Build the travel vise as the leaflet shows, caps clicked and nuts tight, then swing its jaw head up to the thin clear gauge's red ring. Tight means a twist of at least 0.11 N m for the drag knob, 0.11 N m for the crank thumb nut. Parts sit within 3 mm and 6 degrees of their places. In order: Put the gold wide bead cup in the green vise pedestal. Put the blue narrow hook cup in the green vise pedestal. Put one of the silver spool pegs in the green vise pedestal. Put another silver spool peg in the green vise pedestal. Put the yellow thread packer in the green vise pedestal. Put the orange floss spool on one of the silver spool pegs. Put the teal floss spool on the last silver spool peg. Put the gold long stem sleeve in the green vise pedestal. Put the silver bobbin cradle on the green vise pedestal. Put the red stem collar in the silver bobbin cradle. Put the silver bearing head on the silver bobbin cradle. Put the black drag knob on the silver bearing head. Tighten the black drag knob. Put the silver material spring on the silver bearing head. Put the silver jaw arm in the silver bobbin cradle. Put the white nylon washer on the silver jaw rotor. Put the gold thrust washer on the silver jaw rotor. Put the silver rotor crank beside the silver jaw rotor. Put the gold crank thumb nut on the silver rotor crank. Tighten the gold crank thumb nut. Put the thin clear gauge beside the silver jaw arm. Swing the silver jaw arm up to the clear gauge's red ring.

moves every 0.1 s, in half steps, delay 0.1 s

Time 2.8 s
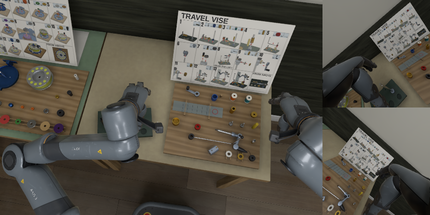C569 R583678309499600500513500599096t517487622i529606624m506607625r482607621e631681229 L485684321501600500488500401096t517513622i529394623m506393625r482393621e403681282

hold
R500496500 L500496500
R500486500e500486500 L500486500e500486500
R500474500e500472500 L500474500e499472498
R499460498e500460497 L499460498e499460498
R499452498e500454500 L499452498e500454500
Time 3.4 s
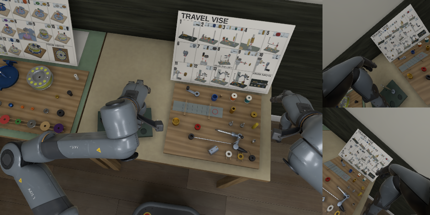C569 R583673309499600500513501599096t517487622i529606624m506607625r482607621e631678229 L485680322500600500488500401096t517513622i529394623m506393625r482393621e403678282

R500442500e500448503 L500444500e502448503
R500446500e500450503 L500446500e502452503
R500452500e500454500 L500452500e501456502
R500458500e500458500 L500458500e500458500
R500458500e500460500 L500458500e500458500
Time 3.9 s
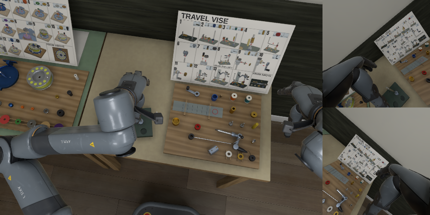C569 R583660309499600500513501599096t517487622i529606624m506607625r482607621e631665229 L485666321500600500488500401096t517513622i529394623m506393625r482393621e403665282

R500456500e500458500 L500456500e500456500
R500456500e500456500 L500456500e499456498
R500454500e500454500 L500454500e500454500
R499454498e500454500 L500454500e500454500
R500454500e500454500 L500454500e500454500
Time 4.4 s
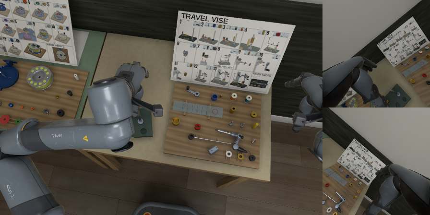C569 R583648309499600500513500599096t517487622i529606623m506607625r482607621e631653230 L485654322500600500488500401096t517513622i529394623m506393625r482393621e403654282

R500458500e500458497 L499458498e499456498
R500466500e501462494 L500466500e497460495
R499480498e501474494 L500480500e498472497
R500492500
hold
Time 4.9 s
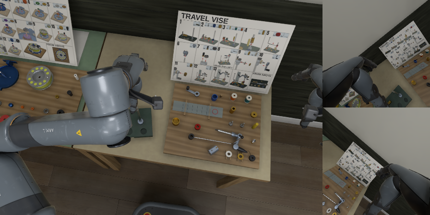C569 R583639309499600500513500599096t517487622i529606623m506607625r482607621e631643229 L485645321500600500488500401096t517513622i529394623m506393625r482393621e403643282

L500498500
hold
hold
hold
B500500495
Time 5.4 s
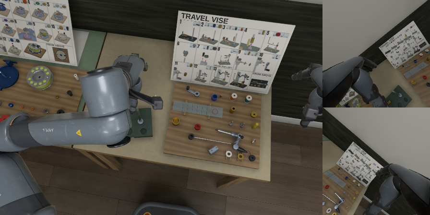C569 R583639309499600500513500599096t517487622i529606623m506607625r482607621e631642229 L485645321500600500488500401096t517513622i529394623m506393625r482393621e403643282

B500500488
B500500478
R503500498 L503500500 B500500470
B500500462
L503498498 B500500455
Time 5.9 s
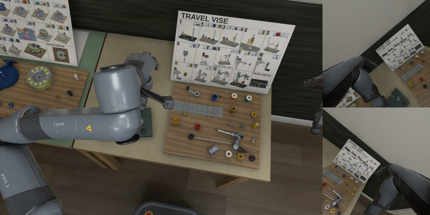C569 R591639303499600500519500598096t517487622i529606623m506607625r482607621e632642222 L493645323501600500481500402096t517513622i529394623m506393625r482393621e408643287

L502498499 B500500449
R502500499 B500500443
L502500499 B500500437
B500500431
B500500427
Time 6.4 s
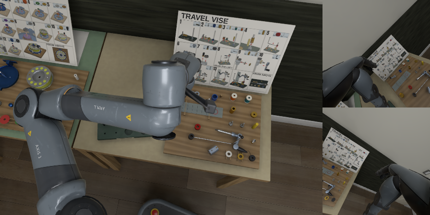C569 R611639283499600500539500592096t517487622i529606623m506607625r482607621e634643196 L519645322500600500461500408096t517513622i529394623m506393625r482393621e427643304

R500500497 L502498499 B500500423
B500500419
B500500417
B500500416
B500500415
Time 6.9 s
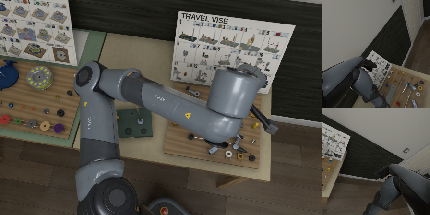C569 R630639248499600500564500577096t517487622i529606623m506607625r482607621e628643158 L554645311500600500436500423096t517513622i529394623m506393625r482393621e460643321

R499498498 B500500414
B500500415
B500500417
B500500420
B500500424
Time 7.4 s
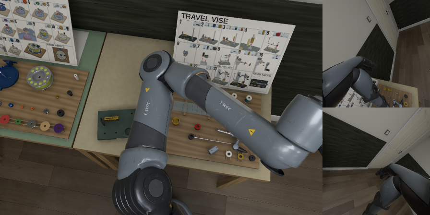C569 R639639206499600500585501553096t517487622i529606623m506607625r482607621e609643122 L587645290500600500416500446096t517513622i529394623m506393625r482393621e500643328

B500500428
B500500433
L498500501 B500500439
R500500503 B500500445
B500500452
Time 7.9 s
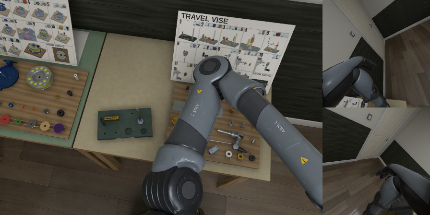C569 R637639171499600501595500530096t517487622i529606623m506607625r482607621e586643096 L607645266500600500405500469096t517513622i529394623m506393625r482393621e534643325

B500500458
B500500466
B500500473
L500500503 B500500482
R500500503 B500500490
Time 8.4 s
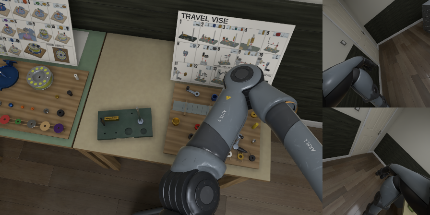C569 R632639154499600501598500517096t517487622i529606623m506607625r482607621e570643086 L615645251500600500402500482096t517513622i529394623m506393625r482393621e552643319

R501500504 L498500504 B497500497
B488500500
B474500501
B460500500
B449500500
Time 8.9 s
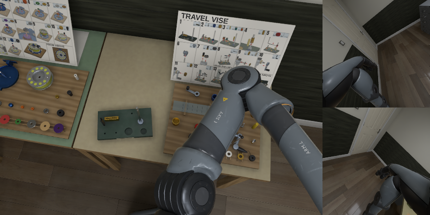C569 R626640152499600501599501516096t517487622i529606623m506607625r482607621e563642084 L610646250499600499401499483096t517513622i529394623m506393625r482393621e549643317

B442500499
B439500499
B441500499
B445500500
B453500500
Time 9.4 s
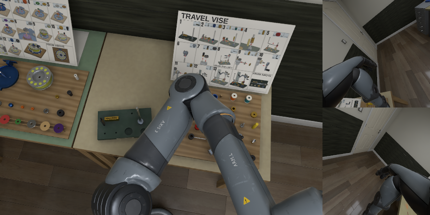C569 R593639147500600501599500516096t517487622i529606623m506607625r482607621e533642079 L577645244500600500401500484096t517513622i529394623m506393625r482393621e519643312

B465500500
B480500499
B493500501
B500500505
R511504502 B501500513
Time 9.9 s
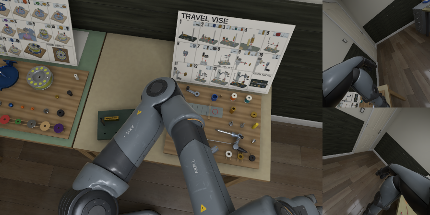C569 R580639145500600501599500516096t517487622i529606623m506607625r482607621e517643076 L564645242501600500401500483096t517513622i529394623m506393625r482393621e504643310

B500500521
L491496501 B500500529
R492496503 B500500536
B500500543
B500500549
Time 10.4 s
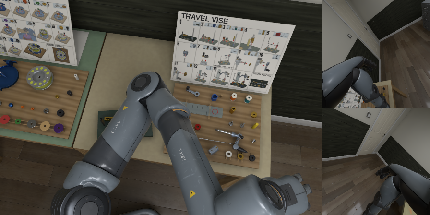C569 R584639157500600501597500526096t517487622i529606623m506607625r482607621e527642082 L559645253500600500403500474096t517513622i529394623m506393625r482393621e494643314

B500500554
L498500501 B500500559
L494498502 B500500565
R497498502 B500500571
B500500574
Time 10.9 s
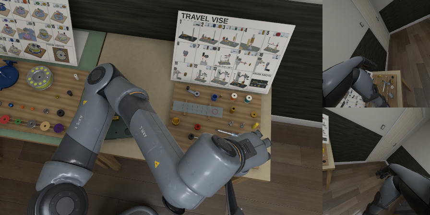C569 R589639187499600501589500546096t517487622i529606623m506607625r482607621e548642100 L543645275500600500411500454096t517513622i529394623m506393625r482393621e467643320

B500500577
B500500581
B500500583
B500500584
B500500586
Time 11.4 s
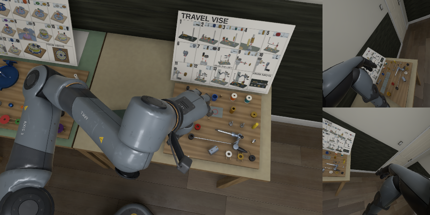C569 R584639227499600500572501570096t517487622i529606623m506607625r482607621e570642131 L515645298500600500429500430096t517513622i529394623m506393625r482393621e429643319

R500500500 B500500587
B500500587
B500500585
B500500584
B500500581
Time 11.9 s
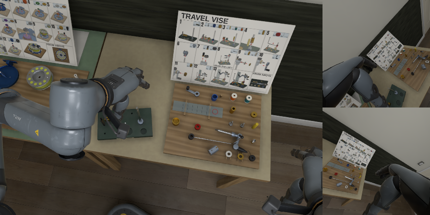C569 R566639267499600500546501589096t517487622i529606623m506607625r482607621e583642171 L478645312500600500454500411096t517513622i529394623m506393625r482393621e391643305

B500500578
B500500573
B500500569
B500500565
B500500560
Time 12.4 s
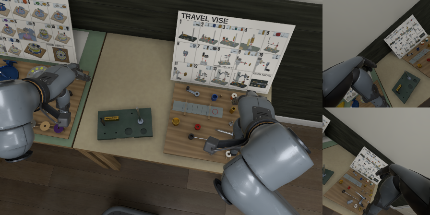C569 R541639295499600500520501598096t517487622i529606623m506607625r482607621e583642208 L444645314501600500480500402096t517513622i529394623m506393625r482393621e361643283

B500500554
R502500499 B500500547
R503500498 B500500541
L503500500 B500500534
B500500527
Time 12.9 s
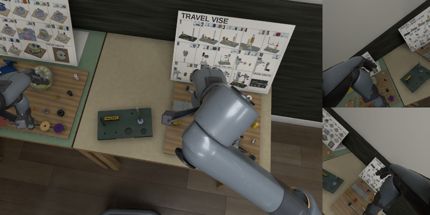C569 R520639309499600499502501600096t517487622i529606623m506607625r482607621e577642233 L421645311501600500498500400096t517513622i529394623m506393625r482393621e345643264

B500500519
B500500512
R503498498 L503500500
hold
hold
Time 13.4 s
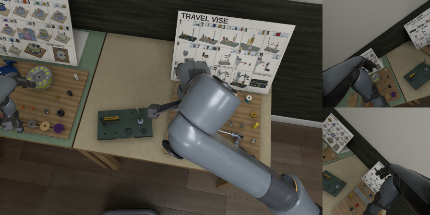C569 R514639312499600500497500600096t517487622i529606623m506607625r482607621e574642241 L415645309501600500504500400096t517513622i529394623m506393625r482393621e341643257

hold
R498500501
hold
hold
hold
hold
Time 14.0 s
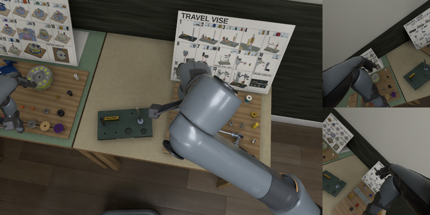C569 R515639312499600500497500600096t517487622i529606623m506607625r482607621e574642241 L416645309500600500504500400096t517513622i529394623m506393625r482393621e341643257

Rr500499500
Rr502480501
Rr504448488
Rr505437459
Rr503456448
Rr501483459
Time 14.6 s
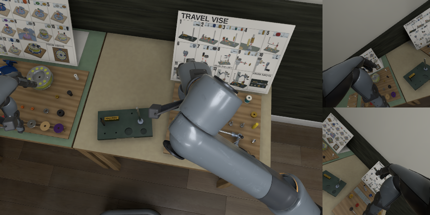C569 R515639312499600500497500600096t517487622i529606623m506607625r487546597e574642241 L416645309500600500503500400096t517513622i529394623m506393625r482393621e341643257

hold
Rr500500494
hold
Lr500502500
Lr502520501
Lr504551488
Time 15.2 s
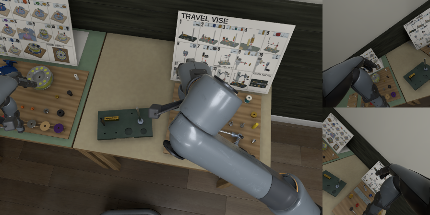C569 R515639312499600500497500600096t517487622i529606623m506607625r487540567e574642241 L416645309500600500504500400096t517513622i529394623m506393625r482393621e341643257

Lr505563459
Lr503545449
hold
hold
Lr500500494
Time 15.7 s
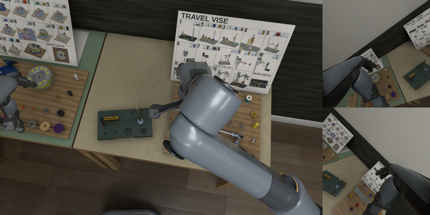C569 R515639312499600500497500600096t517487622i529606623m506607625r487540567e574642241 L416645309500600500504500400096t517513622i529394623m506393625r487460574e341643257

R500504500t500503501i500498501m500497500 L500504500502502499500t500498501i500502501m500503500r500499496
R499528506500494500500t500508502i499492501m500492500 L501528504507512495500t500492502i499508501m500508500e478508469
R500556510500490500500t500512502i499489501m500488500 L499556508511522492500t500489502i499511501m500512500e460526440
R498578514500486500500t500510501i499488500m500488500 L498572511516528488500t500489501i499511500m500512500e461546427
R497590517501484502500t500511500i499489500m500488500 L499576513518530487500t500488500i499511500m500512500e488606438
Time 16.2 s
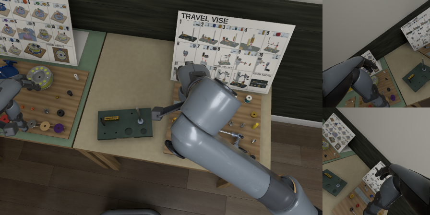C569 R515645314499600499493501600088t517494624i528598625m506600625r487540567e575646239 L416651310504600504495504400088t517506624i528402625m506400625r487460567e337645251

R498596518503484500500t500510500i499488500m500488500 L498578514518528484500t500490500i499512500m500512500e518654438
R500598517502484499500t500510500i499488500m500488500 L497586517518526484500t500489500i499512500m500512500e518638421
R500598517500482500500t500511500i499490500m500489500 L496594518520524486500t500488500i499512500m500512500e506592405
R499596516501482502500t500509500i500495500m500495500 L496598518521522485500t500490500i500505500m500510500
R499596516501484502500t500501500 L496600518523520481500t500492500i500505500m500505500
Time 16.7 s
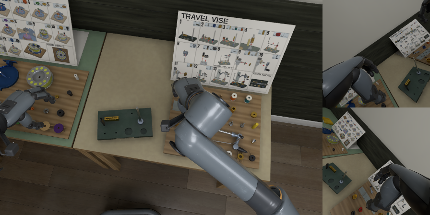C569 R514670318499600500478500598055t517510624i527580625m506581625r487540567e575659231 L416674315519597518472523407054t517489624i527420625m506419625r487460567e337674231

R500594517503484500500t501514498i499491499m500491498r500500498 L496600518524518478500t500498500i500503500m500503500
R499596520503484500500t500502500i500499500m500498500r500500499 L496594518524514475500t500498500e510530424
R500598517502484499500t500513498i500494499m500493499r500500499 L496586518524512475500t500497499i500502499m500503499r500500499
R500596517500484500500t499496500i500504500m500504501r500500501 L496578515524512475500t500486497i499507499m500507498r500500497
R500596517501484502500 L496576512525512473500t500497500i500502500m500502500r500500499
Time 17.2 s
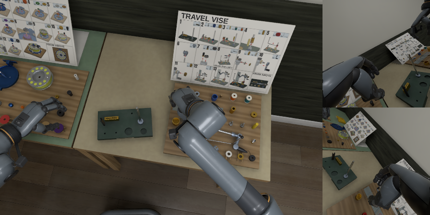C569 R514696322499600501463499593038t517520623i526575624m506575624r487540566e573668226 L415699320540585533464548420040t517482624i526425625m506425624r487460567e339684210

R500596517501484502500 L496578512523510474500t500502501i500499501m500498501r500500501
R500596517503482500500 L496580512523508477500
R499590520503484500500 L495572511516504484500i500498500
R500586517501486502500 L495560506507502493500
R499574513501488502500 L498534501
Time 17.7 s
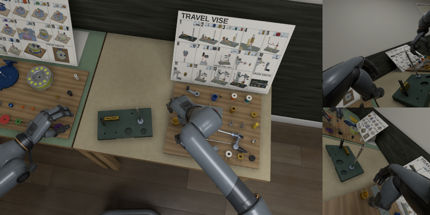C569 R514722327498600501449498586044t516517623i526577624m506578625r487540567e568676226 L415719323559568544470569434038t517480624i526426625m506426625r487460567e336681212

R501556509502490499500 L502510499
R501530504502494499500
hold
hold
R499500498
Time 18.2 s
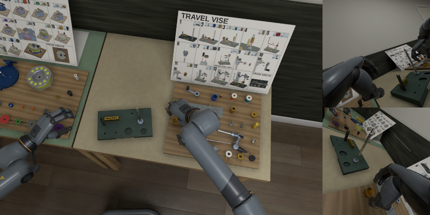C569 R513734329498600502442497582045t516517623i526577624m506578625r487540567e566680228 L415724324560567544470570435038t517481624i526426625m506426625r487460567e336680214

R500504500
R500522500
R500538500
R500540500
R500532500
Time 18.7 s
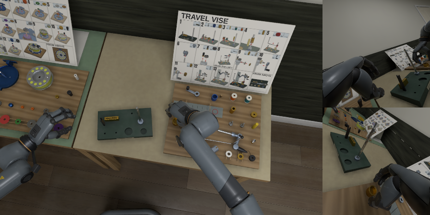C569 R513740329498600502442497582045t516517623i526577624m506578625r487540567e565681228 L415724324560567544470570435038t517481624i526426625m506426625r487460567e336680214

R500518500
hold
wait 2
Rt500505500i500496500m500495500
hold
Rt500505500i500496500m500495500
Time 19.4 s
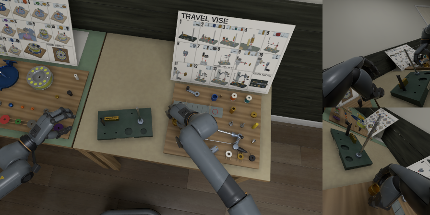C569 R513743329498600502442497582041t517519623i526576624m506576625r487540567e564683228 L415724324560567544470570435038t517481624i526426625m506426625r487460567e336680214

Rt500504500i500496500m500495500
Ri500496500m500495500
Rt500503500i500496500m500495500
Rt500503500i500496500m500495500
Rt500503500i500496500m500495500
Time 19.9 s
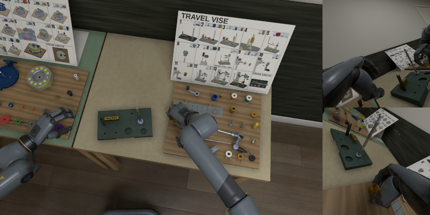C569 R513743329498600502442497582029t517524623i526570624m506568625r487540567e564683228 L415724324560567544470570435038t517481624i526426625m506426625r487460567e336680214

Rt500503500i500496500m500495500
Rt500501500i500496500m500497500
Ri500501500m500499499
Rt501505499i500499500m500498499r500500499
Rt501510498i500498499m500496498r500500497
Rt501511498i500496499m500495498
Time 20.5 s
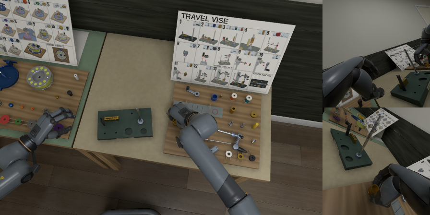C569 R513743329498600502442497582024t517525623i525567625m506565625r487540566e564683228 L415724324560567544470570435038t517481624i526426625m506426625r487460567e336680214

R499490498i500495499m500494498r500500497
R499472498r500500497
R500452500r500500497
R500434500r500500497
R499420498
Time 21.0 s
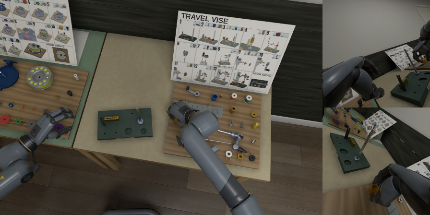C569 R513736329498600502443497582022t517527623i525566625m506564624r487540561e565681228 L415724324560567544470570435038t517481624i526426625m506426625r487460567e336680214

R499404498r500500497
R495398496
R486396490
R468414476r500501499
R442448456
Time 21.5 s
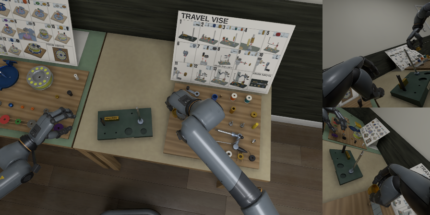C569 R511710328498600503443497582022t517527623i525566625m506564624r487540558e570672229 L415724324560567544470570435038t517481624i526426625m506426625r487460567e336680214

R423474444500502500500
R412490442r500501499
R407500456
R402502479
R398502501498502501500
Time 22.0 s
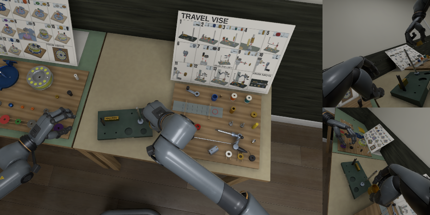C569 R489705315498600503444497582022t517527623i525566625m506564624r487542557e568675230 L415724323560567544470570435038t517481624i526426625m506426625r487460567e336680214

R399506520
R413526525
R433558520
R459586512
R485600503
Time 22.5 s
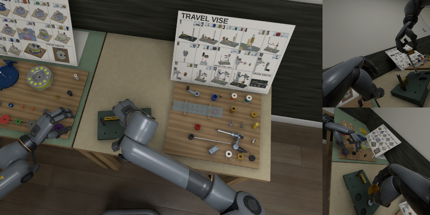C569 R466714319498600502444498583022t517527623i525566625m506564624r487542557e554684246 L415724324560567544470570435038t517481624i526426625m506426625r487460567e336681214

R500598500
R504590499
R503574500
R502558499
R503538500t500510498r500501500
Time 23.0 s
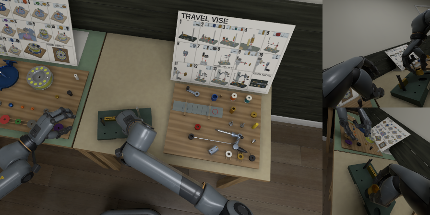C569 R465736320498600502444497583022t517527623i525566625m506564624r487542557e549691240 L415724324560567544470570435038t517481624i526426625m506426625r487460567e336680214

hold
R500502500
hold
R500500500500502500500
hold
hold
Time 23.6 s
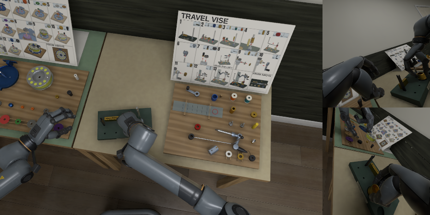C569 R465740320497600502444497583022t516527624i525566625m506564625r486543557e548693239 L415724324560567544470570435038t517481624i526426625m506426625r487460567e336680214

R500500500503500500500
R499502498
R497504500503500500500
R498508501
R500510500
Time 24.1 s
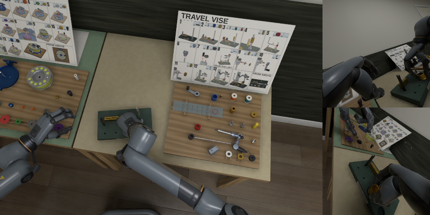C569 R465740320497600504445495583022t516527624i525566625m506564625r486543557e548693238 L415724324560567544470570435038t517481624i526426625m506426625r487460567e336680214

R502510499
R500508500 L500500500
R500508500
R500508500
R500500500
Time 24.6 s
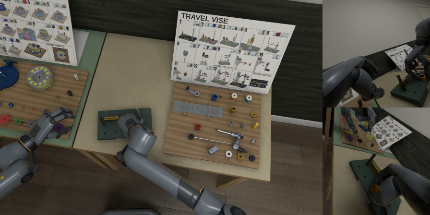C569 R465743320497600504445495583022t516527624i525566625m506564625r486543557e548694238 L415724324560567544470570435038t517481624i526426625m506426625r487460567e336680214

hold
hold
hold
hold
hold
Rm500495499
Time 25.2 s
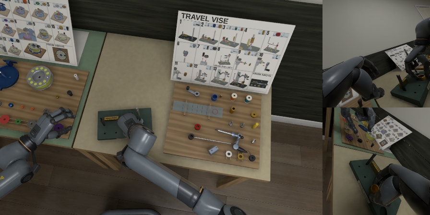C569 R465743320497600504445495583022t516527624i525566625m506564625r486543557e548694238 L415724324560567544470570435038t517481624i526426625m506426625r487460567e336680214

Rt500505499i500498499m500498499
Rt500499500i500501500m500500499
Rm500501500
Rt500498500i500502500m500501500
Rt500498500i500502500m500502500
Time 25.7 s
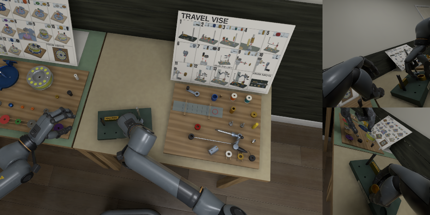C569 R465743320497600504445495583025t516526624i525568625m506566625r486543557e548694238 L415724324560567544470570435038t517481624i526426625m506426625r487460567e336680214

Rt500496500i500503500m500503500
Rt500493500i501506500m500508500r500499504
Rt501493500i500504500r500498506
Rt501497500i500503500r500498507
Rr500499505
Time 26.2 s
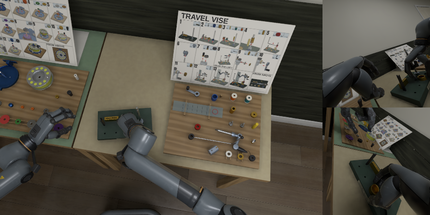C569 R465743320497600504445495583038t517519624i526573625m506574625r487541561e548694238 L415724324560567544470570435038t517481624i526426625m506426625r487460567e336680214

R500484500t500501500r500499504
R500462500
R500436500
R502418499r500500501
R500402500
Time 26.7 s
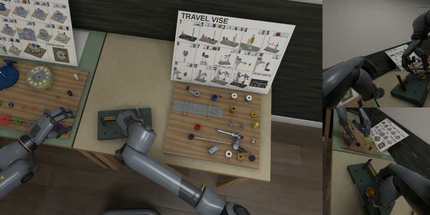C569 R465733320497600504445495583038t517519624i526574625m506575625r487540566e549692239 L415724324560567544470570435038t517481624i526426625m506426625r487460567e336680214

R500396500
R499394498500502500500
R499394498
R500392500
R500392500
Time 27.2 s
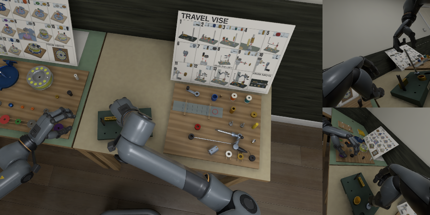C569 R465705320497600505446494584038t517519624i526574625m506575625r487540567e551686246 L415724324560567544470570435038t517481624i526426625m506426625r487460567e336680214

R500394500499502498500
R503392500
R520402508500502500500
R544418518500504500500
R571446528500504500500
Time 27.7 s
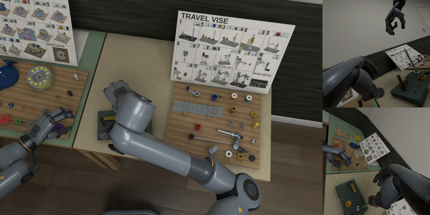C569 R468678321497600505447495585038t517519624i526574625m506575625r487540567e550677257 L415724324560567544470570435038t517481624i526426625m506426625r487460567e336680214

R590476537500504500500
R599494540500506500500
R599500540500506500500
R599500543499506498500
R598500541499506498500
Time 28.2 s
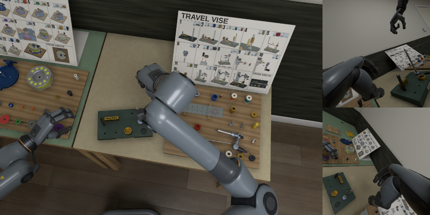C569 R493673331497600504451495587038t517519624i526574625m506575625r487540567e558672252 L415724324560567544470570435038t517481624i526426625m506426625r487460567e336680214

R599500540500508500500
R599500540500506500500
R601498541500506500500
R598500541500506500500
R599500540502508499500
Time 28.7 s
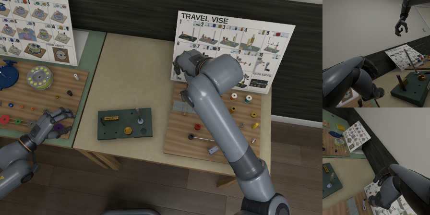C569 R523673343498600504457496590038t517519624i526574625m506575625r487540567e564668247 L415724324560567544470570435038t517481624i526426625m506426625r487460567e336680214

R599500540502506499500
R599500540500506500500
R598504541499506498500
R587524536500506497500
R567554529502506499500
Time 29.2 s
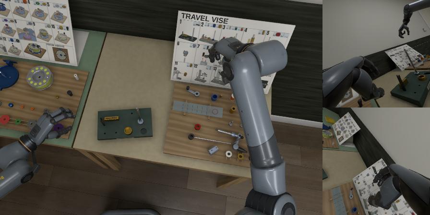C569 R547674353498600503461496592038t517519624i526574625m506575625r487540567e565664249 L415724324560567544470570435038t517481624i526426625m506426625r487460567e336680214

R543584519
R517600507
R504608502502502499500
R500608500
R500608500499502498500
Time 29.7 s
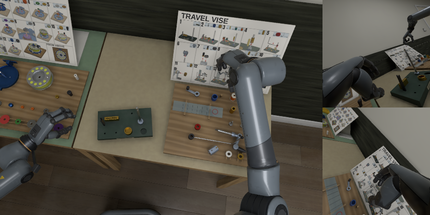C569 R554698356499600504464496593038t517519624i526574625m506575625r487540567e563670247 L415724324560567544470570435038t517481624i526426625m506426625r487460567e336680214

R500606500
R500606500500502500500
R500602500
R500594500
R499576498
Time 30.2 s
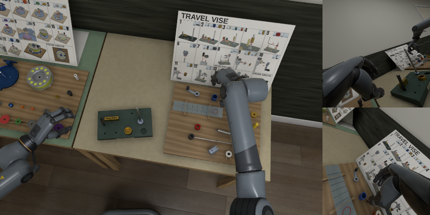C569 R554727356499600503465497593038t517519624i526574625m506575625r487540567e558680244 L415724324560567544470570435038t517481624i526426625m506426625r487460567e336680214

R499550498
R500522500
hold
hold
hold
hold
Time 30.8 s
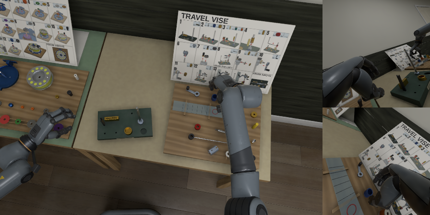C569 R554735356499600503465496593038t517519624i526574625m506575625r487540567e556683245 L415724324560567544470570435038t517481624i526426625m506426625r487460567e336680214

R500520500500502500500t500501500m500499500
R499538498
R497542500
R498530501
R497516500
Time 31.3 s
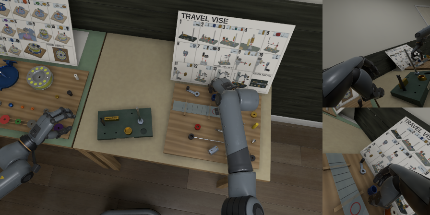C569 R554742356499600503465497594037t517520624i526574625m506574625r487540567e554684245 L415724324560567544470570435038t517481624i526426625m506426625r487460567e336680214

hold
hold
hold
Rt500503500i500498500m500497500
Rt500505500i500495500m500494500
R500500500
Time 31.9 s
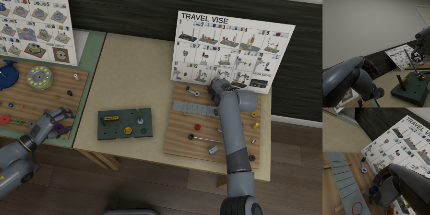C569 R553744356499600503465497594035t517521624i526573625m506572625r487540567e553685245 L415724324560567544470570435038t517481624i526426625m506426625r487460567e336680214

Rt500504500i500495500m500494500
Rt500504500i500495500m500494500
Rt500504500i500495500m500494500
Rt500504500i500495500m500494500
Rt500504500i500495500m500494500
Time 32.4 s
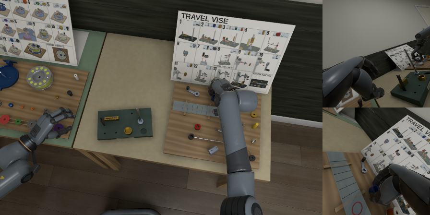C569 R553744356499600503465497594020t517528624i525565625m506563625r487540567e553685245 L415724324560567544470570435038t517481624i526426625m506426625r487460567e336680214

Rt500499500i500495500m500499499
Rt500503499i500499500m500498499
Rt500508498i500499499m500497498r500500498
Rt501512497i500498498m500496498r500500497
R500498500t501508498i500497499
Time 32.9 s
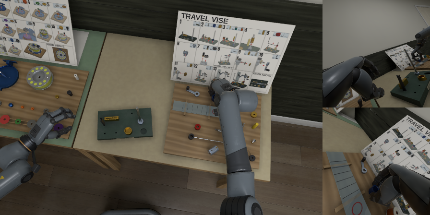C569 R553744356499600503465497594017t517528623i525563625m506561625r487540566e553685245 L415724324560567544470570435038t517481624i526426625m506426625r487460567e336680214

R499484498500502500500i500496499r500500497
R495468496500504500500t501507498m500495498r500500497
R476464487500512500500m500495499
R454466476500522500500t500508498r500500497
R435470468500530500500t500509498
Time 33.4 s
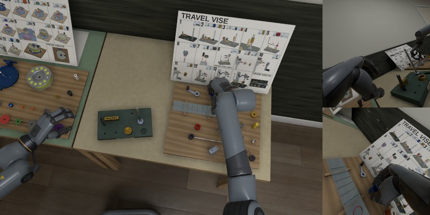C569 R550738354499600503472497596016t517529623i525563624m506561625r487540561e555685242 L415724324560567544470570435038t517481624i526426625m506426625r487460567e336680214

R426474464500534500500t501510498i500495499m500495498r500500497
R422480462500534500500t501511498m500494498r500501498
R422482462500534500500r500501498
R422488462498536501500
R420494464498536501500t501510497m500494497r500501499
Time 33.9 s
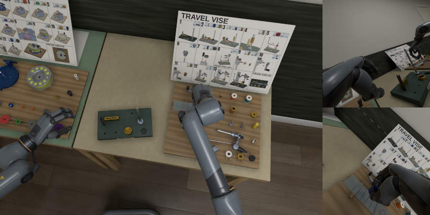C569 R530731345500600504503496600016t517529624i525563625m506561625r487541558e551694232 L415724324560567544470570435038t517481624i526426625m506426625r487460567e336680214

R419500462500536500500
R419502462500536500500
R419502462498534501500r500501499
R419504462497534500500
R419508462499536498500
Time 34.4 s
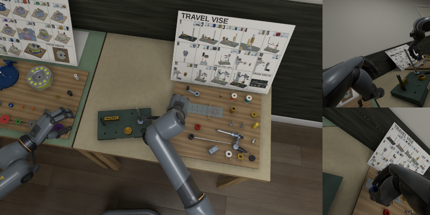C569 R509730334501600504535496594016t517529623i525563625m506560625r487542557e537704229 L415724324560567544470570435038t517481624i526426625m506426625r487460567e336680214

R419512462500536500500e440518506
R419518462498534501500
R423520464497534500500
R430522467499532498500e445508509
R439524472500526500500e469500515
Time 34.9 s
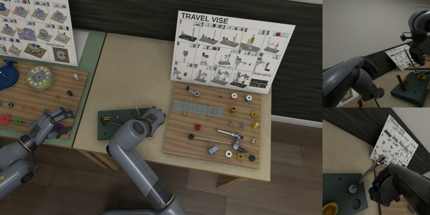C569 R488733324502600504564496577016t517529623i525563625m506560625r486543556e520709229 L415724324560567544470570435038t517481624i526426625m506426625r487460567e336680214

R459528480498518501500e484498512
R480530489498510501500
R492520496
hold
hold
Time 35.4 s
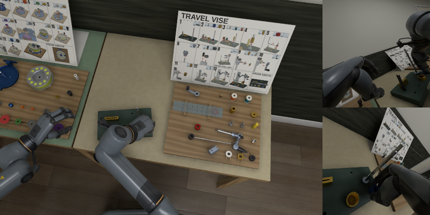C569 R480739321502600503572496569016t517529623i525563625m506560625r486543556e515709231 L415724324560567544470570435038t517481624i526426625m506426625r487460567e336680214

hold
R500502500499500498500
R499504498499500496500
R497506500
R497508500
R500508500
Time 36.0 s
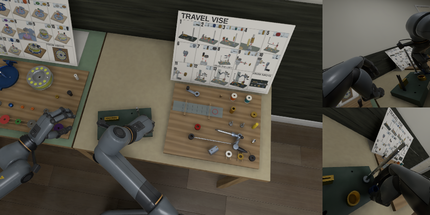C569 R479740320504600503572495569016t517529623i525563625m506560625r486543556e514709231 L415724324560567544470570435038t517481624i526426625m506426625r487460567e336680214

R502510499
R502512499
R500500500
hold
hold
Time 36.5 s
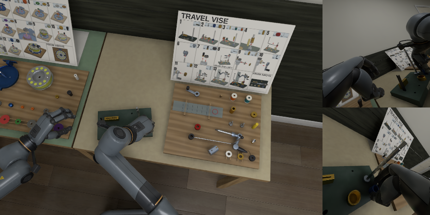C569 R479741320504600503572495569016t517530623i525563625m506561625r486543556e514709231 L415724323560567544470570435038t517481624i526426625m506426625r487460567e336680214

hold
hold
hold
R500498500
R500494500
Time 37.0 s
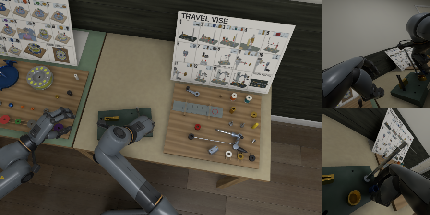C569 R479741320504600503572495569016t517530623i525563625m506561625r486543556e514709231 L415724324560567544470570435038t517481624i526426625m506426625r487460567e336680214

R500494500
hold
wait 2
R500500500502500499500
R500502500
R502504499
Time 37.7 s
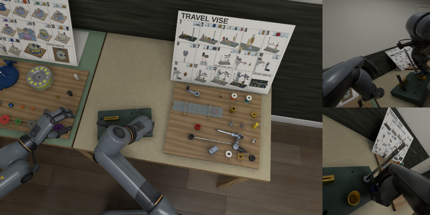C569 R479740320504600503572495569016t517530623i525563625m506561625r486543556e514709231 L415724324560567544470570435038t517481624i526426625m506426625r487460567e336680214

R502508499
R500510500
R500512500
R500516500
R500498500
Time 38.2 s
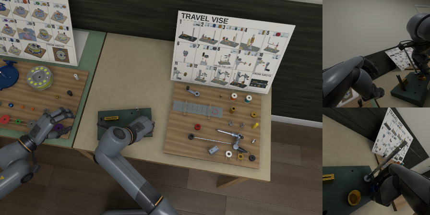C569 R480741320504600504572494569016t517530623i525563625m506561625r486543556e514709231 L415724323560567544470570435038t517481624i526426625m506426625r487460567e336680214

hold
R498498501
hold
hold
Ri500494498m500494498
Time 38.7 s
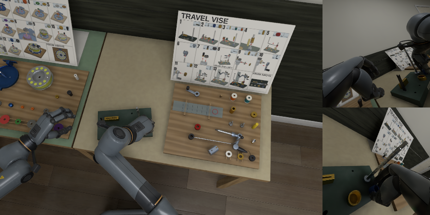C569 R479741320504600503572494569016t517530623i525563625m506561625r486543556e514709230 L415724324560567544470570435038t517481624i526426625m506426625r487460567e336680214

hold
R500496500
R502494499
hold
hold
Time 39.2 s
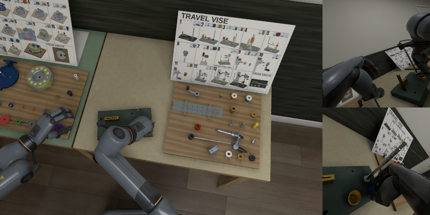C569 R479741320504600504572494569016t517529623i525562624m506561625r486543556e514709231 L415724324560567544470570435038t517481624i526426625m506426625r487460567e336680214

hold
R500500500498500501500
R500502503492500503500
R500504503491500504500
R500506503
R500508500
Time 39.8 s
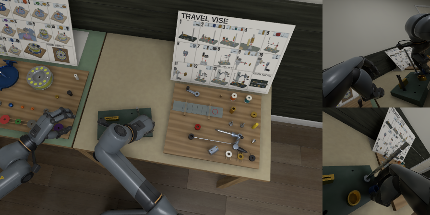C569 R480741320503600499572498569016t517529623i525562624m506561625r486543556e513709231 L415724324560567544470570435038t517481624i526426625m506426625r487460567e336680214

R500510500
R500514500
R500500500
hold
hold
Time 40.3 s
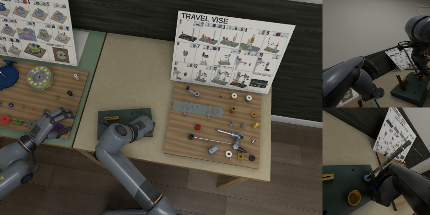C569 R480742320502600499572499569016t517529623i525562624m506561625r486543556e513709231 L415724323560567544470570435038t517481624i526426625m506426625r487460567e336680214

hold
hold
hold
Rt502509498
Rt501504499i500498499m500497499
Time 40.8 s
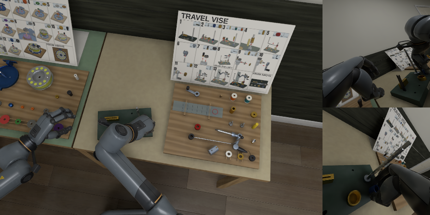C569 R480742321502600499572499569016t517529623i525562624m506561625r486543556e513709231 L415724324560567544470570435038t517481624i526426625m506426625r487460567e336680214

Rt499500500i500501500m500501500
Rt500499500
Rt500498500i500502500m500502500
Rt500498500i500502500m500502500
Rt500497500i500503500m500503500
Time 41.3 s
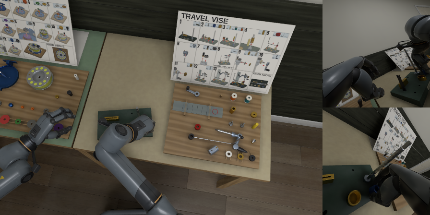C569 R480742321502600499572499569019t517528623i525564624m506563625r486543556e513709231 L415724324560567544470570435038t517481624i526426625m506426625r487460567e336680214

Rt500495500i501506500m500508499r500499504
Rt500496500r500498506
Rt500498500r500497507
Rm500502500r500499506
R500490500r500500504
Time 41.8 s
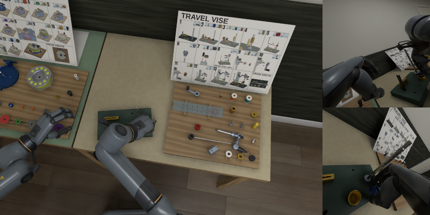C569 R480742321502600499572499569031t517523623i526570624m506571624r487540562e513709231 L415724324560567544470570435038t517481624i526426625m506426625r487460567e336680214

R498474501r500500503
R498458501r500500502
R499448498
R499438498
R498432501
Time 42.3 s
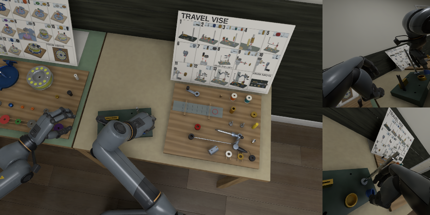C569 R479734321502600499572499569032t517523623i526571624m506571624r487540567e512709233 L415724324560567544470570435038t517481624i526426625m506426625r487460567e336680214

R498448501
R500476500
hold
hold
R502504499500500503500t500499500i500501500m500501500
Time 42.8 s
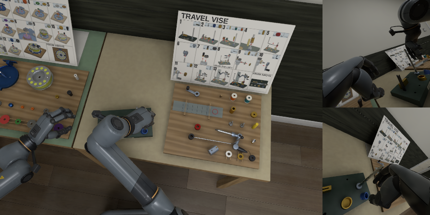C569 R479723321502600499572499569032t517523623i526571624m506571624r487540567e511708236 L415724324560567544470570435038t517481624i526426625m506426625r487460567e336680214

R508516497506498513500e523506477
R513528494513494525500e545510453
R517534490516492530500e551512437
R519536492518492532500
R517538493518492532500
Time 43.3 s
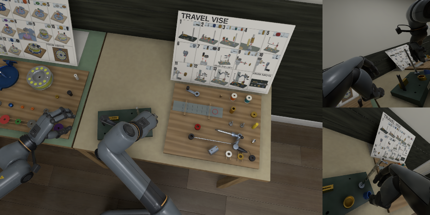C569 R481729320487599506569505572033t517522623i526572624m506572624r487540567e518709228 L415724324560567544470570435038t517481624i526426625m506426625r487460567e336680214

R513540494515492528500
R503538498511496519500
R496534501
R492528503502500503500
R492522503
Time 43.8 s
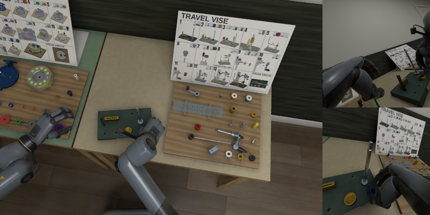C569 R482738319467593516564510576033t517522623i526572624m506572624r487540567e523711214 L415724324560567544470570435038t517481624i526426625m506426625r487460567e336680214

R497512502
hold
hold
hold
Rt500505500i500496500m500496500
hold
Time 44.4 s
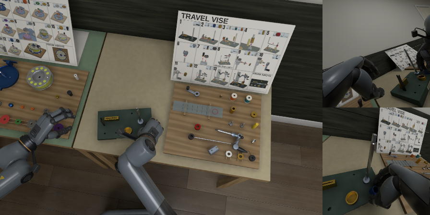C569 R481741320466593516564510576033t517522623i526572624m506572624r487540567e523711214 L415724324560567544470570435038t517481624i526426625m506426625r487460567e336680214

hold
Rt500504500i500496500m500496500
Ri500496500m500496500
Rt500503500i500496500
Rt500503500i500496500m500496500
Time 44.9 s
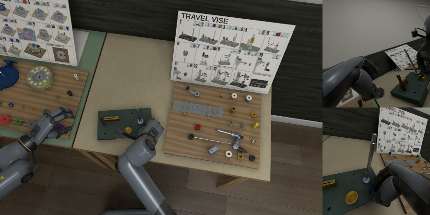C569 R481741320466593516564510576021t517528623i525566624m506566624r487540567e523711214 L415724324560567544470570435038t517481624i526426625m506426625r487460567e336680214

Rt500499500i500496500m500501500
Ri500496500
Rt500503500i500500499m500499500
Rt501509498i500499499m500496499r500500497
Rt501506499m500497500
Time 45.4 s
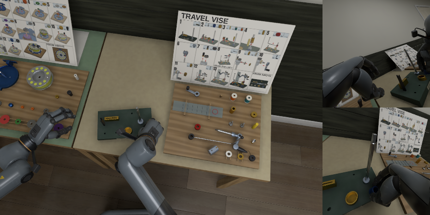C569 R481741320466593516564510576020t517528624i525562625m506565624r487540567e523711214 L415724324560567544470570435038t517481624i526426625m506426625r487460567e336680214

R497498500497502495500i500498500m500498499r500500497
R496492501492504486500t500504499i500497499m500497499r500500497
R495490503491506480500t500505498i500496499r500500497
R492492506490508475500r500500497
R491496504487508475500t500506499m500496499r500500497e479496549
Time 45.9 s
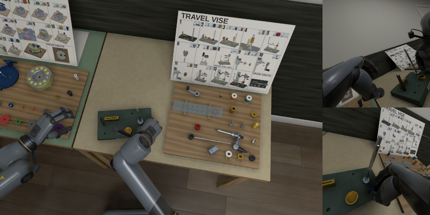C569 R481740320475596513567507574017t517530623i525562624m506564624r487540562e520711218 L415724324560567544470570435038t517481624i526426625m506426625r487460567e336680214

R491496504487508475500e485492552
R492496506487508475500t500507499r500501498e492488557
R491498504487508475500r500501498e489486557
R494500502491506480500e487490541
R497498502r500501498
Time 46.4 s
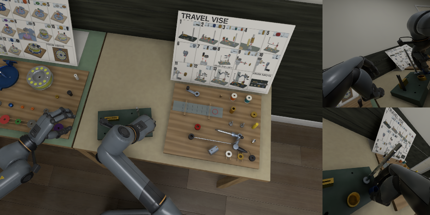C569 R479739321499600503573499568017t517530623i525562624m506564625r487541558e517709232 L415724324560567544470570435038t517481624i526426625m506426625r487460567e336680214

hold
R502500499500500500500r500501499
hold
hold
R500502497
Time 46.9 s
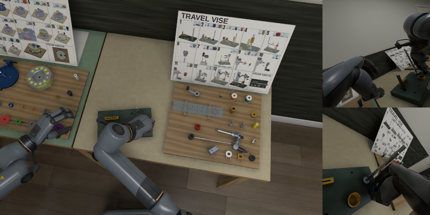C569 R479739321504600501574497567017t516530623i525562624m506564625r486542556e516708234 L415724324560567544470570435038t517481624i526426625m506426625r487460567e336680214

hold
hold
hold
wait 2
R500502500
R500506500
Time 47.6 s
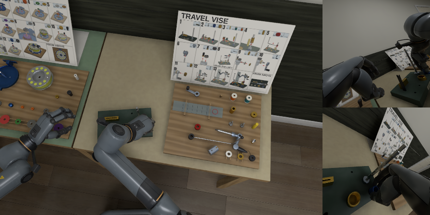C569 R479740321503600501574497567017t516530623i525562624m506564625r486542556e516708234 L415724324560567544470570435038t517481624i526426625m506426625r487460567e336680214

R499508498
R499508498
R500508500
R500508500
R500506500
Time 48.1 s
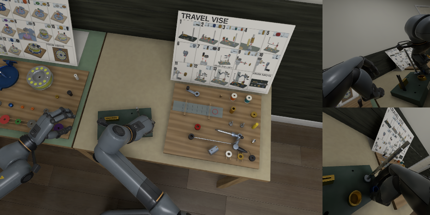C569 R479742320504600501574497567017t516530623i525562624m506564625r486542556e516708233 L415724324560567544470570435038t517481624i526426625m506426625r487460567e336680214

R500506500
R500506500
R500500500t501507498m500495498
Rt501508498
hold
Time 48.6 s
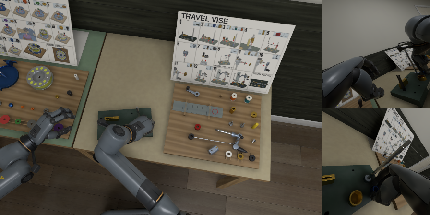C569 R479742321503600501574497567016t517530623i525562624m506564624r486542556e515708233 L415724324560567544470570435038t517481624i526426625m506426625r487460567e336680214

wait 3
Rt501507498m500496498
Rt500503499i500499500m500498499
Rt500499500i500501500m500501500
Rt500499500i500501500
Rt500498500i500502500m500502500
Rt500498500i500503500m500502500
Rt500496500i500504500m500504500
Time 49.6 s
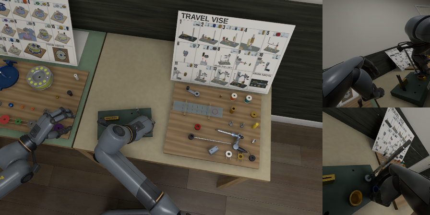C569 R479742321503600501574497567020t517528623i525564624m506566624r486542556e515708233 L415724324560567544470570435038t517481624i526426625m506426625r487460567e336680214

Rm500503500
Rt500496500
hold
R500498500
R500486500
R500470500t500501500r500499502
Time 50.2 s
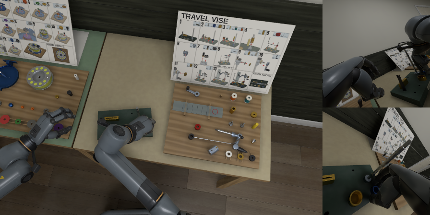C569 R479742321503600501574497567028t517524623i525567624m506569624r486542556e515708233 L415724324560567544470570435038t517481624i526426625m506426625r487460567e336680214

R499454498t500501500i500501500r500499505
R499442498i500502500r500498508
R497434500
R497432500r500499505
R498452501
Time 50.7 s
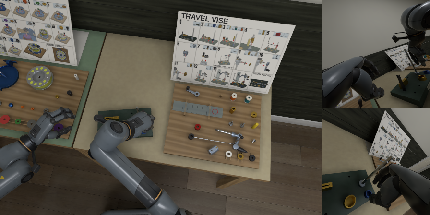C569 R479730320503600501574497567028t517524623i526569624m506569624r487540564e514708236 L415724324560567544470570435038t517481624i526426625m506426625r487460567e336680214

R500480500r500500502
hold
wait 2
Rt500497501i500504501m500498499
Rt500487502i501515503m500487490
Rt500475501i502525502m500476472
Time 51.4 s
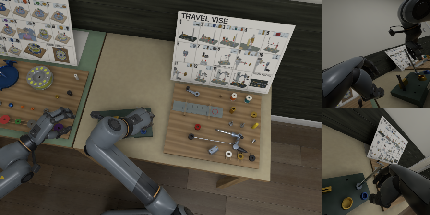C569 R479723320503600501574497567029t517524623i526570624m506569624r487540567e513707238 L415724324560567544470570435038t517481624i526426625m506426625r487460567e336680214

Rt500468498i502527499m500479460
Rt500474497i502522497m500488463
Rm500499480
Rm500499491
Rm500500496
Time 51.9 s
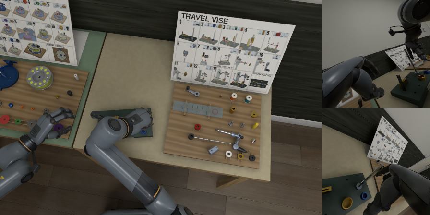C569 R479723320504600501574497567068t516489622i529604624m506544579r487540567e513707238 L415724324560567544470570435038t517481624i526426625m506426625r487460567e336680214

hold
Rm500500499
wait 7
R503500500500498500500t501503501i500498501
R521502502500486500500t500512502i499490501
R540504504498472501500t500516500i498484500e557498484
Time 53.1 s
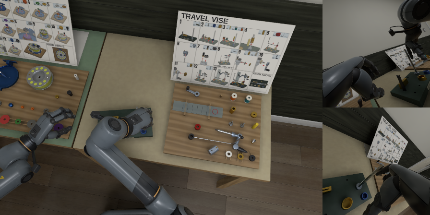C569 R479723320504600501573497568070t517488622i529605624m506544575r487540567e513707238 L415724324560567544470570435038t517481624i526426625m506426625r487460567e336680214

R550506504498464501500t500515497
R551504506500462500500t500512491i499490492
R550506504500464500500t500512486i499489486
R548504505500464500500t500511487i499489486
R548504505500464500500t500510492i499490491
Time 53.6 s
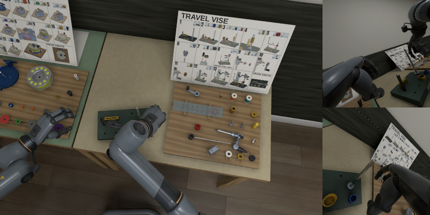C569 R491725322503600501550498587037t517510616i527583618m506544575r487540567e530706231 L415724324560567544470570435038t517481624i526426625m506426625r487460567e336680214

R550504504500464500500t500510497i499490497
R550506504498464501500t500511499i499489499
R550506504498464501500t500510500i499488500
R550504504500464500500i499493500e557470474
R550504504500464500500t500504500i499495500e557466477
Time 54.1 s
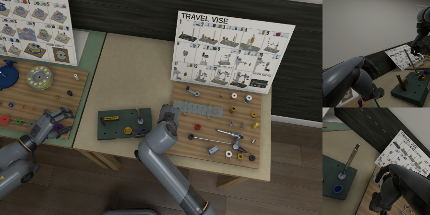C569 R504727323503600501518499598013t517526607i526566609m506544575r487540567e545701223 L415724324560567544470570435038t517481624i526426625m506426625r487460567e336680214

R550506504500464500500t500504500i500497500e551464479
R548504505500464500500t501495499i500497499
R548504505498464501500t501498499i500495498m500500497r500500498
R550504504500464503500t500501500i500499500m500499500r500500501
R550506504500464500500t499503501i500501501m500500501r500500501
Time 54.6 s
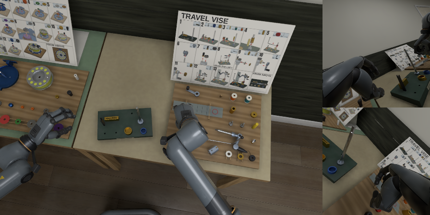C569 R517728324502600501484499599008t518527607i525559608m506544574r487540566e558691219 L415724324560567544470570435038t517481624i526426625m506426625r487460567e336680214

R550504504500464500500t499504500r500500501
R551504506498464501500t500500499i500499500m500501500
R548504505498464501500t501502498i500497498m500500498r500500498
R548504505500464500500t500501500i500501500m500500499r500501500
R548504505500464500500i500502501m500500501r500500501
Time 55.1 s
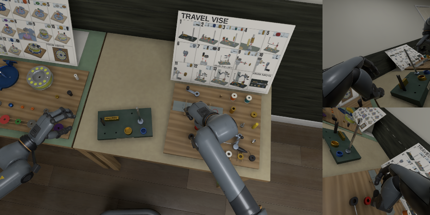C569 R531730326501600501452499588004t517531607i525559608m506544574r487540567e568679219 L415724324560567544470570435038t517481624i526426625m506426625r487460567e336680214

R550504504498464501500i500502501m500500501r500500501
R550504504498464501500
R548506505498464501500
R548504505500464500500
R549504507500462500500
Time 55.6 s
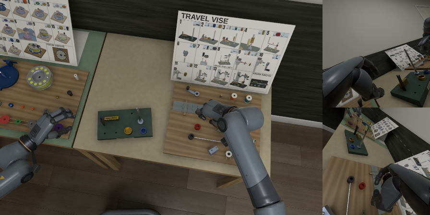C569 R544732327500600501426500567003t517532607i525560609m506544575r487540567e570673224 L415724324560567544470570435038t517481624i526426625m506426625r487460567e336680214

R548504505499462498500
R548504505499464498500
R548506505497464500500
R548506505498464501500
R548504505500464500500
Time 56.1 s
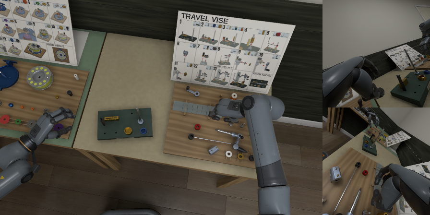C569 R557733328500600501408500538003t517532607i525560609m506544575r487540567e568672236 L415724324560567544470570435038t517481624i526426625m506426625r487460567e336680214

R548504505499462498500
R543504506499464498500
R527502503499478498500
hold
hold
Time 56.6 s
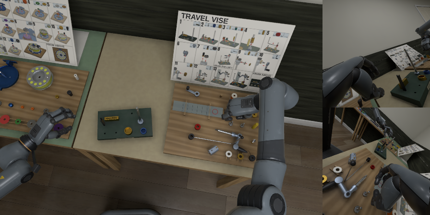C569 R568735329499600500400499508003t517532607i525560609m506544575r487540567e561668252 L415724324560567544470570435038t517481624i526426625m506426625r487460567e336680214

R502498499
R502502499
R501520502
R500538503
R498540501
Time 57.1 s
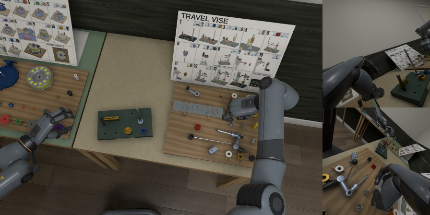C569 R569736329500600500400500508003t517532607i525560609m506544575r487540567e560668252 L415724324560567544470570435038t517481624i526426625m506426625r487460567e336680214

R500532500
R500518500
hold
hold
Rt500503500i500497500
Rt500505500i499495500
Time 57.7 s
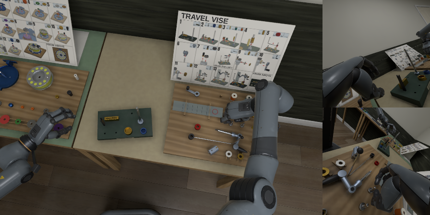C569 R568743329500600500400500508003t517532607i525560609m506544575r487540567e557670255 L415724324560567544470570435038t517481624i526426625m506426625r487460567e336680214

hold
Rt500504500i499495500
Rt500503500i499495500
Rt500503500
Rt500500499i500499499
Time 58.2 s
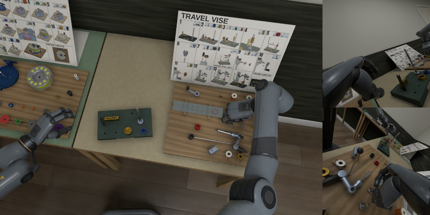C569 R568743329500600500400500508000t517537608i525554609m506544575r487540567e557670255 L415724324560567544470570435038t517481624i526426625m506426625r487460567e336680214

Rt501503497i500497497m500500498r500500498
Rm500500497r500500497
Rt501505498i500496498
Rm500500497r500500497
Rt501506498i499495498m500500497r500500497
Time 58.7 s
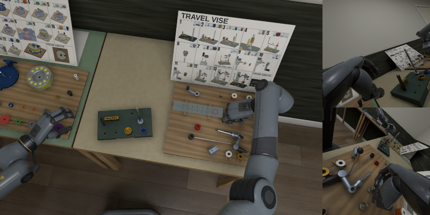C569 R568743329500600500400500508000t517537607i524553608m506544572r487540564e557670255 L415724324560567544470570435038t517481624i526426625m506426625r487460567e336680214

Rm500500497r500500497
R500498500t502507497i500494497m500500497r500500497
R502482499t502508496i500493496m500500497r500500497
R499464498
R488450494500498500500m500500497r500501498
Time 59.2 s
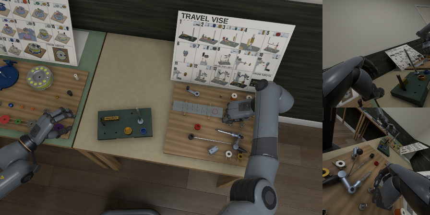C569 R568741329500600499400500508000t517537608i524553609m506544568r487540560e558670254 L415724324560567544470570435038t517481624i526426625m506426625r487460567e336680214

R474448484500494500500
R446462469500488500500e537500445
R419482455500484500500t502509496m500501498r500501499e534506437
R405496450500482500500e524510441
R404498451500482503500
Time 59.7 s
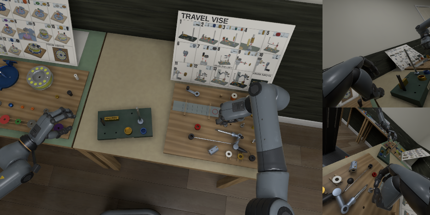C569 R557731323501600500400501501000t517537608i524553609m506544565r487541558e566670242 L415724324560567544470570435038t517481624i526426625m506426625r487460567e336680214

R404502451500482503500
R405500450498482501500
R407500448498482501500
R407500448500482503500
R404500451500482503500
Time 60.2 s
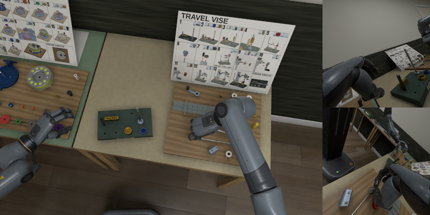C569 R532731310501600500401501484000t517537608i524553609m506545564r487542557e569672231 L415724324560567544470570435038t517481624i526426625m506426625r487460567e336680214

R404500455500482500500
R401500465500482500500
R396500478500482503500
R396500498500482503500
R397500517500482500500
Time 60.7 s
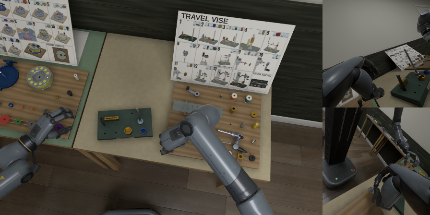C569 R505731300500600500405500468000t517537608i524553609m506545564r487542557e566677232 L415724324560567544470570435038t517481624i526426625m506426625r487460567e336680214

R398498529500482500500
R397498534500482500500
R397498534500482500500
R399500535501482502500
R400500532501482502500
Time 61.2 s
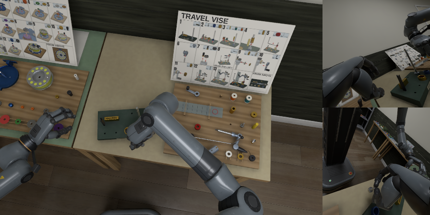C569 R475730307500600500413500450000t517537608i524553609m506545564r487542557e546683255 L415724324560567544470570435038t517481624i526426625m506426625r487460567e336680214

R398498533501482502500
R399498535503482500500
R403500532503484500500
R414506527501486502500
R430512523500488500500
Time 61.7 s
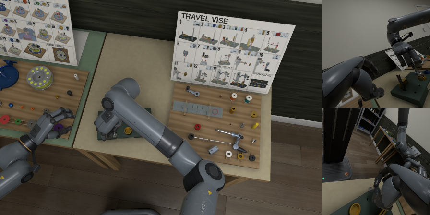C569 R450730315500600500422500438000t517537608i524553609m506545564r487542557e527682268 L415724324560567544470570435038t517481624i526426625m506426625r487460567e336680214

R462526512
R489534505
R503524500
R503508500501500502500
hold
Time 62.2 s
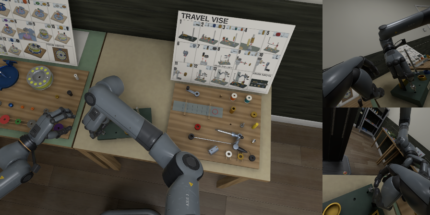C569 R441736318500600500425500433000t517537608i524553609m506545564r487542557e515680272 L415724324560567544470570435038t517481624i526426625m506426625r487460567e336680214

hold
R497502500508500497500
R498504501515500494500
R500502500511500495500
hold
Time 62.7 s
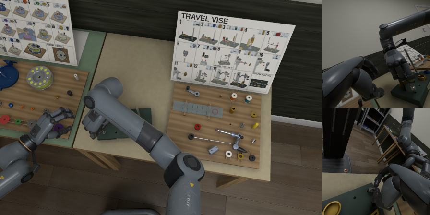C569 R440737319502600506426505433000t517537608i524553609m506545563r487542557e516681271 L415724324560567544470570435038t517481624i526426625m506426625r487460567e336680214

hold
hold
R500502500t503512492i499490494r500501499
R499502498502500499500t503514491i499489493
R499504498i499488493
R500508500t503515491
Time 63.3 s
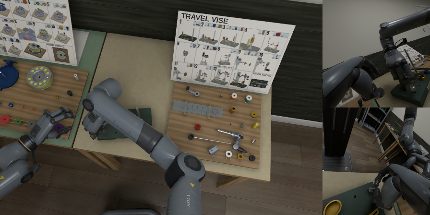C569 R440737319503600508426508434000t517537608i524553609m506545564r486543557e516681271 L415724324560567544470570435038t517481624i526426625m506426625r487460567e336680214

R500510500
R500510500
R502514499
R503516500
R503518500
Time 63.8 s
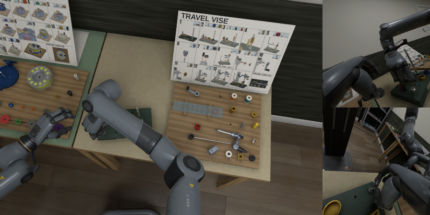C569 R440739319503600508426508433000t516538608i524553609m506545563r486543556e516681271 L415724323560567544470570435038t517481624i526426625m506426625r487460567e336680214

R501520502
R501522502t504512494i499489493
R501514502t503510496i499490494
R502512499502500499500
R503512500t504510495
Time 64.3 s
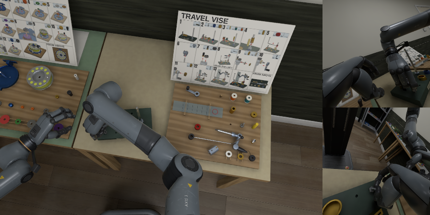C569 R440743319504600508426508434000t515543605i524548607m506545563r486543556e515682271 L415724324560567544470570435038t517481624i526426625m506426625r487460567e336680214

R504512502t505510495i499489493
R504512502
R504512502
Rt505508497i499491495
Rt505505498i500494497m500500501r500499501
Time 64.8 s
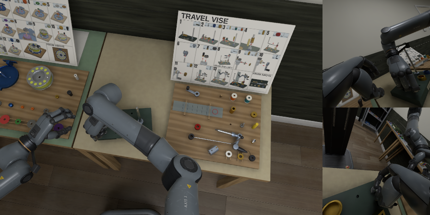C569 R440744318504600508426509433000t514545605i524547606m506545563r486543556e514683270 L415724323560567544470570435038t517481624i526426625m506426625r487460567e336680214

Rt504502500i500497499m500499502r500499502
Rt504501500i500498500m500499504r500499504
R501502502m500499504r500499504
Rm500500504
Rr500499502
Rm500500502
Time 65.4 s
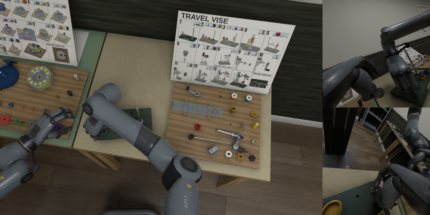C569 R440744319504600508426509434000t514543606i524548607m506544568r487541561e514683270 L415724324560567544470570435038t517481624i526426625m506426625r487460567e336680214

R500500500
Rr500500501
Rt503500501i500502501m500500501
Rt503499501m500500502r500500502
R500500500m500500503r500500503
Rt503501499i500500499
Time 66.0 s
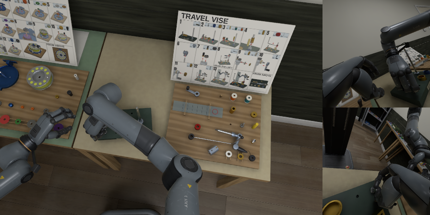C569 R440744319504600508426509434000t514542607i524549608m506544571r487541563e514683270 L415724324560567544470570435038t517481624i526426625m506426625r487460567e336680214

Rt503503498i500499498m500500501r500500501
Ri500498498m500500498r500500498
Rt503505497i500496497m500500497r500500497
Rt502501498i500500498m500500499r500500499
Rt502492501i501508501m500500502r500500502
Rt501486502i501515502m500500504r500500504
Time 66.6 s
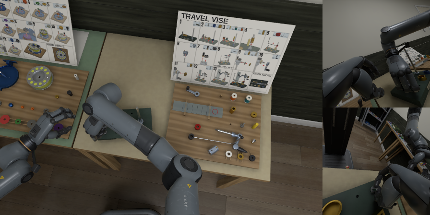C569 R440744319504600508426509434000t514543605i524550607m506544571r487541563e514683270 L415724324560567544470570435038t517481624i526426625m506426625r487460567e336680214

Rt501486502i501514502
Rt501489501i501508501m500500502
hold
R503494500498500501500t501499500i500499500
R504488502495500503500t501502500
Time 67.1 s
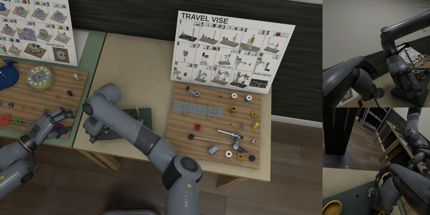C569 R440744319504600508426509434010t516528607i526564609m506544575r487541567e514683270 L415724324560567544470570435038t517481624i526426625m506426625r487460567e336680214

R504482502494500502500
R503476500494500502500
R500472500495500503500
R502472499495500503500t500501500i500499500
R502472499495500503500
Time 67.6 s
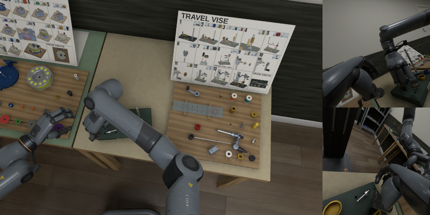C569 R440739319502600504426504433008t517529607i525563609m506544575r487541567e515681271 L415724324560567544470570435038t517481624i526426625m506426625r487460567e336680214

R500474500495500503500
R500484500
hold
hold
hold
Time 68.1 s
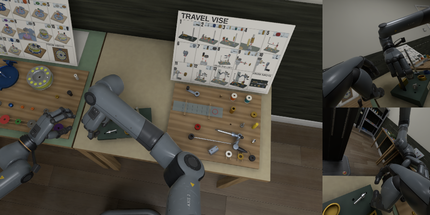C569 R441734319500600501426500433006t517530607i525562609m506544575r487541567e516680272 L415724324560567544470570435038t517481624i526426625m506426625r487460567e336680214

R502498499494514502500
R503496498490528503500
R505494497487534502500
R504494495487534502500
R505494497486534505500
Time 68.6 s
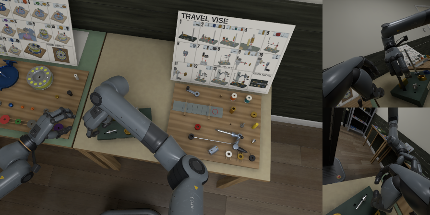C569 R441733318497600492412494452006t517530607i525562609m506544575r487541567e519683269 L415724324560567544470570435038t517481624i526426625m506426625r487460567e336680214

R503496498488534504500
R505496497488534504500
R504496495488534504500
R505494497488534504500
R504496495488532504500
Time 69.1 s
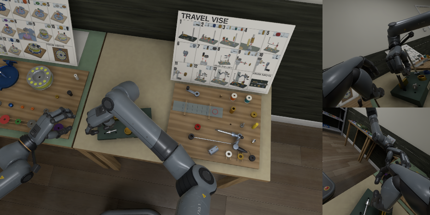C569 R442731317491598483403487480006t517530607i525562609m506544575r487541567e524687264 L415724324560567544470570435038t517481624i526426625m506426625r487460567e336680214

R504496495488532504500
R504496495488534504500
R507498495488534504500
R507498495486534505500
R505498494486534505500
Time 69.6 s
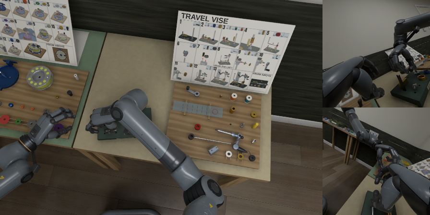C569 R443730315481595477402484513006t517530607i525562609m506544575r487541567e530692257 L415724324560567544470570435038t517481624i526426625m506426625r487460567e336680214

R505498494488534504500
R505500494488532504500
R505500494487532502500
R505500494487534502500
R506500491488534504500
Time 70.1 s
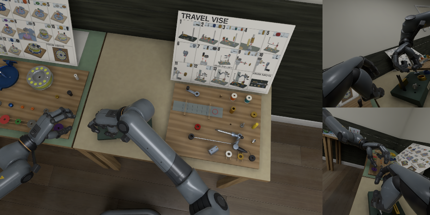C569 R444730314470591472412484544006t517530607i525562609m506544575r487541567e534696248 L415724324560567544470570435038t517481624i526426625m506426625r487460567e336680214

R506500491488534504500
R504500492488534504500
R504498492488532504500
R505498494488532504500
R505498494488534504500
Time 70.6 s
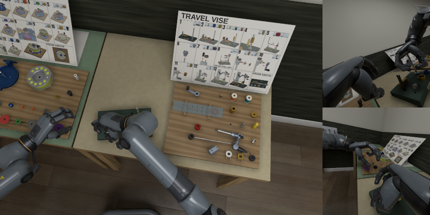C569 R445729312458587473431488571006t517530607i525562609m506544575r487541567e536701238 L415724324560567544470570435038t517481624i526426625m506426625r487460567e336680214

R504500492487534502500
R504498492487534502500
R504498492488534504500
R504498492488532504500
R504498492488532504500
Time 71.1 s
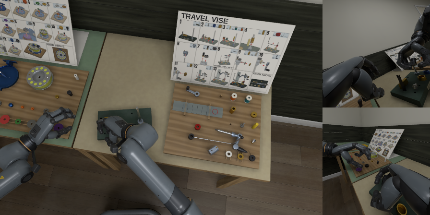C569 R446728310447582478457497590006t517530607i525562609m506544575r487541567e533706227 L415724324560567544470570435038t517481624i526426625m506426625r487460567e336680214

R504498492487534502500
R504498492487534502500
R504498492488534504500
R504498492490530503500
R503498493493520500500
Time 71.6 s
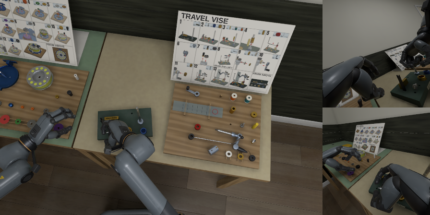C569 R447727309439578486487507599006t517530607i525562609m506544575r487541567e526710217 L415724324560567544470570435038t517481624i526426625m506426625r487460567e336680214

hold
hold
hold
Rt500500501i500501502
R500500500t500493509i501510511
Rt499478516i502526517
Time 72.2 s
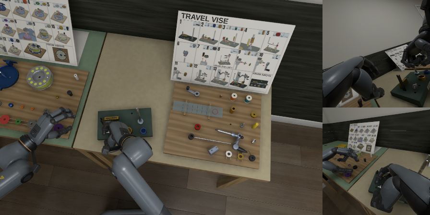C569 R447727308439578488493509599007t517530607i525563609m506544575r487541567e523711214 L415724324560567544470570435038t517481624i526426625m506426625r487460567e336680214

Rt500465514i503536512
Rt501467507i503531504
Rt501478500
Rt500489498i501507499
hold
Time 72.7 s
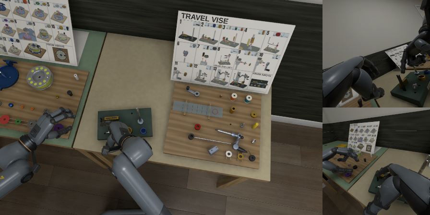C569 R447727308439578488493509599065t517492623i529603624m506544575r487541567e523711214 L415724324560567544470570435038t517481624i526426625m506426625r487460567e336680214

Ri500501500
hold
Rt500504502i500495501
Rt500510502i499489501
Rt500513502i499488501
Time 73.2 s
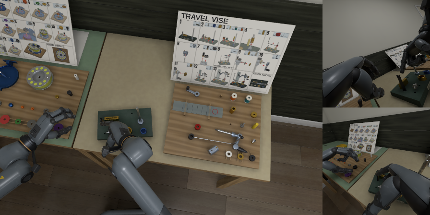C569 R447727308439578488493509599069t517488622i529604624m506544575r487541567e523711214 L415724324560567544470570435038t517481624i526426625m506426625r487460567e336680214

Rt500512501i499489500
Ri499489500
Ri499489500
Rt500503498i499489500
Rt500507499i499489500
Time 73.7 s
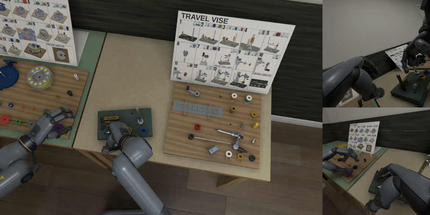C569 R447727308439578488493509599044t517503624i527584625m506544575r487541567e523711214 L415724324560567544470570435038t517481624i526426625m506426625r487460567e336680214

Rt500510500i499488500
Rt500510500i499489500
Rt500510500i500494500
Rt500508500i500496500
Rt500509500
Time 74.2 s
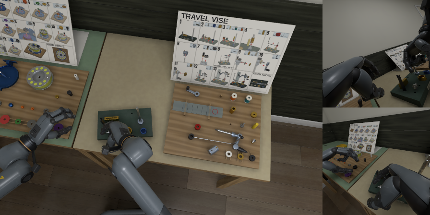C569 R447727308439578488493509599025t517515624i525568625m506544575r487541567e523711214 L415724324560567544470570435038t517481624i526426625m506426625r487460567e336680214

Rt500500499i500497499
Rt500507498i499491497m500500498r500500498
Rt500503500i500501500m500500501r500499500
Rt500505500i500497500m500500499
Rt501511498i500492497m500500498r500500498
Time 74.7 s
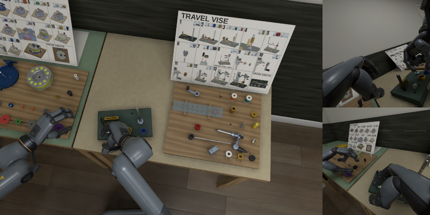C569 R447727308439578488493509599013t517524623i525562624m506544574r487541566e523711214 L415724324560567544470570435038t517481624i526426625m506426625r487460567e336680214

R501508509t499500500i500503500m500500501r500500501
R502520523t499499501m500500501r500500501
R503530535m500500502
R505534541i500503501
R505534538
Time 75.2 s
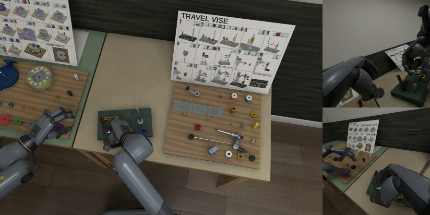C569 R447731312439578488492509599013t517526624i525566624m506544575r487540567e523710217 L415724324560567544470570435038t517481624i526426625m506426625r487460567e336680214

R504530534
R503520522500500500500
R503508510
hold
hold
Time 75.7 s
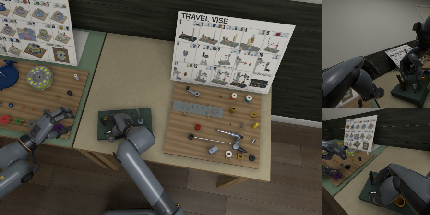C569 R448737320439578487492510599013t516526624i525567625m506544575r487540567e522710222 L415724324560567544470570435038t517481624i526426625m506426625r487460567e336680214

hold
R499512498
R499524498
R500524500
R500518500
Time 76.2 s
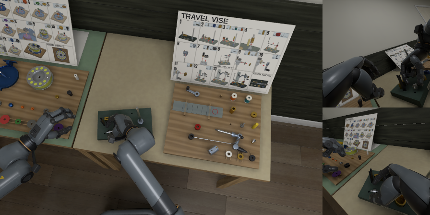C569 R448741319439578488492510599013t516526624i525567625m506544575r487540567e522710222 L415724324560567544470570435038t517481624i526426625m506426625r487460567e336680214

R500510500
hold
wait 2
R500502500
R502504499
R502506499
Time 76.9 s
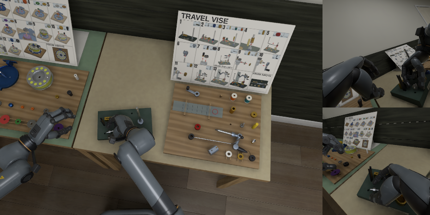C569 R448743319439578488492509599013t516526624i525567625m506544575r487540567e522710221 L415724324560567544470570435038t517481624i526426625m506426625r487460567e336680214

hold
hold
hold
Rt500507500i499495500
hold
Rt500502500i499495500
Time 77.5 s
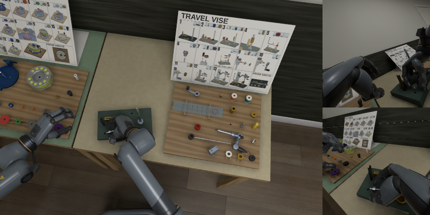C569 R448743319439578488492510599012t516526624i525565625m506544575r487540567e522710221 L415724324560567544470570435038t517481624i526426625m506426625r487460567e336680214

Ri500495500
R500500503i500495500
Ri500495500
Ri500494500
Ri500494500
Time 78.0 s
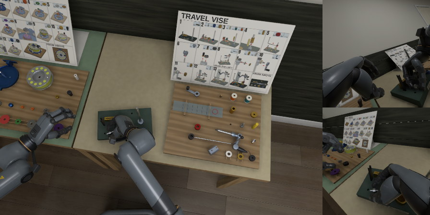C569 R448743319439578488492510599008t516526624i524557625m506544575r487540567e522710221 L415724324560567544470570435038t517481624i526426625m506426625r487460567e336680214

Ri500494500
Rt501508498i500496498
Rt501513497i499492496m500500497r500500498
Rt502519495i499489494r500500497
Rm500500497
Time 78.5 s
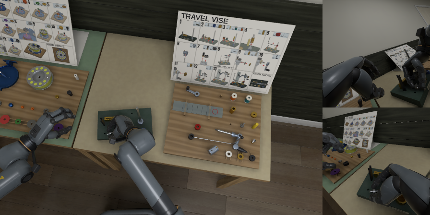C569 R448743319439578488492510599006t516526624i524553625m506544574r487540566e522710221 L415724324560567544470570435038t517481624i526426625m506426625r487460567e336680214

Rm500500497r500500497
Rt503517496m500500497r500500497
Rm500500497r500500497
Rm500500497r500500497
R501494502
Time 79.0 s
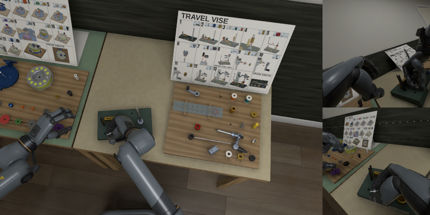C569 R448743319439578487492510599005t515527624i524553624m506544569r487540561e522710221 L415724323560567544470570435038t517481624i526426625m506426625r487460567e336680214

R501484502m500500497r500501497
R501474502504498495500
R499474498507496485500i499488495m500500497r500501498
R499478496510494476500
R500486497514494471500m500501498r500501499
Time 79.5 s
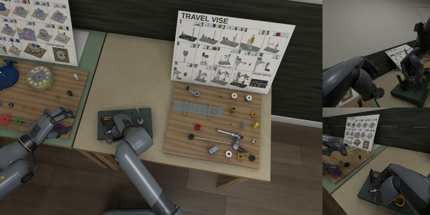C569 R448738319445583489491507599004t515529624i524554625m506544565r487541558e522710222 L415724324560567544470570435038t517481624i526426625m506426625r487460567e336680214

R500490497515492470500
R500494497514492471500
R500496497512492469500
R500496497512492469500
R499496496514492468500
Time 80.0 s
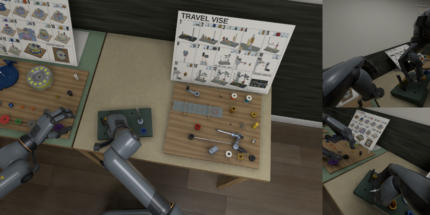C569 R449737319471596498484497599004t515529624i524554625m506545564r487542557e522709225 L415724324560567544470570435038t517481624i526426625m506426625r487460567e336680214

R499498496515492470500
R500498497514492471500
R500498497512492469500
R500498497512492469500
R500498497515492470500
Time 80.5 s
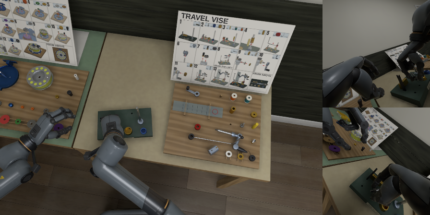C569 R450736318499600510475490596004t515529624i524554625m506545564r487542557e522708229 L415724324560567544470570435038t517481624i526426625m506426625r487460567e336680214

R502498496515492470500t505514496r500501499
R501498494512494469500
R499500496512494469500
R499500496514492471500
R500500497511494477500e504494517
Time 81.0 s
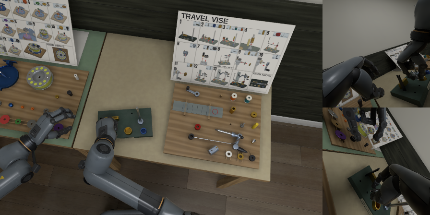C569 R451736318526594523465486593004t516529624i524554625m506545564r486543556e522707233 L415724324560567544470570435038t517481624i526426625m506426625r487460567e336680214

hold
R501500502500498497500
R500500500
R500500500500500500500
R506494498
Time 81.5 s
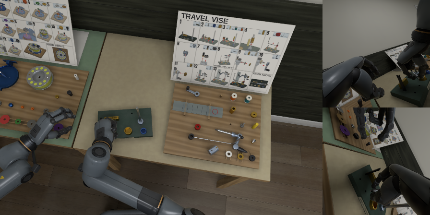C569 R452736318532591527462486591004t516529624i524554625m506545564r486543556e522706236 L415724324560567544470570435038t517481624i526426625m506426625r487460567e336680214

R517486496503500498500
R536484492505498494500
R557488487509498491500
R573494482512498489500
R584500480514498488500
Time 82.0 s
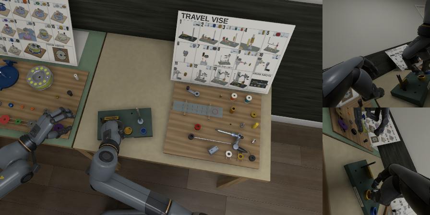C569 R461733316536588532460483590004t516529624i524554625m506545564r486543556e528706233 L415724324560567544470570435038t517481624i526426625m506426625r487460567e336680214

R588500479514498488500e579474459
R589500481514496488500
R589502483512496486500
R588502486514498485500
R587500495515498487500e563456468
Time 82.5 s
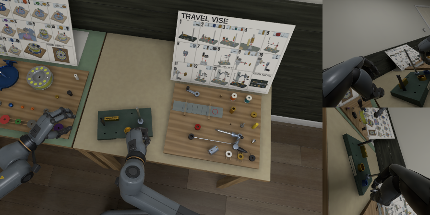C569 R485733311544578544456477587004t516529624i524554625m506545564r486543556e549699221 L415724324560567544470570435038t517481624i526426625m506426625r487460567e336680214

R588500506515498487500e559452476
R589502518514498485500e550452481
R587502526514496485500
R584502531514496488500
R582502533514498488500
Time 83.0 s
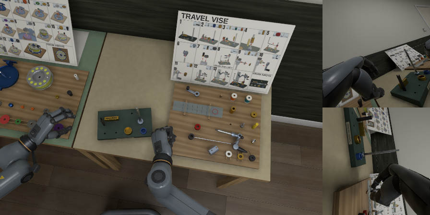C569 R509733315552565555450471582004t516529624i524554625m506545564r486543556e563686214 L415724324560567544470570435038t517481624i526426625m506426625r487460567e336680214

R585502533515498487500
R582502533515498487500e524464503
R571508528512498489500e519472506
R558516523509498491500
R538524515505498494500
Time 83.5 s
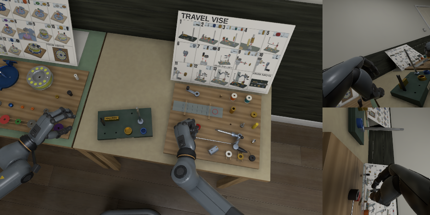C569 R530734323557553563445468577004t516529624i524554625m506545564r486543556e569677214 L415724324560567544470570435038t517481624i526426625m506426625r487460567e336680214

R516528506
R503524500
hold
hold
R500500500
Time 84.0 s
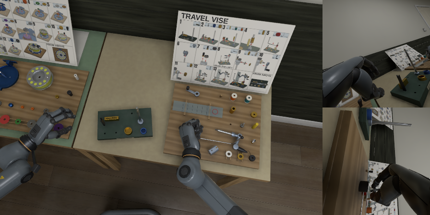C569 R533740325558551564444468576004t516529624i524554625m506545564r486543556e569679214 L415724324560567544470570435038t517481624i526426625m506426625r487460567e336680214

hold
R500502500
R500504500
R500504500
R500504500
R499506498
R499508498
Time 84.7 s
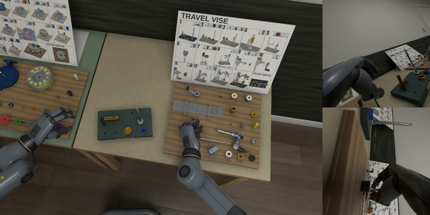C569 R533741325558551564444468576004t516529624i524554625m506545564r486543556e568679214 L415724324560567544470570435038t517481624i526426625m506426625r487460567e336680214

R500508500
R500506500
R500506500
R500508500
R500508500
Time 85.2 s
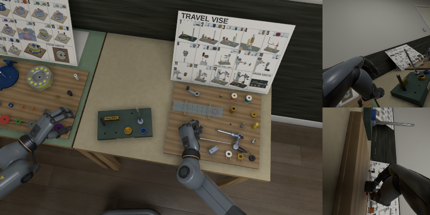C569 R533743325558550564444468576004t516529624i524555625m506545564r486543556e568680215 L415724324560567544470570435038t517481624i526426625m506426625r487460567e336680214

R500498500
hold
hold
hold
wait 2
Rt503510498i499491497
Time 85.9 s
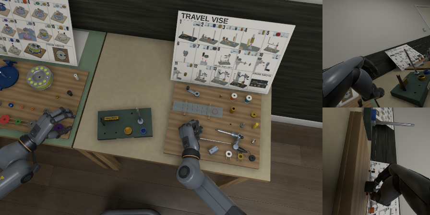C569 R533742325558551564444468576004t516529624i524555625m506545564r486543556e568680215 L415724324560567544470570435038t517481624i526426625m506426625r487460567e336680214

Rt501503499i500497499
Rt500499500i500501500
Rt500498500
Rt500498500i500502500
Rt500498500i500502500
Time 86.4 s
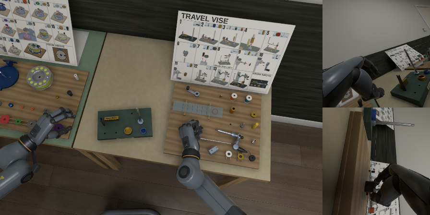C569 R533742325558551564444468576007t515528624i524557625m506545564r486543556e568680215 L415724324560567544470570435038t517481624i526426625m506426625r487460567e336680214

Rt500496500i500504500
hold
Rt501498500i501504500m500500502r500499502
Rt501502500i500504500m500499505r500499505
Rt501504500m500498507r500499505
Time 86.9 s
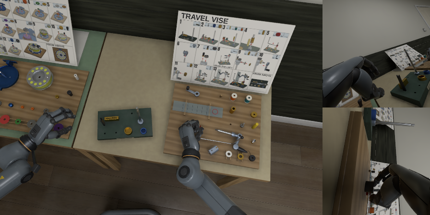C569 R533742325558551564444468576013t515524624i525561625m506545564r486543556e568680215 L415724324560567544470570435038t517481624i526426625m506426625r487460567e336680214

Rt501504500m500499507r500499505
Rm500500506r500499505
Rr500499504
hold
hold
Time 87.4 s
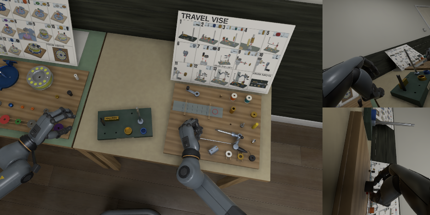C569 R533742325558551564444468576009t516528624i525564625m506544573r487541564e568680215 L415724324560567544470570435038t517481624i526426625m506426625r487460567e336680214

R494488492
R488478486
R487468482494496502500
R488464484489492505500t500501500r500500501
R495470489481488508500m500500501
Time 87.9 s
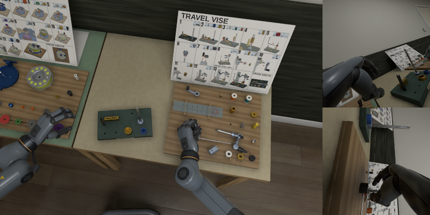C569 R531738322557552564443468576009t517528624i525564625m506544574r487541565e569678213 L415724324560567544470570435038t517481624i526426625m506426625r487460567e336680214

R499476496475484510500
R503480500473482510500
R504482502471482511500
R507482503472484512500
R507484503472484512500
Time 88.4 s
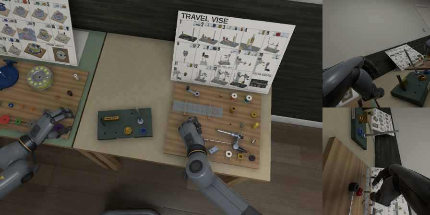C569 R531733321543570557435480573008t517529624i525564625m506544575r487541566e577662214 L415724324560567544470570435038t517481624i526426625m506426625r487460567e336680214

R507484503472482512500
R507484503472482512500
R505484504471482511500
R505486504473482510500
R505486504479488508500
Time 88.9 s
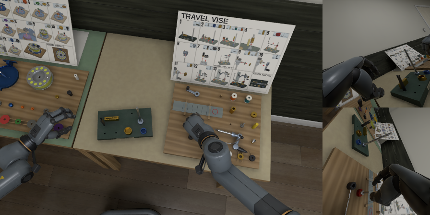C569 R532729321524588541424491564008t517529624i525564625m506544575r487541566e579639223 L415724324560567544470570435038t517481624i526426625m506426625r487460567e336680214

R506490501485492506500
R503494500487492506500
R503494500487492506500
R500496500489494505500
R496498501489494505500
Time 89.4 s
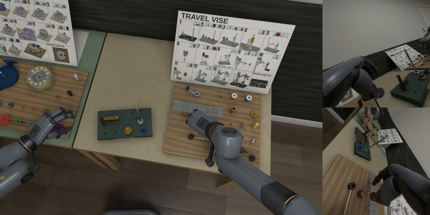C569 R532727321516594531419495558008t517529624i525564625m506544575r487541566e578630229 L415724324560567544470570435038t517481624i526426625m506426625r487460567e336680214

R497498500489494505500
R505490504492496503500
R506490505494496502500e484468529
R505494504492496503500e486476525
R504498499488492504500e485482528
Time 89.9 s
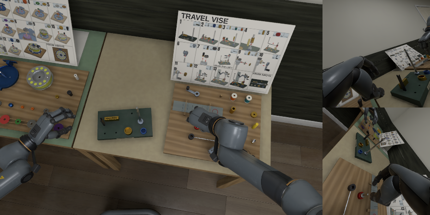C569 R533725322511596524416496554008t517529624i525564625m506544575r487541566e574620237 L415724324560567544470570435038t517481624i526426625m506426625r487460567e336680214

R506492501480488507500e483482532
R508490501474484509500e479484539
R510488503471482511500e476490546
R505488504473484510500e479498542
R502492503483490507500
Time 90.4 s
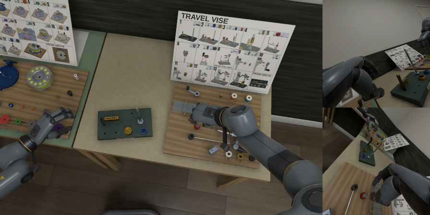C569 R535723321504600507410500545008t517529624i525564625m506544575r487541566e569616246 L415724324560567544470570435038t517481624i526426625m506426625r487460567e336680214

hold
R500498500500500500500
hold
hold
Ri500501500
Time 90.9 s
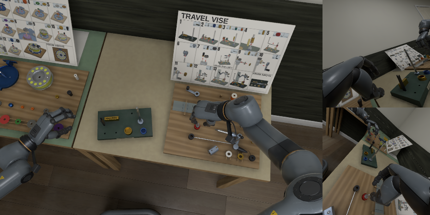C569 R535722321501600499409501541008t517529624i525564625m506544575r487541566e567616249 L415724324560567544470570435038t517481624i526426625m506426625r487460567e336680214

Rt500495501i501508501
Rt500482502i502521502
Rt500468500i503533500
Rt500464498i503532498
Rt500474496i502522496
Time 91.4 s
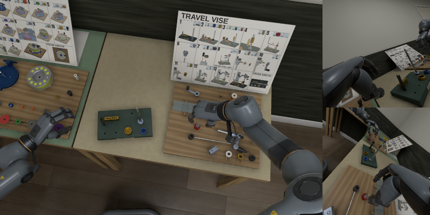C569 R535722321501600500409501541034t517513626i527584627m506544575r487541566e567616249 L415724324560567544470570435038t517481624i526426625m506426625r487460567e336680214

hold
hold
hold
hold
hold
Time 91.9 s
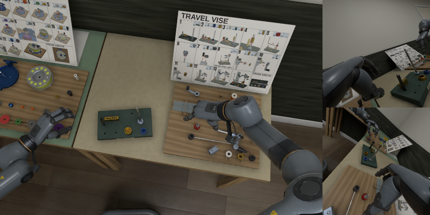C569 R535722321501600500409501541068t516488622i529601625m506544575r487541566e567616249 L415724324560567544470570435038t517481624i526426625m506426625r487460567e336680214

hold
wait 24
R498508504500484500500t501511502i500498500e498518514
R496518508500468500500t500516501i499493500e492530527
R499522508497462500500t500518496i499491500e490538531
R499518508497462500500t500514490i499492499e491540529
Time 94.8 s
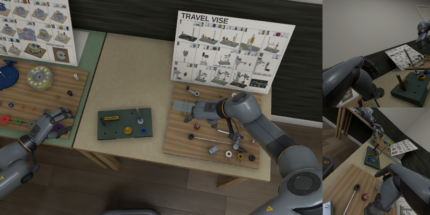C569 R535724322501600500404501527054t517499623i528596626m506544575r487541566e567619251 L415724323560567544470570435038t517481624i526426625m506426625r487460567e336680214

R499514506500462500500t500513485i499492494e491540526
R499512506500462500500t500511488i499490488e491538521
R501510504500462500500t500511494i499489485e487534524
R500508503500462500500t500510498i499490489
R498508504500462500500t500512500i499490495
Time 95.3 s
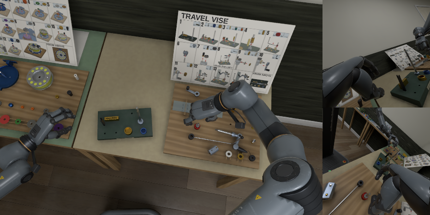C569 R535728324501600499400501491026t517519608i527579612m506544575r487541566e564630258 L415724324560567544470570435038t517481624i526426625m506426625r487460567e336680214

R498508504499462498500t500510499i499490498
R500506503499464498500t500507500i499489499
R500504503500464500500i499489500
R500504503500462500500t500502500i499495500
R500506503500462500500i500498500
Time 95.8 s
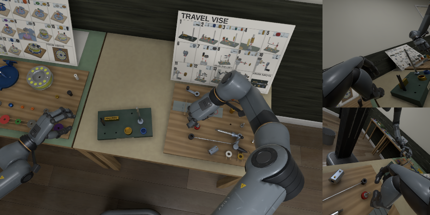C569 R534730325501600499409500458006t517531608i525563609m506544575r487541566e558634266 L415724324560567544470570435038t517481624i526426625m506426625r487460567e336680214

R498506501499464498500t501496499i500497498m500500499
R498506501499466498500t500497500i500498500m500500501
R498502501500478500500t500499500i500500501m500500501
R500500500500492500500t500502499i500499499m500500499
Rt500501500i500499500m500500499
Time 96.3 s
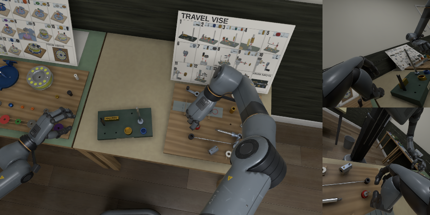C569 R534731325501600499424500435007t517529608i525561609m506544575r487541566e552638271 L415724324560567544470570435038t517481624i526426625m506426625r487460567e336680214

R500500500
R500504500t500502501i500500501m500500501
R500522500t500502500i500499500
R500540500t501505498i500496498m500500498r500500498
R500542500t500501500i500501500m500501500r500500501
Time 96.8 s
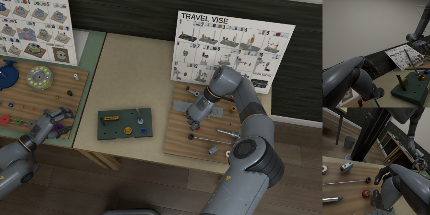C569 R534734325501600498424500435004t517531608i525560609m506544575r487541566e551639272 L415724324560567544470570435038t517481624i526426625m506426625r487460567e336680214

R498532501i500501500m500500501
R500518500m500500501
hold
hold
hold
hold
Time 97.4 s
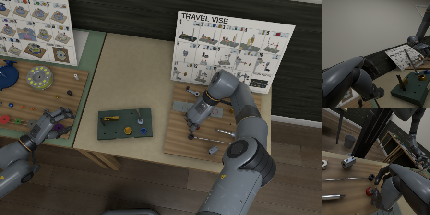C569 R534739325501600499424500435003t518532608i525560608m506544575r487541567e549645273 L415724324560567544470570435038t517481624i526426625m506426625r487460567e336680214

Rt500503500i500498501
Rt500506500i500496501
Ri500495500
Ri500494500
Rt500503500i500494500
Rt500500499i500499499
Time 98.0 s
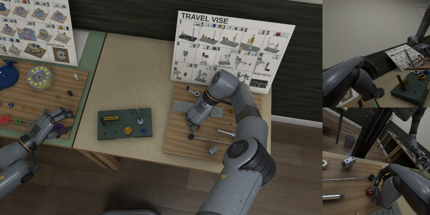C569 R534739325501600499424500435000t517537608i525554610m506544575r487541567e549645273 L415724324560567544470570435038t517481624i526426625m506426625r487460567e336680214

Rt501503497i500497497m500500498r500500498
Rt501506496i500495495m500500497r500500497
Rt501505497i500496497m500500497
Rt501506498i500495497m500500497r500500497
Ri499494497m500500497r500500497
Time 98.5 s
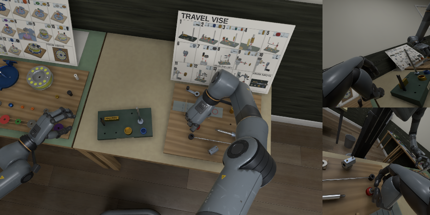C569 R534739325501600499424500435000t517538607i525554609m506544572r487541564e549645273 L415724324560567544470570435038t517481624i526426625m506426625r487460567e336680214

Rt501507497m500500497
Ri499493496m500500497r500500497
R500498500
R498484501m500500497r500500497
R496466501
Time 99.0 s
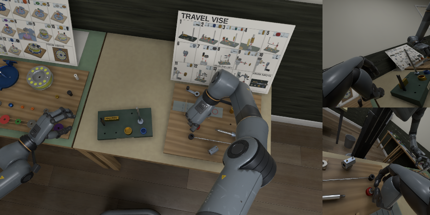C569 R534739325501600499424500435000t517538607i525554609m506544568r487541560e549645273 L415724324560567544470570435038t517481624i526426625m506426625r487460567e336680214

R479452498t502507497m500500497r500501498
R462446495
R440448488e505446497 Le500502500
R423454481m500501499r500501499
R411470472
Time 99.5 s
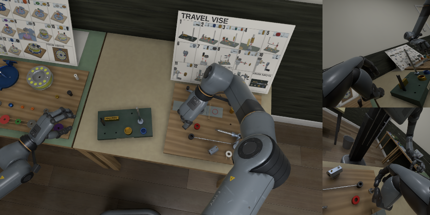C569 R522725323502600499424501435000t517538607i525554609m506544564r487542558e552631271 L415724324560567544470570435038t517481624i526426625m506426625r487460567e336680214

R407484466500498500500
R408494460
R407498458
R406500464
R404498472e472492520
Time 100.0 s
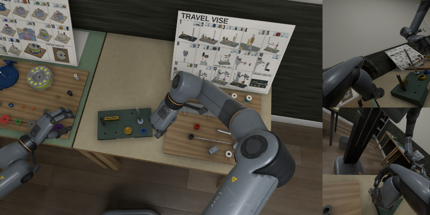C569 R500723314502600500425501434000t517538607i525554609m506545564r486542557e551627271 L415724324560567544470570435038t517481624i526426625m506426625r487460567e336680214

R402498486498498501500e458500530
R400500500e450508533
R402502513e439512536
R403500522
R403500525
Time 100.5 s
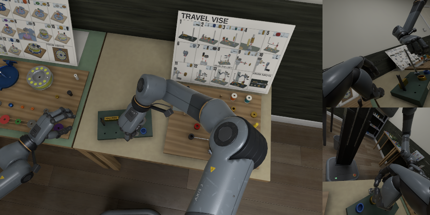C569 R473724313502600499426501433000t517538607i525554609m506545564r486542557e539627279 L415724324560567544470570435038t517481624i526426625m506426625r487460567e336680214

R401504523501498502500
R405518518
R409530510
R426542503
R446548499
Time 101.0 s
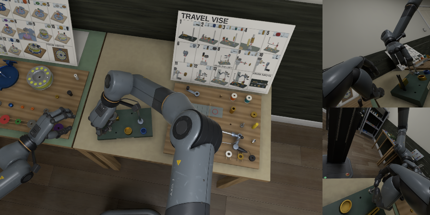C569 R448728318502600499426501432000t517538607i525554609m506545564r486542557e519635286 L415724324560567544470570435038t517481624i526426625m506426625r487460567e336681214

R469546498
R486538498
R497522500
R500508500
hold
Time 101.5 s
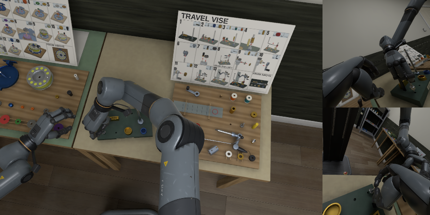C569 R442737318502600499426501432000t517538607i525554609m506545564r486542557e511644287 L415724324560567544470570435038t517481624i526426625m506426625r487460567e336681214

hold
R501502502497500500500
R501504502492500499500
hold
R501500502
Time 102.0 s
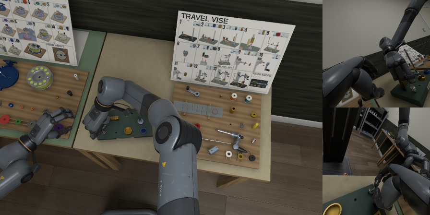C569 R442738318502600496426499432000t517538607i525554609m506545564r486542557e510646287 L415724324560567544470570435038t517481624i526426625m506426625r487460567e336681214

hold
hold
hold
R500500500500500497500
R499502498
R499504498
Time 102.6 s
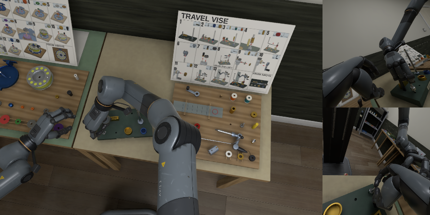C569 R442738318503600496426499432000t517538607i525554609m506545564r486542557e509646287 L415724324560567544470570435038t517481624i526426625m506426625r487460567e336681214

hold
R500504500
R500506500
hold
R500498500
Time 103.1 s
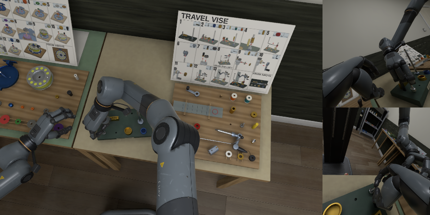C569 R442739318503600496426500432000t517538607i525554609m506545564r486542557e508647287 L415724324560567544470570435038t517481624i526426625m506426625r487460567e336681214

hold
hold
hold
hold
hold
R502498499
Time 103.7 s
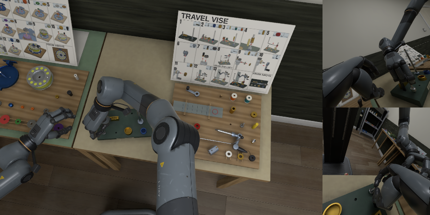C569 R442739318503600496426500432000t517538607i525554609m506545564r486542557e508647287 L415724324560567544470570435038t517481624i526426625m506426625r487460567e336681214

R503496500499500498500
hold
R500498500
hold
R500498500
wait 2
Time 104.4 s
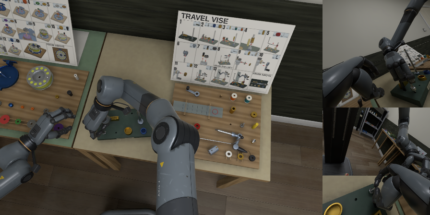C569 R442738318504600495426500432000t517538607i525554609m506545564r486542557e508646287 L415724324560567544470570435038t517481624i526426625m506426625r487460567e336681214

hold
R499502498
R499504498
R500506500
hold
R500500500
Ri499492495
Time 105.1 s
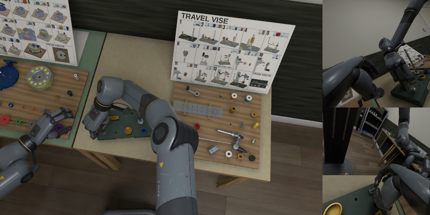C569 R442739318504600496426500432000t517538607i525554609m506545564r486542557e508647287 L415724324560567544470570435038t517481624i526426625m506426625r487460567e336681214

hold
hold
hold
hold
R502498499
R502496499498500501500
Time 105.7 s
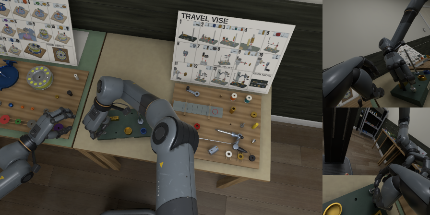C569 R442739318504600495426500432000t517538607i525554609m506545564r486542557e508647287 L415724324560567544470570435038t517481624i526426625m506426625r487460567e336681214

R503496500
R501496502498500501500
R500498500
hold
hold
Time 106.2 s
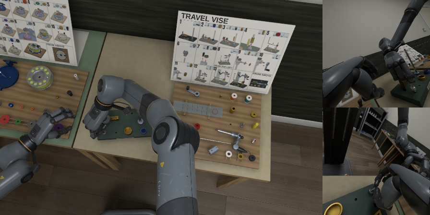C569 R442738318503600494426499432000t517538607i525554609m506545564r486542557e508647287 L415724324560567544470570435038t517481624i526426625m506426625r487460567e336681214

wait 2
R500502500
hold
R499504498
R500506500
R500506500
R500498500
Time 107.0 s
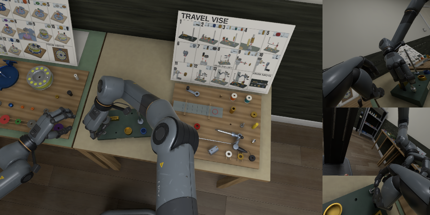C569 R442739318503600494426499432000t517538607i525554609m506545564r486542557e508647286 L415724324560567544470570435038t517481624i526426625m506426625r487460567e336681214

R502498499
hold
hold
hold
hold
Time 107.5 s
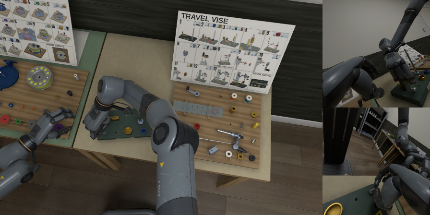C569 R442739318503600494426499432000t517538607i525554609m506545564r486542557e508647286 L415724324560567544470570435038t517481624i526426625m506426625r487460567e336681214

R500498500496500498500
R497496500
R497496500
R500498500499500498500
hold
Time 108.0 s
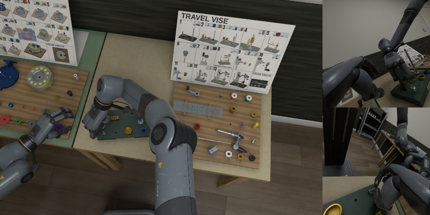C569 R442738318505600493426498433000t517538607i525554609m506545564r486542557e507648286 L415724324560567544470570435038t517481624i526426625m506426625r487460567e336681214

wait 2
R500500500501500502500
R500500500504500502500
R500502500
R500504500
hold
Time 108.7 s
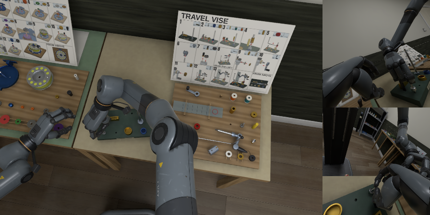C569 R442738318504600494426499432000t517538607i525554609m506545564r486542557e508647286 L415724324560567544470570435038t517481624i526426625m506426625r487460567e336681214

R500504500
R500504500
R500500500
R502498499
hold
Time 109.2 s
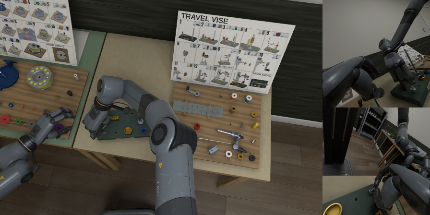C569 R442739318504600494426499432000t517538607i525554609m506545564r486542557e507648286 L415724324560567544470570435038t517481624i526426625m506426625r487460567e336681214

hold
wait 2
R500498500497500500500
R500496500
R500496500
hold
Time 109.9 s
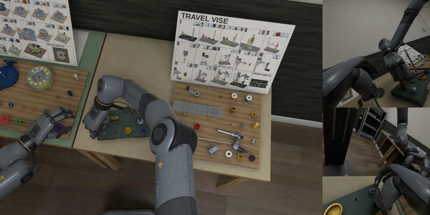C569 R442738318504600493426498433000t517538607i525554609m506545564r486542557e507648286 L415724324560567544470570435038t517481624i526426625m506426625r487460567e336681214

hold
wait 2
R500500500501500502500
R500502500
R502506499t503507497i499492494
R500506500
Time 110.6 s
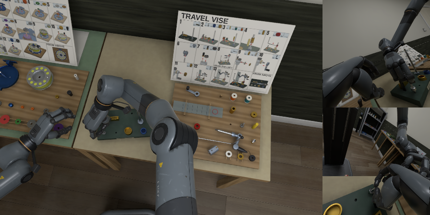C569 R442738318504600493426498432000t517538607i525554609m506545564r486542557e508648286 L415724324560567544470570435038t517481624i526426625m506426625r487460567e336681214

R500506500
R499506498
hold
R500500500
hold
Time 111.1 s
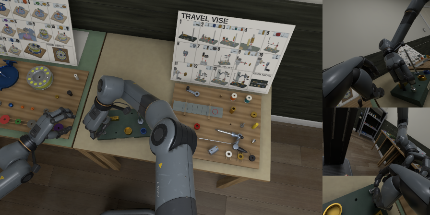C569 R442739318504600493426498433000t517538607i525554609m506545564r486542557e507648286 L415724324560567544470570435038t517481624i526426625m506426625r487460567e336681214

hold
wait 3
Rt503510496i499489493
R500506497t503512494i499487491
R500510497
R502514499
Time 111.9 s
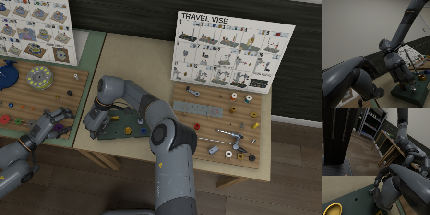C569 R442739318504600493426498433000t517538607i525554609m506545564r486542557e507648286 L415724324560567544470570435038t517481624i526426625m506426625r487460567e336681214

R502516499
R502520499
R503522500
R504524499
R503522500498500501500
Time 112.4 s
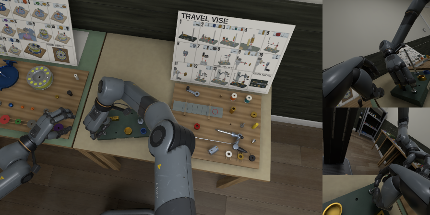C569 R441741318504600493426498433000t517537607i525554608m506545564r486542557e506650286 L415724323560567544470570435038t517481624i526426625m506426625r487460567e336681214

R502526499t502513494i499488493
R501500502
R501500502
hold
hold
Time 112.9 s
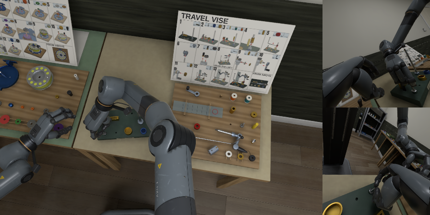C569 R442741318503600492426497433000t517538607i525554609m506545564r486542557e507650286 L415724324560567544470570435038t517481624i526426625m506426625r487460567e336681214

hold
hold
R502504499500498497500
hold
hold
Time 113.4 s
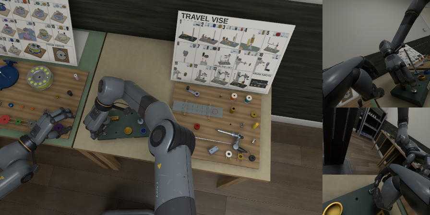C569 R442741318504600493426498432000t517538607i525554609m506545564r486542557e506650286 L415724324560567544470570435038t517481624i526426625m506426625r487460567e336681214

hold
R500500500
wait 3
Rt502511494i499490493
Rt501505498i500495497
Rt500499500i500501500
hold
Rt500498500i500502500
Rt500497500i500503500
Rt500495500i500505500m500500501
Ri500505500m500499505r500499504
Rt500498500m500498507r500498506
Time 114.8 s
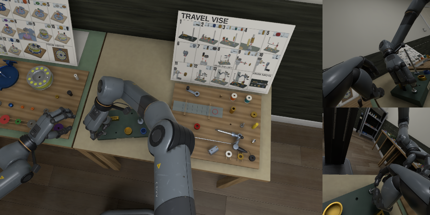C569 R442741318504600493427498432000t517534607i525557609m506545564r486542557e506650286 L415724324560567544470570435038t517481624i526426625m506426625r487460567e336681214

Rm500499508r500498507
Rm500500506r500499505
R502486499r500500504
R502468499m500500502
R509448496500502500500
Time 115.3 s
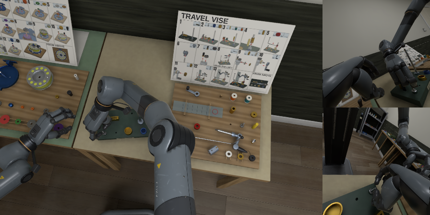C569 R442740318504600493427498432003t517532607i525560609m506544573r487540565e507649286 L415724324560567544470570435038t517481624i526426625m506426625r487460567e336681214

R521436492500506500500m500500501
R541430488503512500500
R558434481503518500500
R568436479503522500500
R573440478503522500500
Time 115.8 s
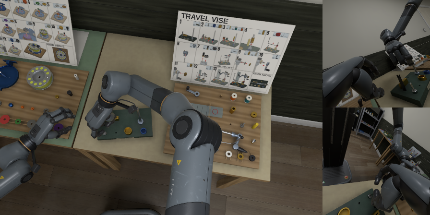C569 R450724315504600495421500439003t517532607i525560609m506544575r487541566e522634286 L415724324560567544470570435038t517481624i526426625m506426625r487460567e336681214

R573442478503522500500
R573442478503522500500
R568444479503520500500e574450445
R564448479501520502500e565458444
R556454482501518502500e555466446
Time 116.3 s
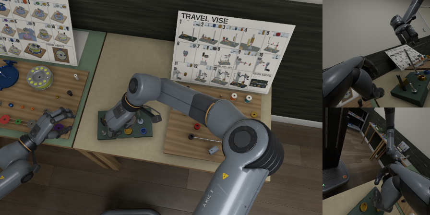C569 R469708310502600498410501456003t517532607i525560609m506544575r487541566e545618273 L415724324560567544470570435038t517481624i526426625m506426625r487460567e336681214

R547464486503514500500
R529478492
R510492497
R500500500497500500500
hold
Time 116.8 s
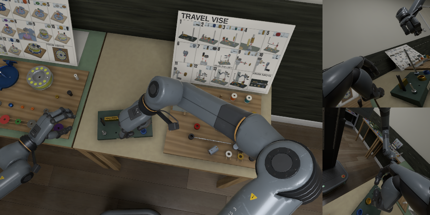C569 R479700307501600500406501466003t517532607i525560609m506544575r487541566e555613263 L415724323560567544470570435038t517481624i526426625m506426625r487460567e336681214

hold
hold
R493498500502500503500
R483500504505500507500
R475500506505498511500
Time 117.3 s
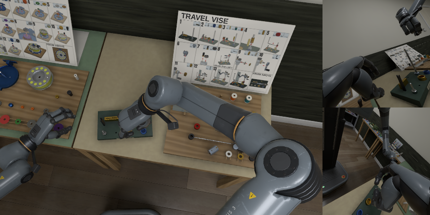C569 R478700307501600500406500466003t517532607i525560609m506544575r487541566e555613264 L415724324560567544470570435038t517481624i526426625m506426625r487460567e336681214

R466498507507496517500
R458496510511496522500
R453494514515498524500
R448490517517500527500e510540503
R446486521516500530500e511546502
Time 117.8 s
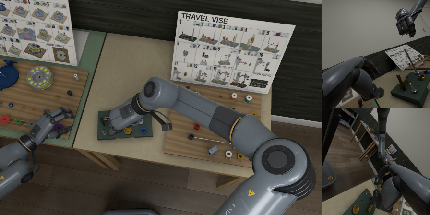C569 R468699310484598508408488463003t517532607i525560609m506544575r487541566e556618265 L415724324560567544470570435038t517481624i526426625m506426625r487460567e336681214

R446482528520504532500e511552502
R448478534523508533500
R455474540524512534500
R465470544527516535500
R478466552529520534500
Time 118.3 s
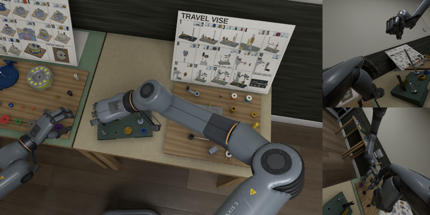C569 R452694318458587526412469463003t517532607i525560609m506544575r487541566e558631265 L415724324560567544470570435038t517481624i526426625m506426625r487460567e336680214

R494466561528526529500
R513468567527532525500
R534474572527538520500
R555482574523542515500e520568459
R578490572521544509500e519564454
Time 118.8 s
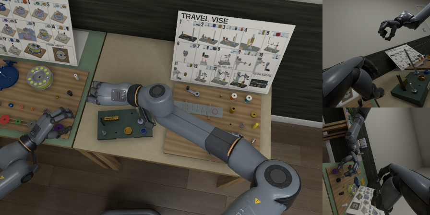C569 R452684336450565557414455476003t517532607i525560609m506544575r487541566e563649259 L415724324560567544470570435038t517481624i526426625m506426625r487460567e336680214

R600500569517548503500e519566444
R622512561513550498500e518564438
R639524551509550491500e517558431
R655534539504550485500e516552430
R681540533493554480500e513546429
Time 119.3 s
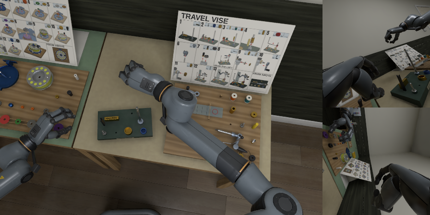C569 R481685354479554581411455507003t517532607i525560609m506544575r487541566e568664245 L415724324560567544470570435038t517481624i526426625m506426625r487460567e336680214

R707538532482560481500e509536440
R719534526470562485500e503526456
R712530509459558495500e499520471
R688530484452550502500e497516482
R661530461451540508500e498514484
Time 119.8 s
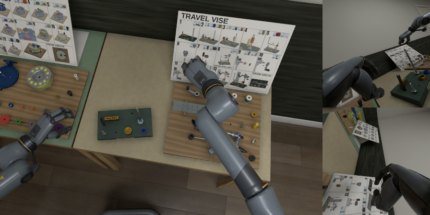C569 R536695361526570566423474558003t517532607i525560609m506544575r487541566e570671231 L415724324560567544470570435038t517481624i526426625m506426625r487460567e336680214

R632528443453530514500e500510486
R603524431456520517500e499508488
R580520426458512520500e499506488
R558514427462504522500e500504490
R542506431467500523500e501502492
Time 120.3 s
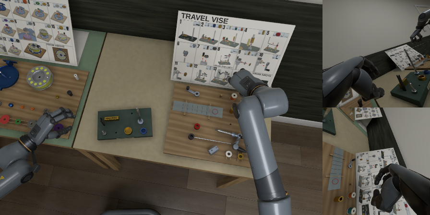C569 R570704344527593525442495581003t517532607i525560609m506544575r487541566e570674227 L415724324560567544470570435038t517481624i526426625m506426625r487460567e336680214

R532502435473496521500e501502492
R523498442479494522500e500502493
R514494451484492519500e501502494
R510494459487492516500e501502494
R506494467490494514500e500500497
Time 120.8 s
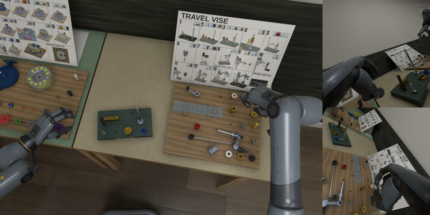C569 R577704327508600505439501579003t517532607i525560609m506544575r487541566e570675224 L415724324560567544470570435038t517481624i526426625m506426625r487460567e336681214

R504496478494496509500e499500498
R502498489496496505500
hold
hold
hold
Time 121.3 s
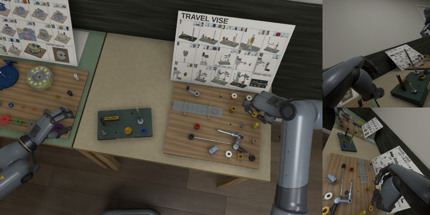C569 R578704322500600500435500576003t517532607i525560609m506544575r487541566e570675223 L415724324560567544470570435038t517481624i526426625m506426625r487460567e336680214

hold
R502526503500508500500
R506554508500514500500
R508576511500518500500
R509586516500520500500
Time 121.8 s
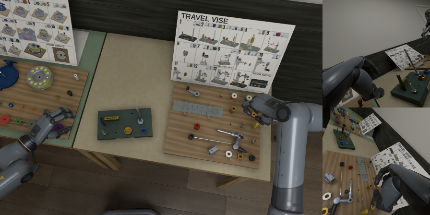C569 R578711323500600500441500580003t517532607i525560609m506544575r487541566e569677223 L415724324560567544470570435038t517481624i526426625m506426625r487460567e336680214

R509586516500522500500
R509582513499522498500
R507570510499518498500
R504554509500514500500
R503530505
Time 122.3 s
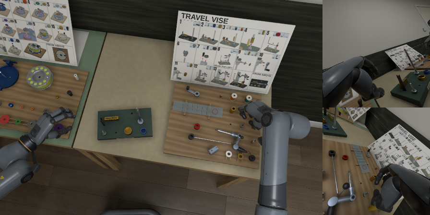C569 R580732326500600498456501590003t517532607i525560609m506544575r487541566e564684223 L415724324560567544470570435038t517481624i526426625m506426625r487460567e336680214

R501510502502502499500
hold
hold
hold
R500520500
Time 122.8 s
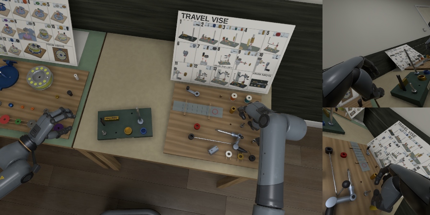C569 R580735327500600499458501591003t517532607i525560609m506544575r487541566e563685224 L415724324560567544470570435038t517481624i526426625m506426625r487460567e336680214

R500540500
R500542500
R500530500
R500516500
hold
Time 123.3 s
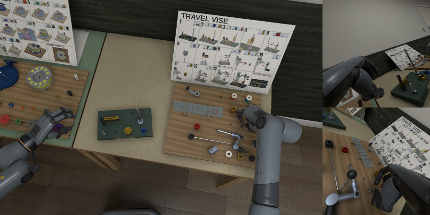C569 R580743327500600499458501591003t517532607i525560609m506544575r487541566e561687225 L415724324560567544470570435038t517481624i526426625m506426625r487460567e336680214

R499500498
hold
R500500500t501502501i500497500
Rt500505501i499495500
hold
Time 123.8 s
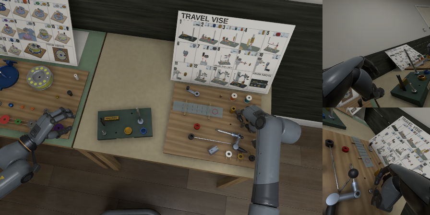C569 R580743327500600499458501591002t517533608i525559609m506544575r487541566e561687224 L415724324560567544470570435038t517481624i526426625m506426625r487460567e336680214

Rt500504500i500495500
Rt500504500i499495500
Ri499495500
Rt500500499i500499499
Rt501503497i500497497m500500498r500500499
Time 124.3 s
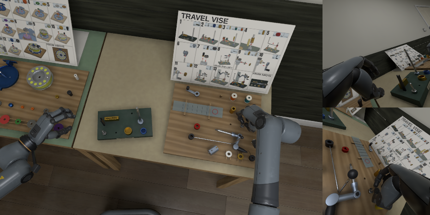C569 R580743327500600499458501591000t517538609i524553610m506544575r487541566e561687225 L415724324560567544470570435038t517481624i526426625m506426625r487460567e336680214

Rm500500497r500500497
Rt501505498i500495498
Ri499494498m500500497r500500497
Rt501506498i499494497m500500497r500500497
Rt501507497m500500497
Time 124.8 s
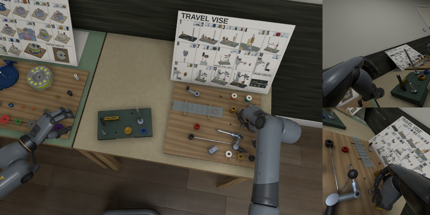C569 R580743327500600499458501591000t517537608i524553609m506544571r487541563e561687225 L415724324560567544470570435038t517481624i526426625m506426625r487460567e336680214

R500498500t502508496i500493496m500500497r500500497
R499484498
R496464501t502509496i500492495m500500497r500500497
R486442500
R474428499500502500500m500500497r500501498
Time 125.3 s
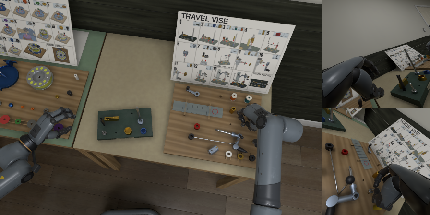C569 R580738327500600499458501591000t517537608i524553610m506544567r487541559e562686224 L415724324560567544470570435038t517481624i526426625m506426625r487460567e336680214

R463416497
R455408495500502500500
R446406497m500501499r500501499
R439414497498502501500
R424434497
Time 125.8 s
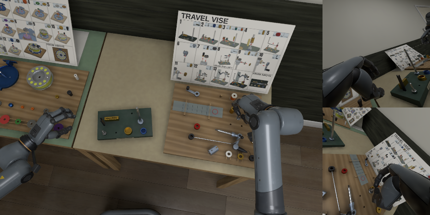C569 R568714326500600500459501591000t517538608i524553610m506544564r487542557e565683220 L415724324560567544470570435038t517481624i526426625m506426625r487460567e336680214

R408456494501502502500
R398480494501502502500
R392494493498502501500
R391500494498502501500
R391500494
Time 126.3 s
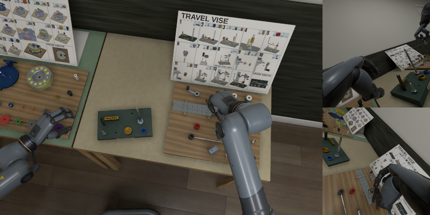C569 R542706325500600499461501592000t517538608i524553610m506545564r486542557e564685219 L415724324560567544470570435038t517481624i526426625m506426625r487460567e336680214

R391500494501502502500
R392500493
R392500493
R392498493500502500500
R392500493e465522540
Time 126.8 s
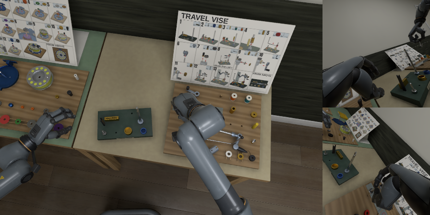C569 R513706323500600500463500593000t517538608i524553610m506545564r486542557e559689225 L415724324560567544470570435038t517481624i526426625m506426625r487460567e336680214

R395500494
R392500493501502502500
R392500493
R393504495500502500500
R395512494
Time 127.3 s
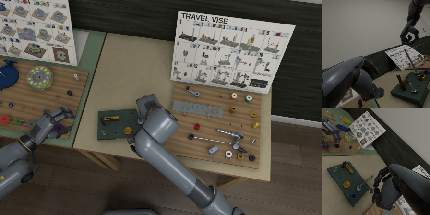C569 R484705321499600500465500593000t517538608i524553610m506545564r486542557e549694236 L415724324560567544470570435038t517481624i526426625m506426625r487460567e336681214

R405536494500502500500
R418560495
R430578495500502503500
R443586496
R455586495501502502500
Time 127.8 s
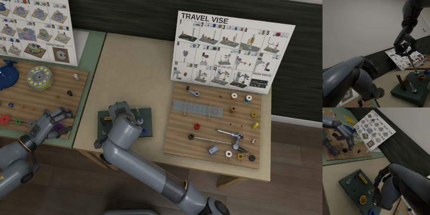C569 R460719320499600499466500594000t517538608i524553610m506545564r486542557e536699242 L415724324560567544470570435038t517481624i526426625m506426625r487460567e336681214

R463576497
R477562499
R490546500
R496526498
hold
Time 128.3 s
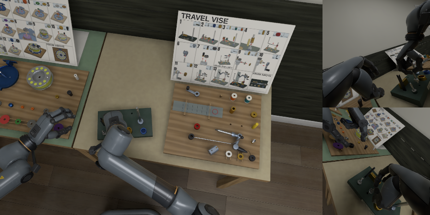C569 R453736319499600500467500594000t517538608i524553610m506545564r486542557e530703239 L415724324560567544470570435038t517481624i526426625m506426625r487460567e336681214

hold
hold
R502502503494500499500
R501502504489500498500
R501502504490500500500
hold
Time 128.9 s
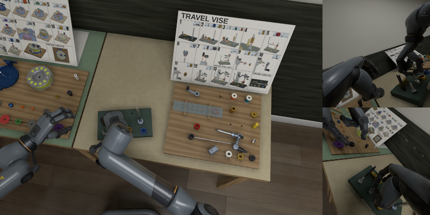C569 R453736320500600496467503594000t517538608i524553610m506545564r486542557e529703240 L415724324560567544470570435038t517481624i526426625m506426625r487460567e336681214

hold
hold
hold
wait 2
R499502498
R500504497
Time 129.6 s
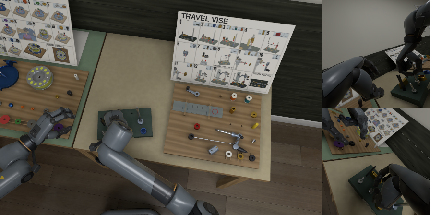C569 R453737320499600494467505594000t517538608i524553610m506545564r486542557e529703241 L415724324560567544470570435038t517481624i526426625m506426625r487460567e336681214

R502506499
R500506500
R500508500
hold
R500500500
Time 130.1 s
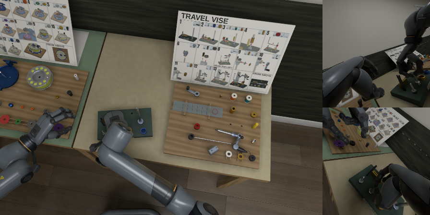C569 R453738320499600495467505594000t517538608i524553609m506545564r486542557e529703240 L415724324560567544470570435038t517481624i526426625m506426625r487460567e336681214

hold
hold
hold
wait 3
R502504499t503513493i499488492
R502508499t503514492i499487491
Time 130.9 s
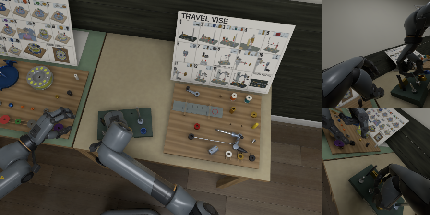C569 R453738320499600494467505594000t517538608i524553610m506545564r486542557e529703240 L415724324560567544470570435038t517481624i526426625m506426625r487460567e336681214

R502512499
R502516499
R502520499498500501500
R502522499
R502524499
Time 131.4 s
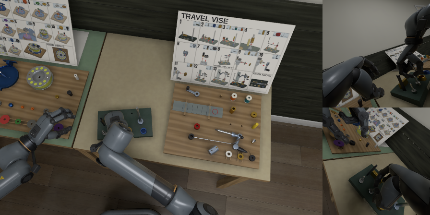C569 R453739320499600495467504594000t517537608i524553609m506545564r486542557e529703240 L415724323560567544470570435038t517481624i526426625m506426625r487460567e336681214

R503528498
R503526498
R503530498
R501502502500500500500
R501500502497500500500
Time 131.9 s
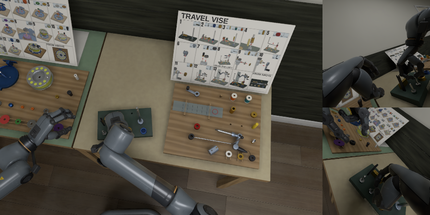C569 R453740320498600496466503594000t517536607i524552608m506545564r486542557e529703239 L415724323560567544470570435038t517481624i526426625m506426625r487460567e336680214

hold
hold
hold
hold
R503504498500502500500
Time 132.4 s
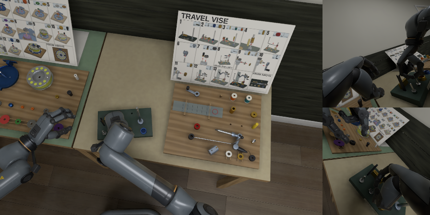C569 R453740320498600494466505594000t517537608i524552609m506545564r486542557e529703240 L415724323560567544470570435038t517481624i526426625m506426625r487460567e336681214

R504506495
hold
hold
hold
R500500500500500500500
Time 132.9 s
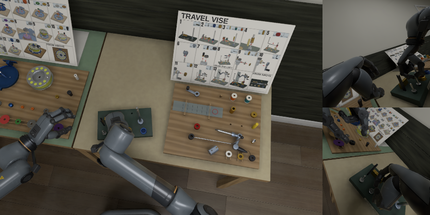C569 R453740320498600495467504594000t517537608i524553609m506545564r486542557e529703239 L415724324560567544470570435038t517481624i526426625m506426625r487459567e336681214

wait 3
Rt502513494i499489493
Rt501505497i500495497
Rt500499500i500501500
hold
Rt500498500i500502500
Rt500497500i500503500
Rt500495500i500506500m500500501
Rt500497500m500499505r500499505
Rm500500506r500498506
Rt501501500m500500506r500498508
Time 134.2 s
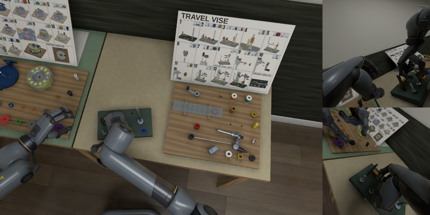C569 R453740320498600495467504594002t516533608i525558609m506544565r487542558e529703239 L415724324560567544470570435038t517481624i526426625m506426625r487460567e336681214

Rm500500506
R502494499m500499505r500500504
R502484499
R502474499
R502468499
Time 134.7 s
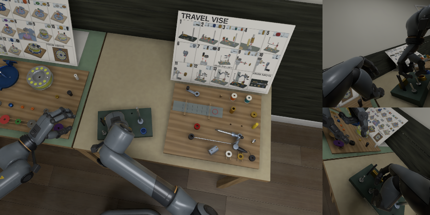C569 R454737319498600495467504594001t517533608i525559609m506543574r487540566e530703239 L415724324560567544470570435038t517481624i526426625m506426625r487460567e336681214

R502476499
R500490500500502500500
hold
hold
hold
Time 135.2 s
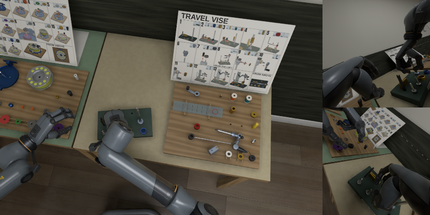C569 R454734319498600495468504595001t517534608i525559609m506543574r487540567e529703240 L415724324560567544470570435038t517481624i526426625m506426625r487460567e336681214

Rt500498502i500503504m500500503
Rt499488511i501516513m500503518
Rt499472516i503533516m500519539
Rt500462512i503539509m500552545
Rt501467504i503531501m500555533
Rt501480498m500544512
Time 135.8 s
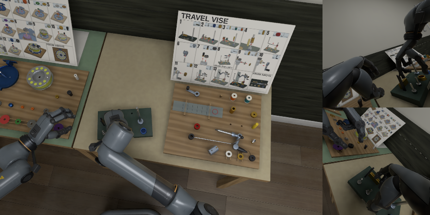C569 R454734319498600495468504595066t516502624i528596625m506574621r487540567e529703240 L415724324560567544470570435038t517481624i526426625m506426625r487460567e336681214

Rt500490498m500522500
hold
hold
hold
R513468501500496500500t500501500i499495501m500498500
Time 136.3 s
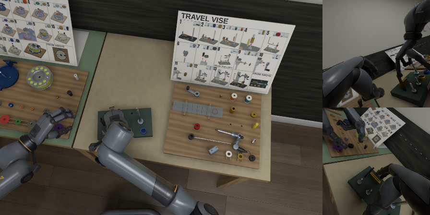C569 R454734319498600495468504595096t517487622i529606623m506607624r487540567e529703240 L415724324560567544470570435038t517481624i526426625m506426625r487460567e336681214

R527436500500494500500t500506501i499489501m500492500
R537414501502492499500t500512502i499485501m500487500
R542406500503490500500t500516501i499487500m500488500
R543400502501490502500t500514501i499488500m500488500
R544402500500490500500t500511500i499488500m500488500
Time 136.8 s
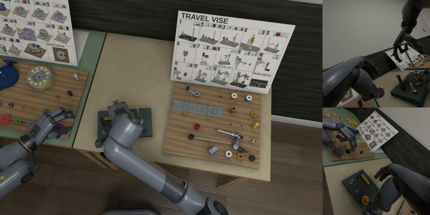C569 R462715320497600496462502592074t517501624i527590625m506594624r487540567e535700242 L415724324560567544470570435038t517481624i526426625m506426625r487460567e336681214

R556410502502490499500t500512500i499488500m500488500
R570424502502490499500t500513500i499488500m500488500
R588450503500490500500t500511500i499488500m500488500
R603476503500490500500t500510500i500495500m500488500
R608492504500490500500t500509500i500495500m500495500
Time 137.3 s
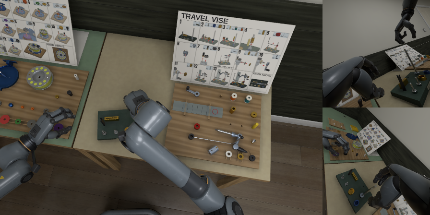C569 R481696321498600497454501589039t517518624i526571625m506575624r487540567e544694244 L415724324560567544470570435038t517481624i526426625m506426625r487460567e336680214

R608498504501490502500t500503500m500495500
R607500502503490500500t500504500m500497500
R607500502502490499500t500504499i500497500
R608500504500492500500t500502500i500499500
R608500504500492500500
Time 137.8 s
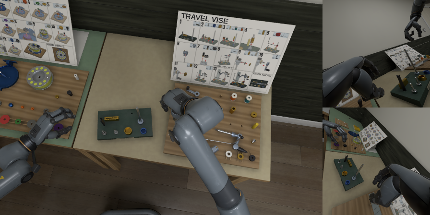C569 R511695321497600499446500584025t517526623i525567625m506568624r487540567e555691231 L415724324560567544470570435038t517481624i526426625m506426625r487460567e336680214

R608500504502492499500i500501500
R608500504502490499500
R610500503502490499500
R608500504500492500500
R608500504500492500500
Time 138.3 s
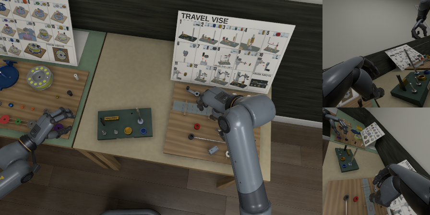C569 R543696323497600500438498579026t517525624i525568625m506568624r487540567e563685225 L415724324560567544470570435038t517481624i526426625m506426625r487460567e336681214

R608500504503490500500
R608502504503490500500
R606510504502490499500
R597530502502490499500
R588552503502490499500
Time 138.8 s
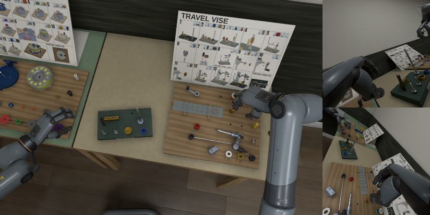C569 R569698323496600501432497573026t517525624i525568625m506568624r487540567e566680227 L415724324560567544470570435038t517481624i526426625m506426625r487460567e336681214

R571574503502492499500
R556588502502492499500
R547596501502490499500
R543592502502490499500
R536578502502494499500
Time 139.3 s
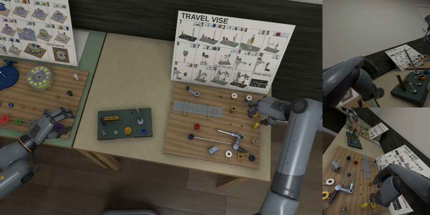C569 R586720324496600502425496566026t517525624i525568625m506568624r487540567e565678232 L415724324560567544470570435038t517481624i526426625m506426625r487460567e336681214

R530560501502496499500
R517534500
hold
hold
hold
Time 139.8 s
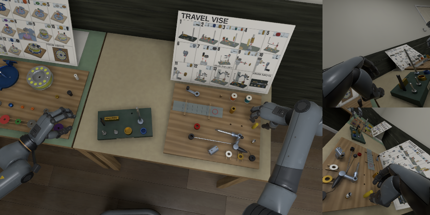C569 R591731324496600502423495564026t517525624i525568625m506568624r487540567e564677238 L415724324560567544470570435038t517481624i526426625m506426625r487460567e336681214

R500520500
R500538500
R500542500500498500500
R501534502
R500526500
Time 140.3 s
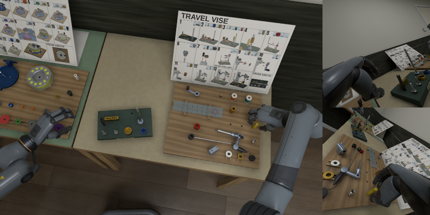C569 R591738324496600502423495563026t517525624i525568625m506568624r487540567e562678240 L415724324560567544470570435038t517481624i526426625m506426625r487460567e336681214

R497522500
R497512500
R500504500
hold
hold
Rt500504500i500497500m500497500
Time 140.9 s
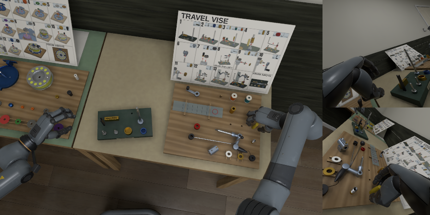C569 R590742324496600502423495563026t517525624i525568625m506568624r487540567e561678242 L415724324560567544470570435038t517481624i526426625m506426625r487460567e336681214

Rt500506500i500495500m500495500
Rt500506500i500495500
Rt500506500i499495500m500495500
Rt500505500i499495500m500495500
Rt500505500i499495500m500495500
Rt500505500i499494500m500495500
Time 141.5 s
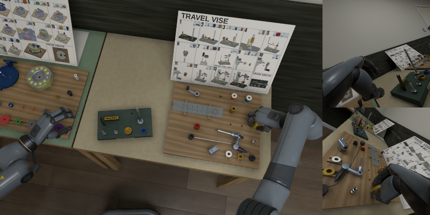C569 R590741324496600502423496563011t517533624i525561625m506561625r487540567e561678241 L415724324560567544470570435038t517481624i526426625m506426625r487460567e336681214

Rt500502500i499494500m500495500
Rt500503499i500498499m500499499
Rt501508497i500498498m500498498r500500499
Rt501513496i500497498m500498498r500500497
Rt501509497i500497499
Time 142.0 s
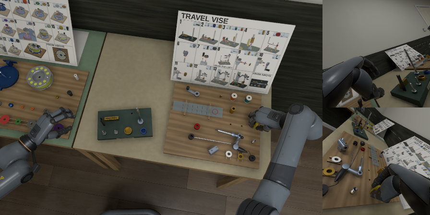C569 R590741324496600502423496563006t517535624i524557625m506558624r487540566e561678241 L415724324560567544470570435038t517481624i526426625m506426625r487460567e336681214

R500496500r500500497
R498480501i500496499r500500497
R497462500500498500500t501507498
R488444501500496500500r500500497
R478428501500492500500
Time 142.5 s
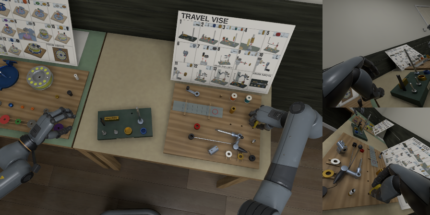C569 R590738324496600502422495563005t517537623i524558625m506559624r487540562e562678240 L415724324560567544470570435038t517481624i526426625m506426625r487460567e336681214

R470412502500490500500r500500497
R465404503500488500500i500495498m500496498
R463400504498486501500t501509497r500501498
R460398506498486501500t501510497i500494498m500495498
R449406507498486501500r500501499
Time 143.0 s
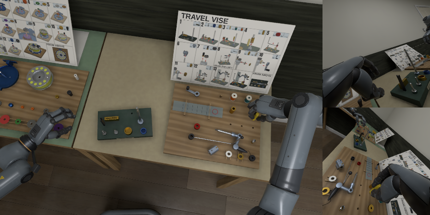C569 R583714325496600502417496555005t517536623i524557624m506558624r487541558e565676237 L415724324560567544470570435038t517481624i526426625m506426625r487460567e336681214

R434420508500484500500r500501499
R417448510501484502500i500495498r500501499
R402474513500486503500
R394492514498486501500
R392498513500486500500t501509498i500496499m500496499
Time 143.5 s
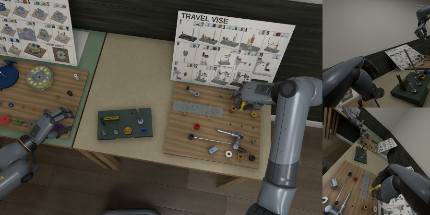C569 R563697327496600502410495544005t517537623i524557624m506558624r486542557e565675239 L415724324560567544470570435038t517481624i526426625m506426625r487460567e336681214

R392500513501486502500
R392500513500486503500t501509497m500496498
R394498514498486501500m500495498
R394500514500486500500i500495498
R392500513501486502500
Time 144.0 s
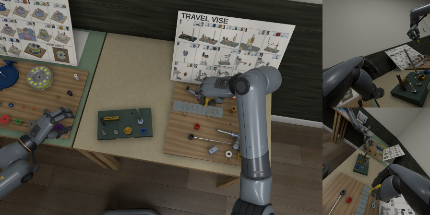C569 R534696331496600501405496531005t517537624i524558625m506558624r486542557e558680244 L415724324560567544470570435038t517481624i526426625m506426625r487460567e336681214

R392500513501488502500t502510497
R393498512501488502500
R393498512501486502500
R393500512500486500500
R394506514500486500500
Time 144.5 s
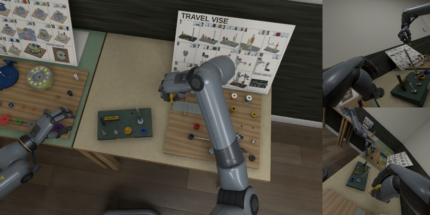C569 R505696335495600501402495519005t517537623i524557624m506558624r486542557e550682253 L415724324560567544470570435038t517481624i526426625m506426625r487460567e336681214

R399522513501486502500
R408542512501486502500
R427568508500486500500
R446586507500486500500
R457596506501486502500
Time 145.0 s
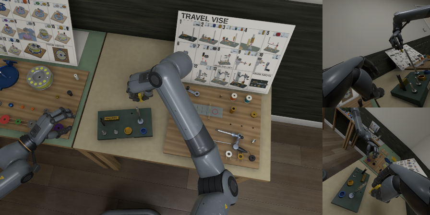C569 R479704338495600500400495506005t517537623i524557624m506558624r486542557e538683262 L415724324560567544470570435038t517481624i526426625m506426625r487460567e336681214

R460598506503486500500
R465590503503488500500
R471578504501492502500
R481562501500494500500
R491544501
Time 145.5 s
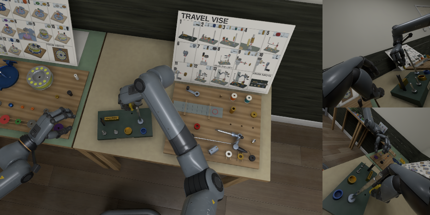C569 R469729339495600500400495494005t517537623i524557624m506558624r486542557e529687263 L415724324560567544470570435038t517481624i526426625m506426625r487460567e336681214

R497524500
hold
hold
hold
R500500500
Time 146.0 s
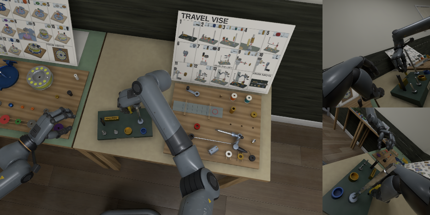C569 R468735339495600500400495492005t517537623i524557624m506558624r486542557e527688263 L415724324560567544470570435038t517481624i526426625m506426625r487460567e336681214

R501502502501500502500
R503504500502500503500
R504504499502500503500t500510497m500495498
R504504499504500502500
R502506499
R500510500501500502500
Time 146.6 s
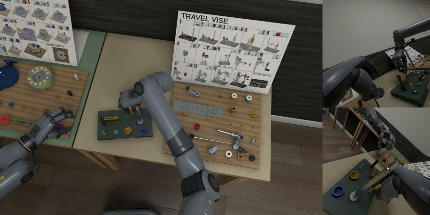C569 R468736339493600502401493492004t517537623i524557624m506558624r486542557e528689261 L415724324560567544470570435038t517481624i526426625m506426625r487460567e336681214

R500510500
R500510500
R500510500
R500510500
R500508500
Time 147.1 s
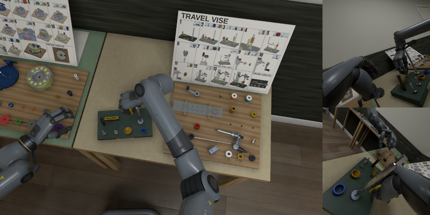C569 R468739339493600502401493492004t517537623i524557624m506558624r486542557e527690261 L415724324560567544470570435038t517481624i526426625m506426625r487460567e336681214

R500508500
R500512500
R500500500
hold
hold
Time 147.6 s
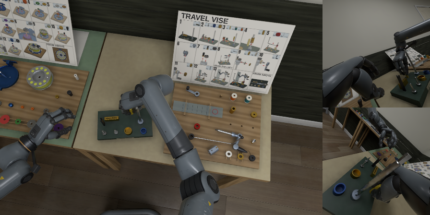C569 R468739339493600503401493492004t516537623i524557624m506558624r486542557e527690261 L415724323560567544470570435038t517481624i526426625m506426625r487460567e336681214

hold
hold
hold
Rt501505498i500498499m500497498
Rt500501500i500499500m500499500
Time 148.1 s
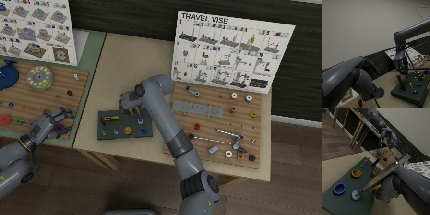C569 R468739339493600502401493492004t516537623i524557624m506558624r486542557e527690261 L415724324560567544470570435038t517481624i526426625m506426625r487460567e336681214

R500500500t500499500i500501500m500501500
Rt500499500i500502500m500502500
Rt500498500i500502500m500503500
Rt500497500i500503500m500503500
Rt500491500i501508500m500508500r500499503
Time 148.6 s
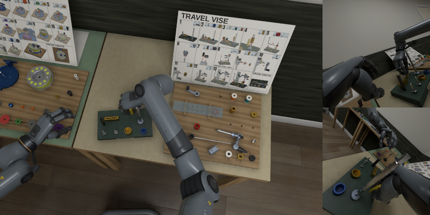C569 R468739339493600502401493492009t517535624i525559624m506560624r486542557e527690261 L415724324560567544470570435038t517481624i526426625m506426625r487460567e336681214

Rt500488500i501512500m500511500r500498506
Rr500498507
Rr500499506
Rr500500504
Rr500500503
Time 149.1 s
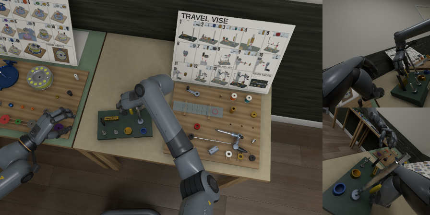C569 R468739339493600502401493492033t516523624i526571624m506572625r487540564e527690261 L415724324560567544470570435038t517481624i526426625m506426625r487460567e336681214

R500490500
R500470500
R510450500500502500500
R527438503500506500500
R552442507502510499500
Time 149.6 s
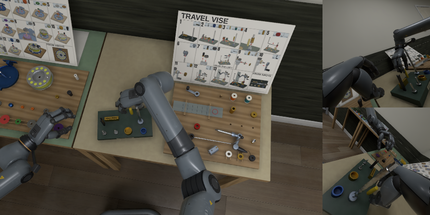C569 R469733339493600503401493493034t516522624i526572624m506572625r487540567e529689261 L415724324560567544470570435038t517481624i526426625m506426625r487460567e336681214

R577456512502516499500
R591474514502520499500
R596486515503520498500
R600494517503520498500
R599498515503520498500
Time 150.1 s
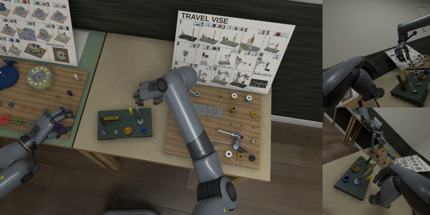C569 R489723343494600506400494508034t516522624i526572624m506572625r487540567e539687257 L415724324560567544470570435038t517481624i526426625m506426625r487460567e336681214

R599500515502520499500
R601502514500520497500
R600500517502520496500
R599500515503520498500
R599500515503520498500
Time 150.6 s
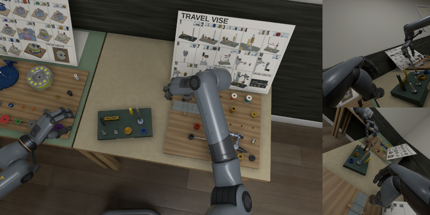C569 R516723347498600508404496526034t516522624i526572624m506572625r487540567e548684253 L415724324560567544470570435038t517481624i526426625m506426625r487460567e336681214

R599500515503520498500
R598500517503520498500
R599500515503520498500
R599502515505522497500
R599506515504522495500
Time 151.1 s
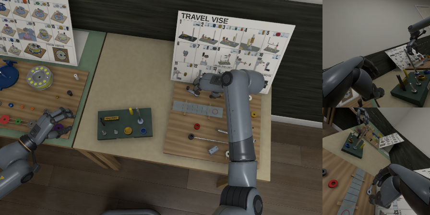C569 R543724351501599511410496543034t516522624i526572624m506572625r487540567e553680252 L415724324560567544470570435038t517481624i526426625m506426625r487460567e336681214

R595516516502520496500
R589530515503520498500
R574538514503518498500
R559540510503514498500
R539530507503510498500
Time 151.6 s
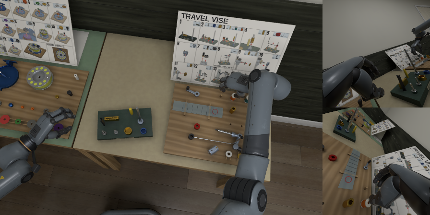C569 R568730355505599512420497559034t516522624i526572624m506572625r487540567e553674257 L415724324560567544470570435038t517481624i526426625m506426625r487460567e336681214

R517514503
hold
hold
R499522498499502498500
R499542498
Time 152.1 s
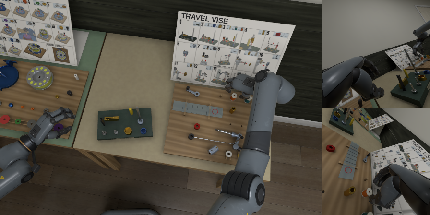C569 R573734356507599514422497563034t516522624i526572624m506572625r487540567e552672259 L415724324560567544470570435038t517481624i526426625m506426625r487460567e336681214

R497544500
R498530501502500499500
R499516498
hold
hold
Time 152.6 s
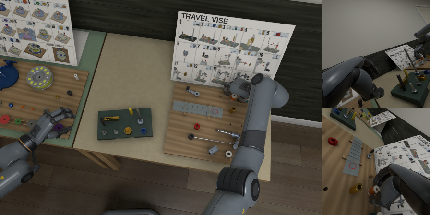C569 R573742356508599513423498563034t516522624i526572624m506572625r487540567e549673262 L415724324560567544470570435038t517481624i526426625m506426625r487460567e336681214

hold
Rt500503500i500498500m500497500
Rt500506500i500496500m500495500
Rm500495500
Rt500505500i500496500m500495500
Rt500504500i500496500m500495500
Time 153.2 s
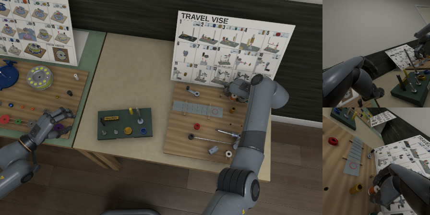C569 R572742356508599513423498563026t516526624i526569624m506568625r487540567e549673261 L415724324560567544470570435038t517481624i526426625m506426625r487460567e336681214

Rt500504500i500496500m500495500
Rt500504500i500496500m500495500
Rt500499500i500496500m500500499
Ri500496500m500500499
Ri500496500
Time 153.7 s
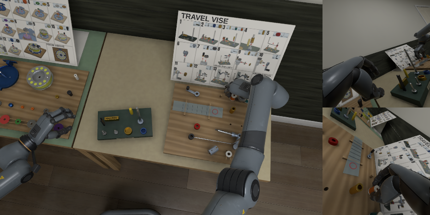C569 R572742356508599514423498563018t516529624i525563624m506564625r487540567e549673261 L415724324560567544470570435038t517481624i526426625m506426625r487460567e336681214

Ri500495500
Rt501504499i500500499
Rt501508498i500499499m500498499r500500499
Rr500500497
R500496500t500505499i500498500
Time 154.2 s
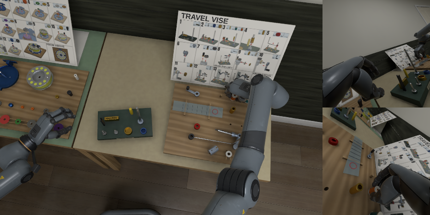C569 R573742356508599513423498563016t517529623i525560624m506564624r487540566e549673261 L415724324560567544470570435038t517481624i526426625m506426625r487460567e336681214

R500482500t500505499i500497499m500497499r500500497
R499466498t500506499i500496499m500496499r500500497
R491454491500498500500r500500497
R477450482500494500500r500500497
R453464465500488500500t501508498r500500497
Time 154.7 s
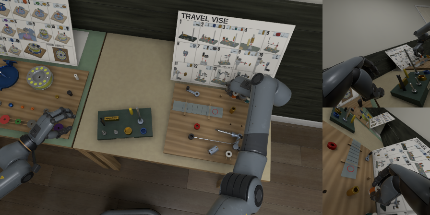C569 R572736355508599514422498563015t517530623i525560624m506564624r487540562e552675257 L415724324560567544470570435038t517481624i526426625m506426625r487460567e336681214

R430482447500484500500t501509498m500495498
R419494437498480501500t501510497i500496499r500501498
R416498437498480501500r500501498
R416498440498480501500m500494498
R416498440500480503500r500501499e509520444
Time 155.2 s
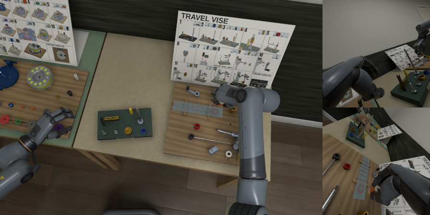C569 R554731342506599515414498551014t517531623i525560624m506564624r487541558e557685239 L415724324560567544470570435038t517481624i526426625m506426625r487460567e336680214

R417498439500480503500
R419500437498482501500
R417500439498482501500
R417498439498480501500
R416498440498480501500
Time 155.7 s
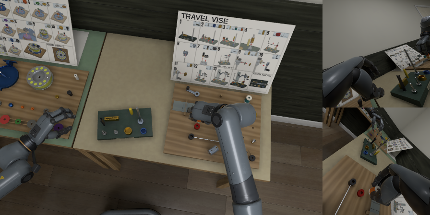C569 R532730326503599516407497536014t517531623i525559624m506564624r487542557e559690225 L415724324560567544470570435038t517481624i526426625m506426625r487460567e336681214

R417498441500480503500
R412498449500480503500
R408496460500480500500
R402498479500480500500
R399496496498480501500
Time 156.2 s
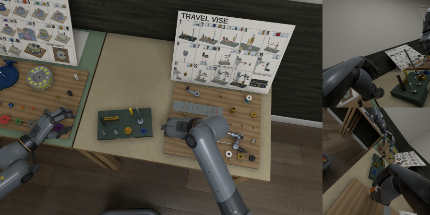C569 R509728311500599516402497518014t517531623i525559624m506564624r487542557e557692218 L415724324560567544470570435038t517481624i526426625m506426625r487460567e336681214

R399496506498480501500e465516552
R399496510500482500500
R399496513500482500500
R399496513501482502500
R399496513501482502500
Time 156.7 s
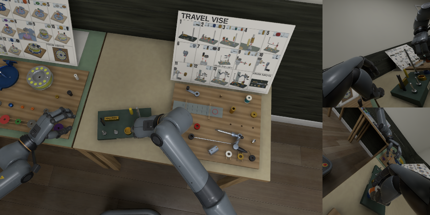C569 R481727312497599516400497500014t517531623i525559624m506564624r487542557e549696232 L415724324560567544470570435038t517481624i526426625m506426625r487460567e336681214

R399496513500480500500
R398494511500480500500
R402496511501482502500t500509498r500501499
R414498510501484502500e441500544
R427502508501486502500
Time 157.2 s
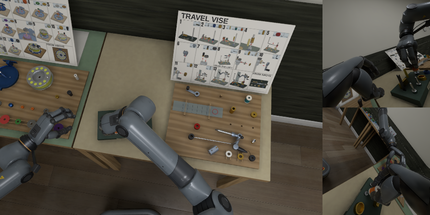C569 R454726316495599515402497482014t517531623i525559624m506564624r487542557e535696249 L415724324560567544470570435038t517481624i526426625m506426625r487460567e336681214

R452514505501492502500
R472522502500496500500
R488518501500498500500
hold
hold
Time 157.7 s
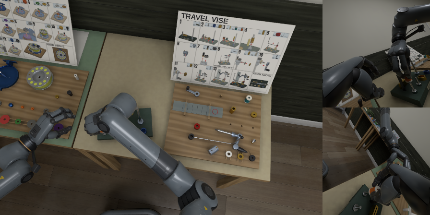C569 R441730317494599514403497475014t516531623i525559624m506563624r486543556e526696254 L415724324560567544470570435038t517481624i526426625m506426625r487460567e336681214

hold
hold
R500502500499500498500
R499506498498500497500
R499506498498500497500
R499508498
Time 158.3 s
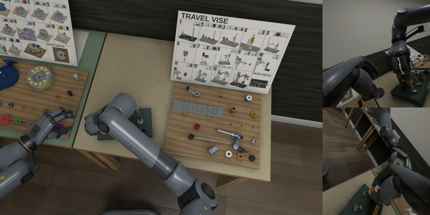C569 R441730317494599514403498475014t516531623i525559624m506563624r486543556e526696255 L415724324560567544470570435038t517481624i526426625m506426625r487460567e336681214

R502508499499500498500
R502510499
R500510500
R500512500
R500510500
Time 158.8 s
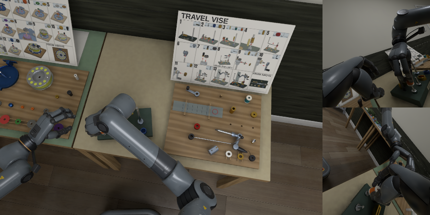C569 R442733317496599513403499475014t516531623i525559624m506563624r486543556e525696255 L415724324560567544470570435038t517481624i526426625m506426625r487460567e336681214

R502510499
R502510499
R500510500
R500510500
R500510500
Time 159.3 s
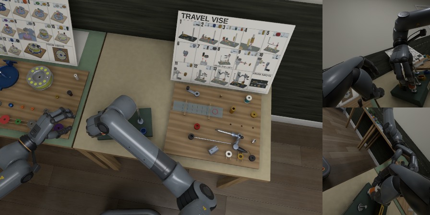C569 R442736317496599513403499475014t516531623i525559624m506563624r486543556e525696254 L415724324560567544470570435038t517481624i526426625m506426625r487460567e336681214

R500510500
R500510500
R502510499
R502512499
R502516499
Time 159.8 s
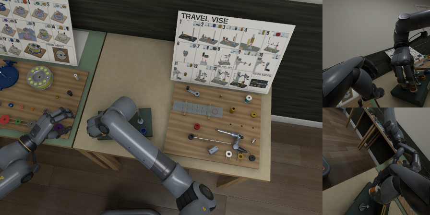C569 R442738317495599513403499475014t516531623i525559624m506563624r486543556e525697253 L415724324560567544470570435038t517481624i526426625m506426625r487460567e336681214

R500500500
hold
Ri500498499m500493497
hold
hold
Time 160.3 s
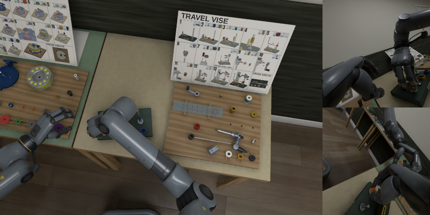C569 R442738317496599513403499475014t516531623i525558624m506563624r486543556e525697253 L415724324560567544470570435038t517481624i526426625m506426625r487460567e336681214

hold
Rt500505499i500499500m500496499
Rt500501500i500499500m500499500
Rt500499500i500501500m500501500
Rt500499500i500502500m500502500
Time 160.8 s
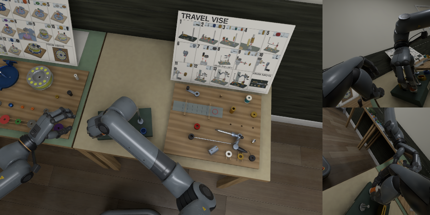C569 R442738317496599513403499475015t516530624i525559624m506564624r486543556e525697253 L415724324560567544470570435038t517481624i526426625m506426625r487460567e336681214

Rt500498500i500503500m500502500
Rt500497500i500503500m500503500
Rt500493500i501509501m500507500r500499503
Ri501509501m500506500r500499505
Rt501495500i501508501m500504500r500499505
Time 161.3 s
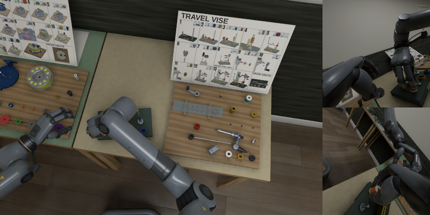C569 R442738317496599513403499475023t516526624i525563624m506568624r486543557e525697253 L415724324560567544470570435038t517481624i526426625m506426625r487460567e336681214

Rt501498500r500499505
Ri500502500r500499505
Rr500499505
R502488499
R502468499
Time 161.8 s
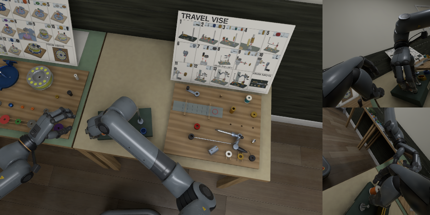C569 R442738317496599513403499475034t517521624i526571625m506572624r487541565e525697253 L415724324560567544470570435038t517481624i526426625m506426625r487460567e336681214

R514458500500504500500
R544464496500512500500
R575480491498520501500
R592492488497524502500
R602498489497526502500
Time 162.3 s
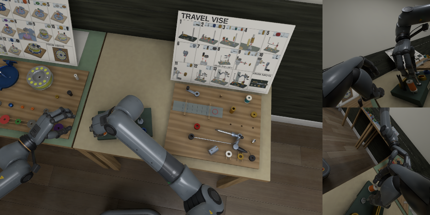C569 R450730316496599513401499483034t517521624i526572625m506572624r487541566e532696250 L415724324560567544470570435038t517481624i526426625m506426625r487460567e336681214

R604500487497528502500
R601502487498526501500
R604502487498526501500e545498432
R604500487497528502500
R604502487496528501500
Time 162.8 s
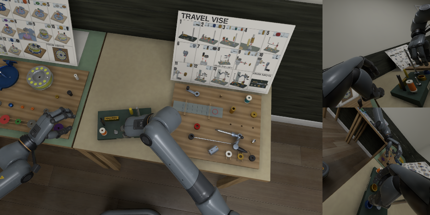C569 R478730313497599512400496508034t517521624i526572625m506572624r487541566e547697232 L415724324560567544470570435038t517481624i526426625m506426625r487460567e336680214

R604502487497526500500
R602500489498526501500
R603500493497528502500
R602500499497528502500
R601500514497528500500e511494475
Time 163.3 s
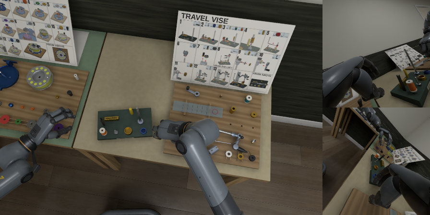C569 R506730309498599510406494534034t517521624i526572625m506572624r487541566e556693215 L415724324560567544470570435038t517481624i526426625m506426625r487460567e336680214

R598502531497528500500
R595502543497528502500
R591500553497528502500
R587500556498528501500
R587498556497528500500
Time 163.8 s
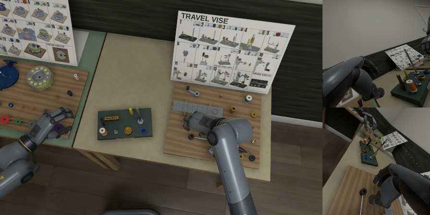C569 R533731318498600507418494557034t517521624i526572625m506572624r487541566e559692215 L415724324560567544470570435038t517481624i526426625m506426625r487460567e336681214

R587500556497528500500
R588498558500526500500
R588500558500526500500
R588500558498528501500
R588500558498528501500
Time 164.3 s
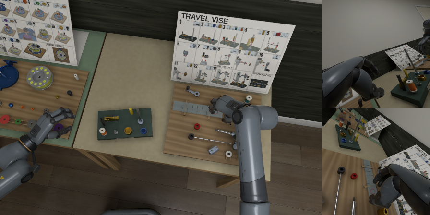C569 R556731333499600505435495576034t517521624i526572625m506572624r487541566e560688227 L415724324560567544470570435038t517481624i526426625m506426625r487460567e336681214

R587500556498528501500
R587500556499528498500
R584500556499526498500
R575504550500524500500
R557514538500520500500
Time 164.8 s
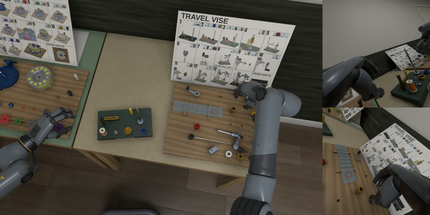C569 R579732348498600503456497590034t517521624i526572625m506572624r487541566e558679246 L415724324560567544470570435038t517481624i526426625m506426625r487460567e336681214

R535518524499512498500
R514510510
R504502502500502497500
hold
hold
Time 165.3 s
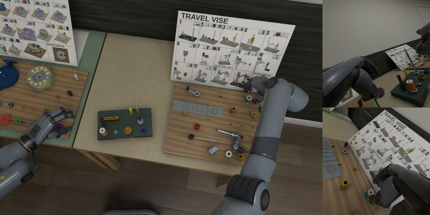C569 R588734354499600502465498594034t517521624i526572625m506572624r487541566e555673256 L415724324560567544470570435038t517481624i526426625m506426625r487460567e336681214

R498520501
R498542501
R498544501502500499500
R497532500
R499516498
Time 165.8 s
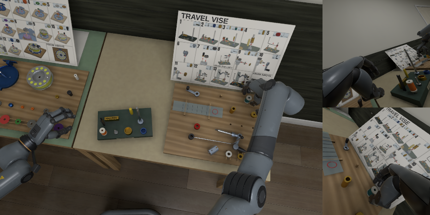C569 R587741354499600503465497594034t517521624i526572625m506572624r487541566e553672259 L415724324560567544470570435038t517481624i526426625m506426625r487460567e336681214

hold
R502500499
hold
hold
Rt500504500i500496500m500497500
Rt500506500i499494500m500495500
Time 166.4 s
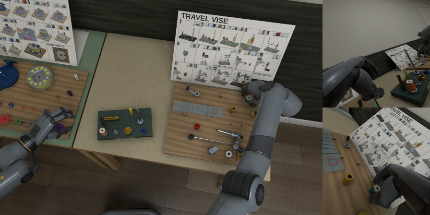C569 R588743353499600503465497594034t517521624i526572625m506572624r487541566e552672259 L415724324560567544470570435038t517481624i526426625m506426625r487460567e336681214

Rt500506500
Rt500505500i499494500m500495500
Rt500504500i499494500m500495500
Rt500505500i499494500m500495500
Rt500505500i499494500m500495500
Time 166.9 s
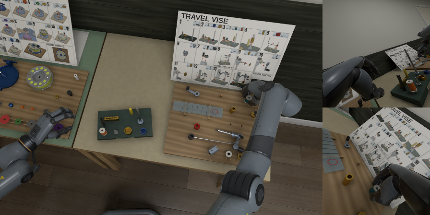C569 R588743353499600503465497594019t517529624i525564625m506565625r487541566e552672259 L415724324560567544470570435038t517481624i526426625m506426625r487460567e336681214

Rt500502499i500498499m500500499
Rt500506498i500497499m500498499r500500499
Rt501510497i500496498m500497498r500500497
R500498500t501512497i500494498m500495498
R498482501t501510497r500500497
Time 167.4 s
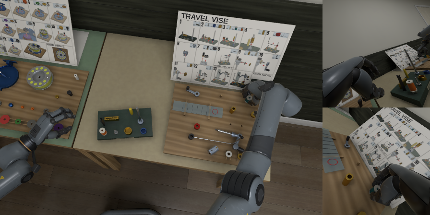C569 R588743353500600503465497594016t517530624i525561625m506564624r487541565e552672259 L415724324560567544470570435038t517481624i526426625m506426625r487460567e336681214

R497462500t501510497r500500497
R489442495
R478428493r500500497
R469414490
R463404489r500500497
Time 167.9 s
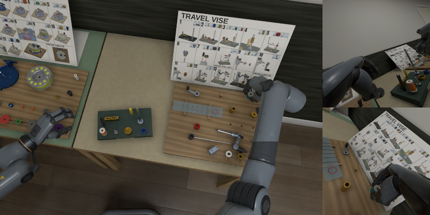C569 R585732353500600503465497594015t517531623i525561625m506563624r487541561e556676252 L415724324560567544470570435038t517481624i526426625m506426625r487460567e336681214

R460400489
R457400489
R452406488r500501498
R442414485
R423440481
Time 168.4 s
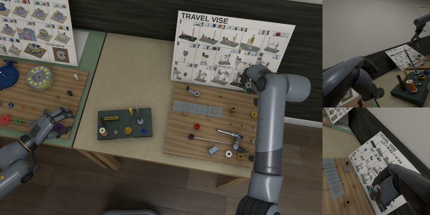C569 R574706350500600504466496594015t517531623i525561625m506563624r487541558e562676243 L415724324560567544470570435038t517481624i526426625m506426625r487460567e336681214

R407464476r500502499
R398486474
R395496474
R395500474
R394500472
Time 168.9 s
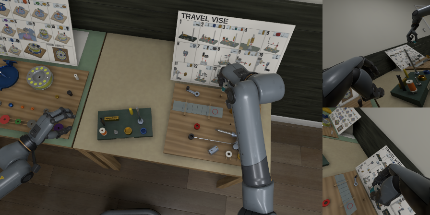C569 R550696344499600504466496594015t517531623i525561625m506563624r486543556e561681238 L415724324560567544470570435038t517481624i526426625m506426625r487460567e336681214

R394500472
R395500474
R395500474
R395500474500502500500
R395500474
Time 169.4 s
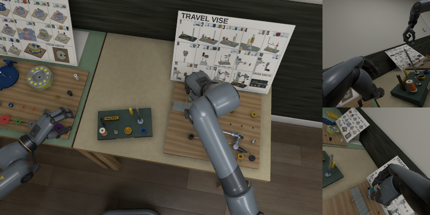C569 R522696337499600504466496594015t517531623i525561625m506563624r486543556e557687236 L415724324560567544470570435038t517481624i526426625m506426625r487460567e336681214

R394500472
R397500473
R395500474
R394500472
R395502474500500503500
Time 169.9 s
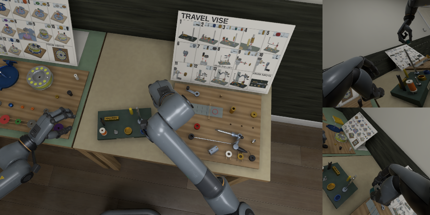C569 R493695329499600504467496594015t517531623i525561625m506563624r486543556e550691241 L415724324560567544470570435038t517481624i526426625m506426625r487460567e336681214

R397512473
R403526473
R415552477
R430576481
R442590485
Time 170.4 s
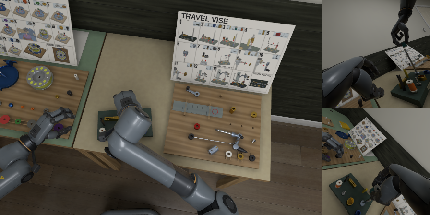C569 R467701323499600504467496594015t517531623i525561625m506563624r486543556e539695247 L415724324560567544470570435038t517481624i526426625m506426625r487460567e336681214

R450592489
R457586489
R466574490
R478560493
R488546496
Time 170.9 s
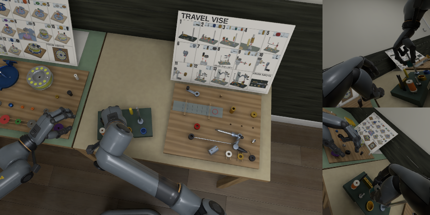C569 R454724319499600504466496594015t517531623i525561625m506563624r486543556e533701241 L415724324560567544470570435038t517481624i526426625m506426625r487460567e336681214

R496526498
hold
hold
hold
R500502500
R500506500498500501500
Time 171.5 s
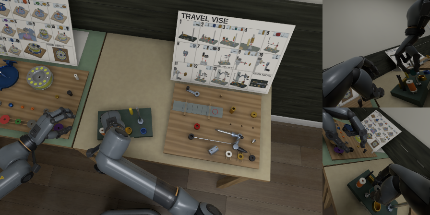C569 R452730318498600504466495594015t517531623i525561625m506563624r486543556e532702239 L415724324560567544470570435038t517481624i526426625m506426625r487460567e336681214

R500510500497500502500
R500510500
R500510500t502510497m500495498
R500512500
R500512500
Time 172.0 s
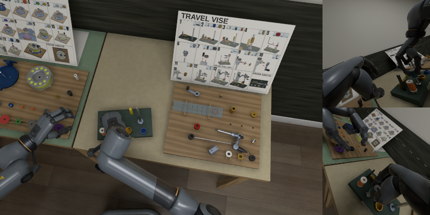C569 R452732318497600503466496594015t517531623i525561625m506563624r486543556e532703239 L415724324560567544470570435038t517481624i526426625m506426625r487460567e336681214

R500510500
R500508500
R500510500
R500510500
R500510500
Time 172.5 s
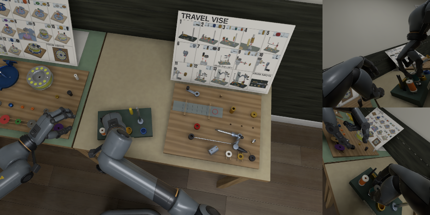C569 R452735318497600503466496594015t517531623i525561625m506563624r486543556e532703238 L415724324560567544470570435038t517481624i526426625m506426625r487460567e336681214

R500510500
R500510500
R500510500
R500510500
R500510500
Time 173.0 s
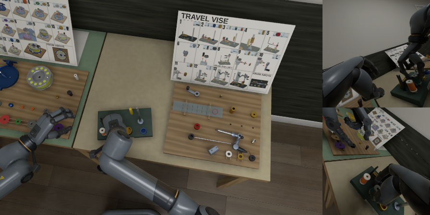C569 R452738319497600503466496594015t517531623i525560625m506563624r486543556e531703237 L415724324560567544470570435038t517481624i526426625m506426625r487460567e336681214

R500514500
R500500500500500500500
hold
hold
hold
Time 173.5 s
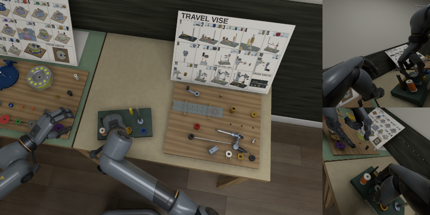C569 R452738319497600503466496594014t518531623i525560624m506563624r486543556e531704237 L415724324560567544470570435038t517481624i526426625m506426625r487460567e336681214

hold
hold
Rt500509498
Rt500504499i500498499m500498499
Rt501500500i500501500m500501500
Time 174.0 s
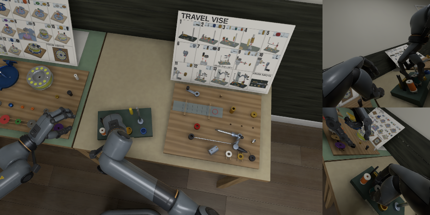C569 R452738319497600503466496594015t517530623i525560624m506563624r486543556e531704237 L415724324560567544470570435038t517481624i526426625m506426625r487460567e336681214

Rt500499500
Rt500499500i500502500m500502500
Rt500498500i500502500m500502500
Rt500497500i500504500m500503500
Rt500494500i501508500m500505500r500498504
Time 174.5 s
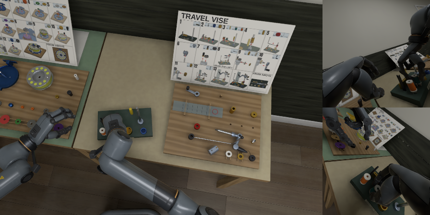C569 R452738319497600503466496594019t518528623i525563624m506566624r486543556e531704237 L415724324560567544470570435038t517481624i526426625m506426625r487460567e336681214

Rt499496500r500497506
Rr500498507
Rm500501501r500499506
R502486499r500500505
R502462499
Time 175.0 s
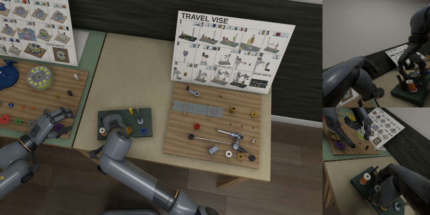C569 R452738318497600503466496594030t517524623i526570624m506570624r487540564e531704237 L415724324560567544470570435038t517481624i526426625m506426625r487460567e336681214

R520456493
R551468486499496498500
R581482479499494498500
R597492475500494500500
R605500472500494500500
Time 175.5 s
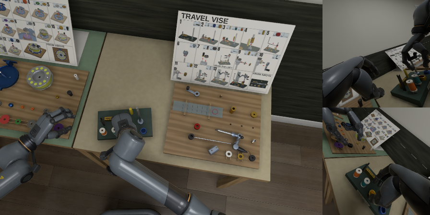C569 R464730315497600503464496593030t517524623i526570624m506570625r487541566e539701234 L415724324560567544470570435038t517481624i526426625m506426625r487460567e336681214

R605500472500494500500
R605500472499494498500
R604500473499494498500e575440440
R606500474500494500500e570432440
R607500475500492500500
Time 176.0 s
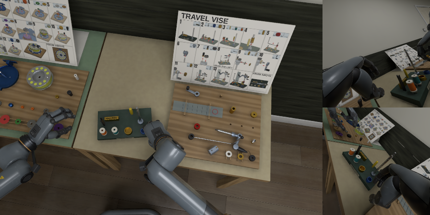C569 R493730308497600503459496591030t517524623i526570624m506570625r487541566e560690216 L415724324560567544470570435038t517481624i526426625m506426625r487460567e336680214

R606502484499492498500
R606500501499494498500
R602502523500494500500
R596502542500494500500
R593500554500494500500
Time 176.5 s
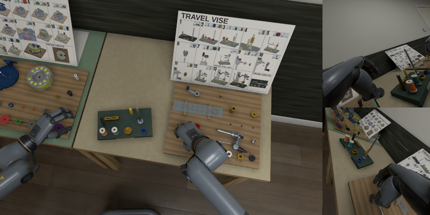C569 R522731308497600503453496588030t517524623i526570624m506570625r487541566e573671206 L415724323560567544470570435038t517481624i526426625m506426625r487460567e336681214

R590498561500494500500
R590498561500494500500
R589498560499494498500
R590498561499494498500
R590500561500494500500
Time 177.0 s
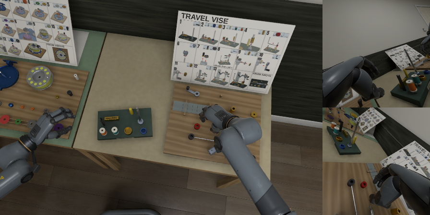C569 R546731324498600502448497585030t517524623i526570624m506570625r487541566e576662217 L415724324560567544470570435038t517481624i526426625m506426625r487460567e336681214

R589500560502494499500
R586500559502494499500
R573504551502494499500
R558510540
R536510523499498498500
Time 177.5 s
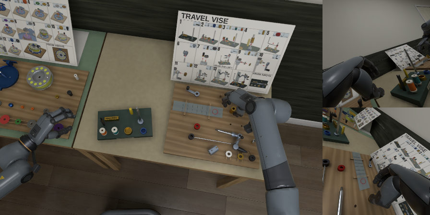C569 R568732339497600503443496582030t517524623i526570624m506570625r487541566e572667232 L415724324560567544470570435038t517481624i526426625m506426625r487460567e336681214

R516504508
hold
hold
R500502500
R500520500502500499500
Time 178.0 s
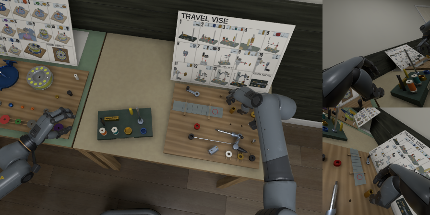C569 R571733341498600502442497582030t517524623i526570624m506570625r487541566e569668237 L415724324560567544470570435038t517481624i526426625m506426625r487460567e336681214

R498538501
R499540498
R499530498502500499500
R500516500
hold
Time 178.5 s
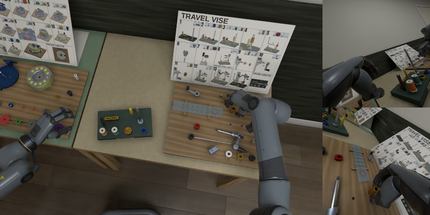C569 R571742341498600503442497582030t517524623i526570624m506570625r487541566e567672238 L415724324560567544470570435038t517481624i526426625m506426625r487460567e336681214

R500500500
hold
Rt500502500i500498500m500497500
Rt500504500i500496500m500495500
Ri500496500m500495500
Rt500504500i500496500m500494500
Rt500503500i500496500m500494500
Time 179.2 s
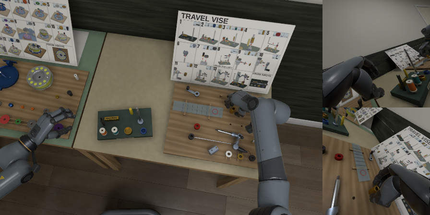C569 R571742341499600503442497581024t517527623i525567624m506566625r487541566e567672238 L415724324560567544470570435038t517481624i526426625m506426625r487460567e336681214

Rt500503500i500496500m500494500
Rt500503500i500495500m500494499
Rt500503500i500495500m500494499
Rt500504500i500495500m500499500
Rt500499500i500495500
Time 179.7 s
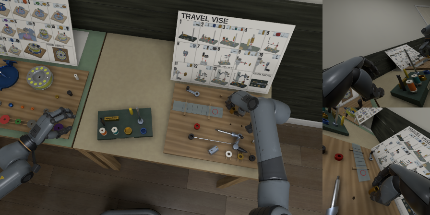C569 R571742341499600503442497581013t517530623i525561625m506558625r487541566e567672238 L415724324560567544470570435038t517481624i526426625m506426625r487460567e336681214

Rt500501500i500499500m500499500
Rt500505499i500498499m500496498
Rt501509498i500498499m500495498r500500497
Ri500497499
R500496500i500496499m500495498r500500497
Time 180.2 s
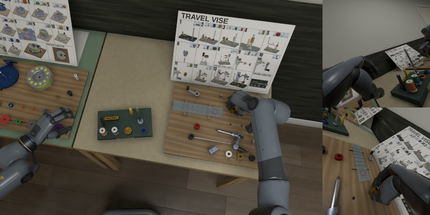C569 R571742341499600503442497581011t517531624i525559625m506558625r487541565e567672238 L415724324560567544470570435038t517481624i526426625m506426625r487460567e336681214

R497484500r500500497
R494468499r500500497
R475460496t500508498
R451458493r500500497
R430460491
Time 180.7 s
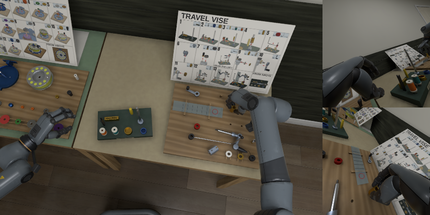C569 R569736341499600503442497582010t517531624i525559625m506557625r487541561e569670236 L415724324560567544470570435038t517481624i526426625m506426625r487460567e336681214

R417458490t501509498m500495498r500501497
R411460489500502500500t501510497i500496498m500494498
R409460489t501511497i500495498e511482487
R407460487r500501499e507486493
R409458489m500494497e504490499
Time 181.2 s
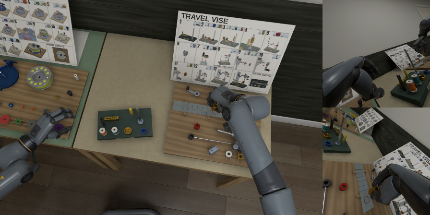C569 R547725338499600504443496582010t517532623i525559624m506557625r487542557e573666230 L415724324560567544470570435038t517481624i526426625m506426625r487460567e336681214

R409460489r500501499
R411460489
R409458489
R407460487
R410458488501500502500
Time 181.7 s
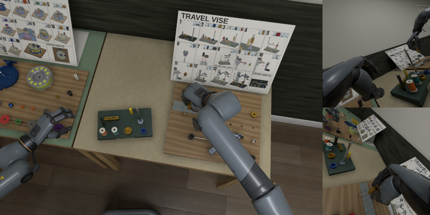C569 R522714336499600504443496582010t517532623i525558624m506557625r486543556e573665232 L415724324560567544470570435038t517481624i526426625m506426625r487460567e336681214

R411460489
R409458489
R409460489
R410460488498502501500
R411460489
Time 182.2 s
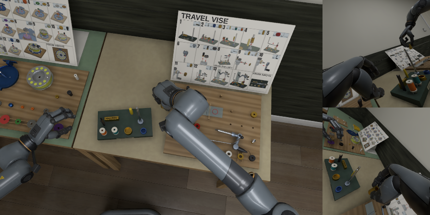C569 R498703333498600504443495582010t517532623i525558624m506557625r486543556e568668240 L415724324560567544470570435038t517481624i526426625m506426625r487460567e336681214

R420466491
R433476491
R454496494
R473510497
R490512497
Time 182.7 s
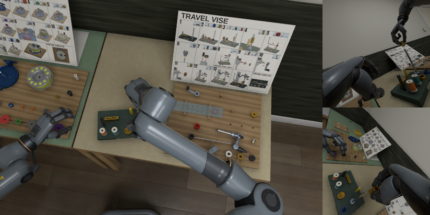C569 R478696330498600504444496583010t517532623i525558624m506557625r486543556e560671251 L415724324560567544470570435038t517481624i526426625m506426625r487460567e336681214

hold
hold
hold
R500502500
R500504500499500498500
R501506502497500500500
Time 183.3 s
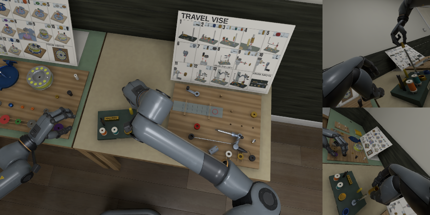C569 R477697330498600504444496583010t517532623i525558624m506557625r486543556e559672251 L415724324560567544470570435038t517481624i526426625m506426625r487460567e336681214

R500506503496500501500
R498506501
R500508500499500498500
R502510499
R500510500
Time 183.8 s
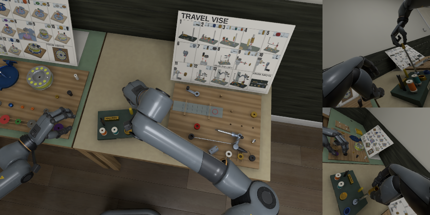C569 R477699330498600501444498583010t517532623i525558624m506557625r486543556e559672252 L415724324560567544470570435038t517481624i526426625m506426625r487460567e336681214

R500510500
R500510500
R500510500
R500510500
R500510500
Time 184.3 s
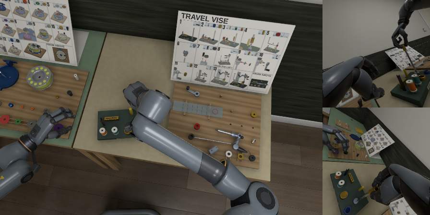C569 R477702330499600501444498583010t517532623i525558624m506557625r486543556e559673251 L415724324560567544470570435038t517481624i526426625m506426625r487460567e336681214

R500510500
R499508498
hold
R500500500
hold
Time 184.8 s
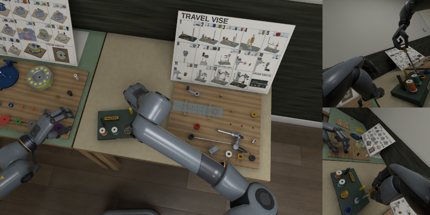C569 R477704330499600501444498583010t517532623i525558624m506557625r486543556e558674251 L415724324560567544470570435038t517481624i526426625m506426625r487460567e336681214

hold
R503518500494500509500
R504538502488500518500
R507544503483500524500
R505540504482500527500
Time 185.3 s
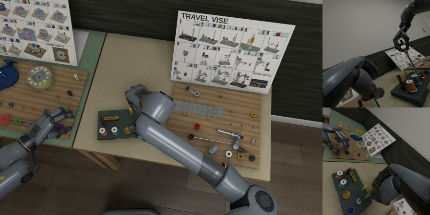C569 R477708330492600497444498583010t517532623i525558624m506557625r486543556e559676249 L415724324560567544470570435038t517481624i526426625m506426625r487460567e336681214

R505542504481500528500
R505544504481500528500
R507546503481500528500
R504550502483500524500
R503554500489500515500
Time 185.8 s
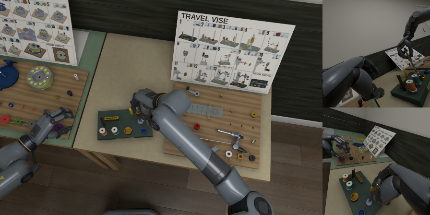C569 R478720331467592480444499583010t517531624i525559624m506557624r486543556e557680246 L415724324560567544470570435038t517481624i526426625m506426625r487460567e336681214

R502556499
R499548498
R499540498
R502532499
R500524500
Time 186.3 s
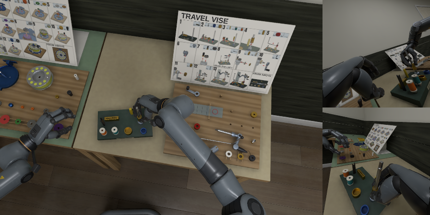C569 R478733331461589475444499583010t517531624i525559624m506557624r486543556e554685245 L415724324560567544470570435038t517481624i526426625m506426625r487460567e336681214

R499512498
hold
hold
Rt500506499i500498500m500497499
Rt500499500i500499500m500499500
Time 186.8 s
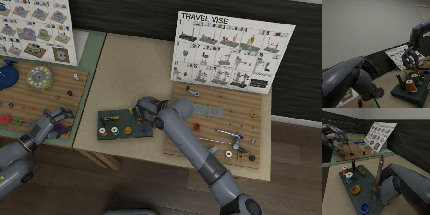C569 R478736330461589475444499583010t517531624i525559624m506557624r486543556e554686244 L415724324560567544470570435038t517481624i526426625m506426625r487460567e336681214

Ri500501500m500501500
Rt500499500i500502500m500502500
Rt500499500i500503500m500503500
Rt500498500i500503500m500503500
R500500500t500492500i501509500m500511500r500499504
Rt500494500m500509500r500499505
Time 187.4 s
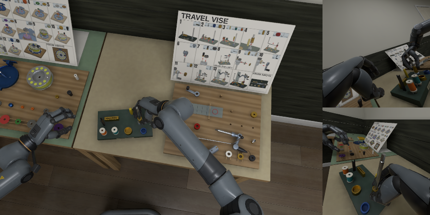C569 R478736330461589475444499583016t517529624i525562625m506561625r486543556e554686244 L415724324560567544470570435038t517481624i526426625m506426625r487459567e336681214

Rt500497500m500507500r500499505
Rr500499505
Rr500499505
Rr500499504
R508492504
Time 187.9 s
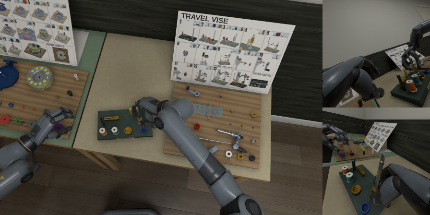C569 R478736330461589475444499583029t517524624i526570625m506570625r487541564e554686244 L415724324560567544470570435038t517481624i526426625m506426625r487460567e336681214

R519476513r500500501
R536462523r500500501
R553456536
R563456536503494500500
R563460524507486500500
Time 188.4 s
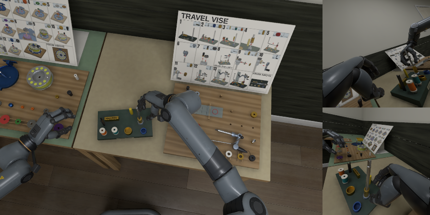C569 R485729335462589475444499583029t517524624i526570625m506570625r487540567e556682246 L415724324560567544470570435038t517481624i526426625m506426625r487460567e336681214

R555472505509476499500
R542490490510470497500
R533502481513466498500
R531508478515466497500
R530512476515466497500
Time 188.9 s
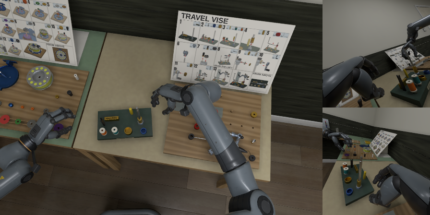C569 R498724336468592476427493568029t517524624i526570625m506570625r487540567e558678248 L415724324560567544470570435038t517481624i526426625m506426625r487460567e336681214

R530512476513466498500
R530510476513466498500
R528510478513466498500
R530510476512464496500e506490501
R530510476512466496500e506488501
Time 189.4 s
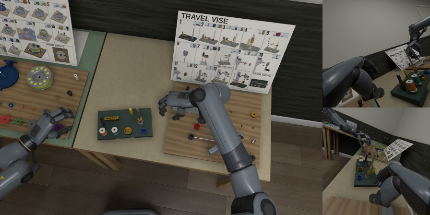C569 R507727330477595480410487541029t517524624i526570625m506570625r487540567e559677246 L415724324560567544470570435038t517481624i526426625m506426625r487460567e336681214

R530510476513466498500
R530512476513466498500
R530510476513466498500
R530510476513466498500
R530510476515466497500
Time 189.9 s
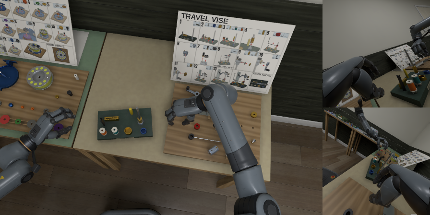C569 R515730324485598486401486508029t517524624i526570625m506570625r487540567e561675246 L415724324560567544470570435038t517481624i526426625m506426625r487460567e336680214

R530510476514466495500
R530512476512466496500
R529512475513466498500
R529512475513466498500
R531510475512466496500
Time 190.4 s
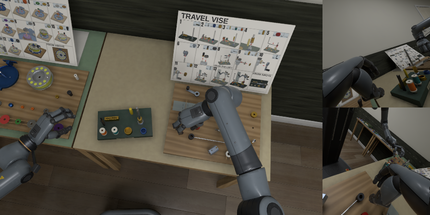C569 R523733318490599495404489475029t517524624i526570625m506570625r487540567e563675244 L415724324560567544470570435038t517481624i526426625m506426625r487460567e336680214

R523508481510474497500
R510504490504486499500
hold
hold
hold
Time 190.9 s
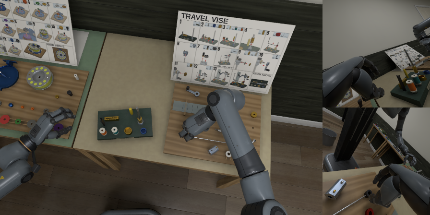C569 R528735314491600501410493457029t517524624i526570625m506570625r487540567e564674242 L415724324560567544470570435038t517481624i526426625m506426625r487460567e336680214

R500522500502500499500
R500544500503500500500
R500546500
R500534500
R500518500
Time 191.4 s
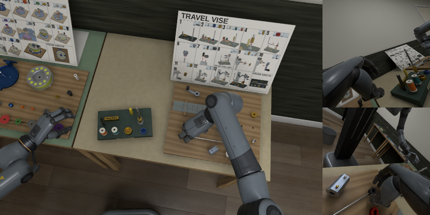C569 R528742314491600502410493456029t517524624i526570625m506570625r487540567e562676242 L415724324560567544470570435038t517481624i526426625m506426625r487460567e336680214

R502506499502500499500
hold
hold
Rt500504500i500497500m500497500
Rt500506500i499494500m500495500
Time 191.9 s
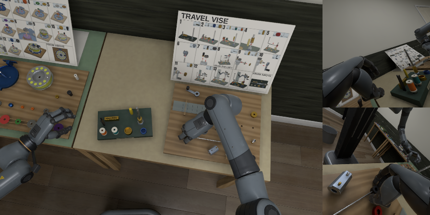C569 R528744314491600502410493456029t517524624i526570625m506570625r487540567e562677242 L415724324560567544470570435038t517481624i526426625m506426625r487460567e336680214

Rt500506500m500495500
Rt500506500i499494500m500495500
Rt500505500i499494500m500495500
Rt500505500i499494500m500495500
Rt501504499i500497499m500498499
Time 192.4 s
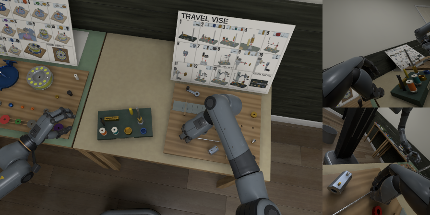C569 R528744314491600502410493456015t516531624i525562625m506563625r487540567e562677242 L415724324560567544470570435038t517481624i526426625m506426625r487460567e336680214

Rt501511496i500495498m500496498r500500498
Rt502518493i499492496m500494496r500500497
Rt502520493i499491497m500492496
R499496498i499490497r500500497
R499482498r500500497
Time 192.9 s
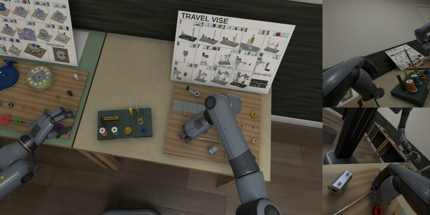C569 R528744314491600502410493456013t516533623i525562625m506562624r487540564e562677242 L415724324560567544470570435038t517481624i526426625m506426625r487460567e336680214

R500464500
R501444502500504500500m500492497r500500497e521474495
R497428500500508500500
R483416504498514501500
R465416510497524500500r500501497
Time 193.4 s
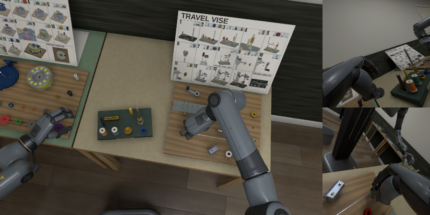C569 R528731314492600503408494460012t516533623i525561625m506562624r487540560e566672241 L415724324560567544470570435038t517481624i526426625m506426625r487460567e336681214

R447432515497532500500
R437450518497534500500
R431460520497536500500
R430462523497538500500t503518494r500501499
R432464521498538501500
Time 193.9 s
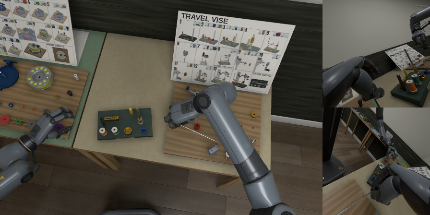C569 R512715319494600502401494490012t516533623i525561625m506562624r487541557e567669240 L415724324560567544470570435038t517481624i526426625m506426625r487460567e336681214

R431462520498536501500
R430464518497536500500
R429464521497536500500
R429464521498538501500
R431464520500538500500
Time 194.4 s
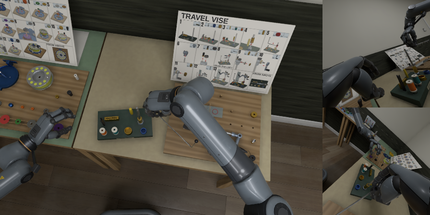C569 R494705325495600502403495524012t516533623i525561625m506562624r486542556e565670244 L415724324560567544470570435038t517481624i526426625m506426625r487460567e336681214

R432468519499536498500
R438474520497532500500
R453492514498524501500
R471510508500516500500
R488510504
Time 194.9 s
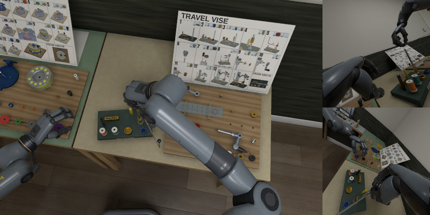C569 R478700329496600501413496550012t516533623i525561625m506562624r486542556e560671252 L415724324560567544470570435038t517481624i526426625m506426625r487460567e336681214

hold
R502500499
hold
hold
hold
R500500500498500501500
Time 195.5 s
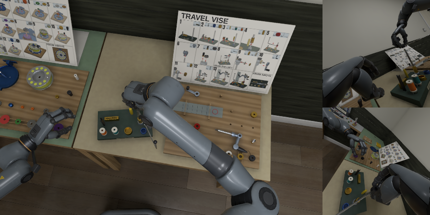C569 R477701330496600501414496552012t516533623i525561625m506562624r486542556e559672252 L415724324560567544470570435038t517481624i526426625m506426625r487460567e336681214

R500504500496500501500
R501506502494500502500
R501506502494500502500
R503506500494500502500
R502510499
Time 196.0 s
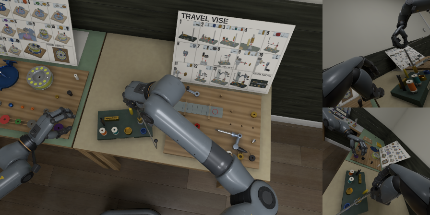C569 R477702330495600498414497552012t516533623i525561625m506562624r486542556e558672253 L415724324560567544470570435038t517481624i526426625m506426625r487460567e336681214

R500512500
R500512500
R500510500
R500510500
R500510500
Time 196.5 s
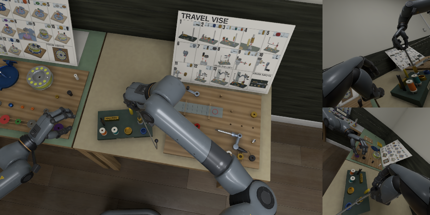C569 R478705330495600496414497552012t516533623i525561625m506562624r486542556e558673253 L415724324560567544470570435038t517481624i526426625m506426625r487460567e336681214

R500510500
R500510500
R499510498
R500508497
hold
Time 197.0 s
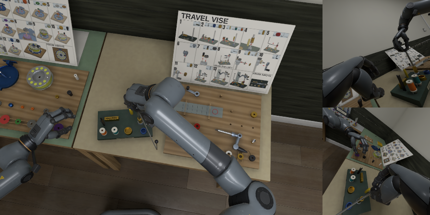C569 R477707330495600496414497552012t516533623i525561625m506562624r486542556e557674252 L415724324560567544470570435038t517481624i526426625m506426625r487460567e336681214

hold
R500500500
Rt504518494i499489496
R500502500501508502500t504516495i499490496m500493498
R500506500500524503500t504515496i499491497m500494498
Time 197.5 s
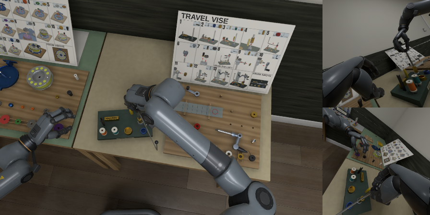C569 R478708330495600496414497552012t516533623i525561625m506562624r486542556e558674252 L415724324560567544470570435038t517481624i526426625m506426625r487460567e336681214

R500508500498534504500t503514496
R499508498496536505500t502514496i499492497m500495498
R499510498496536505500t501513496
R500510500496538505500m500496499
R499510498498538504500
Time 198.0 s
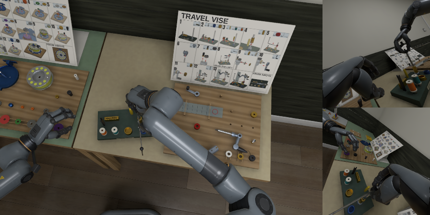C569 R478710330490599496432496574013t517532624i525561624m506562624r486542556e558678248 L415724324560567544470570435038t517481624i526426625m506426625r487460567e336681214

R499510498498536504500i499493498
R499510498498536504500t502512497
R500512500495538503500
R499512498496538505500
R499510498498536504500
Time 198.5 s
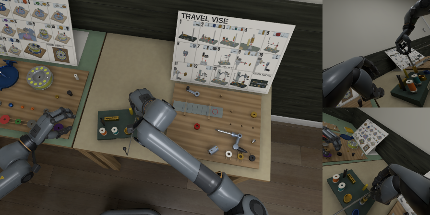C569 R477712330485599498462496592013t517532624i525561625m506562624r486542556e555684244 L415724324560567544470570435038t517481624i526426625m506426625r487460567e336681214

R499508498501536504500
R499510498501536504500
R499510498499536506500
R499510498499536506500
R499510498499536506500
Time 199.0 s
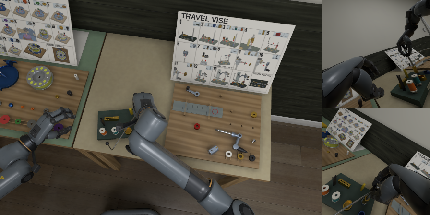C569 R477715330480598503495496600013t517532624i525561625m506562624r486542556e550691241 L415724324560567544470570435038t517481624i526426625m506426625r487460567e336681214

R499510498502536506500
R499510498502536506500
R499510498501536504500
R499512498499536506500
R499512498500538507500e472516498
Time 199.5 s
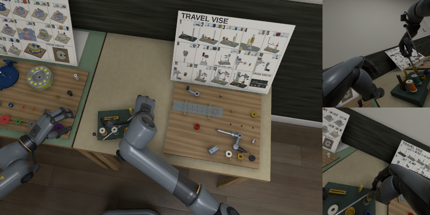C569 R477717330477597511529496596013t517532624i525561625m506562624r486542556e542698238 L415724324560567544470570435038t517481624i526426625m506426625r487460567e336681214

R499512498502538506500
R499512498503536505500
R497514500505534507500
R499516498505536507500
R499516498506536508500
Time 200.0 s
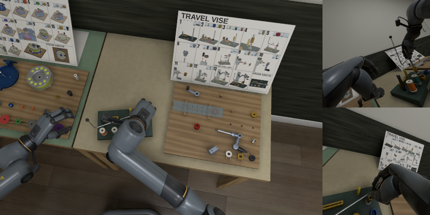C569 R477719330477595521560497580013t517532624i525561625m506562624r486542556e534702237 L415724324560567544470570435038t517481624i526426625m506426625r487460567e336681214

R499520498507536510500
R499522498510528510500
R499528498511516509500
R499526498510506507500
Re509500491
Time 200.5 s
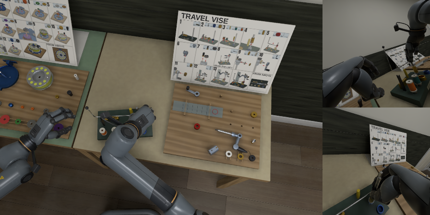C569 R477725329476591534579498561013t517532624i525562625m506562624r486542556e527706233 L415724324560567544470570435038t517481624i526426625m506426625r487460567e336681214

R499502498501500502500
Rt500512497
hold
R500502500
R500508500500496500500
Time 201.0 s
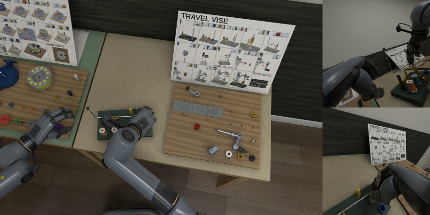C569 R477726329475590536580498560013t517532624i525562625m506562624r486542556e528706232 L415724324560567544470570435038t517481624i526426625m506426625r487460567e336681214

R500512500500494500500
R500514500
R500514500
R500514500
R500512500
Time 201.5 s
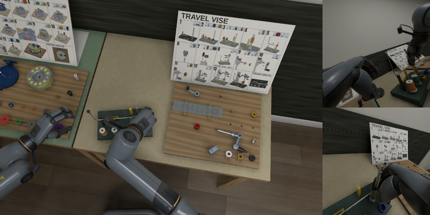C569 R477729329474590536578498562013t516532624i525562625m506562624r486542556e529706231 L415724324560567544470570435038t517481624i526426625m506426625r487460567e336681214

hold
hold
hold
Rt500506499i500496499m500498500
Rt500499500i500499500m500499500
Ri500501500m500501500
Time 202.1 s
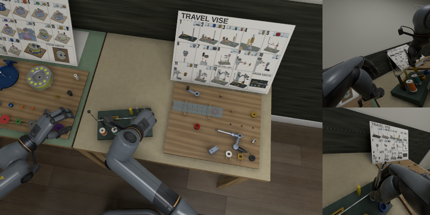C569 R477730329474590536578498562014t516532624i525562625m506563625r486542556e529706231 L415724324560567544470570435038t517481624i526426625m506426625r487460567e336681214

Rt500499500i500502500m500502500
Rt500498500i500502500m500502500
Rt500497500i500503500m500503500
Rt500491499i501508499m500508499r500499504
Rt500491499i501509499m500509499r500498506
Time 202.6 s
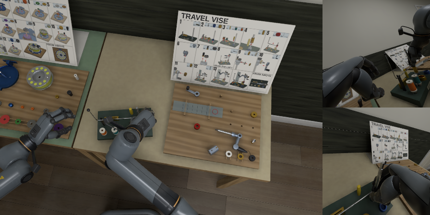C569 R477730329474590536578498562021t516528624i525565625m506566625r486542556e529706231 L415724324560567544470570435038t517481624i526426625m506426625r487460567e336681214

Ri501507500m500506500r500498508
Ri500503500
Rr500500504
hold
R502488499r500500502
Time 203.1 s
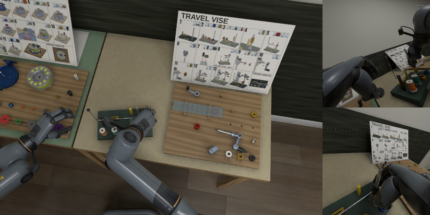C569 R477730329474590536578498562036t516520623i526573624m506573625r487540565e529706231 L415724324560567544470570435038t517481624i526426625m506426625r487460567e336681214

R502468496
R515456480
R535456456e532496470
R548466446499494498500e550492457
R550474457498484494500e559484458
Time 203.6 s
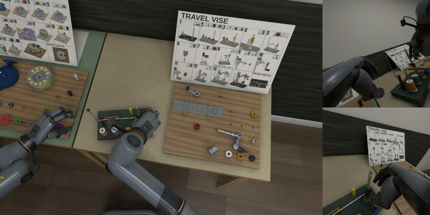C569 R482721323474590536578498563037t516520623i526573624m506573625r487540567e532706228 L415724324560567544470570435038t517481624i526426625m506426625r487460567e336681214

R546488475497474490500
R537500493496468488500
R533506501496466488500
R530508504497466490500
R530510504497466490500
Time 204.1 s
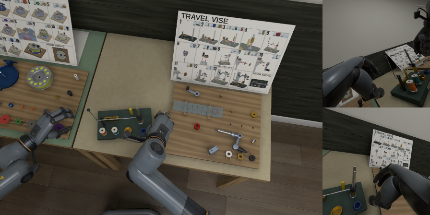C569 R493720319474593527559493581037t516520623i526573624m506573625r487540567e548700220 L415724324560567544470570435038t517481624i526426625m506426625r487460567e336681214

R531512505498466487500e551460493
R530514508498466487500e549456497
R533514508496466488500
R535516507496466488500
R541518505496466488500
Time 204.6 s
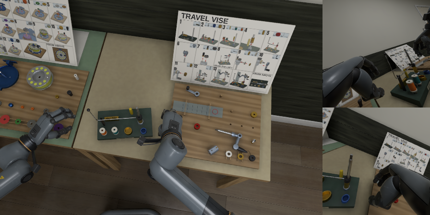C569 R501724320478596516529490595037t516520623i526573624m506573625r487540567e560689218 L415724324560567544470570435038t517481624i526426625m506426625r487460567e336681214

R547518508499466488500
R551520510498466487500
R557524511498466487500
R564526511496466488500
R569530510495468486500e530432515
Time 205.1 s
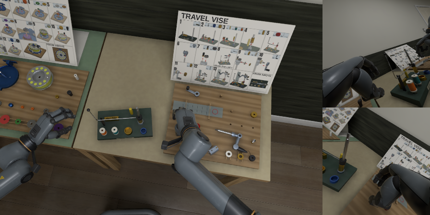C569 R515730322486599508496491600037t516520623i526573624m506573625r487540567e571675218 L415724324560567544470570435038t517481624i526426625m506426625r487460567e336681214

R570530512497468485500e525434521
R564528511498468487500
R559526510498472487500
R545518508499480491500
R521508502499490496500
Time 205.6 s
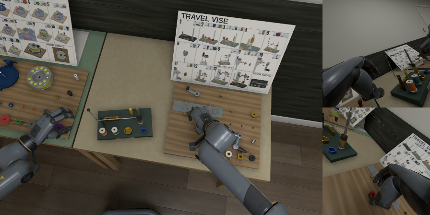C569 R533738325497600503468496594037t516520623i526573624m506573625r487540567e576660223 L415724324560567544470570435038t517481624i526426625m506426625r487460567e336681214

hold
hold
hold
R498502501
R500506500
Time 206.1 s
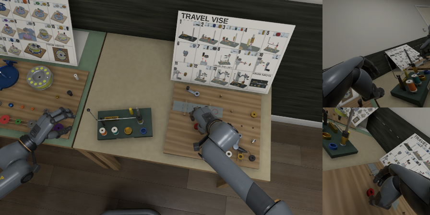C569 R534739325498600503465496594037t516520623i526573624m506573625r487540567e577658224 L415724324560567544470570435038t517481624i526426625m506426625r487460567e336681214

R500510500
R500512500
R500512500
R500512500
R500512500
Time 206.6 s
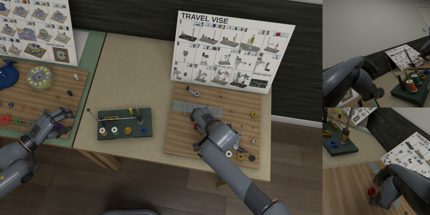C569 R534742325498600503465497594037t516520623i526573624m506573625r487540567e576660224 L415724324560567544470570435038t517481624i526426625m506426625r487460567e336681214

R500510500
R500510500
R500512500
R500512500
R500510500
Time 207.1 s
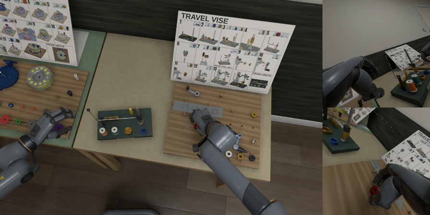C569 R534745325498600503465496594037t516520623i526573624m506573625r487540567e575663224 L415724324560567544470570435038t517481624i526426625m506426625r487460567e336681214

R500500500
Rt501501500
hold
hold
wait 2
Rm500499500
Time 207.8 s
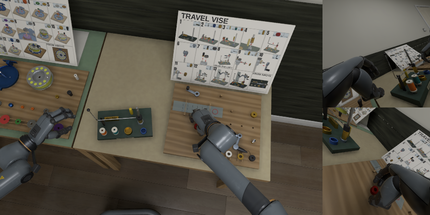C569 R534745325498600503465497594037t517520623i526573624m506573625r487540567e575663224 L415724324560567544470570435038t517481624i526426625m506426625r487460567e336681214

Rt500504500i500496500m500495500
hold
Rt500504500i500496500m500495500
Rt500504500i500496500m500495500
Ri500496500m500495500
Rt500503500i500496500m500495500
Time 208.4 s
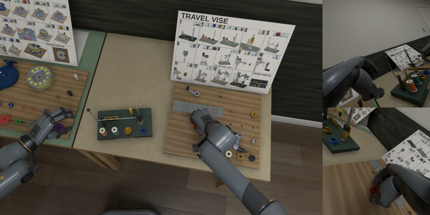C569 R534745325498600503465497594026t517525623i525568624m506566625r487540567e575663224 L415724324560567544470570435038t517481624i526426625m506426625r487460567e336681214

Rt500504500i500496500m500495500
Rt500504500i500496500m500495500
Rt500504500i500496500m500495500
Rt500499500i500496500m500500499
Rm500501499
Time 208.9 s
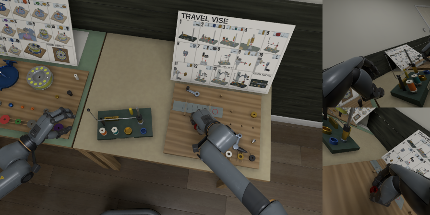C569 R534745325498600503465497594017t517528624i525562625m506561625r487540567e575663224 L415724324560567544470570435038t517481624i526426625m506426625r487460567e336681214

Rt500505499i500499500m500497499r500500499
Rt501510498i500499499m500495499r500500497
Rt501507498i500500499m500496499
R500488500t501506499i500498499r500500497
R500468500t500506498i500497499m500496498r500500497
R500446500i500496499r500500497
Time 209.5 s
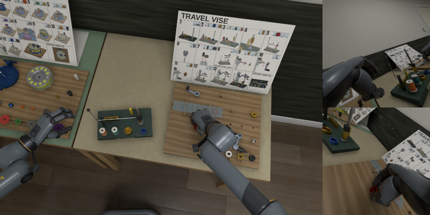C569 R534744325498600503465497594016t517529623i525562624m506560625r487540564e575662224 L415724324560567544470570435038t517481624i526426625m506426625r487460567e336681214

R499432498t500507498r500500497
R486418500500496500500r500500497
R467412502500494500500m500496499
R442420505500492500500t501509498r500501498
R419438506499490498500m500495498r500501498
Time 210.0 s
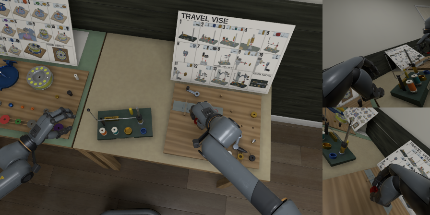C569 R531725325498600504463496593016t517529623i525562624m506560624r487540559e578650224 L415724324560567544470570435038t517481624i526426625m506426625r487460567e336681214

R407450510499490498500
R404454510498488501500i500496499r500501499
R403456508500488503500r500501499
R401456506500488500500
R400454507500488500500
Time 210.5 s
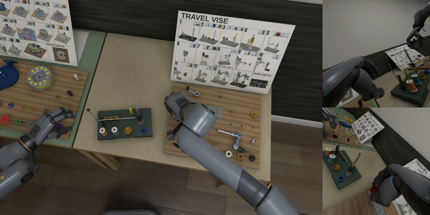C569 R507711327498600503454497589015t517529623i525562624m506560624r487542557e575654234 L415724324560567544470570435038t517481624i526426625m506426625r487460567e336681214

R403456508500490500500
R410462508501490502500
R421468507501490502500
R442486505500492500500
R465506503
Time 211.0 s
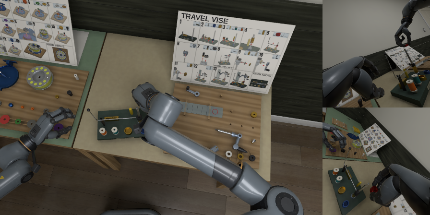C569 R482700329498600503445496584015t517529623i525562624m506560624r487542557e566661249 L415724324560567544470570435038t517481624i526426625m506426625r487460567e336681214

R483512500
R494506499
R500502500
hold
hold
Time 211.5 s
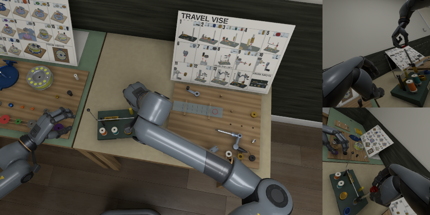C569 R477701330498600503444496583015t517529623i525562624m506560624r487542557e563664252 L415724324560567544470570435038t517481624i526426625m506426625r487460567e336681214

R501502502498500501500
R501504502497500502500
R501504502497500502500
R501506502497500502500
R501508502
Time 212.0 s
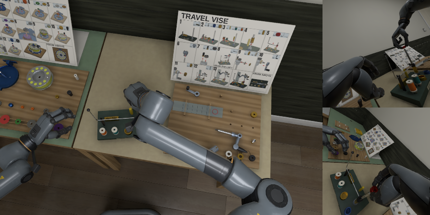C569 R477702330497600501444497583015t517529623i525562624m506560624r487542557e563664252 L415724324560567544470570435038t517481624i526426625m506426625r487460567e336681214

R501510502498500501500
R500510500e501496502
R500510500
R500510500
R500510500
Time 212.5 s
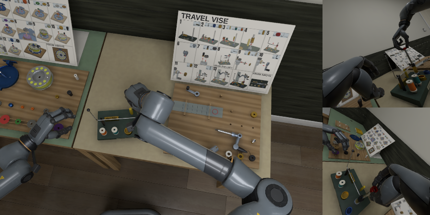C569 R477705330496600500444498583015t517529623i525562624m506560624r487542557e563664252 L415724324560567544470570435038t517481624i526426625m506426625r487460567e336681214

R500510500
R500512500
R502512499t500509498m500494497r500501500
R502510499
R500506500
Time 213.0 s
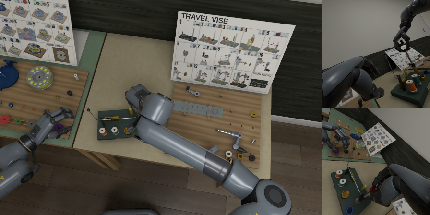C569 R477708330496600500444498583015t517529623i525562624m506559624r486543557e563665252 L415724324560567544470570435038t517481624i526426625m506426625r487460567e336681214

hold
hold
R499526498
R500550500
R500560500498500504500
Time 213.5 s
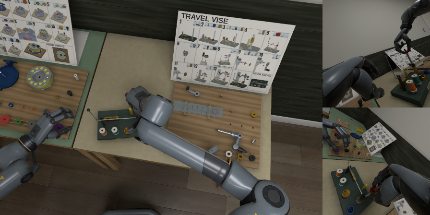C569 R477712330496600500444498583015t517529623i525561624m506559624r486543557e562666252 L415724324560567544470570435038t517481624i526426625m506426625r487460567e336681214

R503556500496500508500
R503546500490500514500
R504534502485500520500
R504526502487500519500
R504518502492500516500
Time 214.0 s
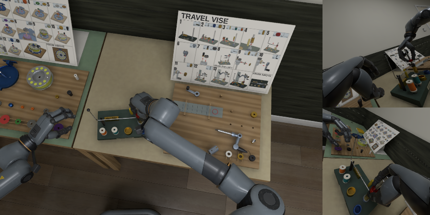C569 R477725330484598491444498583015t517529623i525561624m506559624r486543557e561671249 L415724324560567544470570435038t517481624i526426625m506426625r487460567e336681214

R503510500
R500504500
R500502500
hold
R500502500498500501500t500507499i500497499m500496499
Rt500502500i500499500m500499500
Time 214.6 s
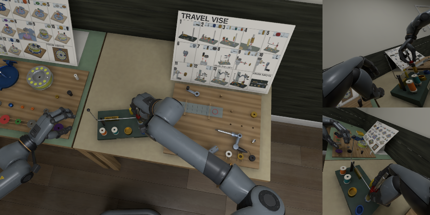C569 R477726330479597489444497583015t517529623i525562624m506559624r486543557e561672249 L415724324560567544470570435038t517481624i526426625m506426625r487460567e336681214

Rt500499500i500501500m500501500
Rt500499500i500501500m500501500
Rt500498500i500502500m500502500
Rt500498500i500503500m500503500
Rt500494500i501507500m500508500r500499501
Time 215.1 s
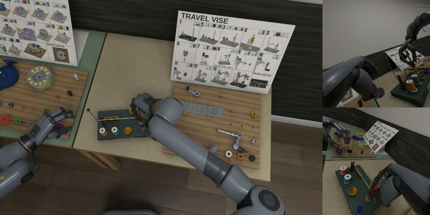C569 R477727330479597488444498583019t517527624i525563625m506561624r486543557e561672249 L415724324560567544470570435038t517481624i526426625m506426625r487460567e336681214

Rt500489500i501512500m500514500r500499505
Rt500489500i501512500m500515500r500497507
Rt500493500i501509500r500498507
Rr500499505
Rr500500503
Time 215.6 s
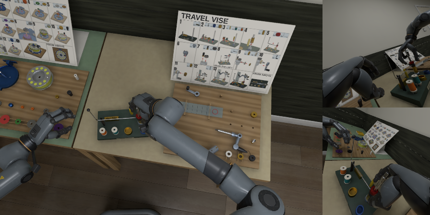C569 R477727330479597488444498583045t516515624i526577625m506577624r487540563e561672249 L415724324560567544470570435038t517481624i526426625m506426625r487460567e336681214

Rr500500502
hold
R503496500
R509482506
R521468512502500499500
R548468515502506496500
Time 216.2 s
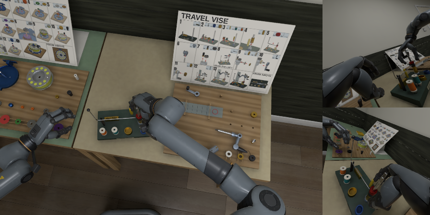C569 R478725331479597488444498583048t516514624i526579625m506579624r487540566e562671249 L415724324560567544470570435038t517481624i526426625m506426625r487460567e336681214

R571476513501516494500
R576490497501526494500
R571502476501532492500
R565508464500536490500
R563510460500536490500
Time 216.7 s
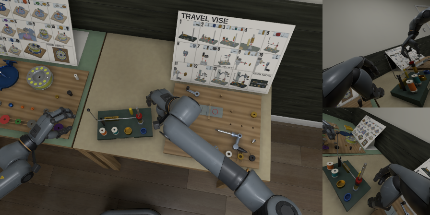C569 R495721331482598493459499591048t516515624i526579625m506579624r487540566e569665241 L415724324560567544470570435038t517481624i526426625m506426625r487460567e336681214

R563512460500536490500
R564512459500536490500
R564512459500536493500
R564512459500536493500
R561512462498536494500e514476458
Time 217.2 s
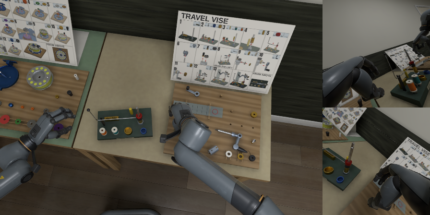C569 R513723321489599498493501600048t516515624i526579625m506579624r487540566e575662226 L415724324560567544470570435038t517481624i526426625m506426625r487460567e336681214

R558512464498538494500
R551510469499538496500
R546508472499538496500
R541506475499536496500
R537506476499536496500
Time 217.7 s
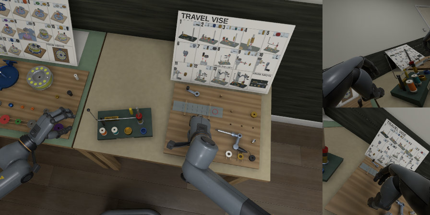C569 R528726312493600501528501596048t516515624i526579625m506579624r487540566e578658215 L415724324560567544470570435038t517481624i526426625m506426625r487460567e336681214

R535508477499538496500
R534508478499538496500
R534506478498538497500
R532506480498536497500
R532506480498536494500
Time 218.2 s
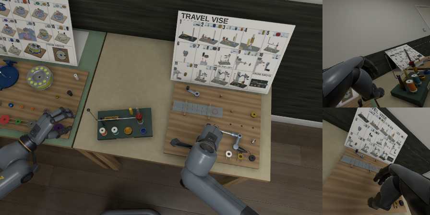C569 R538727306496600502559500581048t516515624i526579625m506579624r487540566e577661211 L415724324560567544470570435038t517481624i526426625m506426625r487460567e336681214

R532506480498538494500e496514501
R533506481499538496500
R530506484500534497500
R518504487499522498500
R507500495
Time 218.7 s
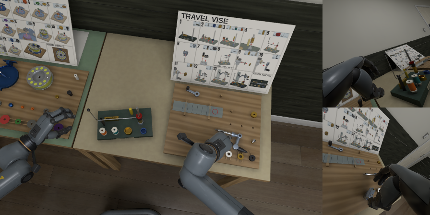C569 R547729300500600502583499556048t516515624i526579625m506579624r487540566e576665210 L415724324560567544470570435038t517481624i526426625m506426625r487460567e336680214

hold
hold
R500520500
R500538500
R500542500
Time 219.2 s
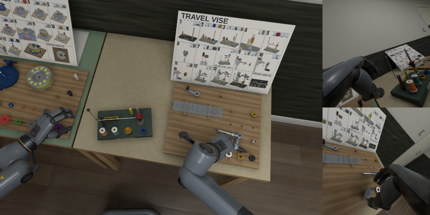C569 R547731300501600501585499553048t516515624i526579625m506579624r487540566e575667211 L415724324560567544470570435038t517481624i526426625m506426625r487460567e336680214

R498536501
R498528501
R500522500
hold
R500504500500502500500
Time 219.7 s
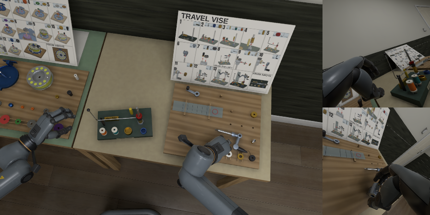C569 R547740300501600501584499554048t516515624i526579625m506579624r487540566e573671211 L415724324560567544470570435038t517481624i526426625m506426625r487460567e336681214

hold
hold
Rt500503500i500497500m500498500
Rt500505500i500495500m500496500
Rt500505500
Rt500505500i500495500m500496501
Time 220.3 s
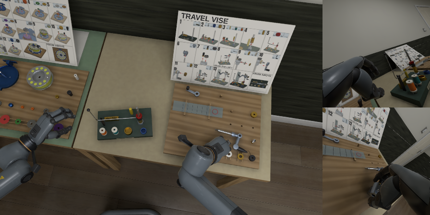C569 R547740300501600501585499553042t516517624i526575625m506576624r487540566e573672211 L415724324560567544470570435038t517481624i526426625m506426625r487460567e336681214

Rt500504500i500495500m500496501
Rt500504500i500495500m500496500
Rt500504500i500495500m500494500
Rt500499500i500501500m500494500
Rt501501500i500499500m500499500
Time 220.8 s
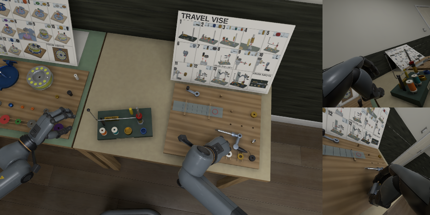C569 R547740300501600501585499553032t516522624i526570625m506570625r487540566e573672211 L415724324560567544470570435038t517481624i526426625m506426625r487460567e336680214

Rt501508499i500496499m500499499r500500499
Rt501515497i499493499m500497498r500500497
Rt501518496i499492498m500494497
R500496500t501515496r500500497
R500482500t501513497i499491498m500493498r500500497e507486503
R500466500500498500500t501511498i499493499m500494499r500500497
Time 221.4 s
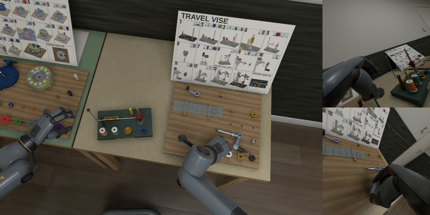C569 R547740300501600501585499553029t516524623i526570625m506570624r487540564e573672211 L415724324560567544470570435038t517481624i526426625m506426625r487460567e336681214

R492454503500488500500r500500497
R483454504500478500500r500500497
R475460510500472500500m500495498
R470472514500466500500t502512497i499493498r500501498
R467476516500462500500t502514497i499492498m500494498r500501498
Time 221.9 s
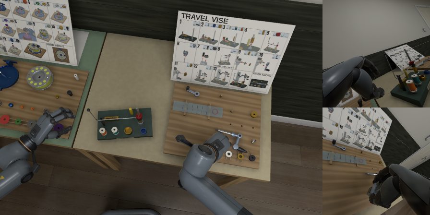C569 R544730301501600501577499564030t516523624i526569625m506569625r487540559e576665211 L415724324560567544470570435038t517481624i526426625m506426625r487460567e336680214

R466480514500462500500t502516497i499491498m500493498e509470506
R465480513500464500500t501512498i499493499m500495499r500501499e509470509
R466480512500464500500
R466480514501462502500r500502499
R467480516501462502500t502512497m500494498
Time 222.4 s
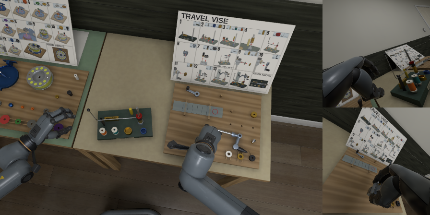C569 R535724305501600501551498586030t516523624i526570625m506569625r487542557e578658213 L415724324560567544470570435038t517481624i526426625m506426625r487460567e336681214

R466480514500464500500
R466480514500464500500t502514497i499492498
R466480514500462500500t501511498i499493498m500495498
R466480514501462502500t501513497i499492498m500494498
R466482514501464502500t501515497i499491498
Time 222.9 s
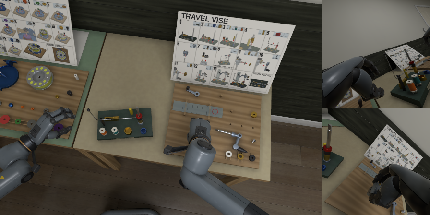C569 R525718310500600502514498599030t516523623i526569625m506569625r486543556e579651216 L415724324560567544470570435038t517481624i526426625m506426625r487460567e336681214

R466480514500464500500t502517496m500493498
R466480514500464500500
R466480514500464500500
R466480514500462500500
R466480514498462501500
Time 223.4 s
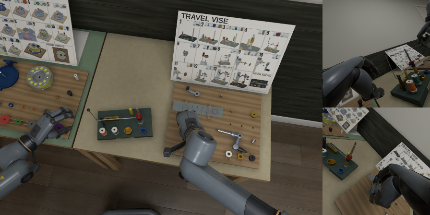C569 R516713314500600502480498598029t516524623i526569625m506569625r486543556e579647221 L415724324560567544470570435038t517481624i526426625m506426625r487460567e336681214

R466480514500464503500
R468482513501464502500
R468482513500464500500
R466480514500464500500
R467480516500462500500
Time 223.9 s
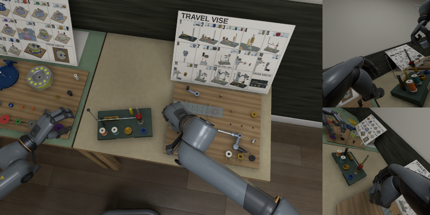C569 R508709317498600502451498587029t516524623i526569625m506569625r486543556e578646227 L415724324560567544470570435038t517481624i526426625m506426625r487460567e336681214

R467480516500462500500
R466480514500464500500e489500537
R465480513500464500500
R466480514500462500500
R466480514500462500500
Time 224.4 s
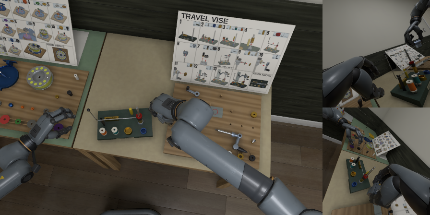C569 R499704321498600502424498565029t516524623i526569625m506569625r486543556e575647236 L415724324560567544470570435038t517481624i526426625m506426625r487460567e336681214

R466480514500464500500
R466480514500464500500
R466482514500462500500
R466480514500462500500
R466480514500464500500
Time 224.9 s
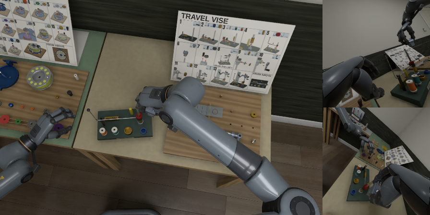C569 R489699325498600501406498535029t516524623i526569625m506569625r486543556e569652248 L415724324560567544470570435038t517481624i526426625m506426625r487460567e336681214

R466482514500464500500
R466484514500464500500
R466488514500464500500
R473502510500472500500
R482514506500482500500
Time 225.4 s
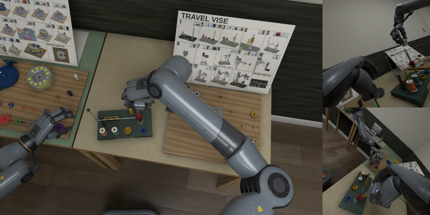C569 R480695329498600500400498501029t516524623i526569625m506569625r486543556e559655261 L415724324560567544470570435038t517481624i526426625m506426625r487460567e336681214

R492512503500492500500
Rt502511498i499493498m500495498
R502500499
hold
R500500500500500500500
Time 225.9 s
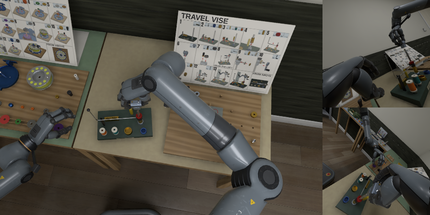C569 R478697330498600500400498493030t517523624i526569625m506569624r486543556e556656264 L415724324560567544470570435038t517481624i526426625m506426625r487460567e336681214

R498504501498496501500
R497506502497496502500
hold
hold
R500498497500498500500
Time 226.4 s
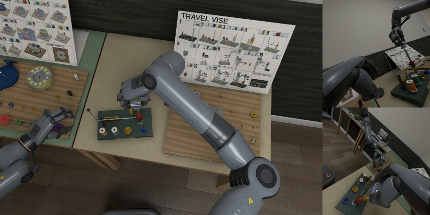C569 R477698330497600498400497491030t517523624i526569625m506569624r486543556e555657265 L415724324560567544470570435038t517481624i526426625m506426625r487460567e336681214

hold
R500500500
hold
hold
R500502500
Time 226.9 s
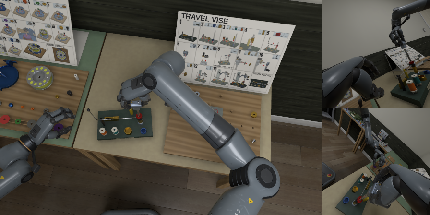C569 R477698330497600498401497490030t517523624i526569625m506569624r486543556e555657265 L415724324560567544470570435038t517481624i526426625m506426625r487460567e336681214

R500506500
R500510500
R500510500
R500510500
R500510500
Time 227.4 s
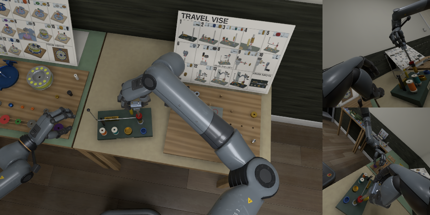C569 R477700330497600498401497490030t517523624i526569625m506569624r486543556e555658265 L415724324560567544470570435038t517481624i526426625m506426625r487460567e336681214

R499512498t500512497
R500514500t500514497i499492498m500495499
R501500502t501516497i499491498m500494499
Rt502517496
R500496500m500493498
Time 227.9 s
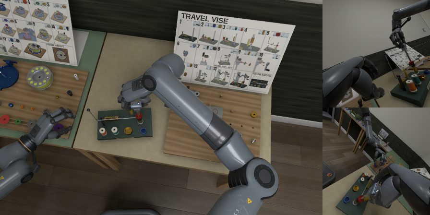C569 R477701330497600498401497490029t516524623i526569625m506569625r486543556e555658265 L415724324560567544470570435038t517481624i526426625m506426625r487460567e336681214

Rt502515496
hold
hold
Rt502519495i499488497m500491496
R500502500t503524493i499486496m500488495
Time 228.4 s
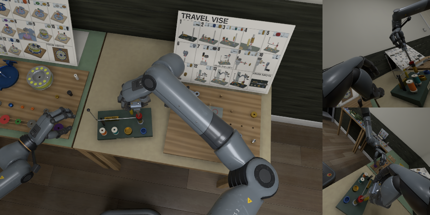C569 R477701330497600498401497490029t516524623i526569625m506569625r486543556e555658265 L415724324560567544470570435038t517481624i526426625m506426625r487460567e336681214

R500506500t503525493i499485496
R499510498499500498500t503522494i499487496m500490496
R499514498t503520495i499488497m500491497
R500516500t503522494i499487497m500490497
R500520500t503525493i499486497m500489497
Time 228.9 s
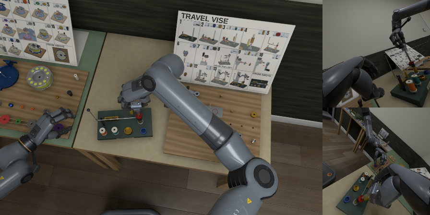C569 R477702330497600498401497490028t516524623i525569624m506568624r486543556e554659265 L415724323560567544470570435038t517481624i526426625m506426625r487460567e336680214

R500522500t503526492i499486496
R500526500
R500530500
R500532500t504527492m500488495
R500530500
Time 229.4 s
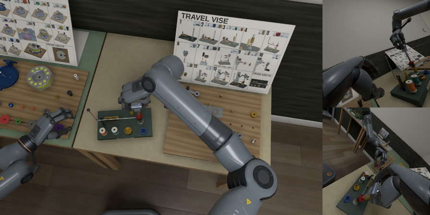C569 R477703330497600499401497490028t515524623i525568624m506568624r486543556e554659265 L415724323560567544470570435038t517481624i526426625m506426625r487460567e336680214

R500532500
R500536500
R500540500497500500500
R499502506500500500500
hold
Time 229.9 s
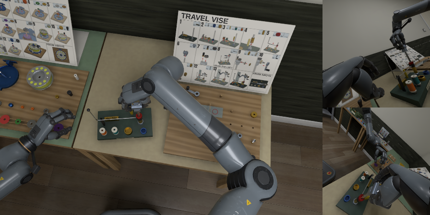C569 R477703330498600500400498491028t515524623i525568624m506568623r486543556e554660265 L415723323560567544470570435038t517481624i526426625m506426625r487460567e336680214

hold
R501504502498500501500
hold
hold
R500506503t501514497i499493498m500494498
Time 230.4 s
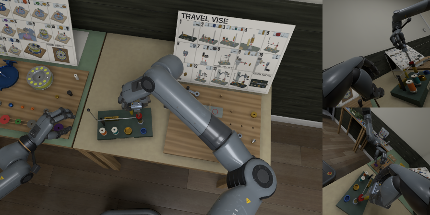C569 R477703330498600499401498490028t517524623i525568624m506568624r486543556e554659265 L415724323560567544470570435038t517481624i526426625m506426625r487460567e336681214

Rt499500500i500500501m500499500
Rt500499500i500501500m500501500
Rt500499500i500501500m500502500
Rt500499500i500502500m500502500
Rt500498500i500503500m500503500
Rt500494500i501508500m500506500r500498504
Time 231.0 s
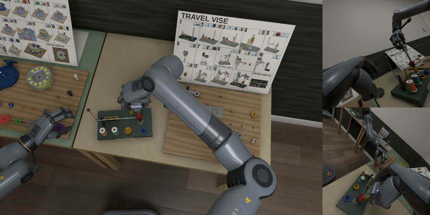C569 R477704331498600499400498490034t517520623i526571625m506571624r486543556e554660265 L415724324560567544470570435038t517481624i526426625m506426625r487460567e336681214

Rt500494500i501506500m500506500r500499505
Rt500496500r500499505
Rt500499500r500499506
R500488500t500501500
R500470500r500499504
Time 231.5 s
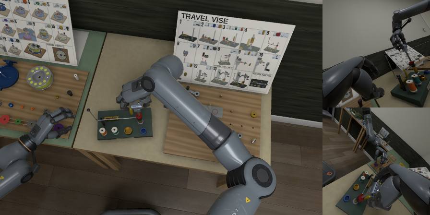C569 R477704331498600499401498490046t517515623i526577625m506577624r487541563e554660265 L415724324560567544470570435038t517481624i526426625m506426625r487460567e336681214

R502450499500500503500
R500436497
R500446497498500501500r500500501
R499472498
hold
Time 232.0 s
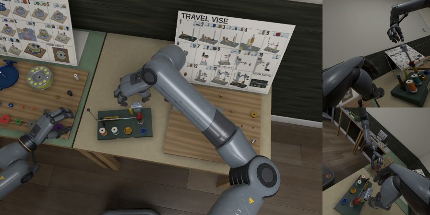C569 R477691330496600498401496490045t517516623i526577625m506577624r487541566e555656266 L415724324560567544470570435038t517481624i526426625m506426625r487460567e336680214

R501500502
hold
hold
hold
Rt500497501i500504501m500496499
Rt500488501i501514501m500481488
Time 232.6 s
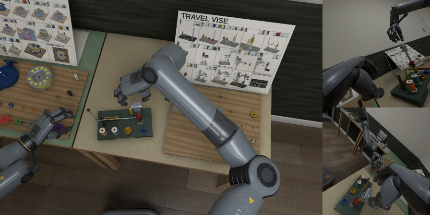C569 R477691330496600498401496491045t517516623i526577625m506577624r487541567e555655266 L415724324560567544470570435038t517481624i526426625m506426625r487460567e336681214

Rt500479500i502522500m500472473
Rt500476498i502523498m500472459
Rt500482497m500485464
Rm500497481
Rm500498493
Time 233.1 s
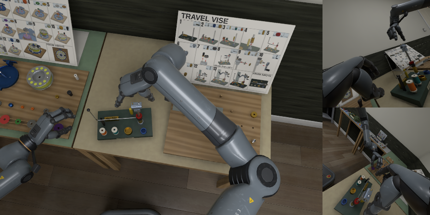C569 R477691330496600498401496491068t516489622i529605624m506544580r487541567e555655266 L415724324560567544470570435038t517481624i526426625m506426625r487460567e336681214

Rm500499497
Rm500499497
hold
hold
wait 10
R529514489500510500500t500507502i500499501
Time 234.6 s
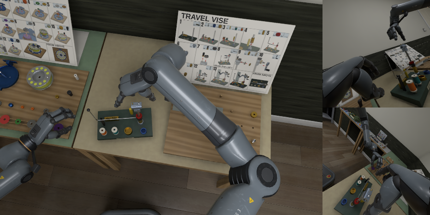C569 R477691330496600498401496490071t516487622i529605624m506544575r487541567e555655266 L415724324560567544470570435038t517481624i526426625m506426625r487460567e336681214

R559528480499520498500t500514502i499493501
R582536471499528498500t500517498i499489501e563490430
R593538468502530499500t501514495i499486499
R594540467502530499500t501512488i499488494
R593542468499530498500t500512486i499488488
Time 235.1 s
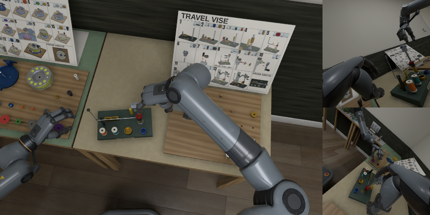C569 R496699324497600499401497512045t517506620i528591624m506544575r487541567e567654252 L415724324560567544470570435038t517481624i526426625m506426625r487460567e336681214

R591544470499526498500t500511490i499488486
R593542468499520498500t500510495i499489490
R593542468499514498500t500508498i499489495
R596542469500510497500t500505499i499492498e517460448
R596544469e513462456
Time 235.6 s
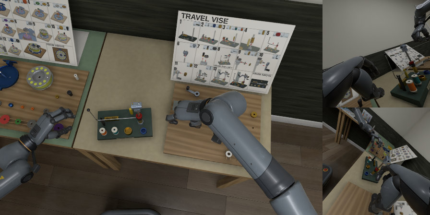C569 R521711316498600499405498532020t517522608i526572609m506544575r487541567e577646232 L415724324560567544470570435038t517481624i526426625m506426625r487460567e336681214

R593542468500498500500i500498500
R594542470500490500500
R594542470499484498500t500498500i500499500
R596542469499478498500t500503499i499494498m500500498r500500498
R593542468499472498500t500501500i500499500m500500499r500499500
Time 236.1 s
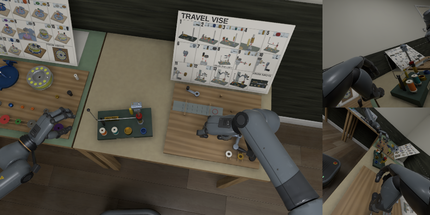C569 R547722307499600500403499525017t517523607i526568609m506544575r487541567e579641223 L415724324560567544470570435038t517481624i526426625m506426625r487460567e336681214

R585538471499466498500t500506499i499495498m500500498r500500498
R577536474499464498500t500500501i500503501m500500501r500500501
R571534476499462498500
R567532477499462498500
R567530477500462497500e489528530
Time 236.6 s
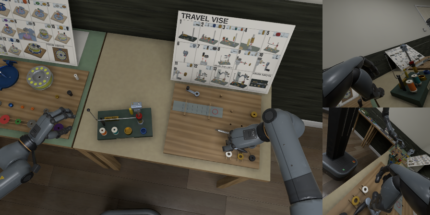C569 R569732299499600499400499493014t517525608i526567609m506544575r487540566e578650225 L415724324560567544470570435038t517481624i526426625m506426625r487460567e336681214

R568530479500462497500t500499500e487524534
R562528480500464497500
R552526483499468498500
R530514491499480498500
R510504497
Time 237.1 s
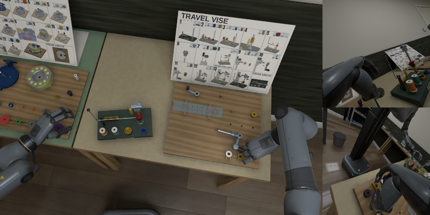C569 R584740294499600499407499463015t517524608i526568609m506544575r487540566e575657232 L415724324560567544470570435038t517481624i526426625m506426625r487460567e336680214

hold
hold
R500520503
R501540502500500497500
R498542501
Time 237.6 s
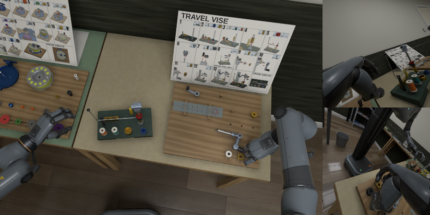C569 R585742294500600499408499461015t517524608i526568609m506544575r487540566e574659234 L415724323560567544470570435038t517481624i526426625m506426625r487460567e336680214

R500530500
R500516500
hold
hold
R500500500t500503500i500498500
Rt500505500i500495500
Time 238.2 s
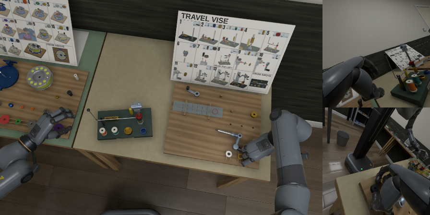C569 R585748294501600499408500461015t517524608i526568609m506544575r487541566e572663236 L415724324560567544470570435038t517481624i526426625m506426625r487460567e336680214

hold
Ri500495500
Rt500502500i500495500
Ri500495500
Rt500498500i500499500
Rt500501498i500498498m500500499r500500499
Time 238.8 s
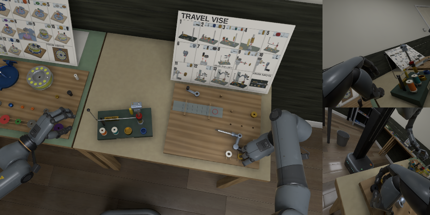C569 R585748294501600499408500461007t517529608i525561609m506544575r487541566e572663236 L415724324560567544470570435038t517481624i526426625m506426625r487460567e336680214

R500502500t501503498i500497498m500500497r500500497
Ri500497498
R498496501t500504499i499495498m500500497r500500497
R496482501m500500497r500500497
R492466503m500500497
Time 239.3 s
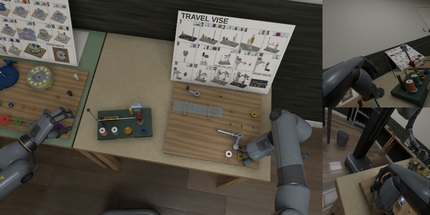C569 R585748294501600499408500461008t518528608i525561609m506544572r487541564e572663236 L415724324560567544470570435038t517481624i526426625m506426625r487460567e336680214

R473458510500494500500m500500497r500500497
R448458517498488501500
R427456525498482501500m500500497r500500497
R413456530498480501500e501484512
R409456530500480500500
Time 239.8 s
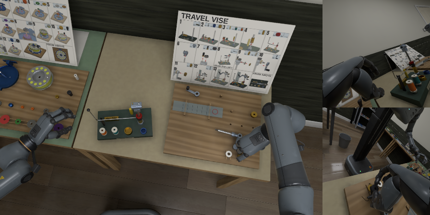C569 R575737298500600499411500454008t517528608i525561609m506544568r487541559e574658234 L415724324560567544470570435038t517481624i526426625m506426625r487460567e336680214

R407454532500480500500m500500497r500501498
R409456530500478503500
R409456530500478503500
R408456533498480501500t501505498m500501499r500502499
R408456533498480501500
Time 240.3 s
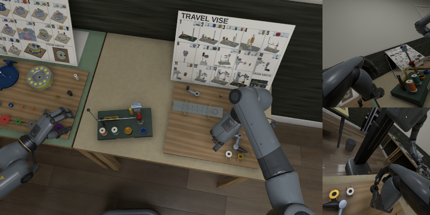C569 R550725306500600499422500437008t517528608i525561609m506544564r487542557e572657240 L415724324560567544470570435038t517481624i526426625m506426625r487460567e336681214

R409456530500478503500
R406456530500478503500e469496554
R407456532498480501500e465482562
R407454532498480501500e462476561
R409456530501480502500e459470563
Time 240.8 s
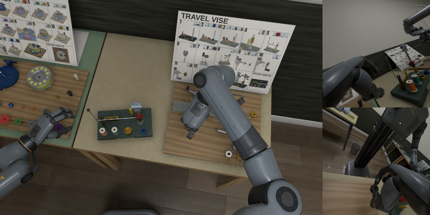C569 R522712316500600498437498422008t517528608i525561609m506545563r486543556e562656258 L415724324560567544470570435038t517481624i526426625m506426625r487460567e336680214

R409456530501480502500e454466562
R409454530500480503500e444462567
R409456530500478503500e438468561
R407456532501478502500e431466559
R409456530500480500500e423464557
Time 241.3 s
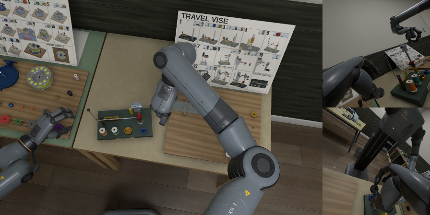C569 R500701324499600498452498412008t517528608i525561609m506545563r486543556e551649271 L415724324560567544470570435038t517481624i526426625m506426625r487460567e336680214

R418462526500482500500e426458548
R430472523501484502500e434468535
R451492518501488502500e449486524 Le500500500
R471510508
R488512504500498500500
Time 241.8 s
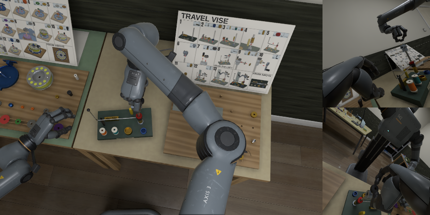C569 R480693330499600498467498406008t517528608i525561609m506545563r486543556e532640282 L415724324560567544470570435038t517481624i526426625m506426625r487460567e336680214

hold
hold
hold
R502504499
R503508498
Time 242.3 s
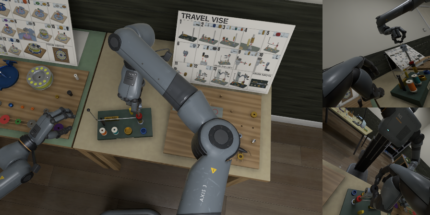C569 R479695331499600498468498405008t517528608i525561609m506545563r486543556e530641283 L415724324560567544470570435038t517481624i526426625m506426625r487460567e336681214

hold
hold
hold
hold
hold
R500502500501500502500
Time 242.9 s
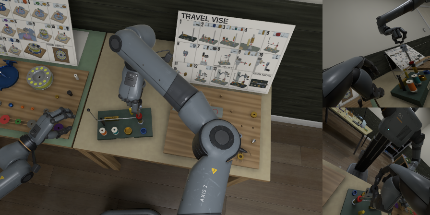C569 R479696331499600498468498405008t517528608i525561609m506545563r486543556e531642283 L415724324560567544470570435038t517481624i526426625m506426625r487460567e336681214

R500506500
R500510500
R499510498
R499512498
R500512497
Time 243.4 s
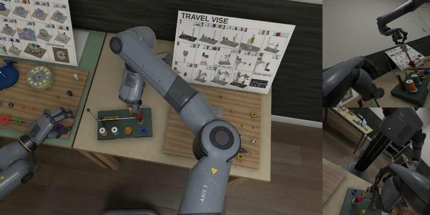C569 R479698331498600498468498405008t517528608i525561609m506545563r486543556e531642283 L415724324560567544470570435038t517481624i526426625m506426625r487460567e336681214

R502510499
R500500500
hold
hold
hold
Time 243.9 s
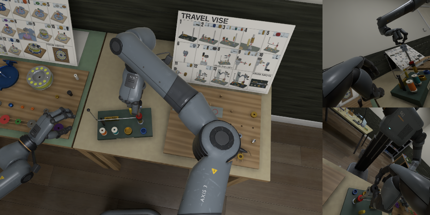C569 R479698331498600498468498405008t517529608i525561609m506545563r486543556e531643283 L415724324560567544470570435038t517481624i526426625m506426625r487460567e336681214

hold
hold
R501500502500546497500t501507498i500493497
R502500503501592494500t501507497i499492496
R505500504500610497500t501508497e589492456
R505500504500612500500
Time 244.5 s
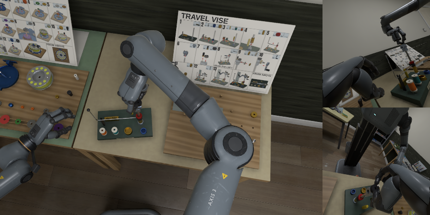C569 R479698331501600499431500427008t517529608i525561609m506545563r486543556e538643280 L415724324560567544470570435038t517481624i526426625m506426625r487460567e336681214

R505500504501612502500
R505500504501612502500
R506500501501606502500e570468436
R507500500501598502500
R507500500501590502500
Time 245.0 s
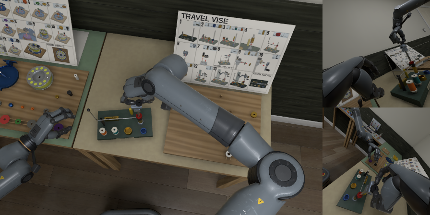C569 R480698332501600499402501518008t517529608i525561609m506545563r486543556e560638264 L415724324560567544470570435038t517481624i526426625m506426625r487459567e336681214

R504500499501584502500
R503500498501582502500
R503500498501584502500
R503500498501586502500
R502500496503592500500
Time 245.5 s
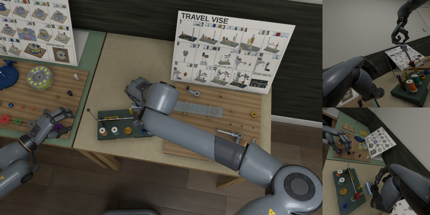C569 R481698331500600499443501582008t517529608i525561609m506545563r486543556e566635256 L415724324560567544470570435038t517481624i526426625m506426625r487460567e336681214

R502500496502602499500
R502500496502608499500
R500500497502612499500
R500500497502614499500
R499500496500614500500e414534566
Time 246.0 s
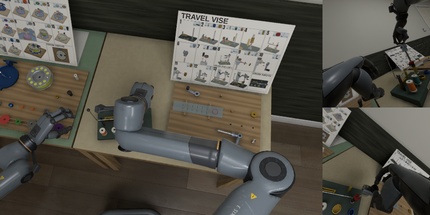C569 R481698330499600500534500594008t517529608i525561609m506545563r486543556e558644265 L415724324560567544470570435038t517481624i526426625m506426625r487459567e336681214

R498500497499594498500e428502554
R499500498500552497500
hold
hold
R502500499499500498500
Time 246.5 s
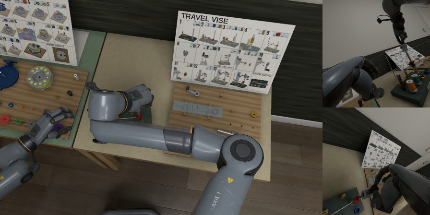C569 R481698330500600501578500563008t517529608i525561609m506545563r486543556e545647275 L415724324560567544470570435038t517481624i526426625m506426625r487460567e336681214

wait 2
Rt501505498i499495498
Rt500501500i500499500
Rt500499500i500501500
Rt500498500i500502500
R500500500t500497500i500503500
Ri500505500m500499504r500499503
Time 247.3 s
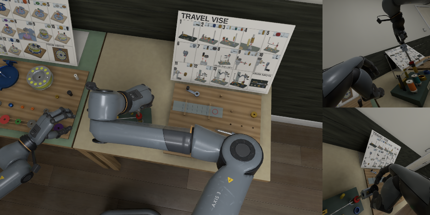C569 R481698330500600501578499563010t517527608i525562609m506545563r486543556e545647275 L415724324560567544470570435038t517481624i526426625m506426625r487460567e336681214

Rt500499500m500499507r500497506
Rm500498508r500498507
R501498502500484500500m500500506r500498507e515480494
R501494504500442500500m500500505
R501492504498406501500r500500503e568460454
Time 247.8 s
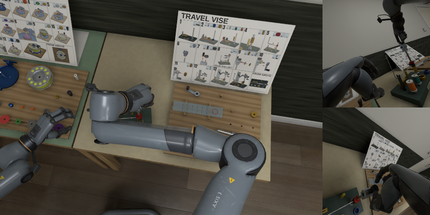C569 R481698330500600500571499570013t517526608i526567609m506543572r487540564e546646275 L415724324560567544470570435038t517481624i526426625m506426625r487459567e336681214

R502494503500390500500e576464438 Le501496502
R502496503500386500500r500500501
R500498503500386500500
R498502504501390502500e543468447
R498500504501398502500
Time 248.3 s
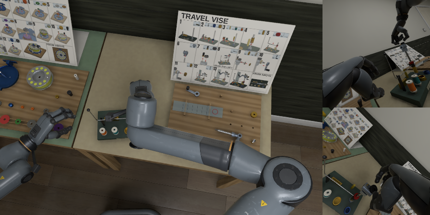C569 R481697331501600500479501598013t517526608i526567609m506543574r487540566e562637261 L415724324560567544470570435038t517481624i526426625m506426625r487459567e336680214

R497498502500404503500e507444485
R497498502500414503500
R499496506501424502500
R497498502501426502500
R497498502498420501500
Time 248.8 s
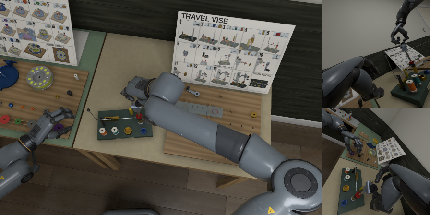C569 R480697332501600501415501552013t517526608i526567609m506543574r487540566e564627258 L415724324560567544470570435038t517481624i526426625m506426625r487459567e336681214

R497498500498414501500
R494498499498406501500e455532551
R494500499500396500500
R493500497500390500500e424528566
R495500496499388498500
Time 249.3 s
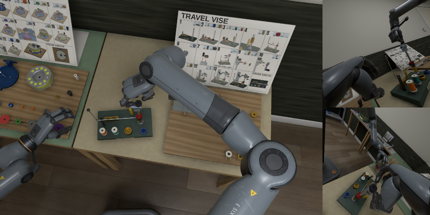C569 R479697332499600501405500469013t517526608i526567609m506543574r487540566e555634269 L415724324560567544470570435038t517481624i526426625m506426625r487460567e336681214

R498500497500388497500
R499506496500388497500e407510549
R499508496498410497500
R500504497499452496500
hold
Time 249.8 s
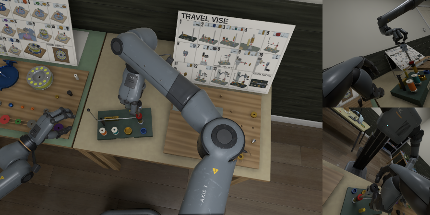C569 R478698331499600500466499406013t517526608i526567609m506543574r487540566e533638282 L415724324560567544470570435038t517481624i526426625m506426625r487460567e336681214

hold
hold
R500500500
Rt501502500i500497500
Rt501505500i500495500
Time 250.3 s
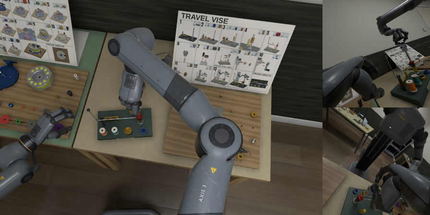C569 R479698331500600500468500405013t517526608i526567609m506543574r487540566e531638283 L415724324560567544470570435038t517481624i526426625m506426625r487459567e336681214

Ri499495500
Ri500495500
Ri500500499
Rt500499499i500498498
Rt500502498i499495497m500500498r500500498
Rt500504497i499492496m500500497r500500497
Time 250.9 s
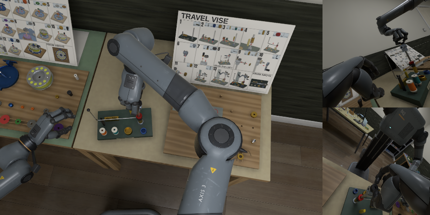C569 R479698331500600500468500405007t518530607i525563609m506543574r487540566e531638283 L415724324560567544470570435038t517481624i526426625m506426625r487459567e336681214

R500500500500504500500t500505498
R501500502500542500500t501507498i499492497m500500497r500500497
R501500502499584498500m500500497r500500497e564496472
R504500502498606501500m500500497
R505502504500612503500t501507497m500500497r500500497e592484447
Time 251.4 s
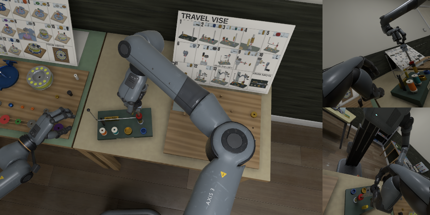C569 R479698331501600500433501425007t517529608i525561609m506544570r487540562e538638280 L415724324560567544470570435038t517481624i526426625m506426625r487460567e336681214

R505502504500612500500m500500497
R504500502500610500500
R504500502501602502500m500500497r500501498e563466440
R506502501501594502500e545448449
R506502501501586502500
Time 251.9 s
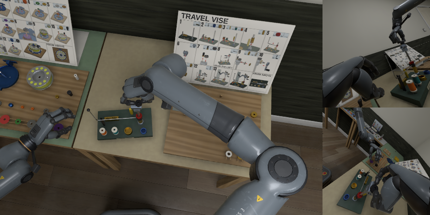C569 R480698332501600500401501514007t517529608i525561609m506544565r487541559e558632265 L415724324560567544470570435038t517481624i526426625m506426625r487459567e336680214

R504502499500578503500m500501498r500501499
R503502498500572503500
R503502498501570502500e512488482
R502502496501574502500t502507497r500501499
R500502497500578500500
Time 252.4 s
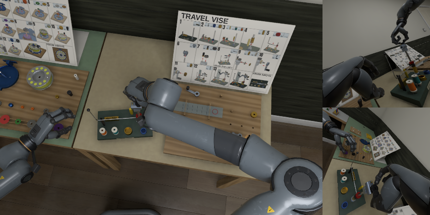C569 R481698331500600499433501574007t517529607i525561609m506545563r487542557e564624258 L415724324560567544470570435038t517481624i526426625m506426625r487460567e336681214

R500502497500584500500
R500502497502598499500
R500502497502608499500e460522551
R499502496502612499500
R499502496500612500500
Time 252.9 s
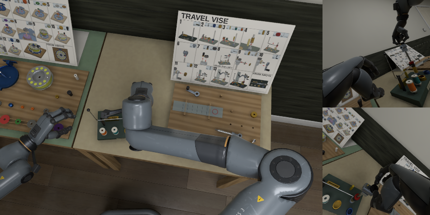C569 R481698330499600500514500599008t517529607i525561609m506545563r486543556e560629263 L415724324560567544470570435038t517481624i526426625m506426625r487459567e336681214

R498502497499612498500e421520566
R498500497500596497500
R496500498500552497500
R497500500499516498500
hold
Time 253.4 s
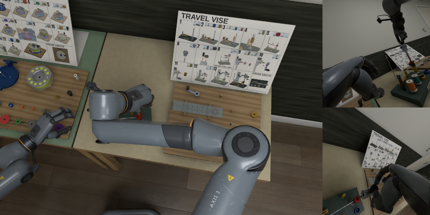C569 R481698330500600501578500563008t517529607i525561609m506545563r486543556e545634276 L415724324560567544470570435038t517481624i526426625m506426625r487459567e336681214

hold
Rt501504499i500495498
Rt500501500i500499500
Rt500499500i500501500
Rt500498500i500502500
Rt500497500i500503500
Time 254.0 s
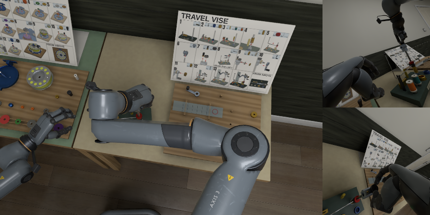C569 R481698330500600500578500563008t517529608i525562609m506545563r486543556e544634277 L415724324560567544470570435038t517481624i526426625m506426625r487460567e336681214

Rt500496500i500504500m500500501
Rt500499500m500499505r500499505
Ri500502500m500498507r500497506
R501498502500484500500m500499509r500498507
R502496503500442500500r500499505
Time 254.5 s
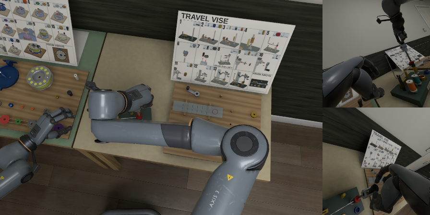C569 R480698330500600500577500564012t517526608i526566609m506543569r487541561e544634277 L415724324560567544470570435038t517481624i526426625m506426625r487459567e336681214

R502494503500404500500m500501504r500500504e569474449
R503494500500390500500m500501502
R503496500500388500500
R500500503501386502500m500500501r500500501e555480436
R496500505501392502500
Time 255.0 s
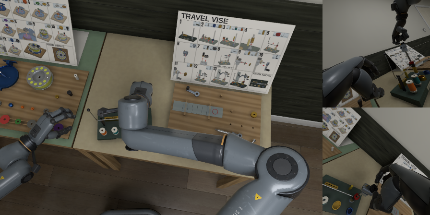C569 R481697330501600499499501600012t517526608i526566609m506544574r487540566e559630265 L415724323560567544470570435038t517481624i526426625m506426625r487459567e336681214

R497498502501406502500e521470468
R498498501501414502500
R500498503500420503500
R500500503500426503500
R496498505501430502500
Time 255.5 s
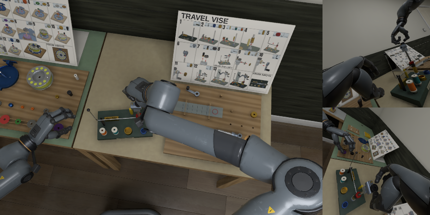C569 R481698331501600500426501567012t517526608i526566609m506544575r487540567e564623257 L415724324560567544470570435038t517481624i526426625m506426625r487460567e336680214

R497498502500428500500e479498525
R496500501499424498500
R494496499500418500500
R495498496498408501500
R496500498498398501500e441536559
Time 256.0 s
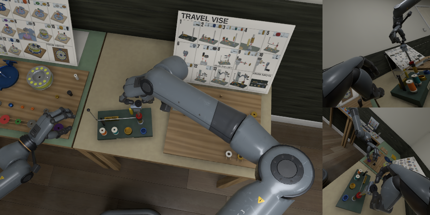C569 R480697332500600501400500503012t517526607i526566609m506544575r487540567e558625264 L415724324560567544470570435038t517481624i526426625m506426625r487460567e336681214

R496502498499390498500
R495500496500388497500
R497504495499388498500e407524556
R499506496499388498500
R500506497499416496500
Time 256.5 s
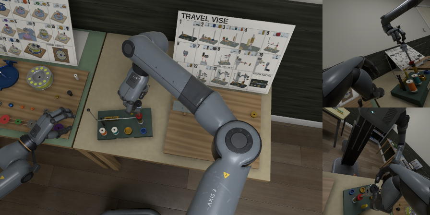C569 R479698331499600500444499417012t517526607i526566609m506544575r487540567e539634279 L415724324560567544470570435038t517481624i526426625m506426625r487460567e336681214

R500504497499462496500
R502500499500490497500
hold
Ri500499500
Rt500505500i499495500
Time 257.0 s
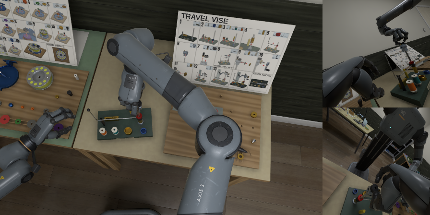C569 R479698330500600500468500405012t517526607i526566609m506544575r487540567e530635283 L415724324560567544470570435038t517481624i526426625m506426625r487460567e336681214

hold
Ri499494500
R502500499i500499499
Rt501500499i500497498
Rt501503498i500495497m500500497r500500497
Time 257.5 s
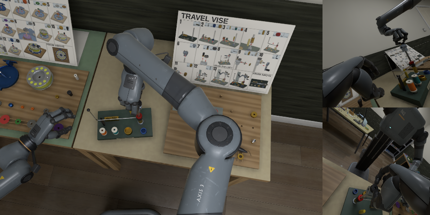C569 R479698330500600500468500405007t517530608i525562610m506544575r487540567e531635283 L415724324560567544470570435038t517481624i526426625m506426625r487460567e336681214

Rt501506497i499492496
Rm500500497r500500497
R501500502500528500500t501508497i499492497m500500497r500500497e518492494
R502500503500572500500m500500497r500500497
R502500503500602500500m500500497r500500497
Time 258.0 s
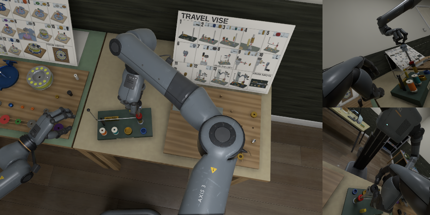C569 R479698331501600500455500411007t517529608i525561609m506544570r487540563e532635283 L415724324560567544470570435038t517481624i526426625m506426625r487460567e336681214

R505500504500612500500m500500497r500500497e588482452
R505500504500612500500
R505502504500612500500m500500497r500501497e578462437
R504500502501606502500
R506502501501594502500m500500497
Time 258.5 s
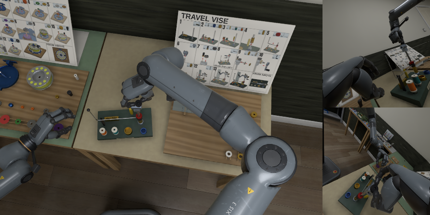C569 R480698331502600500400502491007t516529608i525561609m506544566r487541558e553629270 L415724324560567544470570435038t517481624i526426625m506426625r487460567e336681214

R506502501501586502500t502508496m500501498r500501499e530450456
R506502501501574502500
R504502499501566502500
R503502498501564502500e506476484
R503502498500564500500
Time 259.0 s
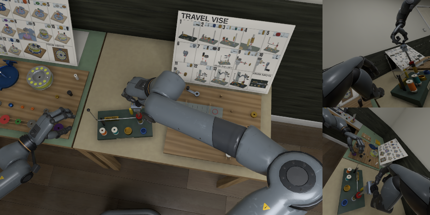C569 R481698332501600500419501559007t516529608i525561609m506545564r487542557e560618260 L415724324560567544470570435038t517481624i526426625m506426625r487460567e336681214

R502502496500568500500
R502502496501572502500
R502502496501580502500
R502502496500594500500e478516531
R500502497500606500500
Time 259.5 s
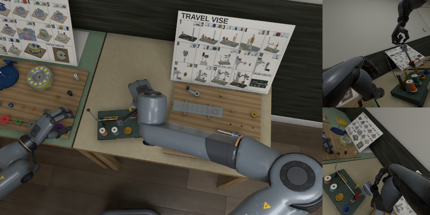C569 R481698331499600499474500597007t516529608i525561609m506545564r487542557e562620259 L415724324560567544470570435038t517481624i526426625m506426625r487460567e336680214

R499502496500610500500e444510559
R499502496499612498500
R499502496498612497500e417510566
R497500495499596496500
R498500497500552497500
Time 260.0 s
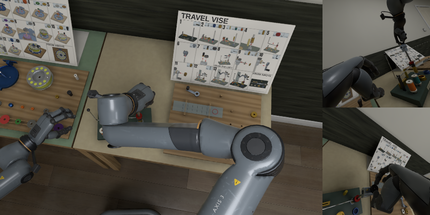C569 R481698330499600500568500573007t516529608i525561609m506545564r487542557e547623274 L415724324560567544470570435038t517481624i526426625m506426625r487460567e336681214

R499500498499516498500
hold
hold
Rt502505498i500495498
Rt500501500i500499500
Rt500499500i500501500
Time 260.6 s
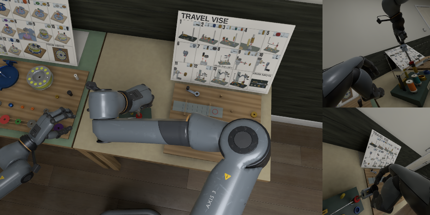C569 R481698330500600500578500563007t516529608i525561609m506545564r487542557e542624277 L415724324560567544470570435038t517481624i526426625m506426625r487459567e336681214

Rt500498500i500502500
Rt500497500i500503500
Rt500496500i500503500
Rt500498500i500504500m500499505r500499504
Rt501500500m500498507r500498506
R500500500500482500500m500498508r500498507
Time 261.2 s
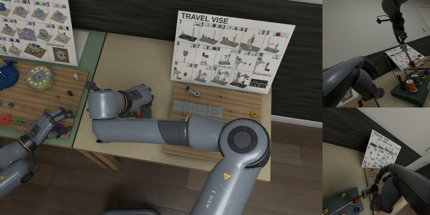C569 R481698330500600500578500563013t516525608i526565609m506544566r487541559e542624277 L415724324560567544470570435038t517481624i526426625m506426625r487460567e336681214

R501496502500442500500m500500506r500499506
R502494503500406500500m500501504r500500504e567482450
R504494502500392500500
R502496503501386502500
R500500503501386502500m500500501e561490437
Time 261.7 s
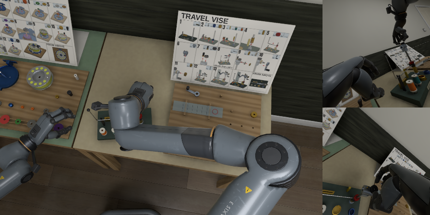C569 R481697330501600499520501598012t517526608i526567610m506544574r487540566e553622269 L415724324560567544470570435038t517481624i526426625m506426625r487460567e336681214

R500500503501394502500
R498498504501408502500e518476470
R498500504500420500500
R497498502498428501500e490464497
R500498503500434503500
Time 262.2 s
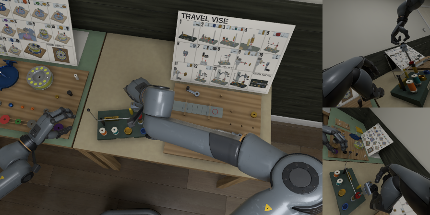C569 R481698331502600500437501578012t517526608i526567610m506544575r487540566e561617258 L415724324560567544470570435038t517481624i526426625m506426625r487460567e336680214

R498496504501438502500
R498498501502440499500e498524514
R497500500499432498500e502560520
R499502498499420498500e495580531
R497500500498410501500
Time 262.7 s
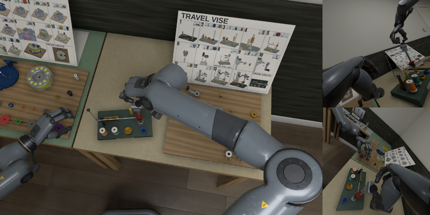C569 R480697332501600500404501528012t517526608i526567610m506544575r487540566e559620262 L415724323560567544470570435038t517481624i526426625m506426625r487460567e336681214

R497500500498400501500
R495500496500392500500
R495500496499388498500e418532563
R497502495498388497500
R498504497500388497500e405508553
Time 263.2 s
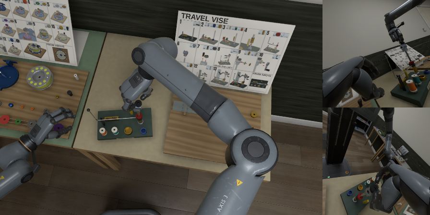C569 R479698331499600500421500438012t517526608i526567610m506544575r487540566e547634275 L415724324560567544470570435038t517481624i526426625m506426625r487460567e336681214

R499508496500398497500
R500504497499438496500
hold
R504500499500496497500
hold
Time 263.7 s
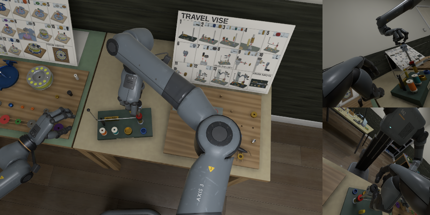C569 R479698330500600500468500405012t517526608i526567610m506544575r487540566e531636283 L415724324560567544470570435038t517481624i526426625m506426625r487460567e336680214

hold
hold
Ri500499499
Rt500505500i499494499
hold
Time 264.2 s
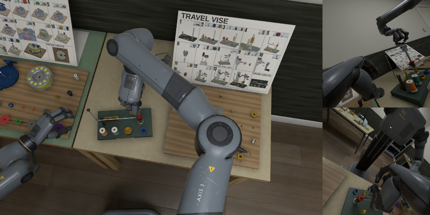C569 R479699330500600500469500405012t517526608i526566609m506544575r487540566e531636283 L415724324560567544470570435038t517481624i526426625m506426625r487459567e336680214

hold
Rt500497500i500498500
Rt501500499i500498499m500500499
Rt501502498i500497498m500500497r500500498
R500500503502530499500i500496499r500500497e520492493
R501500504502574499500t500504499m500500497
R502500503500602500500i499495498m500500497r500500497e578484464
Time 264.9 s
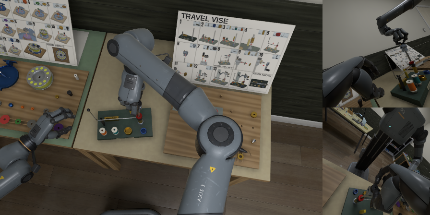C569 R479699330501600500461501408007t518529607i525562609m506544572r487540565e532635283 L415724324560567544470570435038t517481624i526426625m506426625r487460567e336680214

R503500505500612503500t500505499i499494498m500500497r500500497
R503500505500612503500t501505498i499494497m500500497
R503500505501612502500t501506498m500500497r500500497e578466440
R504500502501604502500t501507497i499493496m500500497r500501498
R506502501501594502500t501508497i499491496m500500497r500501498
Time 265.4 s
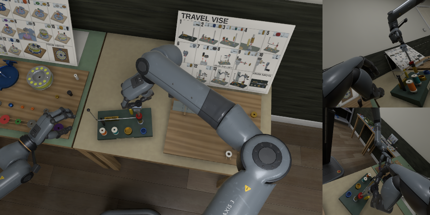C569 R479699331502600500402502481007t517529607i525561609m506544568r487540561e553629270 L415724324560567544470570435038t517481624i526426625m506426625r487460567e336680214

R504502502501586502500m500500497r500501498e529446458
R504502502500576503500m500501498r500501498
R503502500500566503500
R503502500501562502500e507478483
R503502498500564500500
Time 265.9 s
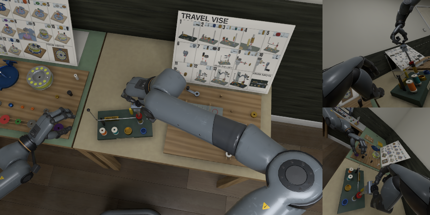C569 R480698332501600499416501554007t517529608i525561609m506544564r487542557e560618260 L415724323560567544470570435038t517481624i526426625m506426625r487459567e336680214

R502502496500568500500
R503502498500574500500
R503502498501580502500
R500502497501594502500t502508497m500500499r500501499e479518529
R500502497500606500500
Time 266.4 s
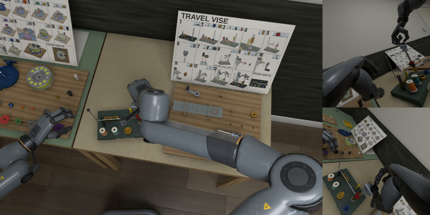C569 R481698331500600499465501594007t516529608i525561609m506545564r487542557e562621259 L415724324560567544470570435038t517481624i526426625m506426625r487460567e336681214

R499502496500612497500
R499502496500612497500e427508567
R499502496499614498500
R498502497499596498500
R498500497500554497500
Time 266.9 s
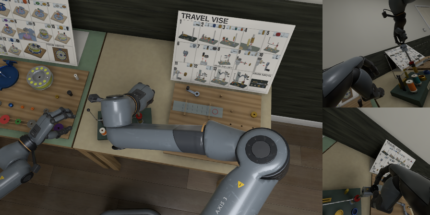C569 R481698330499600500561501579007t517529608i525561609m506545563r486543556e547624273 L415724324560567544470570435038t517481624i526426625m506426625r487460567e336681214

hold
hold
hold
Rt501505498i499495497
Rt500501500i500499500
Rt500499500i500501500
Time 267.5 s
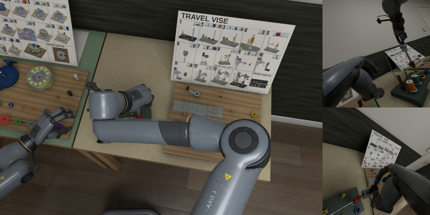C569 R481698330500600500578500563008t517529608i525561609m506545563r486543556e542625277 L415724324560567544470570435038t517481624i526426625m506426625r487460567e336681214

Rt500498500i500502500
Rt500497500i500503500
Rt500496500i500503500
Rt500498500i500504500m500499505r500498504
Rt501500500m500500506r500497506
R500500500500484500500m500501507r500498508
R501496502500442500500m500500506e539484472
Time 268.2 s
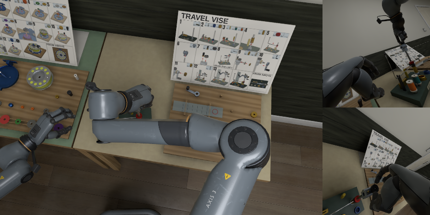C569 R481698330500600500578500563013t517525608i526566609m506544567r487541560e542625277 L415724324560567544470570435038t517481624i526426625m506426625r487459567e336681214

R502492503499406498500m500500505r500500504
R504492502500390500500m500499504
R504498502500386500500r500500502e573492433
R501500504500386500500
R498498504501394502500e538484451
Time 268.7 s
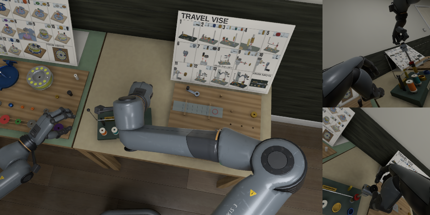C569 R481698330501600499509501600013t518526608i526567609m506544574r487540566e557622265 L415724323560567544470570435038t517481624i526426625m506426625r487460567e336680214

R498500504500408503500e518472467
R498498504500418503500
R498496504501426502500
R500498503501434502500
R500498503500438500500
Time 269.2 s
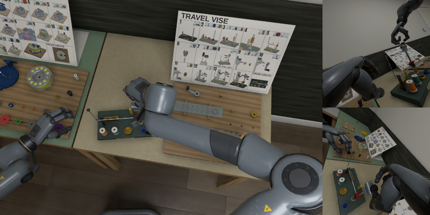C569 R481698331501600500428501569013t518526608i526567609m506544575r487540567e560615259 L415724324560567544470570435038t517481624i526426625m506426625r487460567e336681214

R497498502500440500500e494522516
R496500501500432500500e501558522
R499502498499418498500e492578533
R499500498499408498500
R496500498498400501500
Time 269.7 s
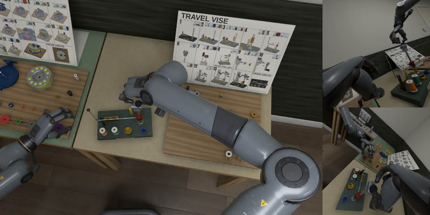C569 R480698332501600501402501519013t518526608i526567609m506544575r487540567e559625263 L415724324560567544470570435038t517481624i526426625m506426625r487460567e336680214

R493498497498392501500
R495500496499388498500e418530561
R497502495500386497500
R499506496500386497500e404504551
R500508497499402496500
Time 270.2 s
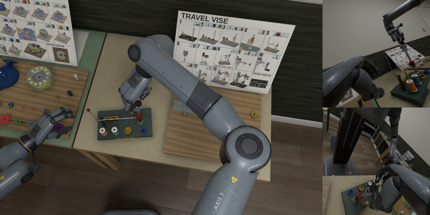C569 R479698331499600501430500429013t518526608i526567609m506544575r487540567e542635278 L415724324560567544470570435038t517481624i526426625m506426625r487460567e336681214

R500504497499442496500
hold
hold
hold
hold
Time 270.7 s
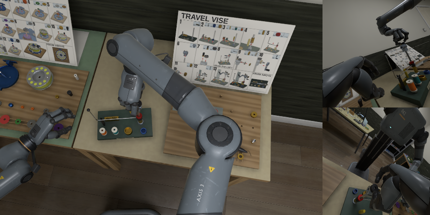C569 R479699330500600500469500405013t518526608i526567609m506544575r487540567e531636283 L415724324560567544470570435038t517481624i526426625m506426625r487460567e336681214

Rt500501500i500498500
Rt500505500i500494500
hold
Ri500494500
Rt500498500i500499499
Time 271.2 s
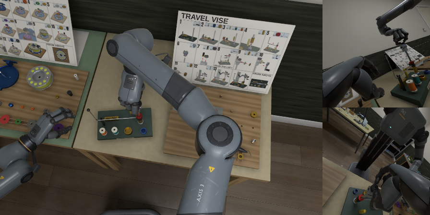C569 R479699330500600500468500405007t518529608i525562610m506544575r487540567e531636283 L415724324560567544470570435038t517481624i526426625m506426625r487460567e336681214

Rt500501498i500496497m500500499r500500499
Rm500500497r500500497
R501500502500532500500t500503499i499496498
R501500504500576500500t501504499i500495498m500500497r500500497e555492478
R502500503500604500500i500494498m500500497r500500497
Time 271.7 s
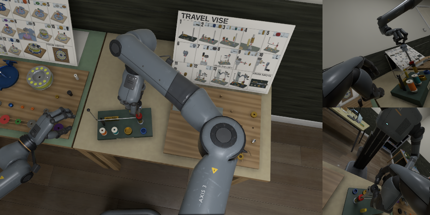C569 R479699330501600500453501412007t517529607i525561609m506544572r487540564e533636282 L415724324560567544470570435038t517481624i526426625m506426625r487459567e336681214

R503500505500612500500t501505498i500493497m500500497r500500497e587482450
R505500504501612502500t501506498m500500497r500500497
R505500504501612502500t501507498i499492497m500500497r500500497e578464437
R504500502500604503500t501508497i499492496m500500497
R504500502500592503500m500500497r500501498e541450451
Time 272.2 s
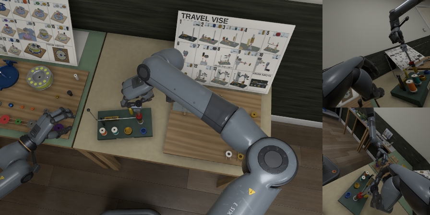C569 R480699331502600500400502493007t517529608i525561609m506544567r487540560e554630269 L415724324560567544470570435038t517481624i526426625m506426625r487460567e336680214

R506502501501584502500
R506502501501576502500
R504500499501568502500m500501498r500501498
R503500498500564500500e506476484
R503502498500566500500
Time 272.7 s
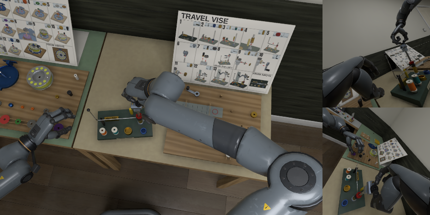C569 R480699331501600499420501560007t517529608i525561609m506544564r487542557e561619260 L415724324560567544470570435038t517481624i526426625m506426625r487460567e336680214

R503502498501570502500
R502500496501576502500
R502500496500586500500
R500502497502600499500e471512538
R500502497502608499500
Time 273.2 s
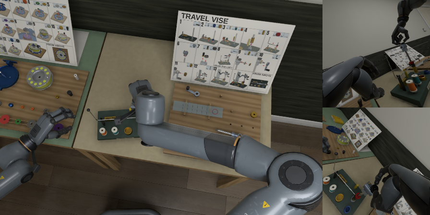C569 R481698331500600499479501598008t516529608i525561609m506545563r487542556e562622260 L415724324560567544470570435038t517481624i526426625m506426625r487460567e336681214

R499500496500610500500
R499500496499614498500
R499500496499612498500e418512563
R498500497500582497500
R498500497499538496500
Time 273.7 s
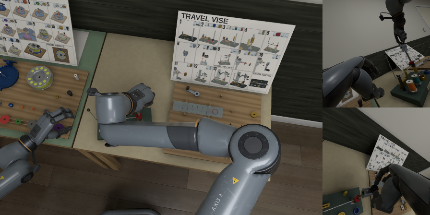C569 R481698330499600500571501570008t516529608i525561609m506545563r487542556e546625274 L415724324560567544470570435038t517481624i526426625m506426625r487460567e336681214

hold
hold
Rt503508497r500501500
R499500498500500500500t501504498i499496498
Rt499500500i500501500r500499500
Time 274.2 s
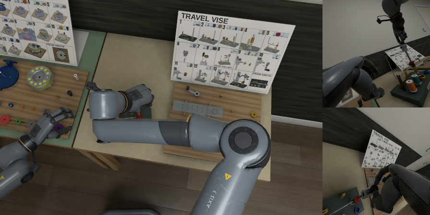C569 R481698330500600500577500563008t517529608i525561609m506545563r486543556e542625277 L415724324560567544470570435038t517481624i526426625m506426625r487459567e336681214

Rt499499500r500499500
Rt500498500i500502500
Rt500497500i500503500
Rt500496500i500504500
Rt500498500i500505500m500499504r500499504
Rt501499500m500500506r500499505
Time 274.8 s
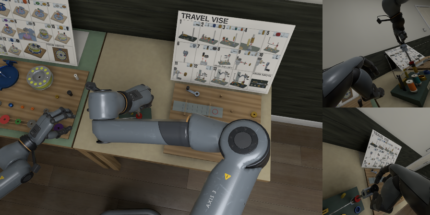C569 R481698330500600500578500563013t516525608i526565609m506545563r487542556e542625277 L415724324560567544470570435038t517481624i526426625m506426625r487460567e336681214

Rm500501507r500499505
Rm500500506r500499506
R501496502500472500500m500500505r500500505
R502488503500426500500m500499504r500500504
R504480502500396500500e578478440
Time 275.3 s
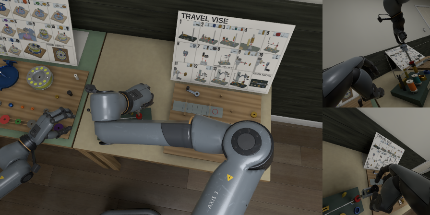C569 R480698330500600500567500574015t517525608i526568609m506544573r487540565e544625276 L414724324560567544470570435038t517481624i526426625m506426625r487459567e336681214

R504478502500386500500r500500501e578476430
R501478502500384500500e569480429
R498478504500384500500e552478436
R498480504501414502500
R500488503502460503500
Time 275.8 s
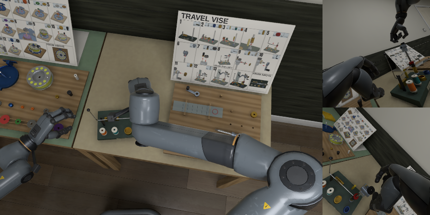C569 R481693331502600499472501596014t517525608i526568609m506544575r487540566e561620260 L415724324560567544470570435038t517481624i526426625m506426625r487460567e336680214

hold
hold
R501500502500500500500
Rt500497504i500505506m500500505
Rt500487513i501517514m500503523
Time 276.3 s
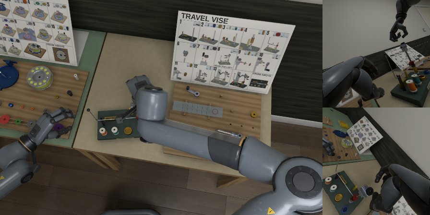C569 R481692331501600500463500593014t517525608i526568609m506544575r487540566e562619257 L415724324560567544470570435038t517481624i526426625m506426625r487460567e336681214

Rt500473515i502530514m500526543
Rt500467509i503531507m500558543
Rt500475502i502519501m500559526
Rm500536507
Rt500495499i500503499m500516499
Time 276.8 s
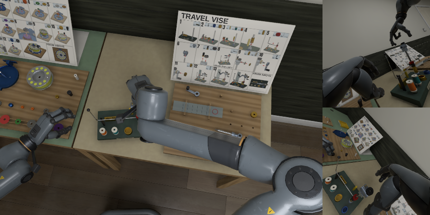C569 R481692331501600500463500593094t517490622i529604624m506598625r487540566e562619257 L415724324560567544470570435038t517481624i526426625m506426625r487460567e336681214

hold
Rm500504500
Ri500501500
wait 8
Rt500513502i499490501m500494500
Rt500518502i498484501m500489500
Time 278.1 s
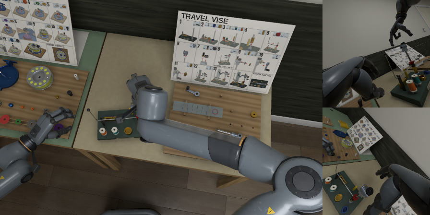C569 R481692331501600500463500593096t517488622i529606623m506607624r487540566e562619257 L415724324560567544470570435038t517481624i526426625m506426625r487460567e336681214

Rt500518502i499485501m500488500
Rt500514500i499488500m500488500
Rt500513500i499487500m500488500
Rt500513500i499488500m500488500
Rt500511500i499488500m500488500
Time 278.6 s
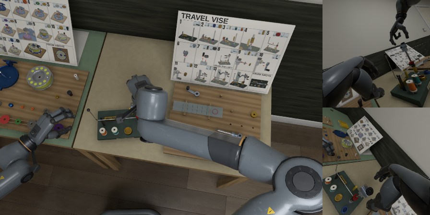C569 R481692331501600500463500593061t517510624i527585625m506591624r487540566e562619257 L415724324560567544470570435038t517481624i526426625m506426625r487459567e336681214

Rt500503500i500495500m500488500
Rt500502500i500495500m500489500
Rt500502500i500497500m500495500
Rm500496500
Rm500499500
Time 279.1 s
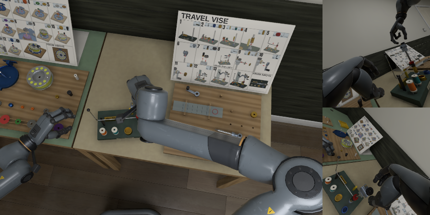C569 R481692331501600500463500593038t517519624i526573625m506574625r487540566e562619257 L415724324560567544470570435038t517481624i526426625m506426625r487459567e336681214

Rt501506499i500496499m500496499r500500498
Rt500501500i500499500m500499500r500500501
R499504498r500500501
R497514495503498500500i500502500r500500501
R494522495504498502500i500501500
R494524495504498502500
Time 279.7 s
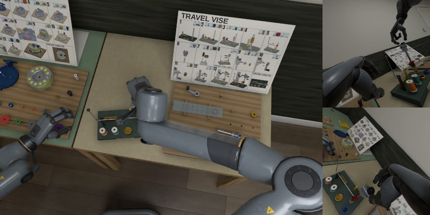C569 R480694331500600501462499592033t517522624i526571624m506571624r487540567e563619257 L415724324560567544470570435038t517481624i526426625m506426625r487459567e336681214

R497518495504498502500
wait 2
R500500500
hold
Rt500505500i500496500m500495500
hold
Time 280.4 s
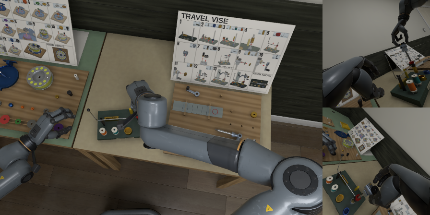C569 R480697330499600503461497592033t517522624i526572624m506571624r487540567e563622258 L415724324560567544470570435038t517481624i526426625m506426625r487460567e336681214

Rt500505500i500496500m500495500
Rt500504500i500496500m500495500
Rt500504500i500496500m500495500
Rt500504500i500496500m500495500
Rt500499500i500495500m500495500
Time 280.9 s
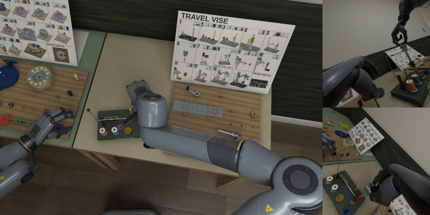C569 R480697330499600503461497592020t517528624i525566625m506564625r487540567e563622258 L415724324560567544470570435038t517481624i526426625m506426625r487459567e336681214

Rt500499500i500495500m500499500
Ri500495500
Rt500508498i500497499m500496498
Rt502524492i499491496m500488495r500500498
Rt504533487i499487494m500484493r500500497
Rt504531488i499486495
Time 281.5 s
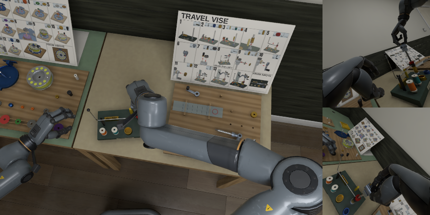C569 R479697330499600503461497592015t517530623i525561624m506561624r487540566e563622258 L415724324560567544470570435038t517481624i526426625m506426625r487459567e336681214

Rt504529488r500500497
R500498500500508500500r500500497
R500498500500518500500
R498498501500526500500r500500497
R498500501500528500500
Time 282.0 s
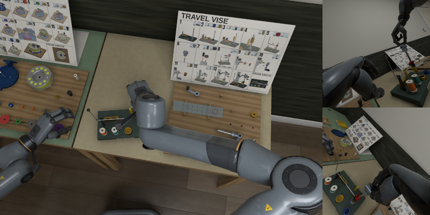C569 R480697330499600503467497594013t517531623i525561624m506561625r487540562e563622258 L415724324560567544470570435038t517481624i526426625m506426625r487460567e336681214

R498500501500528500500
R500500500500528500500t505532486i499484494m500483492r500501497
R500500500500528500500t504528489i499486495m500485493
R500500500500528500500t505530487i499485494m500484492e481498518
R500500500500528500500t506534484i499483493m500482490r500501499
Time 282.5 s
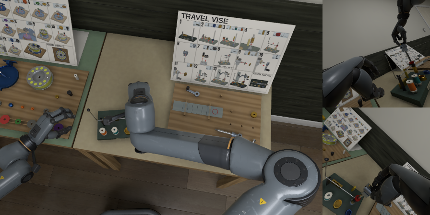C569 R479697330500600503492497600013t516531623i525560624m506561625r487541558e560624262 L415724324560567544470570435038t517481624i526426625m506426625r487460567e336681214

R500500500500528500500t508538481i499482492m500480489
R500500500499530498500t508539480i498481491m500479488r500501499
R500498500499530498500t509539480
R500498500500524500500
R500498500500516500500
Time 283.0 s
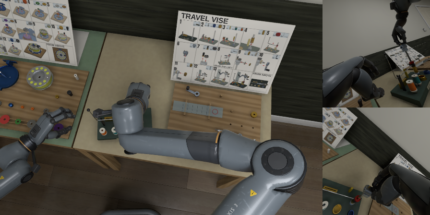C569 R479697330501600503519497598012t513531623i525559624m506561625r486543556e555625267 L415724324560567544470570435038t517481624i526426625m506426625r487460567e336681214

R500498500500512500500
R502498499500510500500t512540480i499483493m500478488
R500498500500510500500
R500498500500510500500
R500498500500510500500
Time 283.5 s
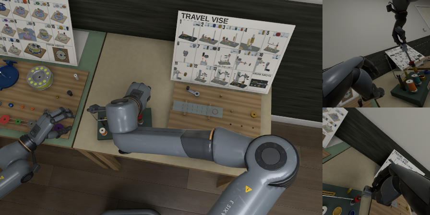C569 R479697330501600503530497595013t514531623i525559624m506561625r486543556e553625269 L415724324560567544470570435038t517481624i526426625m506426625r487459567e336681214

R500500500500510500500
R500500500500500500500
hold
hold
Rt512540479i498482492
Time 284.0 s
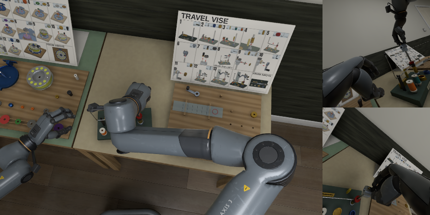C569 R479697330502600503532497595013t514531623i525560624m506561625r486543556e553625270 L415724324560567544470570435038t517481624i526426625m506426625r487459567e336681214

hold
Rt510535483i499484493m500481490
Rt504516496i499493498m500492497
Rt499500500i500500499m500501500
Rt499499500i500501500
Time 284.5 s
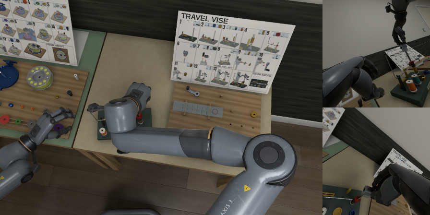C569 R479697330501600503532497595013t515531623i525560624m506561625r486543556e553625269 L415724324560567544470570435038t517481624i526426625m506426625r487459567e336681214

R500500500500500500500t500499500i500502500m500502500
Rt500499499i500502500m500502499
Rt501496500i500504500m500504500r500500501
Rt502491500i501511501m500509500r500499505
Rr500497506
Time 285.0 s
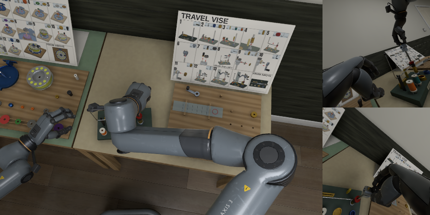C569 R479697330501600503532497595020t514527623i525563624m506565624r486543556e553625269 L415724324560567544470570435038t517481624i526426625m506426625r487459567e336681214

Rt502495500i501506500r500498507
Rt501499500r500499505
Rr500500504
R499498498t500501500
R499480498r500500502
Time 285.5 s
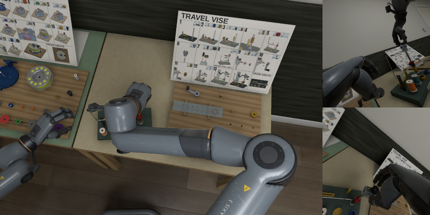C569 R479697330501600503532497595036t516520623i526572624m506573625r487540565e553625270 L415724324560567544470570435038t517481624i526426625m506426625r487460567e336681214

R500460500
R500464500
hold
hold
hold
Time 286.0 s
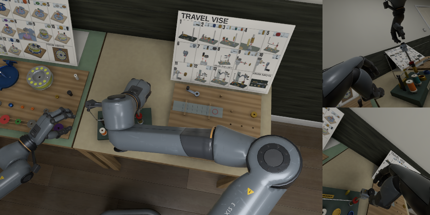C569 R479691330501600503532497595035t517521623i526572624m506573625r487540567e553623269 L415724324560567544470570435038t517481624i526426625m506426625r487459567e336681214

Ri500501501
Rt500494501i501508502m500492496
Rt500483502i502519502m500481483
Rt500472500i502525500m500473464
Rt500472498i502524498m500480457
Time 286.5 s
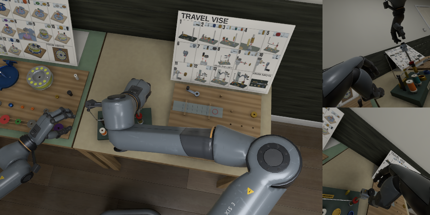C569 R479691330501600503532497595041t516515625i527580626m506564619r487540567e553623269 L415724324560567544470570435038t517481624i526426625m506426625r487459567e336681214

Ri502516497
Rm500497488
Rm500500495
hold
R512504496t501503501i500496501
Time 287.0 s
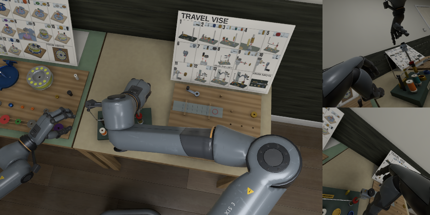C569 R479691330501600503532497595070t516488622i529606624m506543578r487540567e553623269 L415724324560567544470570435038t517481624i526426625m506426625r487460567e336681214

R540516494500498500500t500509502i499490502m500500499
R570528487500494500500t500511501i499489501
R589534483498492501500t500512501i499487498e557500435
R599538481498492501500t500511496i499490495e557496425
R599540481498492501500t500511490i499489489e552498421
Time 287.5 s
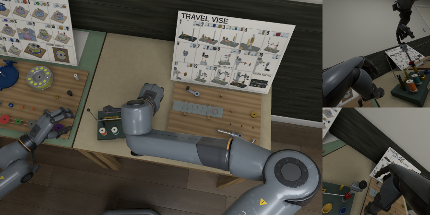C569 R492696328501600502529497596053t517499624i528593625m506544575r487540567e562624259 L415724324560567544470570435038t517481624i526426625m506426625r487459567e336681214

R598542482497494500500t500512485i499488486e544500424
R598540482t500510487i499489489e537498427
R599538481t500510492i499490494
R599540481t500510497i499491498
R602540481500504500500t500511499i499489499
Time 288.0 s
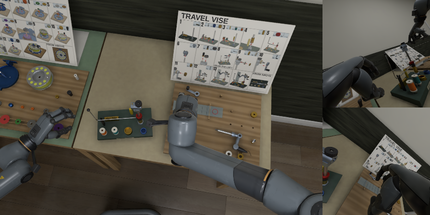C569 R518707323501600501525499597026t517516608i526574609m506544575r487540567e573623239 L415724324560567544470570435038t517481624i526426625m506426625r487460567e336681214

R599538481500508500500t500510500i499495500
R599540481500510500500i499495500
R599540481498512501500t500503500i500499500
R600540483498518501500t501501498i499491497m500500498r500500498
R600540483500522500500t500497500i500498500m500499500r500501500
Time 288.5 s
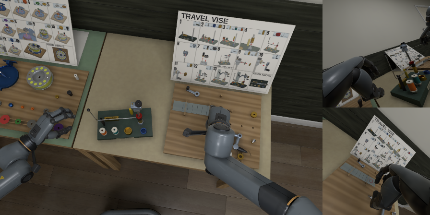C569 R545718317501600500531500595008t517529608i526564609m506544575r487540567e577622226 L415724324560567544470570435038t517481624i526426625m506426625r487460567e336681214

R599540481500526500500t500501500m500500501r500500501
R599540481500530500500t501508498i500494498m500500499r500500499
R597538480500532500500t500500501i500501501m500500501r500499500
R595538482500534500500t500500501i500502501
R589536483500532500500m500500501r500500501
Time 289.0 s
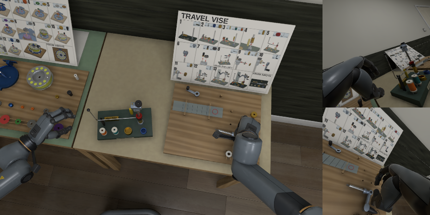C569 R572729312500600499554501584001t518533606i525557607m506544574r487540566e577623223 L415724324560567544470570435038t517481624i526426625m506426625r487459567e336681214

R576530486500526500500
R554520489500520500500
R527508496
R508502497
hold
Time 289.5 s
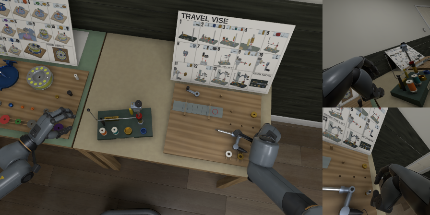C569 R589736309499600499570501571006t517530608i525562609m506544575r487540567e578625225 L415724324560567544470570435038t517481624i526426625m506426625r487459567e336681214

hold
R498520501e499508516
R498540501e499518526
R500542503e499522526
R502532499499500498500e498516518
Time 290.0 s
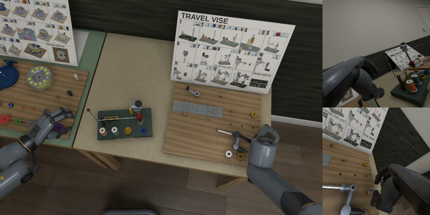C569 R589740309500600499570501571006t517530608i525562609m506544575r487540567e577627227 L415724324560567544470570435038t517481624i526426625m506426625r487460567e336681214

R500516500
hold
hold
hold
Rt500505500i500497500
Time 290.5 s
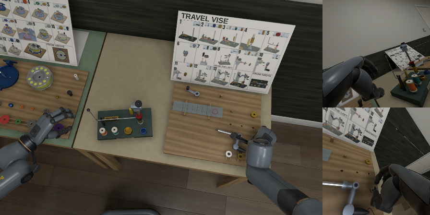C569 R589744309500600499570501571006t517530608i525562609m506544575r487540567e577629230 L415724324560567544470570435038t517481624i526426625m506426625r487460567e336681214

Rt500507500i500495500
hold
Ri500495500
Rt500499499i500499499
Rt501501498i500497498m500500499r500500499
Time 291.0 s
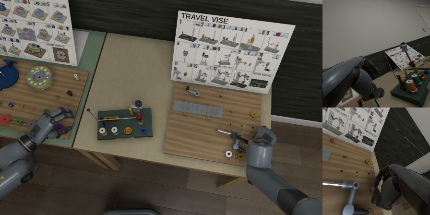C569 R589744309500600499570501571000t517536609i525557610m506544575r487540567e577629230 L415724324560567544470570435038t517481624i526426625m506426625r487460567e336681214

Rt501502497m500500497r500500497
Rt501504498i500497498
Ri499496499m500500497r500500497
Rm500500497r500500497
Rt501505498i500495498m500500497r500500497
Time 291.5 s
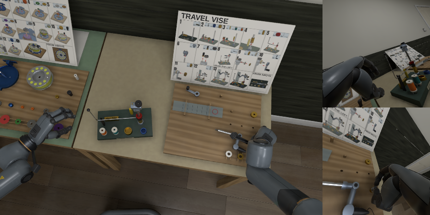C569 R589744309500600499570501571000t518535607i525557609m506544572r487540563e577629230 L415724324560567544470570435038t517481624i526426625m506426625r487460567e336681214

R500498500t501506497i500494497m500500497r500500497
R500484500t501507497m500500497r500500497
R496464501500498500500
R484446502500490500500m500500497r500501498
R467436506500482500500
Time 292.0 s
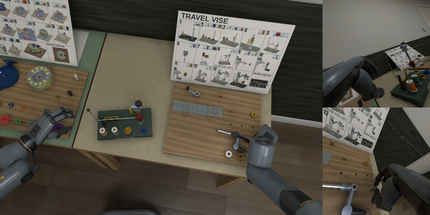C569 R588739309500600499569501572000t517535607i525557609m506544567r487540559e577627228 L415724324560567544470570435038t517481624i526426625m506426625r487460567e336681214

R455424510500476500500
R448416510500470500500i499493496m500501498r500501498
R444412511500466500500
R443414509500466500500
R442412512500468500500
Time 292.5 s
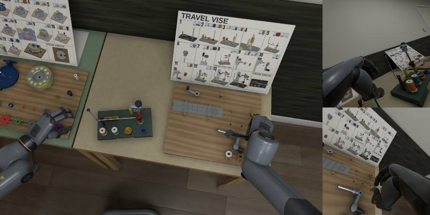C569 R576717312501600499548500588000t517535607i525556609m506545564r487542557e577619217 L415724324560567544470570435038t517481624i526426625m506426625r487460567e336681214

R442412512498468501500
R442412512498466501500
R441416510500466500500
R434424510500468500500e497496485
R423436513500470500500e500504500
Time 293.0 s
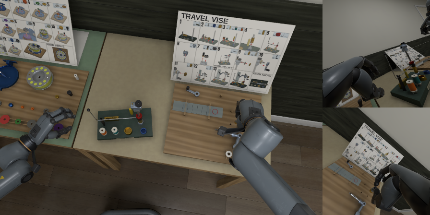C569 R560694315501600500520500598000t517535607i525556609m506545564r487542556e575613208 L415724324560567544470570435038t517481624i526426625m506426625r487459567e336681214

R411456517500474500500
R403476520499480498500
R397490521500484500500
R395498521498484501500
R396500520498486501500
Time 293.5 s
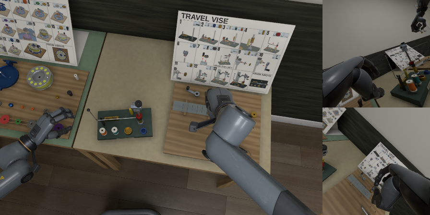C569 R535686320501600500500500600000t517535607i525556609m506545564r487542556e576615214 L415724324560567544470570435038t517481624i526426625m506426625r487459567e336681214

R396500520500488500500
R396502520503488500500
R396502520501488502500e482512582
R398504519500488500500e477508582
R396504520502488499500
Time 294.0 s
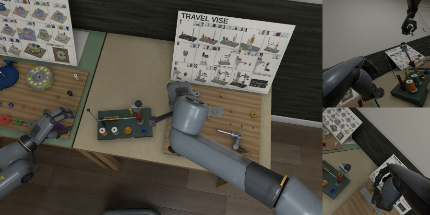C569 R507686325501600500488500599000t517535607i525556609m506545564r487542556e574618234 L415724324560567544470570435038t517481624i526426625m506426625r487459567e336681214

R398506519500488500500
R398506519501488502500
R408508516501490502500
R423510513500492500500e457508560
R450518509e472510540
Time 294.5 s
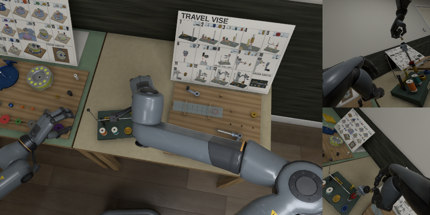C569 R481688330501600500478500598000t517535607i525556609m506545564r487542556e564623256 L415724324560567544470570435038t517481624i526426625m506426625r487460567e336681214

R472524505503496500500e485516523
R490518503
hold
hold
hold
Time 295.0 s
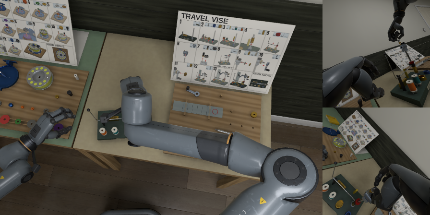C569 R475692331502600501476499597000t517535607i525556609m506545564r487542556e560625263 L415724324560567544470570435038t517481624i526426625m506426625r487459567e336680214

R503502500495500503500
R504506502491500509500
R504504502493500507500
hold
hold
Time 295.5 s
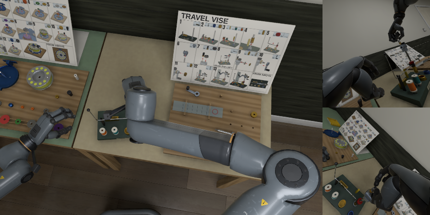C569 R476693331497600497476502597000t517535607i525556609m506545564r487542556e561625262 L415724324560567544470570435038t517481624i526426625m506426625r487460567e336680214

R499500498
hold
hold
Rt502510496i499490494r500501500
R500502500t502513494i499488492
R500504500498500501500i499487492
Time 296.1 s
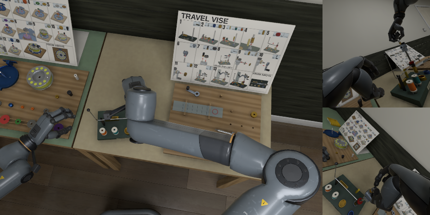C569 R476693331497600497476502597000t517535608i525556609m506545564r487542556e561625262 L415724324560567544470570435038t517481624i526426625m506426625r487459567e336680214

R500508500
R500510500t503513494
R500512500
R500512500
R500514500
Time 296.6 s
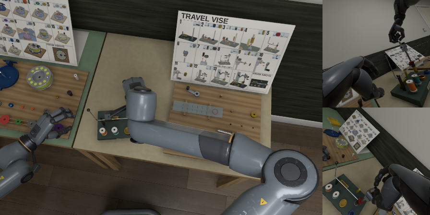C569 R475694331497600496475503597000t516536608i525556609m506545564r486543556e560626262 L415724324560567544470570435038t517481624i526426625m506426625r487460567e336680214

R502518499
R503524500
R503526500
R501502502500500500500
R504502502499500498500
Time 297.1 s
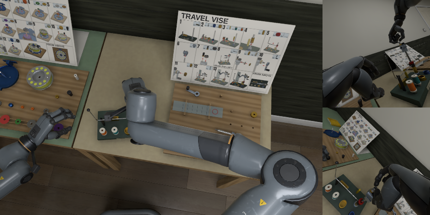C569 R475695331496600498475502597000t516535607i525556609m506545564r486543556e560627262 L415724323560567544470570435038t517481624i526426625m506426625r487460567e336680214

R502502503
hold
hold
hold
R503504500497502500500
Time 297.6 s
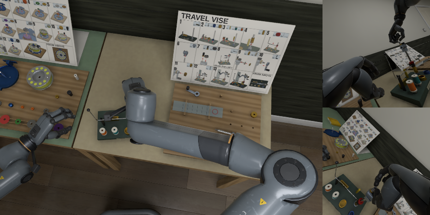C569 R475695331497600497475502597000t516535608i525556609m506545564r486543556e560627262 L415724323560567544470570435038t517481624i526426625m506426625r487459567e336680214

R506506501
R506506501497502500500
hold
hold
R501500502500500500500
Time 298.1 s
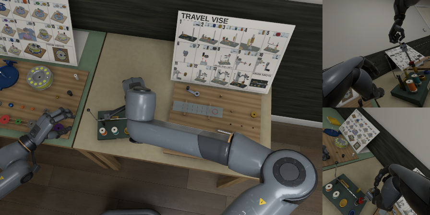C569 R475695331497600496476503597000t516535608i525556609m506545564r486543556e560626262 L415724323560567544470570435038t517481624i526426625m506426625r487460567e336680214

hold
hold
hold
R500500500
hold
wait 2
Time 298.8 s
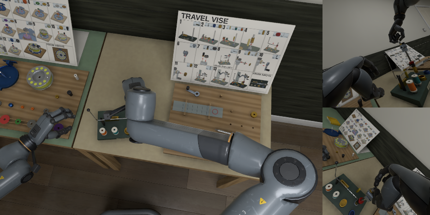C569 R475695331497600496476503597000t515535608i525556609m506545564r486543556e560626262 L415724324560567544470570435038t517481624i526426625m506426625r487460567e336680214

Ri499488493
Rt502506497i500494497
Rt500499500i500500499
Ri500501500
Rt500498500i500502500
Rt500497500i500503500
Rt500496500i500504500
Rt501497500i501504500m500499504r500498504
Rm500500506r500497506
Rm500500506r500498508
Rt501500500m500500506
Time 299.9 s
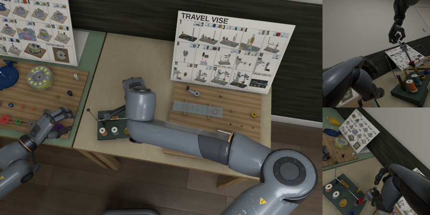C569 R475695331497600496476503597005t516531608i525561609m506544567r487541560e560626262 L415724324560567544470570435038t517481624i526426625m506426625r487460567e336680214

R500496500m500499505r500500504
R503488500
R503478500m500500502r500500502
R502470499497502500500
R499476498
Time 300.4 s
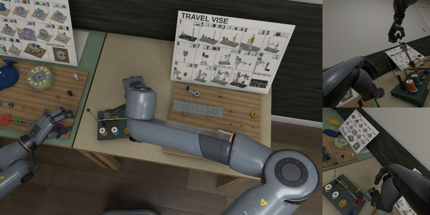C569 R476692331497600496476503597005t517531608i525562609m506544574r487540566e561625262 L415724324560567544470570435038t517481624i526426625m506426625r487459567e336680214

hold
R500498500
hold
hold
Rt500499501i500502502m500500501
Rt500492508i501512511m500501514
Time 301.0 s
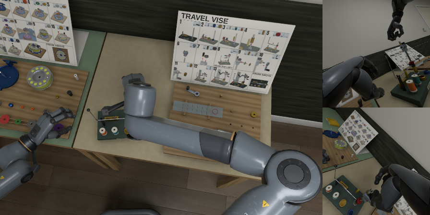C569 R476689331497600495477505597005t517531608i525562609m506544574r487540567e560624262 L415724324560567544470570435038t517481624i526426625m506426625r487460567e336680214

Rt500479515i502529516m500512534
Rt500464513i503539511m500542546
Rt501468507i503532503m500556535
Rt500477500m500550516
Rm500528503
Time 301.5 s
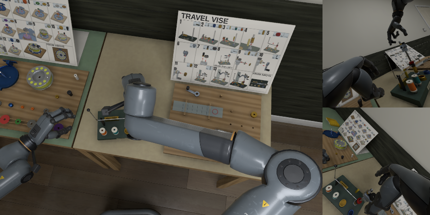C569 R476689331497600495477505597084t517495623i529604624m506588624r487540567e560624262 L415724324560567544470570435038t517481624i526426625m506426625r487460567e336680214

Rt500494499m500512500
hold
hold
Re503512500
Re509536499
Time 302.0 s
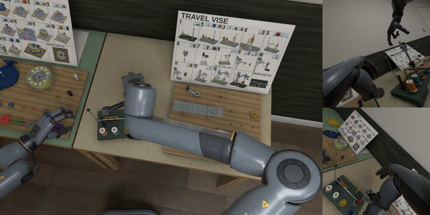C569 R476689331497600495477505597096t517487622i529606623m506607625r487540567e560624262 L415724324560567544470570435038t517481624i526426625m506426625r487459567e336680214

Re507550500
R502502499e509562499
Re503568498
R500502500502498499500e500572497
Re493572500
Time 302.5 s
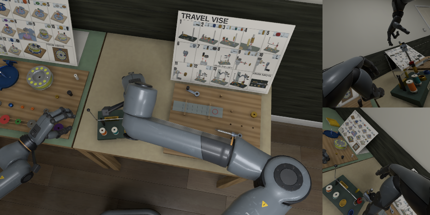C569 R476689331497600495477504597096t517487622i529606623m506607625r487540567e562637261 L415724324560567544470570435038t517481624i526426625m506426625r487460567e336680214

Re489576498
Re483582497
Re477586495
Re469586495
Re464580494
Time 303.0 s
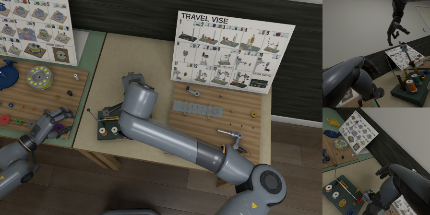C569 R476689331497600495476504597096t517487622i529606623m506607625r487540567e559659260 L415724324560567544470570435038t517481624i526426625m506426625r487459567e336680214

R502502499499500498500e469560495
Re483528497
hold
hold
hold
R523510494500516500500t500502501i499494502m500498500
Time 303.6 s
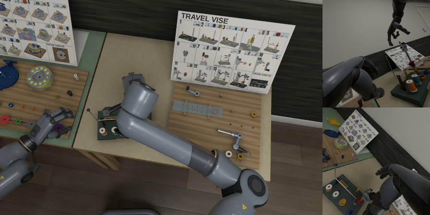C569 R476689331497600495477505597096t517487622i529606623m506607625r487540567e553671259 L415724324560567544470570435038t517481624i526426625m506426625r487460567e336680214

R546522489502532499500t500507502i499488502m500492500
R558526488502538499500t500512502i499485501m500489500
R560526487500538497500t500514501i499489500m500489500
R555526488500536497500i499492499m500489500
R555526488500536497500i499490500m500489500
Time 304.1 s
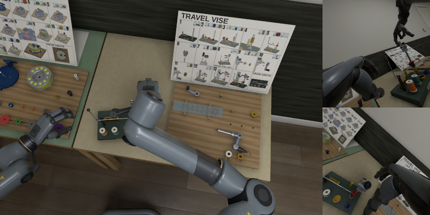C569 R487694329497600496502504600081t517497624i528591625m506596625r487540567e557673253 L415724324560567544470570435038t517481624i526426625m506426625r487460567e336680214

R555526488499538498500i499489500m500488500
R557526487499538498500t499502498i499488500m500488500
R557526487500538497500t499508500i499489500m500488500
R557526487500538497500t500511500i499489500m500488500
R555526488500536497500t500511500i499494500m500489500
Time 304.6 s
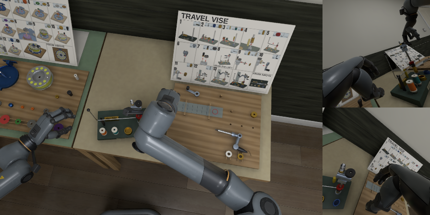C569 R502701325497600497536504593055t517506624i526575625m506579625r487540567e561676245 L415724324560567544470570435038t517481624i526426625m506426625r487459567e336680214

R556528489500536497500t500510500i500496500m500494500
R555528488500538497500t500510500m500496500e508504480
R557526487500538497500t500500499i500498500
R557526487500538497500t500505499i500496499m500496499r500500499
R555526488500538497500t500503500i500500499m500500499r500499500
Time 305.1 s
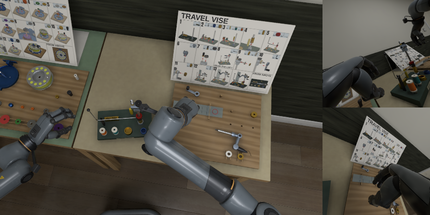C569 R517709322498600499566502575031t517521624i525568625m506568625r487540567e563678238 L415724324560567544470570435038t517481624i526426625m506426625r487459567e336680214

R555526488500536497500t500505500i500501500r500499500
R556526489500536497500t500504500m500502500r500500501
R558528488499538498500t500507499i500497500m500497500r500501499
R555526488500538497500t500502500i500499500m500500501r500501500e500506490
R557526487500538497500i500501500
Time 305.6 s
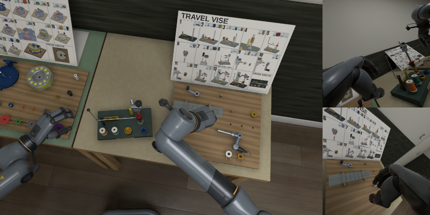C569 R532716319499600499588501548025t517526623i525567625m506567624r487540567e563681233 L415724324560567544470570435038t517481624i526426625m506426625r487460567e336680214

R555526488500536497500i500502500m500502500
R555526488500538497500
R555526488500538497500
R555526488500536497500
R556526489500536497500
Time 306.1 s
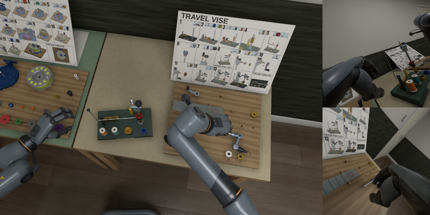C569 R548723315501600499599499514025t517526623i525568625m506568624r487541567e562684231 L415724324560567544470570435038t517481624i526426625m506426625r487460567e336680214

R555526488499538498500e494506499
R557526487502538499500e496504501
R556526489500538497500
R555526488500536497500
R554524489500536497500
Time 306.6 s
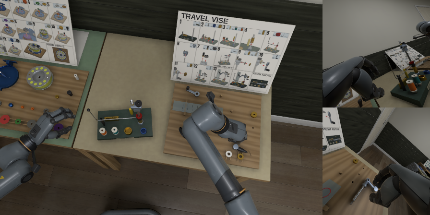C569 R563731312502600499598498479025t517526623i525568625m506568624r487541567e560686230 L415724324560567544470570435038t517481624i526426625m506426625r487459567e336680214

R548522488500532497500e497500507
R530512494502520499500e502496506
R510504497
hold
hold
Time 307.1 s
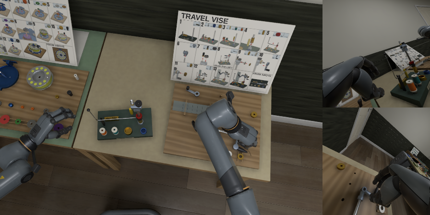C569 R573735310503600499591497458025t517526623i525568625m506568624r487541567e559686232 L415724324560567544470570435038t517481624i526426625m506426625r487460567e336680214

hold
R500518500
R500536500498500501500
R500538500
R501532502
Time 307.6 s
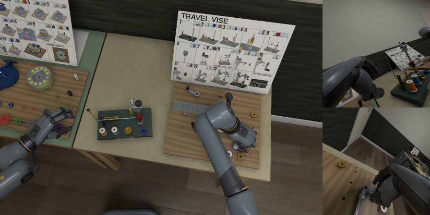C569 R573739310503600498591497458025t517526623i525568625m506568624r487541567e558687232 L415724324560567544470570435038t517481624i526426625m506426625r487459567e336680214

R500526500
R499520498
R499512498
R500504500
hold
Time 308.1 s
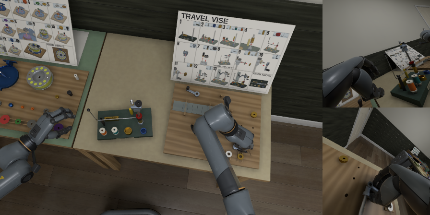C569 R573745310503600498591497458025t517526623i525568625m506568624r487541567e557689232 L415724324560567544470570435038t517481624i526426625m506426625r487460567e336680214

hold
Rt500505500i500496500m500495500
hold
Ri500495500
Rt500504500i500495500m500495500
Rt500504500i500495500m500495500
Ri500495500m500495500
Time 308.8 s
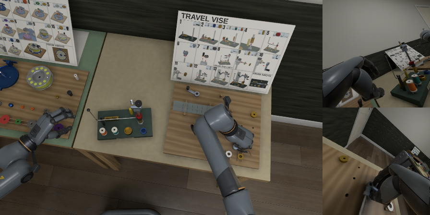C569 R573745310503600498591497458015t517531623i525563625m506563624r487541567e557689232 L415724324560567544470570435038t517481624i526426625m506426625r487459567e336680214

Rt500499500i500495500m500499500
Rt500504499i500498499m500498499
Rt501511496i500496498m500496497r500500497
Rt502519494i500494497m500493497
R500490500500498500500t502518494i499493498m500493497r500500497
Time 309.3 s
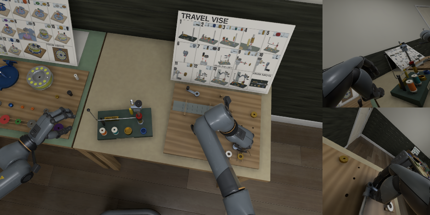C569 R573745310503600498591497458010t517533623i525559624m506559624r487541566e557689232 L415724324560567544470570435038t517481624i526426625m506426625r487460567e336680214

R500472500i499492497m500492497r500500497
R500450500500492500500i499491497r500500497
R500432497500482500500r500500497e528474488
R500418497500474500500r500500497e536466482
R502410499498468501500e538462481
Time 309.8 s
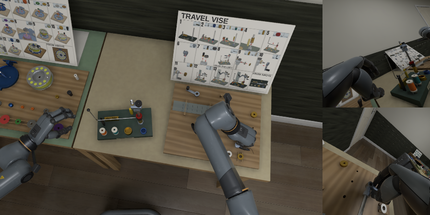C569 R573736310503600499593497464008t517534623i525559624m506559624r487541561e560686230 L415724324560567544470570435038t517481624i526426625m506426625r487459567e336680214

R500408500498464501500r500501497e537460479
R500406500498462501500e535456477
R500406500500462500500e533456477
R500406500500462500500r500501499e529456479
R499410498498462501500e525458480
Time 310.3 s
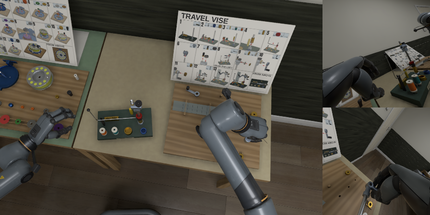C569 R573711310503600499600497497008t517534623i525559624m506559624r487542557e570675224 L415724324560567544470570435038t517481624i526426625m506426625r487460567e336680214

R496412501498462501500e523456481
R490424503500464500500e526442481
R481442504500464500500e522448482
R472458505498462501500e513468484
R465472505500462503500
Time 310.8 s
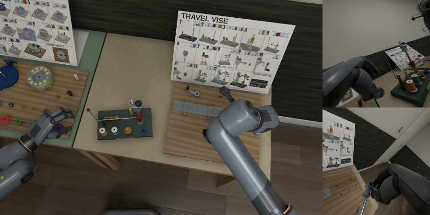C569 R571690311503600500595497531008t517534623i525559624m506559624r486542557e576662219 L415724324560567544470570435038t517481624i526426625m506426625r487460567e336680214

R460482509501462502500
R455492510500464500500
R453496509498464501500
R450498509498462501500
R451498510501462502500
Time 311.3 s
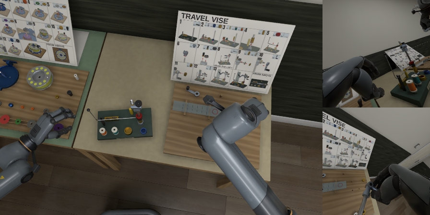C569 R560686313502600500579499562008t517534623i525559624m506559624r486542557e577660217 L415724324560567544470570435038t517481624i526426625m506426625r487459567e336680214

R451500510501462502500
R451500508500464503500e497512502
R450498509498462501500
R451498510500462500500
R451498510501462502500
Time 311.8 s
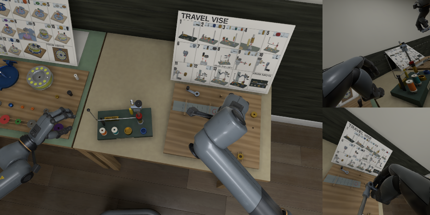C569 R547686316501600500553500585008t517534623i525559624m506559624r486542557e577662217 L415724324560567544470570435038t517481624i526426625m506426625r487460567e336681214

R451498510501464502500
R451500510501462502500
R451500510498462501500
R451498510498464501500
R451498510501462502500
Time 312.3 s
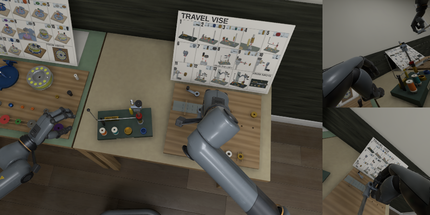C569 R532686319500600500516500599008t517534623i525559624m506559624r486542557e576661221 L415724324560567544470570435038t517481624i526426625m506426625r487459567e336681214

R450498509501462502500
R450500509500462503500
R451498510500462503500
R449500511498464501500
R445498512500464500500
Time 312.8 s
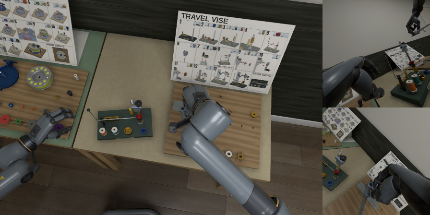C569 R520686321499600500484500599008t517534623i525559624m506559624r486542557e575662226 L415724324560567544470570435038t517481624i526426625m506426625r487460567e336681214

R440498513501464502500
R435498512500462503500
R429498514498462504500
R421498517498462504500
R414500517500462503500
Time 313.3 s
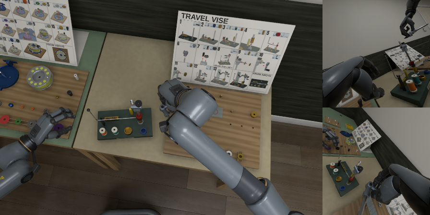C569 R503685325498600499451500587008t517534623i525559624m506559624r486542557e571663238 L415724324560567544470570435038t517481624i526426625m506426625r487460567e336681214

R411500519500464503500
R408498519498464504500
R408498519498462504500
R410498518501462504500
R411498519501464504500
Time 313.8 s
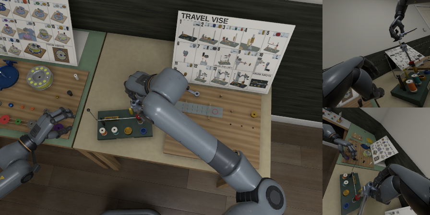C569 R479686330497600496424500565008t517534623i525559624m506559624r486542557e559666256 L415724324560567544470570435038t517481624i526426625m506426625r487459567e336681214

R410498518498464504500
R410500518498464504500
R412508518498462504500
R421520517500462503500
R442538512500468503500
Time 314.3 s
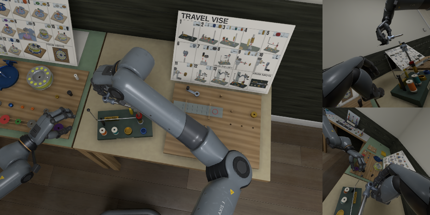C569 R454686335496600493406498535008t517534623i525559624m506559624r486542557e541666272 L415724324560567544470570435038t517481624i526426625m506426625r487460567e336681214

R473560507501476504500
R498566501500484503500
R512556499
R509534499
R504514499
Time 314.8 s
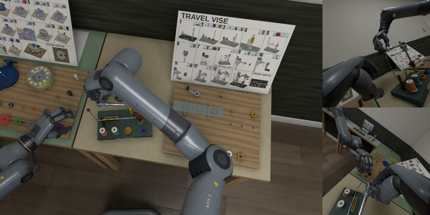C569 R447700336495600491401497515008t517534623i525559624m506559624r486542557e532669274 L415724324560567544470570435038t517481624i526426625m506426625r487460567e336681214

hold
hold
hold
R503498500
R506498498500498500500
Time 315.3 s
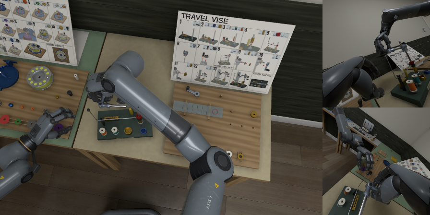C569 R448702336495600492401497516008t517534623i525559624m506559624r486542557e533670274 L415724324560567544470570435038t517481624i526426625m506426625r487459567e336681214

R509498499499496498500
R510500500
R510500500500498497500
R512500499
R512498499
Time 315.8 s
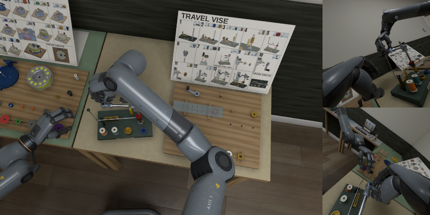C569 R450702336497600491401498513008t517534623i525559624m506559624r486542557e533670273 L415724324560567544470570435038t517481624i526426625m506426625r487460567e336681214

R512498499
R509500499
R509500499
R509498499
R510498500
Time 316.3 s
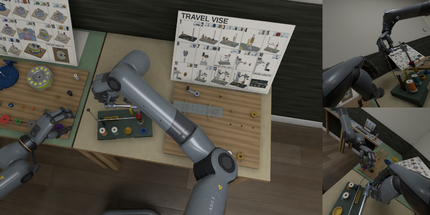C569 R453702336497600491401498513008t517534623i525559624m506559624r486542557e535670273 L415724324560567544470570435038t517481624i526426625m506426625r487459567e336681214

R510498500
R510500500
R507500500
hold
hold
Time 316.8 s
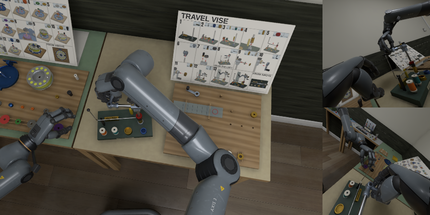C569 R455702336497600491401498513008t517534623i525559624m506559624r486542557e537670272 L415724324560567544470570435038t517481624i526426625m506426625r487459567e336681214

hold
R514498500
R529498499
R535500497498496501500
R535500495497492500500
R530500494494488499500
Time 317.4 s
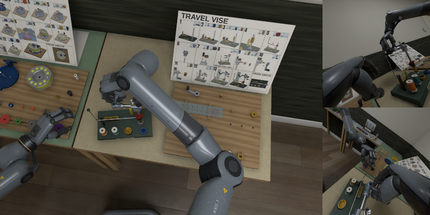C569 R460702336497600491401498512008t517534623i525559624m506559624r486542557e539670270 L415724324560567544470570435038t517481624i526426625m506426625r487459567e336681214

R524502495489486498500
R514504500478488496500
R507506503469494495500
R500508503465498495500
R500506503465500495500
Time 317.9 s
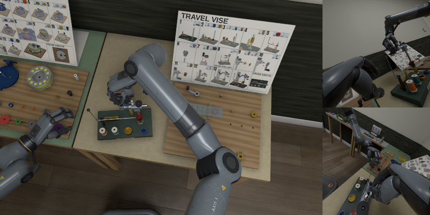C569 R465704335500597475400501503008t517534623i525559624m506559624r486542557e536667274 L415724324560567544470570435038t517481624i526426625m506426625r487459567e336681214

R500506503466500497500
R500508503469500498500
R498504501480500497500
hold
R500498500500500500500
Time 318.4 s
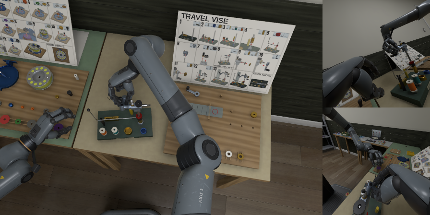C569 R465705335503586449400505502008t517534623i525559624m506559624r486542557e524663280 L415724324560567544470570435038t517481624i526426625m506426625r487459567e336681214

hold
hold
R500500500t501512496i500493498m500495498
Rt500504499i500498499m500498499
Rt500499500i500501500m500501500
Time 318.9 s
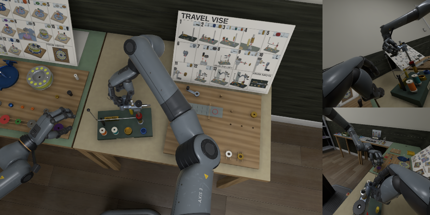C569 R465705335503586449400505502009t517534623i525559624m506559624r486542557e523663280 L415724324560567544470570435038t517481624i526426625m506426625r487460567e336681214

Rt500499500i500501500m500501500
Rt500498500i500502500m500502500
Rt500498500i500502500m500503500
Rt500494500i501506500m500506500r500499501
Rt500491500i501510500m500509500r500499505
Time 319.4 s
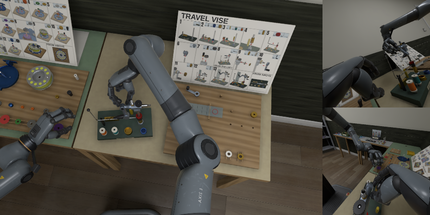C569 R465705335503586449400505502015t517531623i525562625m506562624r486542557e523663280 L415724324560567544470570435038t517481624i526426625m506426625r487459567e336681214

Ri501508500r500498506
Rm500505500r500498506
Rr500499505
Rr500500504
R502496499t501498500
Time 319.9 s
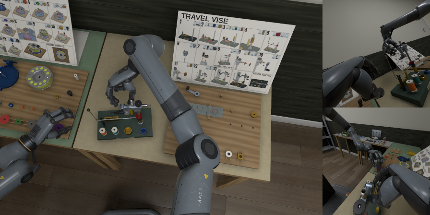C569 R465705335503586449400505502031t516524623i526571625m506571624r487540565e523663280 L415724324560567544470570435038t517481624i526426625m506426625r487460567e336681214

R502472499506500501500
R502444499511500502500t501498501
R502438496521500502500t501498501e543486492
R501446494530500504500
R501454494534500503500t500501500
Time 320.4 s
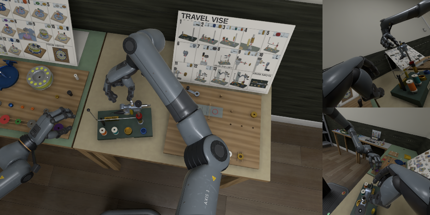C569 R465695335502591460400503502033t517522624i526571625m506571624r487540567e529661279 L415724324560567544470570435038t517481624i526426625m506426625r487460567e336680214

R499460496532502504500
R500478497521502502500
R502492499
hold
R498500501
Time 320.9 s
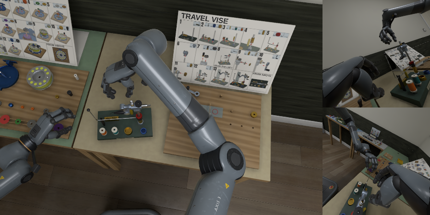C569 R466688335500598478400501504032t517522624i526571625m506571624r487540567e538661275 L415724324560567544470570435038t517481624i526426625m506426625r487460567e336680214

hold
hold
Rt500499500i500501501
Rt500492501i501510502m500492496
Rt499479501i502522502m500477478
Rt500470499i503527499m500476463
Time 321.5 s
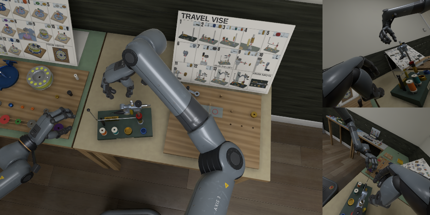C569 R465688335500598478400501504037t517519624i526577626m506566622r487540567e538661275 L415724324560567544470570435038t517481624i526426625m506426625r487460567e336680214

Rt500472497i502524497m500484462
Rm500494475
Rm500497489
Rm500498494
Rm500500495
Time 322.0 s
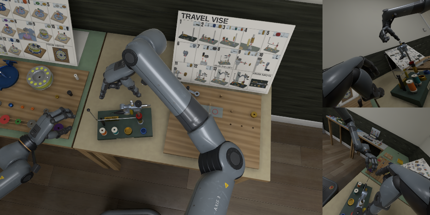C569 R465688335500597478400501504070t517487622i529605624m506543579r487540567e538661275 L415724324560567544470570435038t517481624i526426625m506426625r487460567e336680214

R515504490500502500500t500505501i499495501 L500484500
R539510475502506499500t500511502i499489501 L500452500
R565516461504512499500t500513502i499489501 L513428501494498502500
R582518449506514498500t500512501i499488497 L530420501485492503500
R588522445506516498500i499488491 L544430503478486503500
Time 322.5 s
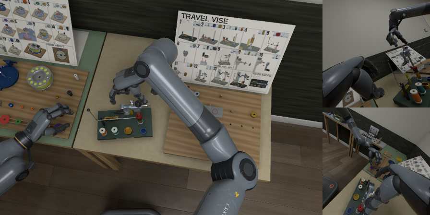C569 R475691329499598480400501510055t517497624i528594625m506544575r487540567e546664269 L416713324559569542470567432038t517481624i526426625m506426625r487459567e336681212

R588522445504516499500i499487486 L549452507473480504500
R589524446504516499500t500502496i499489487 L556470509469478505500
R588524447503516498500t500506491i499490492e569482407 L563478512469478505500
R588524447503516498500t500511484i499490497 L567480511469480505500
R585522447504514499500t500510486i499494499 L566482510469480505500
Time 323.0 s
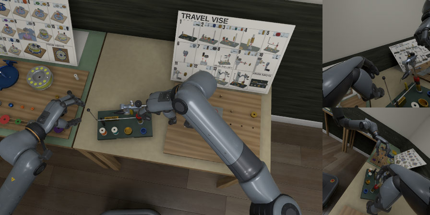C569 R499697315497599486403501525035t517508619i526574609m506544575r487540567e567664245 L432703326550580532483545413038t517481624i526426625m506426625r487459567e363704211

R588524452505514497500t500509491i499496500 L566482510469480505500
R592524457505516497500t500510497 L567482511469480505500
R594526467503516498500t500501499i499496499 L567482511469480505500
R599528477503516498500t500501500i500499500 L569480510469482505500e548480588
R602528484505516497500t500502500 L569494510473484504500e520470587
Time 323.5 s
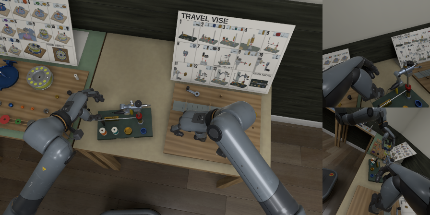C569 R524703304497600491408501540019t517520607i526567609m506544575r487540567e578656219 L450698328542589516499518402038t517481624i526426625m506426625r487459567e383708230

R601528487505516497500 L563520512478486503500e509470567
R598528487503516498500 L549540510485490503500e513484535
R598528487503516498500t501503499i500496499m500500499r500500499 L536550506e502494513
R597534488505514497500t500502500i500501500m500500501r500500501 L523542501e493500500
R590546488505514497500t500501500i500501500r500500501 L507520500
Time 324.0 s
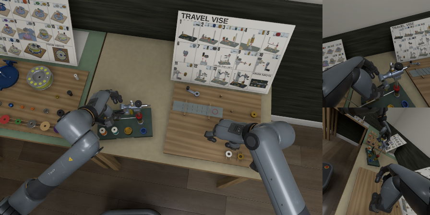C569 R552711300498600496415500553015t518524607i526566609m506544574r487540566e578656204 L463706330538592507508504400038t517481624i526426625m506426625r487459567e387702244

R569562490503512498500m500500501r500500501 L500504500
R541582495503510498500
R517586500
R504574499502502499500
R500550500502502499500
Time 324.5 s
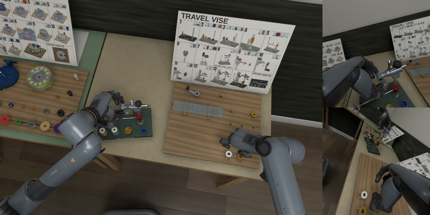C569 R564731298499600499420500560015t517524607i526568609m506544575r487540567e576663201 L464707330538592507507505400038t517481624i526426625m506426625r487459567e387702244

R497520500
hold
hold
hold
L510518503
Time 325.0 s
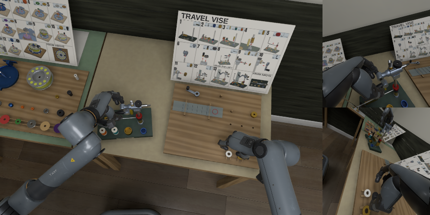C569 R564735298499600500421500561015t517524607i526568609m506544575r487540567e575666201 L464707330539592507507505400038t517481624i526426625m506426625r487459567e387702244

L517534503500500497500
L517536503
R500500500 L513526501502500499500
L506514501
hold
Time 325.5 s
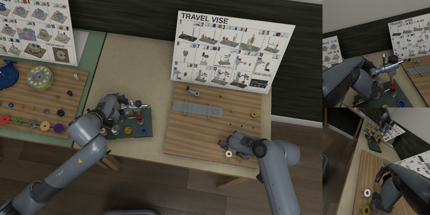C569 R564735298499600500421500561015t517524607i526568609m506544575r487540567e575666201 L467714330540592508507505400038t517481624i526426625m506426625r487459567e388704242

L500502500
hold
Lt500495500i500502500m500503500
Lt500493500i500505500m500505500
Lm500505500
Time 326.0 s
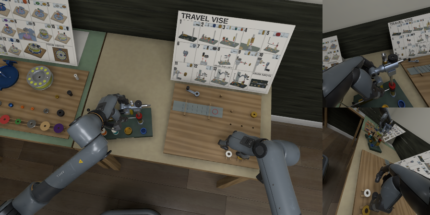C569 R564735298499600500421500561015t517524607i526568609m506544575r487540567e575666201 L467714330540592508507505400035t517479624i526427625m506427625r487459567e388704242

Lt500494499i500505500m500505500
Lt500495500i500505500m500505500
Lm500505500
Lt500497500i500505500m500505500
Lt500495500i500505500m500505500
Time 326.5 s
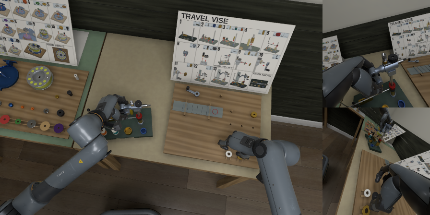C569 R564735298499600500421500561015t517524607i526568609m506544575r487540567e575666201 L467714330540591508507505400020t517471624i525434625m506435625r487459567e388704242

Lt500495500i500505500m500505500
Lt499500500i500501500m500505500
Lt500496498i500502499m500502499
Lt501490497i500505499m500504498r500500498
Lt502483495i499507498m500505497r500500497
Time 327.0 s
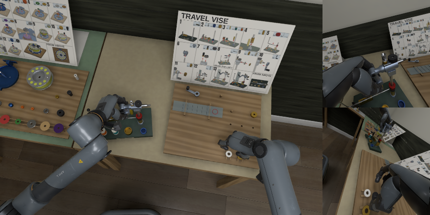C569 R564735298499600500421500561015t517524607i526568609m506544575r487540567e575666201 L467714330540592508507505400015t517470624i525437625m506439625r487459567e388704242

Lt502482495i499508498m500507497
Lr500500497
Lr500500497
Li499509497
Lr500500497
hold
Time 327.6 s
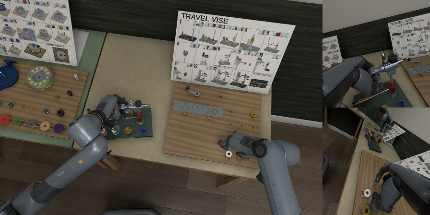C569 R564735298499600500421500561015t517524607i526568609m506544575r487540567e575666201 L467714330540591508507505400013t517468624i525438625m506439625r487459561e388704242

R500500500500502500500
R500508500500514500500 Lr500499497
R500514500500528500500e501492480
R502518499500534500500e499494478
R502516499500532500500
R499512498500520500500 Lr500499499
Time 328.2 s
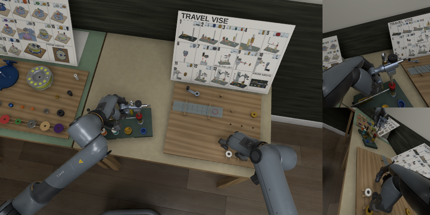C569 R565738298500600499432500573015t517524607i526568609m506544575r487540567e575665198 L467714330540592508507505400013t517468624i525438625m506439625r487458558e388704242

hold
R500500500
hold
R500502500
R500520500
R500538500
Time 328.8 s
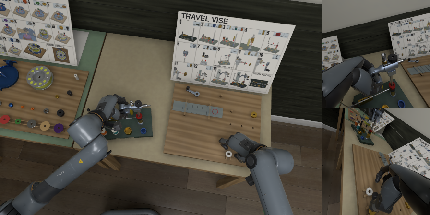C569 R565739298500600499439500579015t517524607i526568609m506544575r487540567e574666196 L467714330540591508507505400013t517468624i525438625m506439625r486457557e388704242

R500540500500502500500
R501530502
R500516500
hold
R499500498
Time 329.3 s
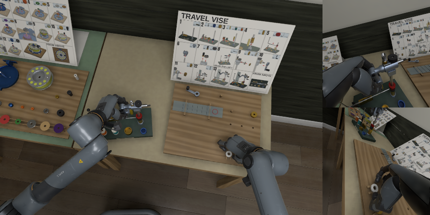C569 R565747298499600499439500579015t517524607i526568609m506544575r487540567e573670198 L467715330540592508507505400013t517468624i525438625m506439625r486457557e388704242

hold
R500500500t500503500i500497500
Rt500505500i500495500
hold
Ri500495500
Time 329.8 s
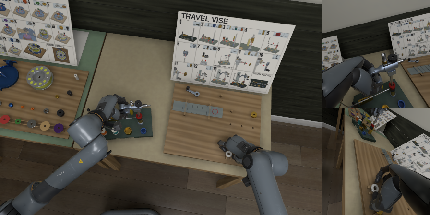C569 R564747298500600499439500579012t517526607i526566609m506544575r487540567e573670198 L467714330540591508507505400013t517468624i525438625m506439625r486457557e388704242

Ri500495500
Rt500501500i500495500
Rt500498500i500499500
Rt500501499i500499499m500500499r500500499
Rt501504498i500497498m500500497r500500497
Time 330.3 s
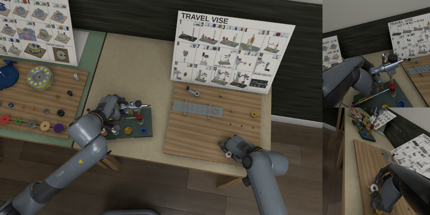C569 R564747298500600499439500579008t517528608i525561609m506544575r487540567e573670198 L467714330540591508507505400013t517468624i525438625m506439625r486457557e388704242

Rt501505498i500495498
Rm500500497r500500497
Rt500504499m500500497r500500497
R500498500m500500497r500500497
R498482501m500500497r500500497
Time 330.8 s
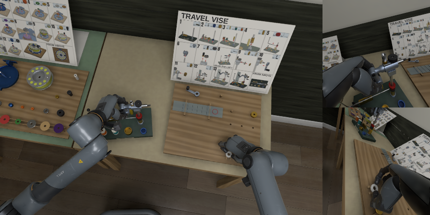C569 R564747298500600499439500579007t517528608i525561609m506544571r487540563e573670198 L467714330540591508507505400013t517468624i525438625m506439625r486457557e388704242

R493466505501500504500
R476458512497502517500m500500497r500500497
R461460521495502528500
R452462529495502535500
R450466530495502538500t501505498m500500497r500501498
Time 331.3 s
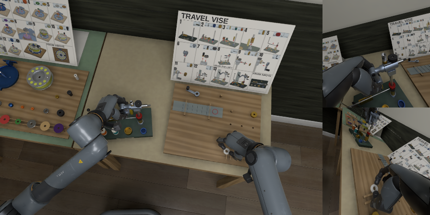C569 R560739300489599498440495580007t517528608i525560609m506544567r487540559e573669199 L467714330540591508507505400013t517468624i525437625m506439625r486457557e388704242

R449468529493504539500
R448470530493504539500
R448470530495502538500m500501498r500501499
R449470529495502538500
R448470527493504539500
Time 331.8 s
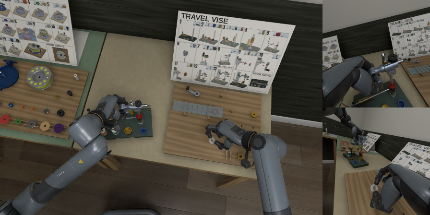C569 R544730309455589494447479582007t517528608i525560609m506544564r487541557e570677207 L467714330540592508507505400013t517468624i525438625m506439625r486457557e388704242

R446472528494504536500
R448472530494504536500e482524530
R446472528495502538500e481524528
R446472528495502538500
R446472528495504538500
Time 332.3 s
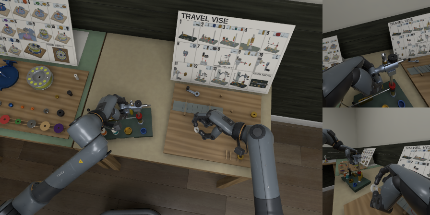C569 R529722317427568491459467585008t517528608i525560609m506545563r487542557e565684215 L467714330540591508507505400013t517468624i525438625m506439625r486457557e388704242

R446472528495504538500
R446472528495504538500
R446474528495504538500
R446474528495504538500
R445474527494504536500
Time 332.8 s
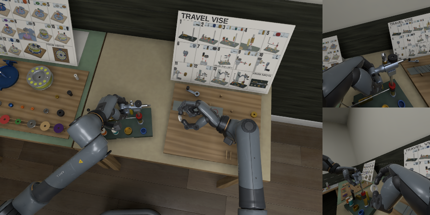C569 R514713324408538491475460588008t517528608i525560609m506545563r487542557e557692222 L467714330540592508507505400013t517468624i525438625m506439625r486457557e388704242

R441472527494504536500 Lt503484495m500508497
R440476526495502535500
R439480521495502531500e461522518
R443486513497502520500e473516507
R455494502499502508500e483510500
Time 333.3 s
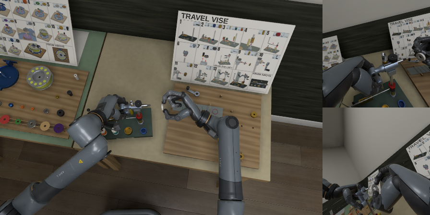C569 R497706332401506492490459591008t517528608i525560609m506545563r487542557e546699227 L467714330540592508507505400013t517468624i525438625m506440625r486457557e388704242

R474498499
hold
hold
hold
R500500500
R496502501501496502500
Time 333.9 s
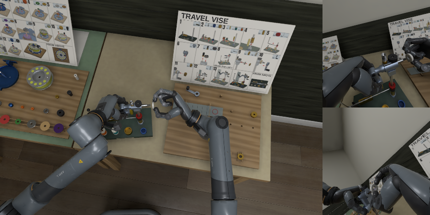C569 R491705332400502493493459591008t517528608i525560609m506545563r487542557e543701227 L467715330540592508507505400013t517468624i525438625m506440625r486457557e388704242

R491502501501494502500
R490500503
R488500501500498500500
R489500498
R489500498
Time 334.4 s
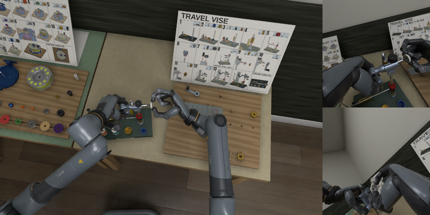C569 R489705332401502490490458590008t517528608i525560609m506545563r487542557e542701229 L467715330540592508507505400013t517468624i525438625m506440625r486457557e388704242

R489500498
R487500499
R487500499
R487500499
R489500498
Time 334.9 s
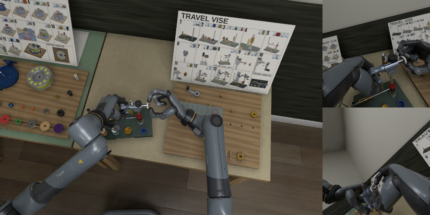C569 R486705332401502490490458590008t517528608i525560609m506545563r487542557e541701229 L467715330540592508507505400013t517468624i525438625m506440625r486457557e388704242

R489500498
R489500498
R489500498
R490500500
R489500498
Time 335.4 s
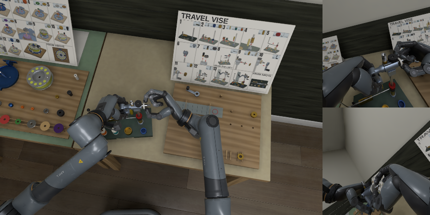C569 R483705332401502490490458590008t517528608i525560609m506545563r487542557e540702229 L467715330540591508507505400013t517468624i525438625m506439625r486457557e388704242

R487500499
R489500498
R500500500
R502500499
hold
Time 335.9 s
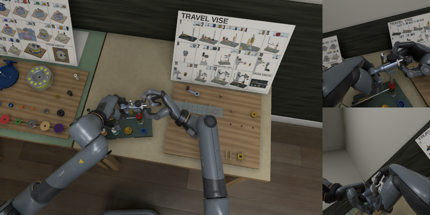C569 R482705332401502490490458590008t517528608i525561609m506545563r487542557e540702229 L468715330539592508507505400013t517468624i525438625m506439625r486457557e388704242

hold
hold
hold
Rt501503499i500497499
Rt500501500i500499500
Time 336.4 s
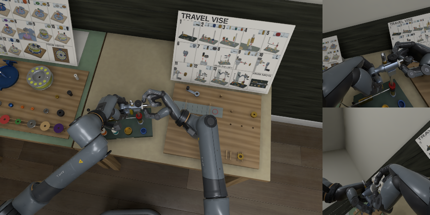C569 R482705332401502490490458590008t517528608i525560609m506545563r487542557e540702229 L467715330540591508507505400013t517468624i525438625m506440625r486457557e388704242

Rt500499500i500501500
Rt500498500i500502500
Rt500497500i500503500
Rt500496500i501506500m500500502r500499502
Ri501506500m500499506r500499505
Rm500500507r500499505
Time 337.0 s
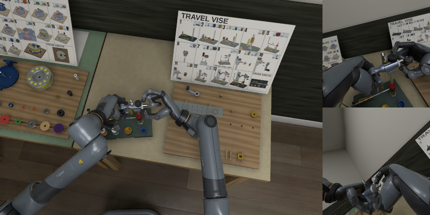C569 R482705332401502490490458590012t517525608i525564609m506545563r487542557e540702229 L467715330540591508507505400013t517468624i525438625m506440625r486457557e388704242

Rm500500506r500499506
Rm500500506r500499505
R507500500m500499505r500500504
R528498502r500500503
R550498501500500497500
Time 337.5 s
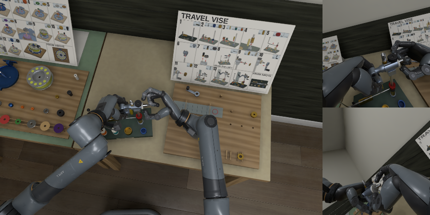C569 R482705332401502490490458590016t517524608i526568609m506544573r487540565e540702229 L467715330540591508507505400013t517468624i525438625m506440625r486457557e388704242

R573504495502498489500
R581512486505496479500
R578516479509494471500
R572520473511492467500e547468494
R568524471510492466500
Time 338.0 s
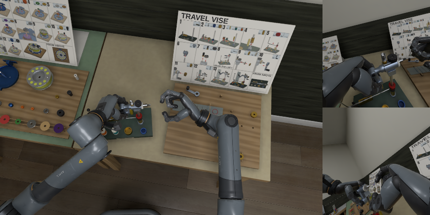C569 R500708329402516488482457588016t517524608i526568609m506544575r487540567e548698228 L467715330540592508507505400013t517468624i525438625m506440625r486457557e388704242

R565524471510492466500
R564522469512492465500
R565522471511492463500
R564524472509492464500
R562524470510492466500
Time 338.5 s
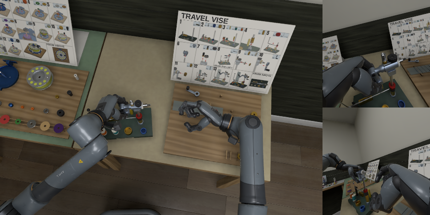C569 R519715321413547485462457582016t517524608i526568609m506544575r487540567e558690224 L467715330540591508507505400013t517468624i525438625m506440625r486457557e388704242

R562524470512492465500
R562522470512492465500e529468479
R562522470511492463500
R561524469509494464500
R560524470510494466500
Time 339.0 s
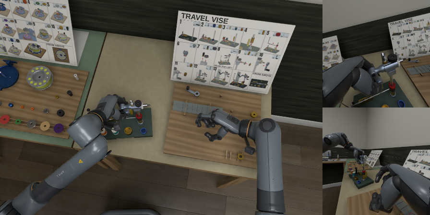C569 R537723313435574485444465575016t517524608i526568609m506544575r487540567e566682219 L467715330540591508507505400013t517468624i525438625m506440625r486457557e388703242

R560526470510492466500
R562526470510492466500
R562524470510492466500
R561526469511492463500
R560526470511494463500
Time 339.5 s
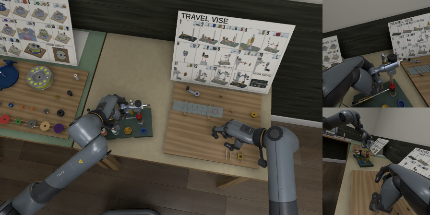C569 R555730305462592490430479568016t517524608i526568609m506544575r487540567e570677212 L467715330540591508507505400013t517468624i525438625m506440625r486457557e388703242

R560526470512494465500e513476466
R560526470510492466500
R554526472510492469500
R543520477507496475500
R524510488504498485500
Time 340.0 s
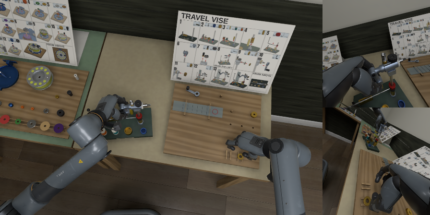C569 R572738297494600498422496562016t517524608i526568609m506544575r487540567e573672203 L467715330540591508507505400013t517468624i525438625m506440625r486457557e388704242

R508502497
hold
hold
R499520498
R499540498
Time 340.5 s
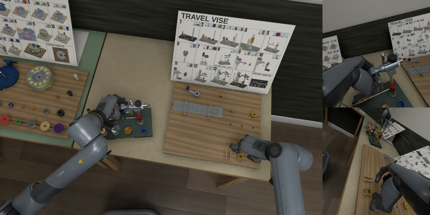C569 R575739296500600500421500561016t517524608i526568609m506544575r487540567e573671201 L467715330540591508507505400013t517468624i525438625m506440625r486457557e388703242

R499542498498500501500 Lt501484495m500508496
R500532500
R498518501
hold
hold
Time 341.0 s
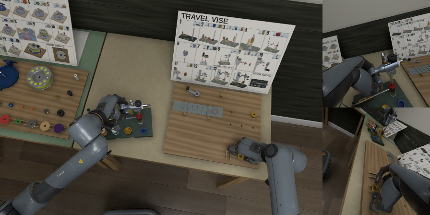C569 R575748295499600499421500561016t517524608i526568609m506544575r487540567e571675203 L467715330540592508507505400013t517468624i525438625m506440624r486457557e388704242

hold
Rt500503500i500497500
Rt500505500i499494500
hold
Ri499494500
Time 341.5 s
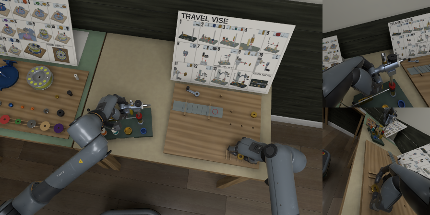C569 R575748296500600499421500561011t517527608i526564609m506544575r487540567e571675203 L467715330540591508507505400013t517468624i525438625m506440624r486457557e388703242

Rt500502500i499494500
Ri499494500
Rt501499499i500498499
Rt501502498i500497497m500500498r500500497
Ri500498497m500500497
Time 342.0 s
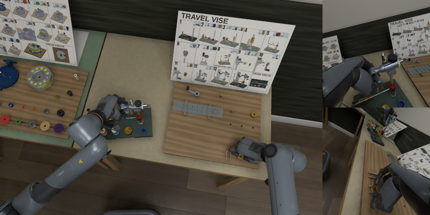C569 R575748296500600499421500561008t517527608i525559610m506544574r487540567e571674203 L467714330540591508507505400013t517468624i525438625m506440624r486457557e388703242

Rt501507498i500495498r500500497
R500496500m500500497r500500497
R498482501t501505498m500500497r500500497
R492468503498500504500m500500497r500500497
R476462512496502515500
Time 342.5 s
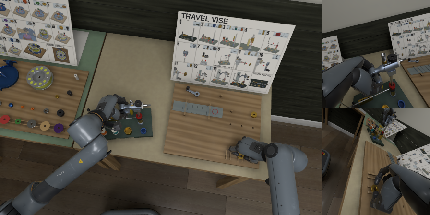C569 R575745296499600499421500561007t517528608i525560610m506544570r487540562e571674203 L467715330540591508507505400013t517468624i525438625m506440624r486457557e388704242

R461462521493506525500i500494497m500500497r500500497
R450466526492508530500
R445468529492506533500
R443470531490506534500m500500497r500501498
R443470531490508534500
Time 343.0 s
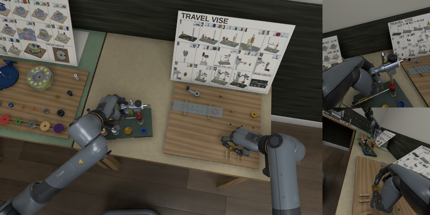C569 R562736302475597493426485565007t517528608i525560610m506544566r487540558e571675208 L467714330540592508507505400013t517468624i525438625m506440624r486457557e388704242

R442472529490508534500e492514530
R444472528490508534500m500501499r500502499
R445470529490508534500
R443472531490508534500
R442472529490506534500
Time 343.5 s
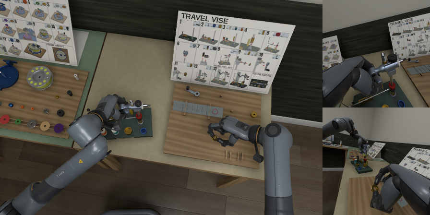C569 R545728310445583487438470573008t517528608i525560610m506545564r486543556e568680216 L467714330540592508507505400013t517468624i525438625m506440624r486457557e388704242

R444474528491506536500
R442474529491508536500
R442474529490508534500
R441474527492508533500
R441472527492508533500
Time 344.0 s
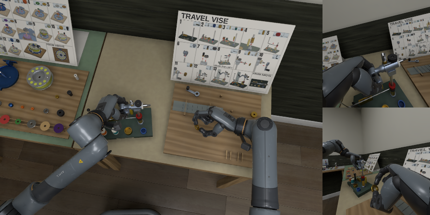C569 R529720318421560485454460579008t517528608i525560610m506545564r486543556e562686222 L467715330540592508507505400013t517468624i525438625m506440624r486457557e388704242

R442474529490508534500e478520513
R442474529490508534500
R441474527490508534500
R441474527490508534500
R438474527490508534500
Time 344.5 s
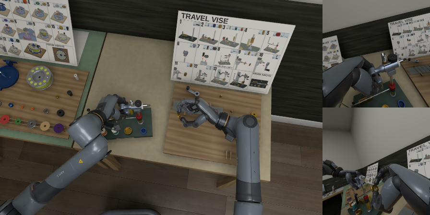C569 R512711326406531487473457586008t517528608i525560610m506545564r486543556e555693226 L467715330540592508507505400013t517468624i525438625m506440624r486457557e388704242

R438474527492508533500 Lt503484495
R437478525492508530500
R438482520494508526500
R445490509496504515500
R457496501497502507500
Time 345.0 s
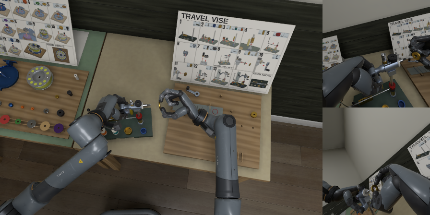C569 R495705332400504492491458590008t517528608i525560610m506545564r486543556e545700228 L467715330540591508507505400013t517468624i525438625m506440624r486457557e388704242

R477498499
R493500497
hold
hold
R500500500
R497502500500502503500
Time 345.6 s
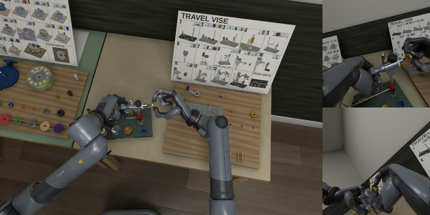C569 R491704332400503492492459591008t517528608i525560610m506545564r486543556e542701228 L467715330540591508507505400013t517468624i525438625m506440624r486457557e388704242

R492502499499504506500
R489502498501502504500e496502498
R489500498
R490498500
R489500498
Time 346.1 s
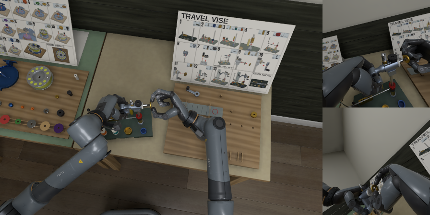C569 R489704332400500494494458591008t517528608i525560610m506545564r486543556e541702227 L467715330540591508507505400013t517468624i525438625m506440624r486457557e388704242

R489500498
R487500499
R487500499
R489500498
R489500498
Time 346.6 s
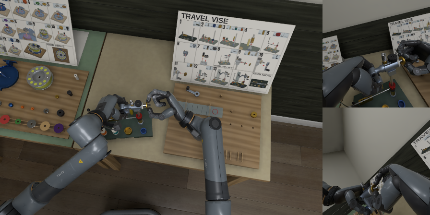C569 R485705332400500494494458591008t517528608i525560610m506545564r486543556e540703227 L467715330540591508507505400013t517468624i525438625m506440624r486457557e388704242

R489500498
R489500498
R489500498i500493496
R487500499
R489500498
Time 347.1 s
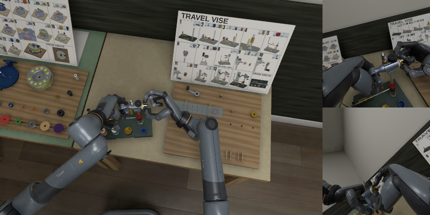C569 R483705332400500494494458591008t517528608i525560610m506545564r486543556e539703227 L467715330540592508507505400013t517468624i525438625m506440624r486457557e388704242

R502500499
hold
hold
hold
hold
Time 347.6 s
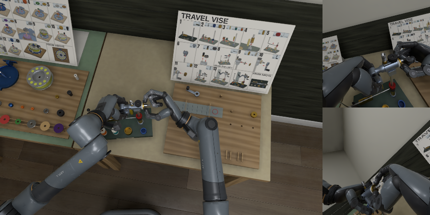C569 R483705332400500494494458591008t517528608i525560610m506545564r486543556e539703227 L467715330540591508507505400013t517468624i525438625m506440624r486457557e388704242

hold
Rt500503499i499496498
Rt500501500i500499500
Rt500499500i500501500
Rt500498500i500502500
Rt500497500i500503500
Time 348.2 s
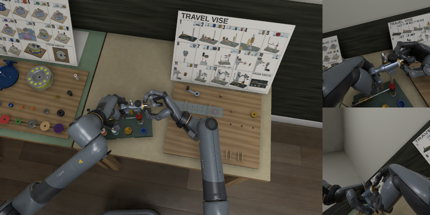C569 R483705332400500494494458591008t517528608i525561610m506545564r486543556e539703227 L467715330540591508507505400013t517468624i525438625m506440624r486457557e388704242

Rt500495500i500507500m500499502r500499502
Rt500497500m500500506r500498506
Rt500499499m500498507r500497507
Ri500502499m500499507r500498506
Rm500500506r500500505
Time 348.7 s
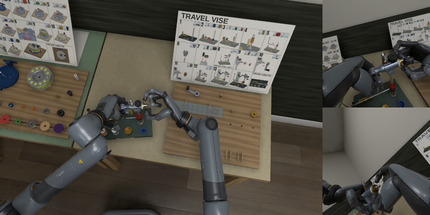C569 R483705332400500494494458591015t517524608i526568610m506543570r487540562e539703227 L467715330540591508507505400013t517468624i525438625m506440624r486457557e388704242

R506498501t500501500r500500503
R520498501r500500502
R536498502r500500501
R550498504
R547498504
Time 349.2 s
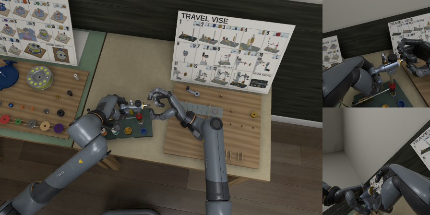C569 R488704332400500494494458591015t517525607i526568609m506544574r487540566e540703227 L467715330540591508507505400013t517468624i525438625m506440624r486457557e388704242

R526498501
Lt501484495m500507497
hold
hold
Rt500500501i500500502
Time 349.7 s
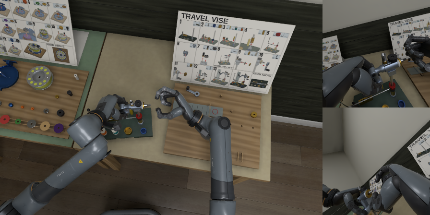C569 R493704332400500494494458591015t517525607i526568609m506544575r487540566e542702227 L467714330540591508507505400013t517468624i525438625m506440624r486457557e388704242

Rt500496506i500506508m500500508
Rt500484514i501520515m500509528
Rt500471514i503532513m500535545
Rt500468508i503529506m500557540
Ri501515500m500548523
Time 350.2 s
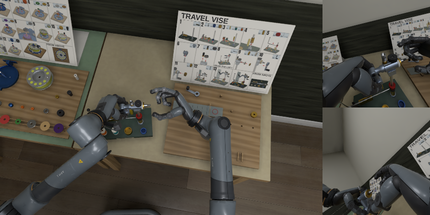C569 R493704332400500494494458591057t517504622i528595625m506561612r487540566e542702227 L467714330540591508507505400013t517468624i525438625m506440624r486457557e388704242

Ri501506498m500531504
Rt500496499m500515500
hold
Rm500504500
hold
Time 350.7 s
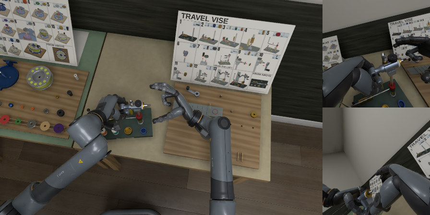C569 R493704332400500494494458591096t516487622i529606623m506607625r487540566e542702227 L467714330540591508507505400013t517468624i525438625m506440624r486457557e388704242

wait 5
R512510514504498485500t500511502i499490502m500496500
R523518525508496470500t500517502i498485502m500490500
R529520531508496463500t500517501i498484501m500488500
R528520529508496463500t500512500i499488500m500488500
R527520528509496461500t500511500i499489500m500488500
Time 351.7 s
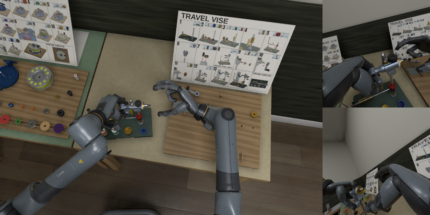C569 R498709337403521491483456588073t517504624i528590625m506596625r487540566e545698233 L467715330540591508507505400013t517468624i525438625m506440624r486457557e388704242

R525520529509496461500t500514500i499488500m500488500e524466537
R526520530508496463500t500517500i499488500m500488500
R525520529509496464500t500512500i499488500m500488500
R524520527511494463500t500509500i499490500m500488500
R525520529509494461500t500501500i499495500m500488500
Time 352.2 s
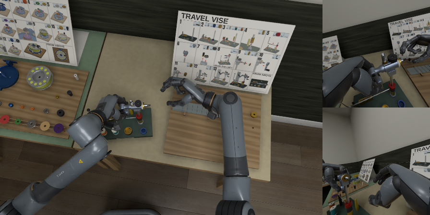C569 R505716345416553490464458583036t517523624i526572625m506578625r487540566e550689243 L467715330540592508507505400013t517468624i525438625m506440624r486457557e388704242

R525520529508496463500t500502500i500496500m500495500
R524520527508496463500t500502500m500495500
R524522527509496461500t500503499i500497499m500499499
R525522529511496463500t500501500i500499500m500498500
R522522528511496463500m500499500 Lt503484495
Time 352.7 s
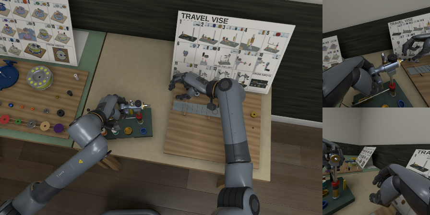C569 R513723352440579492446467578024t517526623i525566624m506569624r487540566e551682251 L467714330540592508507505400013t517468624i525438625m506440624r486457557e388704242

R522522528509496461500i500501500
R522522528509496461500m500499500
R522522528509496461500
R521522527509496464500
R521524527509496464500
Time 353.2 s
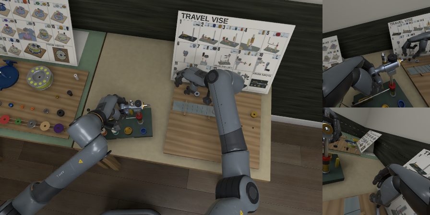C569 R520730360471596497434482573025t517526624i525567624m506567624r487540566e550677257 L467715330540591508507505400013t517468624i525438625m506440624r486457557e388704242

R522524528509494461500
R520522525509494464500
R512514516507498478500
hold
hold
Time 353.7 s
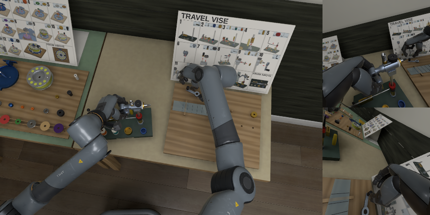C569 R526735366497600503428495569025t517526624i525567624m506567624r487540566e547675262 L467715330540591508507505400013t517468624i525438625m506440624r486457557e388704242

hold
R500520497
R502540499
R500542500499502498500
R500530500
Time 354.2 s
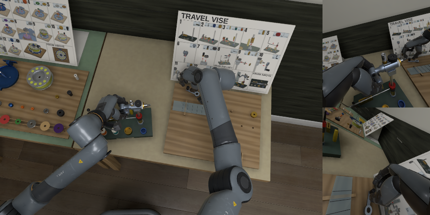C569 R526740366497600503428496570025t517526624i525567624m506567624r487540566e545676262 L467715330540591508507505400013t517468624i525438625m506440624r486457557e388704242

R499516498
hold
hold
hold
Rt500505500i500496500m500495500
hold
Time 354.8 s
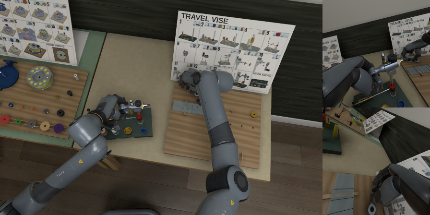C569 R526743366498600503429496570025t517526624i525567624m506567624r487540566e544677263 L467715330540591508507505400013t517468624i525438625m506440624r486457557e388704242

Rt500505500m500495500
Rt500505500i500496500m500495500
Rt500505500i500496500m500495500
Rt500505500i500496500m500495500
Rt500505500i500496500m500495500
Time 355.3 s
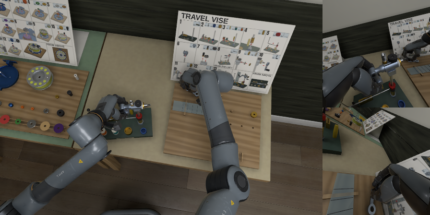C569 R526743366498600503429496570010t517534624i525561624m506559625r487540566e544677263 L467715330540591508507505400013t517468624i525438625m506440624r486457557e388704242

Rt500503500i500496500m500495500
Rt500499500i500496500m500500499
Rt501505498i500499499m500498498
Rt501513496i500497498m500495497r500500498
Rt502519494i500495498m500492497r500500497
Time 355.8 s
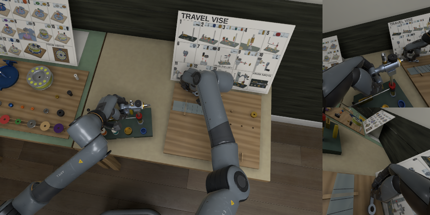C569 R526743366498600503429496570006t517535624i524558624m506557624r487540566e544677263 L467715330540591508507505400013t517468624i525438625m506440624r486457557e388704242

R500490500498500501500t501514496m500493498e504492499
R499474498498502501500t501512496r500500497e515488497
R497466495491510501500i499492497r500500497
R492472489481518504500m500494497
R490478490477524506500r500500497
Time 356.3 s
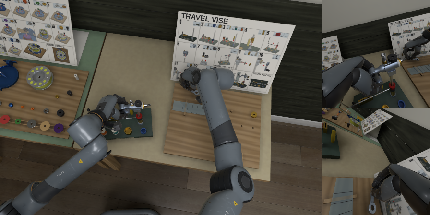C569 R525738365497600498432499574003t517538623i525558624m506556625r487540562e546675262 L467715330540591508507505400013t517468624i525438625m506440624r486457557e388703242

R490484490476526507500t501513495
R489486488473526507500t501512496i500494498r500501497
R491488487473526507500
R488490486475526506500r500501498
R489488488475526506500
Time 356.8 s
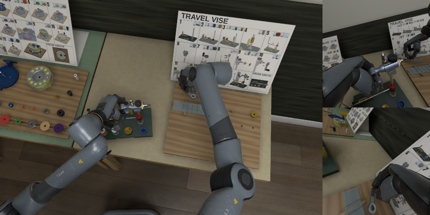C569 R523734361488596477452514586003t517538623i525558624m506555624r487541558e546673264 L467715330540591508507505400013t517468624i525438625m506440624r486457557e388704242

R491488487475526506500
R492490486475524506500r500501499
R491490487475524506500
R491488487473526507500
R492490486473526507500
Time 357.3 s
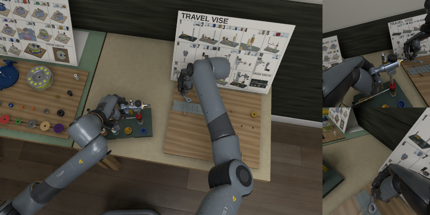C569 R519731357475588459472534590003t517538623i525558624m506555624r486542557e545671266 L467715330540591508507505400013t517468624i525438625m506440624r486457557e388704242

R492490486475526506500
R492490486475526506500
R492490486475526506500
R492490486475524506500
R492490486475524506500
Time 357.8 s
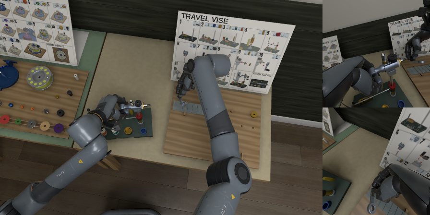C569 R517728353459575448491554584003t517538623i525558624m506555624r486542556e544670267 L467715330540591508507505400013t517468624i525438625m506440624r486457557e388704242

R491490484475526506500
R491492484474526509500 Lt501484495m500506497
R491492484474526509500
R491490484475526506500
R491490484475524506500
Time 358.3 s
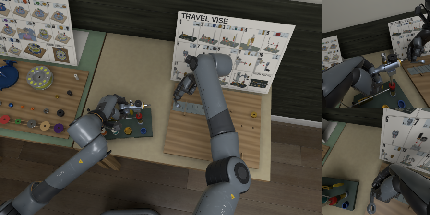C569 R514725349441558444506572569003t517538623i525558624m506555624r486542556e543670268 L467715330540591508507505400013t517468624i525438625m506439624r486457557e388704242

R491490484475524506500
R491490484475526506500
R493490483475526506500
R494492482473526507500
R492492481474526509500e513502491
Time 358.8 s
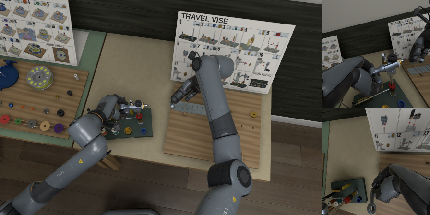C569 R511722344425542449516587547003t517538623i525558624m506555624r486542556e544671266 L467714330540591508507505400013t517468624i525438625m506439624r486457557e388703242

R492490481475526506500e515504487
R492490481475524506500e514506485
R490490483473524507500t500512496i499493498
R492490481473526507500
R492490481475526506500
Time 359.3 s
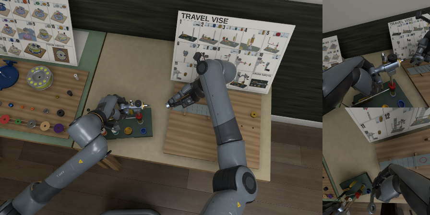C569 R508719340412526460519596520003t517538623i525558624m506555624r486542556e548673263 L467714330540591508507505400013t517468624i525438625m506439624r486457557e388704242

R491490480476526507500
R489490481476526507500
R488492479473526507500
R483490480473524507500
R481490479476524507500
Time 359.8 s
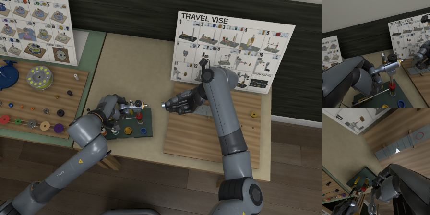C569 R505716336403513479515599493003t516538623i524558625m506556624r486542556e552677256 L467714330540591508507505400013t517468624i525438625m506439624r486457557e388704242

R474492484480520507500
R466496487488512504500
R468498493494504502500
Rt501513495i499492497
hold
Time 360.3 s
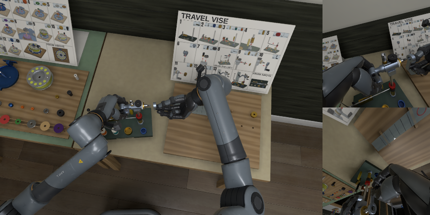C569 R498715333401508490510597478003t516538623i524558625m506556624r486542556e553680251 L467714330540591508507505400013t517468624i525438625m506439624r486457557e388704242

R500500500
hold
R497498500497502500500t501511497i500493498m500495498 Lt503485495
R493498497490504500500
R493498497489502498500
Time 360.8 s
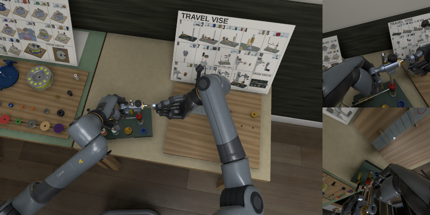C569 R497715333401508491510597477003t516537623i524558624m506556624r486542556e553680252 L467715330540591508507505400013t517468624i525438625m506439624r486457557e388704242

hold
hold
hold
R500500500500502503500
R499500498
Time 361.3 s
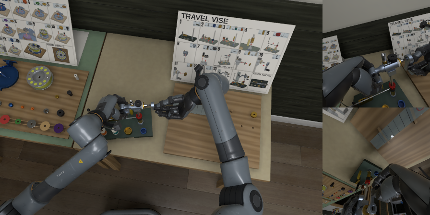C569 R496714333401508491510596473003t516537624i524558625m506556625r486542556e552680252 L467715330540591508507505400013t517468624i525438625m506439624r486457557e388704242

R496500498
R492498499
R490500500
R489500498
R487500499
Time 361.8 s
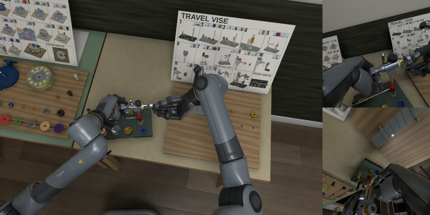C569 R495714332401507492509596472003t516537624i524558625m506556625r486542556e552680252 L467715330540591508507505400013t517468624i525438625m506439624r486457557e388704242

R487500499
R489500498
R489500498
R489500498
R490500500
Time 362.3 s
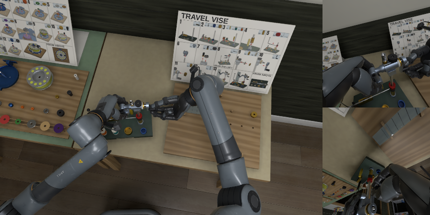C569 R492715332401507492509596473003t516537624i524558625m506556625r486542556e551681252 L467715330540591508507505400013t517468624i525438625m506439624r486457557e388704242

R489500498
R487500499
R490500500
hold
Rt501513495i499492496
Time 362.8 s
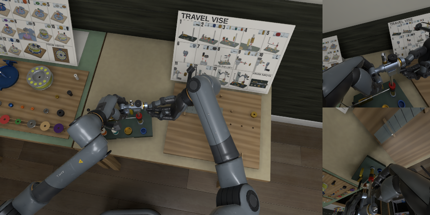C569 R489715332401507492509596473003t516538624i524558625m506556625r486542556e551682252 L467715330540592508507505400013t517468624i525438625m506439624r486457557e388704242

Rt501515495i499491496m500493497
Rt502516494i499490496
Rt501508497i500495498m500496498
Rt500499500i500500501m500499500
Ri500501500m500501500
Rt500498500i500501500m500502500
Rt500498500i500502500m500503500
Rt500497500i500502500m500503500
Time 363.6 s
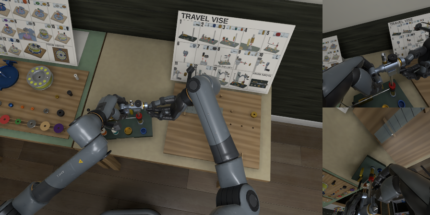C569 R489715332401507492509596473006t516536623i525560625m506557625r486542556e551682252 L467715330540591508507505400013t517468624i525438625m506439624r486457557e388704242

Rt500491500i501508500m500509500r500499504
Rt500490500r500498506
Rt501490501i500504500m500505500r500497507
Rt501492501i500499500r500499506
R504498499r500500504
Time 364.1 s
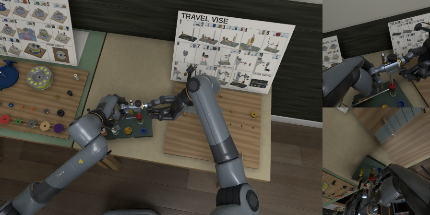C569 R489715332401507492509596473022t517529623i525568625m506566625r487540562e551682252 L467715330540592508507505400013t517468624i525438625m506439624r486457557e388704242

R517498500
R533500501t499499500r500500502
R543500502t499503500r500500501
R536500502t499504500
R518500502
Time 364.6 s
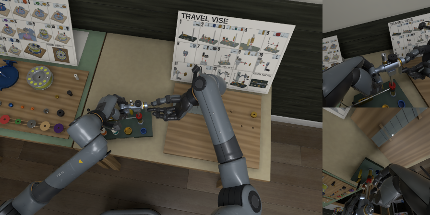C569 R495715332401507492509596472025t517524624i525566625m506566625r487540567e552681252 L467715330540591508507505400013t517468624i525438625m506439624r486457557e388704242

Rt500502500
hold
hold
Rt500499500i500502500m500499499
Rt500491501i501512502m500492494
Rt500476501i503526502m500479477
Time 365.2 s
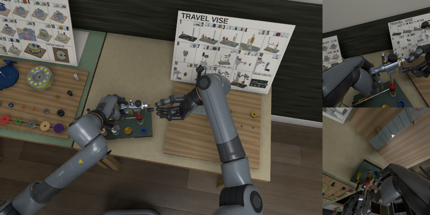C569 R497715333401507492509596473022t517528624i525566625m506566625r487540567e552680252 L467715330540591508507505400013t517468624i525438625m506439624r486457557e388704242

Rt500466499i503531500m500478460
Rt501468497i503528497m500487463
Rm500499475
Rm500501489
Rt500497499m500500494
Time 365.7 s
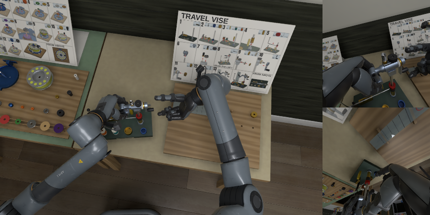C569 R497715333401507492509596473067t517490623i529603624m506543581r487540567e552680252 L467715330540591508507505400013t517468624i525438625m506439624r486457557e388704242

hold
hold
hold
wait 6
R524504503510492493500t499512502i499491501 Lt502484495i499510496m500506498
R551510506520482486500t500516500i499486501
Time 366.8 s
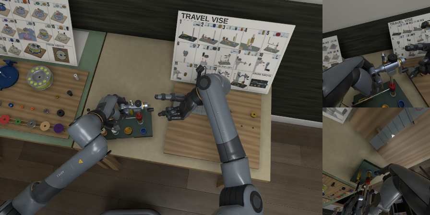C569 R497715333401507492509596473071t517487622i529605624m506543575r487540567e552680252 L467715330540591508507505400013t517468624i525438625m506439624r486457557e388704242

R562512508523476481500t500517496i499486499
R561514506523476481500t500513491i499488493
R558512505523476481500t500513486i499487486
R557512504523478481500t500512488i499488486
R558512505523478481500t500511493i499490491
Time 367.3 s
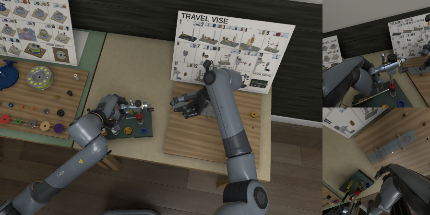C569 R513719334406525475527596495037t517510615i527583618m506543575r487540567e554675255 L467715330540592508507505400013t517468624i525438624m506439624r486457557e388704242

R558512505523476481500t500509497i499490496
R558512505523476481500t500503499i500496498
R558512503523478481500i500498500
R558512503523478481500t500501500i500498500
R556512502523478481500
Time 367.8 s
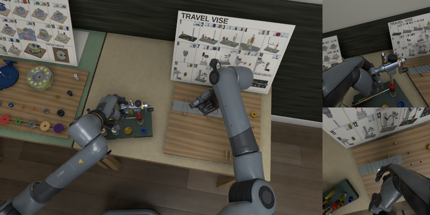C569 R529723335419547464541588523020t517521607i526571608m506543575r487540567e558671254 L467715330540592508507505400013t517468624i525438624m506439624r486457557e388704242

R557512504523478481500t500501500
R556512502523476481500t500505499i499494498m500500498r500500498
R557512504524476483500t500501500i500499500m500501500r500501500
R556512502524478483500t501505499i500496499m500500498r500500499
R557512501523478481500t500499500i500503501m500500501r500500501
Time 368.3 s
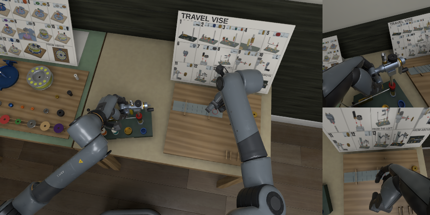C569 R545727336437567461546573551013t517525607i526566608m506544574r487540566e562669250 L467715330540592508507505400013t517468624i525438624m506439624r486457557e388704242

R557512501523478481500e521488475
R556514502523478481500
R557514501523476481500t500499501
R557514501523476481500
R557512501524478483500
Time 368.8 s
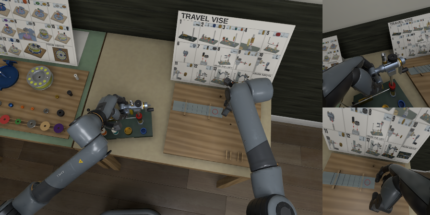C569 R561731336459584465543552574015t517524607i526569609m506544575r487540566e567667244 L467715330540592508507505400013t517468624i525438624m506439624r486457557e388704242

R554512501524478483500
R556514499523478481500
R556516499523478481500
R559516500524478483500
R557514501524478483500
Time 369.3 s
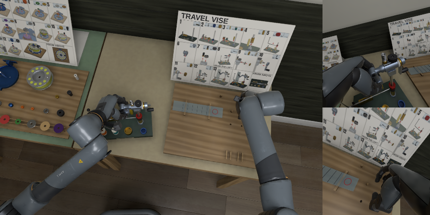C569 R577735337480596479532527591016t517524608i526569609m506544575r487540566e570667236 L467715330540592508507505400013t517468624i525438624m506439624r486457557e388704242

R556514499523478481500
R556514499523478481500
R552514500523480484500
R532508500515488490500
R510504497505496497500
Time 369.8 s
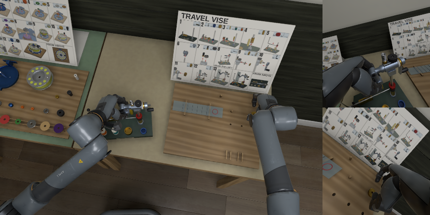C569 R593740338498600498514503599016t517524608i526569609m506544575r487540566e572668230 L467715330540592508507505400013t517468624i525438624m506439624r486457557e388704242

R500500500
hold
R497502500
R499520498
R499538498
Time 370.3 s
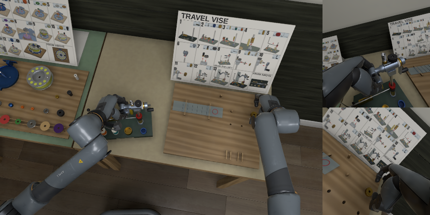C569 R594740338500600500512500599016t517524608i526569609m506544575r487540566e572668230 L467715330540592508507505400013t517468624i525438624m506439624r486457557e388704242

R498540501
R498532501
hold
R500504500
hold
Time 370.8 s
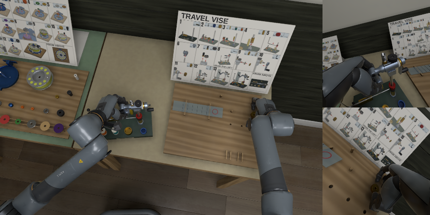C569 R594748338500600499512501599016t517524608i526569609m506544575r487540566e569672232 L467715330540592508507505400013t517468624i525438624m506439624r486457557e388704242

hold
Rt500503500i500498501
Rt500505500i500496501
Ri500495500
Ri500495500
Rt500497500i500494500
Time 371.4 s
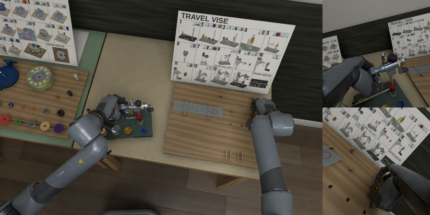C569 R594748338500600500512500599010t518528608i526565609m506544575r487540566e569672232 L467715330540592508507505400013t517468624i525438624m506439624r486457557e388704242

Ri500495500
Rt500499499i500499499
Rt500503499i500498498m500500498r500500498
Rt500504499m500500497r500500497
Rt500505498i499496498
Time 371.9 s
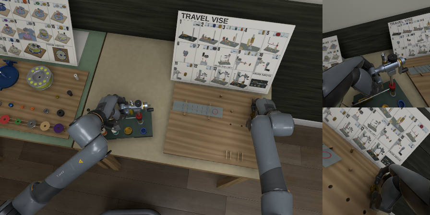C569 R594748338500600500512500599010t517526608i525561609m506544574r487540566e569672232 L467715330540592508507505400013t517468624i525438624m506439624r486457557e388704242

R499496498m500500497r500500497
R497484500i499495498m500500497r500500497
R494468499501498504500m500500497
R474460499505494514500t501504499m500500497r500500497
R455460495508490521500e517478476 Li500509497
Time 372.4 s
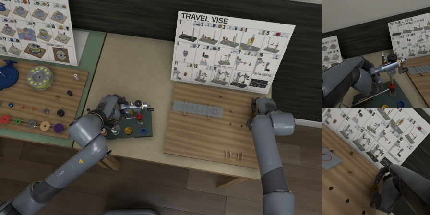C569 R593745338499600500512500599009t517528607i525562609m506544569r487540561e570671231 L467715330540592508507505400013t517468624i525438624m506439624r486457557e388704242

R441466493511486526500i500494497m500500497r500501497
R437468494512484531500
R434472493512484534500m500500497r500501498
R433472496512484534500
R435472495513486532500
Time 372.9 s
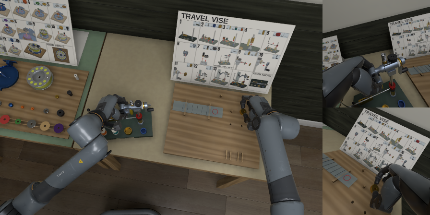C569 R578736337474596508501492600009t518528608i525562609m506544566r487541558e573668225 L467715330540592508507505400013t517468624i525438624m506439624r486457557e388704242

R434472493513486532500m500501499r500501499
R434474493512484534500
R433474496512484534500
R433474496513484532500
R433474496513484532500
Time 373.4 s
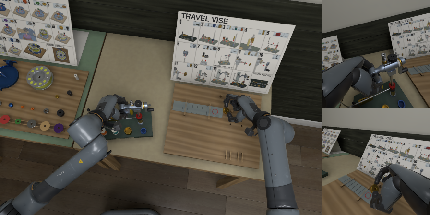C569 R559729336446583513492480598009t518528608i525562609m506545564r486543556e570675221 L467715330540592508507505400013t517468624i525438624m506439624r486457557e388704242

R433474496510484532500e479528505
R433474496510484532500e479528508
R433476496513486532500e474532509
R433476496513486532500
R433474496512484531500
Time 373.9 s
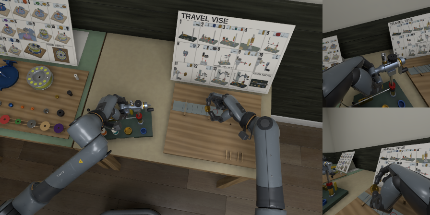C569 R540721335423563513487465593009t518528608i525562609m506545564r486543556e565683222 L467715330540592508507505400013t517468624i525438624m506439624r486457557e388704242

R432474497510484532500
R432476497512484534500
R432476497513486532500
R434478498512486531500
R432476497512484531500
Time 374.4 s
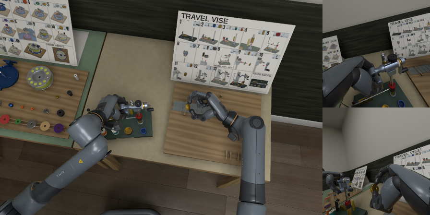C569 R521713334407536506487451586009t518527608i525562609m506545564r486543556e555692226 L467715330540592508507505400013t517468624i525438624m506439624r486457557e388703242

R430476498512484531500e461522525
R430478498512486531500
R432480497510486527500
R432482497509488523500
R443490496505494514500
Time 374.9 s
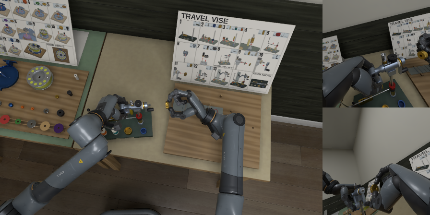C569 R502706333400509496491439579009t518527608i525562609m506545564r486543556e544699233 L467715330540592508507505400013t517468624i525438624m506439624r486457557e388704242

R455496495502498506500
R476498497
R492500499
hold
hold
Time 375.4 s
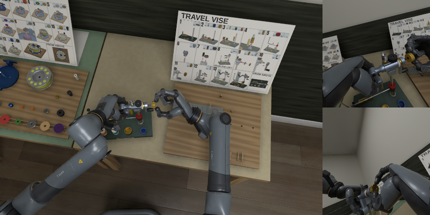C569 R492704332400502493493436577009t518527608i525562609m506545564r486543556e538702233 L467715330540592508507505400013t517468624i525438624m506439624r486457557e388704242

hold
R496498501500496497500
R491498501500494497500
R491498501
R490500500500498500500
R490500497
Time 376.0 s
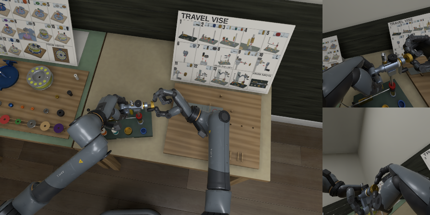C569 R491704332401504490490436577009t518527608i525562609m506545564r486543556e538701235 L467715330540592508507505400013t517468624i525438624m506439624r486457557e388704242

R490500497
R492500499
R490500500
R490500500
R489500498
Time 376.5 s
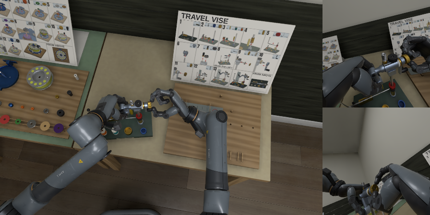C569 R489704332401504490490436576009t518527608i525562609m506545564r486543556e538701235 L467715330539592508507505400013t517468624i525438624m506439624r486457557e388704242

R502500499 L500500500
hold
hold
R500500500
hold
hold
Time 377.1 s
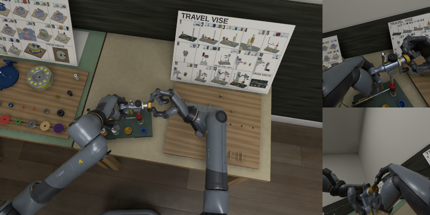C569 R488704332401504490490436576009t518527608i525562609m506545564r486543556e538702235 L467715330540592508507505400013t517468624i525438624m506439625r486457557e388704242

R500504500459504497500t500506497
R500506497418508495500t500508496i499493497
R500506493402508493500e600452444
R498504494402504493500 L502500499
R498504497399502493500
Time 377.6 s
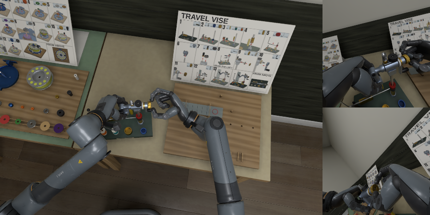C569 R489705332400502492492487599009t517528608i525562609m506545564r486543556e550697226 L467715330540592508507505400013t517468624i525438624m506439624r486457557e388704242

R497504495399502493500
R497502495398502491500e575354554
R498502494400502490500
R499500496400502490500
R500500497405502491500
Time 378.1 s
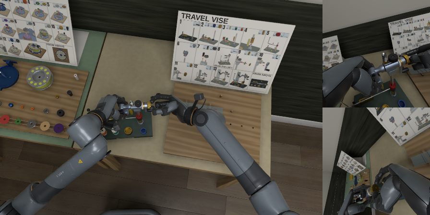C569 R489705331400501492495571570009t517528608i525562609m506545564r486543556e572664234 L467715330539592508507505400013t517468624i525438624m506439625r486457557e388704242

R500500497442500495500 Li500509498m500507497
hold
R500500500496498498500
hold
hold
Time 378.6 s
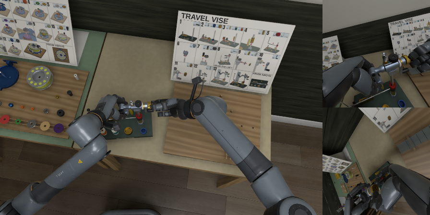C569 R489705330400502492498592540009t517528608i525562609m506545564r486543556e572656242 L467714330540592508507505400013t517468624i525438625m506439625r486457557e388704242

Rt501506497i499494497
Rt501502499i500498499
Rt500499500i500501500
Rt500498500i500502500
Rt500497500i500503500
Ri500503500
Ri500503500m500500501r500500501
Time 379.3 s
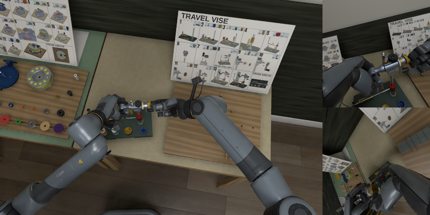C569 R489705330400502492498592540012t517525608i526564609m506545564r486543556e571656242 L467715330540591508507505400013t517468624i525438625m506439625r486457557e388704242

Rt500501500m500499505r500499505
R500500500508500501500m500498507r500497506
R498500501545500505500m500499507r500498507
R497502502586498507500m500500506r500499505
R497502502607498510500r500500504
R500502503615498509500
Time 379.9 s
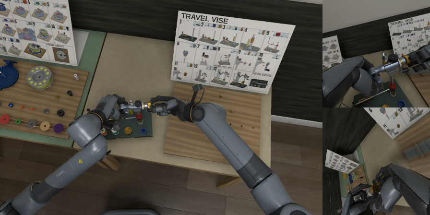C569 R489705331400501491495574567013t517526608i526566609m506543572r487540564e572661237 L467714330540591508507505400013t517468624i525438625m506439625r486457557e388704242

R503500505613500511500e423652440
R505502507613502511500
R503500505613502511500
R500500503613500511500e370586531
R500498503616498511500m500500501
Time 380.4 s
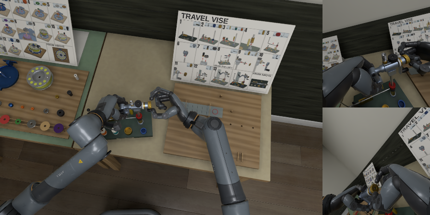C569 R489705332400503492492479598013t517526608i526567609m506544574r487540566e550697225 L467714330540591508507505400013t517468624i525438625m506439625r486457557e388704242

R497498502609498511500
R496498501569498507500
hold
hold
hold
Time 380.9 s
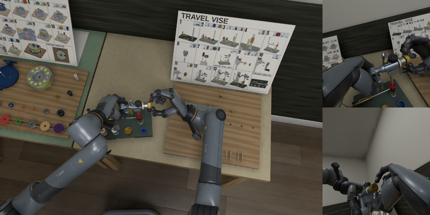C569 R488705332400502493494420559013t517526608i526567609m506544575r487540566e531702240 L467715330540591508507505400013t517468624i525438625m506439625r486457557e388704242

Rt501503500i500497500
R500500500501500502500t500505500i499495500
Ri499495500
R500500500500500500500t500499500
Rt501501499i500497498
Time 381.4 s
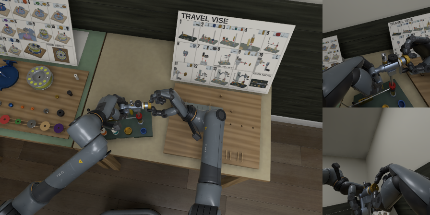C569 R488705332400501493495419559008t517529608i525563610m506544575r487540566e531702240 L467715330540591508507505400013t517468624i525438625m506439625r486457557e388704242

Rt501502498i500496497m500500497r500500498
R499500498492500499500t501504498i500496498r500500497
R500500497453502496500m500500497e536506450
R502502496411502492500m500500497r500500497
R503502493389502493500i500496498r500501498
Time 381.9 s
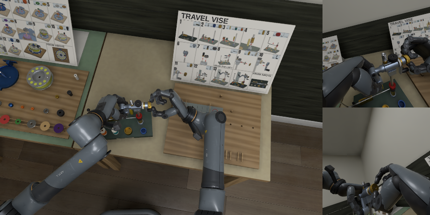C569 R488705332400502493493435576009t517528607i525563609m506544572r487540564e534703236 L467715330540591508507505400013t517468624i525438625m506439625r486457557e388704242

R501500494385504493500t501505499i500495498m500500497r500501498e620438444
R499500496389504493500
R497500495392502493500t501507498i499494497m500500497r500501498
R497500495389502493500e603338552
R498500494388502491500t502508497i500492497m500500497r500500497
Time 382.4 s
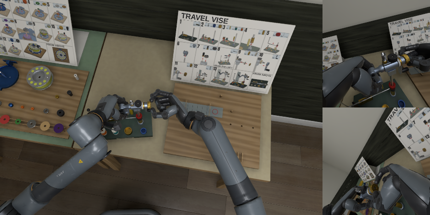C569 R489705331400500492493532595008t517528608i525562609m506544567r487541561e564683226 L467715330539592508507505400013t517468624i525438625m506439625r486457557e388704242

R502500496385502491500
R503498498391502492500m500501498r500501497
R502498499429502494500 Lt504485496
R500498500472500495500
R500498500
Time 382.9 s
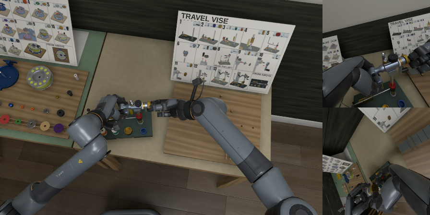C569 R489705330400500494498592540009t517528608i525562609m506545565r486543557e572655241 L467715330540591508507505400013t517468624i525438625m506439625r486457557e388704242

hold
hold
hold
hold
R497498500
hold
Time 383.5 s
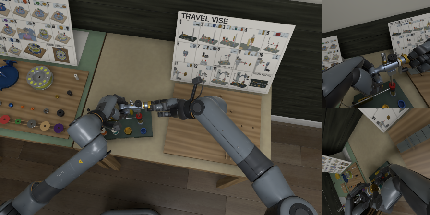C569 R489705330400501493498592539009t517528608i525562609m506545565r486543557e572655242 L467715330540591508507505400013t518468624i525438625m506440625r486457557e388704242

hold
Rt502507497i500494497m500500499
Rt501503499i500498499
Rt500499500i500501500m500500501
Rm500500501 Lt502484495
Rt500497500i500502500
Rt500497500i500503500
Rt500499500
hold
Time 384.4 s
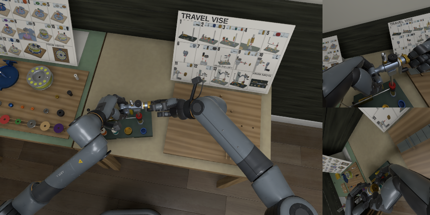C569 R489705330400501493498592539012t517526608i526564609m506545565r486543557e572655242 L467715330540591508507505400013t517468624i525438625m506439625r486457557e388704242

R500500500506500501500i500502500m500499504r500499504
R500502503542500504500i500501500m500500506r500498506
R498502501583498507500m500500506r500498507
R497502500606498508500m500500506r500499505
R500500503613500508500r500500503
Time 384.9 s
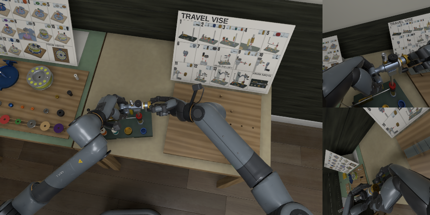C569 R488705330400500492495576565013t517526608i526566609m506544570r487541562e572660237 L467715330540591508507505400013t517468624i525438625m506439625r486457557e388704242

R503502505615502509500r500500502
R506502505613502511500m500500501r500500502e389658454
R505502504613500511500m500500501e369630488
R502502503615500509500
R500500503613500511500
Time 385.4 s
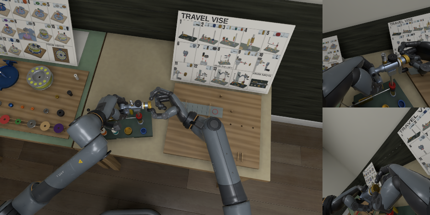C569 R489704332400502492492482598013t517526608i526566609m506544574r487540566e551696225 L467714330540591508507505400013t517468624i525438625m506439625r486457557e388704242

R497498502607498510500e412514587
R496498501572498508500
R497498500530498504500
hold
hold
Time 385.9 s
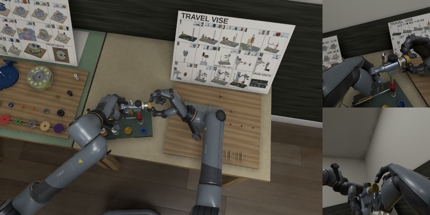C569 R488704332400501493495420560013t517526608i526566609m506544575r487540566e532702239 L467715330540591508507505400013t517468624i525438625m506439625r486457557e388704242

hold
hold
R501502502
R503502500
hold
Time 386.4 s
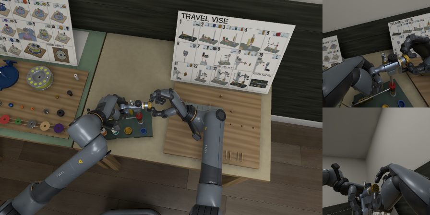C569 R488704332400501493495420560013t517526608i526566609m506544575r487540566e532702239 L467715330540591508507505400013t517468624i525438625m506439625r486457557e388704242

hold
hold
Rt501505500i500495500
hold
Ri499495500
Rt500499499i500499499
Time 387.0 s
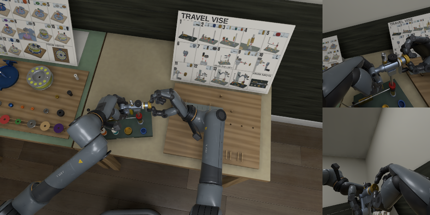C569 R488704332400501493495420560008t517529608i525564610m506544575r487540566e532702240 L467715330540591508507505400013t517468624i525438625m506439625r486457557e388704242

Rt501502498i500496498m500500499r500500499
Ri500496497m500500497r500500497
R500502500479500498500t501504499i500495498
R500502500437502494500m500500497r500500497
R499502498404502490500t500505498i499494497m500500497r500500497e580490419
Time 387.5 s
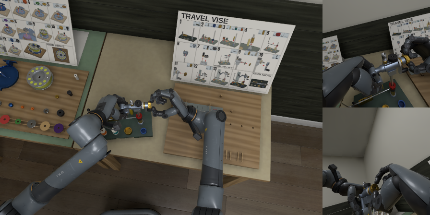C569 R488705332400501492494428569009t518528608i525563609m506544572r487541564e533702238 L467714330540591508507505400013t517468624i525438625m506440624r486457557e388704242

R499502496390502490500t500506498i499493497m500500497
R499502496387504492500t501507497m500500497r500500497
R497502495387504492500t501508497i499492497m500500497r500500497e631382498
R495502493387502492500t502508497m500500497
R497502495387502492500
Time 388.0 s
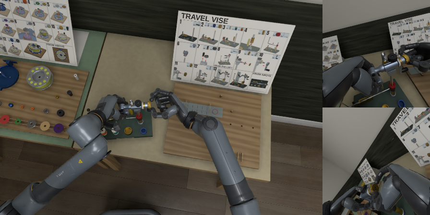C569 R489705331400501492493521597009t517528608i525562609m506544567r487541559e560687226 L467715330540592508507505400013t517468624i525438625m506440624r486457557e388704242

R499500496388502491500m500500497r500501498
R499500496388502491500
R500498497408502492500
R502498499451500493500m500501499r500501499
hold
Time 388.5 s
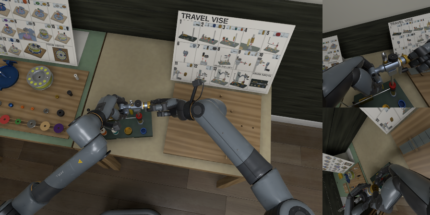C569 R489705330400500493497591542009t517528608i525562609m506544564r487542557e572657241 L467715330540591508507505400013t517468624i525438625m506439624r486457557e388704242

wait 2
Rt501505498i500496498
Rt500501500i500499500
Rt500499500i500501500
Rt500498500i500502500
Rt500497500i500503500
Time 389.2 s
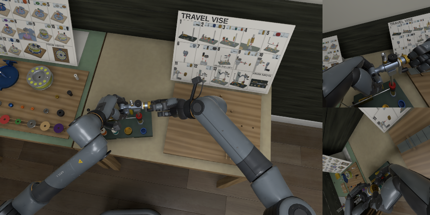C569 R489705330400501492498592540010t517527608i525562609m506545564r486542557e571656242 L467715330540591508507505400013t517468624i525438625m506439624r486457557e388704242

Rt500498500i500504500m500499502r500499502
Rt500500499m500500506r500499505
Rm500500506r500499505
R500500500521500502500m500500506r500499506e505500489
R498502501565500505500m500500505r500499505
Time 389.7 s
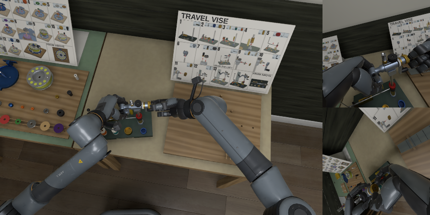C569 R489705330400501492498592540013t517526607i526566609m506544568r487541561e571656242 L467715330540591508507505400013t517468624i525438625m506440624r486457557e388704242

R497502502599498508500m500499505r500499504
R497500502610498510500
R501500504612500509500r500500501
R505502507613502511500r500500501
R503502505613502511500e375646469
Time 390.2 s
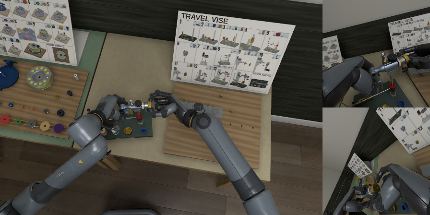C569 R488705331400502491492532594013t517526607i526567609m506543575r487540566e567678229 L467715330540591508507505400013t517468624i525438625m506440624r486457557e388704242

R502502503613500511500
R501500502613498511500 Lt501485495
R498498501613498511500e396532579
R497498502593498510500
R496498501551498506500
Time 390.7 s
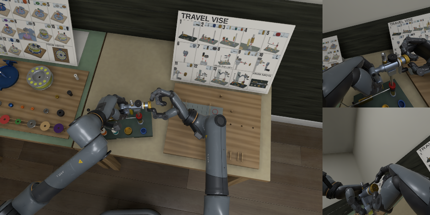C569 R489705332400502493493435576013t517526607i526567609m506543575r487540567e536703233 L467714330540591508507505400013t517468624i525438625m506440624r486457557e388704242

hold
hold
hold
hold
Rt501502500i500497499
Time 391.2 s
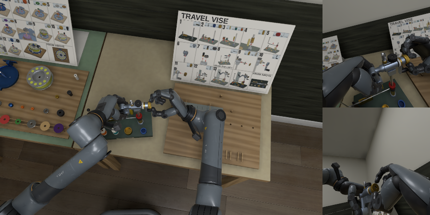C569 R488705332400501493495420560013t517526607i526567609m506543575r487540567e532702240 L467715330540591508507505400013t517468624i525438625m506440624r486457557e388704242

R500498500t500505500i499494499
hold
Ri500495500
Rt501500499i500498499
Rt501502499i500497498m500500498r500501498
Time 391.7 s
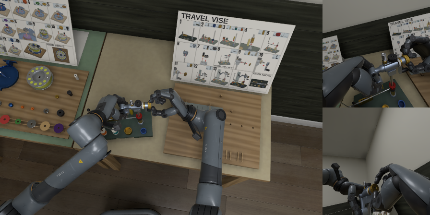C569 R488704332400501493495420560009t517528608i525563610m506543575r487540567e532702240 L467715330540591508507505400013t517468624i525438625m506440624r486457557e388704242

R499500498496500501500m500500497r500500497
R500502500458502496500t501504499i500496498
R500502500413502491500t501505498i500495498m500500497r500500497e566500421
R499502496391502492500m500500497r500500497
R501502494387502492500t501506498i500494498m500500497r500500497e618440445
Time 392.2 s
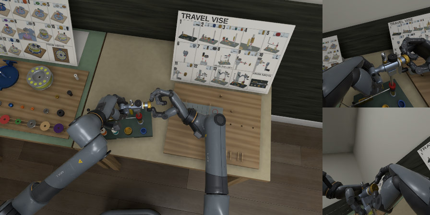C569 R488705332400502492492451587009t517528608i525563609m506544571r487540563e538702231 L467715330540591508507505400013t517468624i525438625m506440624r486457557e388704242

R499502496387504492500t501507497m500500497r500500497
R497500495387504492500t501508497i499493497m500500497e629360519
R495500493387502492500t502509497i500492497m500500497r500501498
R499500496387502492500
R502500496385502491500m500501498r500501498
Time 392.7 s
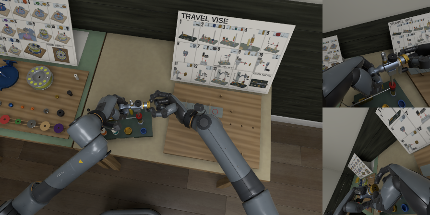C569 R489705331400500492493551586009t516528608i525562609m506544566r487541559e569674230 L467715330539592508507505400013t517468624i525438625m506439625r486457557e388704242

R502498496390502490500
R502498499428502492500
Rt502509496m500501498r500501499
hold
R500498500500498500500
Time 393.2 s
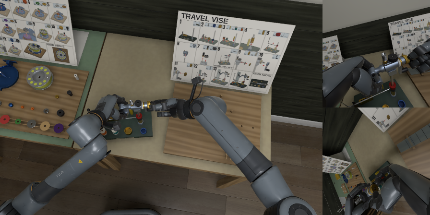C569 R489705330400501493498592539009t516528608i525562609m506545564r487542557e572656242 L467715330540591508507505400013t517468624i525438625m506440624r486457557e388704242

R498498501
hold
hold
Lt503485496i500510497
hold
R496498498
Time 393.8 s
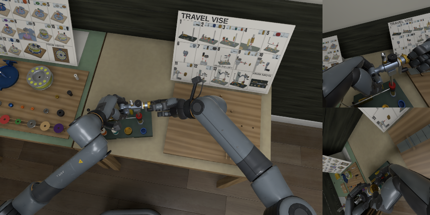C569 R489705330400501493498592539009t516528608i525562609m506545563r486542557e571656242 L467715330540591508507505400013t517468624i525438625m506440624r486457557e388704242

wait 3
Rt502505498i500496498
Rt500501500i500499500
Rt500499500i500501500
Rt500498500i500502500
Rt500497500i500503500
Rt500497500i500503500
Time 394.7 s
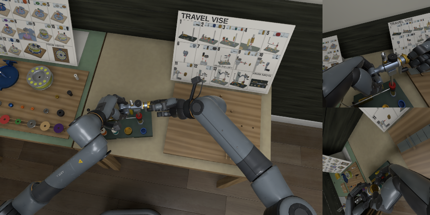C569 R489705330400501493498592539011t516527608i525562609m506545563r486542557e571656242 L467715330540591508507505400013t517468624i525438625m506440624r486457557e388704242

Rt500499500
hold
R500500500521500502500t500501500i500501500m500500501
R500502503565500505500i500501500m500499505r500499505
R498502501599498508500t501501499m500498507r500498506
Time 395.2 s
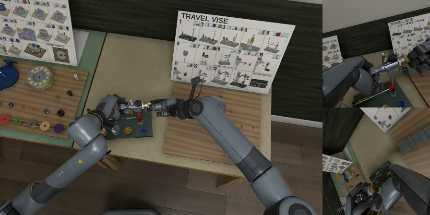C569 R488705330400501492497590544014t516525608i526565609m506545563r486542557e572656241 L467715330540591508507505400013t517468624i525438625m506440624r486457557e388704242

R498500501610498510500m500498507r500498507
R501500504612500509500m500500506r500499505e446642435
R505502507613502511500
R503502505613502511500
R502502503613500511500m500500502r500500501e366612505
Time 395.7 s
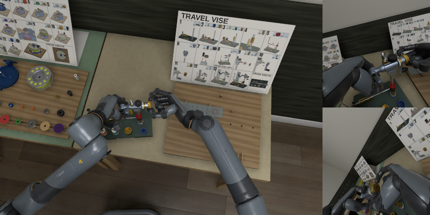C569 R488705331400501492492513599013t517526607i526566609m506544573r487540565e561686226 L467715330540591508507505400013t517468624i525438625m506440624r486457557e388704242

R500500503613500511500
R500498503616498511500r500500501 Lt501484495m500506498
R497498500595498509500
R496496501549498507500e470492548
R497498500514500502500
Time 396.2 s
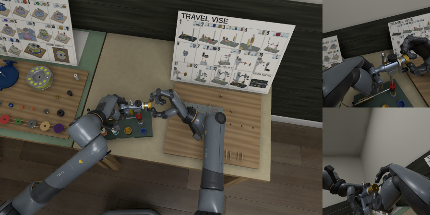C569 R488705332400501493495425565013t517526607i526566609m506544575r487540566e532703237 L467715330540591508507505400013t517468624i525438625m506440625r486457557e388704242

R500498497
hold
R500498500500498500500t500505500i499495500
hold
Ri499495500
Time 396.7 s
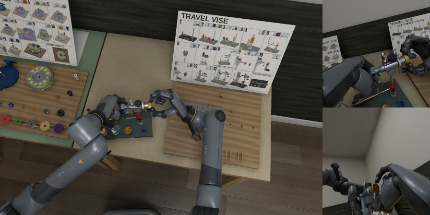C569 R488704332400501493495421561012t517526607i526566609m506544575r487540567e532702239 L467715330540591508507505400013t517468624i525438625m506440625r486457557e388704242

Rt500499500i500499499
Rt501502498i500496497m500500499r500500499
Rm500500497r500500497
R500502500479500498500t501504499i500496499
R502502499437500494500t501504499i500496499m500500497r500500497
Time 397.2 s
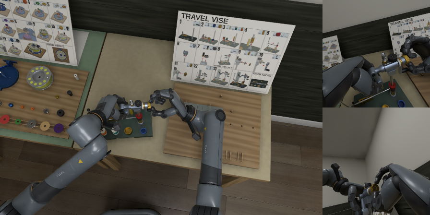C569 R488704332400501493495421561009t517528607i525563609m506544574r487540566e532702239 L467715330540591508507505400013t517468624i525438625m506440625r486457557e388704242

R500502497404502490500t501505498i500495498m500500497r500500497e578488423
R499502496391502492500t501506498i500494498m500500497r500500497
R499502496387504492500i499493497m500500497r500500497e624422461
R498502497387502492500t501507497m500500497
R497502495387502492500t502508497i500492497m500500497r500501498
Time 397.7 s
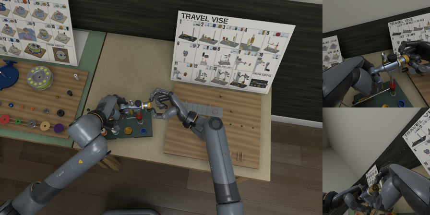C569 R488705332400502492492490599009t517528608i525563609m506544569r487540561e553695225 L467715330540592508507505400013t517468624i525438625m506440625r486457557e388704242

R498502494388502491500e589338557
R500500493388502491500m500500497r500501498 Lt503485496
R501500494387502489500
R500498497408502492500
R502498499452502495500t501509496m500501499r500501499
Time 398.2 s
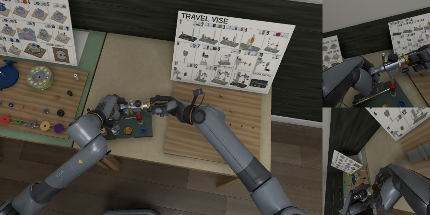C569 R488705330400500492495581559009t517528608i525562609m506544564r487541558e572659238 L467715330540592508507505400013t517468624i525438625m506440625r486457557e388704242

hold
hold
R500500500500498500500
hold
hold
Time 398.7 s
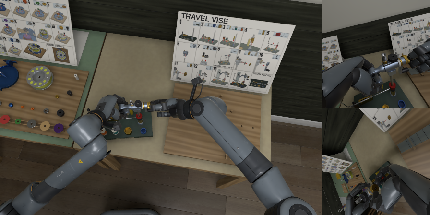C569 R489705330400501493498592540009t516528608i525562609m506545563r486542557e572656242 L467715330540591508507505400013t517468624i525438625m506440625r486457557e388703242

Rt501505498i500496498
Rt500501500i500499500
Rt500499500i500501500
Rt500498500i500502500
Rt500497500i500503500
hold
Rt501500500i500503500m500499505r500499504
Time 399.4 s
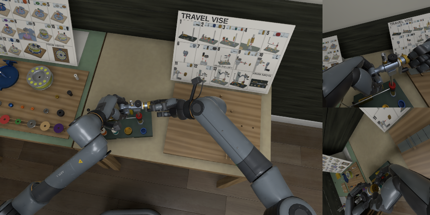C569 R489705330400501493498592540013t516525608i526564609m506545563r486542557e572656242 L467715330540591508507505400013t517468624i525438625m506440625r486457557e388704242

Rm500498507r500498506
R500500500521500502500m500498507r500498507
R498502501565500505500m500500506r500499505
R497502502599498508500m500501505r500500504
R500500503612498509500
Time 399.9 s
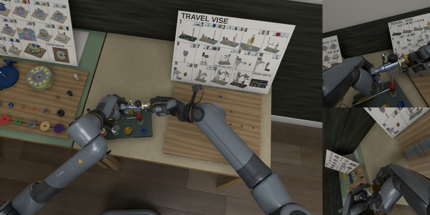C569 R488705330400500492495575566013t517526608i526567609m506543572r487540565e572659238 L467715330540591508507505400013t517468624i525438625m506440625r486457557e388703242

R501500504615500509500
R503502505613502511500e405658445
R505500507613502511500
R503500505613500511500
R500500503613500511500e378568545
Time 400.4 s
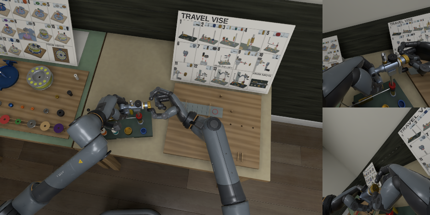C569 R489705332400502493492481598013t517526608i526567609m506544575r487540566e554694225 L467715330540592508507505400013t517468624i525438625m506440625r486457557e388704242

R497498502613498511500
R497496502592498508500
R496496501549498507500
hold
R499498496503498500500
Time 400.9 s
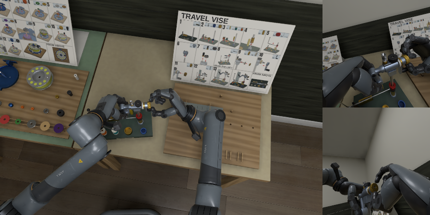C569 R488705332400501493495420560013t517526608i526567609m506544575r487540566e531702239 L467715330540591508507505400013t517468624i525438625m506440625r486457557e388704242

hold
R500500500
hold
hold
R501500502
hold
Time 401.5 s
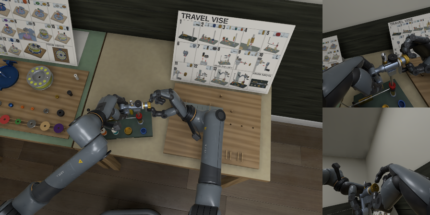C569 R488704332400501492495420559013t517526608i526567609m506544575r487540566e531702240 L467715330540591508507505400013t517468624i525438625m506440625r486457557e388704242

hold
hold
R500498500t500505500i499495500
hold
Ri499494500
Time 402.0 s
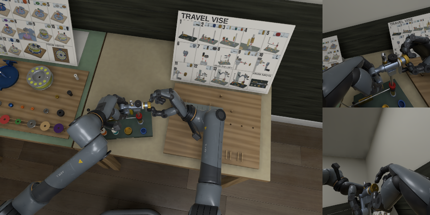C569 R488704332400501492495420559010t517528608i526565609m506544575r487540566e531702240 L467715330540591508507505400013t517468624i525438625m506440625r486457557e388704242

Rt500498499i500499499
R500500500t501502498i500496498m500500499r500500499
Rm500500497r500500497
R500502500479500498500t501504499i500495498
R500502500435500492500t501505498m500500497r500500497e548504439
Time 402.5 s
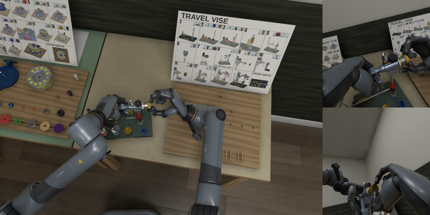C569 R488704332400501492495421561009t517528608i525563609m506544573r487541565e531702240 L467715330540591508507505400013t517468624i525438625m506440625r486457557e388704242

R500502497401502489500t501506498i500494497m500500497r500500497
R501502494390502490500t501507498i500493497m500500497
R498502494387504492500t501507497m500500497r500500497e623424459
R497502495388504491500t501508497i499492497m500500497r500500497
R497502495391502492500i499492496m500500497
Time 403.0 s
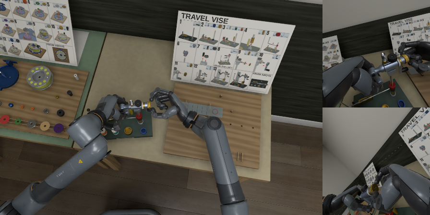C569 R489705332400502492492500600009t516528608i525562609m506544568r487541560e553695225 L467715330540592508507505400013t517468624i525438625m506440625r486457557e388704242

R498500494391502492500e587346556
R499500496388502491500t503509497m500500497r500501498
R502500496385502491500
R502498496403502491500
R502498499447502494500m500501499r500501499
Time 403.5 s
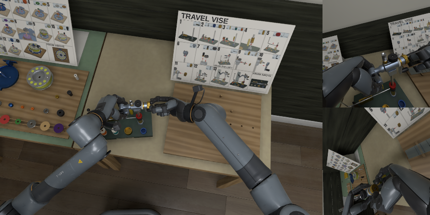C569 R489705330400500492495585553009t516528608i525562609m506544564r487541557e572660238 L467715330540591508507505400013t517468624i525438625m506440625r486457557e388704242

hold
R500500500499500498500
hold
hold
Rt501506498i499495498
Rt500501500i500499500
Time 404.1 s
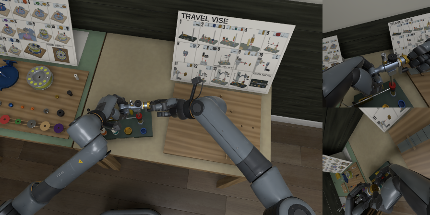C569 R489705330400501493498592540009t517528608i525562609m506545564r486542557e571657242 L467715330540591508507505400013t517468624i525438625m506440625r486457557e388704242

Rt500499500i500501500
Rt500498500i500502500
Rt500497500i500503500
Ri500503500
Rt501500500i500503500m500499505r500499504
Rm500500506r500499505
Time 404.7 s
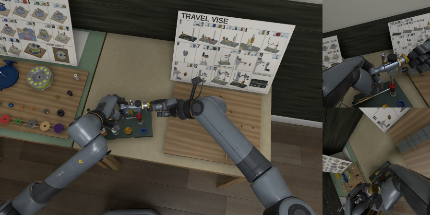C569 R489705330400501493498592540013t516525608i526565609m506545564r486542557e571657242 L467715330540591508507505400013t517468624i525438625m506440625r486457557e388704242

R500500500517500500500t501501499m500500506r500500506 Lt501485495i500509497m500506497
R500500503560498504500m500500506r500499506
R498500501595498509500m500499505
R498502501610498510500m500499504r500499503
R501500504613500511500
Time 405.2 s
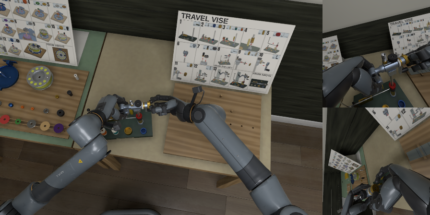C569 R488705331400501491494570571013t517526608i526567609m506544573r487541565e572663236 L467715330540591508507505400013t517468624i525438625m506440625r486457557e388704242

R503500505613500511500m500500501r500500501e409654444
R503502505613502511500
R502502503615502509500
R500502503613500511500e375572542
R497498502613498511500
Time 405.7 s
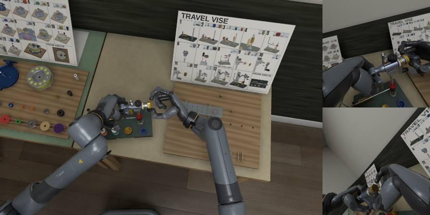C569 R489705332400502493493473596013t517526607i526567609m506544575r487540566e547699225 L467715330540592508507505400013t517468624i525438625m506440625r486457557e388704242

R497496502597498509500
R496498501555498508500
R496498498
R499498496503498500500
hold
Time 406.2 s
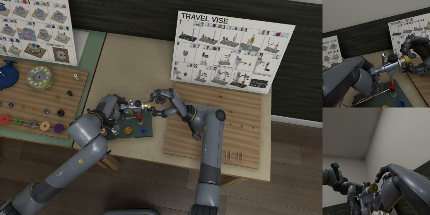C569 R488705332400501493495420560013t517526607i526567609m506544575r487540566e531702239 L467715330540591508507505400013t517468624i525438625m506440625r486457557e388704242

Rt500504500i500495500
R498500501t500505500
Ri500495500
Rt500499500i500499500
Rt500501499i500497498
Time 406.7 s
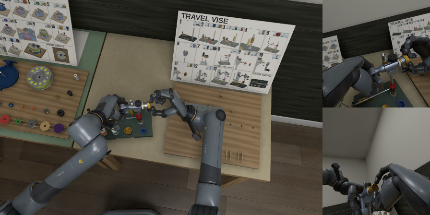C569 R488705332400501493495420560009t517529608i525564610m506544575r487540566e531702240 L467715330540592508507505400013t517468624i525438625m506440625r486457557e388704242

Rt501504498i500494497m500500497r500500497
R500500500483500497500t501502499i500496498
R500502500441500493500t501504499i500495498m500500497r500500497e544504444
R500502497405500491500t501505498i500494497m500500497r500500497
R501502494391502492500t501506498m500500497r500500497
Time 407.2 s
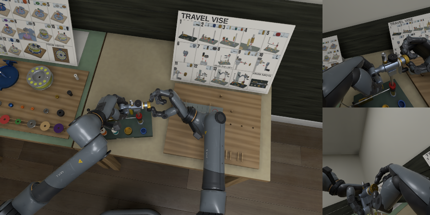C569 R488705332400502492492449585009t517528608i525562609m506544571r487540563e539702230 L467715330540591508507505400013t517468624i525438625m506440625r486457557e388704242

R499502496388504491500t501507497i500493497m500500497e622428455
R497500495387502492500m500500497r500500497
R498500494387502492500t502508497i499492497m500500497
R498500494388502491500m500500497r500501498
R499500496387502489500
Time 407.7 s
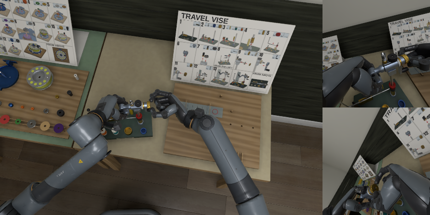C569 R489705331400500491492538592009t516528608i525562609m506544567r487541559e565681227 L467715330540592508507505400013t517468624i525438625m506440625r486457557e388704242

R501500494385502491500m500501498r500501498e524384569
R502498496404504492500
R502498499447502494500
Rm500500499r500501499
hold
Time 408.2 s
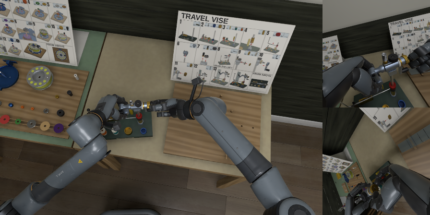C569 R489705330400500493497592540009t516528608i525562609m506545564r487542557e572657241 L467715330540591508507505400013t517468624i525438625m506440625r486457557e388704242

Lt503485496
Rt502505498i500496498
Rt500501500i500499500
Rt500499500i500501500
Rt500498500i500502500
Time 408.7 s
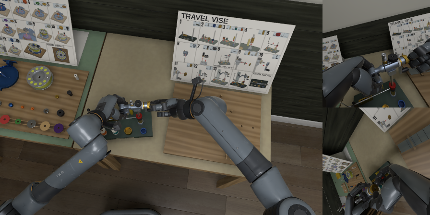C569 R489705330400500492497592540009t516527608i525562609m506545564r486543556e571657242 L467715330540591508507505400013t517468624i525438625m506440625r486457557e388704242

Rt500497500i500503500
Ri500504500m500500501r500499501
Rt501500500m500499505r500499505
Rm500500506
R500500500517500500500m500500506r500499505
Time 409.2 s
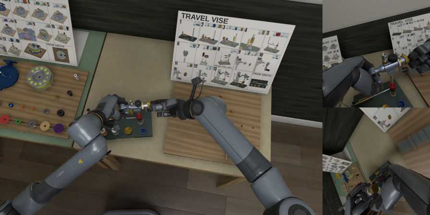C569 R489705330400500492497591540013t516525608i526566609m506544566r487542559e571657242 L467715330540591508507505400013t517468624i525438625m506440625r486457557e388704242

R500502503560500504500m500500506r500499505
R497502502596498508500m500500505r500499505
R497500502610498510500
R501500504613500511500m500500502
R503502505612502509500r500500501e409654444
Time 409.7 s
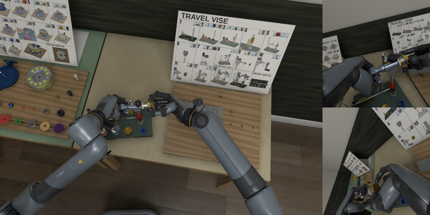C569 R488705331400501491492543590013t517526608i526566609m506544574r487540566e570670232 L467715330540591508507505400013t517468624i525438625m506440625r486457557e388704242

R503502505612502509500
R502500503613500511500
R500500503614498512500e374572543
R497498502614498512500
R497498502597498509500
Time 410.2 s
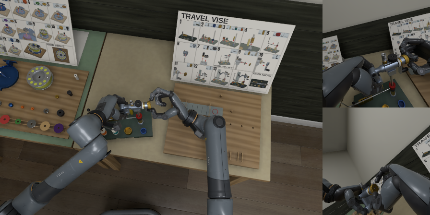C569 R488705332400502493493445583013t517526608i526566609m506544575r487540567e541702229 L467715330540591508507505400013t517468624i525438625m506440625r486457557e388704242

R497498500553498506500
R498498497517498503500
hold
R499498498
hold
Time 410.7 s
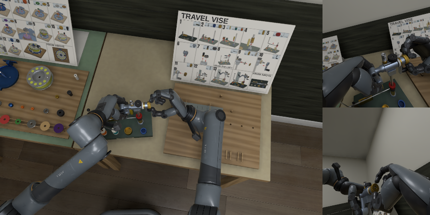C569 R488705332400501493495419559013t517526608i526566609m506544575r487540567e531702240 L467714330540592508507505400013t517468624i525438625m506440624r486457557e388704242

Rt501502500i500498500
Rt501505500i500495500
hold
Ri500497500
Rt500500498i500497498
Rt501502497i500496497m500500498r500500498
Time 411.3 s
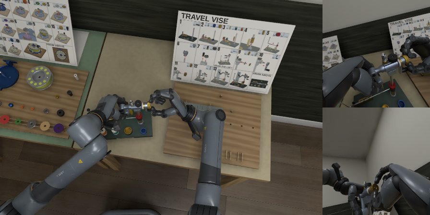C569 R488704332400501492495420559009t517528609i525564610m506544575r487540567e531702240 L467715330540591508507505400013t517468624i525438625m506440624r486457557e388704242

R498500501497500500500m500500497r500500497
R500502500462500495500t500503499i499496499e528502463
R500502500417500490500t500504499m500500497r500500497
R500502497393500490500t500505499i499495499m500500497r500500497
R499502496385502491500t501506498i500494498m500500497e615448441
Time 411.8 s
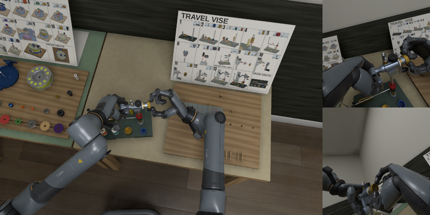C569 R488705332400502492492440580009t517528607i525562609m506544572r487540564e537702233 L467715330540591508507505400013t517468624i525438625m506440624r486457557e388704242

R499502496388504491500t502507498m500500497r500500497
R497502495391504492500t502508497i499493497m500500497
R495500493391502492500i499492496m500500497r500501497e608350541
R497500492388502491500t502509497m500500497e578344562
R501500494387502489500
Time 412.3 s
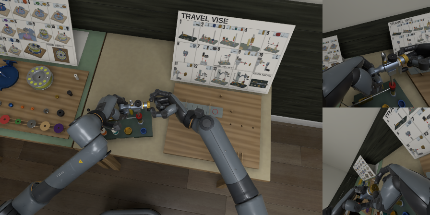C569 R488705331400500491492538592008t516528608i525562609m506544567r487541559e567677229 L467715330539592508507505400013t517468624i525438625m506440624r486457557e388704242

R500498497387502489500t502509497m500501498r500501498
R502498499420502491500
R502498499467500494500
hold
R500500500500500500500
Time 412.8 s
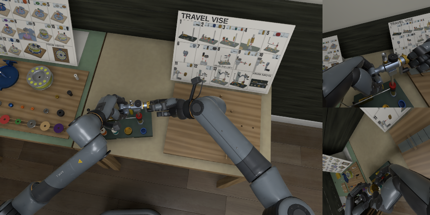C569 R489705330400501492497592540009t516528608i525562609m506545564r487542557e571657242 L467715330540591508507505400013t517468624i525438625m506440624r486457557e388704242

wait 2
Rt502508497i499493497m500500499r500501500
Rt501504499i500497499
Rt500499500i500501500m500500501r500499500 Lt501484495
Rm500500501r500499500
Rt500498500i500502500
Rt500497500i500503500
hold
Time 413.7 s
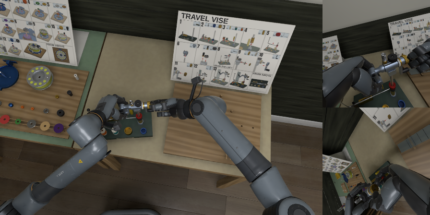C569 R489705330400501492498592540010t516527608i525563609m506545564r487542557e571657242 L467715330540591508507505400013t517468624i525438625m506440625r486457557e388704242

Rt500499500i500503500m500499503r500499503
Rt501501500m500499507r500499505
R498500501532500504500i500501500m500499507r500498506
R500502503578498506500m500500506r500499506
R498502501605498509500m500500504r500500505
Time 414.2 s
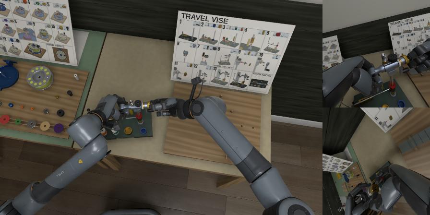C569 R488705331400500492496588547013t517526608i526566609m506544570r487541561e572658240 L467715330540591508507505400013t517468624i525438625m506440625r486457557e388704242

R498500501612500509500
R501502504615502509500
R505502507613502511500m500500501r500500501e393652453
R503502505613500511500e374628484
R501500504615500509500
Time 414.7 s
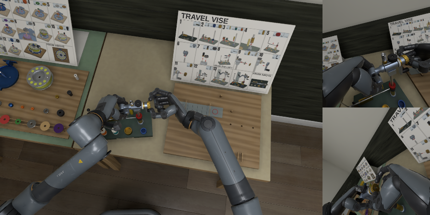C569 R488705331400501492492507599012t517526608i526566609m506544574r487540566e559689225 L467714330540591508507505400013t517468624i525438625m506440625r486457557e388704242

R500500503613500511500
R500498503613498511500
R496498501582498508500
R496498501536500506500
hold
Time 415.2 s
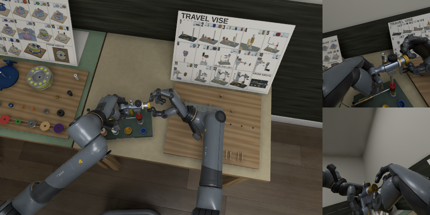C569 R488705332400502493494423563012t517526608i526566609m506544575r487540566e531703238 L467715330540591508507505400013t517468624i525438625m506440625r486457557e388704242

R500498497
hold
hold
hold
R500502500
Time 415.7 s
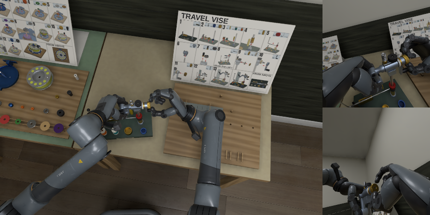C569 R488704332400501493495420560012t517526608i526566609m506544575r487540566e530703239 L467715330540591508507505400013t517468624i525438625m506440625r486457557e388704242

hold
hold
Rt500501500i500499500
Rt500505500i500495500
hold
Ri500495500
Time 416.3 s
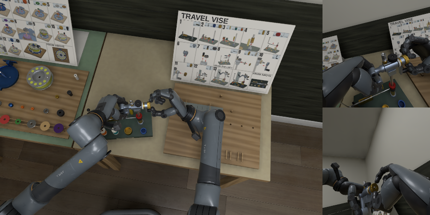C569 R488705332400501493495420560011t517527608i526565609m506544575r487540566e530703240 L467715330540591508507505400013t517468624i525438625m506440625r486457557e388704242

Rt500499499i500499499 Lt503485495i500509497
Rt501502498i500496498m500500499r500500499
R499500498499500498500m500500497r500500497
R499500498467500494500i500496498e529502465
R500502497421500492500t500504499i499495498m500500497r500500497
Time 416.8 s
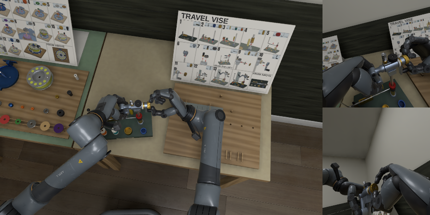C569 R488705332400501493495421560008t517529607i525563609m506544574r487540565e531703239 L467715330540591508507505400013t517468624i525438625m506440624r486457557e388704242

R501502494395502491500m500500497r500500497
R500502493388504491500t501506498i500494498m500500497e615450438
R498500494387504492500m500500497r500500497
R497500495389502493500t502507497i499493497m500500497
R497500495389502493500t502508497i499492497m500500497r500501498
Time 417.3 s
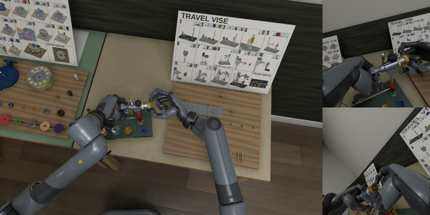C569 R488705331400502492492497600008t516528608i525562609m506544569r487540561e555693225 L467715330540592508507505400013t517468624i525438624m506440624r486457557e388704242

R498500494388502491500m500500497r500501498e578344562
R499500496388502491500
R500498497388502491500m500501498r500501498
R500498497415502491500
R502498499459502495500
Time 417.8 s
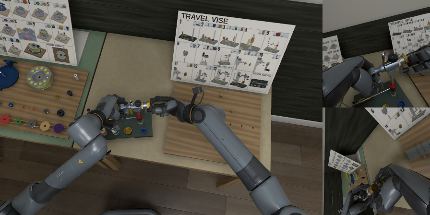C569 R488705330400500492495584555009t517528608i525562609m506544565r487542558e572660239 L467715330540592508507505400013t517468624i525438624m506440624r486457557e388704242

hold
hold
R498498501500498500500
hold
R497500500
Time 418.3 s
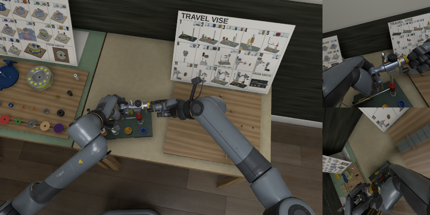C569 R489705330400501493498592539009t517528608i525562609m506545564r487542557e571657242 L467715330540592508507505400013t517468624i525438624m506440624r486457557e388704242

Rm500500499r500501499
Rt501504498i500497498
Rt500499500i500500501m500500501r500499500
Ri500501500m500500501r500499501
Rt500498500i500502500
Rt500497500i500503500
Rt500496501i500504500
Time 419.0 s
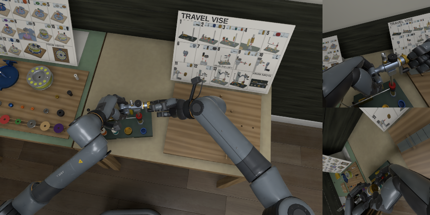C569 R488705330400501492498592539011t516527608i525563609m506545564r487542557e571657242 L467715330540591508507505400013t517468624i525438624m506440624r486457557e388704242

Rt500498500i500504500m500499502r500499502
Rt501500500m500499505r500499505
R504500502527500503500m500499507r500498506
R507500503568500506500m500500507r500499506
R511502502593498507500m500500505r500500505
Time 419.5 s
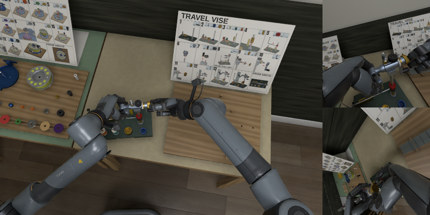C569 R489705331400500492496586551015t517524608i526567609m506544570r487540562e572658241 L467715330540591508507505400013t517468624i525438624m506440624r486457557e388704242

R512500504599498508500m500500503
R513500505602500509500m500500502e457620440
R515502507602502509500 Lt501485496
R516502506602502509500
R515500504602500509500
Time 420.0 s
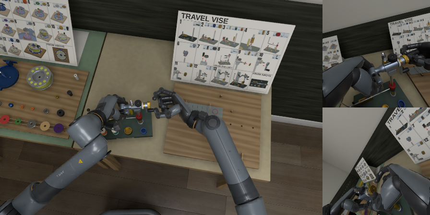C569 R492705332400502492492511599014t517525608i526567609m506544575r487541566e563684226 L467715330540591508507505400013t517468624i525438624m506440624r486457557e388704242

R514500502600500510500e390574529
R511498505600498510500e407540559
R507498503576498507500
R500498500535498505500
R499498498
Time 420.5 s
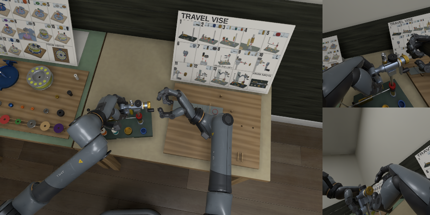C569 R495705333400501493494436577014t517525608i526567609m506544575r487541566e539702233 L467715330540591508507505400013t517468624i525438624m506440624r486457557e388704242

R499498498501500502500
hold
R500500500500500500500
Rt500500501i500502502m500500501
Rt499493508i501510510m500502513
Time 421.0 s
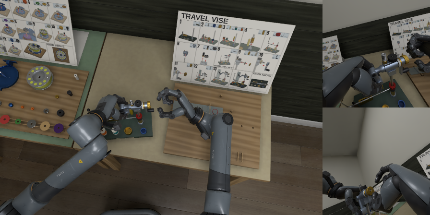C569 R495705333400501493494435576014t517525608i526567609m506544575r487541566e537702234 L467715330540591508507505400013t517468624i525438624m506440624r486457557e388704242

Rt499479515i502525516m500512534
Rt500470513i503533511m500542546
Rt501470506i502527503m500555535
Rm500550516
Rt500491498m500528502
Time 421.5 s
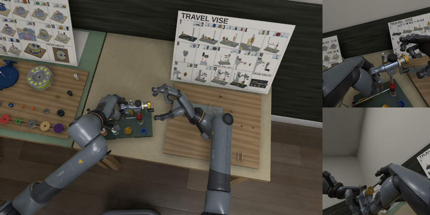C569 R495705333400501493494435576087t517492623i529603624m506587624r487541566e537702234 L467715330540591508507505400013t517468624i525438624m506440624r486457557e388704242

Rt500497499m500512500
hold
Rm500502500
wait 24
Rt500509502i499493501m500497500
Rt500515502i499488501m500492500
Rt500517501i499485501m500488500
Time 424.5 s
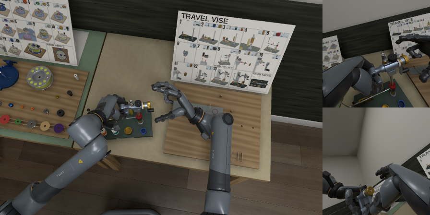C569 R495705333400501493494435576096t517488622i529604624m506606625r487541566e537702234 L467715330540591508507505400013t517468624i525438624m506440624r486457557e388704242

Rt500513500i499487500m500488500
Rt500511500i499488500m500488500
Rt500513500i499488500m500488500
Ri499488500m500488500
Ri499489500m500488500
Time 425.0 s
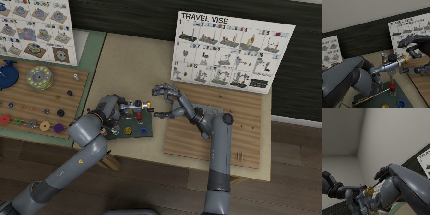C569 R495705333400501493494435576059t517510624i527583625m506588625r487541566e537702234 L467715330540591508507505400013t517468624i525438624m506440624r486457557e388704242

Ri500495500m500488500
Rt500502500i500496500m500495500
Rt500503500m500495500
Rt500503500i500499500
Rt499500500m500499500
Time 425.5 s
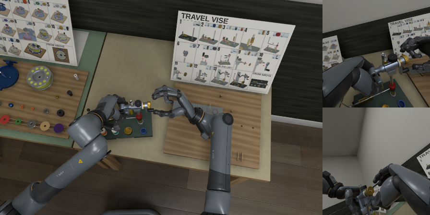C569 R495705333400501493494435576038t517518624i526572625m506574625r487541566e537702234 L467715330540591508507505400013t517468624i525438624m506440624r486457557e388704242

Rt500504500i500498500m500498500
R497500500t500502500i500499500m500499500
R490498497t500504500i500498500m500498500
R481496494503502500500t500501500i500501500m500499500
R477496492m500501500
R478496493503502500500m500501500
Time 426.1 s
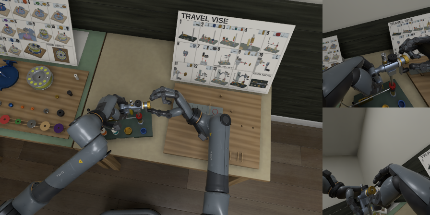C569 R492704332400501494495434575033t517522624i526571625m506571625r487541566e537702233 L467715330540591508507505400013t517468624i525438624m506440624r486457557e388704242

R487498495
hold
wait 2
Rt500505500i500495500m500495500
hold
Rt500505500i500495500m500495500
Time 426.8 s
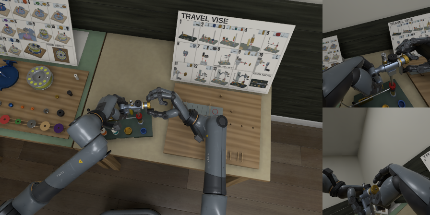C569 R490704331400501495496434575032t517523624i526571625m506571625r487541566e536704232 L467715330540591508507505400013t517468624i525438624m506440624r486457557e388704242

Rt500504500i500495500m500495500
Rt500504500i500495500m500495500
Rt500504500i500495500m500495500
Rt500499500i500499500m500495500
Rt500508498i500495499m500496499
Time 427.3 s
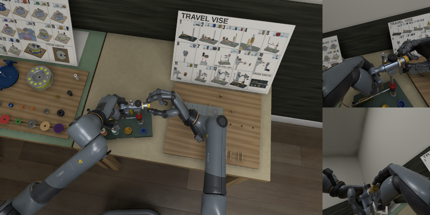C569 R490704331400501495496434575019t517528624i525564625m506563625r487541566e536704232 L467715330540591508507505400013t517468624i525438624m506440624r486457557e388704242

Rt502524492i499487496m500490495r500500498
Rt504538483i498481492m500484491r500500497
Rt504530488i499484494m500487493
Rt504530488i499483494m500486494r500500497
R500500500496500501500r500500497 Lt502484495m500505498
R500500500483500500500
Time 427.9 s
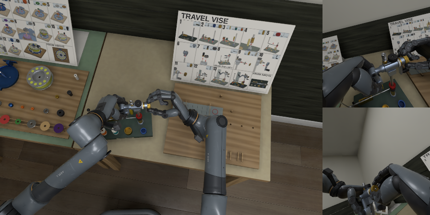C569 R489704331400501494496434575015t516531623i525563625m506562624r487541563e536704232 L467715330540591508507505400013t517468624i525438624m506440624r486457557e388704242

R500500500476502500500r500500497
R500500500474502499500
R500500500473500497500
R500500500473500497500r500501497
R500500500472502498500e532486482
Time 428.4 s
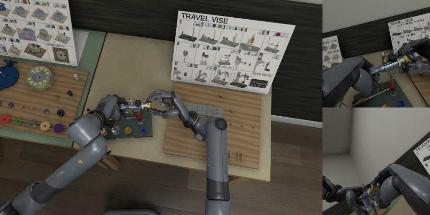C569 R490704331400500495496450586015t516531623i525562625m506562625r487541559e540703227 L467715330540591508507505400013t517468624i525438624m506440625r486457557e388704242

R500500500473502497500
R500500500473500497500
R501500502474500499500t505530488r500501499
R501500502473502500500
R500500500472502498500
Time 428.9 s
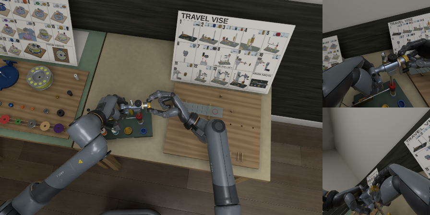C569 R490704331400501496495475597015t515531623i525562625m506562625r487542556e549698223 L467715330540591508507505400013t517468624i525438624m506440624r486457557e388704242

R500500500473500497500
R500500500474500499500t507534485i499482493m500483492
R500500503473500497500t508537482i498480492m500481490
R501500502473500497500t509541479i498478491m500479489e541460505
R500500500472502498500t510541479
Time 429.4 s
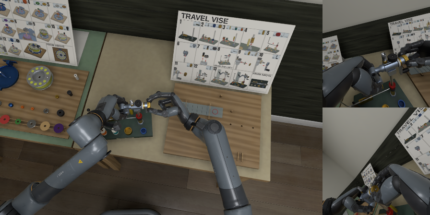C569 R490704331400502496496497600015t515531623i525562625m506562625r486543556e556692222 L467714330540591508507505400013t517468624i525438624m506440625r486457557e388704242

R500502500472502498500
R500502500476500497500i498479491
R500502500484500499500
R500500503489500498500
R500502503490500500500
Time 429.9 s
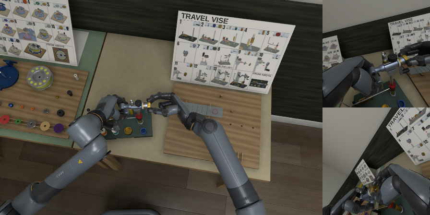C569 R490704331400502496497518598014t514531623i525561625m506562625r486543556e564683224 L467714330540591507507505400013t517468624i525438625m506440625r486457557e388704242

R500502500490500500500
R500502500489500498500
R500502500489500498500t512541479
R501500502490500500500
R500500503490500500500
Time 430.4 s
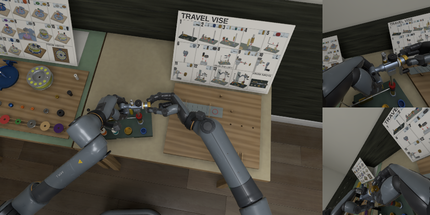C569 R490704331400503496497526596014t514531623i525561625m506562625r486543556e567679225 L467714330540592507507505400013t517468624i525438625m506440625r486457557e388704242

R500500503490500500500
R500500500490500500500
R500500500490500500500
R500500503503500500500
hold
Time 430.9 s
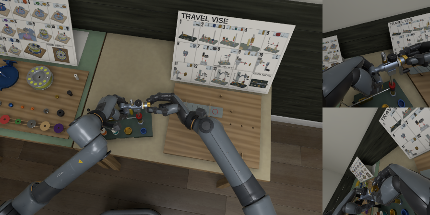C569 R490704331400502496497534594015t515531623i525561625m506562625r486543556e569675227 L467714330540592507507505400013t517468624i525438625m506440625r486457557e388704242

Rt512541478
hold
R500502500497500500500
Rt508529489i499486495m500486494
Rt502507499i500496499m500496499
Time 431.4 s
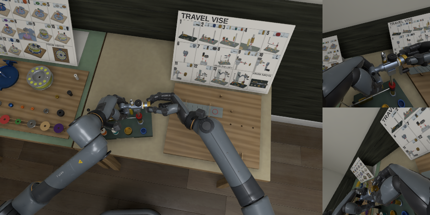C569 R490704331400502496497531595014t516531623i525562625m506562624r486543556e568677226 L467714330540592507507505400013t517468624i525438625m506440625r486457557e388704242

Rt500499500i500501500m500501500
Rt500499500m500501500
Rt500499500i500502500m500502500 L500500500
Rt501499500i500502500m500502500
Rt501495500i501507500m500507500r500499503
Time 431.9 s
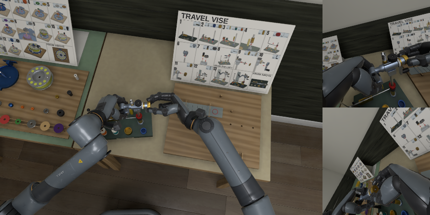C569 R490704331400502496497532595020t515527624i525564625m506564625r486543556e568677226 L467714330540592508507505400013t517468624i525438625m506439625r486457557e388704242

Rt502491499i501511499m500508499r500498506
Rt501493500i501508500m500507500r500498508
Rt501497500i500503500
Rt500501500m500501500r500500505
hold
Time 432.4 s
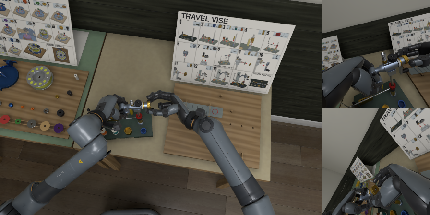C569 R490704331400502496497532595037t516519624i526574625m506572625r487540564e568677226 L467714330540592508507505400013t517468624i525438625m506439625r486457557e388704242

R507498500r500500502
R528498502
R540500504
R526500501
R508500501
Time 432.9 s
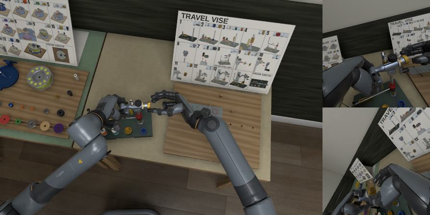C569 R495704332400502497497532595035t516521623i526572625m506572624r487540566e568677225 L467714330540591508507505400013t517468624i525438625m506439625r486457557e388704242

R500500500
hold
hold
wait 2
R499498498
hold
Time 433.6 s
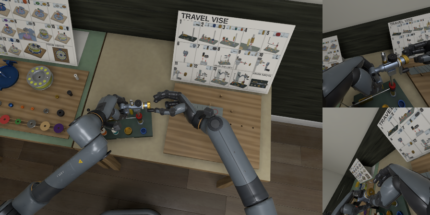C569 R496704332400502496497532595035t516521623i526572625m506572624r487540566e568677225 L467714330540592508507505400013t517468624i525438625m506439625r486457557e388704242

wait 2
Ri500501500
Rt500495501i500507501m500494497
Rt500484502i502518502m500480484
Rt500473500i502526500m500475468
Rt500472498i502525498m500480460
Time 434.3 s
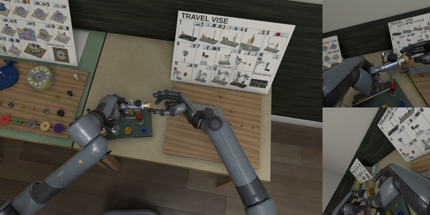C569 R496704332400502496497532595044t516512625i527585627m506559615r487540566e568677225 L467714330540592508507505400013t517468624i525438625m506439625r486457557e388704242

Rt501480496m500491468
Ri501507498m500497486
Rm500498493
Rt500499500m500499496
hold
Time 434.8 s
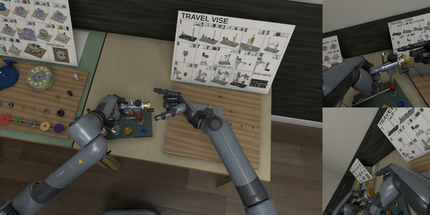C569 R496704332400502496497532595069t517488622i529603625m506544577r487540566e568677225 L467714330540592508507505400013t517468624i525438625m506439625r486457557e388704242

hold
hold
hold
R515508504501500484500t500504501i500498500 Lt502490497i500506498m500504498
R529518509502500469500t499509502i499492500 L497496500t500498500i500501500m500501500
R535520512501500463500t500513502i499490500 L488472496t500501500i500499500m500499500
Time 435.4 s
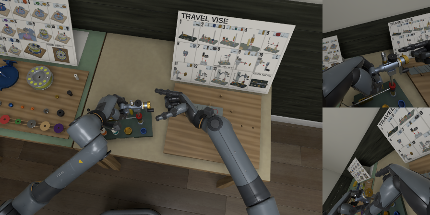C569 R498705332401510496500532595066t517489622i528599626m506544575r487540566e569675225 L467714330540592508507505400013t517468624i525437625m506439625r486457557e388704242

R534522510499502461500t500514499i499492499 L477446495t500501500i500499500m500498500
R534520510502502462500t500512495i499492494 L468426493503506505500t500501500i500498500m500498500
R531520510502500462500t500511489i499490487 L467424492509512509500t500505500i501495500m500494500r500501503
R531522510502500462500t500511486i499490486e512442521 L477438495514518512500t500509500i501491500m500491500r500502506
R531522510502502462500t500510498i499493500m500500499r500500499e510446517 L490460497517522517500r500502507
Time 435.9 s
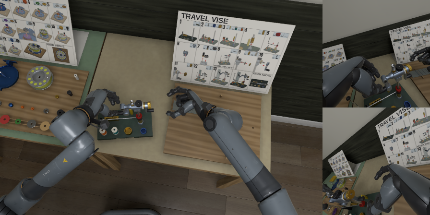C569 R508712335410543497510529595037t517509617i527582617m506544575r487540566e574661229 L460699329537593510501510400021t517472624i525433625m506435625r487458558e385702245

R533522511501502463500t500499499i500500499m500501500r500500501 L499474498518522519500i500497500r500501506
R531522510499500461500t500501498i500499498m500500501r500500501 L502480499518522519500r500500504
R531522510501500460500t501511495i499488492m500500499r500500499 L502484499518524519500r500500503
R531524510502502462500t500498498i500502498m500500501r500500499 L500484497520524518500
R531524510502502462500t500499500i500501500m500500499 L500486497520524518500
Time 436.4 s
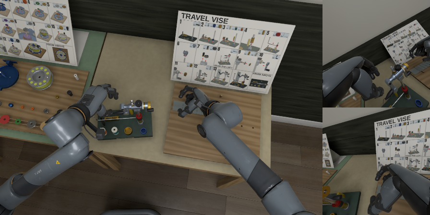C569 R517719338431572497520522595023t517519611i526573611m506544574r487540566e576652234 L459693329523595520477525406033t517478624i526429625m506429625r487460566e379697249

R530524511502500462500t500495497i501505498m500500501r500500501 L502488499517522517500
R530522511501500463500 L502492499510514510500
R530524511501500463500i500501498
R530526511502500462500
R530526511502502462500 L500500500
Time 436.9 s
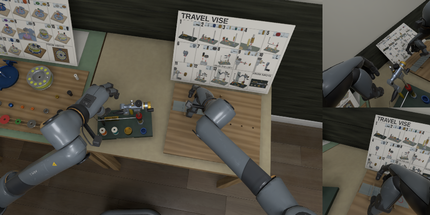C569 R526727341459591498526513596029t517515608i527577609m506544575r487540567e574654236 L459691329517595527463531413033t517478624i526429625m506429625r487460566e374695251

R529526509502502462500
R529526509502500462500
R529526509502500462500
R527524510502500464500
R516516506501500477500
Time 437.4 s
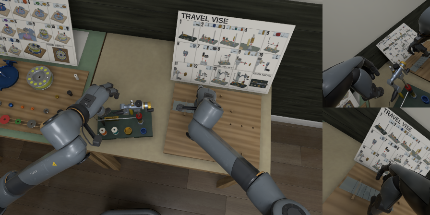C569 R535734343494600500529502596029t517515608i527578609m506544575r487540567e571660240 L459691329517595527463531412033t517478624i526429625m506429625r487460566e374695251

hold
hold
hold
R500522500
R500544500
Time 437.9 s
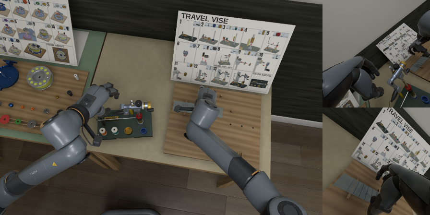C569 R537736344500600501529499596029t517515608i527578609m506544575r487540567e570662241 L459691329517595527463531412033t517478624i526429625m506429625r487460566e374695251

R500550500
R500542500500502500500
R500532500
R500524497
R499514498
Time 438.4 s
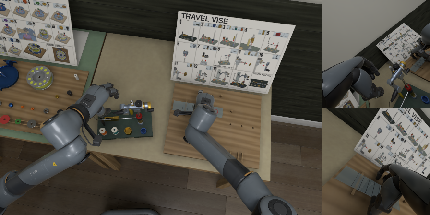C569 R537747344500600500530500596029t517515608i527578609m506544575r487540567e567668242 L459691329517595526463531412033t517478624i526429625m506429625r487460566e374695251

hold
R500500500
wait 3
Rt500505500i500495500
hold
Ri500495500
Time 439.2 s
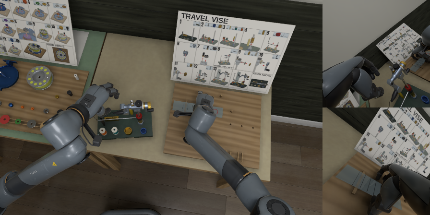C569 R537748344500600500530500596026t517517608i527576609m506544575r487540567e566669242 L459691329517595526463531412033t517478624i526429625m506429625r487460566e374695251

Rt500503500i500495500
Rt500500499i500498499m500500499
Rt500502499i500497499m500500497r500500497
hold
Rt500504499i500496499m500500497r500500497
Rm500500497r500500497
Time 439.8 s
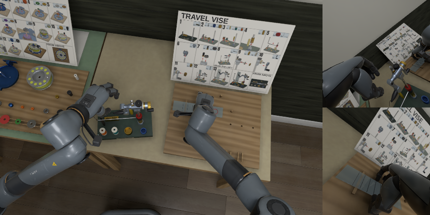C569 R536748344500600500530500596023t517519607i526572609m506544573r487540565e566669242 L459691329517595526463531412033t517478624i526429625m506429625r487460566e374695251

Rm500500497r500500497
Rm500500497r500500497
R500496500m500500497r500500497e502492503 Lt500494500i500505500m500506500
R500486500e507484503
R499472498497502502500m500500497r500501498 Lt500494500i500505500
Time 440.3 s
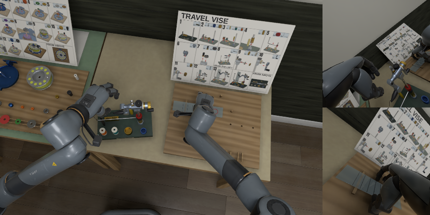C569 R537748343500600500530500595023t517519608i526573609m506544568r487540560e567668242 L459691329517595526463531412031t517477624i526430625m506429625r487460566e374695251

R495462496495506506500 Lt500495499m500502499
R493458493489512513500 Lt500499500m500501500
R490458490484518519500
R491460487481522521500
R489464488479522522500
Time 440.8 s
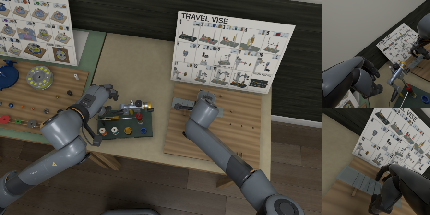C569 R535739342491599493538510592023t517519608i526573609m506544565r487541559e569663243 L459691329517595526463531412020t517471624i525434625m506435625r487460566e374695251

R491466487479522522500
R488466486480522524500
R488466486482524523500
R490468485481524521500
R490468485479522522500
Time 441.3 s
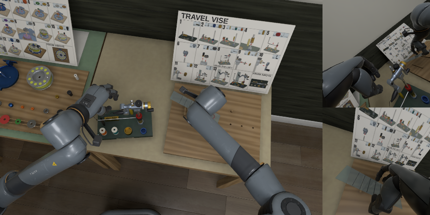C569 R531729338468593480551535578023t517519607i526573609m506544565r487541558e570658244 L459691329517595526463531412020t517472624i525434625m506435625r487460566e374695251

R491468487480522524500
R491468487480522524500
R490468485479522522500
R488470484479522522500
R488470484480522524500
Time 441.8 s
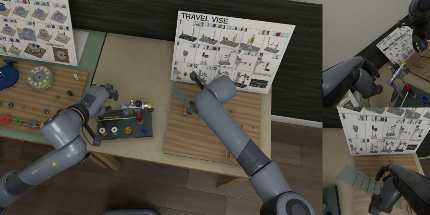C569 R528720334444579474556559558023t517519607i526573609m506544565r487541558e570656245 L459691329517595526463531412020t517472624i525434625m506435625r487460566e374695251

R490470483480522524500
R490470483479522522500
R490470485481522521500
R490468485482522523500
R490468483480522524500e507486490
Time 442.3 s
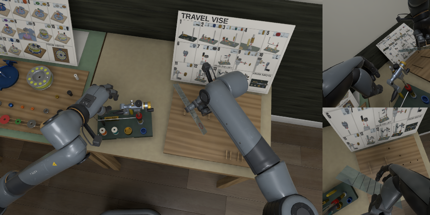C569 R524712329424560475551579533023t517519607i526573609m506544565r487541558e571654244 L459691329517595526463531412020t517472624i525434625m506435625r487460566e374695251

R489470481479522522500
R487470482479522522500
R487472482480522524500
R487470482482522523500
R487470482482522523500
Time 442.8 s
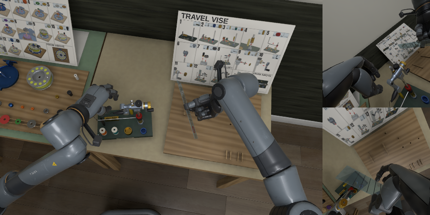C569 R521703325409538484537593507023t517519607i526573609m506544565r487541558e573651240 L459691329517595526463531412020t517472624i525434625m506435625r487460566e374695251

R487470482480522524500
R487470482480522524500
R486470480480522524500
R486470480480522524500
R491476484486516518500 L510498490505506504500
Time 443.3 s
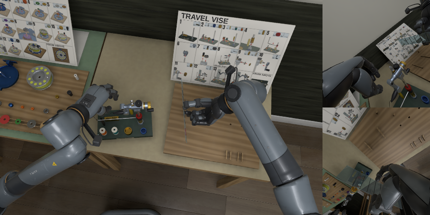C569 R517694321401516500516598484023t517519607i526573609m506544565r487541558e576649234 L459691329517595526463531412020t517472624i525434625m506435625r487460566e374695251

R495488493493508507500 L531494475514516512500
Rt502503500r500501499 L548490464518522519500
R500500500 L553490460521524519500e504486519
L551490459521526519500
L550490460519526521500
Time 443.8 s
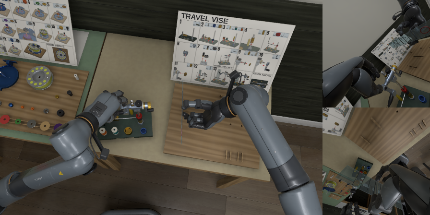C569 R516691319401509508507597477023t518519608i526573609m506544565r487542558e577647232 L468689323510593536447536423020t517472624i525434625m506435625r487460566e375693253

L551490459519526521500
L551492459521524519500
L551492459520524518500
L551492461520526518500
L551492461519526521500
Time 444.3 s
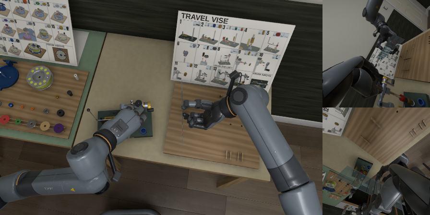C569 R516691319401509507507597477023t518519608i526572609m506544565r487542558e577647232 L481686312504585552425537445020t517472624i525434625m506435625r487460566e379689259

L550492460519526521500
L550490460521526519500
L550490460521526519500
Rt500504499 L550492460520526518500
L550492460518524519500
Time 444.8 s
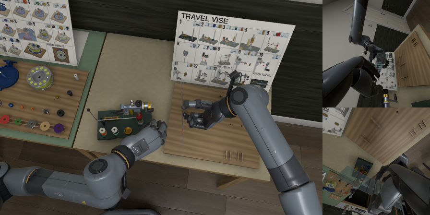C569 R516691319401509507507597477023t518519608i526572609m506544565r487542558e577647232 L495684302503574567408529472020t517472624i525434625m506435625r487460566e386684266

L550492460519524521500
L550492460521526519500e537464528
L548492461520526518500
L545492463518524519500
L535494473515518514500
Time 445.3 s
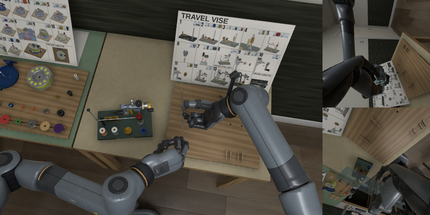C569 R516691319401509507507597477023t518519608i526572609m506544565r487542558e577647232 L509681291507561579401514498020t517472624i525434625m506435625r487460566e396676273

L517496486
hold
hold
L498500501
hold
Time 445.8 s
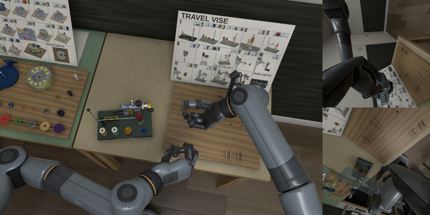C569 R516691319401509507507597477023t518519608i526572609m506544565r487542558e577647232 L513680288510556582401508507020t517472624i525434625m506435625r487460566e400673274

L502502503
L509510516500494500500
L514520530499490498500
L513524535499492498500
L507524534
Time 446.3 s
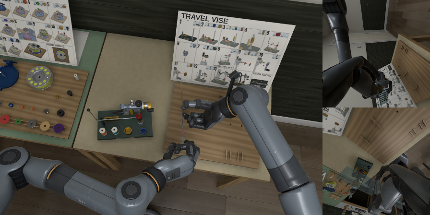C569 R515690319401509507507597477023t518519608i526572609m506544565r487542558e577647232 L515682291507556582400508503020t517472624i525434625m506435625r487460566e402674274

L501520529
L499516523
L499508513
hold
hold
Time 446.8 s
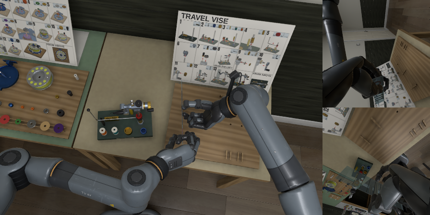C569 R515691319401509507507597477023t518519608i526572609m506544565r487542558e577647232 L516687298506556582400508502020t517472624i525434625m506435625r487460566e401675273

hold
Lt500497500i500503500m500503500
Lt500495500i499505500m500506500
Lt500495500i499505500
Lt500495500i499506500m500506500
Lt500495500i499506500m500506500
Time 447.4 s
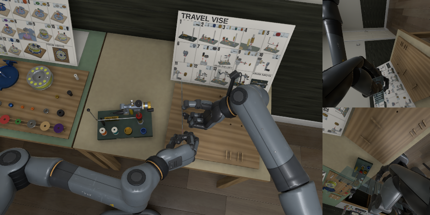C569 R516691319401509507507597477023t518519608i526572609m506544565r487542558e577647232 L516687298506556582400509502012t517468624i525439625m506440625r487460566e401675273

Lt500495500i499506500m500506500
Lt500495500i499506500m500506500
Lt500495500i500505500
Lt500496498i500503498m500503498
Lt501487495i500506497m500506496r500500498
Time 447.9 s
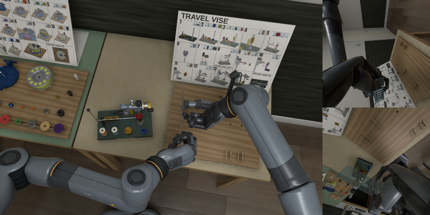C569 R516691319401509507507597477023t518519608i526572609m506544565r487542558e577647232 L516687298506556582400509502000t517463624i524446625m506446626r487460566e401675273

Lt503479490i499509495m500510493r500500497
R500500500 Lt503477490i499510496m500511494
Li499511496r500500497
Lr500500497
hold
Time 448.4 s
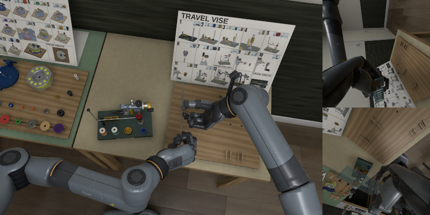C569 R515691319401509507507597477023t518519608i526572609m506544565r487542558e577647232 L516687298506556582400508502000t517460623i524448624m506447624r487460563e401674273

Lm500511494r500500497
hold
Rt500503499i500497499
Rt500501500i500499500 Li499510495r500499498
Rt500499500i500501500
Rt500498500i500502500
Rt500497500i500503500 Lr500499498
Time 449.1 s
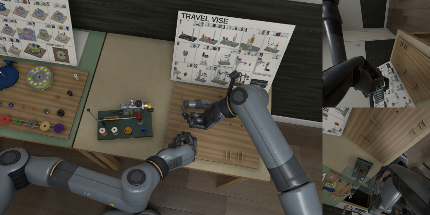C569 R516691319401509507507597477023t517519608i526573609m506544565r487542558e577647232 L516687298506556582400509502000t517460623i524447624m506447624r487459558e401674273

Rt500494502i501507502m500500504r500499504
Rm500500506r500498506
Rm500500506r500498507
R503500500m500500505r500499505
R520498498m500500504r500500503
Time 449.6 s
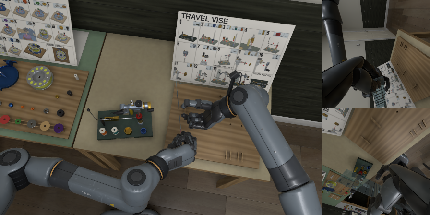C569 R516691319401509507507597477033t517513610i527580611m506544571r487540564e577647232 L516687298506556582400509502000t517460623i524447624m506447624r487458556e401675273

R539496497r500500502
R547494496
R541496495
R525498497
hold
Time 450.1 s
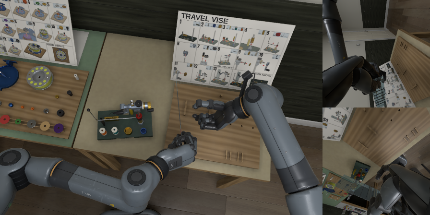C569 R525690318401509508507597477033t517512610i527580611m506544575r487540567e577645230 L516687298506556582400509502000t517460623i524447624m506447624r487458556e401675273

hold
hold
R494502499511490495500t500498504i500502504 L489472505491490491500
R490504500522480489500t499493510i500508511 L481446511483482483500
R484506499525476487500t500487513i501510513 L475434513479478478500
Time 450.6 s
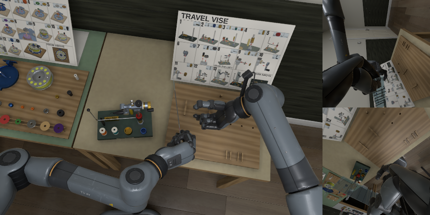C569 R525690318401511503510598483035t517511612i527582614m506544575r487540567e577645230 L514683299505560580401513497000t517460623i524447624m506447624r487458556e401675273

R484506499524476485500t500483509i501514509 L470436514479476478500
R484504499524476485500t500483503i501513504 L470436514479476478500e503490505
R486504498526476484500t500487499i501511500 L475434513481476479500e497468520
R487506499526476484500i501508499 L475436513481476479500e492450527
R487506499525476487500 L474436511479476478500e488444528
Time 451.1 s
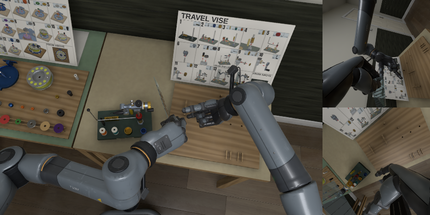C569 R521692317405526485524596510068t517489622i529602625m506544575r487540567e577646231 L507666302503574568409530472000t517460623i524447624m506447624r487458556e401673274

R483504497525476487500 L472436512479478478500e493452522
R483504497526476484500 L473434514479478478500e499472513
R485504496526476484500 L472434512479476478500
R486504498525476487500 L472440512479476481500t504479491r500499500e506480508
R485504496525476487500 L466450517479478481500e490474510
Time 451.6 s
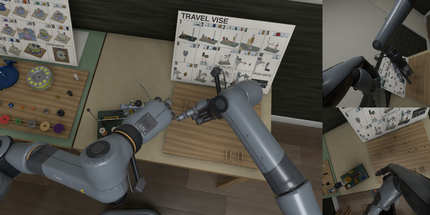C569 R518694316414543472531587538070t517487622i529604624m506544575r487540567e577645232 L500650305506585553425539446000t517460623i524447624m506447624r487458556e400664279

R483502497524476485500 L457460523481476479500e483488504
R482502496526478484500 L447476525481476479500e478512496
R480502497527478486500 L439490528479476478500
R481502494525476487500 L436496528479476478500
R481502494525476487500 L438500530481476479500
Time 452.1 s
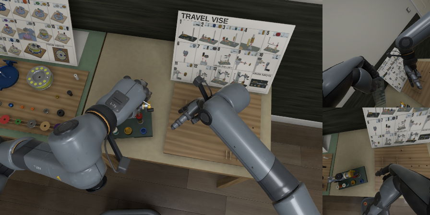C569 R514695315428561467530571564070t517487622i529604624m506544575r487540567e577644230 L487643311515592537447539425000t517460623i524447624m506448624r486457556e395663279

R481502494526478484500 L436502531481478479500
R478500493526478484500 L438504530481478479500
R475500493527478486500 L439514528479476478500
R474498491527478486500 L444526525479476478500
R474498491527480486500 L449536524481476479500
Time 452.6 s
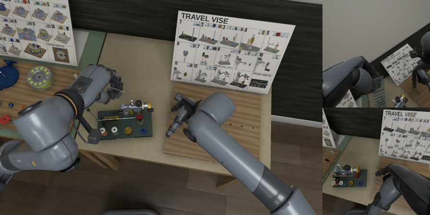C569 R508696314445578470522549585070t517487622i529604624m506544575r487540567e578642229 L471645319528593524473531409000t517460623i524447624m506448624r486457556e389672274

R473498490527480486500 L450542523479476481500
R473498490528480485500 L452546522479476481500
R473498490528480485500 L451546525481476479500
R472500488528482485500 L449546531481478479500
R472504488528482485500 L449550539481480479500e478532466
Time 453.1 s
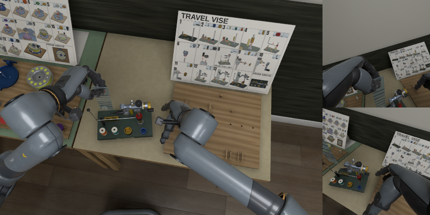C569 R502696312461591483510522597070t517487622i529604624m506544575r487540567e578641227 L458657325541590513498516401000t517460623i524447624m506448624r486457556e384684265

R476508490531484485500 L455560544488486486500
R477512492530486486500 L465568544496494491500
R483510493525488490500e497558485 L481562528
R484508494517490493500e485616479 L491552509502500496500
R492506496515492494500e457672464 L496544498502500496500
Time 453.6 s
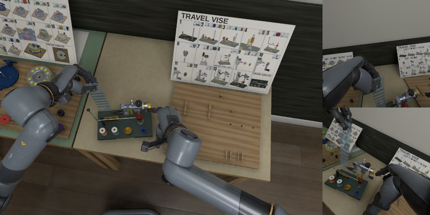C569 R496698310474597504497496600070t517487622i529604624m506544575r487540567e578655223 L449674335550586510507508401000t517460623i524447624m506448624r486457556e378693254

R495506496514494492500e430686457 L495544496
R495510493514494492500e401676450 L493546497501500494500
R490514493519492492500e379656444 L490550497500500493500
R487516492524492488500e380620438 L487552495500500493500
R487518492527490486500e405574435 L485546493500500490500
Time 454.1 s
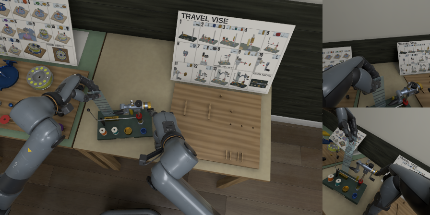C569 R494700309479596516491481598070t517487622i529604624m506544575r487540567e558692212 L448685334554584510507507401000t517460623i524447624m506448624r486457556e376698246

R484520492531488485500e452528436 L485538493501500487500
R484522492533488484500e482502437 L491524494501498492500
R486522490531486485500e492494440
R486524490532486487500e490492438 L500500500500500500500
R484526492532486487500e484492440
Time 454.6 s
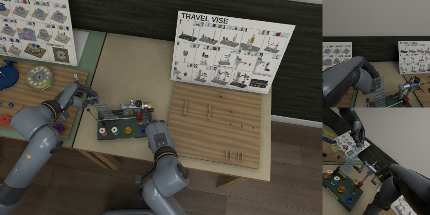C569 R491705308490590541476457587070t517487622i529604624m506544575r487540567e545701195 L445692333559580511508508401000t517460623i524447624m506448624r486457556e374702238

R484524492532486487500e477494443
R486524490532488487500e469496446
R487524492534488486500e461500449
R487524492534486486500e451502452
R487526492532486487500
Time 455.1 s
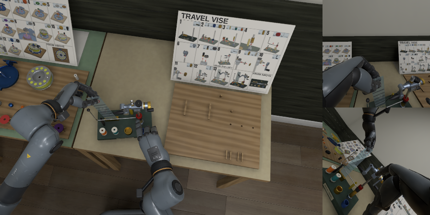C569 R487710306495575566459438567070t517487622i529604624m506544575r487540567e538699180 L445692333559580511508507401000t517460623i524447624m506448624r486457556e374702238

R487526492531488488500
R491518494521492492500
hold
hold
hold
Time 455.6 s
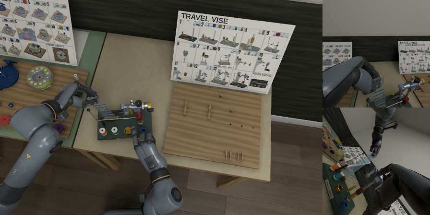C569 R485714305495561579450430551070t517487622i529604624m506544575r487540567e525700172 L445692333559580511508507401000t517460623i524447624m506448624r486457556e374702238

hold
hold
R498498501
R501498502
hold
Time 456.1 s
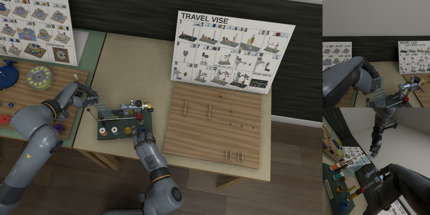C569 R485714306495562579450430551070t517487622i529604624m506544575r487540567e525700172 L445692333559580511508507401000t517460623i524447624m506448624r486457556e374702238

hold
hold
L502500503
L503500508500502500500
L503502510
L503502510
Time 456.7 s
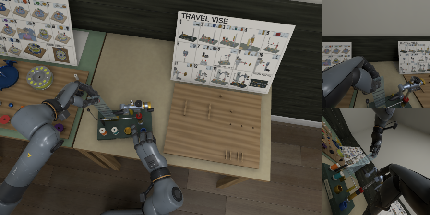C569 R485714306495562579450430551070t517487622i529604624m506544575r487540567e526700172 L446692334559580510508507401000t517460623i524447624m506448624r486457556e374702239

hold
hold
hold
hold
L499502498
hold
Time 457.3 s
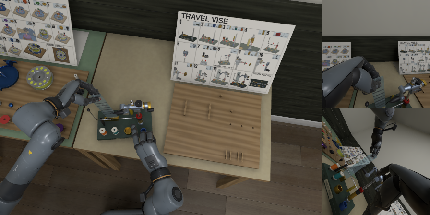C569 R485714306495562579450430551070t517487622i529604624m506544575r487540567e526700172 L446693335559580510507507401000t517460623i524447624m506448624r486457556e374702239

L499504498
L500506500
L500508500
hold
L500500500
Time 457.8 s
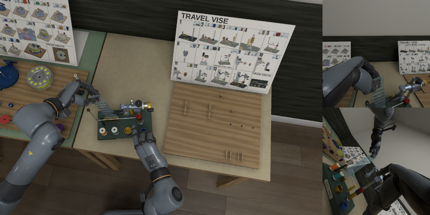C569 R485714306495562579450430551070t517487622i529604624m506544575r487540567e526700172 L446693335560580511507508401000t517460623i524447624m506448624r486457556e374702239

hold
hold
L500500500
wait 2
L500496500
L500494500
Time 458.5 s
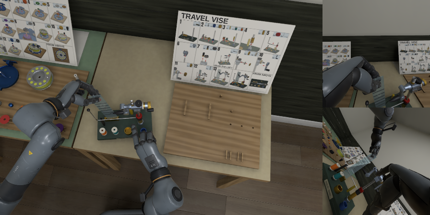C569 R485714306495562579450430551070t517487622i529604624m506544575r487540567e526700172 L446693335559580510507507401000t517460623i524447624m506448624r486457556e374702239

hold
hold
hold
hold
L502500503
L502502503
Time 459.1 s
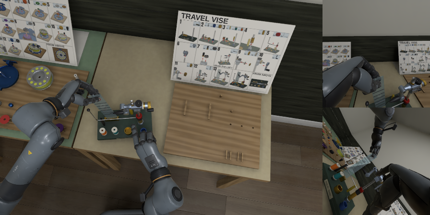C569 R485714306495562579450430551070t517487622i529604624m506544575r487540567e526700172 L446693335559580510507507401000t517460623i524447624m506448624r486457556e374702239

L501504502
L500506500
L500506500
L500506500
hold
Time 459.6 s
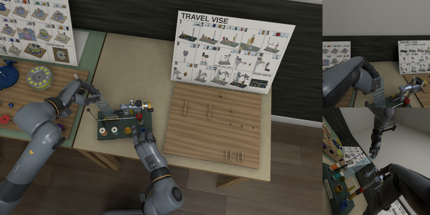C569 R485714306495562579450430551070t517487622i529604624m506544575r487540567e526700172 L446694335559580510507507401000t517460623i524447624m506448624r486457556e374702239

hold
hold
L498500497502502499500
L494500495
L493498493503500500500
L493498493504500499500
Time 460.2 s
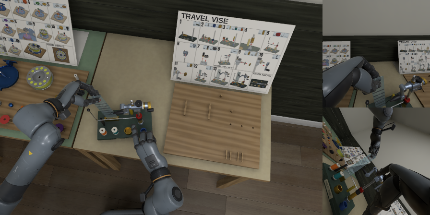C569 R485714306495562579450430551070t517487622i529604624m506544575r487540567e526700172 L445694335560580510507508401000t517460623i524447624m506448624r486457556e374702238

L493500493504500499500
L491500491503500500500
L497500495502502503500
L504500499502502506500
L510500500500500507500
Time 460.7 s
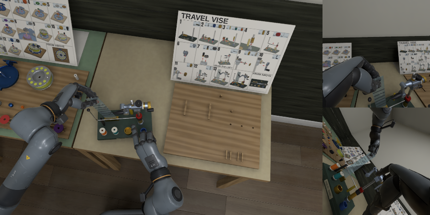C569 R485714306495562579450430551070t517487622i529604624m506544575r487540567e526700172 L444694333558580513506512401000t517460623i524447624m506448624r486457556e372703236

L513500501499500506500
L513502501499500506500
L513500501500500507500
L513500501500500507500
L513500501499500508500
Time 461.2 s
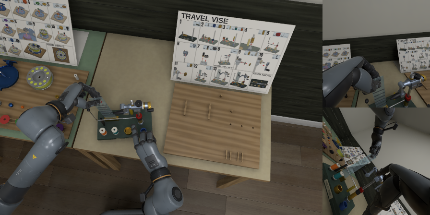C569 R485714306495562579450430551070t517487622i529604624m506544575r487540567e526700172 L447694333554583513505512401000t517460623i524447624m506448624r486457556e374702238

L510502500
L507506500
L504508499
L503508500
L502510499
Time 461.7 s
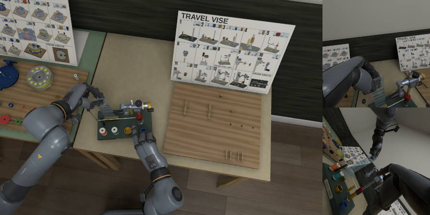C569 R485714306495562579450430551070t517487622i529604624m506544575r487540567e526700172 L449696333551585512505511401000t517460623i524447624m506448624r486457556e375702240

L502510499
L500508500t502480492i499512495m500510495
L500508500
L500510500
L500510500
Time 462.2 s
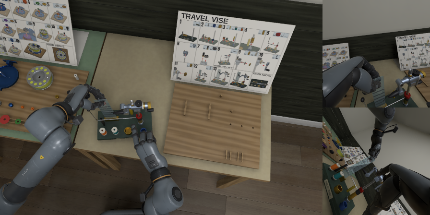C569 R485714306495562579450430551070t517487622i529604624m506544575r487540567e526700172 L450698333551585512505511401000t517460623i524447624m506448624r486457556e375702239

L500510500
L500510500
L500512500
L498500501
hold
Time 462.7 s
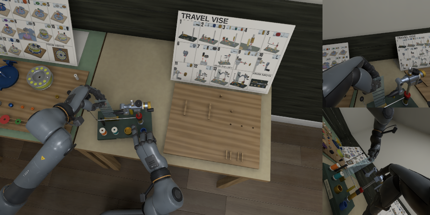C569 R485714305495562579450430551070t517487622i529604624m506544575r487540567e526700172 L450699333551585513505512401000t517460623i524447624m506448624r486457556e375703238

hold
hold
hold
hold
Lt501489496i499506497m500505497
Lt499500500i500501500m500501500
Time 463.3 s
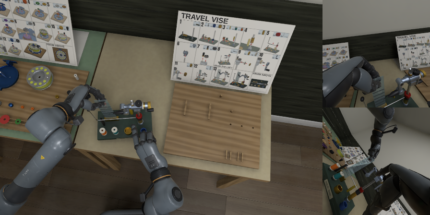C569 R485714306495562579450430551070t517487622i529604624m506544575r487540567e526700172 L449699333551585512505511401000t517460623i524447624m506448624r486457556e375702239

Lt500501500i500499500m500499500
Lt500502500i500499500m500498500
Lt500502500i500498500m500498500
Lt500502500i500497500m500497500
Lt500509500i501491500m500490500r500501504
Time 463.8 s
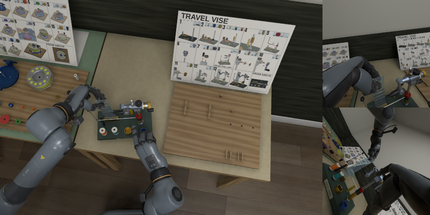C569 R485714306495562579450430551070t517487622i529604624m506544575r487540567e526700172 L449699333551585512505511401002t517463623i524444625m506445625r486457556e375702239

Lt500508500i501491500m500490500r500503506
Lr500503507
Lr500501506
Lr500500504
Lr500500503
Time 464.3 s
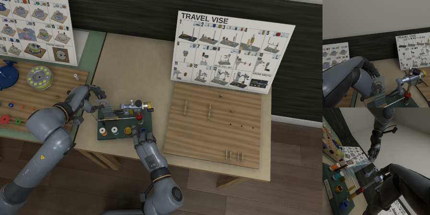C569 R485714306495562579450430551070t517487622i529604624m506544575r487540567e526700172 L449699333551585512505511401019t517471623i525435625m506435625r487460564e375702238

L493490497
L484472494
L475458489
L472450481
L473454475
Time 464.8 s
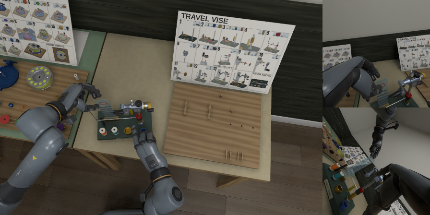C569 R485714306495562579450430551070t517487622i529604624m506544575r487540567e526700172 L446693332551585512505511401020t517471623i525435625m506435625r487460566e374702239

L479462473
L486476480
L494490492
hold
hold
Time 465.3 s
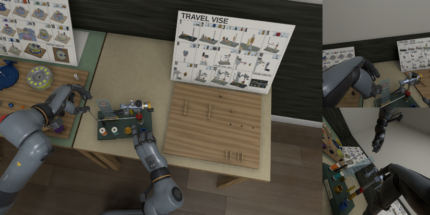C569 R485714306495562579450430551070t517487622i529604624m506544575r487540567e526700172 L441686327551585512505511401020t517471623i525435625m506435625r487460566e371701238

R495512528
R491526556
R489530564
R489528554
R493522539
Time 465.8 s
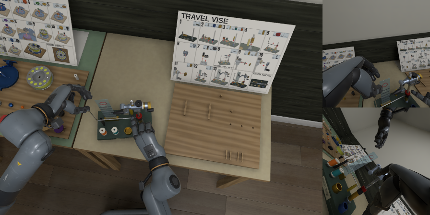C569 R483719316494562579450430551070t517487622i529604624m506544575r487540567e524705181 L441686327551585512505511401020t517471623i525435625m506435625r487460566e371701238

R495514528502500499500
R498506514 L500498497
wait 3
R500500500
hold
R493504500
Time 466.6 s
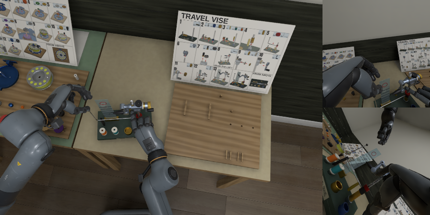C569 R482722321495561579450430551070t517487622i529604624m506544575r487540567e522708188 L441686327551585512505511401020t517471623i525435625m506435625r487460566e371701238

R487506499
R483506497
R480506497
R479504498
R478502501i500503499
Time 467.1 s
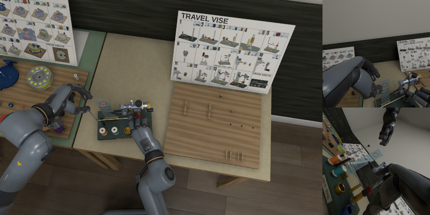C569 R479723321495561579450430551070t517487622i529603624m506544575r487540567e518708187 L442686327551585512505511401020t517471623i525435625m506435625r487460566e371701238

R478502501i500504499
R480500499
R479498498i500504498
R479496498
R480496497i500505498
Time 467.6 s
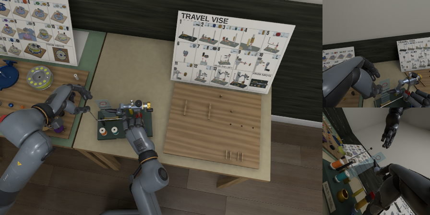C569 R474723321495561579450430551070t517487622i529603624m506544575r487540567e513709187 L442686327551585512505511401020t517471623i525435625m506435625r487460566e371701238

R482494498
R484494499i501507497
R487494499i501507497
Ri501507497
Ri501508497
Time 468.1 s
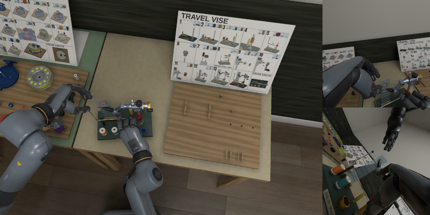C569 R469722321495561579450430551070t517487622i529603624m506544575r487540567e510709187 L441686327551585512505511401020t517471623i525435625m506435625r487460566e371701238

hold
hold
hold
hold
hold
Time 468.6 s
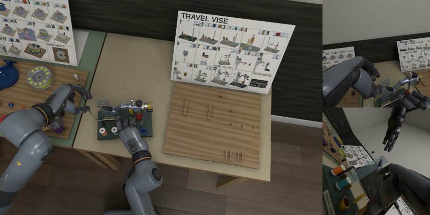C569 R469722321495561579450430551072t517487622i529607623m506544575r487540567e511709187 L441686327551585512505511401020t517471623i525435625m506435625r487460566e371701238

R507506500i500503499 L479486478
R515512497 L462472456
R519508479i500501499 L456470448
R519494462i500498501 L463474455
R518478446i499496501 L478484472
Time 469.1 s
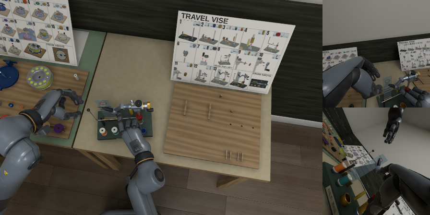C569 R471724319494561579450430551073t517487622i529610622m506544575r487540567e512709186 L435681320552585512505511401020t517471623i525435625m506435625r487460566e367701234

R514466436
R511454433i500498501 L500500500
R508446435
R507448444
R504458458
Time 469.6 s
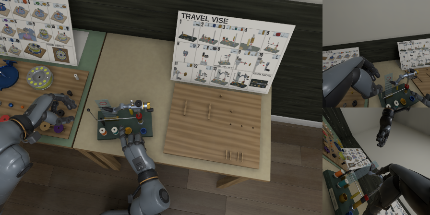C569 R476714303495561579450430551072t517487622i529607623m506544575r487540567e517701170 L432679317552585512505511401020t517471623i525435625m506435625r487460566e365701232

R504476478i500499500
hold
hold
hold
hold
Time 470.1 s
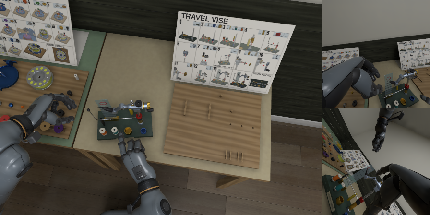C569 R476708297495561579450430551071t517487622i529605624m506544575r487540567e519697164 L432679317552585512505511401020t517471623i525435625m506435625r487460566e365701232

hold
R499502498
hold
hold
hold
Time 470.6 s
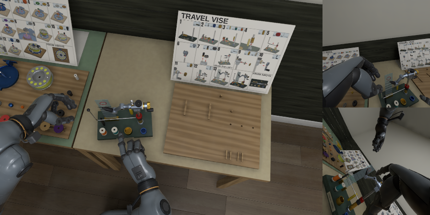C569 R476708297495561579450430551071t517487622i529605623m506544575r487540567e518697164 L432679317552585512505511401020t517471623i525435625m506435625r487460566e365701232

hold
hold
hold
hold
hold
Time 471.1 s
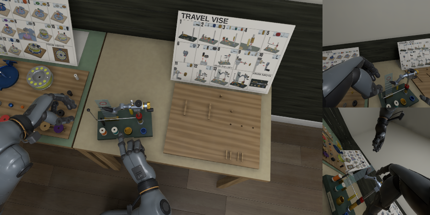C569 R476708297495561579450430551071t517487622i529605623m506544575r487540567e518697164 L432679317552585512505511401020t517471623i525435625m506435625r487460566e365701232

hold
hold
hold
hold
hold
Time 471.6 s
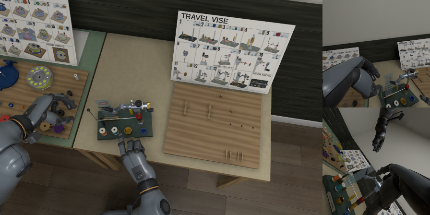C569 R476708297495561579450430551071t517487622i529605623m506544575r487540567e518697164 L432679317552585512505511401020t517471623i525435625m506435625r487460566e365701232

done
